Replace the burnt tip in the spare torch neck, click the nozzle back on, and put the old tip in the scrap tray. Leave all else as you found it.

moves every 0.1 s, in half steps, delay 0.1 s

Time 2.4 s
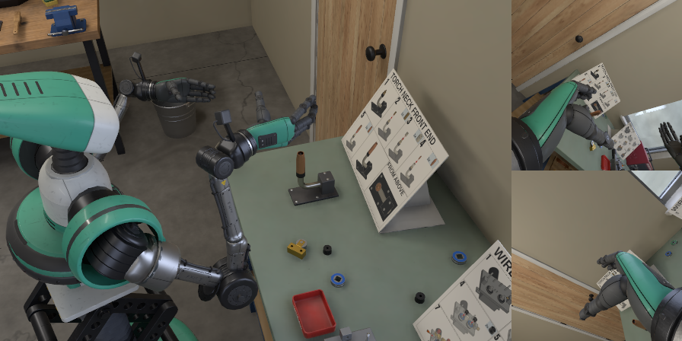C542 R513660485523491597597504477096t515488623i521606624m504606625r487607622l472604602e479748430 L451710570567487427426482435096t515512623i521394624m504394625r487393622l472396602e355766539

hold
Lm500502500
Li498500500m500519499r500511501l500502501
Li496500500m500544485r500542494l502524507
Li495500500m502554462r502563467l506554496
Lm502539457r503549448l507560468
Li498500500m502516470l504537455
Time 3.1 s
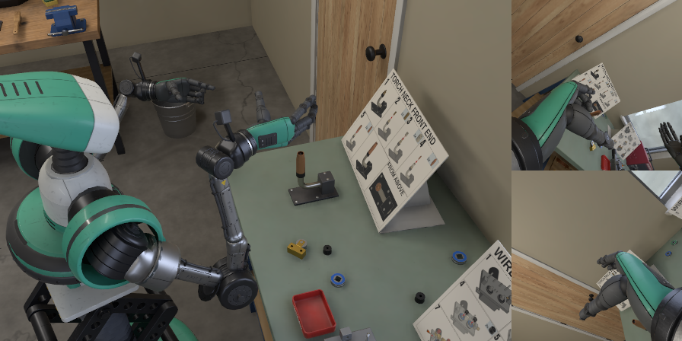C542 R513660485523491597597504477096t515488623i521606624m504606625r487607622l472604602e479748430 L451710570567487427426482435075t515512623i517395624m505448598r489451601l476440605e355766539

Ll501510466
Lm500501494l500500487
Lm500500496r500499495l501499495
Rm500498500 Ll501499497
Ri498500500m500481499r500489501l500498501
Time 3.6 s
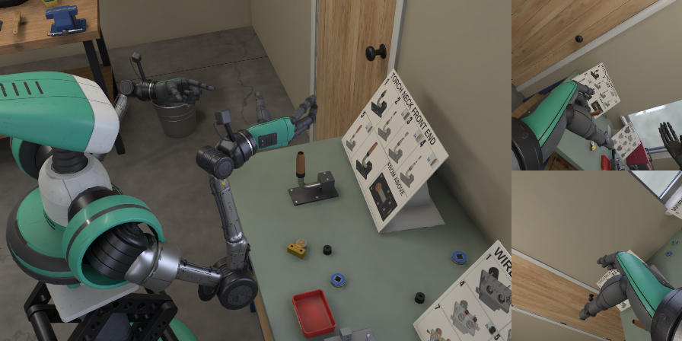C542 R513660485523491597597504477096t515488623i521606624m504606625r487607622l472604602e479748430 L451710570567487427426482435072t515512623i515394624m506456575r490460568l479462561e355766539

Ri496500500m500456485r500458494l502476507 Lr500500499
Ri495500500m502446462r502437467l506446496
Rm502461457r503451448l507440468
Ri498500500m502484470l505463455
Rl501490466
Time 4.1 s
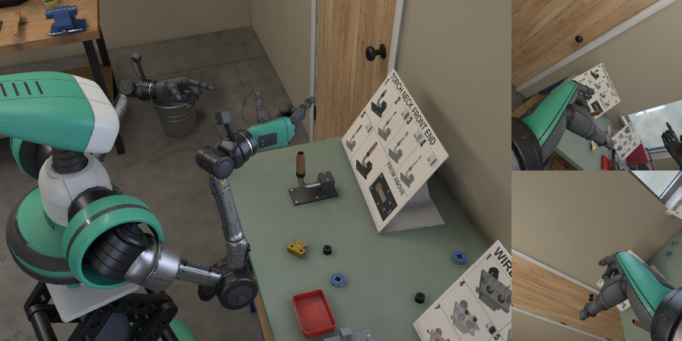C542 R513660485523491597597504477072t515488623i516604624m506545584r490540579l478540585e479748430 L451710570567487427426482435072t515512623i515394624m506456575r490460566l479461560e355766539

Rm500499494
Rm500500496r500500498l500502495
Rr500501496l501501497 B503503504
Rr500501496 B511511515
Rr500500498l500500499 B521520529
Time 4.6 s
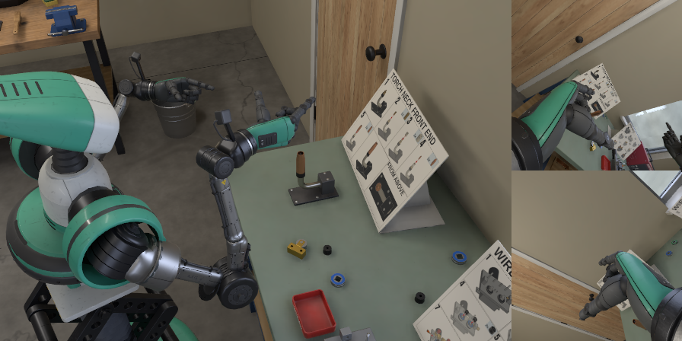C542 R513660486522490597597504478072t515488623i515606624m506544575r490540568l479539560e479748431 L450709571568488428427482434072t515512623i515394624m506456575r490460566l479461560e355766540

Rr500500499 B528527538
B530529541
R500500507 B527526536
B519518526
hold
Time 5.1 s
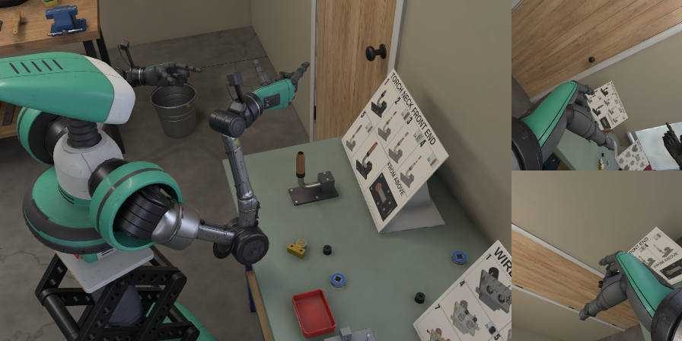C542 R512660523510491599599504490072t515488623i515606624m506544575r490540566l479539560e485748460 L439711599576487437436481426072t515512623i515394624m506456575r490460566l479461560e348766553

hold
hold
hold
hold
hold
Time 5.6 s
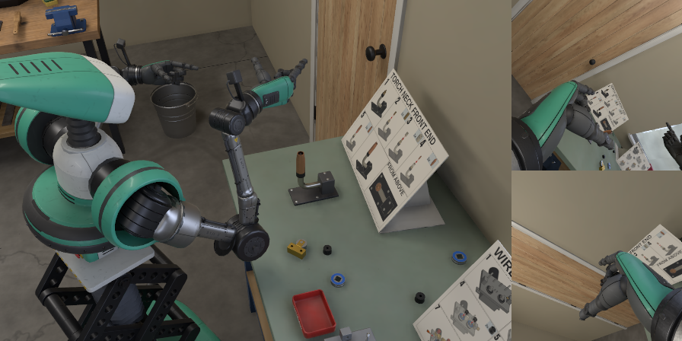C542 R511660523509490599600504492072t515488623i515606624m506544575r490540566l479539560e485748465 L437709598577488438436482425072t515512623i515394624m506456575r490460566l479461560e347766555

hold
hold
R508512495497494498500t500503501i500497501 L522500487506506501500t500497501i500503501
R514528499491486495500t500509502i500492502 L548502480513512506500t500491502i500508502
R526544500485480491500t500511501i500489501 L575504469521516508500t500489501i500511501
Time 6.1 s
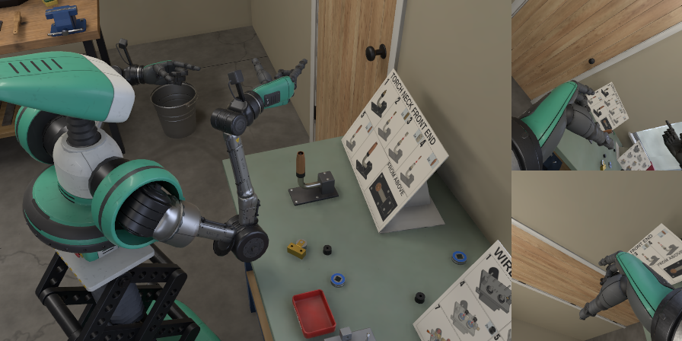C542 R511661524507491599600504493071t515488623i515605624m506544575r490540566l479539560e485749464 L439710598576489436435483426071t515512623i515395624m506456575r490460566l479461560e348766556

R532552498483474490500t500512500i500487500 L592504460525520508500t500488500i500513500
R534558495481470489500t500510500i500489500 L601504454529524511500t500490500i500511500
R534560495481470489500t500511500i500488500 L602504452529524511500t500490500i500505500
R533560497480470487500t500513500i500487500 L602504452529524511500t500494500i500506500e573468545
R533558499480470487500t500511500i500489500 L604506453529522511500t500496500e582466538
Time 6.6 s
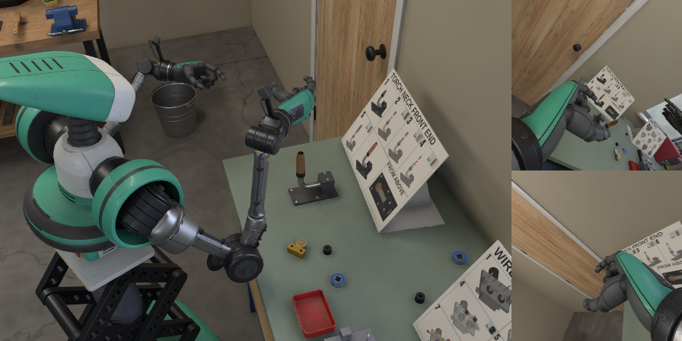C542 R518675523484507599599496516044t515506625i515585626m506544575r490540566l479539560e482755453 L461712588563510423423492436044t515494625i515413625m506456575r490460566l479461560e359760568

R534558498481470489500t500509500i500495500 L604504453531522510500t500496500i500505500l500500499e587460534
R533560497481470489500t500502500i500497500 L605504452531524510500t501483499i501516499m500500497r500500498l500500498
R532560498480470487500t500502500 L606504450529524511500t500499500i500502500m500500499r499500500l500500499
R532558501480472487500t500502499i500495499 L606504450529522511500i499495500m500500501r500500501l500500501
R532558501480472487500t501511498i501487498m500500497r500500498l500500498 L606504450529522511500t499508500r500500501l500500501
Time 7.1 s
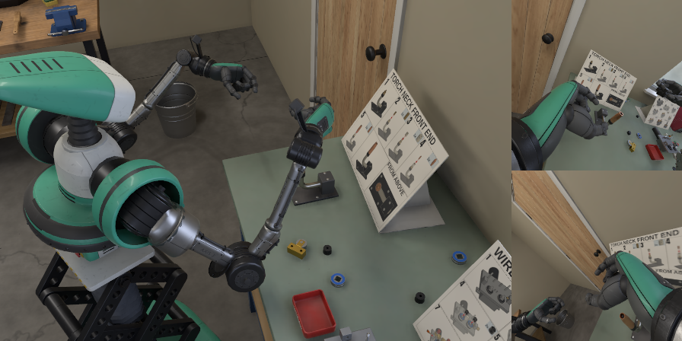C542 R526693522459529586589491546026t515518625i516574625m506544574r490540566l479539560e484754445 L490715574541539417410500456029t516484625i516423625m506456573r490460565l479461559e382749576

R531560500480470487500t500501500i500501500m500499500r499500500l501500500 L605506447530524509500m500500501e591424504
R531560500480470487500i499505501m500500501r500500501 L601514438530522509500e578416506
R532560501480470487500r500500501l500500501 L595526434525518508500e568424497
R531558503480470487500 L576542429519514507500
R529558502480472487500 L558558425512508503500
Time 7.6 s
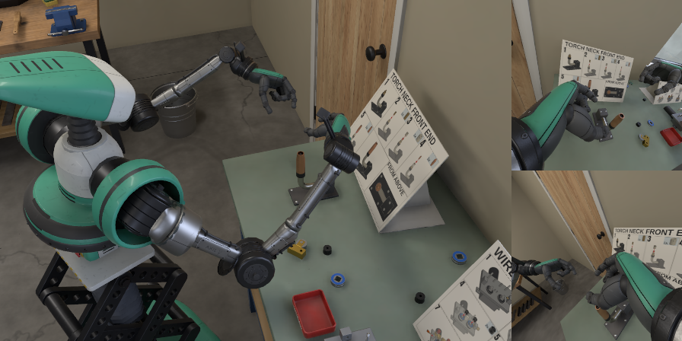C542 R534710522442548566572493569024t515520624i515574626m506544574r490540566l479539560e489748443 L514720559521561423403500474037t515489624i515417625m506456574r490460566l479461560e403730577

R527556502481474489500 L537568424506504501500
R524552503483476490500 L522570429
R520542503485478491500 L513558440
R515532502489484491500 L511546451
R512520500493490493500 L506530466
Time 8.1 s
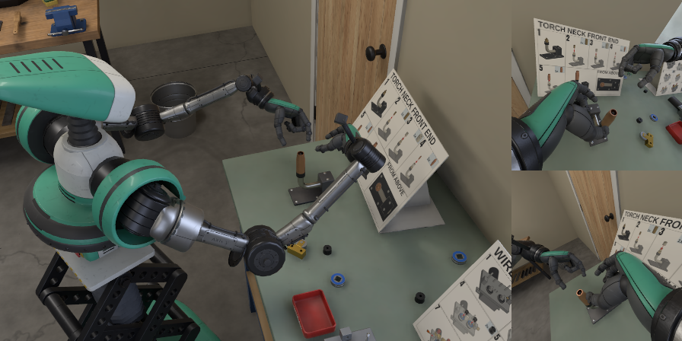C542 R540723521434561543554499584024t515520624i515574626m506544575r490540566l478539560e496739446 L522736542517564425403500477037t515489624i515417625m506456574r490460566l479461560e409734569

R507512500495494497500 L504518479
R503506499 L502506489
hold
hold
hold
hold
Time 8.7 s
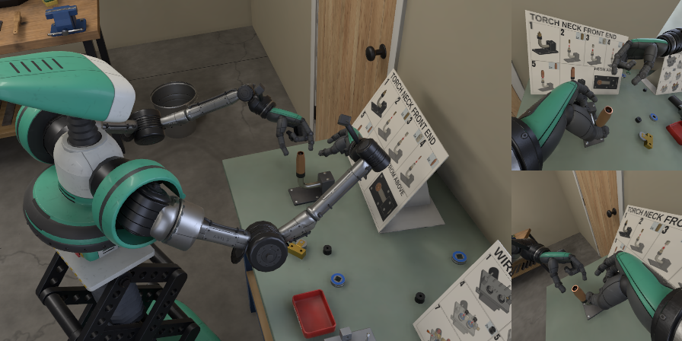C542 R541726521434564539551500586024t515520624i515574626m506544575r490540566l478539560e497737447 L523740538517564425403500477037t515489624i515417625m506456574r490460566l479461560e409736567

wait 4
R499498502 L499498502
hold
L499498502
hold
hold
L502510492t500496500i500503500
L503520483t500494500i500505500
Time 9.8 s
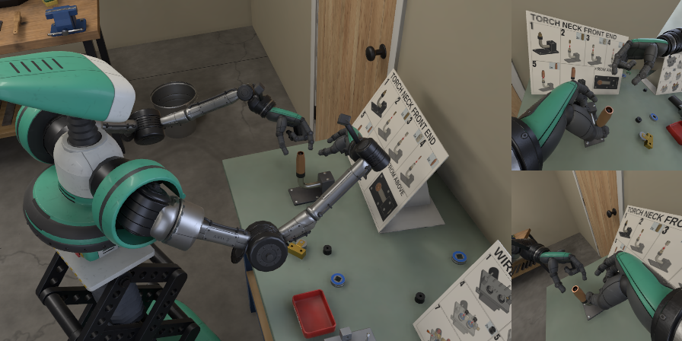C542 R541726521434564539551500586024t515520624i515574626m506544575r490540566l478539560e497737447 L523740538517564425403500477037t515489624i515417625m506456574r490460566l479461560e409736567

L505526477500498500500i500505500
L504522479t500496500i500505500
L503516483t500497500i500505500
L502512489t501496499i501506499m500500499
Lt501481496i502519496m500500497r500500498l500500498
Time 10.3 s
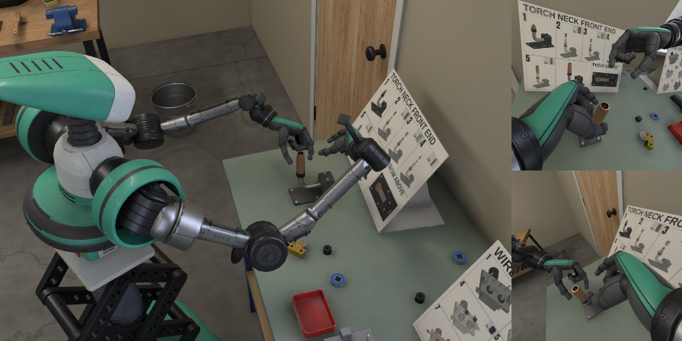C542 R541726521434564539551500586024t515520624i515574626m506544575r490540566l478539560e497737447 L524745534518564426403500477026t515482624i515425625m506456574r490460566l479461560e409739564

L499502497t500497500i500503500m501500500r500500499l501500500
Lt499504501i499494501m500500501r500500501
Lt500510502i499490502r500500501l500500501
Lt500505501i499495501
Li500499500
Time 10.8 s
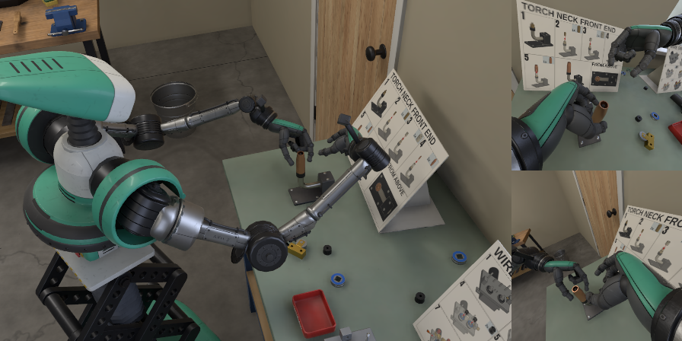C542 R541726521434564539551500586024t515520624i515574626m506544575r490540566l478539560e497737447 L524746533518564426403500476024t515481624i515425626m506456574r490460566l479461560e409739564

hold
Lt500499500
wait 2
Lt500494500i500505500
L500500500501502498500
Lt500494500
L500498500500500500500t500495500i500505500
L499498502499498502500t500495500
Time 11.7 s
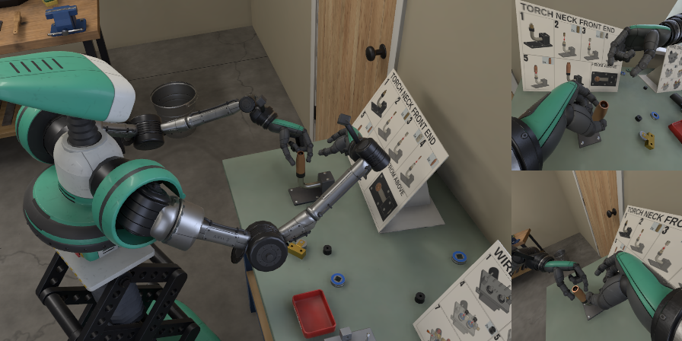C542 R541726521434564539551500586024t515520624i515574626m506544575r490540566l478539560e497737447 L524746533518565426403501477017t515476625i515429625m506456574r490460566l478461560e409739564

Lt500495500i500505500
Lt500500499i500505500
Lt500498499i500501500
Lt501485496i501512496m500500499r500500499l500500499
Lt503472490i504524490m500500497r500500497l501500497
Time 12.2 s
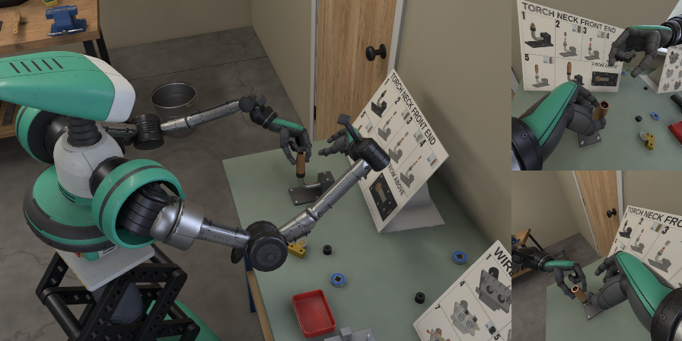C542 R541726521434564539551500586024t515520624i515574626m506544575r490540566l478539560e497737447 L524746533518564426403500476012t515472624i515434626m506456574r490460566l478461560e409739564

Lt504464484i506532485
Lm500500497r500500497l501499497
Lt504466485m500500497r500500497l501499497
Lm500500497r500500497
Lm500500497r500500497l500500498
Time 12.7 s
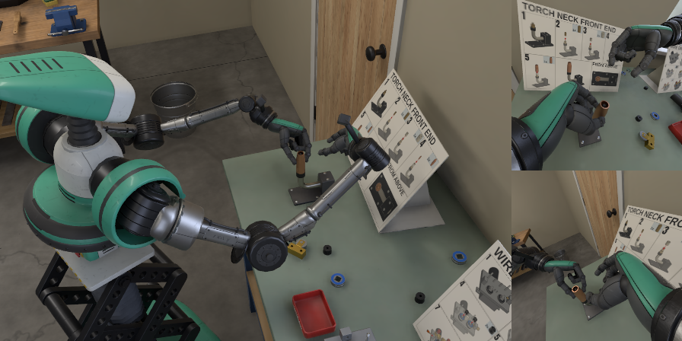C542 R541726521434564539551500586024t515520624i515574626m506544575r490540566l478539560e497737447 L524746534518564426403500476008t515469624i515436625m506456569r490460561l479460555e409739564

hold
Lm500500497r500499497l500500498
L501496498
L501494498m500500497l500499498
L501490498
L499486497m500499498r499499499l500499499
L499484497
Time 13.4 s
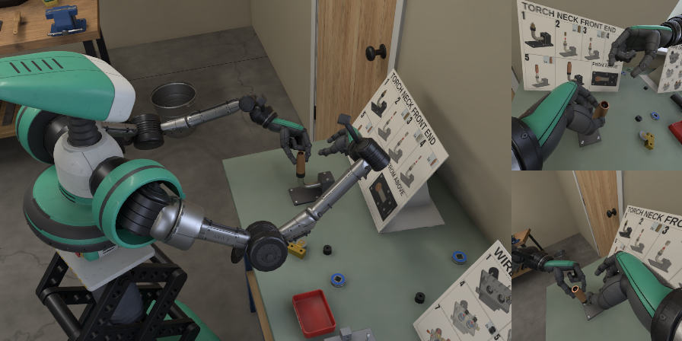C542 R541726521434564539551500586024t515520624i515574626m506544575r490540566l478539560e497737447 L524746533518565426403500477008t514469624i515436625m506456564r490459557l479460552e409739564

L500480500
L500478500t507466485r500498499l500499500
L498478499
L499478497
L498476499
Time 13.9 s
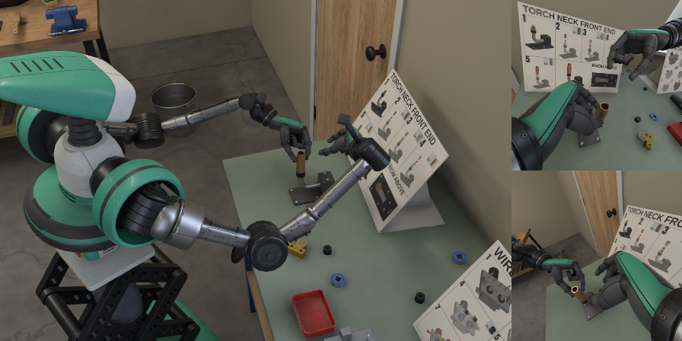C542 R541726522434564539551500586024t515520624i515574626m506544575r490540566l478539560e497737447 L524744533518565426403499476007t511469624i515437625m506455563r490457556l478458551e410738564

L498482499
L500492500
L500496500
hold
hold
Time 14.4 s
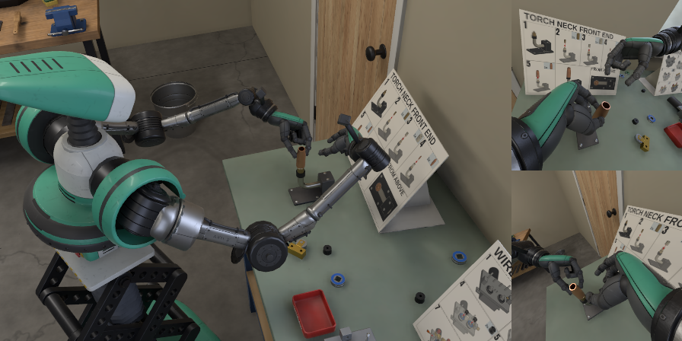C542 R541726521434564539551500586024t515520624i515574626m506544575r490540566l478539560e497737447 L524739533518564426403500477007t513469624i515437625m506455563r490457556l478458551e410737565

hold
L500486500
L500472500
L498458499t508467485i506530486
L498454499e507476511
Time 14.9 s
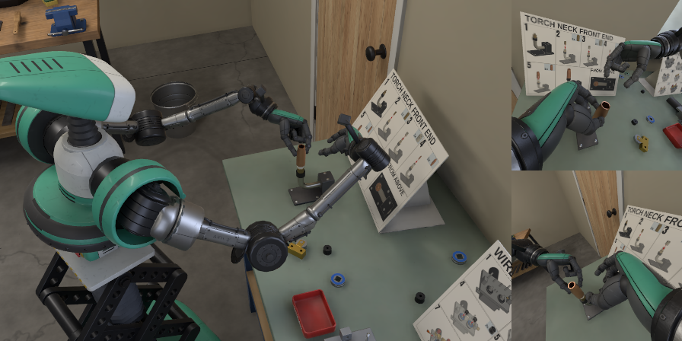C542 R541726521434564539551500586024t515520624i515574626m506544575r490540566l478539560e497737447 L524737533518564426403500476007t514469624i515437625m506455563r490457556l478458551e411736565

L498448499
L499450502
L499460502
L500476500
L500490500
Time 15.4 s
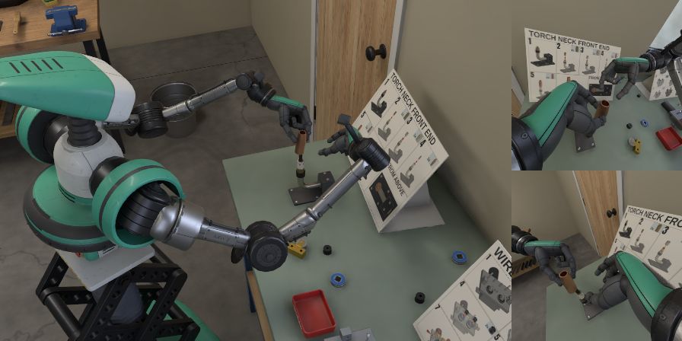C542 R541726521434564539551500586024t515520624i515574626m506544575r490540566l478539560e497737447 L524725533518564426403500476007t518468624i515437625m506455563r490457556l478458551e413730567

Lt503467485
hold
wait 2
L498498499
Lt502467485
hold
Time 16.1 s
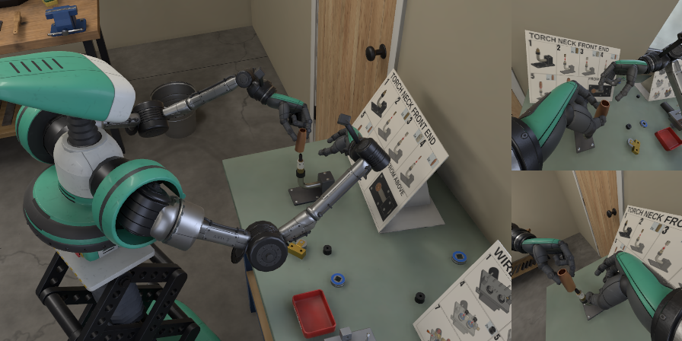C542 R541726521434564539551500586024t515520624i515574626m506544575r490540566l478539560e497737447 L524724533518564426403500476007t517468624i515437625m506455563r490457556l478458551e413729567

hold
Rt500506500i500494500 L491502523499500495500
L480506549499500490500
Rt500502500i500497500 L466518575499500486500
R495502504500498500500t500511498i501489498m500500499r500500499l500500499 L461530586502500482500
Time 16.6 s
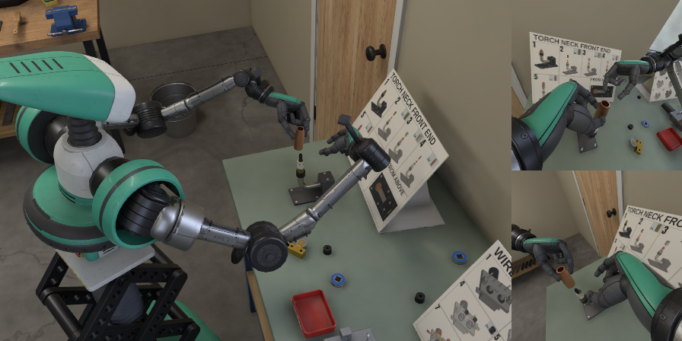C542 R541726521434564539551500586018t515524624i515570626m506544575r490540566l478539560e497737447 L522725538520563425403503476007t516468624i515437625m506455563r490457556l478458551e411731569

R484516511500492500500t500501500i500498500m500500499r500500499l501500500 L464556579500500484500
R469534521499484497500t500507498i500492498l501500499 L474578562500500488500
R453552530499476497500t500496501i499504501m500500501r500500501l500500501 L483598539499500495500
R446560535500472500500 L493606524
R448556531500478500500 L494610513
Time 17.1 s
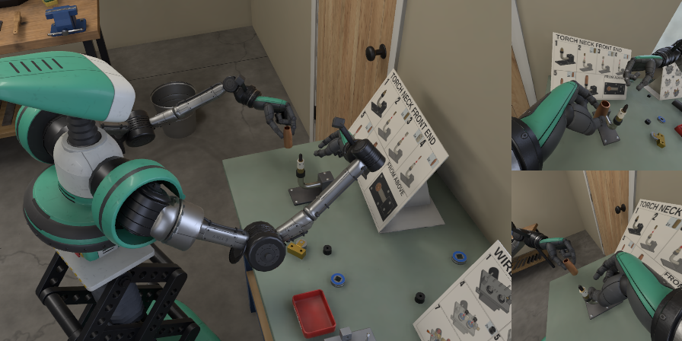C542 R535732525431565532542500591009t515530623i515563625m506544574r490540566l479539559e495739449 L515740555527561426404514476007t516468624i515437625m506455563r490457556l478458551e399742572

R458544523500488500500 L495604511
R469528512500494500500 L496590510
R480516506 L498574508
R489506503 L499554506
L498540503
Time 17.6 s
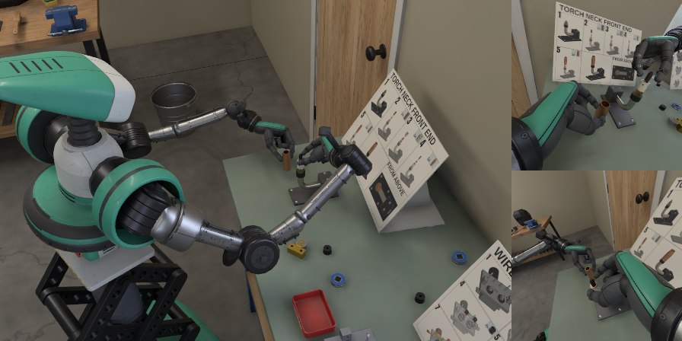C542 R525742530427565524531500595015t515526625i515568626m506544575r490540567l478539560e491745451 L514765558527561425404514477007t516468624i515437625m506455563r490457556l478458551e396749567

R500500500 L499524502
L500514500
L500506500t503468486
hold
hold
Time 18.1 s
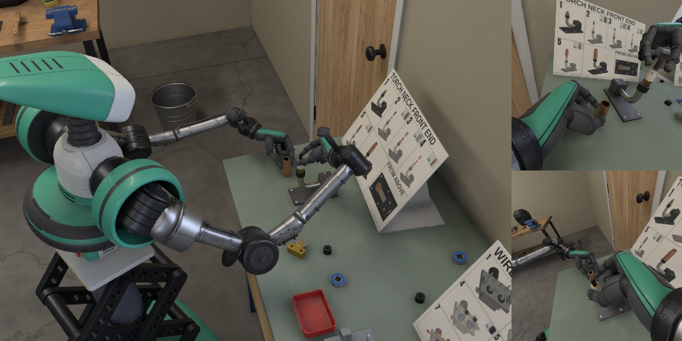C542 R525743530427564524531500595015t515526625i515568626m506544575r490540567l478539560e491745451 L514772559527561425404514476007t516468624i515437625m506455563r490457556l478458551e397750565

R501500498500508500500 L498502499501500498500t501483494i503516494
R499500497500518500500 Lt500499500i500501500
R498498496500528500500 Lt500501500i500499500
R496498495500534500500 Lt500502500i500499500
R497500493500538500500 L498502499501500503500t500502500i500499500
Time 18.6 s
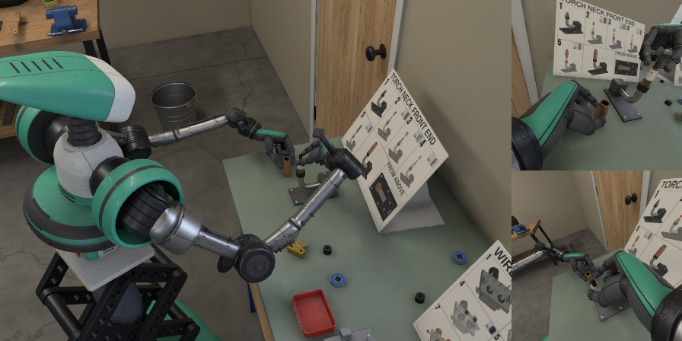C542 R525743530431565532541500591015t515526625i515568626m506544575r490540567l478539560e489748447 L514772559528561425404515477010t516470624i515434625m506455563r490457556l478458551e396750565

R497500493502540501500 L499500502t500503500i500499500
R496498495502538501500 L495488511t499510500i500492500m500501504r500502504l501502502
R495500497500538500500 L490476524t499515500i500485500m500501506r500501503l500501503
R495500497500538500500 L487462532t499516500i500484500m500500506r500502507l501502505e492486525
R493500496499538502500 L489454533i500492500m500500506r500500504l500501504
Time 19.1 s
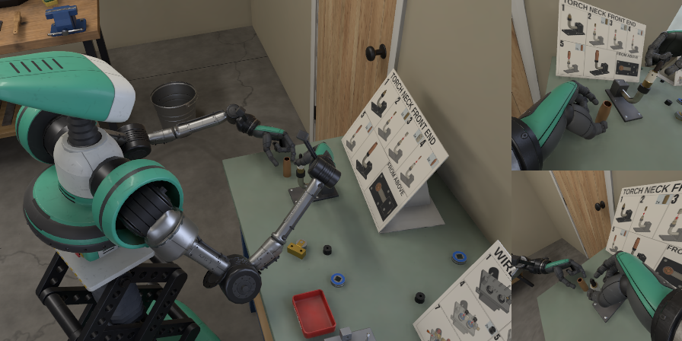C542 R525743530447565555572500569015t515526625i515568626m506544575r490540567l478539560e480756439 L512769562527561426404514476028t515482624i515422625m506456567r490458559l478459553e396750566

R495498497499538502500 L492454525m500500505r500500504l500500502
R495500497500538500500 L493460515m500500504r500500502l500500502
R495500497500538500500 L496472510m500500502r500500502
R494500499500538500500e461522502 L497482505
R494500499500538500500 Lr500501501l501500501
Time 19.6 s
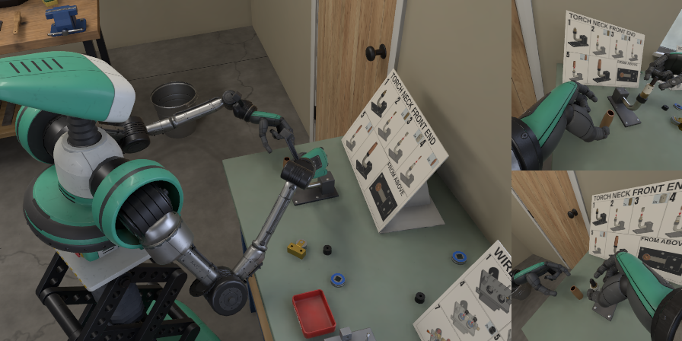C542 R525743529469564570591500541015t515526625i515568626m506544575r490540567l478539560e471762434 L511760567527561426404514476039t515490624i515417625m506456574r490459564l478460558e395746571

R494500499500538500500 L499496502r500501501
R494502499500536500500 Ll500500501
R494500499500534500500
R496500500500528500500 Lr500500501
R496500500500522500500
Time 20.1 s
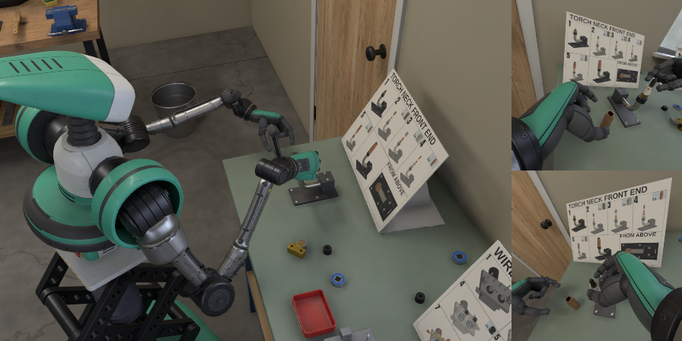C542 R524743529493564576600500510015t515526625i515568626m506544575r490540567l478539560e463766437 L511759567527561426404514476039t515490624i515417625m506456574r490460566l478460559e395746571

R497500501500516500500
R497500501500510500500
hold
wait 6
R499498502
hold
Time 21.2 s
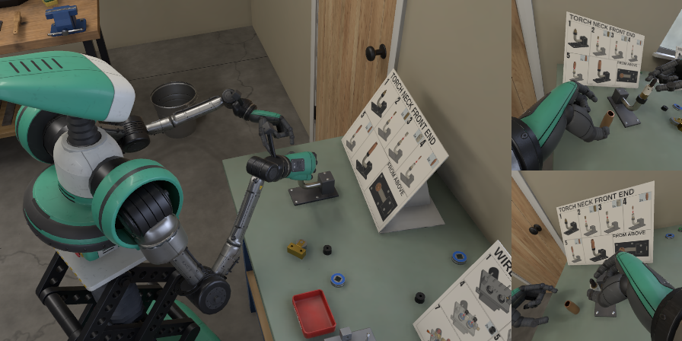C542 R524743529501564577600499500015t515526625i515568626m506544575r490540567l478539560e460768439 L511759567527561426404514476039t515490624i515417625m506456574r490460566l478460559e395746571

hold
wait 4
R500500500502500501500t500507500i501493500
hold
Rt500506500i501493500
Rt500505500i500493500
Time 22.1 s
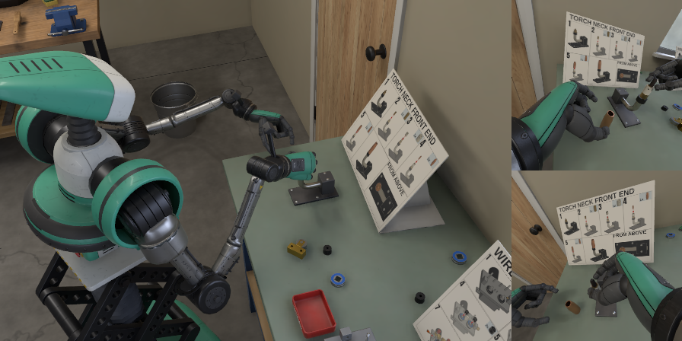C542 R524743530500563577600500500008t515531625i516563626m506544575r490540567l478539560e460768440 L511759567527561426404514476039t515490624i515417625m506456574r490460566l478460559e395746571

Rt500505500i500493500
Rt500505500i501493500
Rt500502499i501496498
Rt501517494i503481492m500500498r500500498l501500498
R500498500499492502500t503532485i506467482m500500497r500500497l501500497
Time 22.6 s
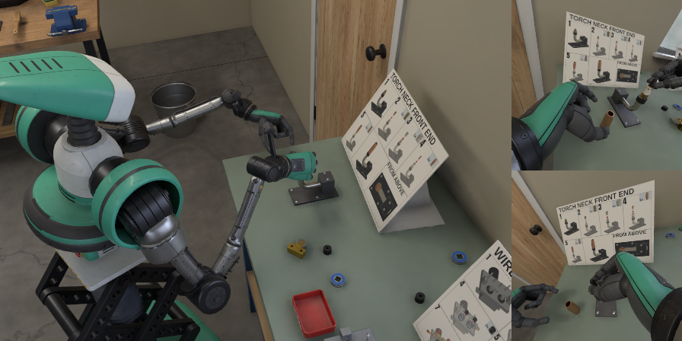C542 R524743529500563577600500499000t515535625i516557627m506544575r490540567l478539560e460768440 L511759567527561426404514476039t515490624i515417625m506456574r490460566l478460559e395746571

R500498500497484501500t505541477i509459474m500500497r500500497
R503498499498474499500t506539477m500500497r500500497l501500497
R504498500499466497500t506539477i509459473m500500497r500500497
R504498500501460498500m500500497r500500497l501500498
R506498501500460500500m500500497r500500497l500500498
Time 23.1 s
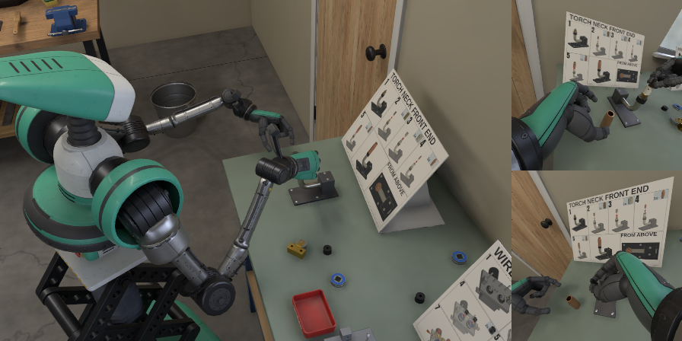C542 R524743530488565575599500516000t516538624i516556626m506544570r490540562l479539556e464766437 L511759567527561426404514476039t515490624i515417625m506456574r490460566l478460559e395746571

R505498503500460500500
R503498502500460500500m500500497r500501497l500500498
R503498502502462501500
R503498502500462500500m500500497l500501498
R503496502500460500500
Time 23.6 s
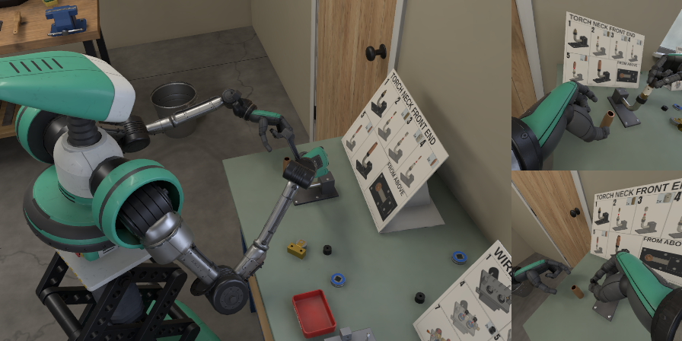C542 R525743530465565568589500546000t517537624i516556626m506544566r491540558l479539553e473761435 L511759567527561426404514476039t515490624i515417625m506456574r490460566l478460559e395746571

R503496502500460500500m500501498r499501499l500501499
R502498504500462500500
R502498504500462500500
R502498504500460500500t504539478m500500499r500501499l500501499
R502498504500460500500
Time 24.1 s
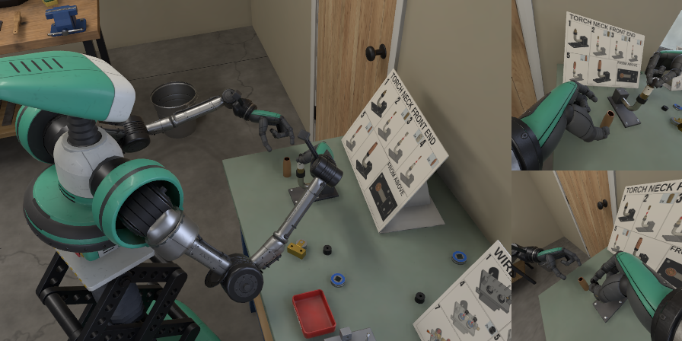C542 R525743530442565549565500576000t516538624i516556626m506545563r490541557l478541552e482754439 L511759567527561426404514476039t515490624i515417625m506456574r490460566l478460559e395746571

R502498504500462500500
R502498504500464500500
R500498504500470500500
R499498502500478500500
R499498502501488498500
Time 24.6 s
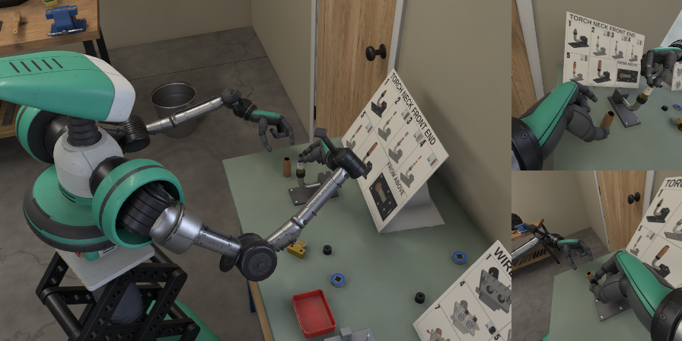C542 R525743530429564528537500593000t515538624i516556626m506545563r490542556l478542551e490746448 L511759567527561426404514476039t515490624i515417625m506456574r490460566l478460559e395746571

hold
hold
Rt504530485i507467482r500501500
R498498499499500502500t501511497i502488496
Rt500499500i500501500r500499500
R498498499500500500500t500499500i500501500r500499500
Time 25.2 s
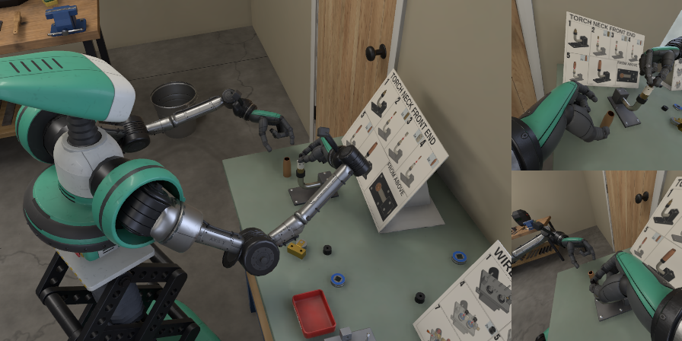C542 R525743530427564524532500595000t515537624i516556626m506545563r490543556l478542551e492745449 L511759567527561426404514476039t515490624i515417625m506456574r490460566l478460559e395746571

Rt500499499i500501499
Rt500498499i500501499
Rt500495500i499505500m500500502r500500501l500499501
R500500500499500497500t500491500i499510499r500498503l500499503
R497498501496502491500t500493501i499508500m500499507r500499506
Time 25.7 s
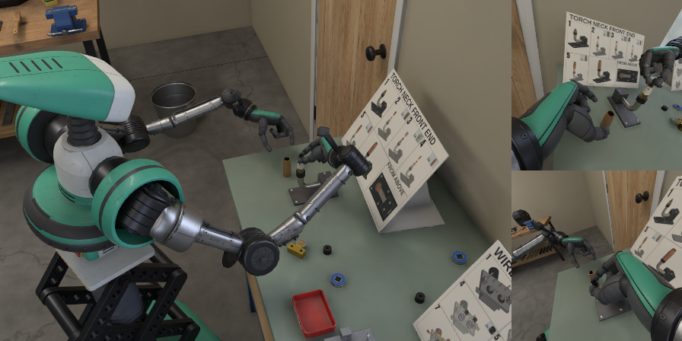C542 R525743530427564524532500595004t515533624i516560626m506545563r490542556l478541551e491745449 L511759567527561426404514476039t515490624i515417625m506456574r490460566l478460559e395746571

R497496501493504481500i500504500m500497506r500499504l501499506
R495494501486508470500m500499506r500500503l501500504
R493494500482510461500i500499500m500500505r500500502l500500503
R490494501480512455500m500501504r500500502l500500502
R492494502480512455500i500499500r500500502
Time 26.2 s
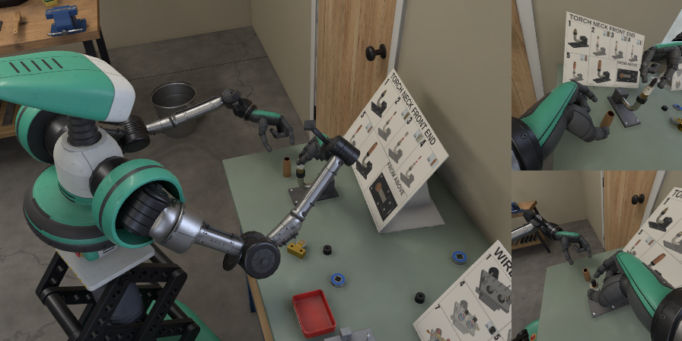C542 R525743530443579521536502593014t514526625i515568626m507543572r490540562l478540557e492744446 L511759567527561426404514476039t515490624i515417625m506456574r490460566l478460559e395746571

R491494504480512455500r500500502
R491496504479510457500r500500502
R492496502480510460500l500499501
R492496502482508463500
R493498503487508468500
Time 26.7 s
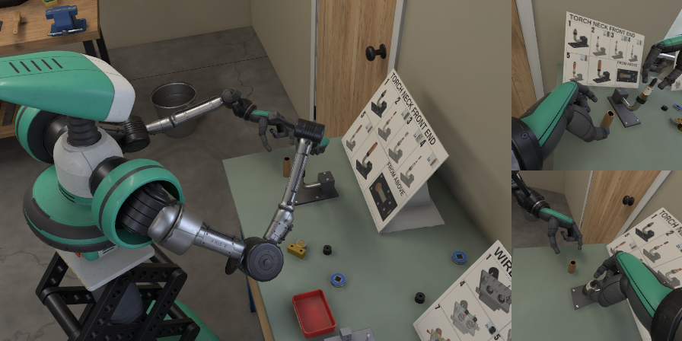C542 R524742531479597508546502589014t514526625i515567626m507543574r490540565l478540559e494742442 L511759567527561426404514476039t515490624i515417625m506456574r490460566l478460559e395746571

R495498501490506475500l501500500
R497500501493504484500
R497500501495502490500
hold
hold
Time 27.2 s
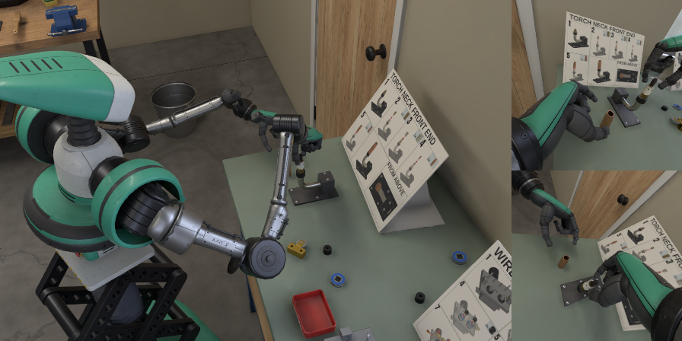C542 R524742531499600500551500586014t514526625i515567626m507543574r490540566l479539559e495740441 L511759567527561426404514476039t515490624i515417625m506456574r490460566l478460559e395746571

hold
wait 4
R500498500t501506500i500494500
R501496498500502500500
Rt500505500i500494500
R500498500500500500500t500505500i501494500
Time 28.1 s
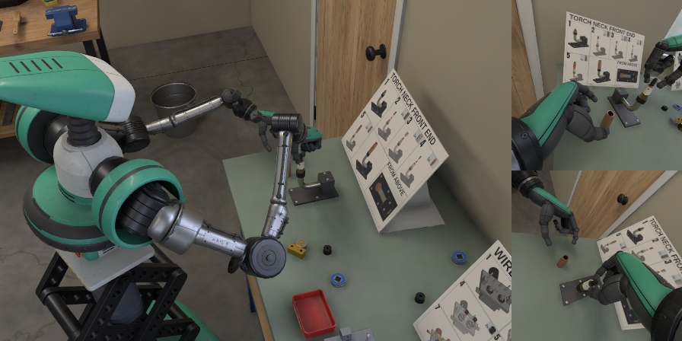C542 R524742531500600500551500586007t515531625i515562626m507543574r490540566l479539559e495740441 L511759567527561426404514476039t515490624i515417625m506456574r490460566l478460559e395746571

R500500500t500505500i501494500
Rt500505500i501493500
Rt500505500i500498500
R500500500500494500500t500505498i501493497
R500500500500474500500t501510496i502488495m500500497r500501498l500500498
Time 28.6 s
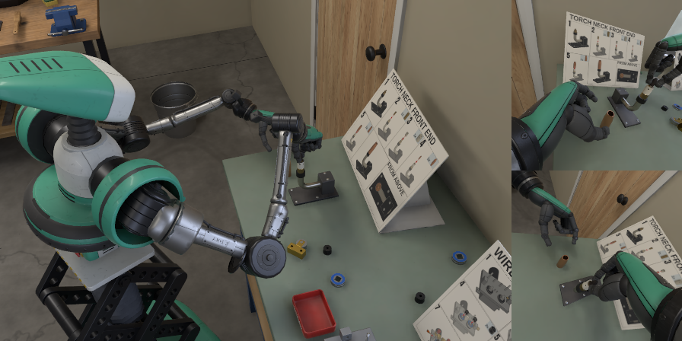C542 R524742531500600500551500586000t515536625i516558627m507543574r490540566l479539559e495740441 L511759567527561426404514476039t515490624i515417625m506456574r490460566l478460559e395746571

R500500500500448500500t502514494i503483493r500500497
R500498500500420500500i503484494m500500497r500500497l501500497
R500498500501402498500m500500497r500500497
R500498500503394499500m500500497r500500497l501501498
R498498499502390501500m500500497r500500497l500500498
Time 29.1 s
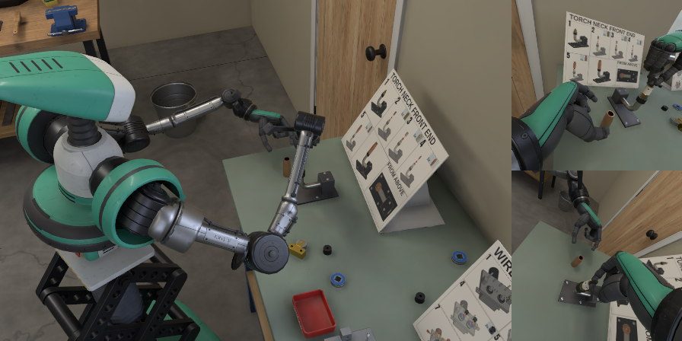C542 R524742531500600499492501600000t516537624i517557626m507544570r490540562l479539556e497737442 L511759567527561426404514476039t515490624i515417625m506456574r490460566l478460559e395746571

R497498501500390500500
R497498501501388498500t501513496m500500497r500500497l500500498e524436564
R496498502501388498500e527412559
R497498501501394498500i502486494m500500497r499501498l500501498e521404557
R500498500500412500500e508418556
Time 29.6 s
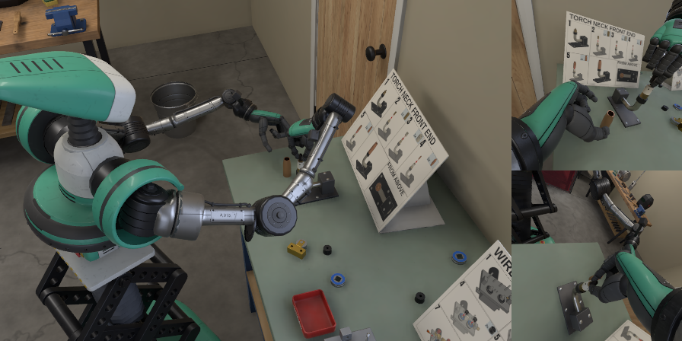C542 R524742531500600500412500548000t516535624i517555625m507544565r491540558l479540553e503723457 L511759567527561426404514476039t515490624i515417625m506456574r490460566l478460559e395746572

R499498502500428500500e501424548
R497500501500436500500t501515495i501486495m500501498r500501499l500501499e499420539
R497500501501442498500e495418535
R497500501501446498500e489424538
R499500502500462500500r500502499l500501499e486446534
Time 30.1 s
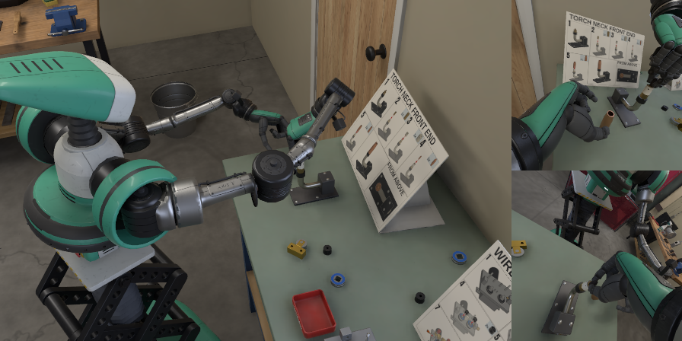C542 R524742531500600500401500489000t516536624i516556626m507545562r490541557l478541551e503702469 L511759567527561426404514476039t515490624i515417625m506456574r490460566l478460559e395746572

R500500500500482500500
hold
hold
hold
hold
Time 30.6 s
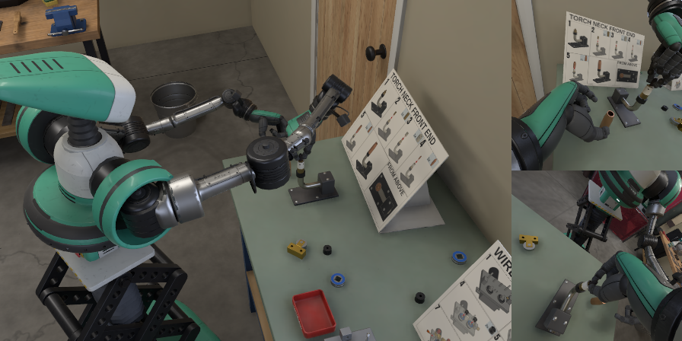C542 R524742531500600501403500476000t517536624i516556626m507545562r490543556l478542551e502695473 L511759567527561426404514476039t515490624i515417625m506456574r490460566l478460559e395746572

R499500502
hold
Rt499514495
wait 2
Rt499507498i501493498
R499500502500502500500t500499500i500501500
hold
R500500500500500500500t500498500i500501500
R500500500498498499500t500498500i500502500
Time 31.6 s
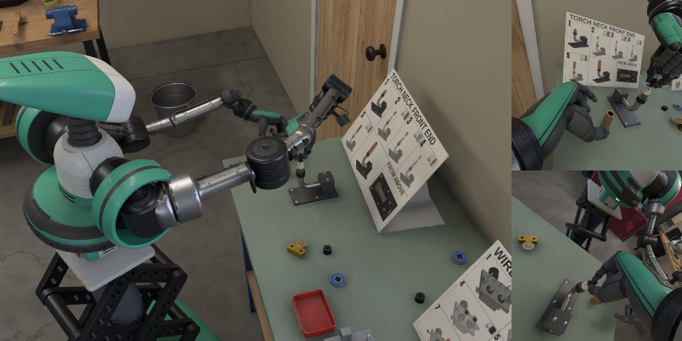C542 R524742531500600500403500477002t517534625i516558626m507545562r490543556l478542551e502695473 L511759567527561426404514476039t515490624i515417625m506456574r490460566l478460559e395746572

R501500498t500497500i500503500
R501500498500516500500t499494500i499509499m500500502r500499502l500499501
R501498498500542500500i499507500m500499507r500498506l501498505
R500498496500570500500t499497500i499504500m500499505r500499504l500498504
R500498496500594500500t499499500m500499507r500497504l501498506e528500400
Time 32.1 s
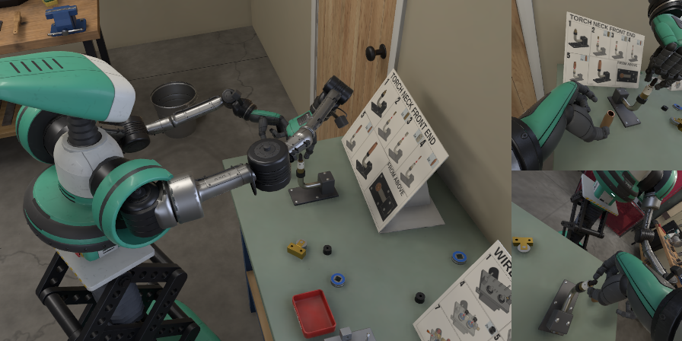C542 R524742531500600500401500489011t516529625i515565625m507544565r490542558l478541552e503695470 L511759567527561426404514476039t515490624i515417625m506456574r490460566l478460559e395746572

R499498497502608501500m500500505r500498504
R498496499502612501500m499500505l501500504
R498496499502612501500l500500502e501492379
R500496500502612501500r500500502
R498498499503610502500
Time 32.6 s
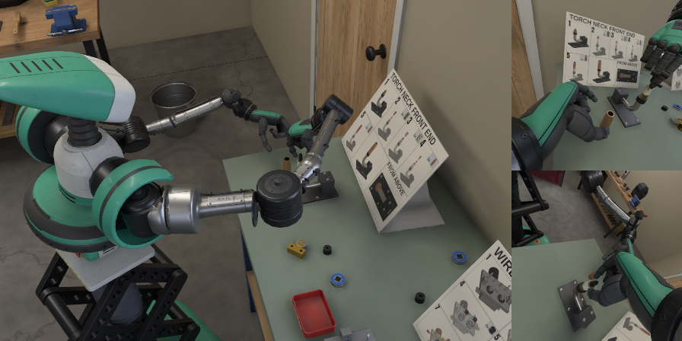C542 R524742530501600498430502572012t515528625i515566626m506543573r490539564l479539559e507695442 L511759567527561426404514476039t515490624i515417625m506456574r490460566l478460559e395746572

R498500499503606499500r500501501
R498498499503602499500e486482442
R499498502503598499500
R497500501502594501500
R497498501500594500500e498476503
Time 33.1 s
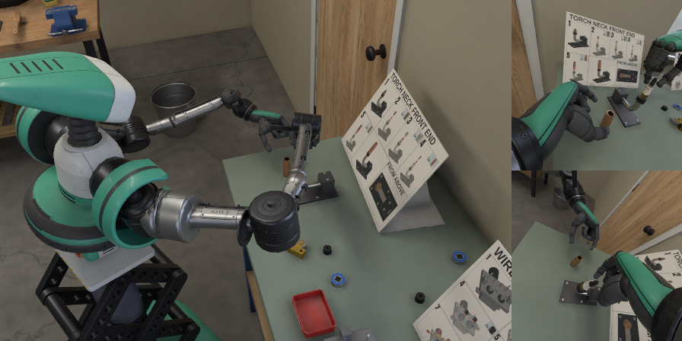C542 R524742530500600499516501599012t515528625i515566626m506543574r490540566l478539560e504691425 L511759567527561426404514476039t515490624i515417625m506456574r490460566l478460559e395747572

R500500500500596500500
R500500500498602499500
R500502500498608499500e510478567
R501500503498612499500 L500500500
R502500501498612499500e504476601
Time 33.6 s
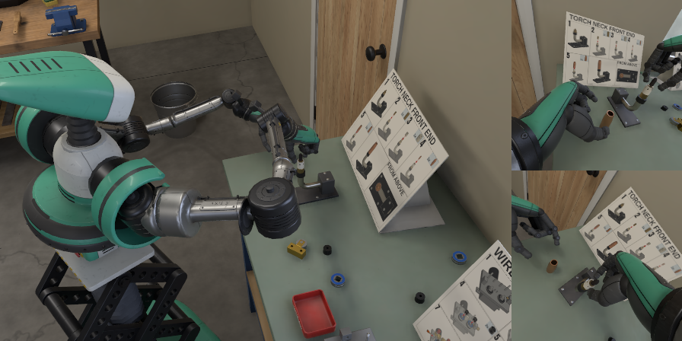C542 R524742530499600500586500551012t515528625i515566626m506543574r490540566l478539560e505686432 L511759567527561426404514476039t515490624i515417625m506456574r490460566l478460559e395746571

R500500500497612501500
R498498499497614501500e492490610
R497500501496614502500e487494605
R497502501495612501500e474476604 Le499500502
R497502501495610501500e461458598
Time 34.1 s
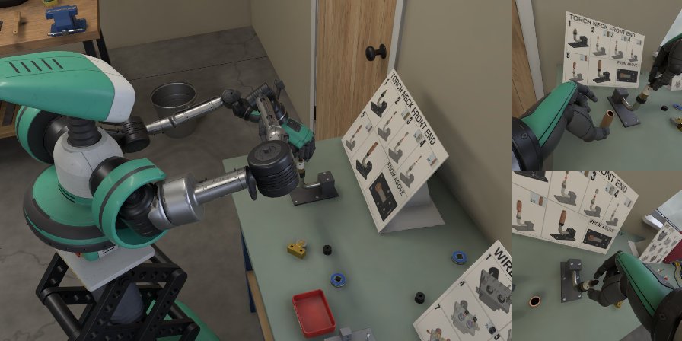C542 R524742531500600502589501455012t515528625i515566626m506543574r490540566l478539560e504683457 L511759567527561426404514476039t515490624i515417625m506456574r490460566l478460559e395746571

R498498499497608501500e461466584
R498496499500592500500e472490565
R498500499499570502500e480502549
R500496500499540502500
R500498500500516500500
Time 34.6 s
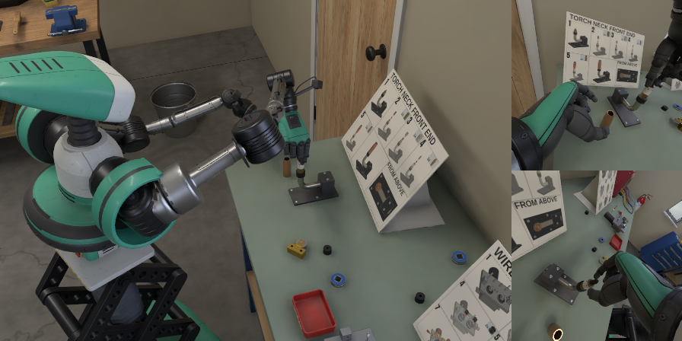C542 R524742531500600500525500403012t515528625i515566626m506543574r490540566l478539560e497677476 L511759567527561426404514476039t515490624i515417625m506456574r490460566l478460559e394746572

hold
hold
hold
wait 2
R499498497499502502500t500505500i501495500
Rt500506500i501494500
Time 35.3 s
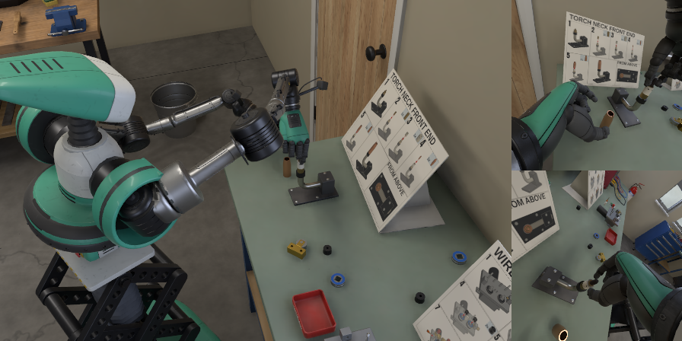C542 R524742531500600500518500402012t515528625i515566626m506543574r490540566l478539560e496677477 L511759567527561426404514476039t515490624i515417625m506456574r490460566l478460559e394746572

R501498498t500506500i501493500
R501500498500498500500t499505500i500494500m500500501
Rt499505500i500494500
Rt500505500i501493500
Rt501504498i501495498
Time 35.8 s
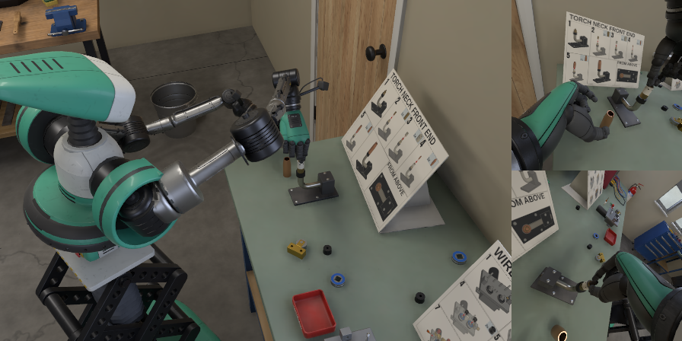C542 R524742530499600500518500402001t515535625i516558626m506543574r490540566l478539560e496677477 L511759567527561426404514476039t515490624i515417625m506456574r490460566l478460559e394746572

R499500502500496500500t501510496i502490496m500500498r500500498l500501498
R499500502501474498500t501515494i502485493m500500497r500500497l501500497
R500498500501448498500m500500497r500500497l501501497e504476474
R500496500501418498500m500500497r500500497l501501497
R500496500500400500500m500500497r500500497e510464438
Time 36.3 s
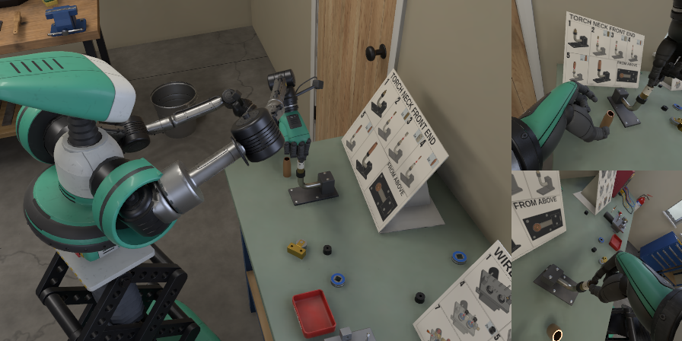C542 R524742530500600500530500405000t515537624i516556626m506543572r490540563l479539557e497675474 L511759567527561426404514476039t515490624i515417625m506456574r490460566l478460559e394746572

R498496499500390500500m500500497r500500497l500500498
R500496500501390498500m500500497r500500497l500500498e513476414
R499498502501390498500
R497498501500390500500m500500497r500501498l500501498
R497496501502388501500e518530389
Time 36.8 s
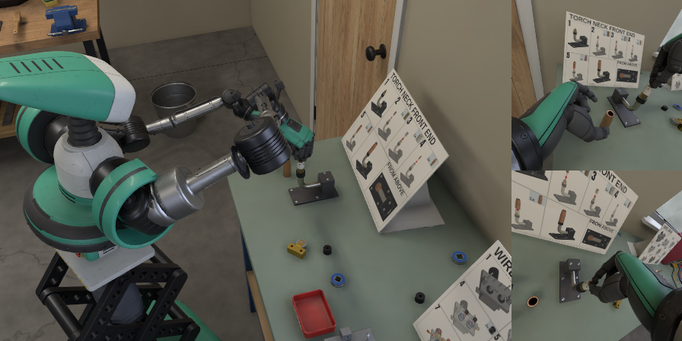C542 R525742530500600500597500474000t515537624i516556626m506544568r491540559l479540553e500669455 L511759567527561426404514476039t515490624i515417625m506456574r490460566l478460559e395746572

R499496502502388501500t502513496m500500497r499501498l500501498
R497496501503388499500
R497496501503390499500i503484494m500501498r499501499
R496496502503398499500e496532437
R496498502502406501500
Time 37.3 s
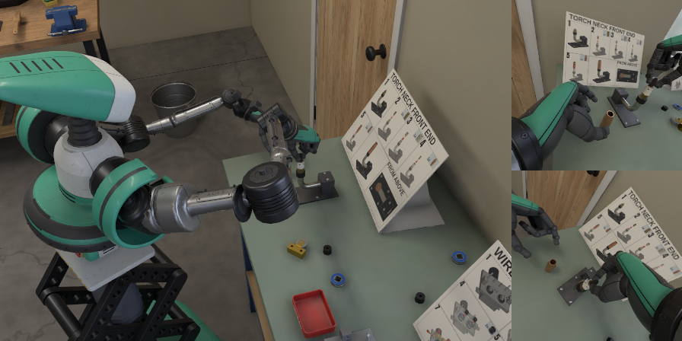C542 R525742530500600499574501567000t514537624i516557626m506544564r490541556l478542551e503678430 L511759567527561426404514476039t515490624i515417625m506456574r490460566l478460559e395746572

R496496502502410501500
R497496501502412501500
R497498501502414501500
R497498501500408500500
R497498501501402498500
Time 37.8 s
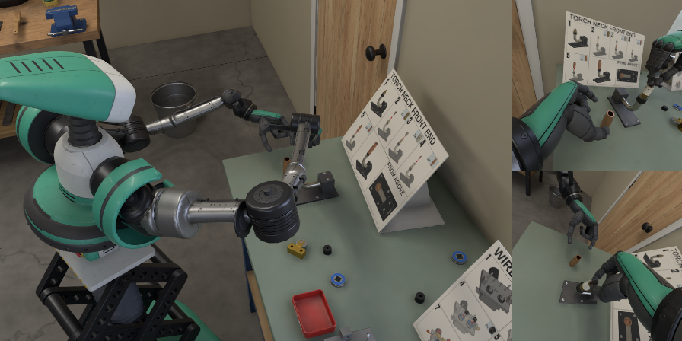C542 R525742530500600499511501599000t513537624i516556626m506545563r490542556l478542551e504686426 L511759567527561426404514476039t515490624i515417625m506456574r490460566l478460559e394746572

R497498501502396501500t504514495m500500499r500501499
R497498501502390501500e511514589
R497498501500388500500
R498498499501388498500
R498498499500390500500e487508621
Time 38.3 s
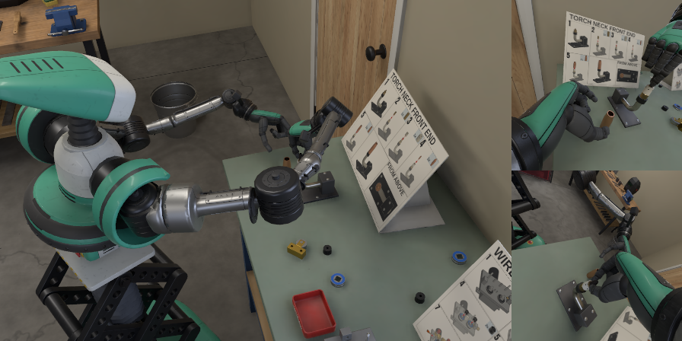C542 R525742531500600500422500563000t515536624i517556626m506545563r490542556l478542551e507691445 L511759567527561426404514476039t515490624i515417625m506456574r490460566l478460559e394746572

R498498499498392499500
R498498499499408497500
R499498497499430497500
R499498497497458498500
R499498497497482498500
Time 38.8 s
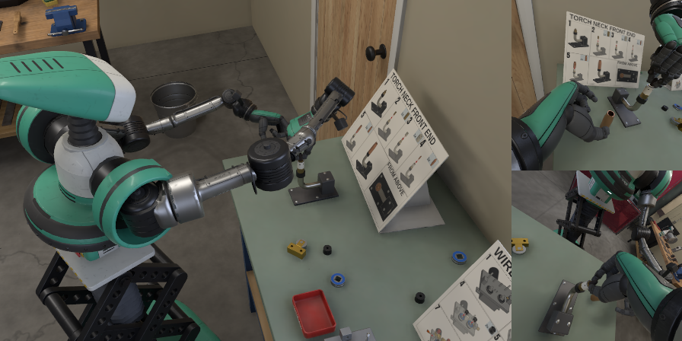C542 R524742531499600501401499484000t516536624i517556626m506545563r490542556l478542551e502693470 L511759567527561426404514476039t515490624i515417625m506456574r490460566l478460559e394746572

hold
hold
R501498498t501509497i501491497
R501498498498502499500t500502499i500498499
Rt500499500i500501500
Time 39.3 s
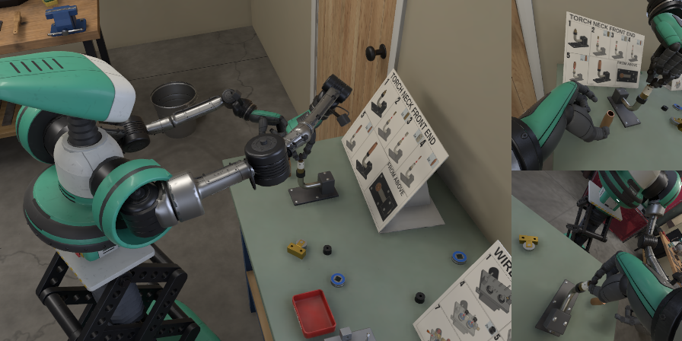C542 R524742531499600500403499476000t516536624i516556626m506545563r490542556l478542551e501693473 L511759567527561426404514476039t515490624i515417625m506456574r490460566l478460559e394746572

R501498498501500498500t500498500i500501500
Rt500498500i500501500
R498498499500504500500t500498500i500502500e500492496
R500500500500526500500t500494500i499507499m500500502r500499502l500499501e508492479
R500500500500552500500m500497504r500498506l501497503
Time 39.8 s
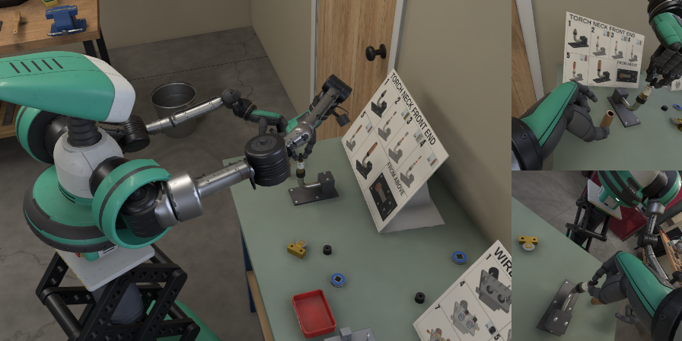C542 R524742531500600500402500479005t516533624i516559626m506545563r490542556l478542551e501692473 L511759567527561426404514476039t515490624i515417625m506456574r490460566l478460559e394746572

R501500498500578500500t499496500m500500505r500499505l501498505
R501498498500598500500m500500504e526496396
R501496498502608501500m500502505r500500502l500500502
R498496499502610501500m500500506r500500502l500501503e508490376
R498496499502610501500r500500502
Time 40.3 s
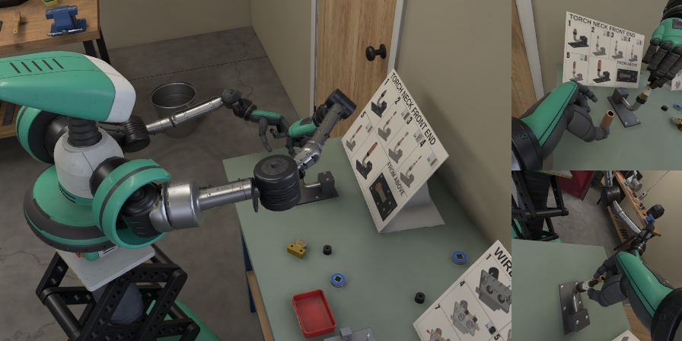C542 R525742531501600499411501545012t515528624i515566625m506544569r490541561l479539556e507691452 L511759567527561426404514476039t515490624i515417625m506456574r490460566l478460559e395746572

R498496499502610501500m500499503r500500502l500500502
R498498499502608501500r500500502l500500501e487482410
R498498499503604499500m500500501r500500502
R497498501503596499500l501500501
R497498501503590499500r500499501e486468470
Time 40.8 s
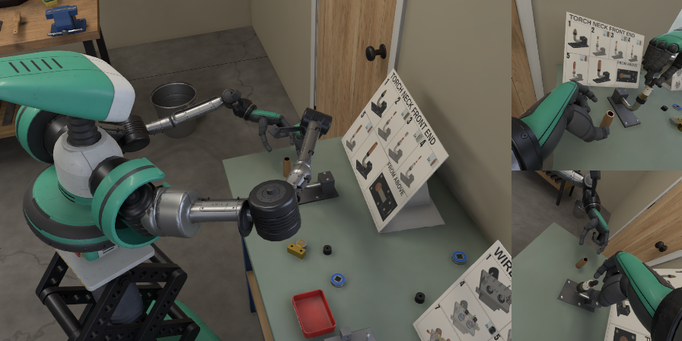C542 R524742530500600499494501600012t515528624i515566625m506543574r490541565l478540559e504687429 L511759567527561426404514476039t515490624i515417625m506456574r490460566l478460559e395746572

R499498502500588500500e491474488
R500498500500590500500e500498500
R500498500500592500500
R500498500499598497500
R500498500498606499500
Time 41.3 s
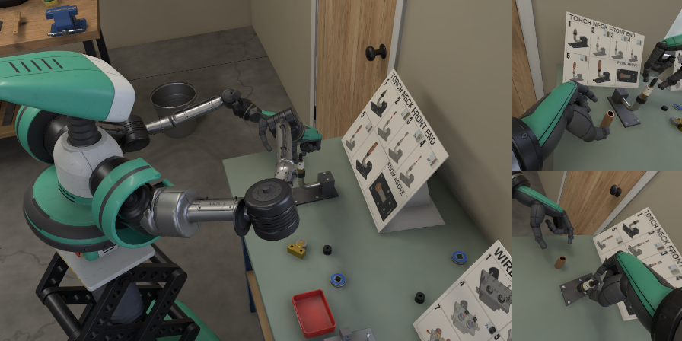C542 R524742530499600500567501574012t515528624i515566625m506543574r490540566l479539559e503684426 L511759567527561426404514476039t515490624i515417625m506456574r490460566l478460559e394746572

R499498502498610499500
R500500500498610499500e501470599
R500500500498610499500
R500498500496610500500e489480606
R498500499496610500500e485490606
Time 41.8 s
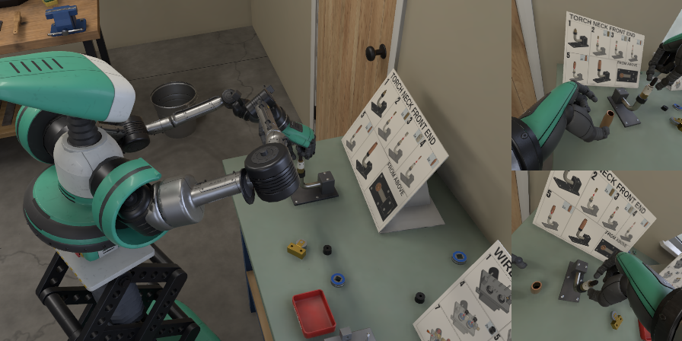C542 R525741530500600501599501487012t515528624i515566625m506543574r490540566l479539559e504678446 L511759567527561426404514476039t515490624i515417625m506456574r490460566l478460559e394746572

R498498499497610501500
R498500499496608502500e477500591
R498500499496604502500e472496584
R497498501497586501500
R497502501499562502500e486510543
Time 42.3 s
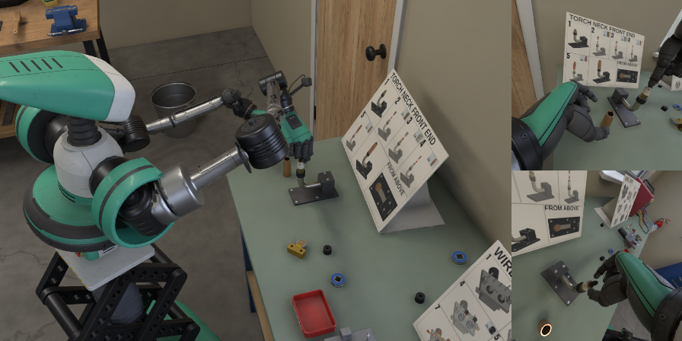C542 R525741530500600500548500412012t515528624i515566625m506543574r490540566l479539559e499676469 L511759567527561426404514476039t515490624i515417625m506456574r490460566l478460559e395746572

R500500500500534500500
R500498500500514500500
hold
R498500499
hold
hold
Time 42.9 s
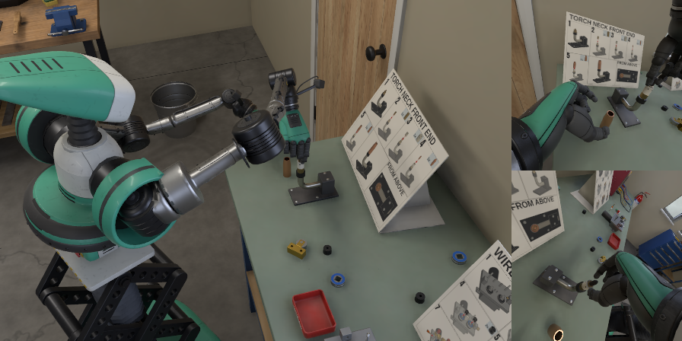C542 R524741530500600500527500404012t515528624i515566625m506543574r490540566l479539559e497678475 L511759567527561426404514476039t515490624i515417625m506456574r490460566l478460559e394746572

Rt500505500i500496500
R500500500500502500500
R500500500500500500500t500505500i500496500
Rt500505500i500496500
Rt500504500i500496500
Rt500504500i501496500
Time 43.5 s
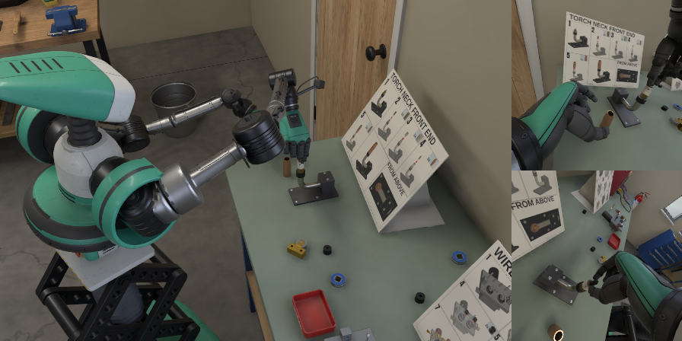C542 R524741530500600500527500404004t515534624i515561625m506543574r490540566l479539559e497678475 L511759567527561426404514476039t515490624i515417625m506456574r490460566l478460559e394746572

Rt500505500i501496500
R498498499500496500500t500501500i500499500
R499498497500474500500t500506498i500495498m500500499e501484487
R501500498500448500500t501511496i501490496m500500497r500500497l500500497
R500498500501420498500t501515494i502487495
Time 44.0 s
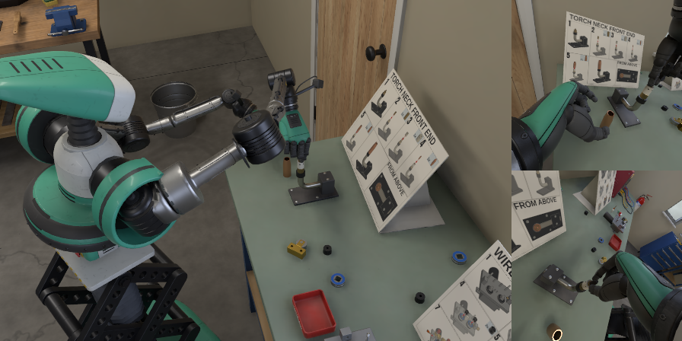C542 R524741530500600500534500406000t515536625i516558625m506544574r490540566l479539559e497677474 L511759567527561426404514476039t515490624i515417625m506456574r490460566l478460559e394746572

R499498497501402498500m500500497r500500497e513472433
R501496498501392498500i502487495m500500497r500500497l501501498
R500498500500392500500m500500497l501501498e513482410
R500496500500392500500m500500497r500500497l500501498
R500496500500392500500e510502399
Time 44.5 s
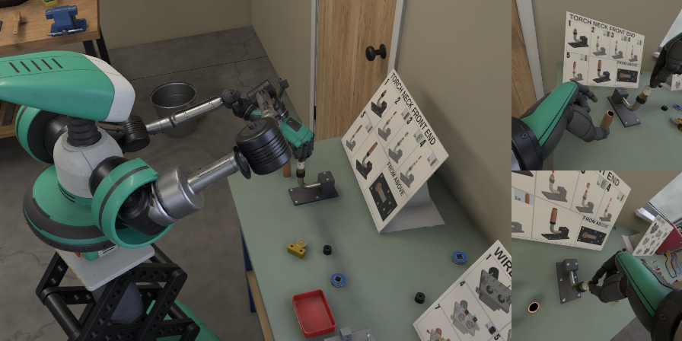C542 R525742530500600500593500463000t515537624i516557625m506544569r490540561l479540555e500671457 L511759567527561426404514476039t515490624i515417625m506456574r490460566l478460559e394746572

R500496500503392499500m500500497r500501497l500500498
R497496501503390499500
R497498501502390501500m500500497r500501498l500501498e501534409
R499498502502392501500
R499496502502400501500t502513496m500501498r500501499l500501498
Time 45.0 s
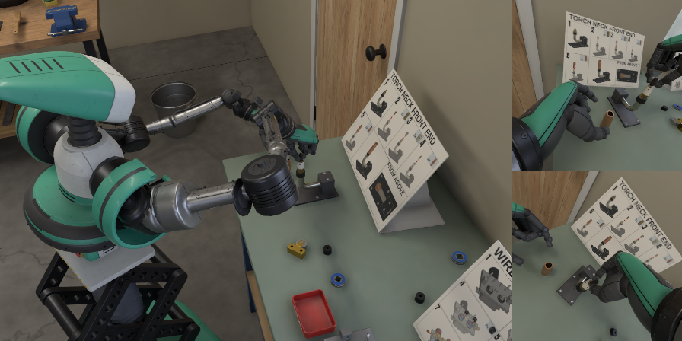C542 R524742530500600499583501556000t515538624i516558625m507544565r490541558l478541552e502676433 L511759567527561426404514476039t515490624i515417625m506456574r490460566l478460559e395746572

R499496502503408499500
R499496502503412499500
R499496502502412501500m500500499r499501499e512548500
R499496502502412501500e516558517 Le499500502
R499498502502406501500
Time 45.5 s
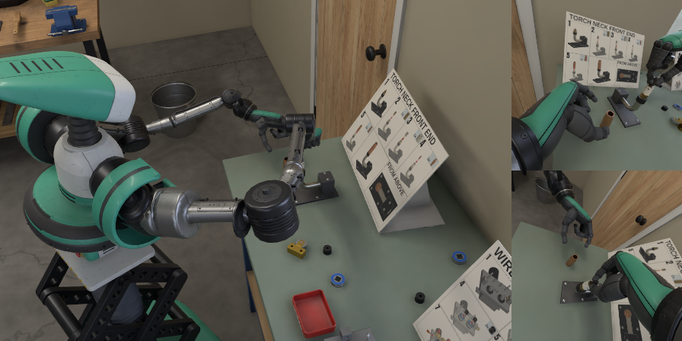C542 R525742530500600499522501598000t514537624i516557625m507545563r490542557l478542551e503685425 L511759567527561426404514476039t515490624i515417625m506456574r490460566l478460559e394746572

R497498501501398498500
R497498501501392498500
R497498501500390500500
R497498501500390500500e503506607
R497498501500390500500
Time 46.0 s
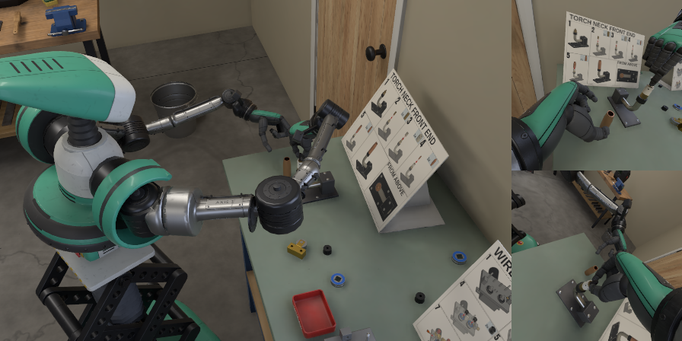C542 R525742530500600500432500573000t515537624i516557625m507545563r490542556l478542551e507694441 L511759567527561426404514476039t515490624i515417625m506456574r490460566l478460559e394746572

R498498499500392500500e484492622
R498498499498398499500
R498498499498414496500
R498498499498436496500
R498498499497464498500
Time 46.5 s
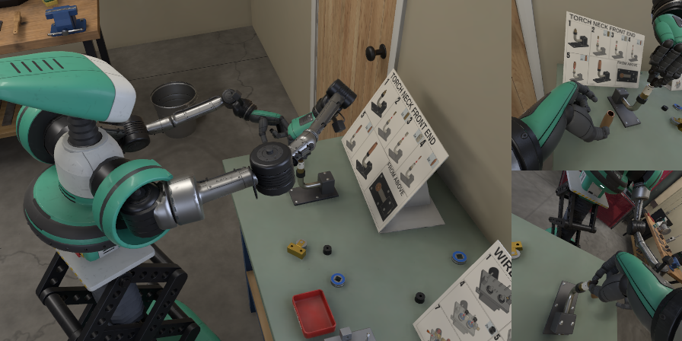C542 R524742531499600501400499499000t516537624i516557625m507545563r490542556l478542551e503694468 L511759567527561426404514476039t515490624i515417625m506456574r490460566l478460559e394746572

R498498499497486498500
hold
hold
Rt500508497i501493498
R501498498499502497500t500501500i500499500
Rt500499500i500501500
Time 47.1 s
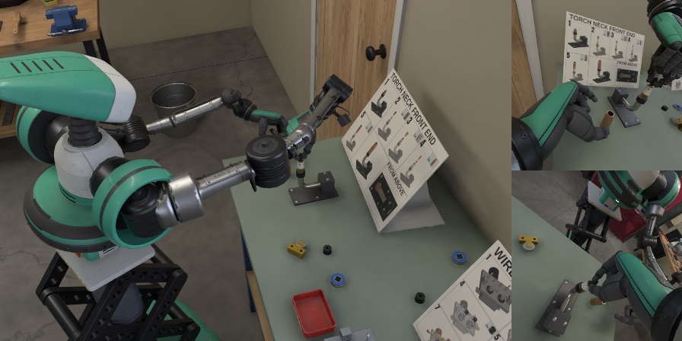C542 R524741531499600500403499476000t516536624i516557625m507545563r490542556l478542551e502694473 L511759567527561426404514476039t515490624i515417625m506456574r490460566l478460559e394746572

R501498498499500497500t500499500i500501500
R500500500498498499500t500498500i500502500
R500500500498502499500t500498500i499503500
R500500500500526500500t500493500i499507500m500500502r500498502l500499501e509494477
R501498498500552500500t500494500m500499507r500498506l501498505
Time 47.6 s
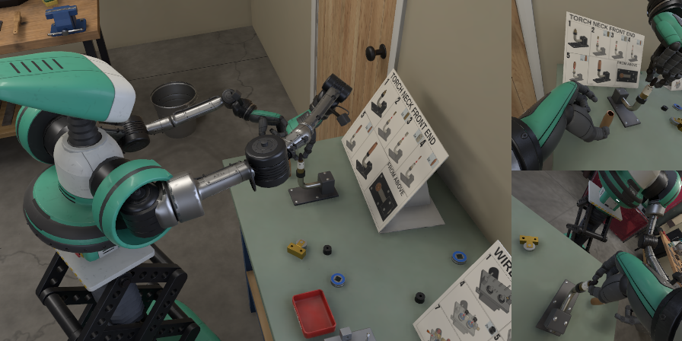C542 R524741531500600500403500477004t516533625i516560625m507545563r490542556l478542551e502694473 L511759567527561426404514476039t515490624i515417625m506456574r490460566l478460559e394746572

R502498497500578500500m500499505l500498504
R499498497500598500500m500498505l501498504e525498391
R499498497500608500500m500498504r500500502l501499504
R499496497502610501500r500500502l501500504
R498500499502610501500r500500502e499492382
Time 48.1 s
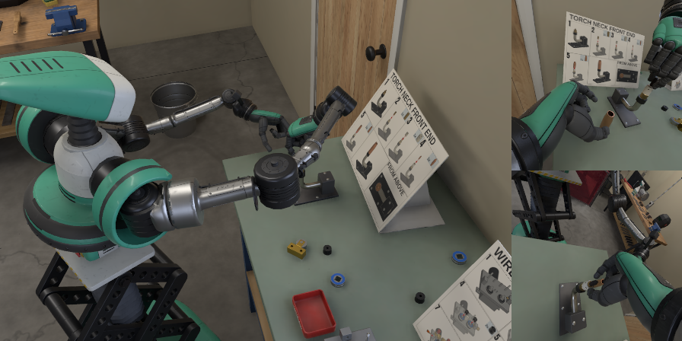C542 R525741531501600499410501544012t516528625i515566625m507542570r490540562l479539557e507693452 L511759567527561426404514476039t515490624i515417625m506456574r490460566l478460559e394746572

R500498500502610501500t499500500m499501502r500500502
R500498500502606501500r500500502l500500501
R498498499502604501500e486480428
R498498499503600499500m500501501
R498498499503594499500m500501501
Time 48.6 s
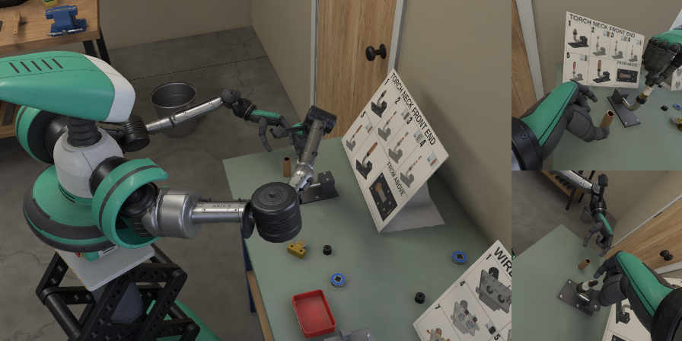C542 R525742530500600498483502599012t515527625i515566625m506542573r490540565l479539560e505690429 L511759567527561426404514476039t515490624i515417625m506456574r490460566l478460559e394746572

R497498501501592498500m500501501
R499500502500592500500
R499500502500594500500
R501500498498600499500
R501498498498606499500
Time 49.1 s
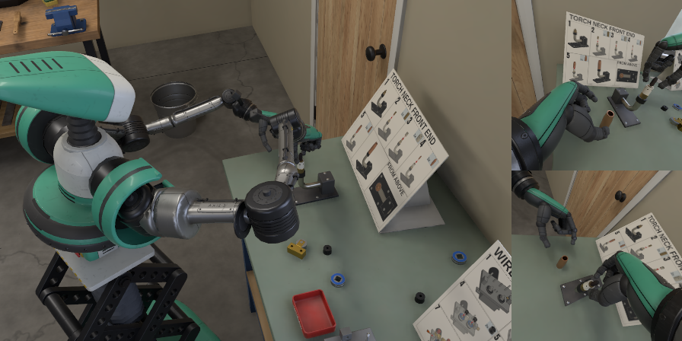C542 R524741530499600500562501579013t515527625i515566625m506543574r490540565l478539560e503685426 L511759567527561426404514476039t515490624i515417625m506456574r490460566l478460559e394746572

R500498500498610499500
R500500500498610499500
R500500500497608498500e497480604
R500498500496608500500e488474608
R500498500496610500500
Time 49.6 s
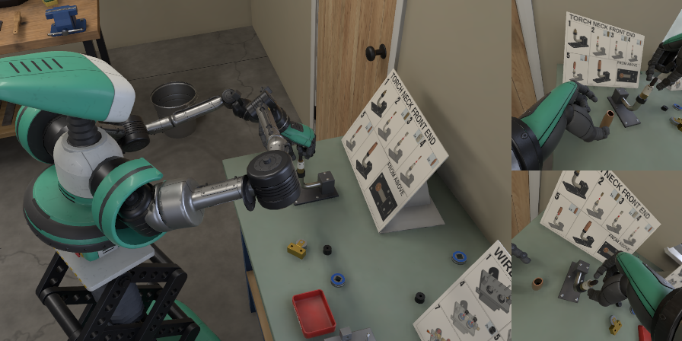C542 R524741530499600501600501496013t515527625i515566625m506543574r490540566l478539560e505680446 L511759567527561426404514476039t515490624i515417625m506456574r490460566l478460559e394746572

R498498499497608501500e481494596
R497504498497606501500e475494590
R498500499497596501500e470484580
R499498502497578501500e472488560
R499496502499554502500
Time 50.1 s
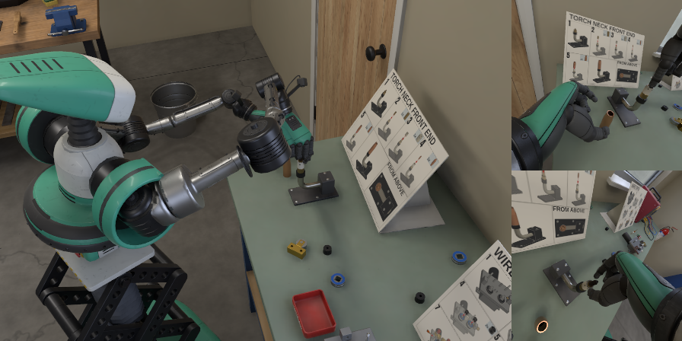C542 R524742530500600500556500417013t515527625i515566625m506543574r490540566l478539560e499677469 L511759567527561426404514476039t515490624i515417625m506456574r490460566l478460559e394746572

R498500499500528500500
hold
hold
hold
R500498500499500502500t500505500i500496500
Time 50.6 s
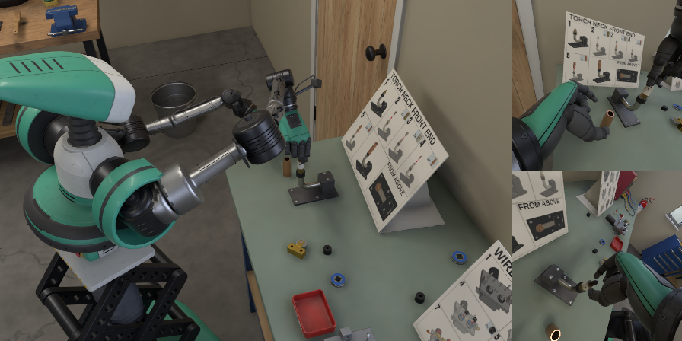C542 R524741530500600500533500406013t515527625i515566625m506543574r490540566l478539560e497677474 L511759567527561426404514476039t515490624i515417625m506456574r490460566l478460559e394746572

R500498500499502502500t500506500i500495500
R500500500500500500500t500506500i500495500
Rt500506500i500495500
Rt500506500i500495500
Rt500506500i500495500
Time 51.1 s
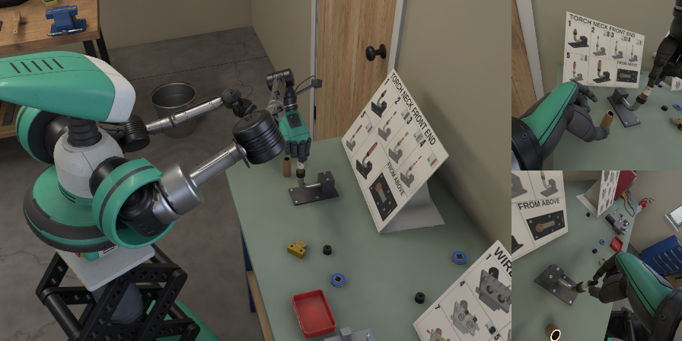C542 R524741530500600500533500406003t515534625i515560626m506543574r490540566l478539560e497677474 L511759567527561426404514476039t515490624i515417625m506456574r490460566l478460559e394746572

Rt500501499i500495500
R500500500500496500500t501506498i501496499
R500500500500474500500t501511496i501491496m500500498r500500498l500500498
R500498500500448500500t502517494i503487494m500500497r500500497l501500497
R501498498501422498500i503486494m500500497e510474450
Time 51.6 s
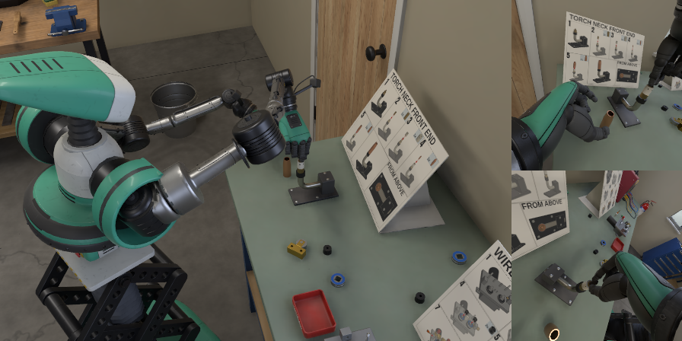C542 R524741530500600500540500408000t515536625i516557626m506544574r490540565l478539559e498676473 L511759567527561426404514476039t515490624i515417625m506456574r490460566l478460559e394746572

R501498498501404498500m500500497r500500497l501501497
R501498498500394500500m500500497r500500497e514478420
R500498500500392500500m500500497l500500498
R500498500502392501500m500500497r500501497l500500498e512494404
R499498502503394499500
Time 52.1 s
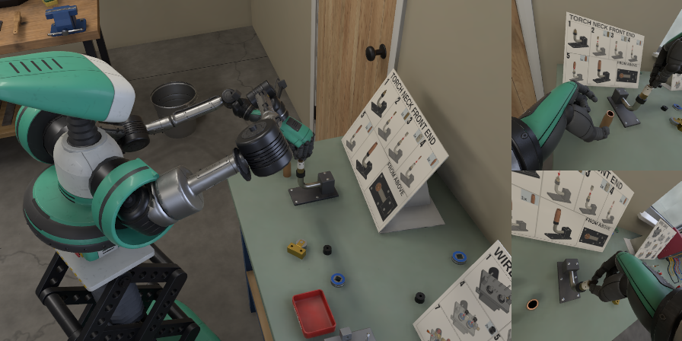C542 R525741530500600499595500468000t515537624i517557625m506544569r490540560l479540555e501671456 L511759567527561426404514476039t515490624i515417625m506456574r490460566l478460559e394746572

R499496502503394499500m500500497r500501497l500501498
R499498502500392500500e503526403
R499498502500392500500t503515495m500500497r500501498l500501498
R498498503503394499500
R499496502503400499500
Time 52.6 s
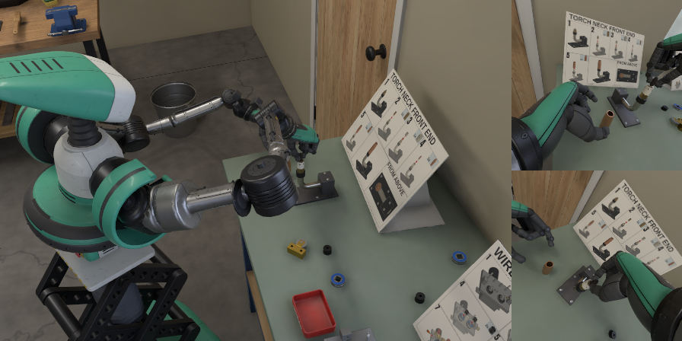C542 R525741530500600499581501559000t514538624i517558625m506544565r490541557l478541552e502676432 L511759567527561426404514476039t515490624i515417625m506456574r490460566l478460559e394746572

R497496501503406499500t504515495m500501499r500502499l500501499
R498498503502408501500
R498496503502408501500e513550506
R496496502501406498500e517558522 Le501504503
R497498501501402498500
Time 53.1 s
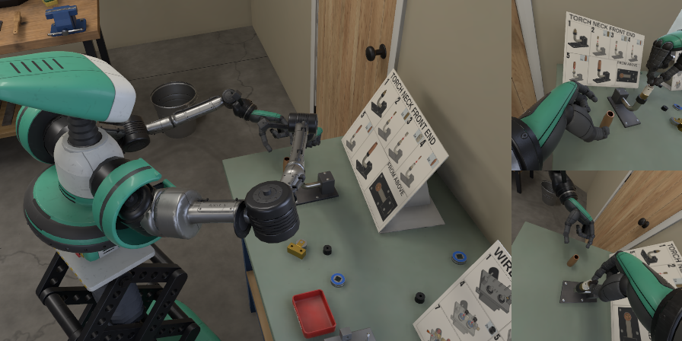C542 R525742530500600499510501600000t514537625i517557625m506545563r490543555l478542551e504686426 L511759567527561426404514476039t515490624i515417625m506456574r490460566l478460559e394746572

R497498501500394500500
R497498501502392501500
R497498501502390501500e509510604
R497498501500390500500
R496498500498392499500e489496618
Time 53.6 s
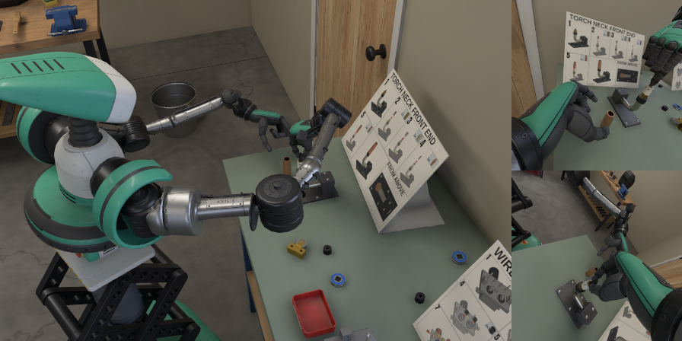C542 R525742531500600500434500575000t515537625i517557625m506545563r490543555l478542551e507694443 L511759567527561426404514476039t515490624i515417625m506456574r490460566l478460559e394746572

R497500498498394499500
R497498498498402499500e474490608
R497498498497422498500
R499498497498446496500
R499498497497470498500
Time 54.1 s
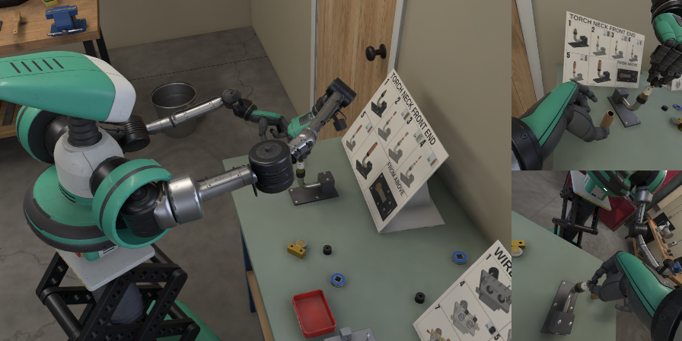C542 R524741531499600501401499489000t516537625i517557625m506545563r490543555l478542551e503693469 L511759567527561426404514476039t515490624i515417625m506456574r490460566l478460559e394746572

hold
hold
R499498497499502497500t503514495i501488495
Rt501506498i500494498
Rt500499500i501500500
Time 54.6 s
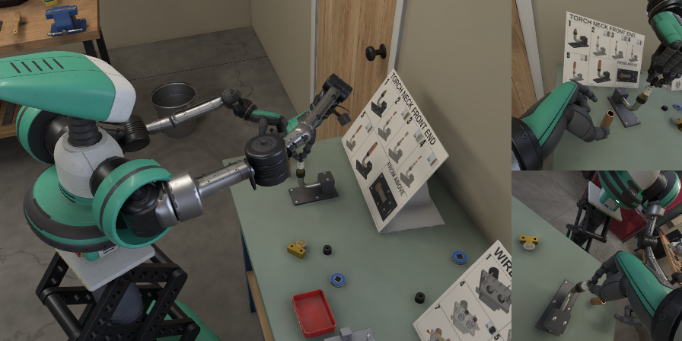C542 R524741531499600500403499476000t516537625i517557625m506545563r490543555l478542551e501693473 L511759567527561426404514476039t515490624i515417625m506456574r490460566l478460559e394746572

Rt500499500i500501500
Rt500499500i500502500
R501500498500504500500t501499500i500502500
R501500498500526500500t501497500i500504500
R500500500500554500500t500493500i499506500m500499505r500498504l501498503
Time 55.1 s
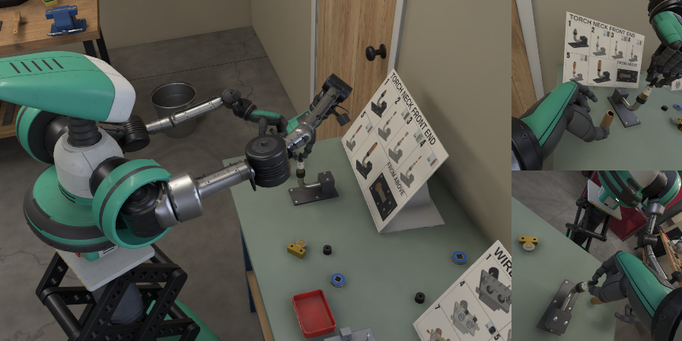C542 R524741531500600500402500479003t516534625i517560625m506545563r490543555l478542551e502693473 L511759567527561426404514476039t515490624i515417625m506456574r490460566l478460559e394746572

R501498498500584500500m500499504l501497505e526498415
R501498498500604500500m500499507r500498506l501498506
R499496497501614503500i499501500m500500504r500499503e520494376
R498498499502616501500m500501504r500500502l500500504
R498498499502618501500m500500502r500500502l500500502
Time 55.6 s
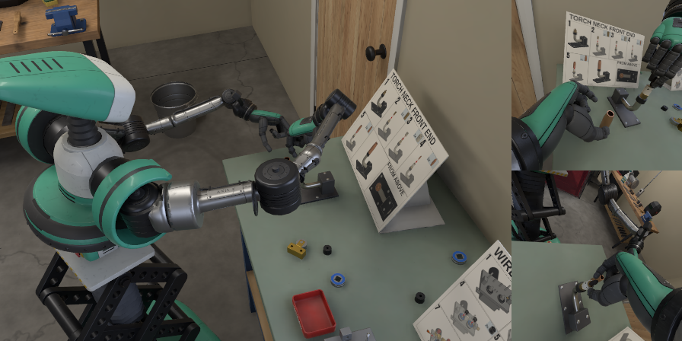C542 R525741531501600499412501548012t515528625i516566625m506543570r490541562l479539557e507693451 L511759567527561426404514476039t515490624i515417625m506456574r490460566l478460559e394746572

R498496499502616501500m500500502l500500502e489484392
R498496499502608501500m500500502r500500502
R497498501503602499500m500500502r500500502
R497500501503596499500m500500502
R497498501503594499500r500500502e488472474
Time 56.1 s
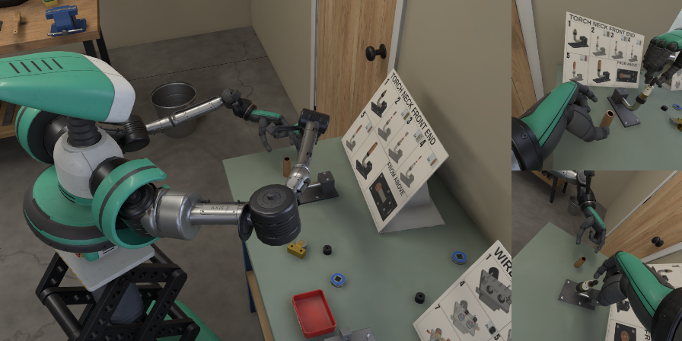C542 R524741530500600499500501600012t515528625i515566625m506544573r490541565l478539559e505689428 L511759567527561426404514476039t515490624i515417625m506456574r490460566l478460559e394746572

R500498500500594500500r500499501
R498498499500596500500e502488513
R500500500498600499500
R500500500498606499500
R499500502498612499500
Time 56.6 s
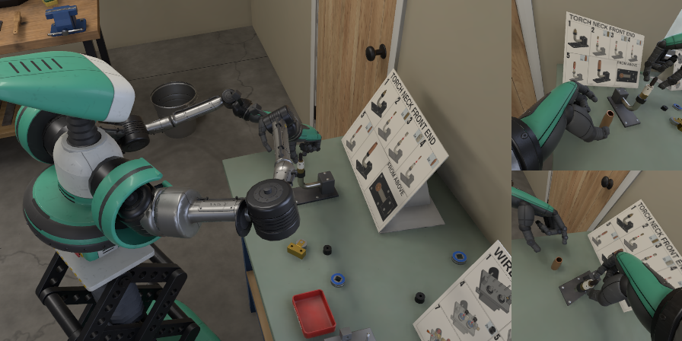C542 R524741530499600500569501572012t515528625i515566625m506544574r490540566l478539559e504685427 L511759567527561426404514476039t515490624i515417625m506456574r490460566l478460559e394746572

R500500500498614499500e503468598
R500500500497616498500
R500498500497616498500e489472613
R499498502496616500500
R500498500497614501500e481496603
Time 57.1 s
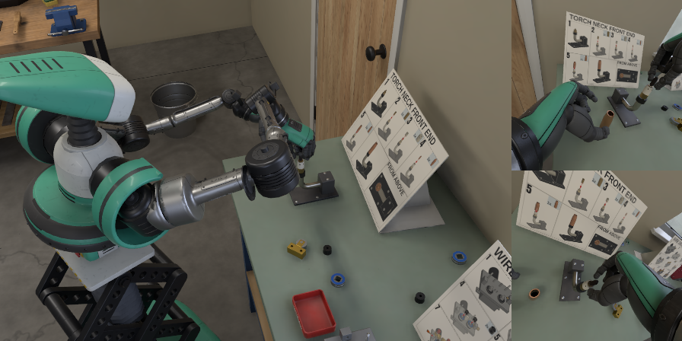C542 R525741530500600501595501470012t515528625i515566625m506544574r490540566l478539559e504679450 L511759567527561426404514476039t515490624i515417625m506456574r490460566l478460559e394746572

R498502499496610502500e472486595
R498500499497592501500e470480580
R497496501497570501500e476488555
R498498499497540501500
hold
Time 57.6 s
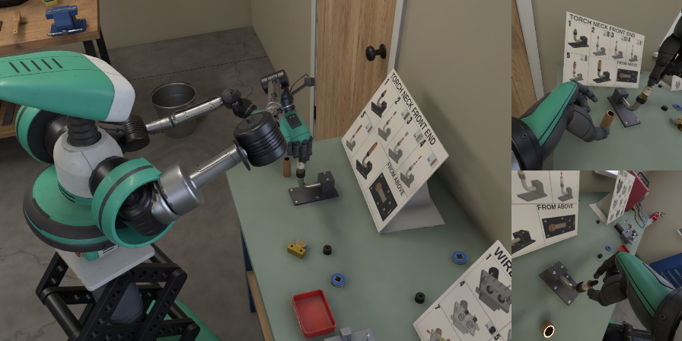C542 R524741530500600500545500411012t515528625i515566625m506544574r490540566l478539559e498676471 L511759567527561426404514476039t515490624i515417625m506456574r490460566l478460559e394746572

R498500499500502500500
R498500499
hold
Rt500503499i500499500
Rt500507499i500496500
R500500500500502500500t500506500
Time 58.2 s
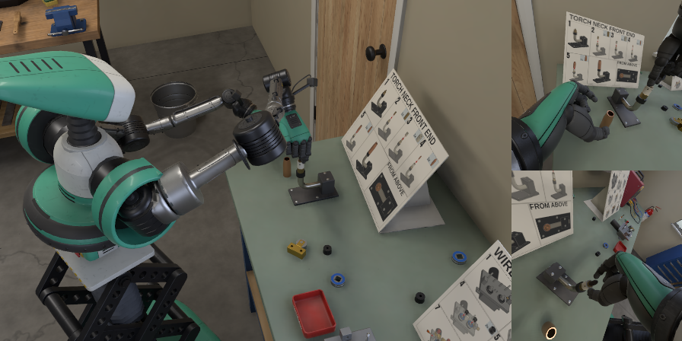C542 R524741530500600500542500409012t515528625i515566625m506544574r490540566l478539559e498676472 L511759567527561426404514476039t515490624i515417625m506456574r490460566l478460559e394746572

Ri500495500
R500498500500500500500t500503500i501495500
R500498500500498500500t500504500i501495500
Rt500505500i501495500
Rt500501500i500498500
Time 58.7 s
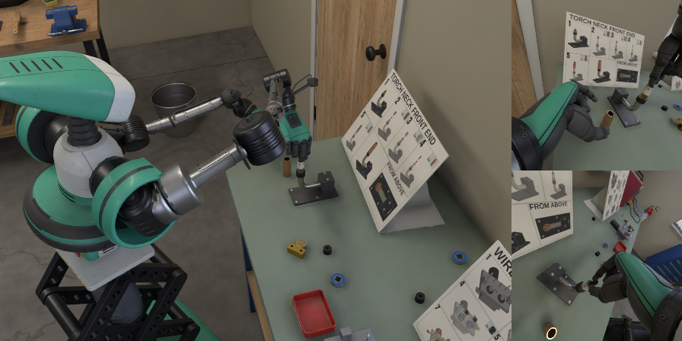C542 R524741530500600500542500409001t515535625i516559626m506544574r490540566l478539559e498676473 L511759567527561426404514476039t515490624i515417625m506456574r490460566l478460559e394746572

R500500500500498500500t500505498i500495498m500500499
R500500500500478500500t501510496i502489496m500500497r500500497l501500498
R500500500500452500500t501515494i502486494
R499498497501422498500t501514495m500500497r500500497l501500497e509474447
R501498498501400498500i502486495m500500497r500500497
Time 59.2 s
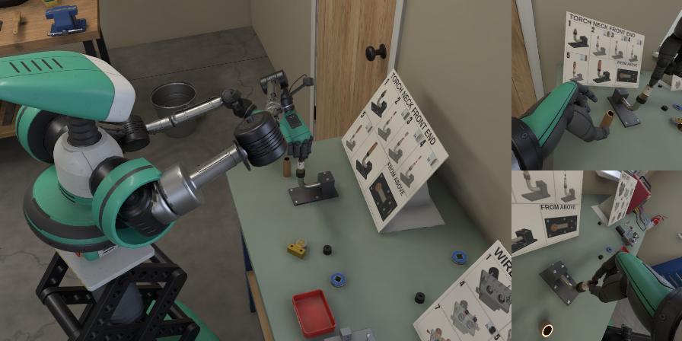C542 R525741530500600500551500414000t515537624i516557625m506544572r490540564l479539558e499675470 L511759567527561426404514476039t515490624i515417625m506456574r490460566l478460559e394746572

R500498500500388500500m500500497r500500497l500500498e515482411
R500498500500386500500m500500497r500500497l500500498
R500498500502386501500e512502392
R498498499502384501500m500500497r500501497l500501498
R497498501503384499500e504526394
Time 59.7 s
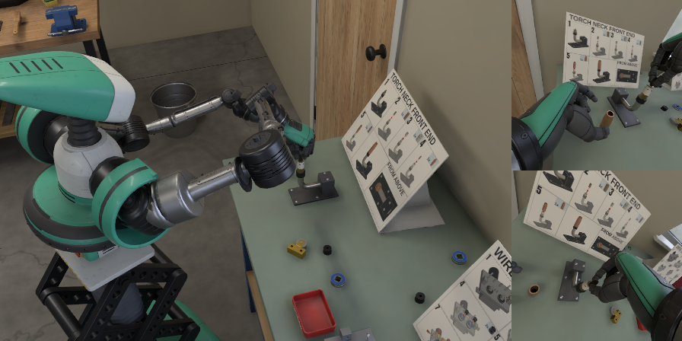C542 R525741530500600499600500498000t515537624i516557625m507544568r491540560l479540555e502672448 L511759567527561426404514476039t515490624i515417625m506456574r490460566l478460559e394746572

R499498502503386499500m500500497l500501498
R499498502503392499500m500500497r499501498l500501498
R499498502502402501500
R499498502502408501500e498522468
R499498502502410501500t503513496m500501499r500502499
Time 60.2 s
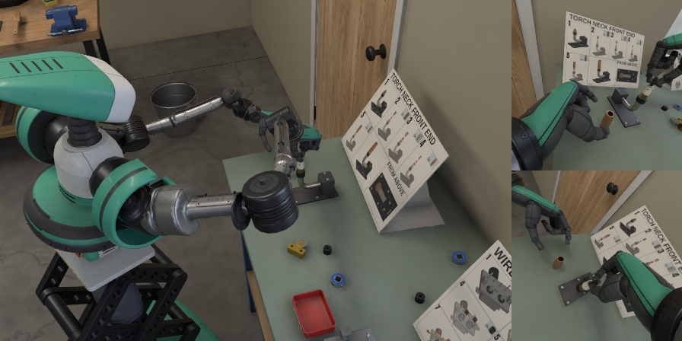C542 R525741530500600499557501582000t514537624i516557625m507544563r490541556l478541552e502680427 L511759567527561426404514476039t515490624i515417625m506456574r490460566l478460559e394746572

R500498500503410499500
R500498500501408498500
R500498500501406498500
R499498502500400500500
R499498502502392501500
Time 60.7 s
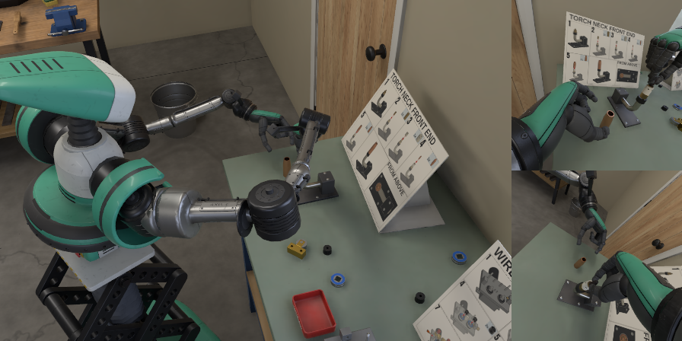C542 R525741530501600499481501598000t515536624i516557625m507545562r490543556l478541551e505687429 L511759567527561426404514476039t515490624i515417625m506456574r490460566l478460559e394746572

R497498501502386501500e512514603
R498500499500384500500
R498500499499384497500
R498500499498388499500e481504627
R500500500498398499500
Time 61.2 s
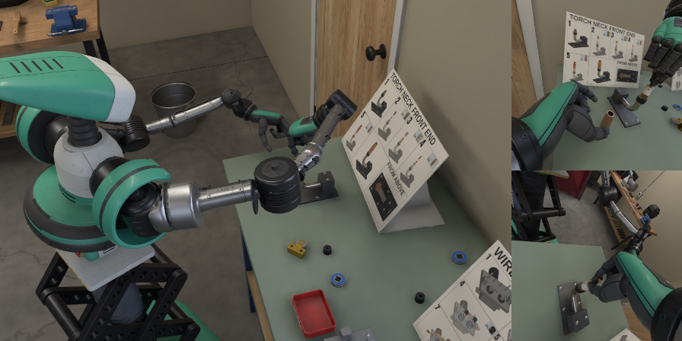C542 R525741531500600501407500538000t516537624i516557625m507545562r490543556l478541551e506692454 L511759567527561426404514476039t515490624i515417625m506456574r490460566l478460559e394746572

R500498500498418499500
R498500499497444498500
R499500497497472498500t499514495
hold
Rt499512496i502488496
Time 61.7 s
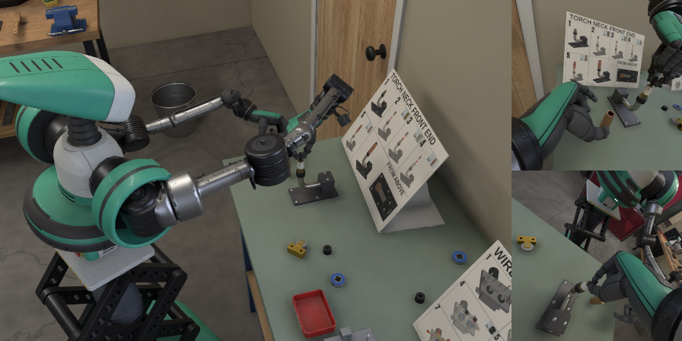C542 R524741531499600501403499477000t517537624i516557625m507545562r490543556l478541551e501692473 L511759567527561426404514476039t515490624i515417625m506456574r490460566l478460559e394746572

Rt499508497i501492497
Rt499506498i501494498m500500501r500500501
hold
R501500498m500499502r500500501l500500501
Rr500500501
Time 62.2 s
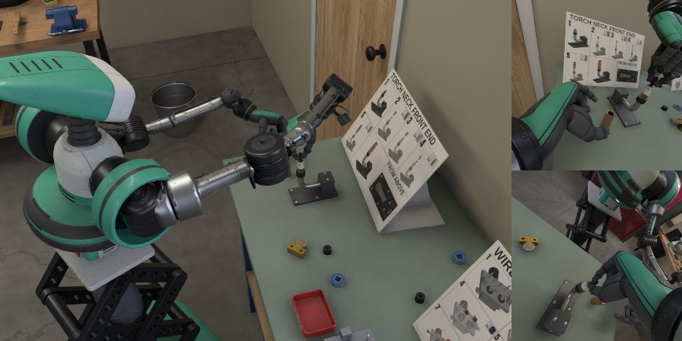C542 R524741530499600500403499477000t515536624i516557625m507545563r490543556l478541551e501692473 L511759567527561426404514476039t515490624i515417625m506456574r490460566l478460559e394746572

hold
hold
Rt500504499i501496499
Rt500501500i500499500
Rt500499500i500501500
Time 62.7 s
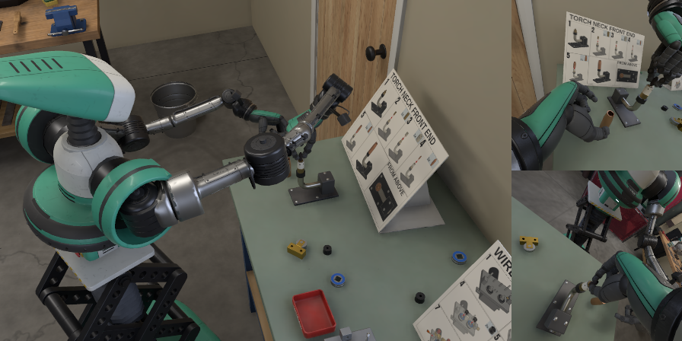C542 R525741530499600500403499477001t515535624i516558626m507544564r490543557l478541552e501692473 L511759567527561426404514476039t515490624i515417625m506456574r490460566l478460559e394746572

Rt500498500i500501500
Rt500498500i500502500
R500500500501504498500t500497500i499503500
R500498500500526500500t500494500i499507500m500500502r500500502l500500502
R500498500500552500500m500498504r500498504l500500503e517494449
R501500498500582500500m500497505r500500504l501498504
R501498498500602500500m500498504r500498505l500499503
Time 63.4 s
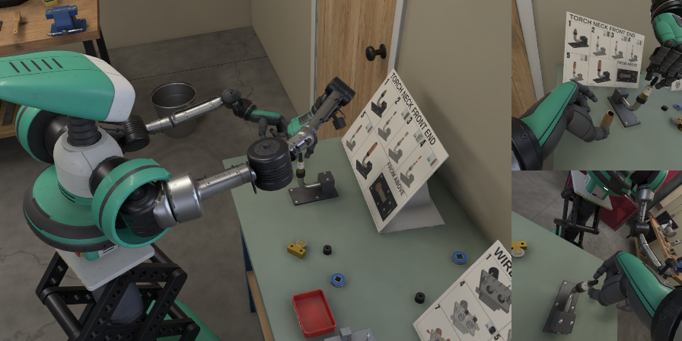C542 R525741531500600499400500501011t515529624i515565626m507543568r490541560l478541555e503692469 L511759567527561426404514476039t515490624i515417625m506456574r490460566l478460559e394746572

R499496497502614501500m500500502r500499505e521492374
R499496497502616501500m500500502l500500502
R498496499502616501500
R497496501502612501500m499500502e489482395
R497498501502606501500m499501501l501500501
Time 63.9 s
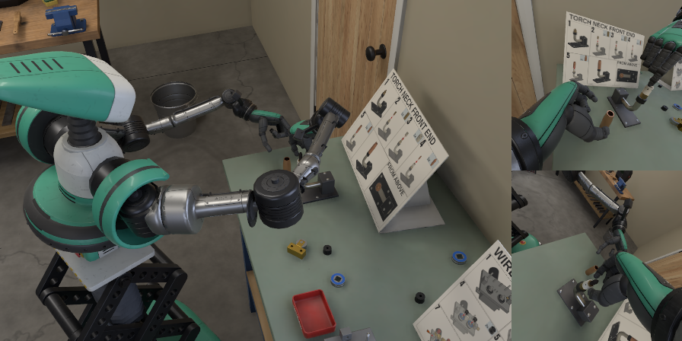C542 R525741530500600498447502584011t515528624i515567626m507541572r490540566l478540558e507690439 L511759567527561426404514476039t515490624i515417625m506456574r490460566l478460559e394746572

R498498499503600499500m500501501
R498498499503594499500m500501501l500499501
R497498501503590499500l500499501e486468473
R497498501500590500500m500501501e493474493
R499498502500592500500m500501501e501496505
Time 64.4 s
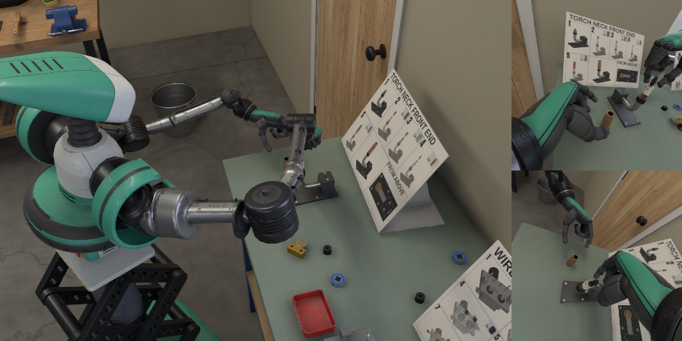C542 R525741530500600500529500596012t515528624i515567626m506542573r490540566l478539560e503684425 L511759567527561426404514476039t515490624i515417625m506456574r490460566l478460559e394746572

R500500500498596499500m500501501
R502498501498604499500
R502498501498610499500
R500500500498614499500
R500500500498614499500e499472605
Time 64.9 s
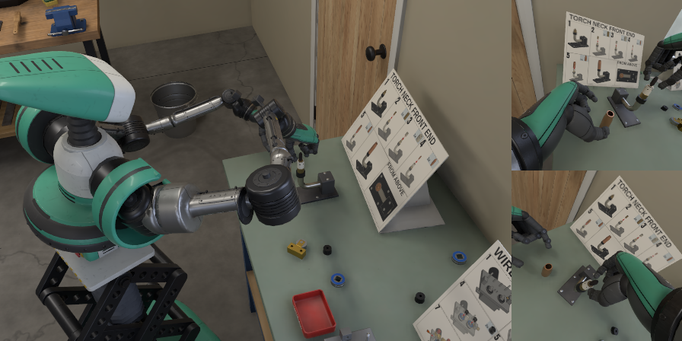C542 R525741530499600501593501537012t515528624i515567626m506543574r490540566l479539560e504681433 L511759567527561426404514476039t515490624i515417625m506456574r490460566l478460559e394746572

R500498500497614498500
R500498500496616500500e486482611
R498500499497614501500
R498500499497610501500e479500595
R497500498496592502500e477496575
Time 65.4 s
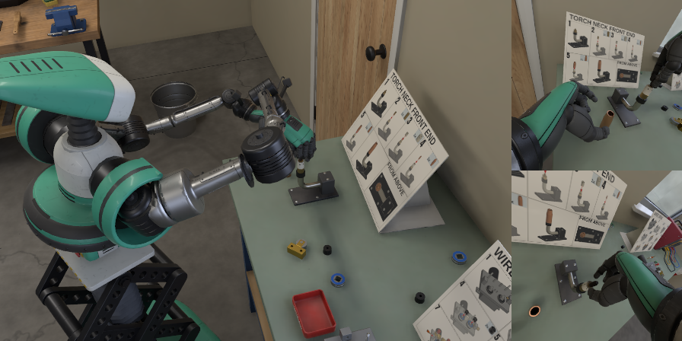C542 R525741530500600501581500441012t515528624i515567626m506543574r490540566l479539560e502677459 L511759567527561426404514476039t515490624i515417625m506456574r490460566l478460559e394746572

R497498501496572502500
R497498501497544501500
R498500499
hold
hold
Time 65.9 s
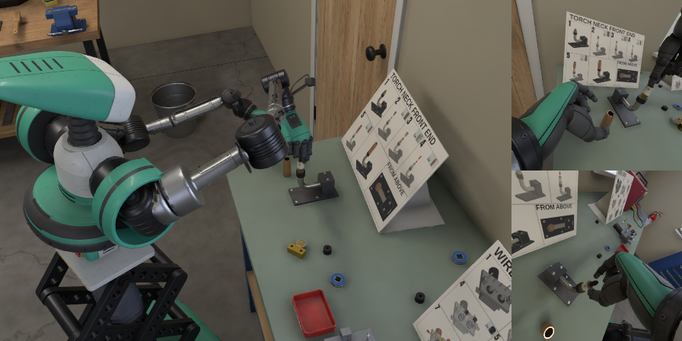C542 R525741530500600500547500412012t515528624i515567626m506543574r490540566l479539560e499678471 L511759567527561426404514476039t515490624i515417625m506456574r490460566l478460559e394746572

R500498500500500500500t500501500i500497499e496490500
R500498500500502500500t500505500i500493500e493486503
Re493486503
R498500499500498500500t501505500i501494500
Rt500504500i501493500
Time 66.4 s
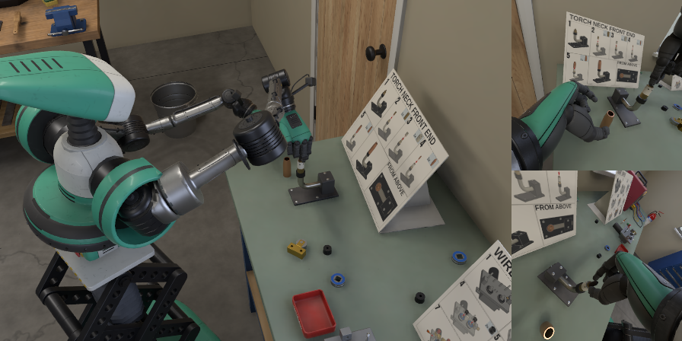C542 R525740530500600500547500412005t515532624i515560626m506543574r490540566l479539560e498676472 L511759567527561426404514476039t515490624i515417625m506456574r490460566l478460559e394746572

R500500500t500504500i501493500
Rt500499500i501493500
R500500500500496500500t501504499i501495498
R500500500500476500500t501510497i501490496m500500498r500500498l500500498e499486486
R499500502502450501500t502516495i503486494m500500497r500500497l501500497
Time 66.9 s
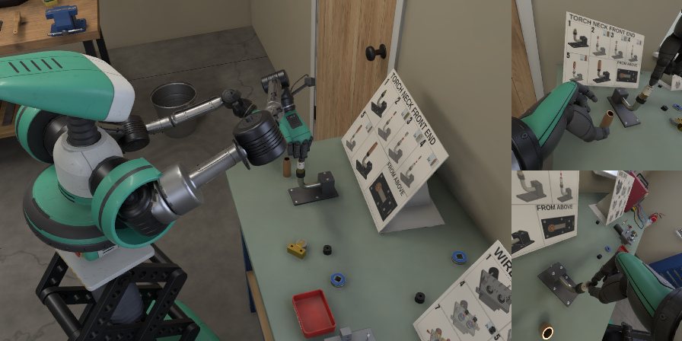C542 R525741530500600499550499413001t515533625i516554626m506544574r490540566l479539560e498675471 L511759567527561426404514476039t515490624i515417625m506456574r490460566l478460559e394746572

R499500502502422501500t502517494i503487494m500500497
R499498502501402498500i502488494m500500497r500500497l501501497
R499498502501394498500i501487494m500500497r500500497
R499498502501394498500t502514496m500500497r500500497l500500498
R499496502502394501500i502485494m500500497r500500497l500500498e511506401
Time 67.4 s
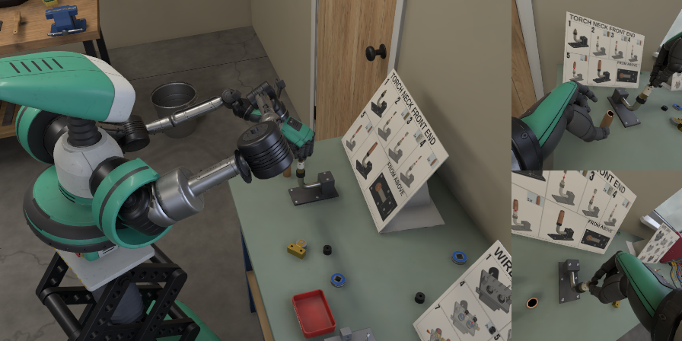C542 R525741530500600499596500472000t515536624i517556626m506544569r490540561l479540555e501672457 L511759567527561426404514476039t515490624i515417625m506456574r490460566l478460559e394746572

R497496501502394501500
R497496501503394499500m500500497r500501497l500501498
R498498499503394499500e500534411
R498498499503396499500
R498496499502400501500m500501498r499501499l500501499
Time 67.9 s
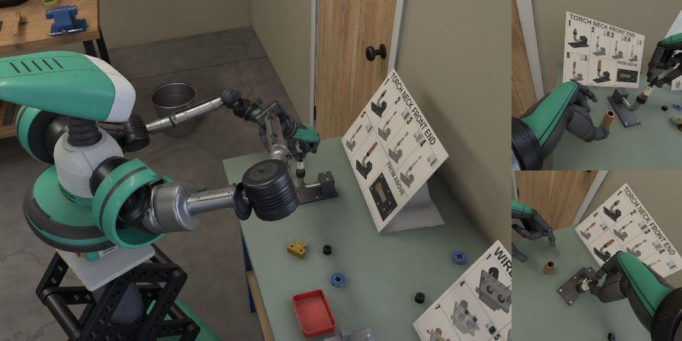C542 R525741530500600499579500562000t515536624i516556626m507544565r491541557l479541552e503677433 L511759567527561426404514476039t515490624i515417625m506456574r490460566l478460559e394746572

R500496500502406501500
R500496500502410501500
R499496502502410501500t503512496r500501499
R499496502502406501500e515550518 Le499500502
R500496500502402501500
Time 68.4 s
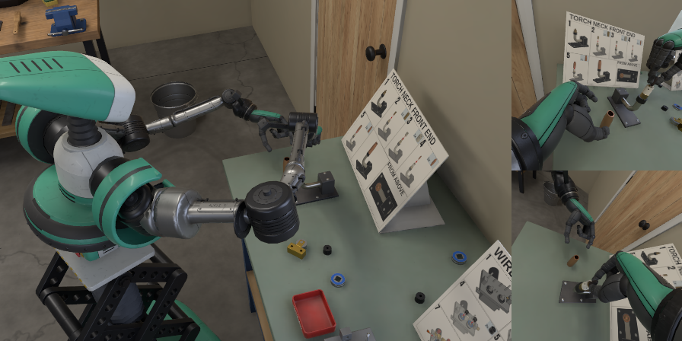C542 R525741530501600499516501599000t515536624i516556626m507545563r490542556l478541552e503685425 L511759567527561426404514476039t515490624i515417625m506456574r490460566l478460559e394746572

R498498499502398501500
R498496499500394500500
R498496499500392500500
R498496499500394500500t500512496l500500499e504506608
R499496497500396500500
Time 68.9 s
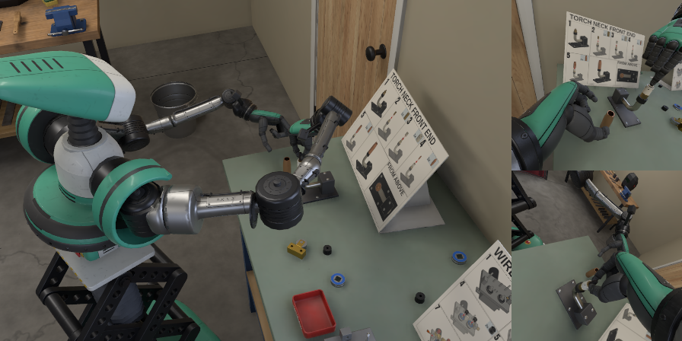C542 R525741531500600500425500566000t517536624i516556626m507545563r490543556l478542551e507694441 L511759567527561426404514476039t515490624i515417625m506456574r490460566l478460559e394746572

R499496497500404500500t499510496i502485494e486496607
R499498497500422500500t500511496i503484494
R499496497498446499500t500509497i503487495m500500499r500501500
R501498498498472499500i502488496
R501494498t500507498i501490497
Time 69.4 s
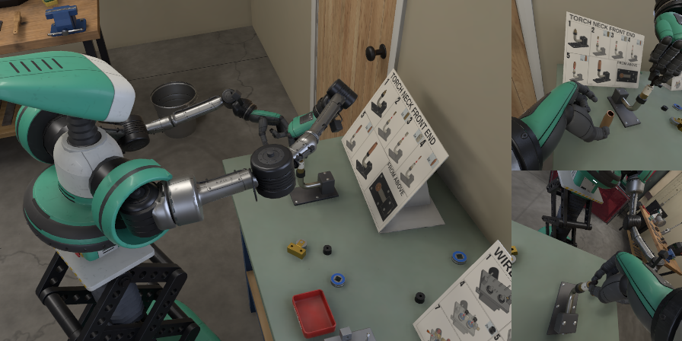C542 R525740530499600500400499505000t516535624i517556626m507545563r490543556l478541551e504694464 L511759567527561426404514476039t515490624i515417625m506456574r490460566l478460559e394746572

R500490500t500505498i500493497m500500501r500500501l501500501
R498486499m500500502r500499501e498486499
R498484499t500506498r500499501l501500502
R500482500i501493498
R500482500
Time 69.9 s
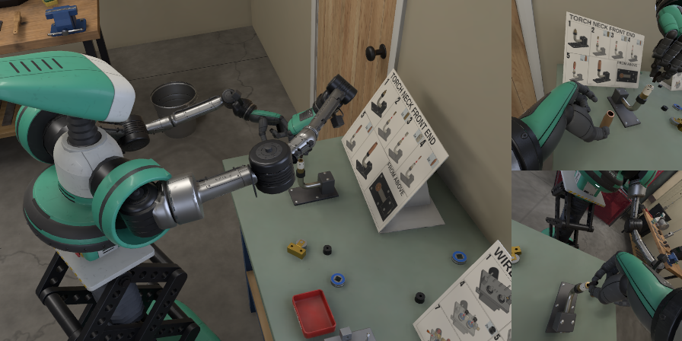C542 R525737530500600500400500503001t515534624i516555625m507545564r490542557l479541552e504692466 L511759567527561426404514476039t515490624i515417625m506456574r490460566l478460559e394746572

R500486500
R500492500
hold
hold
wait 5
R497498501
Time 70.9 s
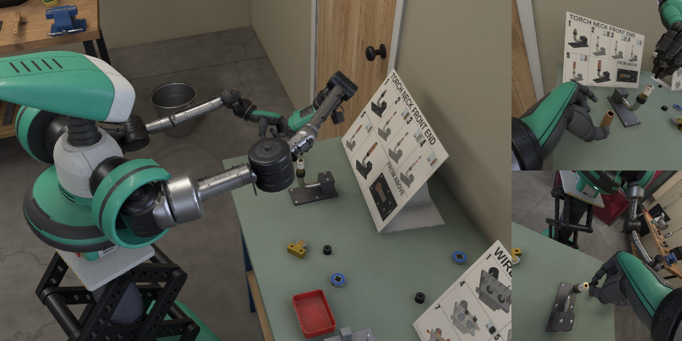C542 R525735530500600500400500503001t515534624i516555626m507545564r490542557l479541552e504691466 L511759567527561426404514476039t515490624i515417625m506456574r490460566l478460559e394746572

Rt501507499m500499501r500500501
hold
hold
R500500484499514502500
R503500469495528504500
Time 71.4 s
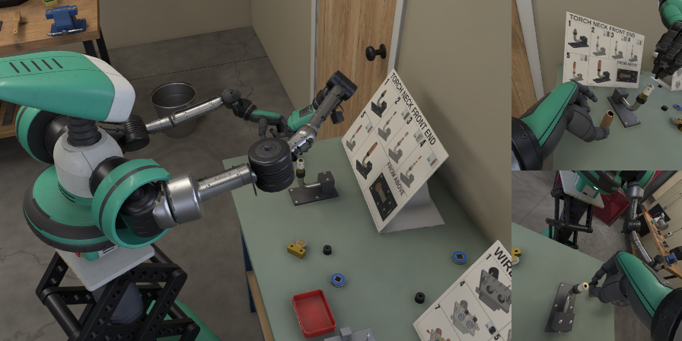C542 R524735530500600500400500504000t515535625i516556626m507544565r490542558l479541553e504691466 L511759567527561426404514476039t515490624i515417625m506456574r490460566l478460559e394746572

R504500451491544506500t502507498
R503500441490554508500r500500499
R505502435489562510500t501508497i501492497m500501499e507500392
R503502434489562510500t501509497i502491497l500500499
R503502434491562511500i502490497m500501498r499501499
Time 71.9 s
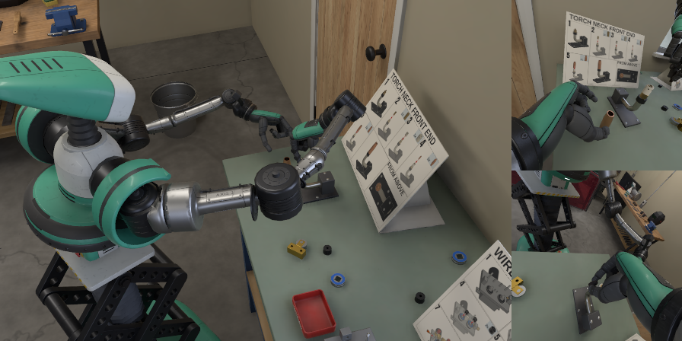C542 R525736518493600494409497542000t516535624i516556626m507544565r490542558l479541553e507692446 L511759567527561426404514476039t515490624i515417625m506456574r490460566l478460559e394746572

R504502432492562509500t501511497i502489496l500500499
R505504430491562511500t501512496i501487495r500501499
R505506430491562511500t502513496i502486495r500500499
R503510429493562512500t502514495i503486494
R504512428495562511500
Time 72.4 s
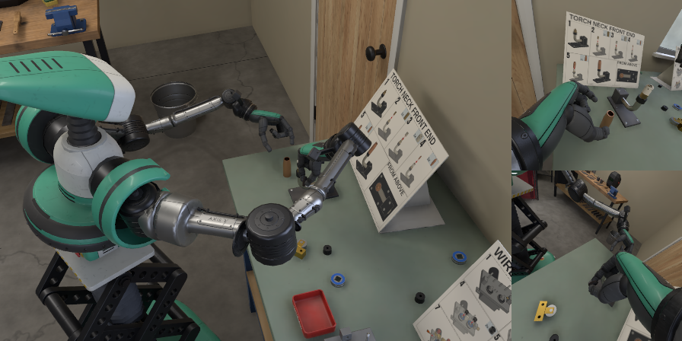C542 R526737499480598494450495587000t515535624i516555626m507545563r490543556l478541551e502694419 L511759567527561426404514476039t515490624i515417625m506456574r490460566l478460559e394746572

R504518425497560512500
R505520423497560512500
R503524422499562513500
R502526419502562513500e418526419
R502530417503560514500e410528424
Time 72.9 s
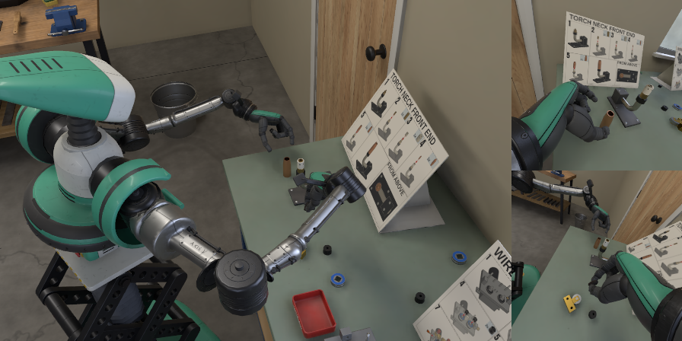C542 R526742480469595506504495600000t516536624i517555625m507545563r490543556l478541551e488699395 L511759567527561426404514476039t515490624i515417625m506456574r490460566l478460559e394745572

R500536416506560513500e406530431 Le501504503
R500536416507562511500e402522438
R500540416507562511500e399518447
R499540413507560511500
R498542415507560511500
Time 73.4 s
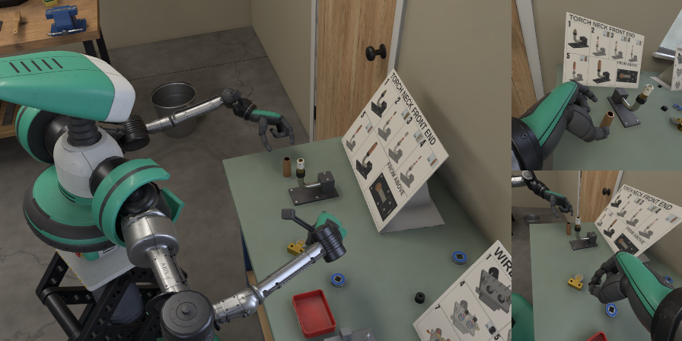C542 R526752459468590530557493582000t516536624i517555625m507545563r490543556l478541551e463706378 L511759567527561426404514476039t515490624i515417625m506456574r490460566l478460559e394745572

R498542415506560513500
R499540417509560512500
R498538419507560511500
R496536422507556511500
R497530435506546509500
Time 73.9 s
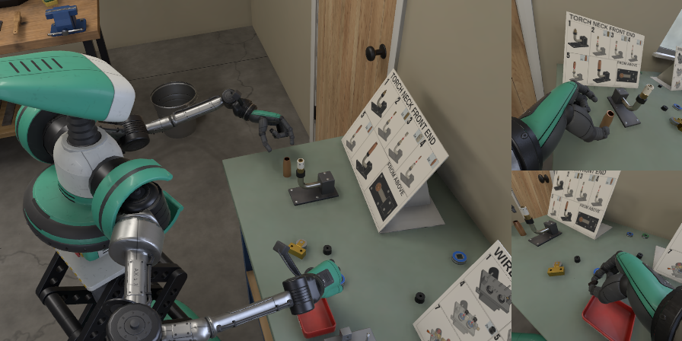C542 R526762438481584550591496541000t516536624i517555625m507545563r490543556l478541551e440705372 L511759567527561426404514476039t515490624i515417625m506456574r490460566l478460559e394745572

R498524450505536508500
R500518465501526505500
R499510478501516503500
R499504490
R499500497500502500500
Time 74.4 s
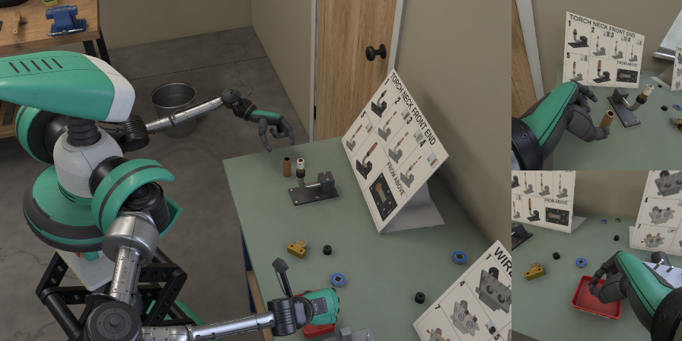C542 R526767428491582557599500516000t516536624i517555625m507545563r490543556l478541551e431702372 L511759567527561426404514476039t515490624i515417625m506456574r490460566l478460559e394745572

Rt503514496
hold
hold
hold
R497512512
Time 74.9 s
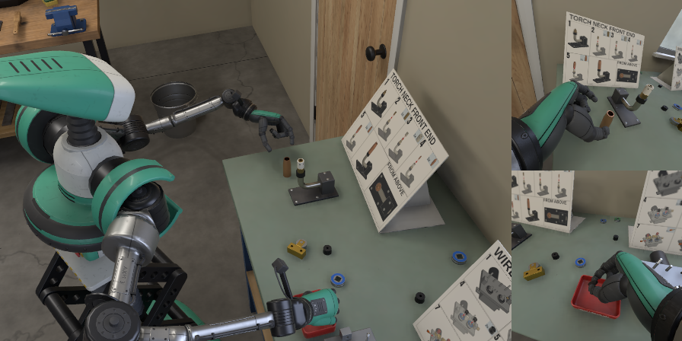C542 R526767428491582557599500516000t516536624i517555625m507545563r490543556l478541551e430702372 L511759567527561426404514476039t515490624i515417625m506456574r490460566l478460559e394745572

R494526522
R496536518
R498536508
R499528502
R498520499
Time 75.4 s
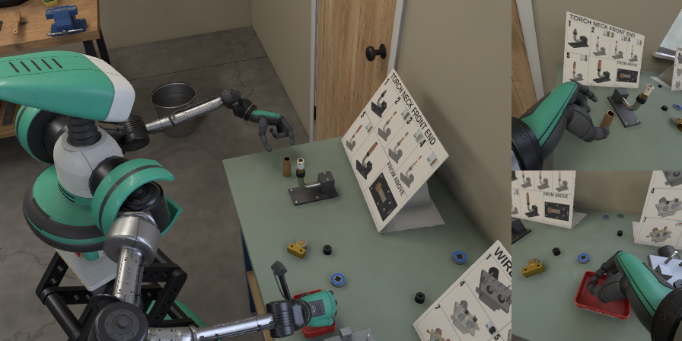C542 R525774432491582557599500516000t516536624i517555625m507545563r490543556l478541551e433703372 L511759567527561426404514476039t515490624i515417625m506456574r490460566l478460559e394745572

hold
hold
hold
hold
R500500500500502500500t502511496i501489496
Rt501504499i500496499
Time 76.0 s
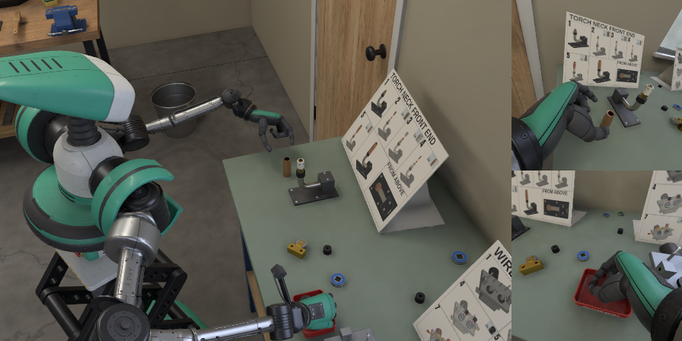C542 R525776431491582557599500516000t516536624i517555625m507545563r490543556l478541551e433705372 L511759567527561426404514476039t515490624i515417625m506456574r490460566l478460559e394745572

Rt500499500i500501500
R500500500500498500500t500499500i500501500
Rt500498500i500501500
R500494500t500498500i500502500
R500476500t500495500i500506499m500500502r500499501l500499501
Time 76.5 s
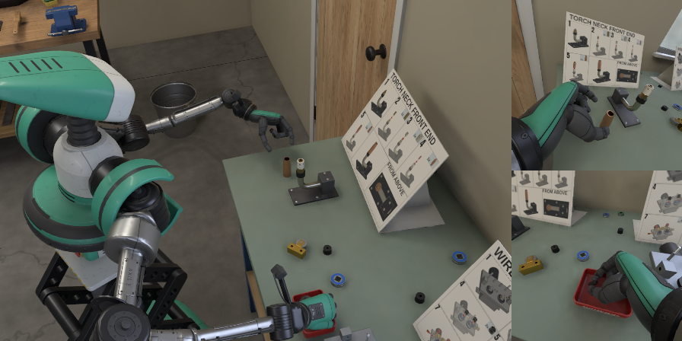C542 R525776431491582557599500516004t516533624i517558626m507545563r490543556l478541551e433705372 L511759567527561426404514476039t515490624i515417625m506456574r490460566l478460559e394745572

R499454497t500490500i499512500m500501504r500500503l500499504
R502434482496502500500t499492500m500499506r500499504l500499503e477476500
R506426464491504499500i498506500m500500506l501498504
R510432438487508499500m500499505r500497504l501498503
R511442420482510498500m500499505r500498504l501499503
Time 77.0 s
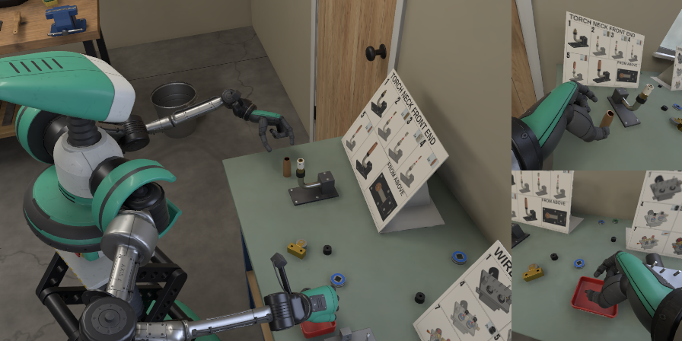C542 R526762426493584553599500514018t515524624i516570626m507545570r490541561l478539556e429700372 L511759567527561426404514476039t515490624i515417625m506456574r490460566l478460559e394746572

R514452408478510498500
R516458404477510500500r500500502l500500502
R519466404475512499500r500500502
R518476401475512499500l500501501
R519486399474512500500
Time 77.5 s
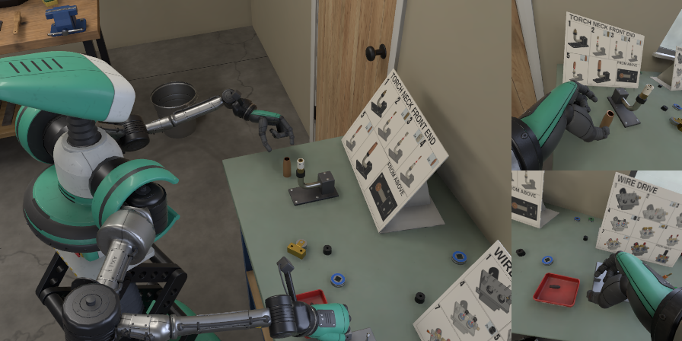C542 R530751401498593535600500504018t515523624i515570625m507543574r490540565l478538559e425691373 L511759567527561426404514476039t515490624i515417625m506456574r490460566l478460559e394746572

R519492399472514499500
R519496399471514501500
R519498399471514501500
R518504401471514501500
R518514405474512500500
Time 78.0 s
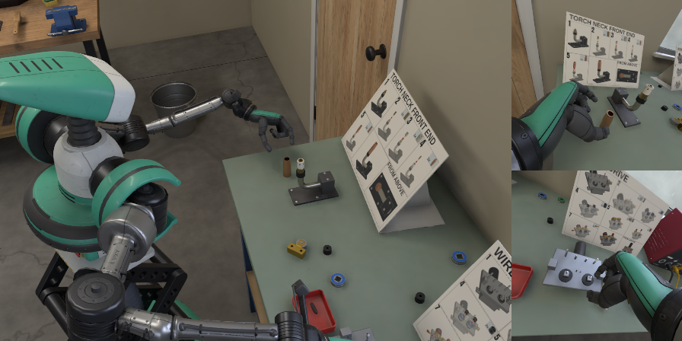C542 R535750374500599512600501492018t515523624i515570625m507544574r490540566l478539559e428685373 L511759567527561426404514476039t515490624i515417625m506456574r490460566l478460559e394746572

R515536422481508500500
R511554439488506500500
R506560459
R504554474
R504538486
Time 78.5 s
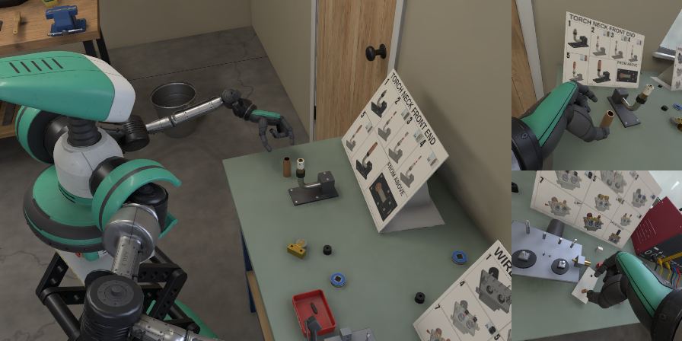C542 R538761357499600501599501486018t515523624i515570625m507544574r490540566l478539559e435686373 L511759567527561426404514476039t515490624i515417625m506456574r490460566l478460559e394746572

R502522492
R499510497
hold
hold
hold
hold
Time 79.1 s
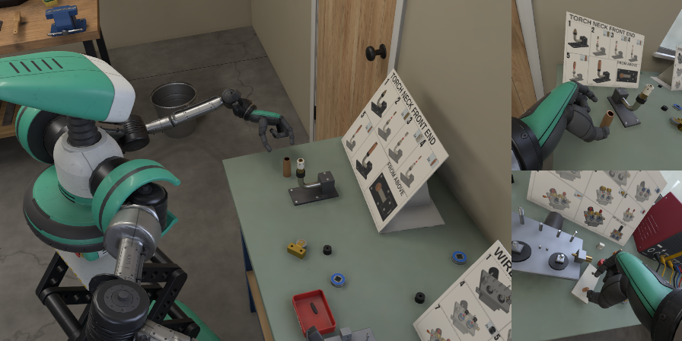C542 R538765356500600500599500486018t515523624i515570625m507544574r490540566l478539559e436689372 L511759567527561426404514476039t515490624i515417625m506456574r490460566l478460559e394746572

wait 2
R493516496t500505500i500495500
R488534493
R490544494t500505500i500494500
R497540498t500505500i500494500
R498528499t500504500i501494500
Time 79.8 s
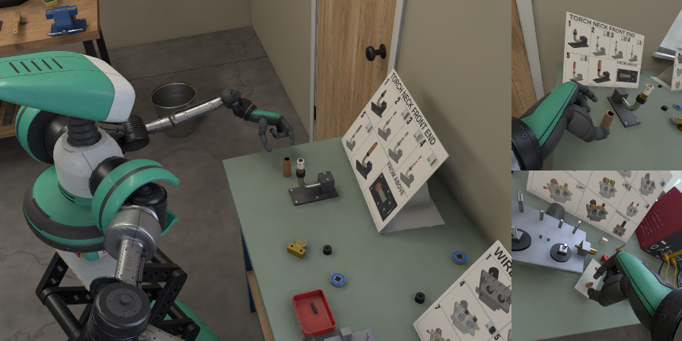C542 R536772355500600500599500486010t515529624i515564626m507544574r490540566l478539559e436691372 L511759567527561426404514476039t515490624i515417625m506456574r490460566l478460559e394746572

R500516500t500504500i501494500
R500508500t500504500i501494500
Rt500505500i501494500
Rt500505500i501494500
Rt500503499i500496499
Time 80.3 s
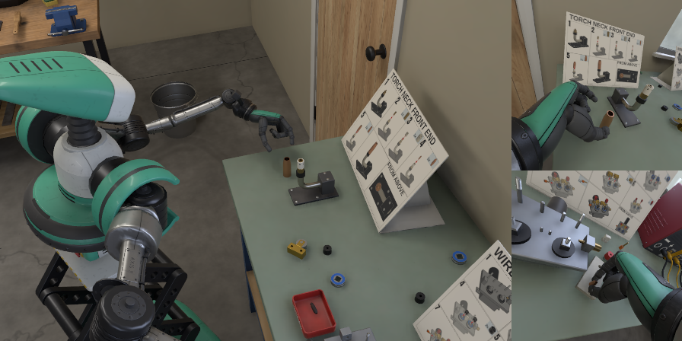C542 R536775355500600500599500486001t515534625i516557626m507544574r490540566l478539559e438692372 L511759567527561426404514476039t515490624i515417625m506456574r490460566l478460559e394746572

Rt500509497i501491496m500500498r500501498l501500498
Rt501514494i502486493m500500497r500500497
Rt502515494m500500497r500500497l501500497
Rt502516495i503484494m500500497r500500497
Rt501513497i502486496m500500497r500500497l500500498
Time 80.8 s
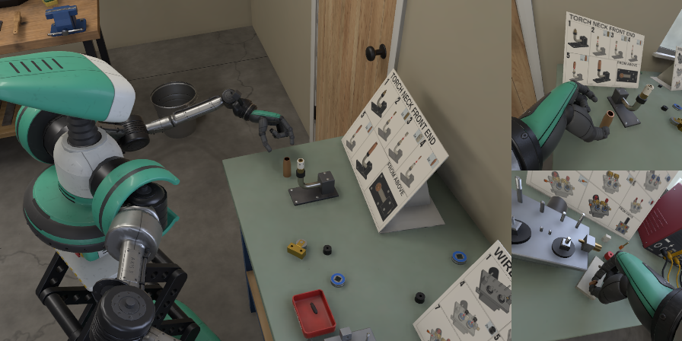C542 R536775355500600500599500486000t515536624i516555625m507544571r490540563l479539557e438692372 L511759567527561426404514476039t515490624i515417625m506456574r490460566l478460559e394746572

Rt501508498i501490497m500500497r500500497l500500498
Rt501507498i501492497m500500497r500500497l500500498
Rm500500497r500501498l500501498
R498494499t502508498
R498486499m500501498r500502499l500501499
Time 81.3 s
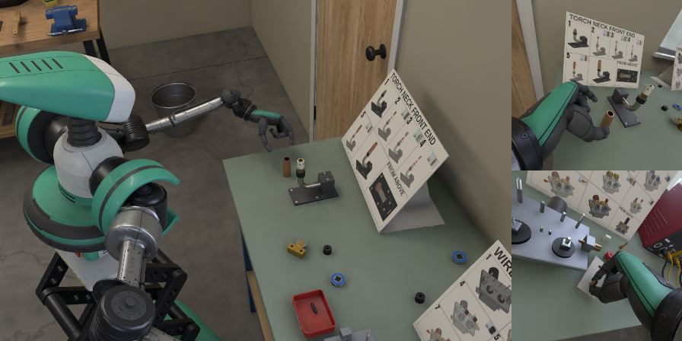C542 R536775355500600500599500486000t514535624i516555626m507544566r490540559l479540553e438692372 L511759567527561426404514476039t515490624i515417625m506456574r490460566l478460559e394746572

R499478502
R499472502
R498458499
R500436500
R498422515500496500500
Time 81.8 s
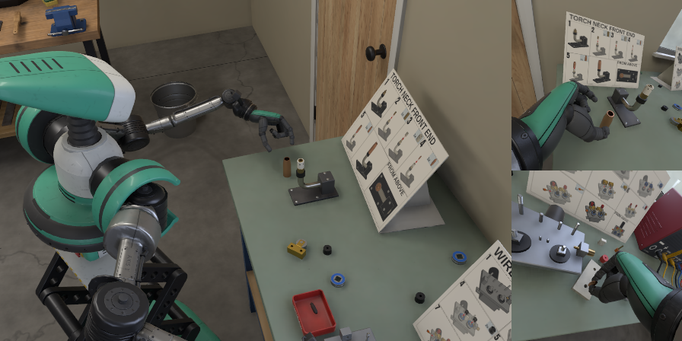C542 R536767354500600500599500486000t515535625i516555626m507545565r490542558l478541553e436690372 L511759567527561426404514476039t515490624i515417625m506456574r490460566l478460559e394746572

R496418537500492500500
R494432567500486500500t502510497i502491497
R493452592500480500500t502511497i502489497m500500499r499501499l500501499
R491468607500478500500t502513496i502488496
R490474611502476501500t502514496i502486495m500500499r500501498
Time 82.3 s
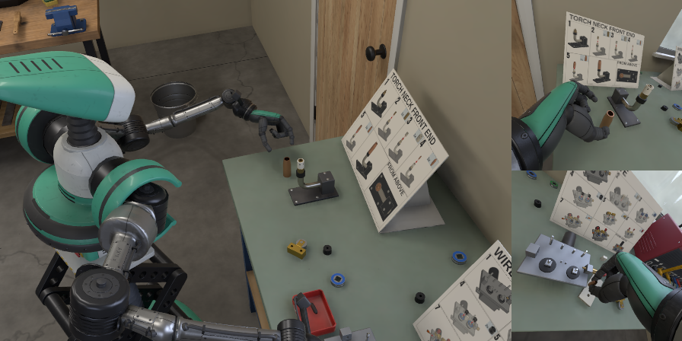C542 R535751370500600499600500497000t515535624i517555626m507545564r490542557l478542552e430682374 L511759567527561426404514476039t515490624i515417625m506456574r490460566l478460559e394746572

R489474613502476501500t502515495i502484494m500500499l500500499
R491476614502476501500t503515495
R491476614502476501500
R491476614502476501500
R492476612500476500500e519498500
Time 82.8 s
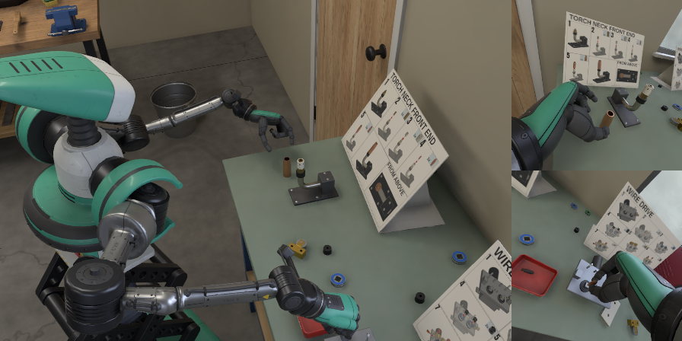C542 R533744399500600500598500518000t515536624i516555626m507545563r490543556l478542551e429677375 L511759567527561426404514476039t515490624i515417625m506456574r490460566l478460559e394746572

R492476612500476500500
R492474612502476501500
R489476613502476501500
R489476613502476501500t502514495i502486494
R490476611500476500500t502509497i502490496m500500499
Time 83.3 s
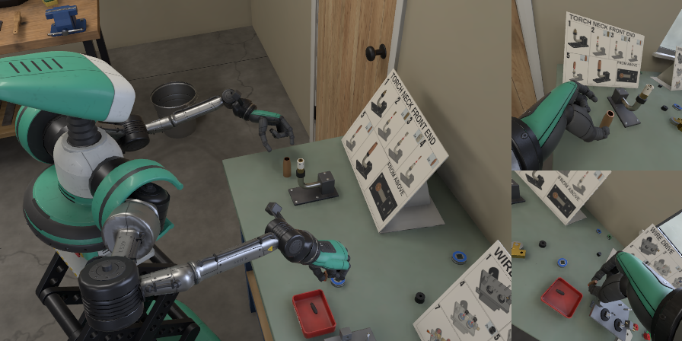C542 R532739425500600499593500536000t515536624i516555626m507545563r490543556l478542551e436676375 L511759567527561426404514476039t515490624i515417625m506456574r490460566l478460559e394746572

R492476612500476500500t501507498i501492497m499500500
R491478614503476499500m500500501r500500501l501500501
R491482614503478499500
R491486614502478501500m500500502r500499502l501499501
R491490614500478500500
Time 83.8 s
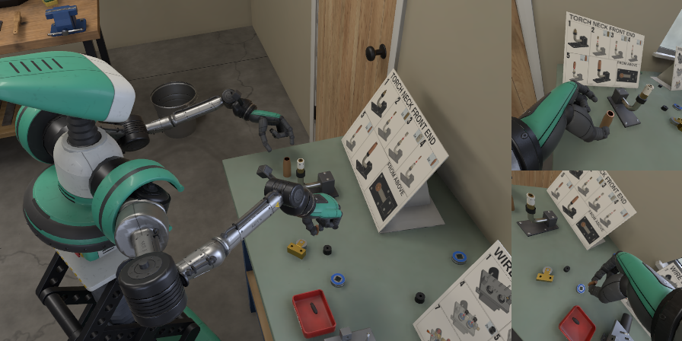C542 R529733457500600500583500556000t515535625i516555626m507545564r490543557l478542552e453677378 L511759567527561426404514476039t515490624i515417625m506456574r490460566l478460559e394746572

R491492614500478500500
R491494614501480498500
R491498614503480499500
R491500614503480499500
R491500614500480500500
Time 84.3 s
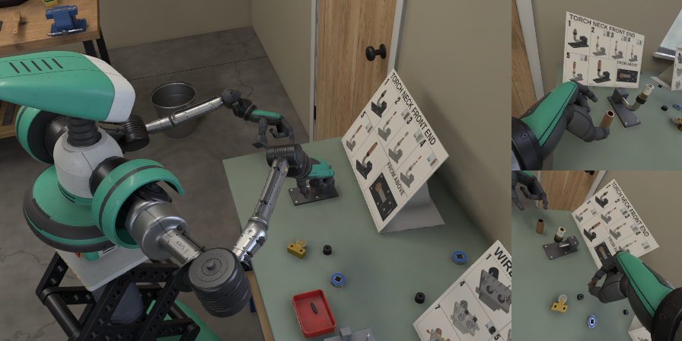C542 R527731487500600500570500571000t515535625i516555626m506545565r490542558l479541552e479689388 L511759567527561426404514476039t515490624i515417625m506456574r490460566l478460559e394746572

R492500617500480500500t502509497e588592605
R492500617501480498500e570578611
R491500614501482498500t502509498e555560613
R488500608501482498500t502510498i502490497m500500499r499501499
R489502594501484498500t501512497i502488496m500500498l500501499
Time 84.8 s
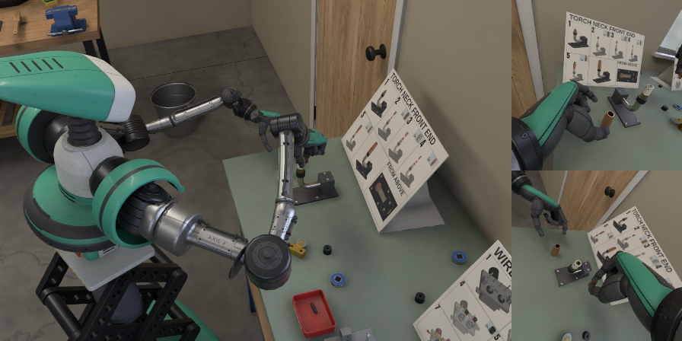C542 R526732514499600500559501581000t516535624i516555626m506545565r490542558l479541552e500710414 L511759567527561426404514476039t515490624i515417625m506456574r490460566l478460559e394746572

R494508576501486498500t501513496i502487495r500501498
R497514547t501514495i502485494
R499518521t502515495i503484494
R500516504t502511496i502489496m500500499
Rt501507498i501492498
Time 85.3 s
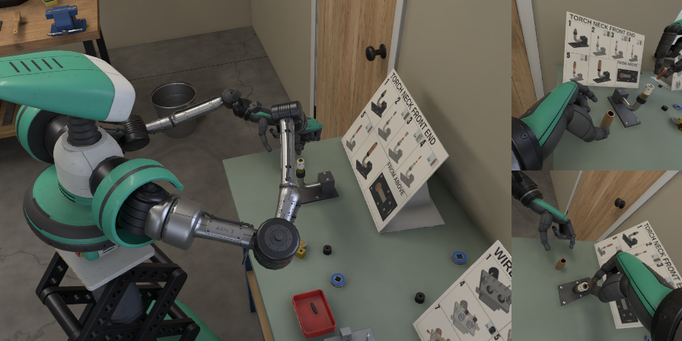C542 R524735531500600499551500586000t516536625i516555626m506545563r490543556l478542551e504716430 L511759567527561426404514476039t515490624i515417625m506456574r490460566l478460559e394746572

Rm500500501r500500501
R500498500500498500500l500500501
hold
hold
hold
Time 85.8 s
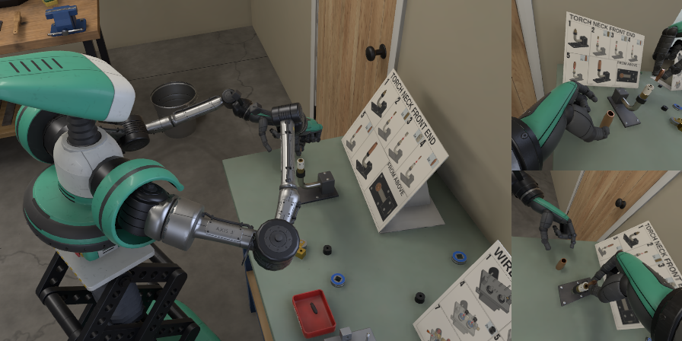C542 R524736531500600500550500587000t516535625i516555626m506545564r490543557l478542552e504716430 L511759567527561426404514476039t515490624i515417625m506456574r490460566l478460559e394745572

hold
R501508498505500499500
R504516498508500498500
R505518496508500498500
R504514498507500497500
R501514498
R500510500
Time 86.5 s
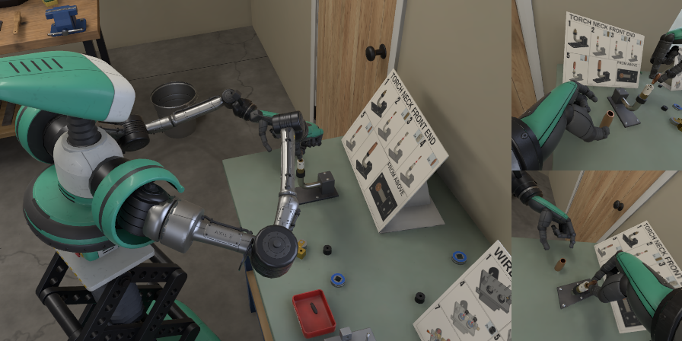C542 R525739530502600505550495587000t516535625i516555626m506545564r490543557l478542552e503718426 L511759567527561426404514476039t515490624i515417625m506456574r490460566l478460559e394745572

R499508502
R500506500
R498504499t501508498i502491497m500499501r500499501l501499501
Ri502492497
Ri501492497
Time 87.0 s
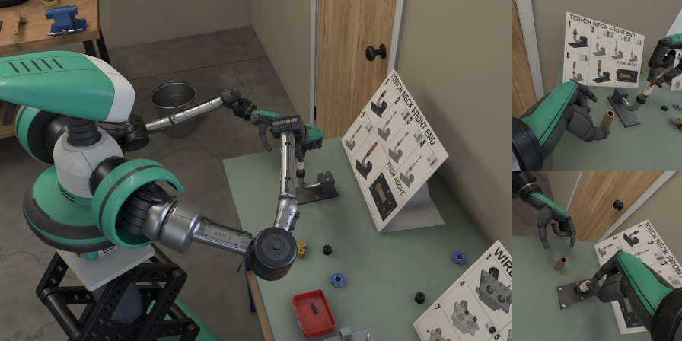C542 R525741530502600506550494586000t516535625i516555626m506545564r490543557l478541552e502718426 L511759567527561426404514476039t515490624i515417625m506456574r490460566l478460559e394745572

Rt500508497i501490496
Rt501510497i502488496m500501499r499501499l500501499
Rt501507498i502491497
hold
Rt501508498i501490497
R499500502502504501500t501510497i502488496r500500499
R498500499502520501500t501512497i502486495m500500499l500500499
R498500499500540500500t501514496i502485494
R498500499497564501500t501514495i502484493
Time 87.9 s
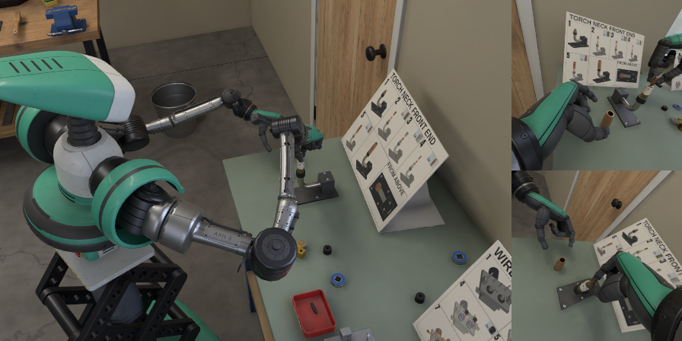C542 R525741530502600506552494585000t516536624i517555626m506545564r490543557l478542552e502718426 L511759567527561426404514476039t515490624i515417625m506456574r490460566l478460559e394745572

R497500498499584502500t502514495
R497500498500602500500t503514495r500501499e510512579
R497498498498608499500m500500499
R497498501498592499500
R496498502498572499500e503488572
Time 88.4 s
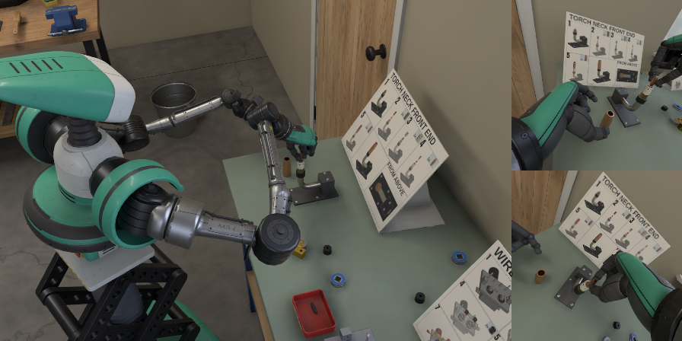C542 R525741530505600504594494533000t515536624i516554626m506545563r490543556l478542551e504721441 L511759567527561426404514476039t515490624i515417625m506456574r490460566l478460559e394746572

R496500502500560500500e514434546
R496500502499560502500e519384538
R497500501497568501500e511362547
R497500501497578501500e496370561
R497500501499586502500e481384570
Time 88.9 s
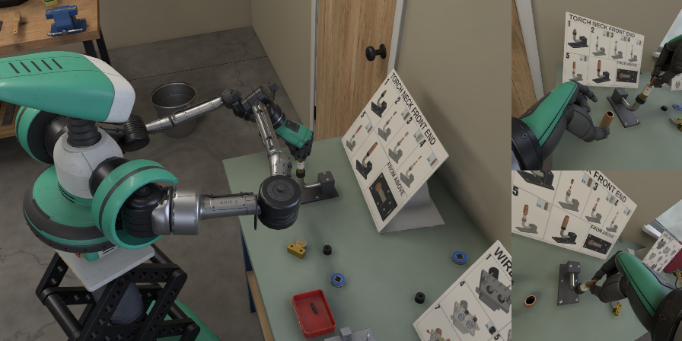C542 R524741529506600500596495472000t514537624i516555626m507545563r490543556l478542551e507703454 L511759567527561426404514476039t515490624i515417625m506456574r490460566l478460559e394746572

R497500501499598502500e466400582
R499500502499604502500e458424587
R499500502499598502500e456450579 Le502498501
R499500502499580502500e462470561
R502500501500560500500e473484544
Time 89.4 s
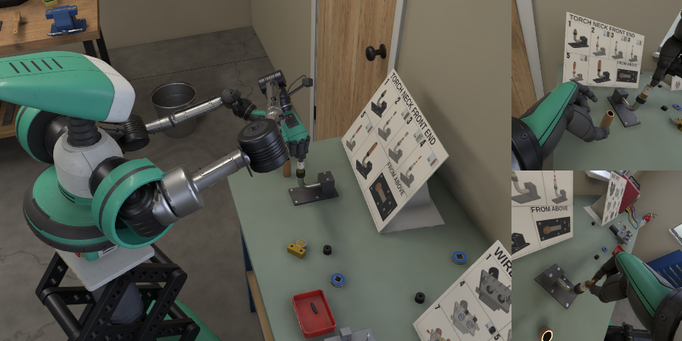C542 R524741529503600495538494408000t515537624i516554625m507545563r490543556l478542551e499680474 L510759567527561426404514476039t515490624i515417625m506456574r490460566l478460559e394746572

R503500499500542500500e481492531
Rt505514496i502486495
R503500499500506500500
hold
hold
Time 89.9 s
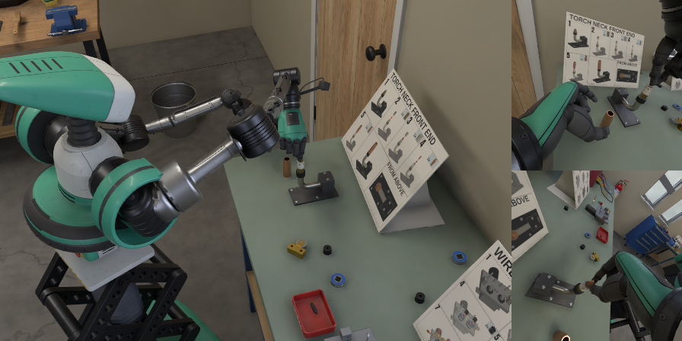C542 R523741530502600494507494400000t514537624i516553625m507545562r490543556l478542551e494678481 L510759567527561426404514476039t515490624i515417625m506456574r490460566l478460559e394746572

hold
R503502499500500500500t504509497i502491497
Rt501502499i500498499
Rt500499500i500501500
R503500499502498501500t500499500i500501500
R504498500506498501500t501498500i500502500
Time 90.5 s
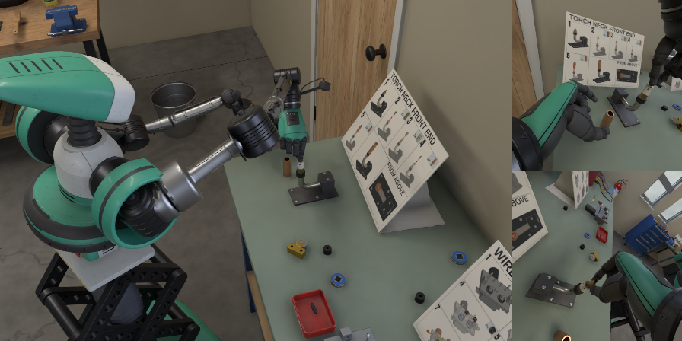C542 R524741530502600494506494400000t513535624i516555626m507545562r490543556l478542551e494678481 L511759567527561426404514476039t515490624i515417625m506456574r490460566l478460559e394746572

R506498501511494505500t501498500i500502500
R504498500510474504500t501494500i499508499m500500502r500499502l500499501
R501498498503446502500t501492500i499511499m500497504r500498505l500500503
R498498499501416498500t501495500i499509499m500499505r500499504l500499504e506462456
R498498499501398498500i499503500m500498505r500497504l501497504
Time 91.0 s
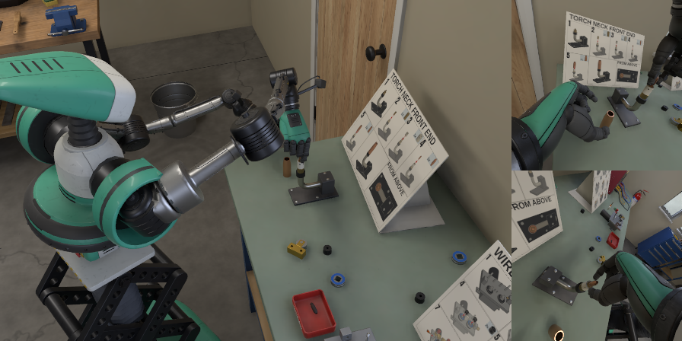C542 R525741530500600500532500405011t514528624i515565625m507543565r490542559l478541553e496676476 L511759567527561426404514476039t515490624i515417625m506456574r490460566l478460559e394746572

R498498499500388500500m500500507r500498504l501498505
R501498498500386500500e515476418
R501498498501386498500i500499500r500500502
R500498500501386498500r500500502l501500501
R497500501500386500500m500501501e520528390
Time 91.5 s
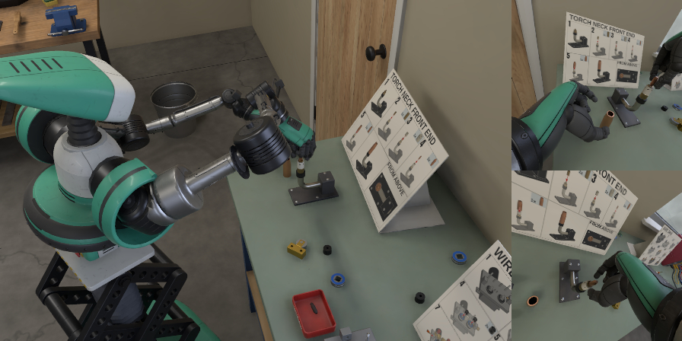C542 R524740530500600500597500476013t515527624i515566625m507543573r490540564l478539559e499668457 L511759567527561426404514476039t515490624i515417625m506456574r490460566l478460559e394745572

R500500500502388501500
R501500498502388501500r500501501
R503498499503388499500e500536408
R501500498503394499500
R503498499503404499500
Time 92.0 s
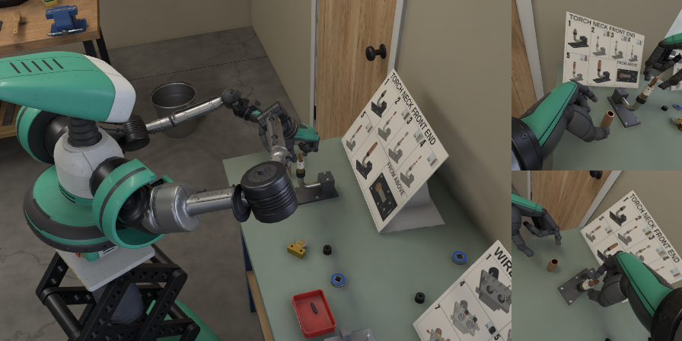C542 R524741530500600499579501562013t515527624i515566625m507544574r490540566l479539559e502677431 L511759567527561426404514476039t515490624i515417625m506456574r490460566l478460559e394746572

R504500500502410501500
R503500502502412501500
R504500500501412503500
R503500499501408503500
R502500501501404503500
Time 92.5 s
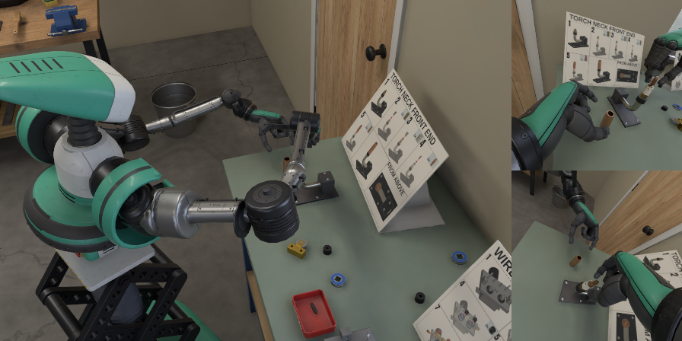C542 R524741530501600499500501600013t515527624i515566625m507544574r490540566l479539559e503685426 L511759567527561426404514476039t515490624i515417625m506456574r490460566l478460559e394746572

R499500502501398503500
R499500502501392503500e514516588
R499500502502386501500
R499500502502384501500
R497502501499386502500e490510628
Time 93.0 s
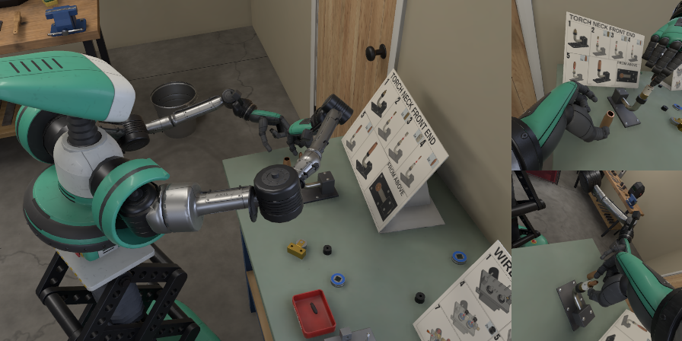C542 R525741530501600500425501567013t515527624i515566625m507544574r490540566l479539559e507690443 L511759567527561426404514476039t515490624i515417625m506456574r490460566l478460559e394745572

R499500502497390501500
R499500502498406499500
R498500499498426499500e475498579
R499498497498454499500
R499496497498480499500
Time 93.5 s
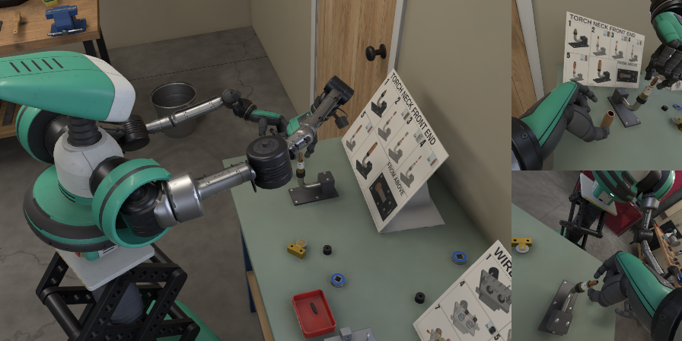C542 R524741531499600501402500481013t515527624i515566625m507544574r490540566l479539559e503692470 L511759567527561426404514476039t515490624i515417625m506456574r490460566l478460559e394746572

R499500497
hold
R500500500498500499500t500501500
Rt500505500i500496500
R499498502500502500500
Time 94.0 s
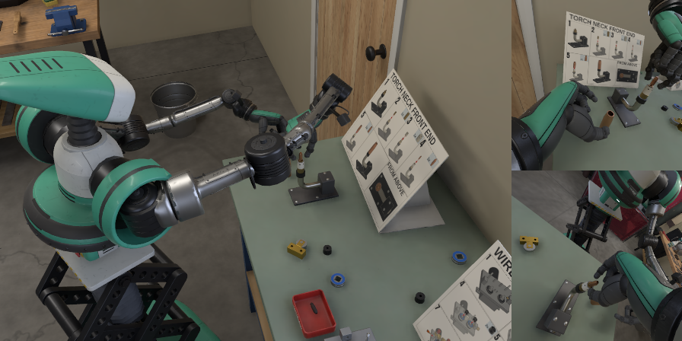C542 R524741530500600500403500476012t515528624i515566625m507544574r490540566l479539559e501692473 L511759567527561426404514476039t515490624i515417625m506456574r490460566l478460559e394745572

R500498500500502500500t500505500i500495500
R500500500500500500500t500504500i500495500
R500500500500498500500t500504500i500495500
Rt500504500i500495500
Rt500505500i501495500
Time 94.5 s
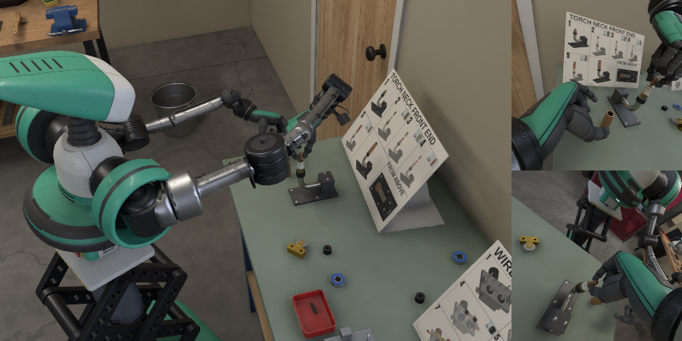C542 R524741530500600500403500476002t515535625i516559626m507544574r490540566l479539559e501692473 L511759567527561426404514476039t515490624i515417625m506456574r490460566l478460559e394745572

Rt500503499i500497499
R498500499500516500500t501508497i502492497m500500499r500500498l500500499
R498500499500544500500t501513495i502487495m500500497r500500497l500500497
R501500498500574500500t501515495i502487495r500500497e524494426
R501498498500598500500t502515495i502487495m500500497r500500497l501501497
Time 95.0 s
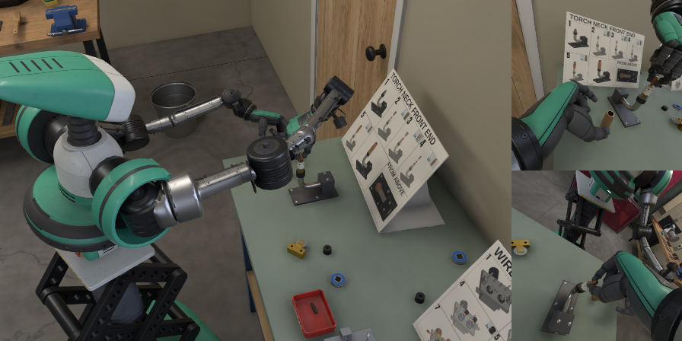C542 R524741531500600500401500490000t515536624i516556625m507544573r490540564l479539558e503692469 L511759567527561426404514476039t515490624i515417625m506456574r490460566l478460559e394745572

R501498498500612500500m500500497r500500497
R501498498502616501500m500500497r500500497l501501498e511494371
R499498497502618501500t504514495m500500497r500500497l500500498
R499498497502618501500e490482386
R498498499502612501500m500500497r500501497l500500498 Le501504494
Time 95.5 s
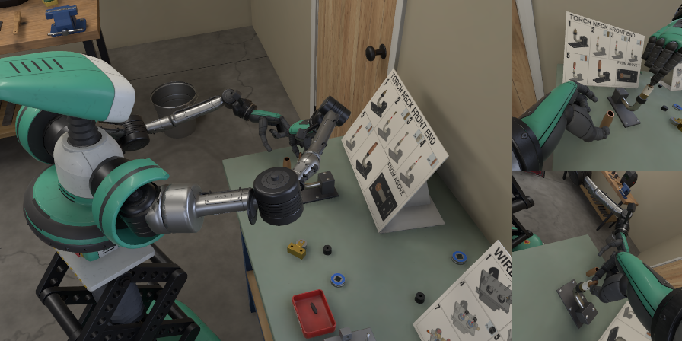C542 R525741530501600499434502575000t513537624i516556625m507544568r490540560l479540554e507690441 L511759567527561426404514476039t515490624i515417625m506456574r490460566l478460559e394746572

R498496499502602501500e481468432
R497498498503594499500m500500497l500501498
R497498498503590499500
R497498498500588500500t505514496m500501498r499501499l500501499
R497498498500588500500e499490506
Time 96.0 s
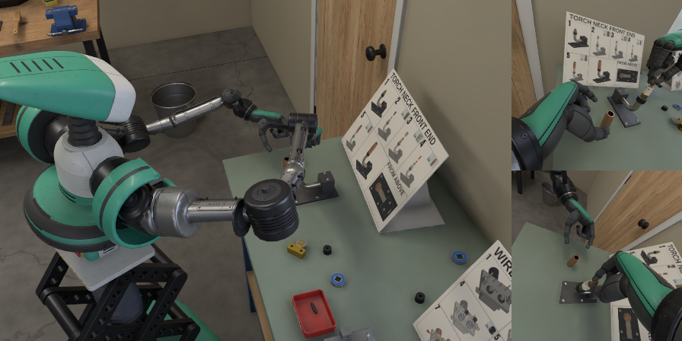C542 R525741530500600500525500597000t513537624i516557625m507544564r490541557l478541551e503683425 L511759567527561426404514476039t515490624i515417625m506456574r490460566l478460559e395746572

R497498498498594499500e506504520
R498498499498602499500
R497498501498610499500
R497498501498614499500
R497498501498616499500e500470603
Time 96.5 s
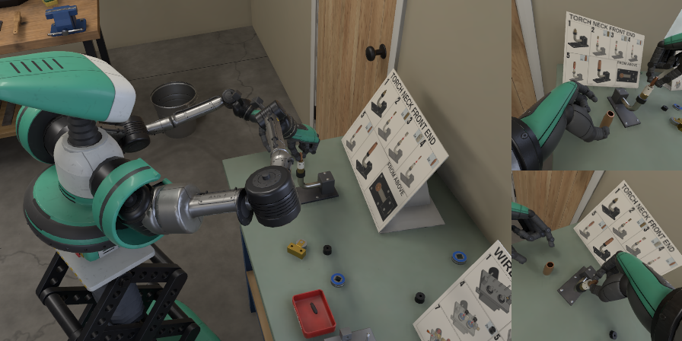C542 R525741530499600500591501542000t514538624i516558626m507545563r490542556l478541551e504681432 L511759567527561426404514476039t515490624i515417625m506456574r490460566l478460559e395746572

R498498499498616499500
R498498499497618498500e487480614
R500498500496618500500e482488611
R500498500497618501500
R498498499497616501500e474502592
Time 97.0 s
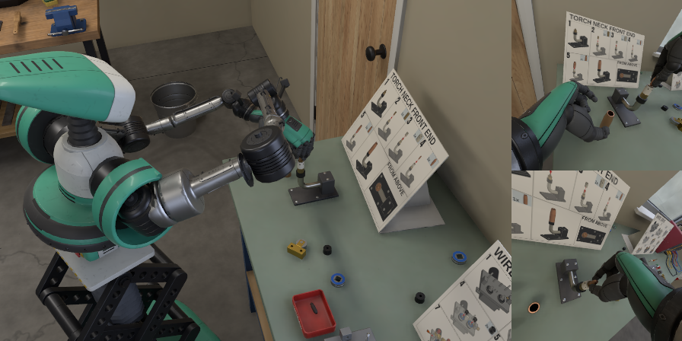C542 R524741530500600501583501444000t515537624i516557625m507545563r490542556l478541551e502676458 L511759567527561426404514476039t515490624i515417625m506456574r490460566l478460559e394746572

R500498500497614501500e470502583
R500498500497606501500e471504574
R500498500497586501500e476506551
R500498500499562502500
R500498500500532500500
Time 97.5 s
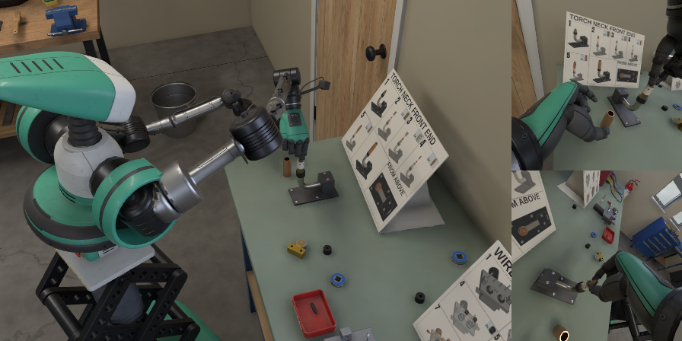C542 R524741530500600500514500401000t515537624i516556625m507545563r490542556l478541551e496677477 L511759567527561426404514476039t515490624i515417625m506456574r490460566l478460559e394746572

hold
Rt503510497i501491497r500501499l500501500
R501498498500500500500t503506498i500495498r500501500
Rt502504499i500496499l500500501
R501498498500502500500t500502500i500498500r500499500l500499500
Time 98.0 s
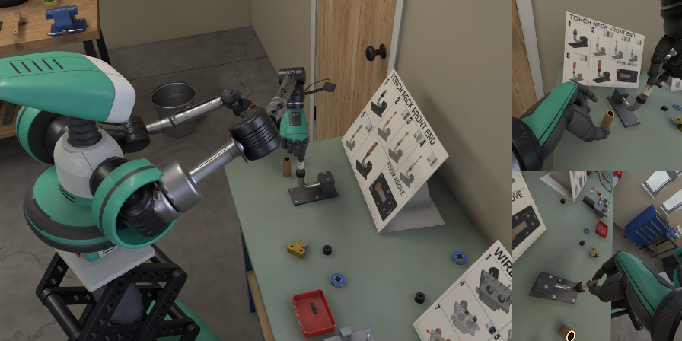C542 R524741530500600500500500400000t515536625i516557625m507545563r490543556l478542551e495678479 L511759567527561426404514476039t515490624i515417625m506456574r490460566l478460559e394746572

Rt500501500i501500500
Rt500500499i500501500
R498500499500498500500t501499499i500502499
Rt501498500i500502500
R500500500500494500500t501494500i499506500m500500502r500500502l501500501
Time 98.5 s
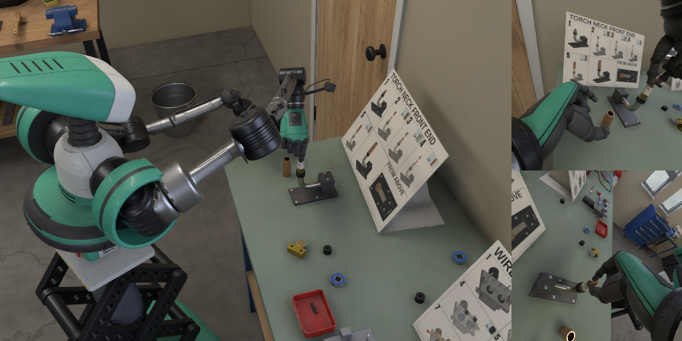C542 R524741530500600500499500400003t515534624i516559625m507545563r490542556l478541551e495678479 L511759567527561426404514476039t515490624i515417625m506456574r490460566l478460559e395746572

R500498500500470500500t500493500i499506500m500499505r500501504l501499504
R500498500500442500500t500495500i499505500m500497506r500499504l501498504
R498498499500414500500t500498500m499500505r500499503l500499504e506462456
R498498499501396498500m499501504r500498504
R499498497501386498500m500501504r500498503
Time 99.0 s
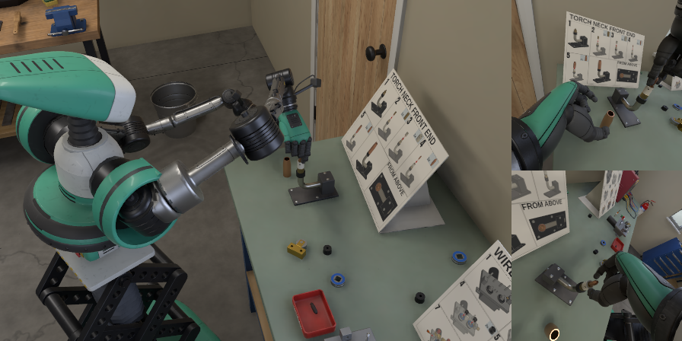C542 R525741530500600500545500411012t515527625i515566626m506544569r490541561l478539556e496674474 L511759567527561426404514476039t515490624i515417625m506456574r490460566l478460559e395746572

R499500497500384500500m500500502r500499503l501500502e514472415
R500498500500384500500m500500502r500500502
R499500502500384500500m500500502
R498498499503384499500r500501501l500500502e522528387
R498498499503386499500r500501501
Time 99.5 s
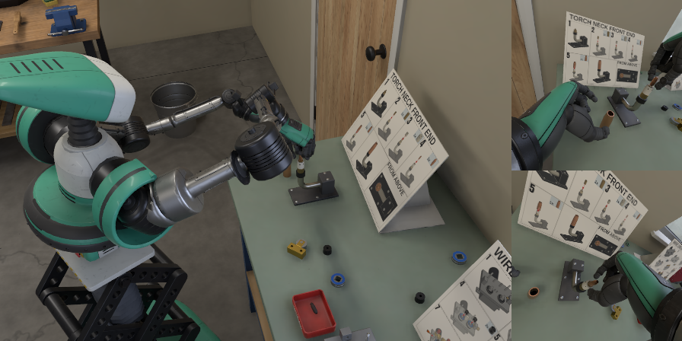C542 R524741530500600499600500493013t515527625i515566626m506544573r490539565l479540558e500669453 L511759567527561426404514476039t515490624i515417625m506456574r490460566l478460559e395746572

R501498498503386499500
R501500498502386501500e500538411
R503500499502394501500
R502500501503404499500
R502500501503410499500
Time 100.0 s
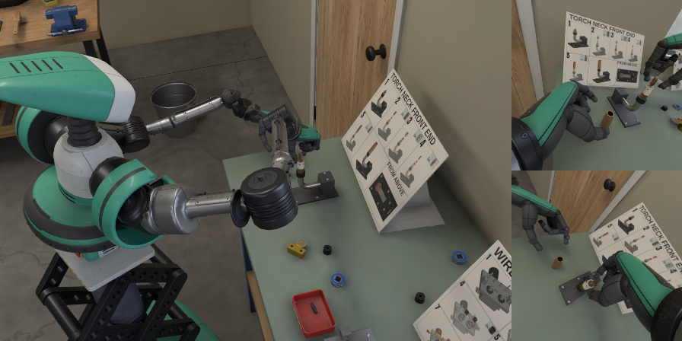C542 R524741530500600499561501579013t515527625i515566626m507544574r490540566l478540559e502678428 L511759567527561426404514476039t515490624i515417625m506456574r490460566l478460559e394746572

R503500502502410501500
R504500500501410503500e514546508
R503500499501408503500
R501502498501406503500
R502500501501400503500
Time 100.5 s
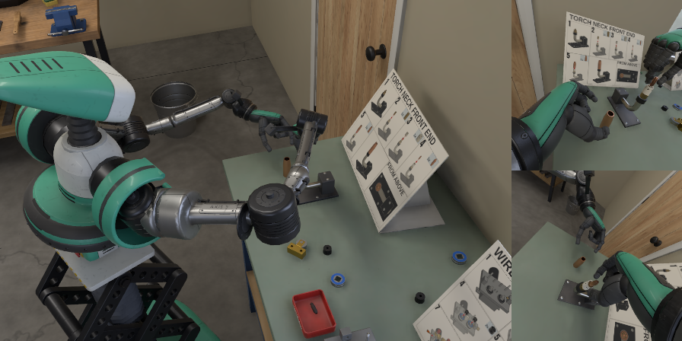C542 R524741530501600499484501599013t515527625i515566626m507544574r490540566l478540559e504688427 L511759567527561426404514476039t515490624i515417625m506456574r490460566l478460559e394746572

R499500502501392503500e513514586
R499500502502386501500
R499500502500382500500
R499500502500384500500e491506630
R497500501497388501500
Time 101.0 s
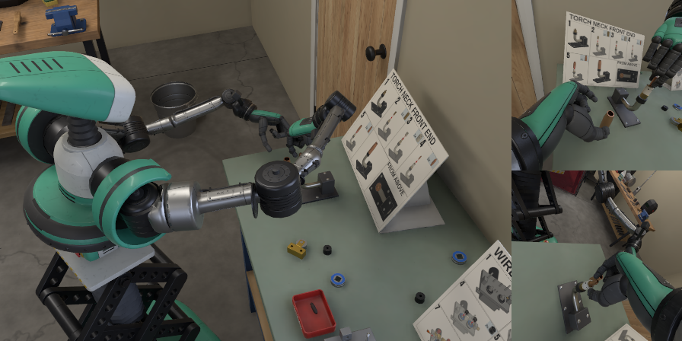C542 R525741530501600501409500542013t515527625i515566626m507544574r490540566l478540559e507692449 L511759567527561426404514476039t515490624i515417625m506456574r490460566l478460559e394746572

R497498501497404501500
R496500500497424501500
R498500499498452499500
hold
hold
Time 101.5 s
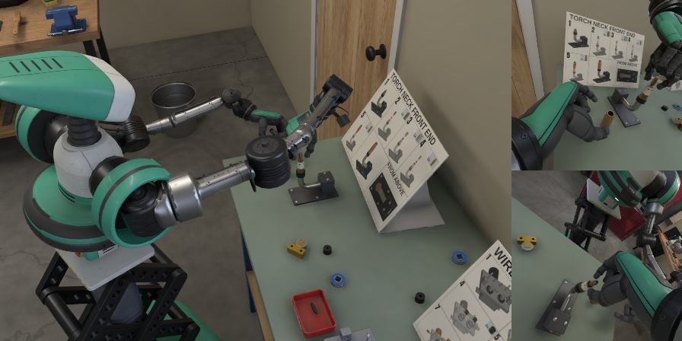C542 R524741531500600501403500477013t515527625i515566626m507544574r490540566l478540559e502693472 L511759567527561426404514476039t515490624i515417625m506456574r490460566l478460559e394746572

hold
hold
Rt500504500i500496500
Rt500506500i500494500
Ri500494500
Rt500505500i501494500
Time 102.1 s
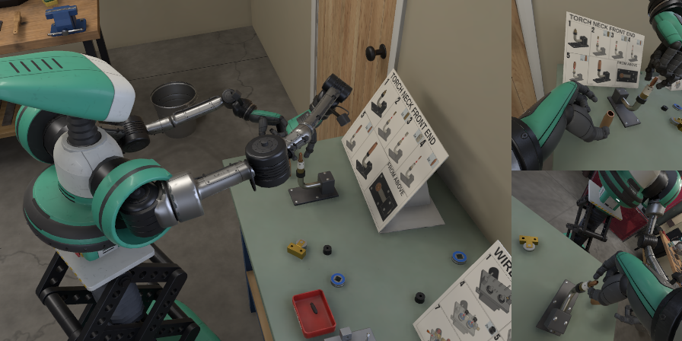C542 R524741530500600500403500477008t515530625i515563626m507544574r490540566l478540559e502693473 L511759567527561426404514476039t515490624i515417625m506456574r490460566l478460559e394746572

Rt500505500i501494500
Rt500505500i501494500
Rt500502499i500497499
R500500500500504500500t500507498i501492497m500500499r500500499l501500499
R500500500500526500500t501512496i502487495m500500497r500500497l501500497e509494477
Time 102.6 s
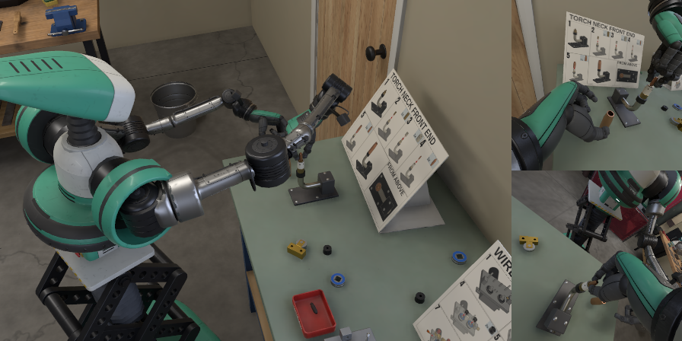C542 R524741530500600500403500477001t515535625i516557626m507544574r490540566l478540559e502693473 L511759567527561426404514476039t515490624i515417625m506456574r490460566l478460559e395746572

R500500500500554500500t502515495i503485494
R501498498500584500500m500500497r500500497l501500497
R501498498499604502500t502515495i503485494m500500497r500500497e524498388
R501498498501616503500i502485494m500500497l500500498
R499498497502618501500m500500497r500500497l500500498e507488370
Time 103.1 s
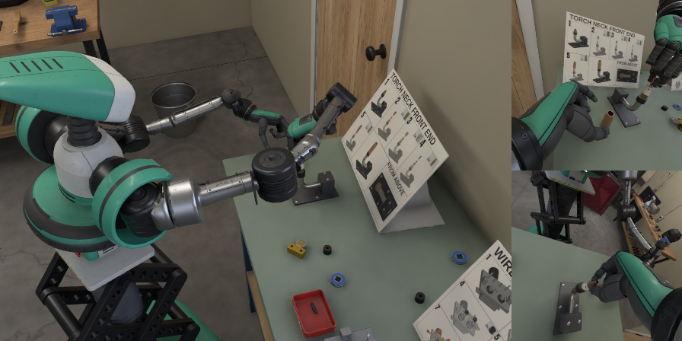C542 R524741530501600499404501530000t514536624i517556626m507544570r490540562l479540556e506693457 L511759567527561426404514476039t515490624i515417625m506456574r490460566l478460559e394746572

R499498497502618501500
R499498497502616501500t504514495m500500497r500501497l500501498
R498496499502608501500e486478416
R498496499503600499500t505514495m500500497l500501498
R498498499503594499500r500501499e483464459
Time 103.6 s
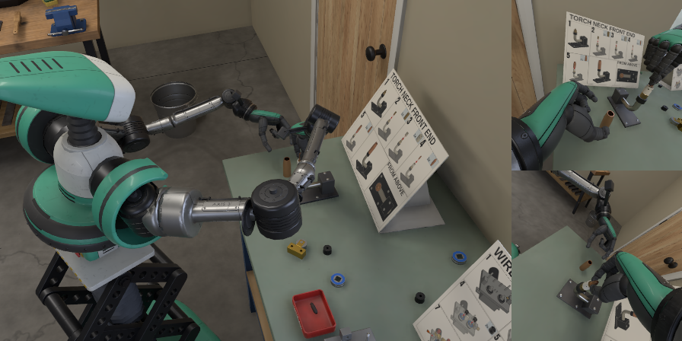C542 R525742530500600499475501597000t513537624i517556626m507544565r490541558l479541553e505689430 L511759567527561426404514476039t515490624i515417625m506456574r490460566l478460559e394746572

R498498499502592501500
R497498498500590500500e493476493
R497498498500594500500m500501499r499501499l500501499e502498508
R497498498500598500500e509510527
R498496499498606499500
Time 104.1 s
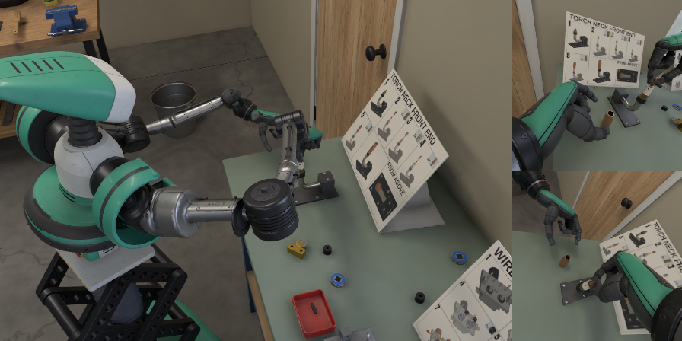C542 R525742530499600500553501585000t514537624i517557626m507544563r490542557l478541551e503683425 L511759567527561426404514476039t515490624i515417625m506456574r490460566l478460559e395746572

R497498501498612499500
R497496501498616499500
R498496499498618499500e501478606
R498498499498618499500e490470611
R497498501497618501500
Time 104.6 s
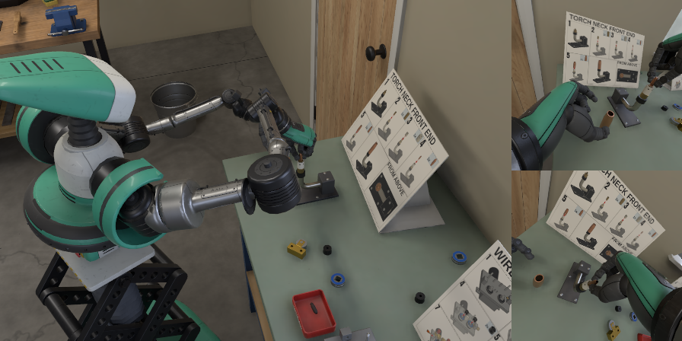C542 R525741530499600501599501513000t515537624i517557626m507545563r490542556l478542551e505681444 L511759567527561426404514476039t515490624i515417625m506456574r490460566l478460559e394746572

R497496501497618501500e481494608
R497498501497616501500e473492601
R498498499497614501500e466484590
R498498499497612501500t505514495r500501500e466492582
R499496502497598501500e471502567
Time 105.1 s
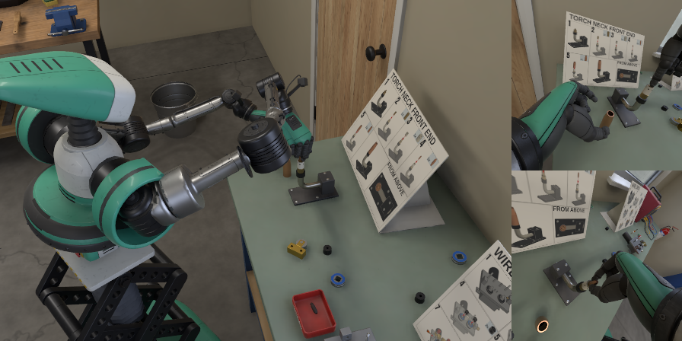C542 R525741530500600501562501422000t515536624i517556626m507545563r490542556l478542551e499677469 L511759567527561426404514476039t515490624i515417625m506456574r490460566l478460559e394746572

R499498502497574501500
R500498500500546500500
hold
hold
R500498500500500500500i501486495
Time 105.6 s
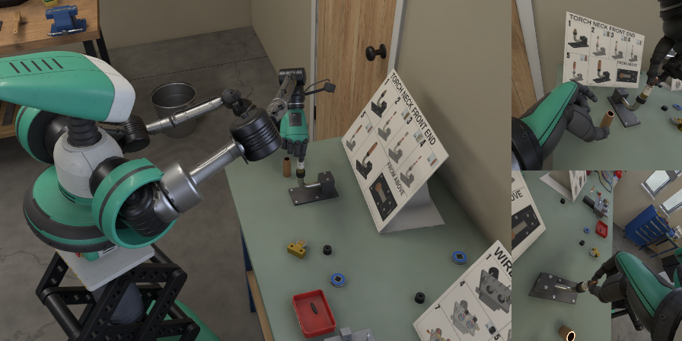C542 R524741530500600500499500400000t516536624i517556626m507545563r490543556l478542551e496679479 L511759567527561426404514476039t515490624i515417625m506456574r490460566l478460559e394746572

Rt502507498i501493498
R500498500500502500500t499500500i501500500
R500498500500500500500t500499500i501501500
Rt500498500i500501500
Rt500498500i500501500
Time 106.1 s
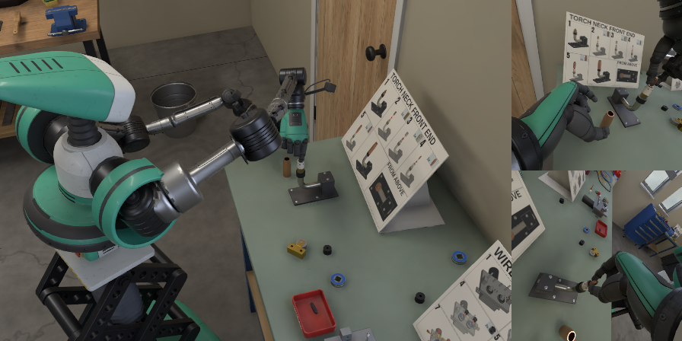C542 R524741530500600500498500400002t516535624i517558626m507545563r490543556l478542551e496679479 L511759567527561426404514476039t515490624i515417625m506456574r490460566l478460559e395746572

R500500500500494500500t500497500i500503500
R499500497500472500500t500494500i499508499m500500502r500500503l500499501
R499498497500446500500t499495500i498507499m500499507r500500504l501498505e502472473
R498498499503416499500m500499505r500499503l500498504
R500498500501396498500i499501500m500499507r500498506l501499506
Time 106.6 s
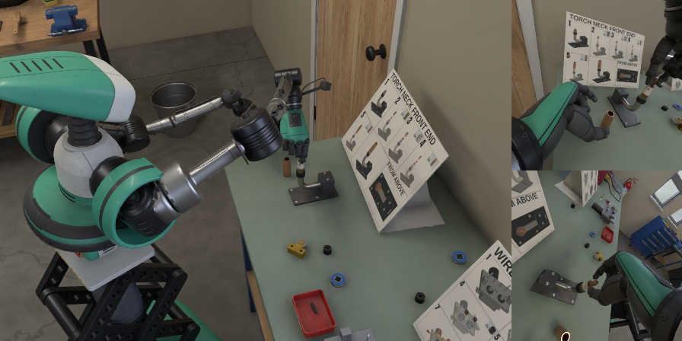C542 R525741530500600500518500402011t516529624i516565625m507545566r490543559l478541552e496677477 L511759567527561426404514476039t515490624i515417625m506456574r490460566l478460559e395746572

R498496499500386500500m500500505e513464428
R499498497500384500500m499500505r500500502l501499504
R501498498501384498500r500500502l500500502e514478408
R500500500501386498500l500500501
R497500501500386500500e520522390
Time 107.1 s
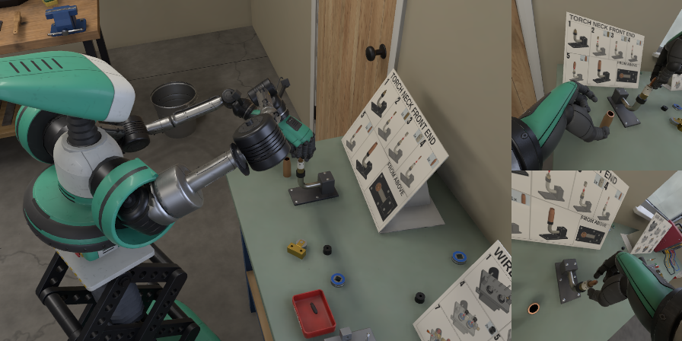C542 R525741530500600500592500461012t515528624i515566625m506544574r490541564l479539559e499669458 L511759567527561426404514476039t515490624i515417625m506456574r490460566l478460559e395746572

R500500500502384501500r500499501
R501500498502384501500
R501500498503386499500e501538407
R501500498503394499500
R502498501503402499500
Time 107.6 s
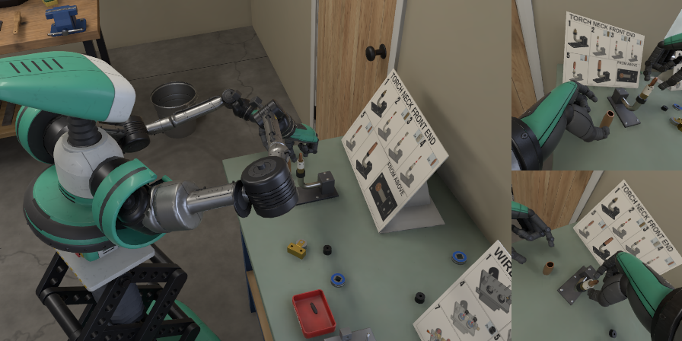C542 R524741530500600499581501559012t515528624i515566625m506544574r490540566l479539559e502677432 L511759567527561426404514476039t515490624i515417625m506456574r490460566l478460559e394746572

R504500500502408501500
R504500500502412501500
R504500500502412501500
R502500501501410503500
R502500501501406503500
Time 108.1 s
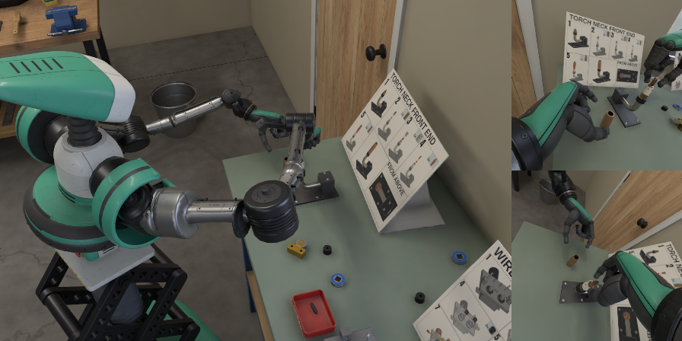C542 R524741530501600499511501599012t515528624i515566625m506544574r490540566l479539559e503685425 L511759567527561426404514476039t515490624i515417625m506456574r490460566l478460559e394746572

R500500500501400503500
R500502500501390503500e515516587
R499502502501384503500
R499500502500384500500
R499500502500386500500e491508626
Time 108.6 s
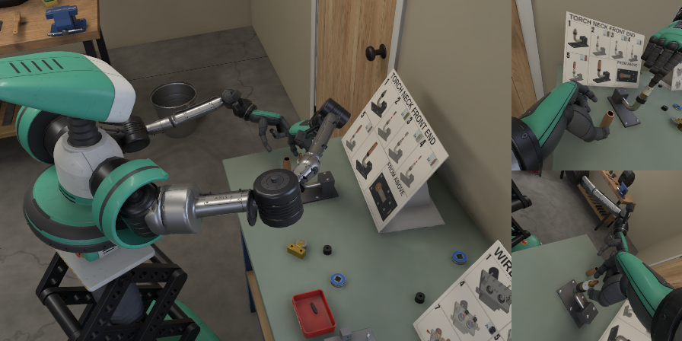C542 R525742530501600500435500576012t515528624i515566625m506544574r490540566l479539559e507690443 L511759567527561426404514476039t515490624i515417625m506456574r490460566l478460559e394746572

R497500501500388500500
R497498501497400501500
R498500499496422500500
R498498499498450499500
R498500499498478499500
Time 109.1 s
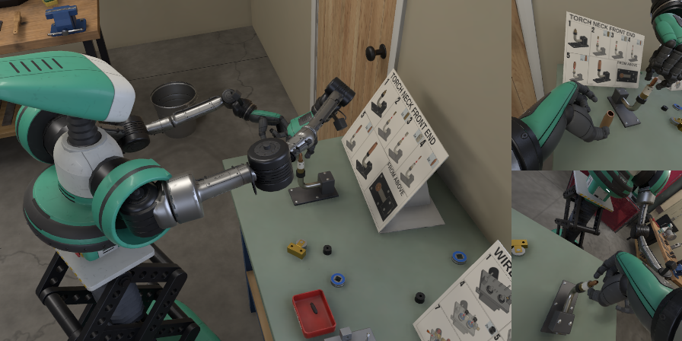C542 R524741530500600501401500486012t515528624i515566625m506544574r490540566l479539559e503692470 L511759567527561426404514476039t515490624i515417625m506456574r490460566l478460559e394746572

hold
hold
hold
Rt500505500i500495500
hold
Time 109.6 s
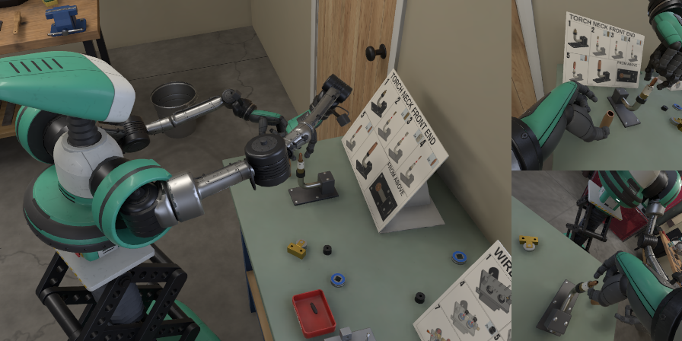C542 R524741530500600500403500477012t515528624i515566625m506544574r490540566l479539559e502693473 L511759567527561426404514476039t515490624i515417625m506456574r490460566l478460559e395746572

Rt500505500i500495500
Rt500505500i501495500
Rt500505500i501495500
Rt500505500i501495500
Rt500500499i500495500
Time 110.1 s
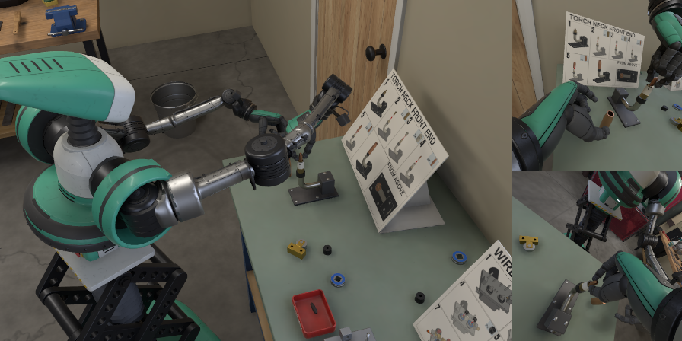C542 R524741530500600500403500477001t515535625i516558626m506544574r490540566l479539559e502693473 L511759567527561426404514476039t515490624i515417625m506456574r490460566l478460559e395746572

R500500500500504500500t500505498i500496498
R500500500500526500500t501510496i501491496m500500498r500500498l500500498e507492476
R500500500500554500500t501516495i502487494m501500497r500500497l501500497
R501498498500584500500r500500497
R501498498500604500500m500500497r500500497l501501497e525496386
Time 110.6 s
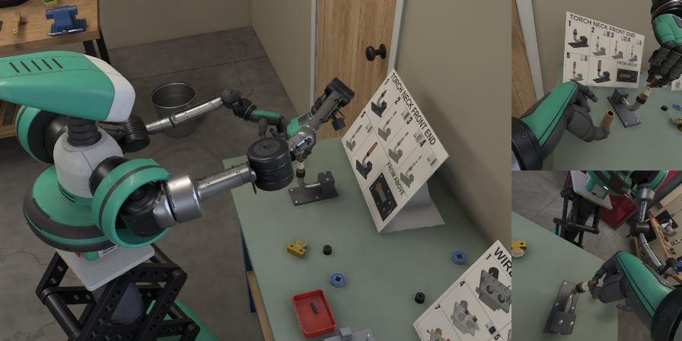C542 R524742530501600500400501502000t515536624i516556625m506544572r490540564l479539557e503692468 L511759567527561426404514476039t515490624i515417625m506456574r490460566l478460559e395746572

R501498498502614501500m500500497r500500497
R498498499502618501500t503513496m500500497r500500497l500500498e507490373
R498496499502618501500m500500497r500500497l500500498
R498498499502616501500
R498496499502608501500m500500497r500501497l500501498e483474417 Le498500499
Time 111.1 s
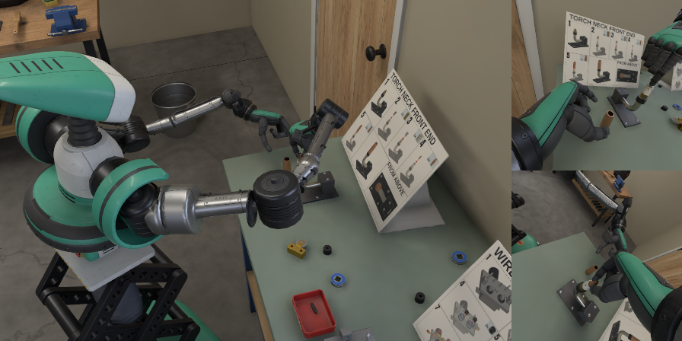C542 R525742530500600499449501586000t514537624i516557625m507544568r490540559l479540554e506690439 L511759567527561426404514476039t515490624i515417625m506456574r490460566l478460559e395746572

R498496499502598501500
R498498499503592499500t504514495m500500497l500501498e482460461
R498498499501588498500
R498498499500588500500m500501498r500501499l500501499e494482491
R498498499500592500500e503504507
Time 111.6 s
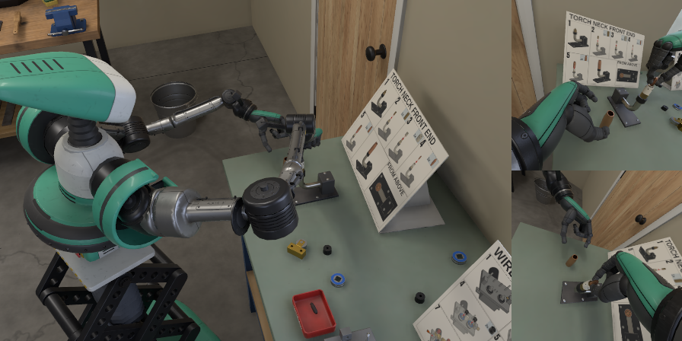C542 R525742530500600500530501595000t514537624i516557625m507544564r490541557l478541551e502682425 L511759567527561426404514476039t515490624i515417625m506456574r490460566l478460559e395746572

R498498499500598500500e508502526
R498498499498604499500t504513496r499502499
R497496501497610498500
R499498502497616498500
R500496500498618499500e498472607
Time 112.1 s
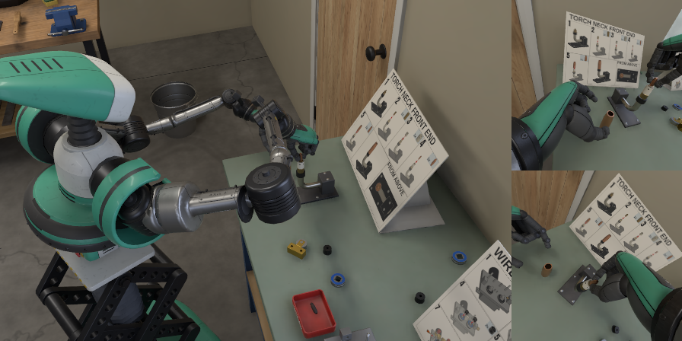C542 R525742530499600500594501535000t514538624i516558625m507545563r490543556l478542551e504680434 L511759567527561426404514476039t515490624i515417625m506456574r490460566l478460559e395746572

R498498499498616499500
R500498500497616498500e483480612
R500498500496618500500
R500498500496618500500e477504599
R498498499497616501500e474504589
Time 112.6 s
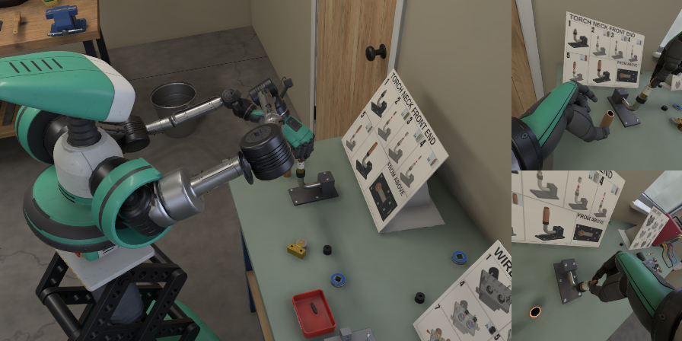C542 R525741530500600501584501446000t515537624i516557625m507545563r490543556l478542551e502676460 L511759567527561426404514476039t515490624i515417625m506456574r490460566l478460559e395746572

R500498500497612501500e473508579
R500498500497598501500e474508566
R500498500497578501500
R498498499500550500500
R499498497500522500500
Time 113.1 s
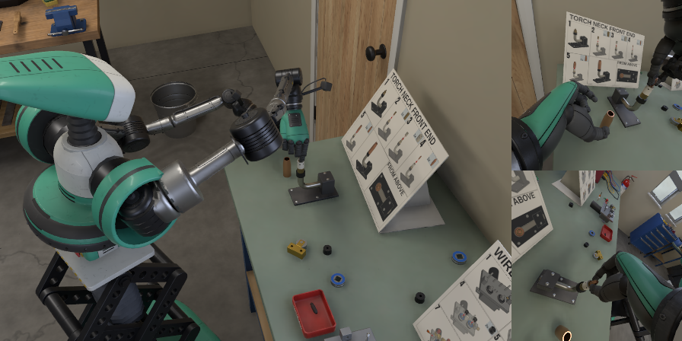C542 R524741530500600500504500400000t515537624i516557625m507545563r490543556l478542551e496678478 L511759567527561426404514476039t515490624i515417625m506456574r490460566l478460559e395746572

Rt503511496i502489496
Rt503507498i501493498
Rt503509497i501492497
R500498500500500500500t502505499i501496499
R500498500500502500500t500501500i500500499
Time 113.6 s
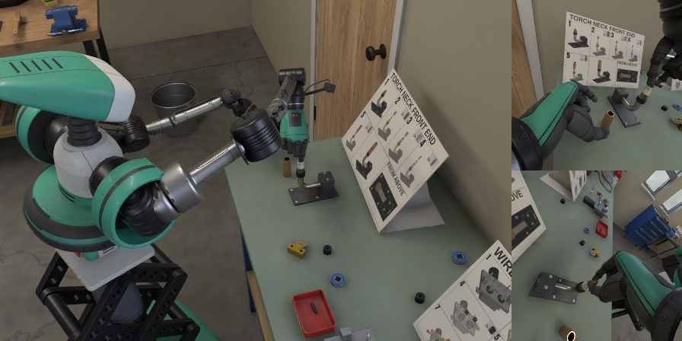C542 R524741530500600500500500400000t515536624i516557625m507545563r490543556l478542551e496679479 L511759567527561426404514476039t515490624i515417625m506456574r490460566l478460559e395746572

Rt500499500i500501500e495492501
Rt500499500i500501500
R500498500500498500500t500498499i500502500
Rt500498500i499503500
R501500498500484500500t500494500i499507500m500498503r500498504l500499503
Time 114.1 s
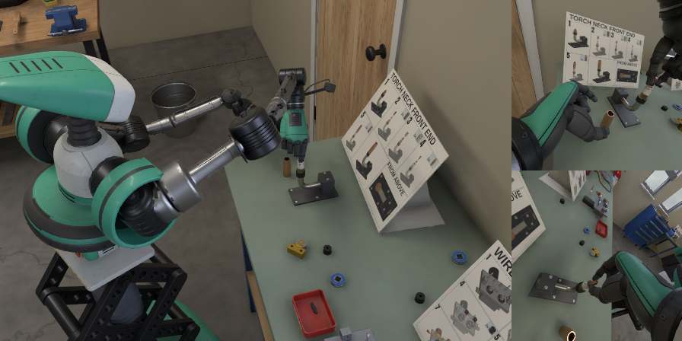C542 R524741530500600500499500400004t514534624i516559625m507545563r490543556l478542551e495678479 L511759567527561426404514476039t515490624i515417625m506456574r490460566l478460559e395746572

R498500499502460501500i499505500m500499503r500499504
R498498499502430501500i500504500m500499507r500498507l501498505
R498498499501404498500m500500505l500499503
R501498498501390498500r500500503l501499505e511460436
R498498499501386498500m500500502r500500502l501499503
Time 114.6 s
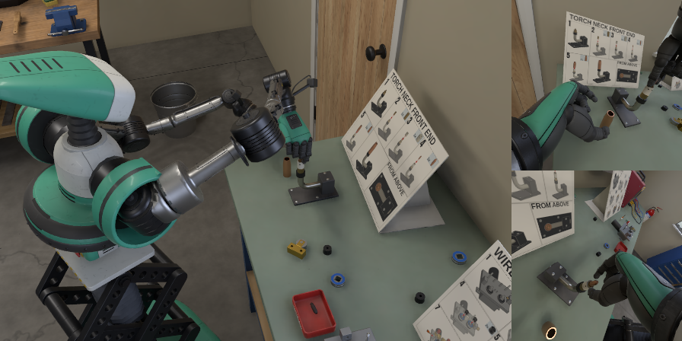C542 R525741530500600500543500410011t514528624i515566625m507543569r490540563l478540556e497674473 L511759567527561426404514476039t515490624i515417625m506456574r490460566l478460559e395746572

R498498499500386500500m500500502r500500502l501499503e513472414
R498500499500384500500m500500502
R500500500500384500500m499500502r500500501e521514393
R500500500501384498500m499500502r500500501
R501498498503386499500m500500502
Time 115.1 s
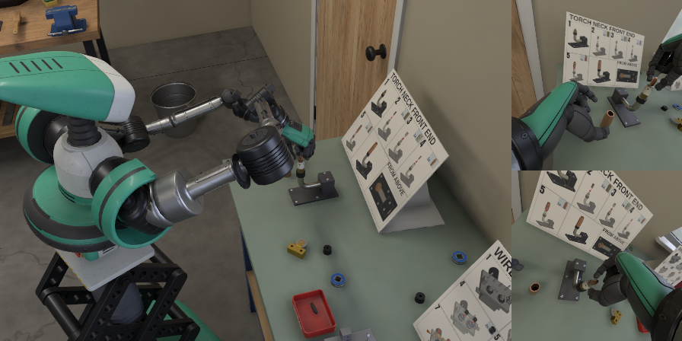C542 R524741530500600499600500501012t514528625i516566625m506543573r490541565l479539560e501670450 L511759567527561426404514476039t515490624i515417625m506456574r490460566l478460559e395746572

R501498498503386499500
R500500500502390501500e500538416
R502500501502398501500
R504498500503406499500
R503500499502410501500
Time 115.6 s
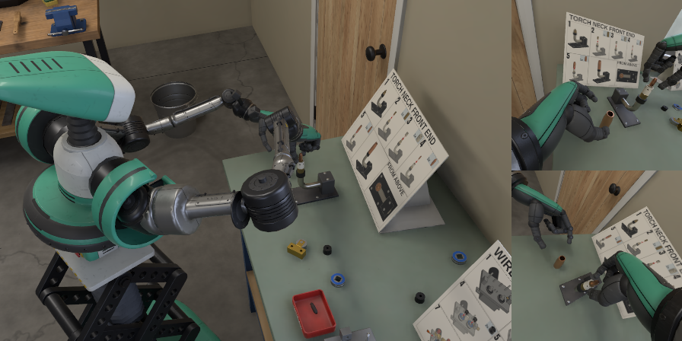C542 R524741530500600499555501583012t514528625i516566625m507543574r490540566l479539560e502679428 L511759567527561426404514476039t515490624i515417625m506456574r490460566l478460559e395746572

R503500499502414501500e509544494
R503500502503414502500
R503502499501410503500
R502500501501404503500
R499500502501396503500
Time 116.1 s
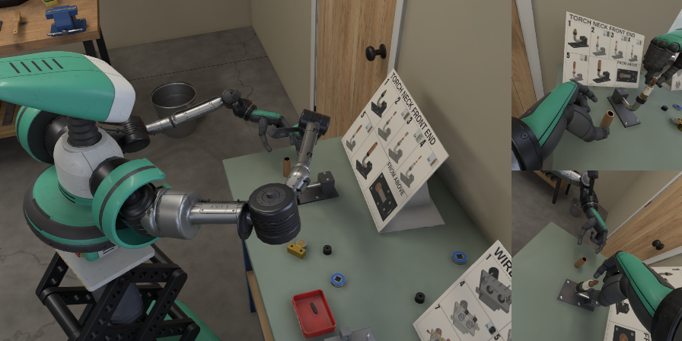C542 R524742530501600499479501598012t514528625i516566625m507543574r490540566l479539560e504688427 L511759567527561426404514476039t515490624i515417625m506456574r490460566l478460559e394746572

R499500502502388501500e514516595
R499500502500384500500
R499500502500384500500
R497500501497386501500e486504630
R498500499497390501500
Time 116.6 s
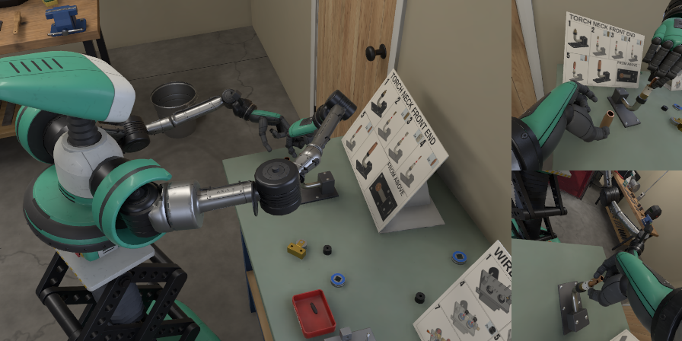C542 R525742530500600501407500536012t514528625i516566625m507543574r490540566l479539560e507693451 L511759567527561426404514476039t515490624i515417625m506456574r490460566l478460559e395746572

R498498499498410499500
R498498499498432499500
R498500499498462499500
R498500499
hold
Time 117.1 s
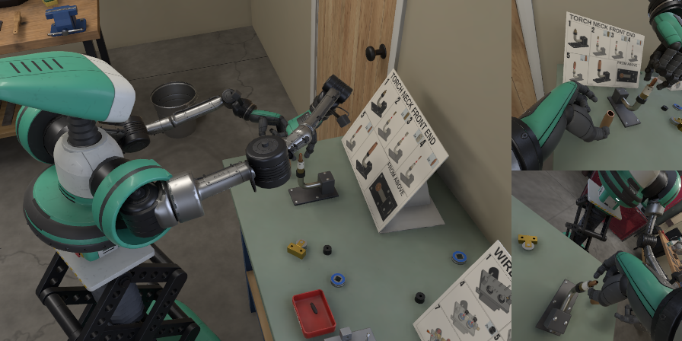C542 R524742530500600501403500477012t514528625i516566625m507543574r490540566l479539560e502693472 L511759567527561426404514476039t515490624i515417625m506456574r490460566l478460559e395746572

R501498498498500499500
Rt501503500
R500500500t501506500i500497500
R500500500500502500500
Rt500505500i500496500
R500498500500500500500t500505500i500496500
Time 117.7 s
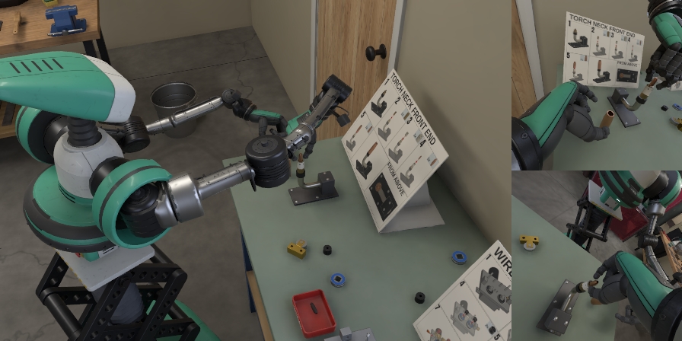C542 R524742530500600500403500477006t515533625i516564625m507543574r490540566l479539560e502693472 L511759567527561426404514476039t515490624i515417625m506456574r490460566l478460559e395746572

Rt500505500i500496500
Rt500500499i500496500
Ri500496500
R498500499500502500500i501496500
R498500499500524500500t500504499i500498499e508492479
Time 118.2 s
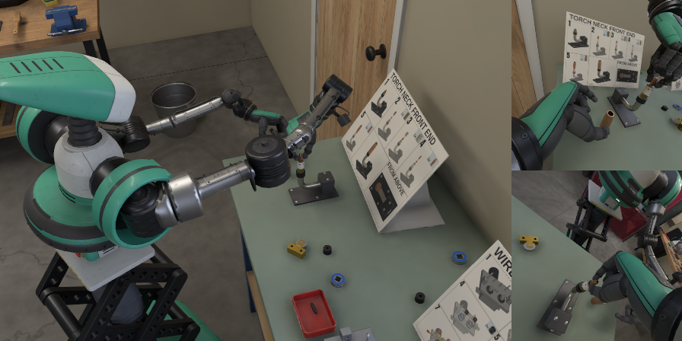C542 R525742530500600500403500477001t515535624i516559626m507543574r490540566l479539560e502693473 L511759567527561426404514476039t515490624i515417625m506456574r490460566l478460559e395746572

R500500500500552500500t501511497i501494497m500500498r500500498l500501498
R501498498500582500500t501516496i501489496m500500497r500500497l501500497
R501500498499602502500i502488496m500500497r500500497l501500497
R499498497501614503500m500500497r500500497l501501497e520494376
R498498499502616501500t503513495m500500497r500500497l501500497
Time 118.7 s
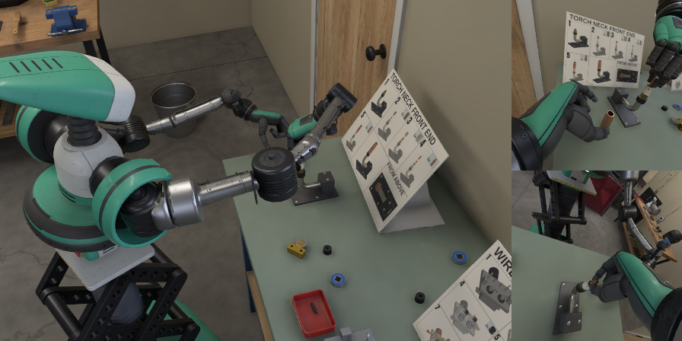C542 R525742530501600499404501528000t514538624i516558625m507544572r490540563l479539557e506693458 L511759567527561426404514476039t515490624i515417625m506456574r490460566l478460559e395746572

R498498499502618501500m500500497r500500497l500500498
R498498499502616501500m500500497r500501497l500500498e488486389
R498498499502608501500
R497498501503600499500t504513496i502488495m500500497r500501497l500501498e482468437 Le500500500
R497498501503594499500
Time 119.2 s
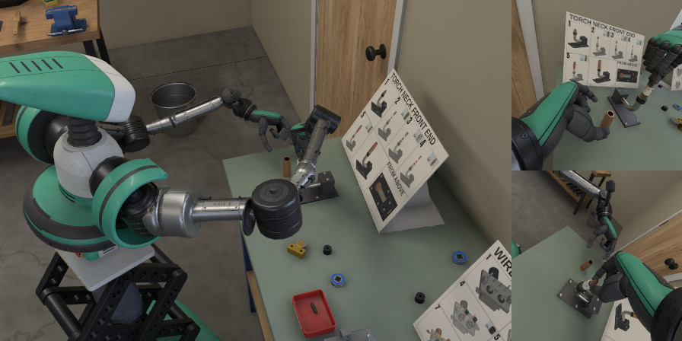C542 R525742530500600499473501596000t514538624i516558625m507544567r490541559l479540554e505689430 L511759567527561426404514476039t515490624i515417625m506456574r490460566l478460559e395746572

R497498501500590500500m500500497r500501498l500501498
R497498501500590500500
R497498501500594500500e501492510
R497498501498598499500m500501499r499501499l500501500e509508527
R499498502498604499500
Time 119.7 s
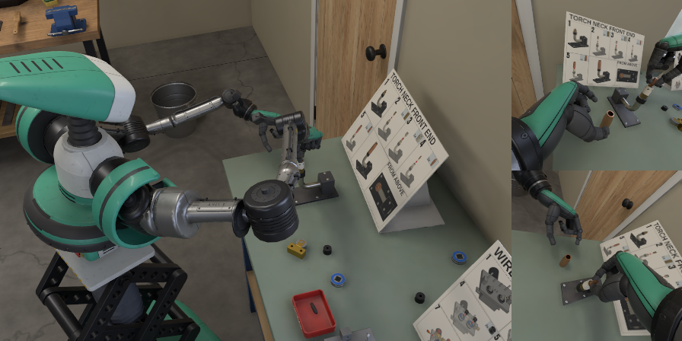C542 R525742530499600500552501585000t514538624i516558625m507544564r490542556l478541551e503684425 L511759567527561426404514476039t515490624i515417625m506456574r490460566l478460559e395746572

R499498502498610499500
R499498502499616497500e505470595
R500498500497618498500
R500498500497618498500e493476611
R500498500497618501500e486482611
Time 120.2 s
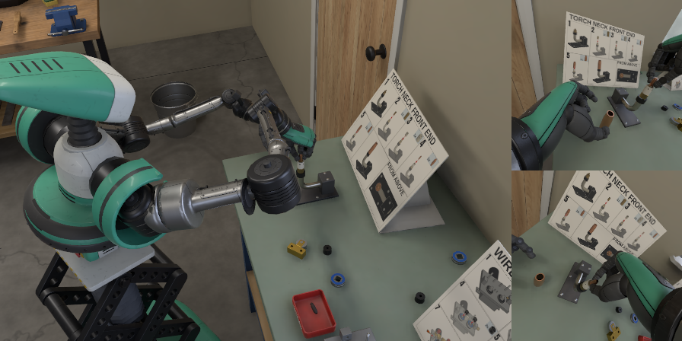C542 R524742530499600501600501505000t515538624i516558625m507545563r489543556l478542551e505680444 L511759567527561426404514476039t515490624i515417625m506456574r490460566l478460559e394746572

R500498500497616501500
R500498500496616500500e474494599
R500500500496616500500e465484596
R500498500497614501500e465488589
R500498500497600501500e471502567
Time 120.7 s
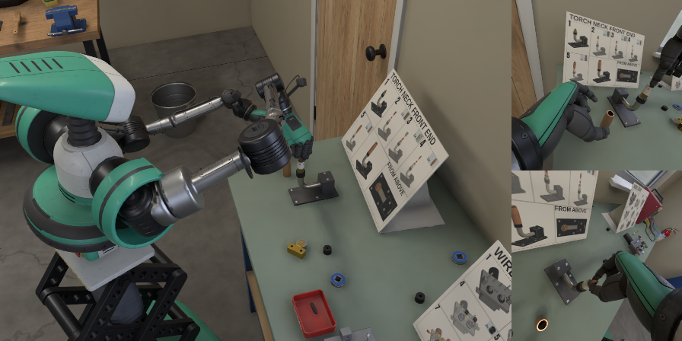C542 R524742530500600501564501423000t515537624i516557625m507545563r489543556l478542551e500677469 L511759567527561426404514476039t515490624i515417625m506456574r490460566l478460559e394746572

R501498498497578501500
R501498498500548500500
R501498498500522500500
hold
Rt505514495i502489496
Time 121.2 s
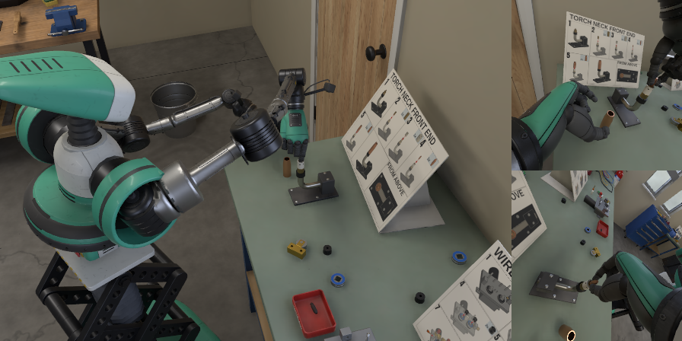C542 R524742530500600500500500400000t515537624i516557625m507545563r489543556l478542551e496679479 L511759567527561426404514476039t515490624i515417625m506456574r490460566l478460559e394746572

hold
R501498498500500500500t502507498i501494498
R501498498500502500500t499500500i499500500
Rt500499500i500501500
R501500498500500500500t500499500i500501500
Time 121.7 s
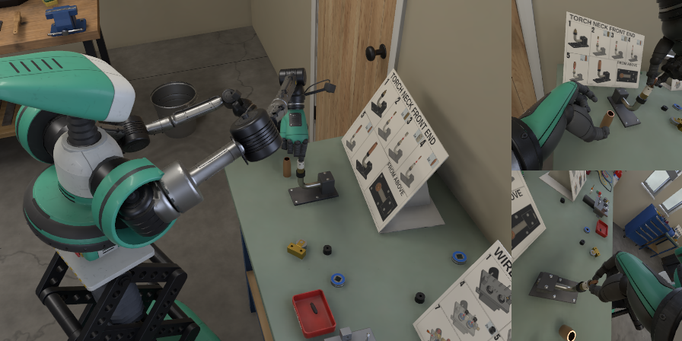C542 R524741530500600500499500400000t515537624i516558625m507545563r489543556l478542551e496680479 L511759567527561426404514476039t515490624i515417625m506456574r490460566l478460559e394746572

R499500497500498500500t501499500i500502500
Rt501498500i500503500
R500498500500484500500t501493499i500506500m500498503r500499504l501498502
R500500500500460500500t500492499i499504500m500497505l500499503e500480488
R498500499500430500500t500495500i499503501m500499507r501497504l501498505
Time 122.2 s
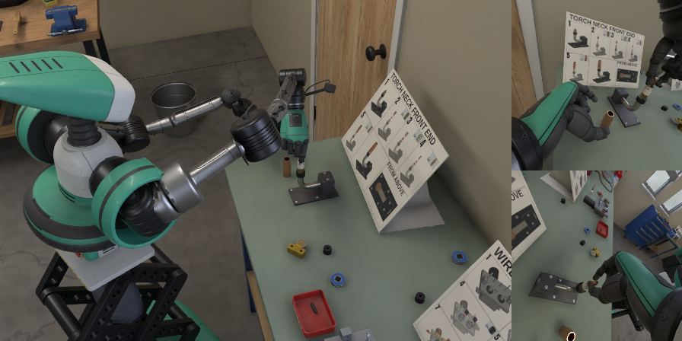C542 R525741530500600500503500400006t515532624i516562625m507544564r489542557l478541552e496679478 L511759567527561426404514476039t515490624i515417625m506456574r490460566l478460559e395746572

R498498499501404498500r500499505l500500504
R498496499501390498500t500501500i500501500r500499505l500500502e513462433
R498496499501386498500t500501500m499500502r500500504l500500502
R501498498500384500500m499500502e513472414
R500500500500384500500m500500502
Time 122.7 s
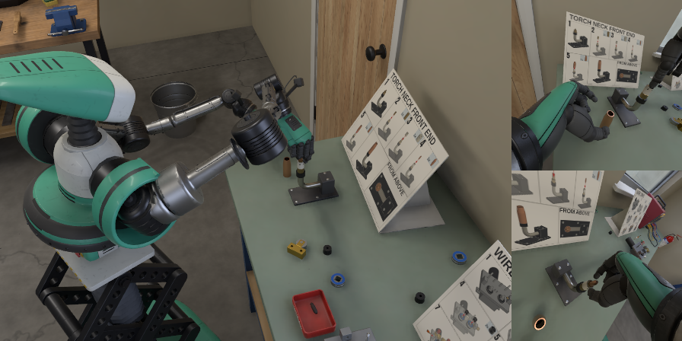C542 R525741530500600500575500434012t515528624i515566625m507543571r490540565l478540557e498671465 L511759567527561426404514476039t515490624i515417625m506456574r490460566l478460559e395746572

R498500499500384500500m500500502r500500501l501500501e521514393
R498498499502386501500m500501502
R501498498503386499500
R502500501503384499500l500499501
R502500501503390499500e499536417
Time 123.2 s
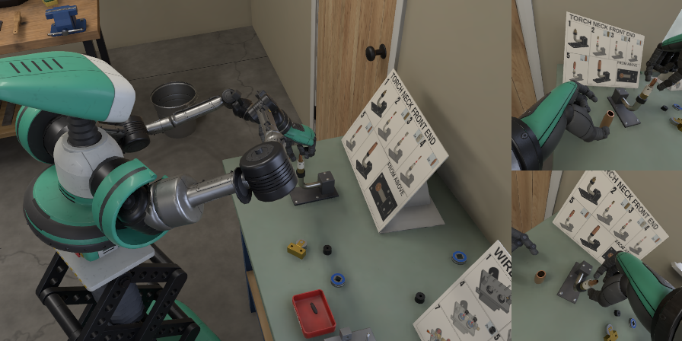C542 R524742530499600499598501521012t515528624i515566625m506543574r490540566l479540559e502674439 L511759567527561426404514476039t515490624i515417625m506456574r490460566l478460559e395746572

R503500499502398501500
R503498499502406501500
R502500501502410501500
R503500502502414501500
R504500500502414501500
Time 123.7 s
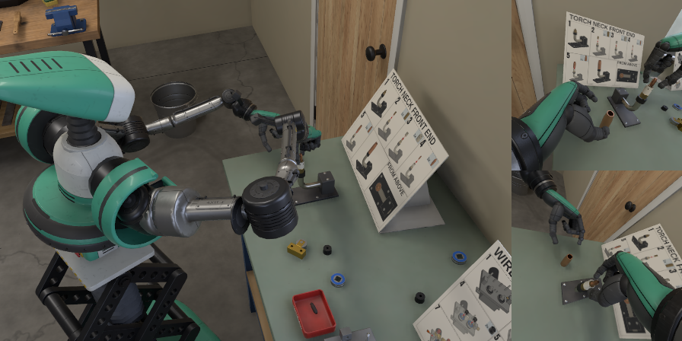C542 R524742530501600499534501594012t515528624i515566625m506544574r490540566l478539559e503682425 L511759567527561426404514476039t515490624i515417625m506456574r490460566l478460559e394746572

R503500499501410503500
R500500500501404503500
R499500502501396503500
R499500502502388501500e514516593
R499500502502384501500
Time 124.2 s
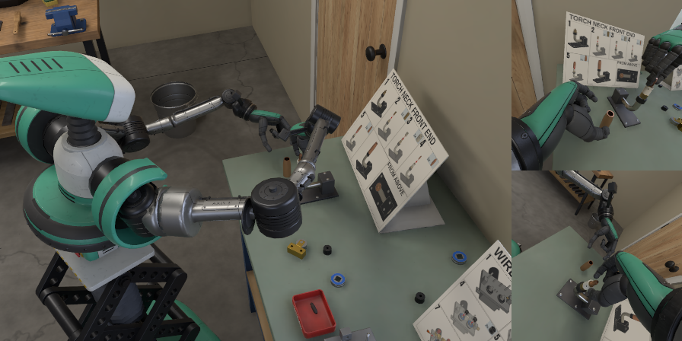C542 R525742530501600499454501589012t515528624i515566625m506544574r490540566l478539559e506690434 L511759567527561426404514476039t515490624i515417625m506456574r490460566l478460559e394746572

R499500502499384502500
R499500502497386501500e484506629
R497500501497390501500
R498498499498410499500
R498500499497432501500
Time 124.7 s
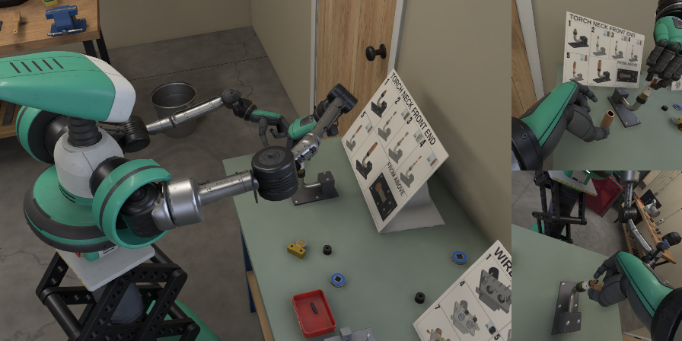C542 R525742530500600501400500508012t515528624i515566625m506544574r490540566l478539559e505692463 L511759567527561426404514476039t515490624i515417625m506456574r490460566l478460559e394746572

R498498499498462499500
R498500499
R499500497498498499500
hold
Rt500502500i499498500
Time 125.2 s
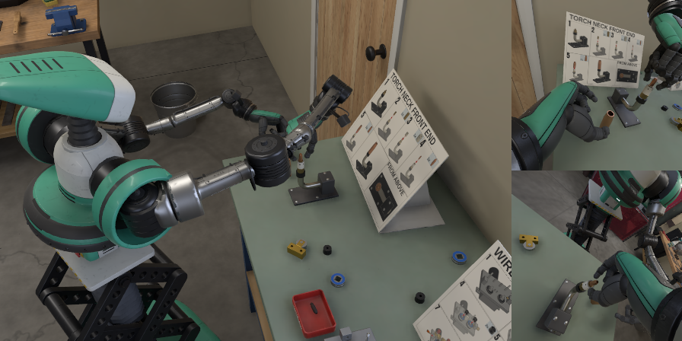C542 R524742530500600501403500476012t515528624i515566625m506544574r490540566l478539559e502693472 L511759567527561426404514476039t515490624i515417625m506456574r490460566l478460559e394746572

Rt500505500i500496500
R500498500500502500500i500495500
Rt500504500i500495500
R500498500500500500500t500504500i500495500
R500500500t500504500i501495500
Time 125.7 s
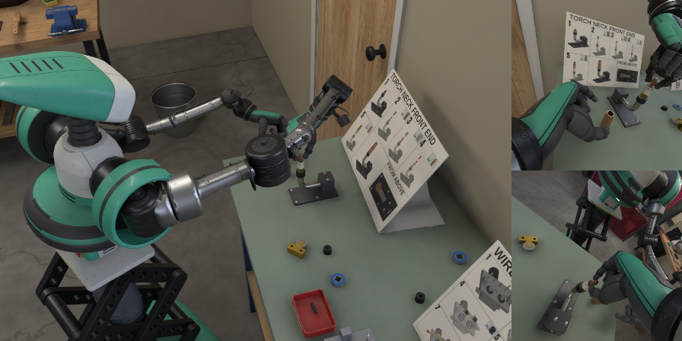C542 R524742530500600500403500477004t515533624i515561626m506544574r490540566l478539559e502693472 L511759567527561426404514476039t515490624i515417625m506456574r490460566l478460559e394746572

Rt500504500i501495500
Rt500501500i500499500
R500500500500502500500t501505498i501494498m500500499r500500499
R500500500500522500500t501510497i502489496m500500497r500500497l501501498e507494481
R500500500500548500500t501514495i502486494
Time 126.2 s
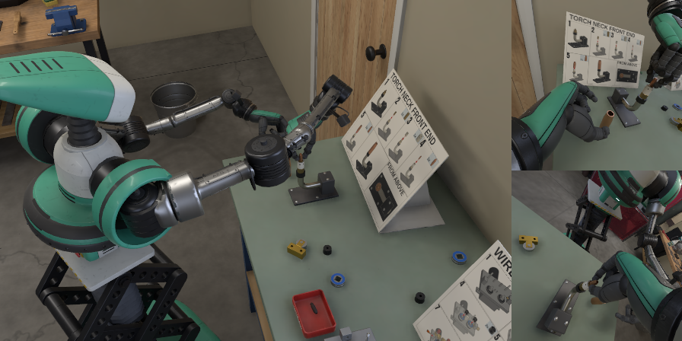C542 R524742530500600500402500478000t515536624i516557626m506544574r490540566l478539559e502693473 L511759567527561426404514476039t515490624i515417625m506456574r490460566l478460559e394746572

R501498498500576500500m500500497r500500497l501501497
R501498498500596500500i502486495m500500497r500500497e524494395
R501498498502608501500m500500497r500500497l500500498
R500498500502610501500t502513496m500500497r500500497l500500498
R500498500502610501500m500500497r500500497l500500498e501488388
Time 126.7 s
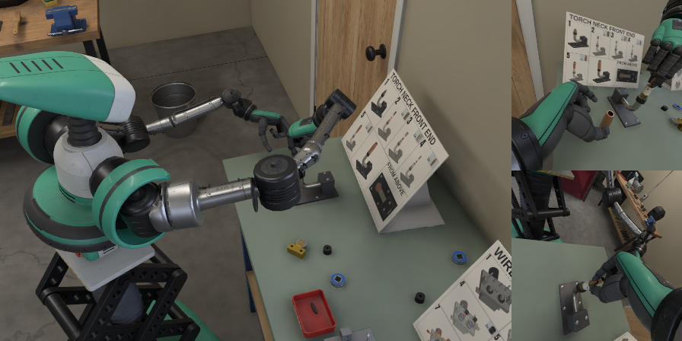C542 R525742530501600499415501552000t514537624i516557625m506544569r490540561l479540555e507691453 L511759567527561426404514476039t515490624i515417625m506456574r490460566l478460559e394746572

R501498498502610501500
R499498497502606501500t503514495m500500497r500501498l500501498
R499498497502602501500e483478429 Le502500501
R498498499502596501500m500500497r500501498l500501498
R498498499503592499500
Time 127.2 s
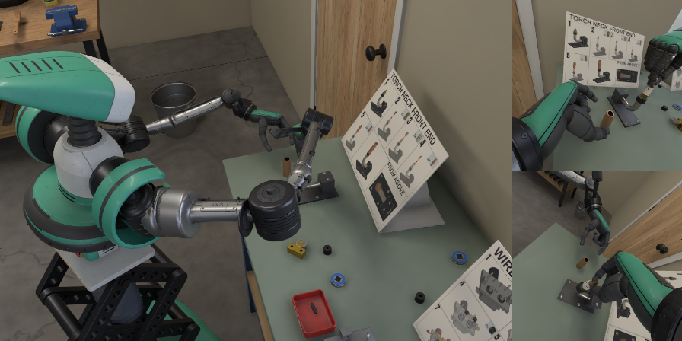C542 R525742530500600499491501600000t514537624i516557626m506544565r490541558l478541552e505688429 L511759567527561426404514476039t515490624i515417625m506456574r490460566l478460559e394746572

R498498499500588500500
R498498499498588499500m500501499r499502499l500501499e499492502
R498498499498590499500
R498498499498598499500
R498498499498604499500
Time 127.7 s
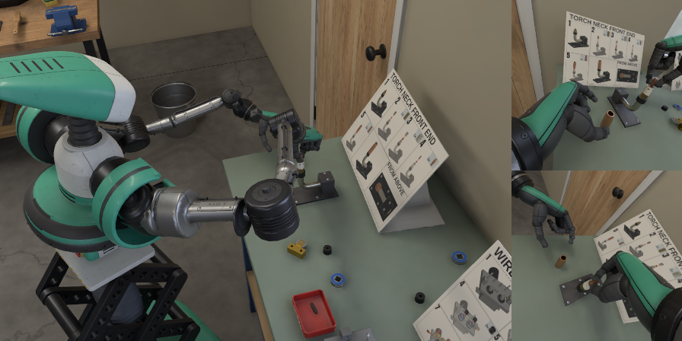C542 R525742530499600500565501576000t514537624i516557626m507545563r490543556l478542551e503684426 L511759567527561426404514476039t515490624i515417625m506456574r490460566l478460559e395746572

R498498499498610499500
R498498499498610499500
R498498499497610498500e498478602
R498498499496610500500e490476609
R498498499496610500500
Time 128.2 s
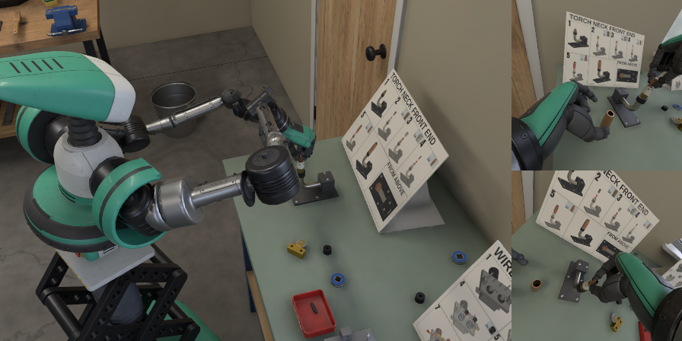C542 R525742530499600501600501491000t515537624i516557626m507545563r490543556l478542551e504679445 L511759567527561426404514476039t515490624i515417625m506456574r490460566l478460559e394746572

R498498499497610501500e484502598
R498498499497608501500e480504591
R498498499497604501500t506512497i502488496e475500579
R498498499498586499500t507513496i502488495e476498565
R497498501498564499500i502487495e481498547
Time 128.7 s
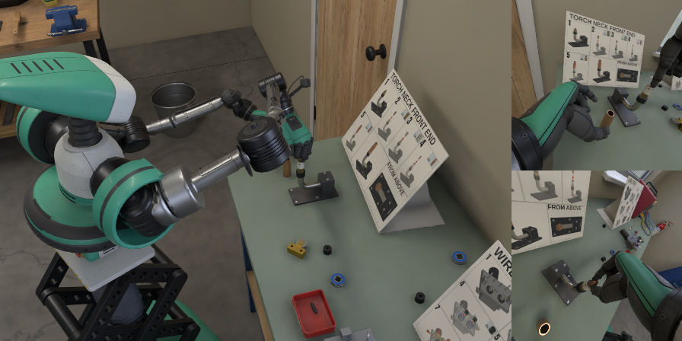C542 R524742530500600500551500414000t512537624i516556625m507545563r490543556l478542551e500678468 L511759567527561426404514476039t515490624i515417625m506456574r490460566l478460559e394747572

R500500500500538500500
Rt508514495i502488495
hold
R503498502
hold
Rt507511496i502490496
R502498501500500500500t503504499i501495499
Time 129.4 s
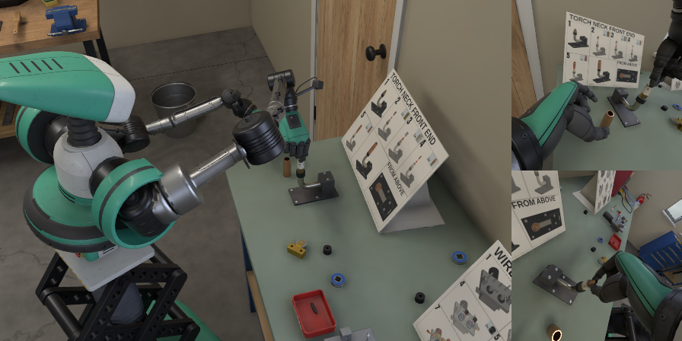C542 R524742530500600500529500404000t513538624i516556625m507545563r490543556l478542551e497678474 L510759567527561426404514476039t515490624i515417625m506456574r490460566l478460559e394746572

Rt500499500i500499500
Rt500499500i499501500
Rt500498500i499501499
R502500501500498500500t501498500i500502499
Rt501496500i500504500m500500501
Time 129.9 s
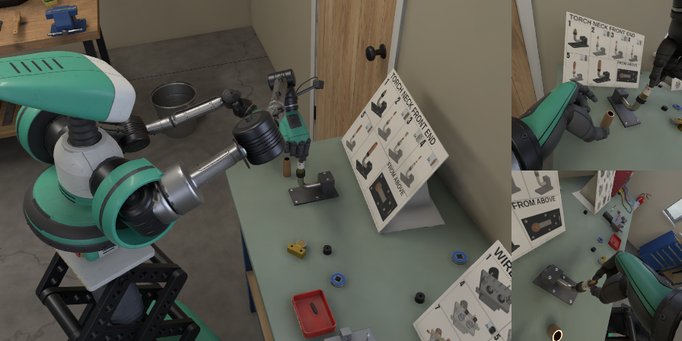C542 R524742530500600500529500404002t512535624i516558625m507545563r490543556l478542551e497678475 L511759567527561426404514476039t515490624i515417625m506456574r490460566l478460559e395746572

R500500500502490497500t502492500i499510500m500500502r500497503l500499501
R498500499504478493500t502492500i499508500m500498507r500498506l500498503e500478481
R498500496505464489500m500498508r500499505l501498506
R496498495507456485500m500500505r500500503l501499503
R496498495509450485500m500501504r500500502l501498503
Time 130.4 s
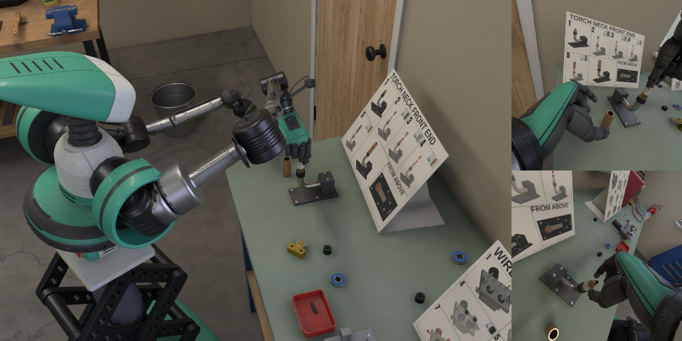C542 R525742530505600503546500411014t514526624i515568625m507543570r490541561l478540555e498675472 L511759567527561426404514476039t515490624i515417625m506456574r490460566l478460559e394746572

R498498496512448484500t501500501m500500502r500500502l501499503
R499500497514448485500m499500503r500500502l501500504
R499500497515448488500r500500502l500500502
R499500495515448491500r500500502l500500501
R499500495515448491500m500500501r500500502e515514418
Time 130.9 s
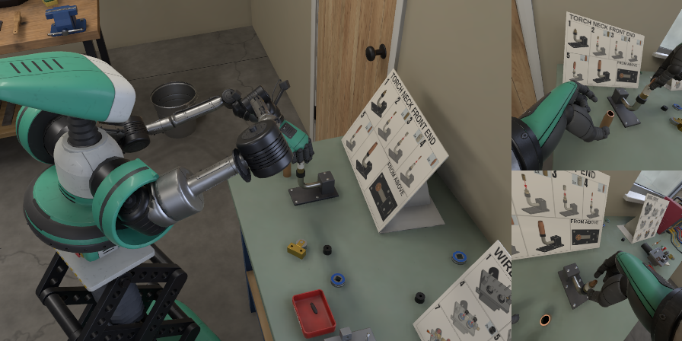C542 R524742530513597518581500442015t515526625i515568625m506544574r490540564l479539559e500671457 L511759567527561426404514476039t515490624i515417625m506456574r490460566l478460559e394746572

R500500496517448492500
R503502495519448493500
R503502495519448495500
R500500496521446496500e500554404
R502500497520448498500
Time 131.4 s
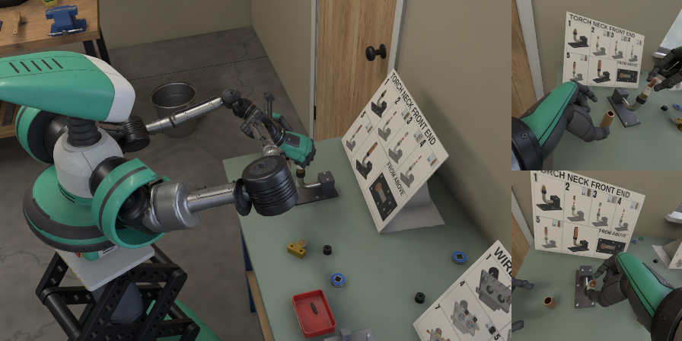C542 R524742530505593538599500485015t515526625i515568625m506544574r490540566l479539559e503676435 L511759567527561426404514476039t515490624i515417625m506456574r490460566l478460559e395746572

R506502494519448500500
R507500497520448503500
R507502497520446505500
R505502499519446507500
R508502498518448509500
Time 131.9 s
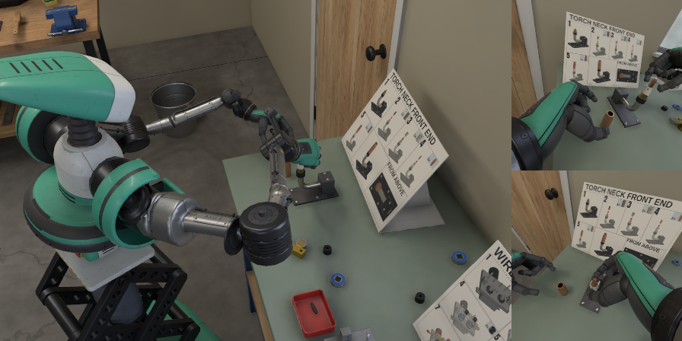C542 R524743530482585550595501533015t515526625i515568625m506544574r490540566l479539559e500688415 L511759567527561426404514476039t515490624i515417625m506456574r490460566l478460559e394746572

R509502501517450510500
R511500502515454509500
R511500502515454509500e506526509 Le501500498
R508502502514452511500
R508502502513452513500
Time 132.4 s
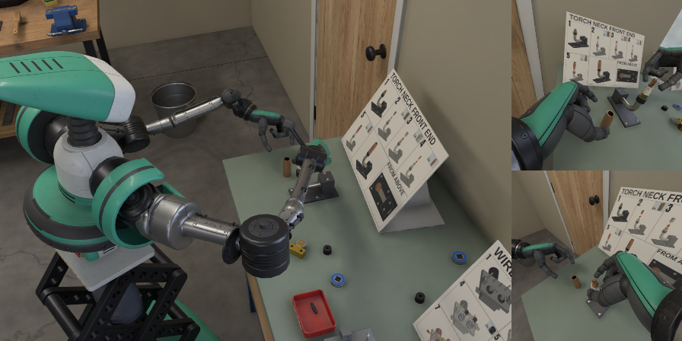C542 R525743530454576546572501570015t515526625i515568625m506544574r490540566l479539559e499693411 L511759567527561426404514476039t515490624i515417625m506456574r490460566l478460559e394746572

R506498506512452515500
R504500505511456513500
R501500505509462512500
R502500504506472509500
R501500503504482505500
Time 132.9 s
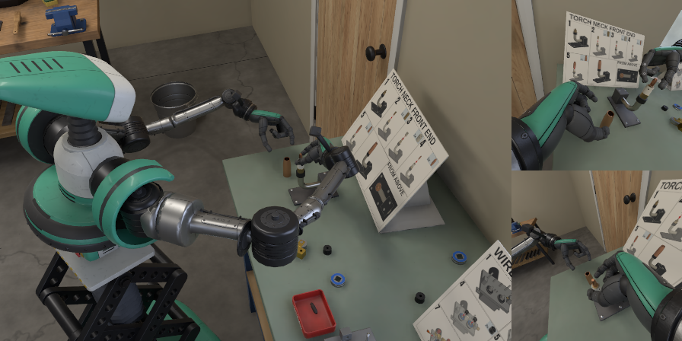C542 R525743530431566531541500591015t515526625i515568625m506544574r490540566l479539559e504699422 L511759567527561426404514476039t515490624i515417625m506456574r490460566l478460559e395746571

R499500502502490504500
hold
Re500508500
hold
hold
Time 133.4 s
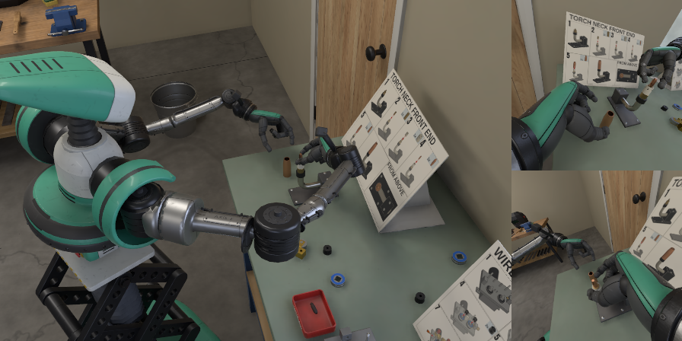C542 R525743530428564527535500594015t515526625i515568625m506544574r490540566l479539559e505701426 L511759567527561426404514476039t515490624i515417625m506456574r490460566l478460559e395746572

hold
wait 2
R502500497
hold
R502500497498500499500
R501498498
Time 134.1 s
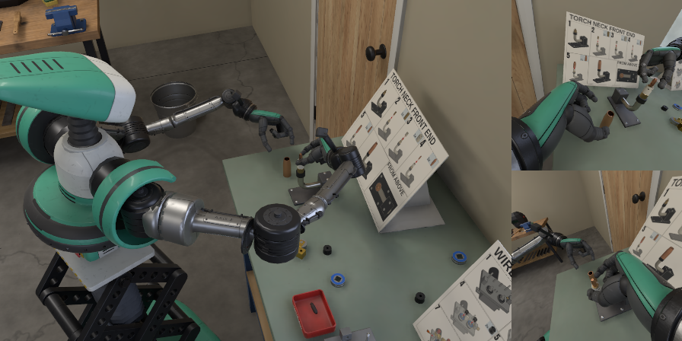C542 R525743530428564527535500594015t515526625i515568625m506544574r490540566l479539559e505702426 L511759567527561426404514476039t515490624i515417625m506456574r490460566l478460559e395746572

R500498500
hold
hold
hold
Re498510499
R498498499
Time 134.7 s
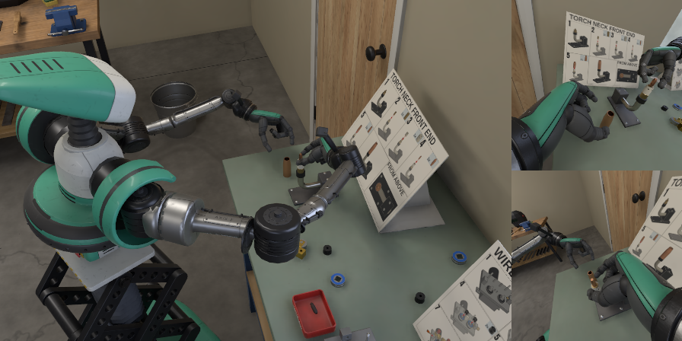C542 R526743530428565527535500594015t515526625i515568625m506544574r490540566l479539559e505702426 L511759567527561426404514476039t515490624i515417625m506456574r490460566l478460559e395746572

hold
R498500499502500501500
hold
hold
R500498500
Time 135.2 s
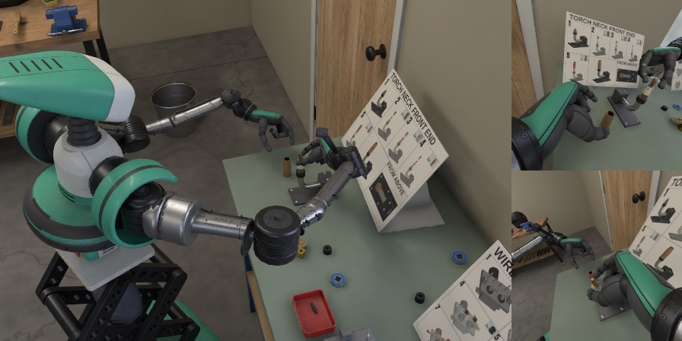C542 R525743530428564527535500594015t515526625i515568625m506544574r490540566l479539559e505703426 L511759567527561426404514476039t515490624i515417625m506456574r490460566l478460559e395746571

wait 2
Rt500506500i500497501
R500500500499500502500
Rt500506500i500495500
Rt500505500i501493500
Rt500505500i501493500
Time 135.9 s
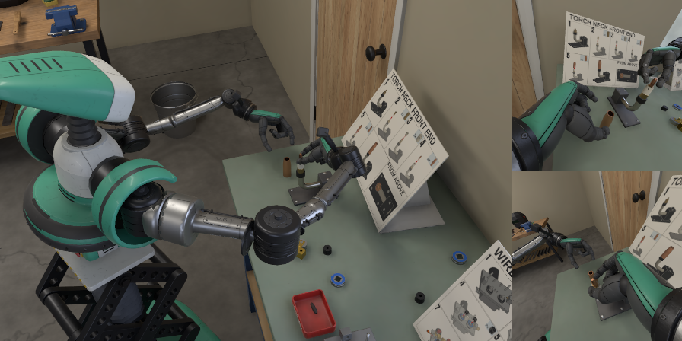C542 R525743530427563527535501594006t515532625i515564626m506544574r490540566l479539559e505703426 L511759567527561426404514476039t515490624i515417625m506456574r490460566l478460559e395746571

Rt500505500i501494500
Rt499505500i500493500
R500498500500502500500t500502499i500497499
R498500499499508497500t501515494i502484493m500500498r500500499l500500499
R498500499499514497500t504529486i506471485m500500497r500500497l501500497
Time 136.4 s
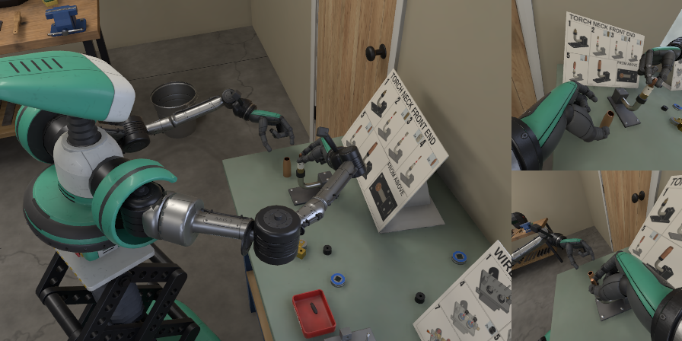C542 R525743530428563527536501593000t515536625i516558627m506544574r490540566l479539559e505703426 L511759567527561426404514476039t515490624i515417625m506456574r490460566l478460559e395746571

R498500496501524498500t505538479i508463478m500500497
R499498495500534500500i508464479m500500497r500500497l501501497
R499498495500538500500m500500497r500500497
R499500495500538500500i508464478m500500497l500500498
R499500497500538500500t507535481m500500497r500500497l500500498
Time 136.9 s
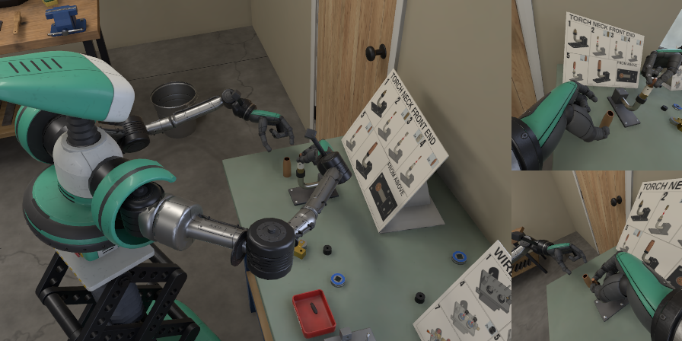C542 R525743530438565544558500581000t514539624i516557626m506544569r490540561l479540555e501702416 L510759567527561426404514476039t515490624i515417625m506456574r490460566l478460559e395746571

R499500497500540500500
R498502496500540500500m500500497r500501497l500501498
R497502498500538500500
R497502498500536500500m500500497r500501498l500501498
R497502498500536500500
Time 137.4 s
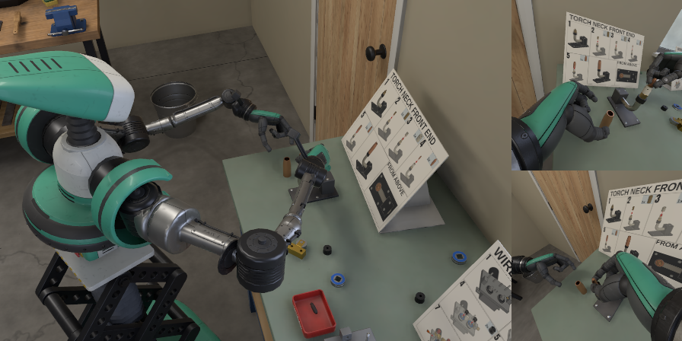C542 R524743530456565563582500557000t513539623i516557626m506544565r490541558l478540552e497699407 L510759567527561426404514476039t515490624i515417625m506456574r490460566l478460559e395746571

R496502500499536502500
R496502500499538502500m500501498r500501499l500501499
R496502500500540500500
R496502500500540500500t511533482r500501499
R497502501500540500500
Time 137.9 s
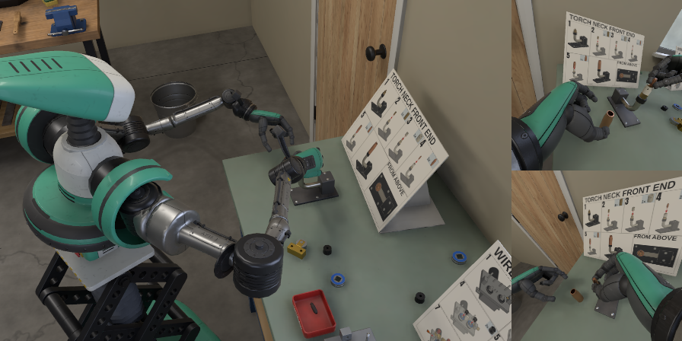C542 R524743530478564573596500528000t511541623i516558626m506545562r490542556l478542551e495700405 L511759567527561426404514476039t515490624i515417625m506456574r490460566l478460559e395746571

R497502501500538500500
R498502499498532499500e514494520
R498500499498524499500
R499500497500516500500t511529485i507466481r499501500
Rt509532482i508465479
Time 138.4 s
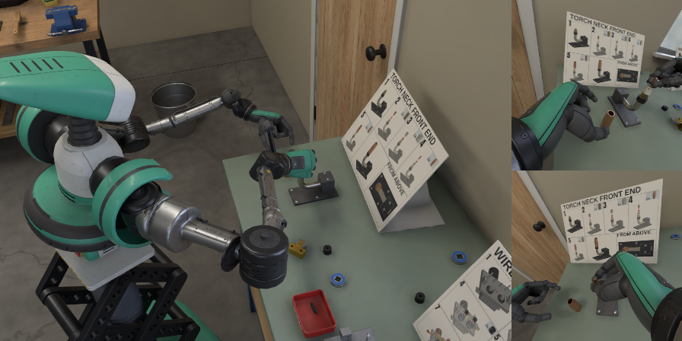C542 R524743531499565576600500502000t516542623i517554625m506545562r490542556l478542551e498699409 L511759567527561426404514476039t515490624i515417625m506456574r490460566l478460559e394746572

Rt505530483i507468480
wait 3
R499498490500500500500
hold
hold
Rt503525488i505474486 Lt500498500i500502500
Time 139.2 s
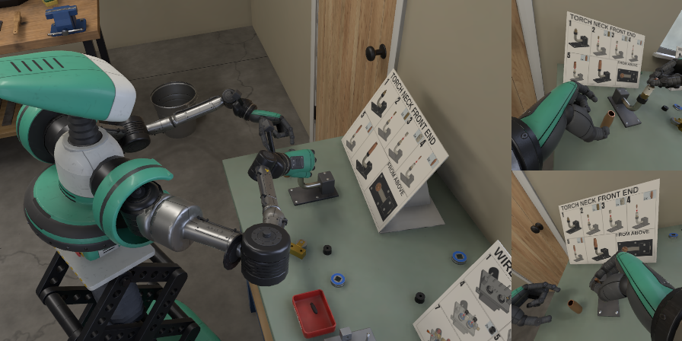C542 R524743531500564577600500500000t518543622i517553624m506545562r489543556l478542551e499699410 L511759567527561426404514476039t515490624i515417625m506456574r490460566l478460559e395746572

R498496487499502502500t501510496i502489496 Lt500495500i500505500
Rt500499500i500501500 Li500505500
R499498490500500500500 Lt500495500i500504500
Rt500499499i499500499 Lt500492499i501508499r500500499
R499496490t500499499i500500499 Lt500499500i500501500r500501500
R500486477500498500500t499495500i499503499m500500501r500500501l500500501 Lt500494499i500507499r500500499
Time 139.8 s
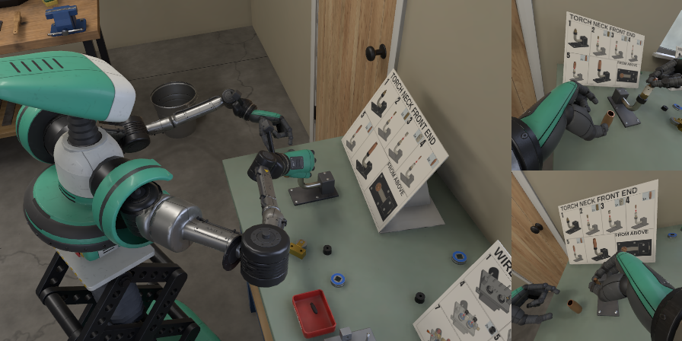C542 R524743531500564577600500500000t518540623i517557625m506545562r489543556l478542551e499699410 L511759567527561426404514476028t515483624i515424625m506456574r490460566l478460559e395746571

R504472463498494499500t498486501i499510499m500499505r500498503l500498504 Lt500502501i500497501r500500501
R513464459497480501500t497478501i498517499m500497506r501497504l501497504 Lr500499500
R523462467499464502500t498484501i499514501m500500505r500498507l501499503
R530468481500456500500t499493501i500506501m500500506l501500502
R534476490500452500500m500500506r500500504
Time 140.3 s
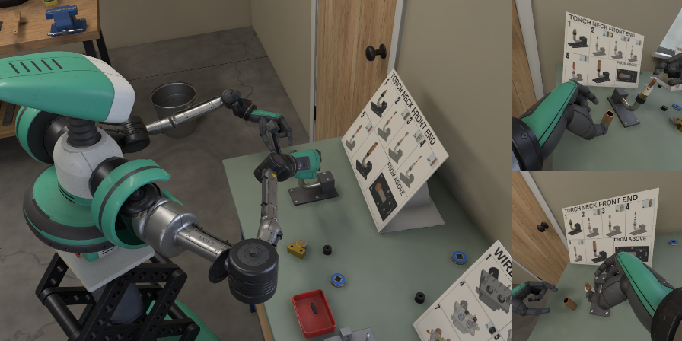C542 R526737523490565575599501513024t515520624i515574625m506543568r490540561l478539555e492699400 L511759567527561426404514477028t515483625i515423626m506456574r490459566l478460559e395746571

R533480497500454500500t500501500r500500502l500500502 L503506499501500503500r500501500
R532480498503456499500r500500502 L505510499500500507500
R530482497503458499500l500500502 L508516495500500512500
R532484498501454498500 L511526490500500516500
R533482499500448500500l501500502 L515536483500502519500
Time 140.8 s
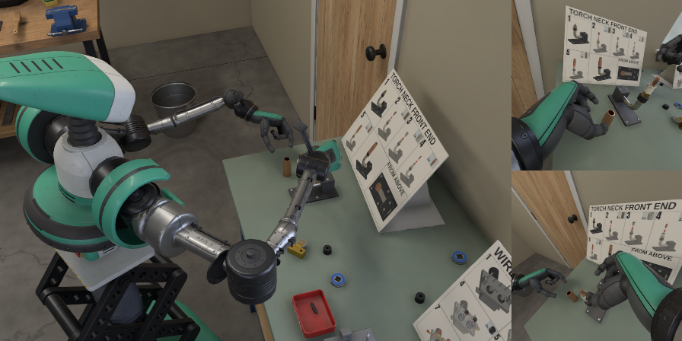C542 R533732521462565566587501550025t515519624i515575625m506543574r490540566l478540557e493699401 L511761567525562426403510476029t515484625i515423626m506456574r490460566l478460559e396745571

R531480503502448501500 L516536474501502514500
R528482503503452499500 L513534468500500507500
R522486502501462498500l500499501 L508530467
R516486500501470498500 L505522473
R510490499500480500500 L503514480
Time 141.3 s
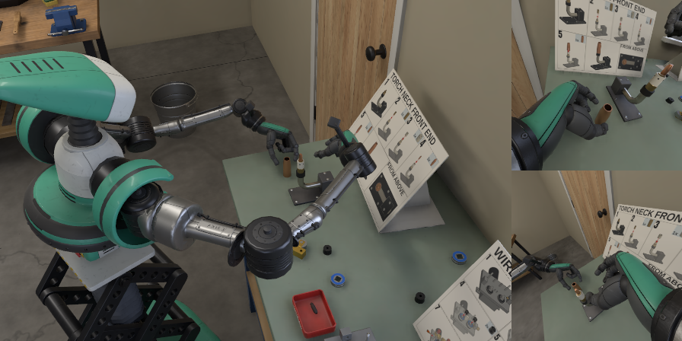C542 R540728521440564547562500579025t515519624i515575625m506543574r490540566l479540559e501698415 L514769561518564425403500477029t515484625i515423626m506456574r490460566l478460559e401744568

R507494500500488500500 L500508488
L501504494
hold
hold
hold
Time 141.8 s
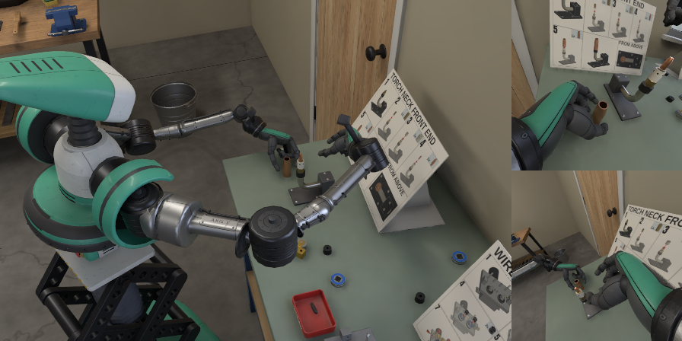C542 R541727520434564539551500586025t515519624i515575625m506543574r490540566l478539560e503698421 L515772557518564426403500477029t515484625i515423626m506456574r490460566l478460559e401746567

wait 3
L497498501
L498498503
hold
L500500500
hold
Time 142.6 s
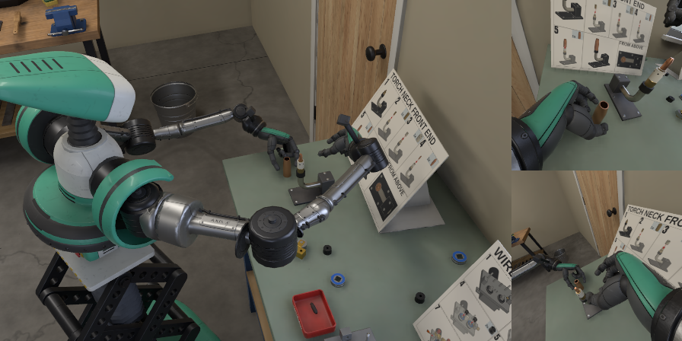C542 R541727520434564539551500586025t515519624i515575625m506543574r490540566l478539560e503698421 L515772558518564426403500477029t515484625i515423626m506456574r490460566l478460559e401746567

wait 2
Lt500494500i500506500
hold
Lt500494500i500507500
Lt500495500i500507500
Lt500495500i500507500
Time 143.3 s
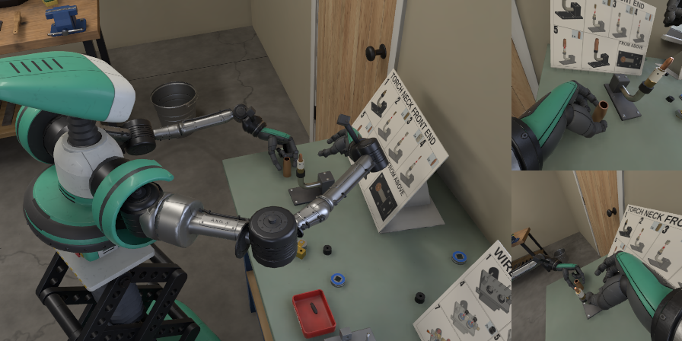C542 R541727520434564539551500586025t515519624i515575625m506543574r490540566l478539560e503698421 L515772558518564426403500477019t515477625i516430626m506456574r490460566l478460559e401746567

Lt500495500i500507500
Lt500494500i500507500
Lt500499499i500504499
Lt500492498i501511497m500500499r500500499
Lt501483495i503517494m500500497r500500497l501500498
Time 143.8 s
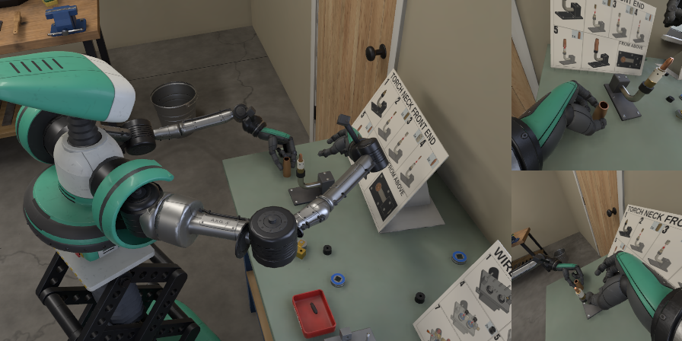C542 R541727520434564539551500586025t515519624i515575625m506543574r490540566l478539560e503698421 L515772558518564426403501477012t515474625i515436626m506456574r490460566l478460559e401746567

Lt502477493i504521492
Lm500500497r500500497l501499497
Lt502477493i503521492m500500497r500500497
Lm500500497r500500497l500500498
Lm500500497r500500497l500500498
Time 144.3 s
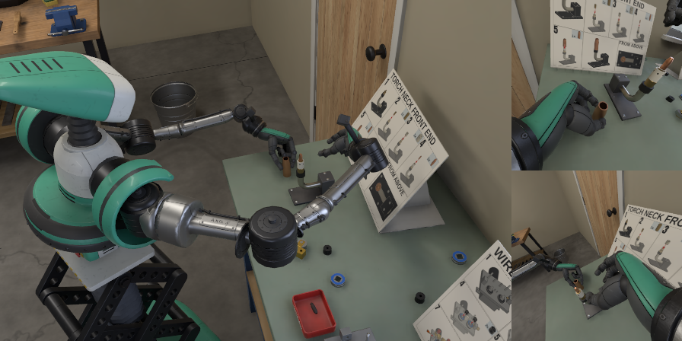C542 R541727520434564539551500586025t515519624i515575625m506543574r490540566l478539560e503698421 L515772558518564426403500477010t515472624i517438626m507456569r490460561l479460556e401746567

hold
Lt503478493m500500497r500499497l500499498
hold
L500494500m500500497l500499498
L498476499m500499498r499499499l500499498
L499450497
L502422489
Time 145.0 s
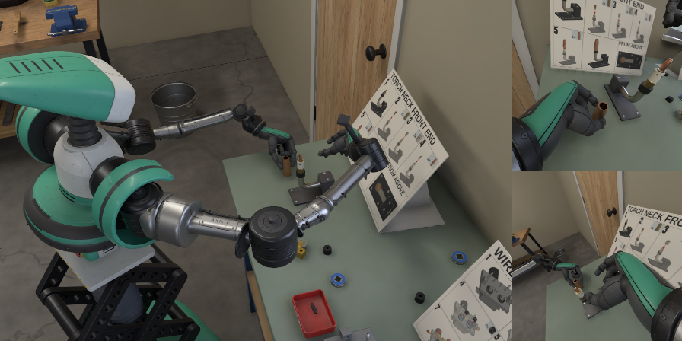C542 R541727520434564539551500586025t515519624i515575625m506543574r490540566l478539560e503698421 L515771558518564426403500477010t515472624i517438626m507456564r490459557l478458552e400745567

L506400483t504478493m500500499r500499499
L507388476e514464520
L508384475e519458519
L509386473e524456515
L511392467
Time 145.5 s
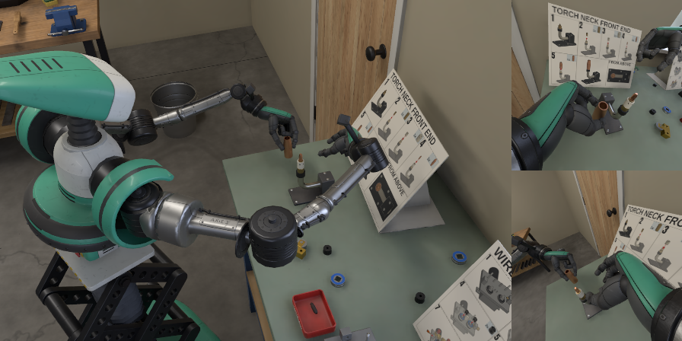C542 R541726520434564539551500586025t515519624i515575625m506543574r490540566l478539560e503698421 L516746553518564426403501476010t515472624i517438626m507455562r490458556l478458551e402739572

L519410450
L524434435
L524466430499502502500
L521490438
L517502457t505478493r500499500
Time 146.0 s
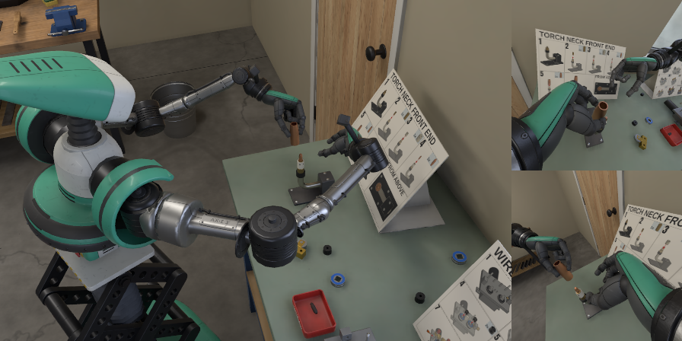C542 R541727520434564539551500586025t515519624i515575625m506543574r490540566l478539560e503698421 L521726540518564425403500477010t515472624i517438626m507455562r490458556l478458551e410730570

L509502473
hold
hold
hold
hold
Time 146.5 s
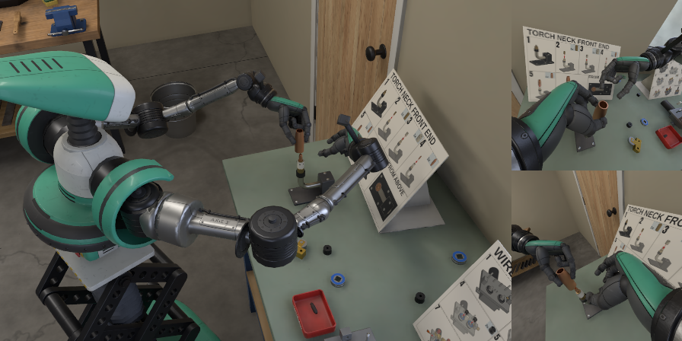C542 R541727520434564539551500586025t515519624i515575625m506543574r490540566l478539560e503698421 L524727533517564425403500477010t518472624i517438626m507455562r490457556l478458551e413730567

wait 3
L504502498505500499500
L507506497508500498500
L507514497507500500500
L504522500502500504500
L504530500499500509500
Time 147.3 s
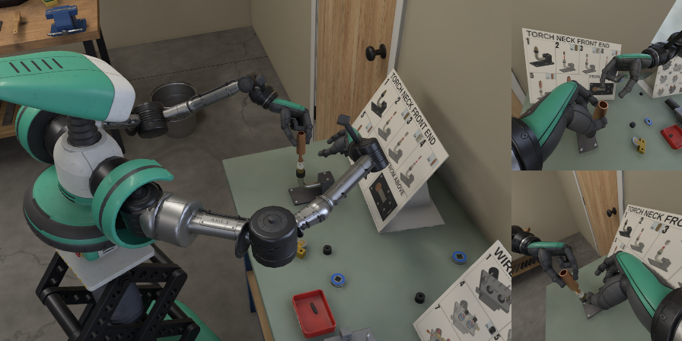C542 R541727520434564539551500586025t515519624i515575625m506543574r490540566l478539560e503698421 L525729533517567428403501477010t518472624i517438626m507455562r490457556l478458551e413730567

L504532500497500512500e504492500
L504526500498500511500e506486506
L506518501498500508500t501478493e506482506
L504510500499500506500e505484503
L502504501500500504500e502488504
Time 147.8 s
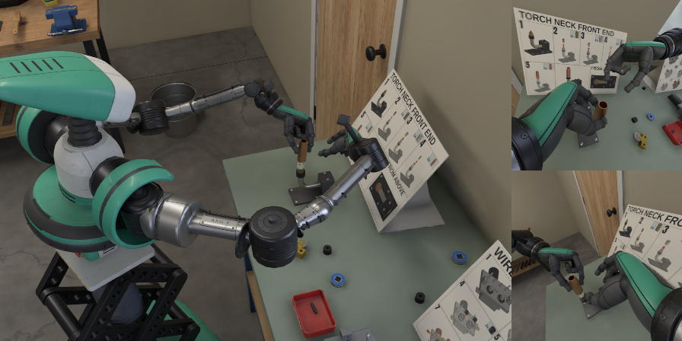C542 R541727520434564539551500586025t515519624i515575625m506543574r490540566l478539560e503698421 L526736534512567427403492477010t517472624i517438626m507455562r490457556l478458551e415728567

L500504500e500492507
Le498494508
L498502499
L496502500
L494502499
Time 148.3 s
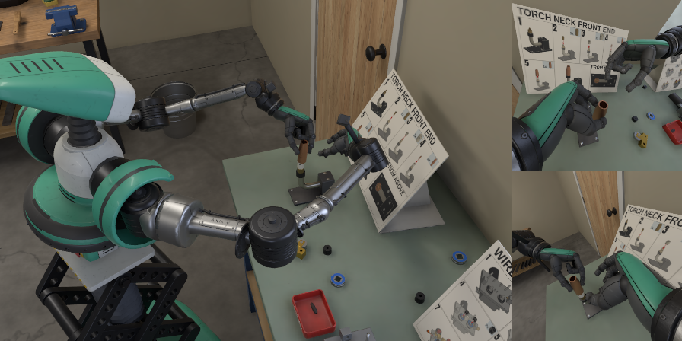C542 R541727520434564539551500586025t515519624i515575625m506543574r490540566l478539560e503698421 L526737533511567427403491477010t517472624i517438626m507455562r490457556l478458551e415726568

L494502499
L492502498501500494500
L492502498503500488500
L492502498503500483500
L494500499503500483500
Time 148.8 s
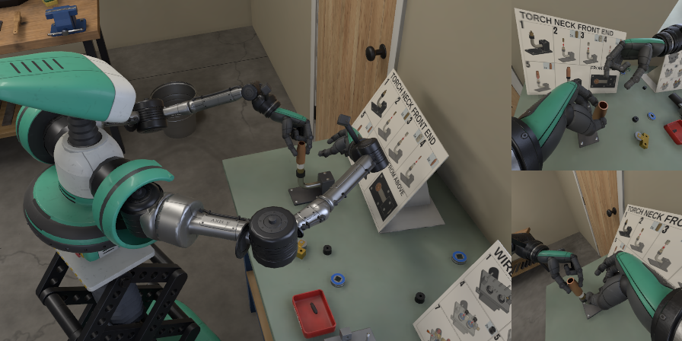C542 R542727520434564539551500586025t515519624i515575625m506543574r490540566l478539560e503698421 L525737533515568428403497477010t516472624i517438626m507455562r490457556l478458551e412728569

L496502500
L500504500500500496500
hold
hold
hold
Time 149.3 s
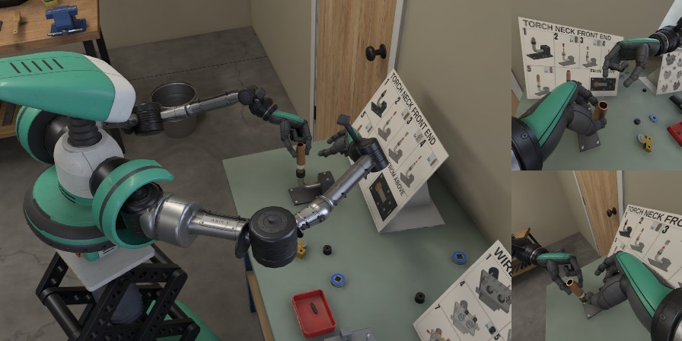C542 R541727520434564539551500586025t515519624i515575625m506543574r490540566l478539560e503698421 L525738533519567429403503477010t516472624i517438626m507455562r490457556l478458551e410731570

hold
L498504499t504474491i502525490
L498512499t505466486i504532484
L500518500t505464485i501534483
L502522501t504464484i498533482
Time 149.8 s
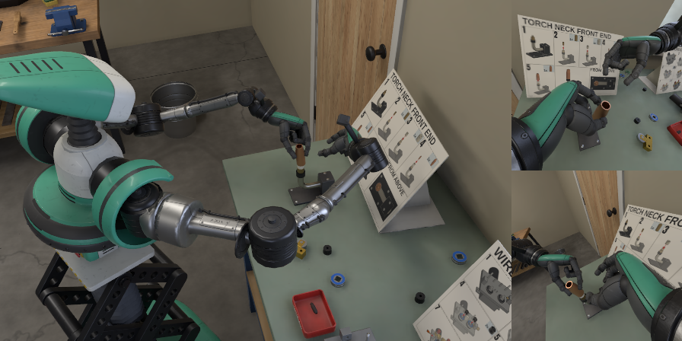C542 R541726520434565539551500586025t515519624i515575625m506543574r490540566l478539560e503698421 L524740533519567429403503477009t517472624i521439626m507455562r490457556l478458551e410732570

L500522500i504533483
L498520499
L497520501
L499524502
L499526502t501467486
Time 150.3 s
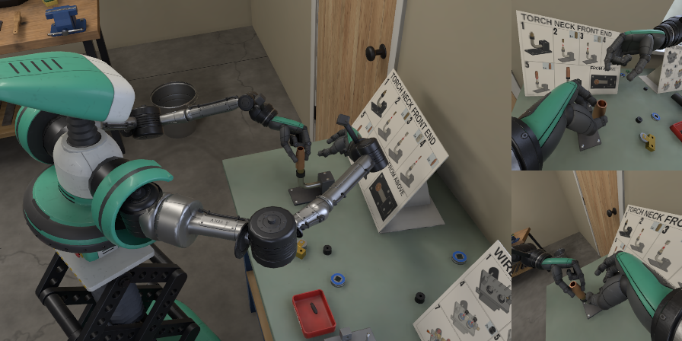C542 R541726520434565539551500586025t515519624i515575625m506543574r490540566l478539560e503698421 L524743533519567428403504477008t520470624i516439625m507455562r490457556l478458551e409734569

L499528502
L499522502t499467486
R497498501 L496518502
L496520502
L498524503
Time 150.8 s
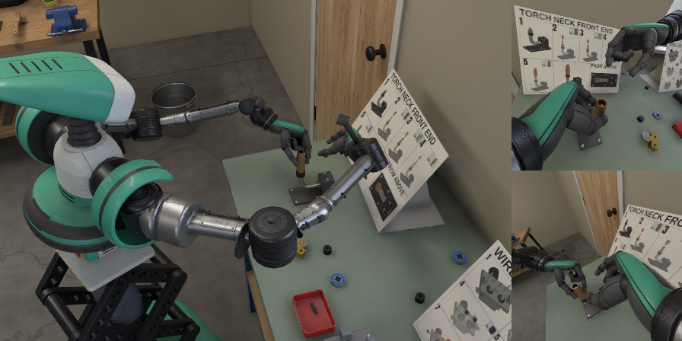C542 R541726520434565539551500586025t515519624i515575625m506543574r490540566l478539560e503698421 L525746533520567428403504477007t521470624i516439625m507455562r490457556l478458551e409735568

L499524502t497468486
L498524503
hold
hold
hold
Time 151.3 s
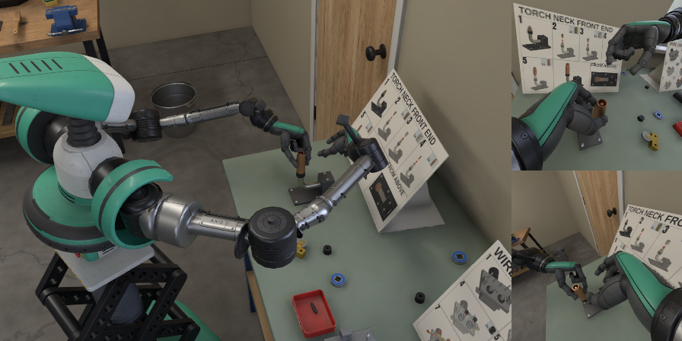C542 R541727520434564539551500586025t515519624i515575625m506543574r490540566l478539560e503698421 L525748532520567428403504477007t521470624i516439625m507455562r490457556l478458551e408736568

Lt496468486i507534482
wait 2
L498512503t495468486
L497506505
L497504505
L499502506
L499498506
L497498505t496468486
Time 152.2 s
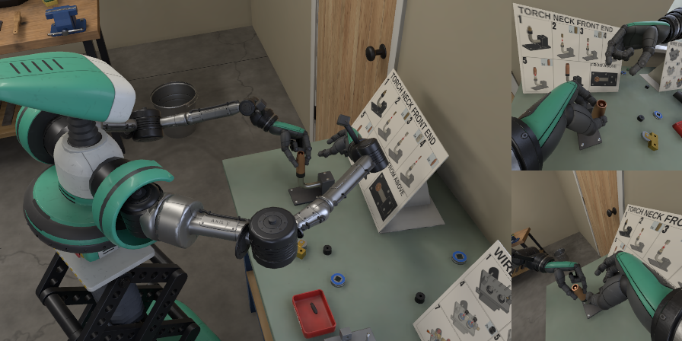C542 R541727520434564539551500586025t515519624i515575625m506543574r490540566l478539560e503698420 L525747532519567428403504477008t519470624i515439625m507455562r490457556l478458551e409736568

L497496505
L499496506
L499496506
hold
Lt496467486
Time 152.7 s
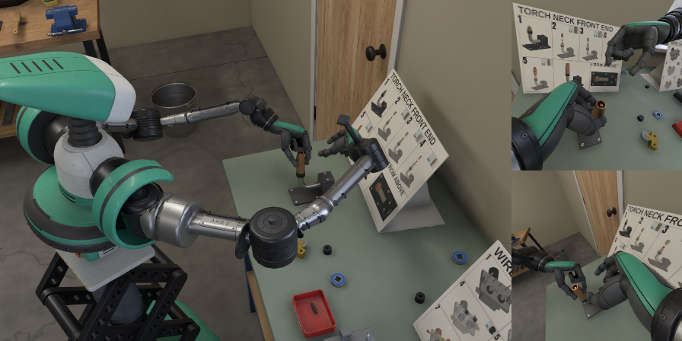C542 R541727520434564539551500586025t515519624i515575625m506543574r490540566l478539560e503698420 L525747532519567429403503477008t518470624i515439625m507455562r490457556l478458551e409735568

hold
hold
L499500506t498483494i504519493
L499504506t501500500i500500501
Lt500501500i499499500
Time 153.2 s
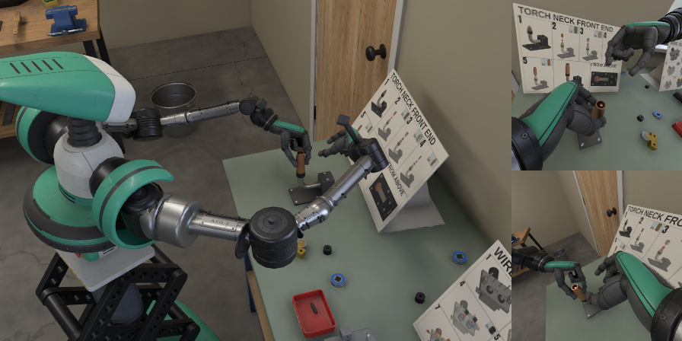C542 R541727520434564539551500586025t515519624i515575625m506543574r490540566l478539560e503698420 L525747532519567428403503477009t517471624i517439626m507455562r490457556l478458551e409735568

Lt500501500i499499500
Lt499501500i500499499
L498498503t499502499i500498499
L495486516t498507499i500491499m500501504r500501502l501502502e494488513
L490468531t497513499i499484499r500502506l500501503
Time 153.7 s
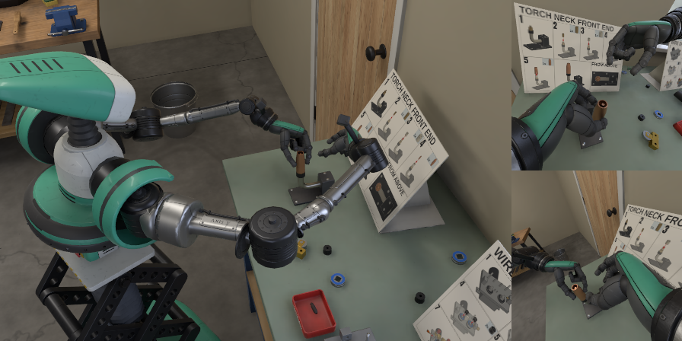C542 R541727520434564539551500586025t515519624i515575625m506543574r490540566l478539560e503698421 L524747533519567429403503477014t518475624i516435625m507455562r490457556l478458551e408735568

L489446545t498515500i500483500m500500506r500500505l501502506
L485430552t499516500i500484500m500500506r500501503l500501504
L485420554t499513501i500487501m500500506r500500502
L487420553i500492500m500500505r500500502l500500502
L489430545r500500502
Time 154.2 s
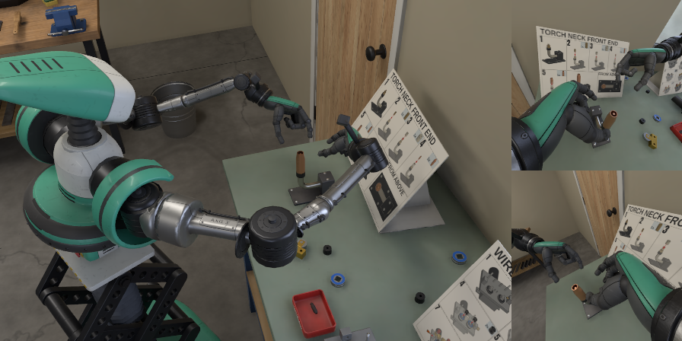C542 R541727520434564539551500586025t515519624i515575625m506543574r490540566l478539560e503698421 L522733544519567428403503477046t515495624i515411625m507456571r490459562l478460557e407729574

L489444533r500500502
L493462524l500500501
L495478516r500500502
L498488508r500501501
Lr500501501
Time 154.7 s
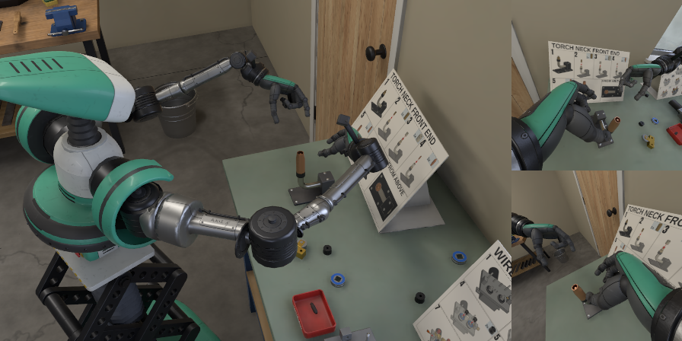C542 R541727520434564539551500586025t515519624i515575625m506543574r490540566l478539560e503698421 L519720553519567428403503477051t515499625i515408625m507456574r490459565l478460559e408722577

Ll501501501
hold
hold
hold
hold
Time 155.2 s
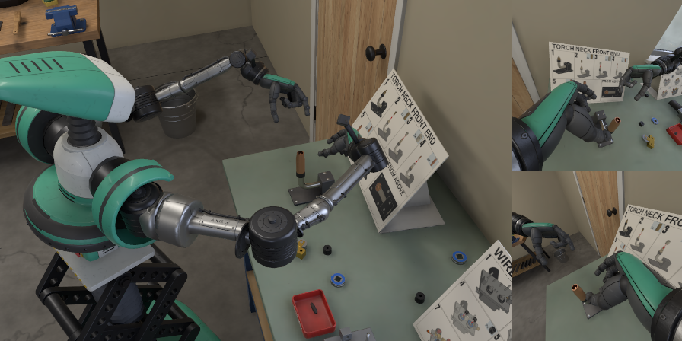C542 R541727520434564539551500586025t515519624i515575625m506543574r490540566l478539560e503698421 L519720553519567428403503477051t515499625i515408625m507456574r490460566l479461560e408722578

hold
hold
hold
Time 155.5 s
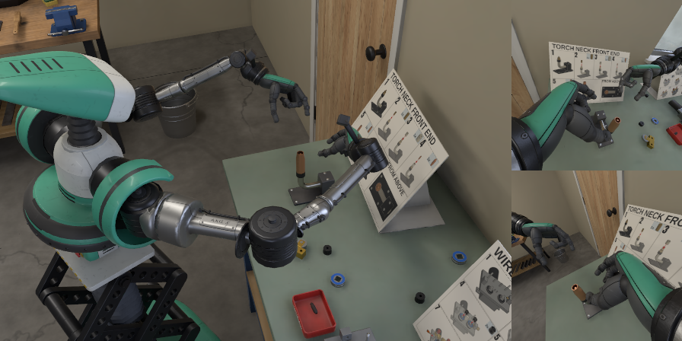C542 R541727520434564539551500586025t515519624i515575625m506543574r490540566l478539560e503698421 L519720553519567428403503477051t515499625i515408625m507456574r490460566l479461560e408722578

L500500500
done
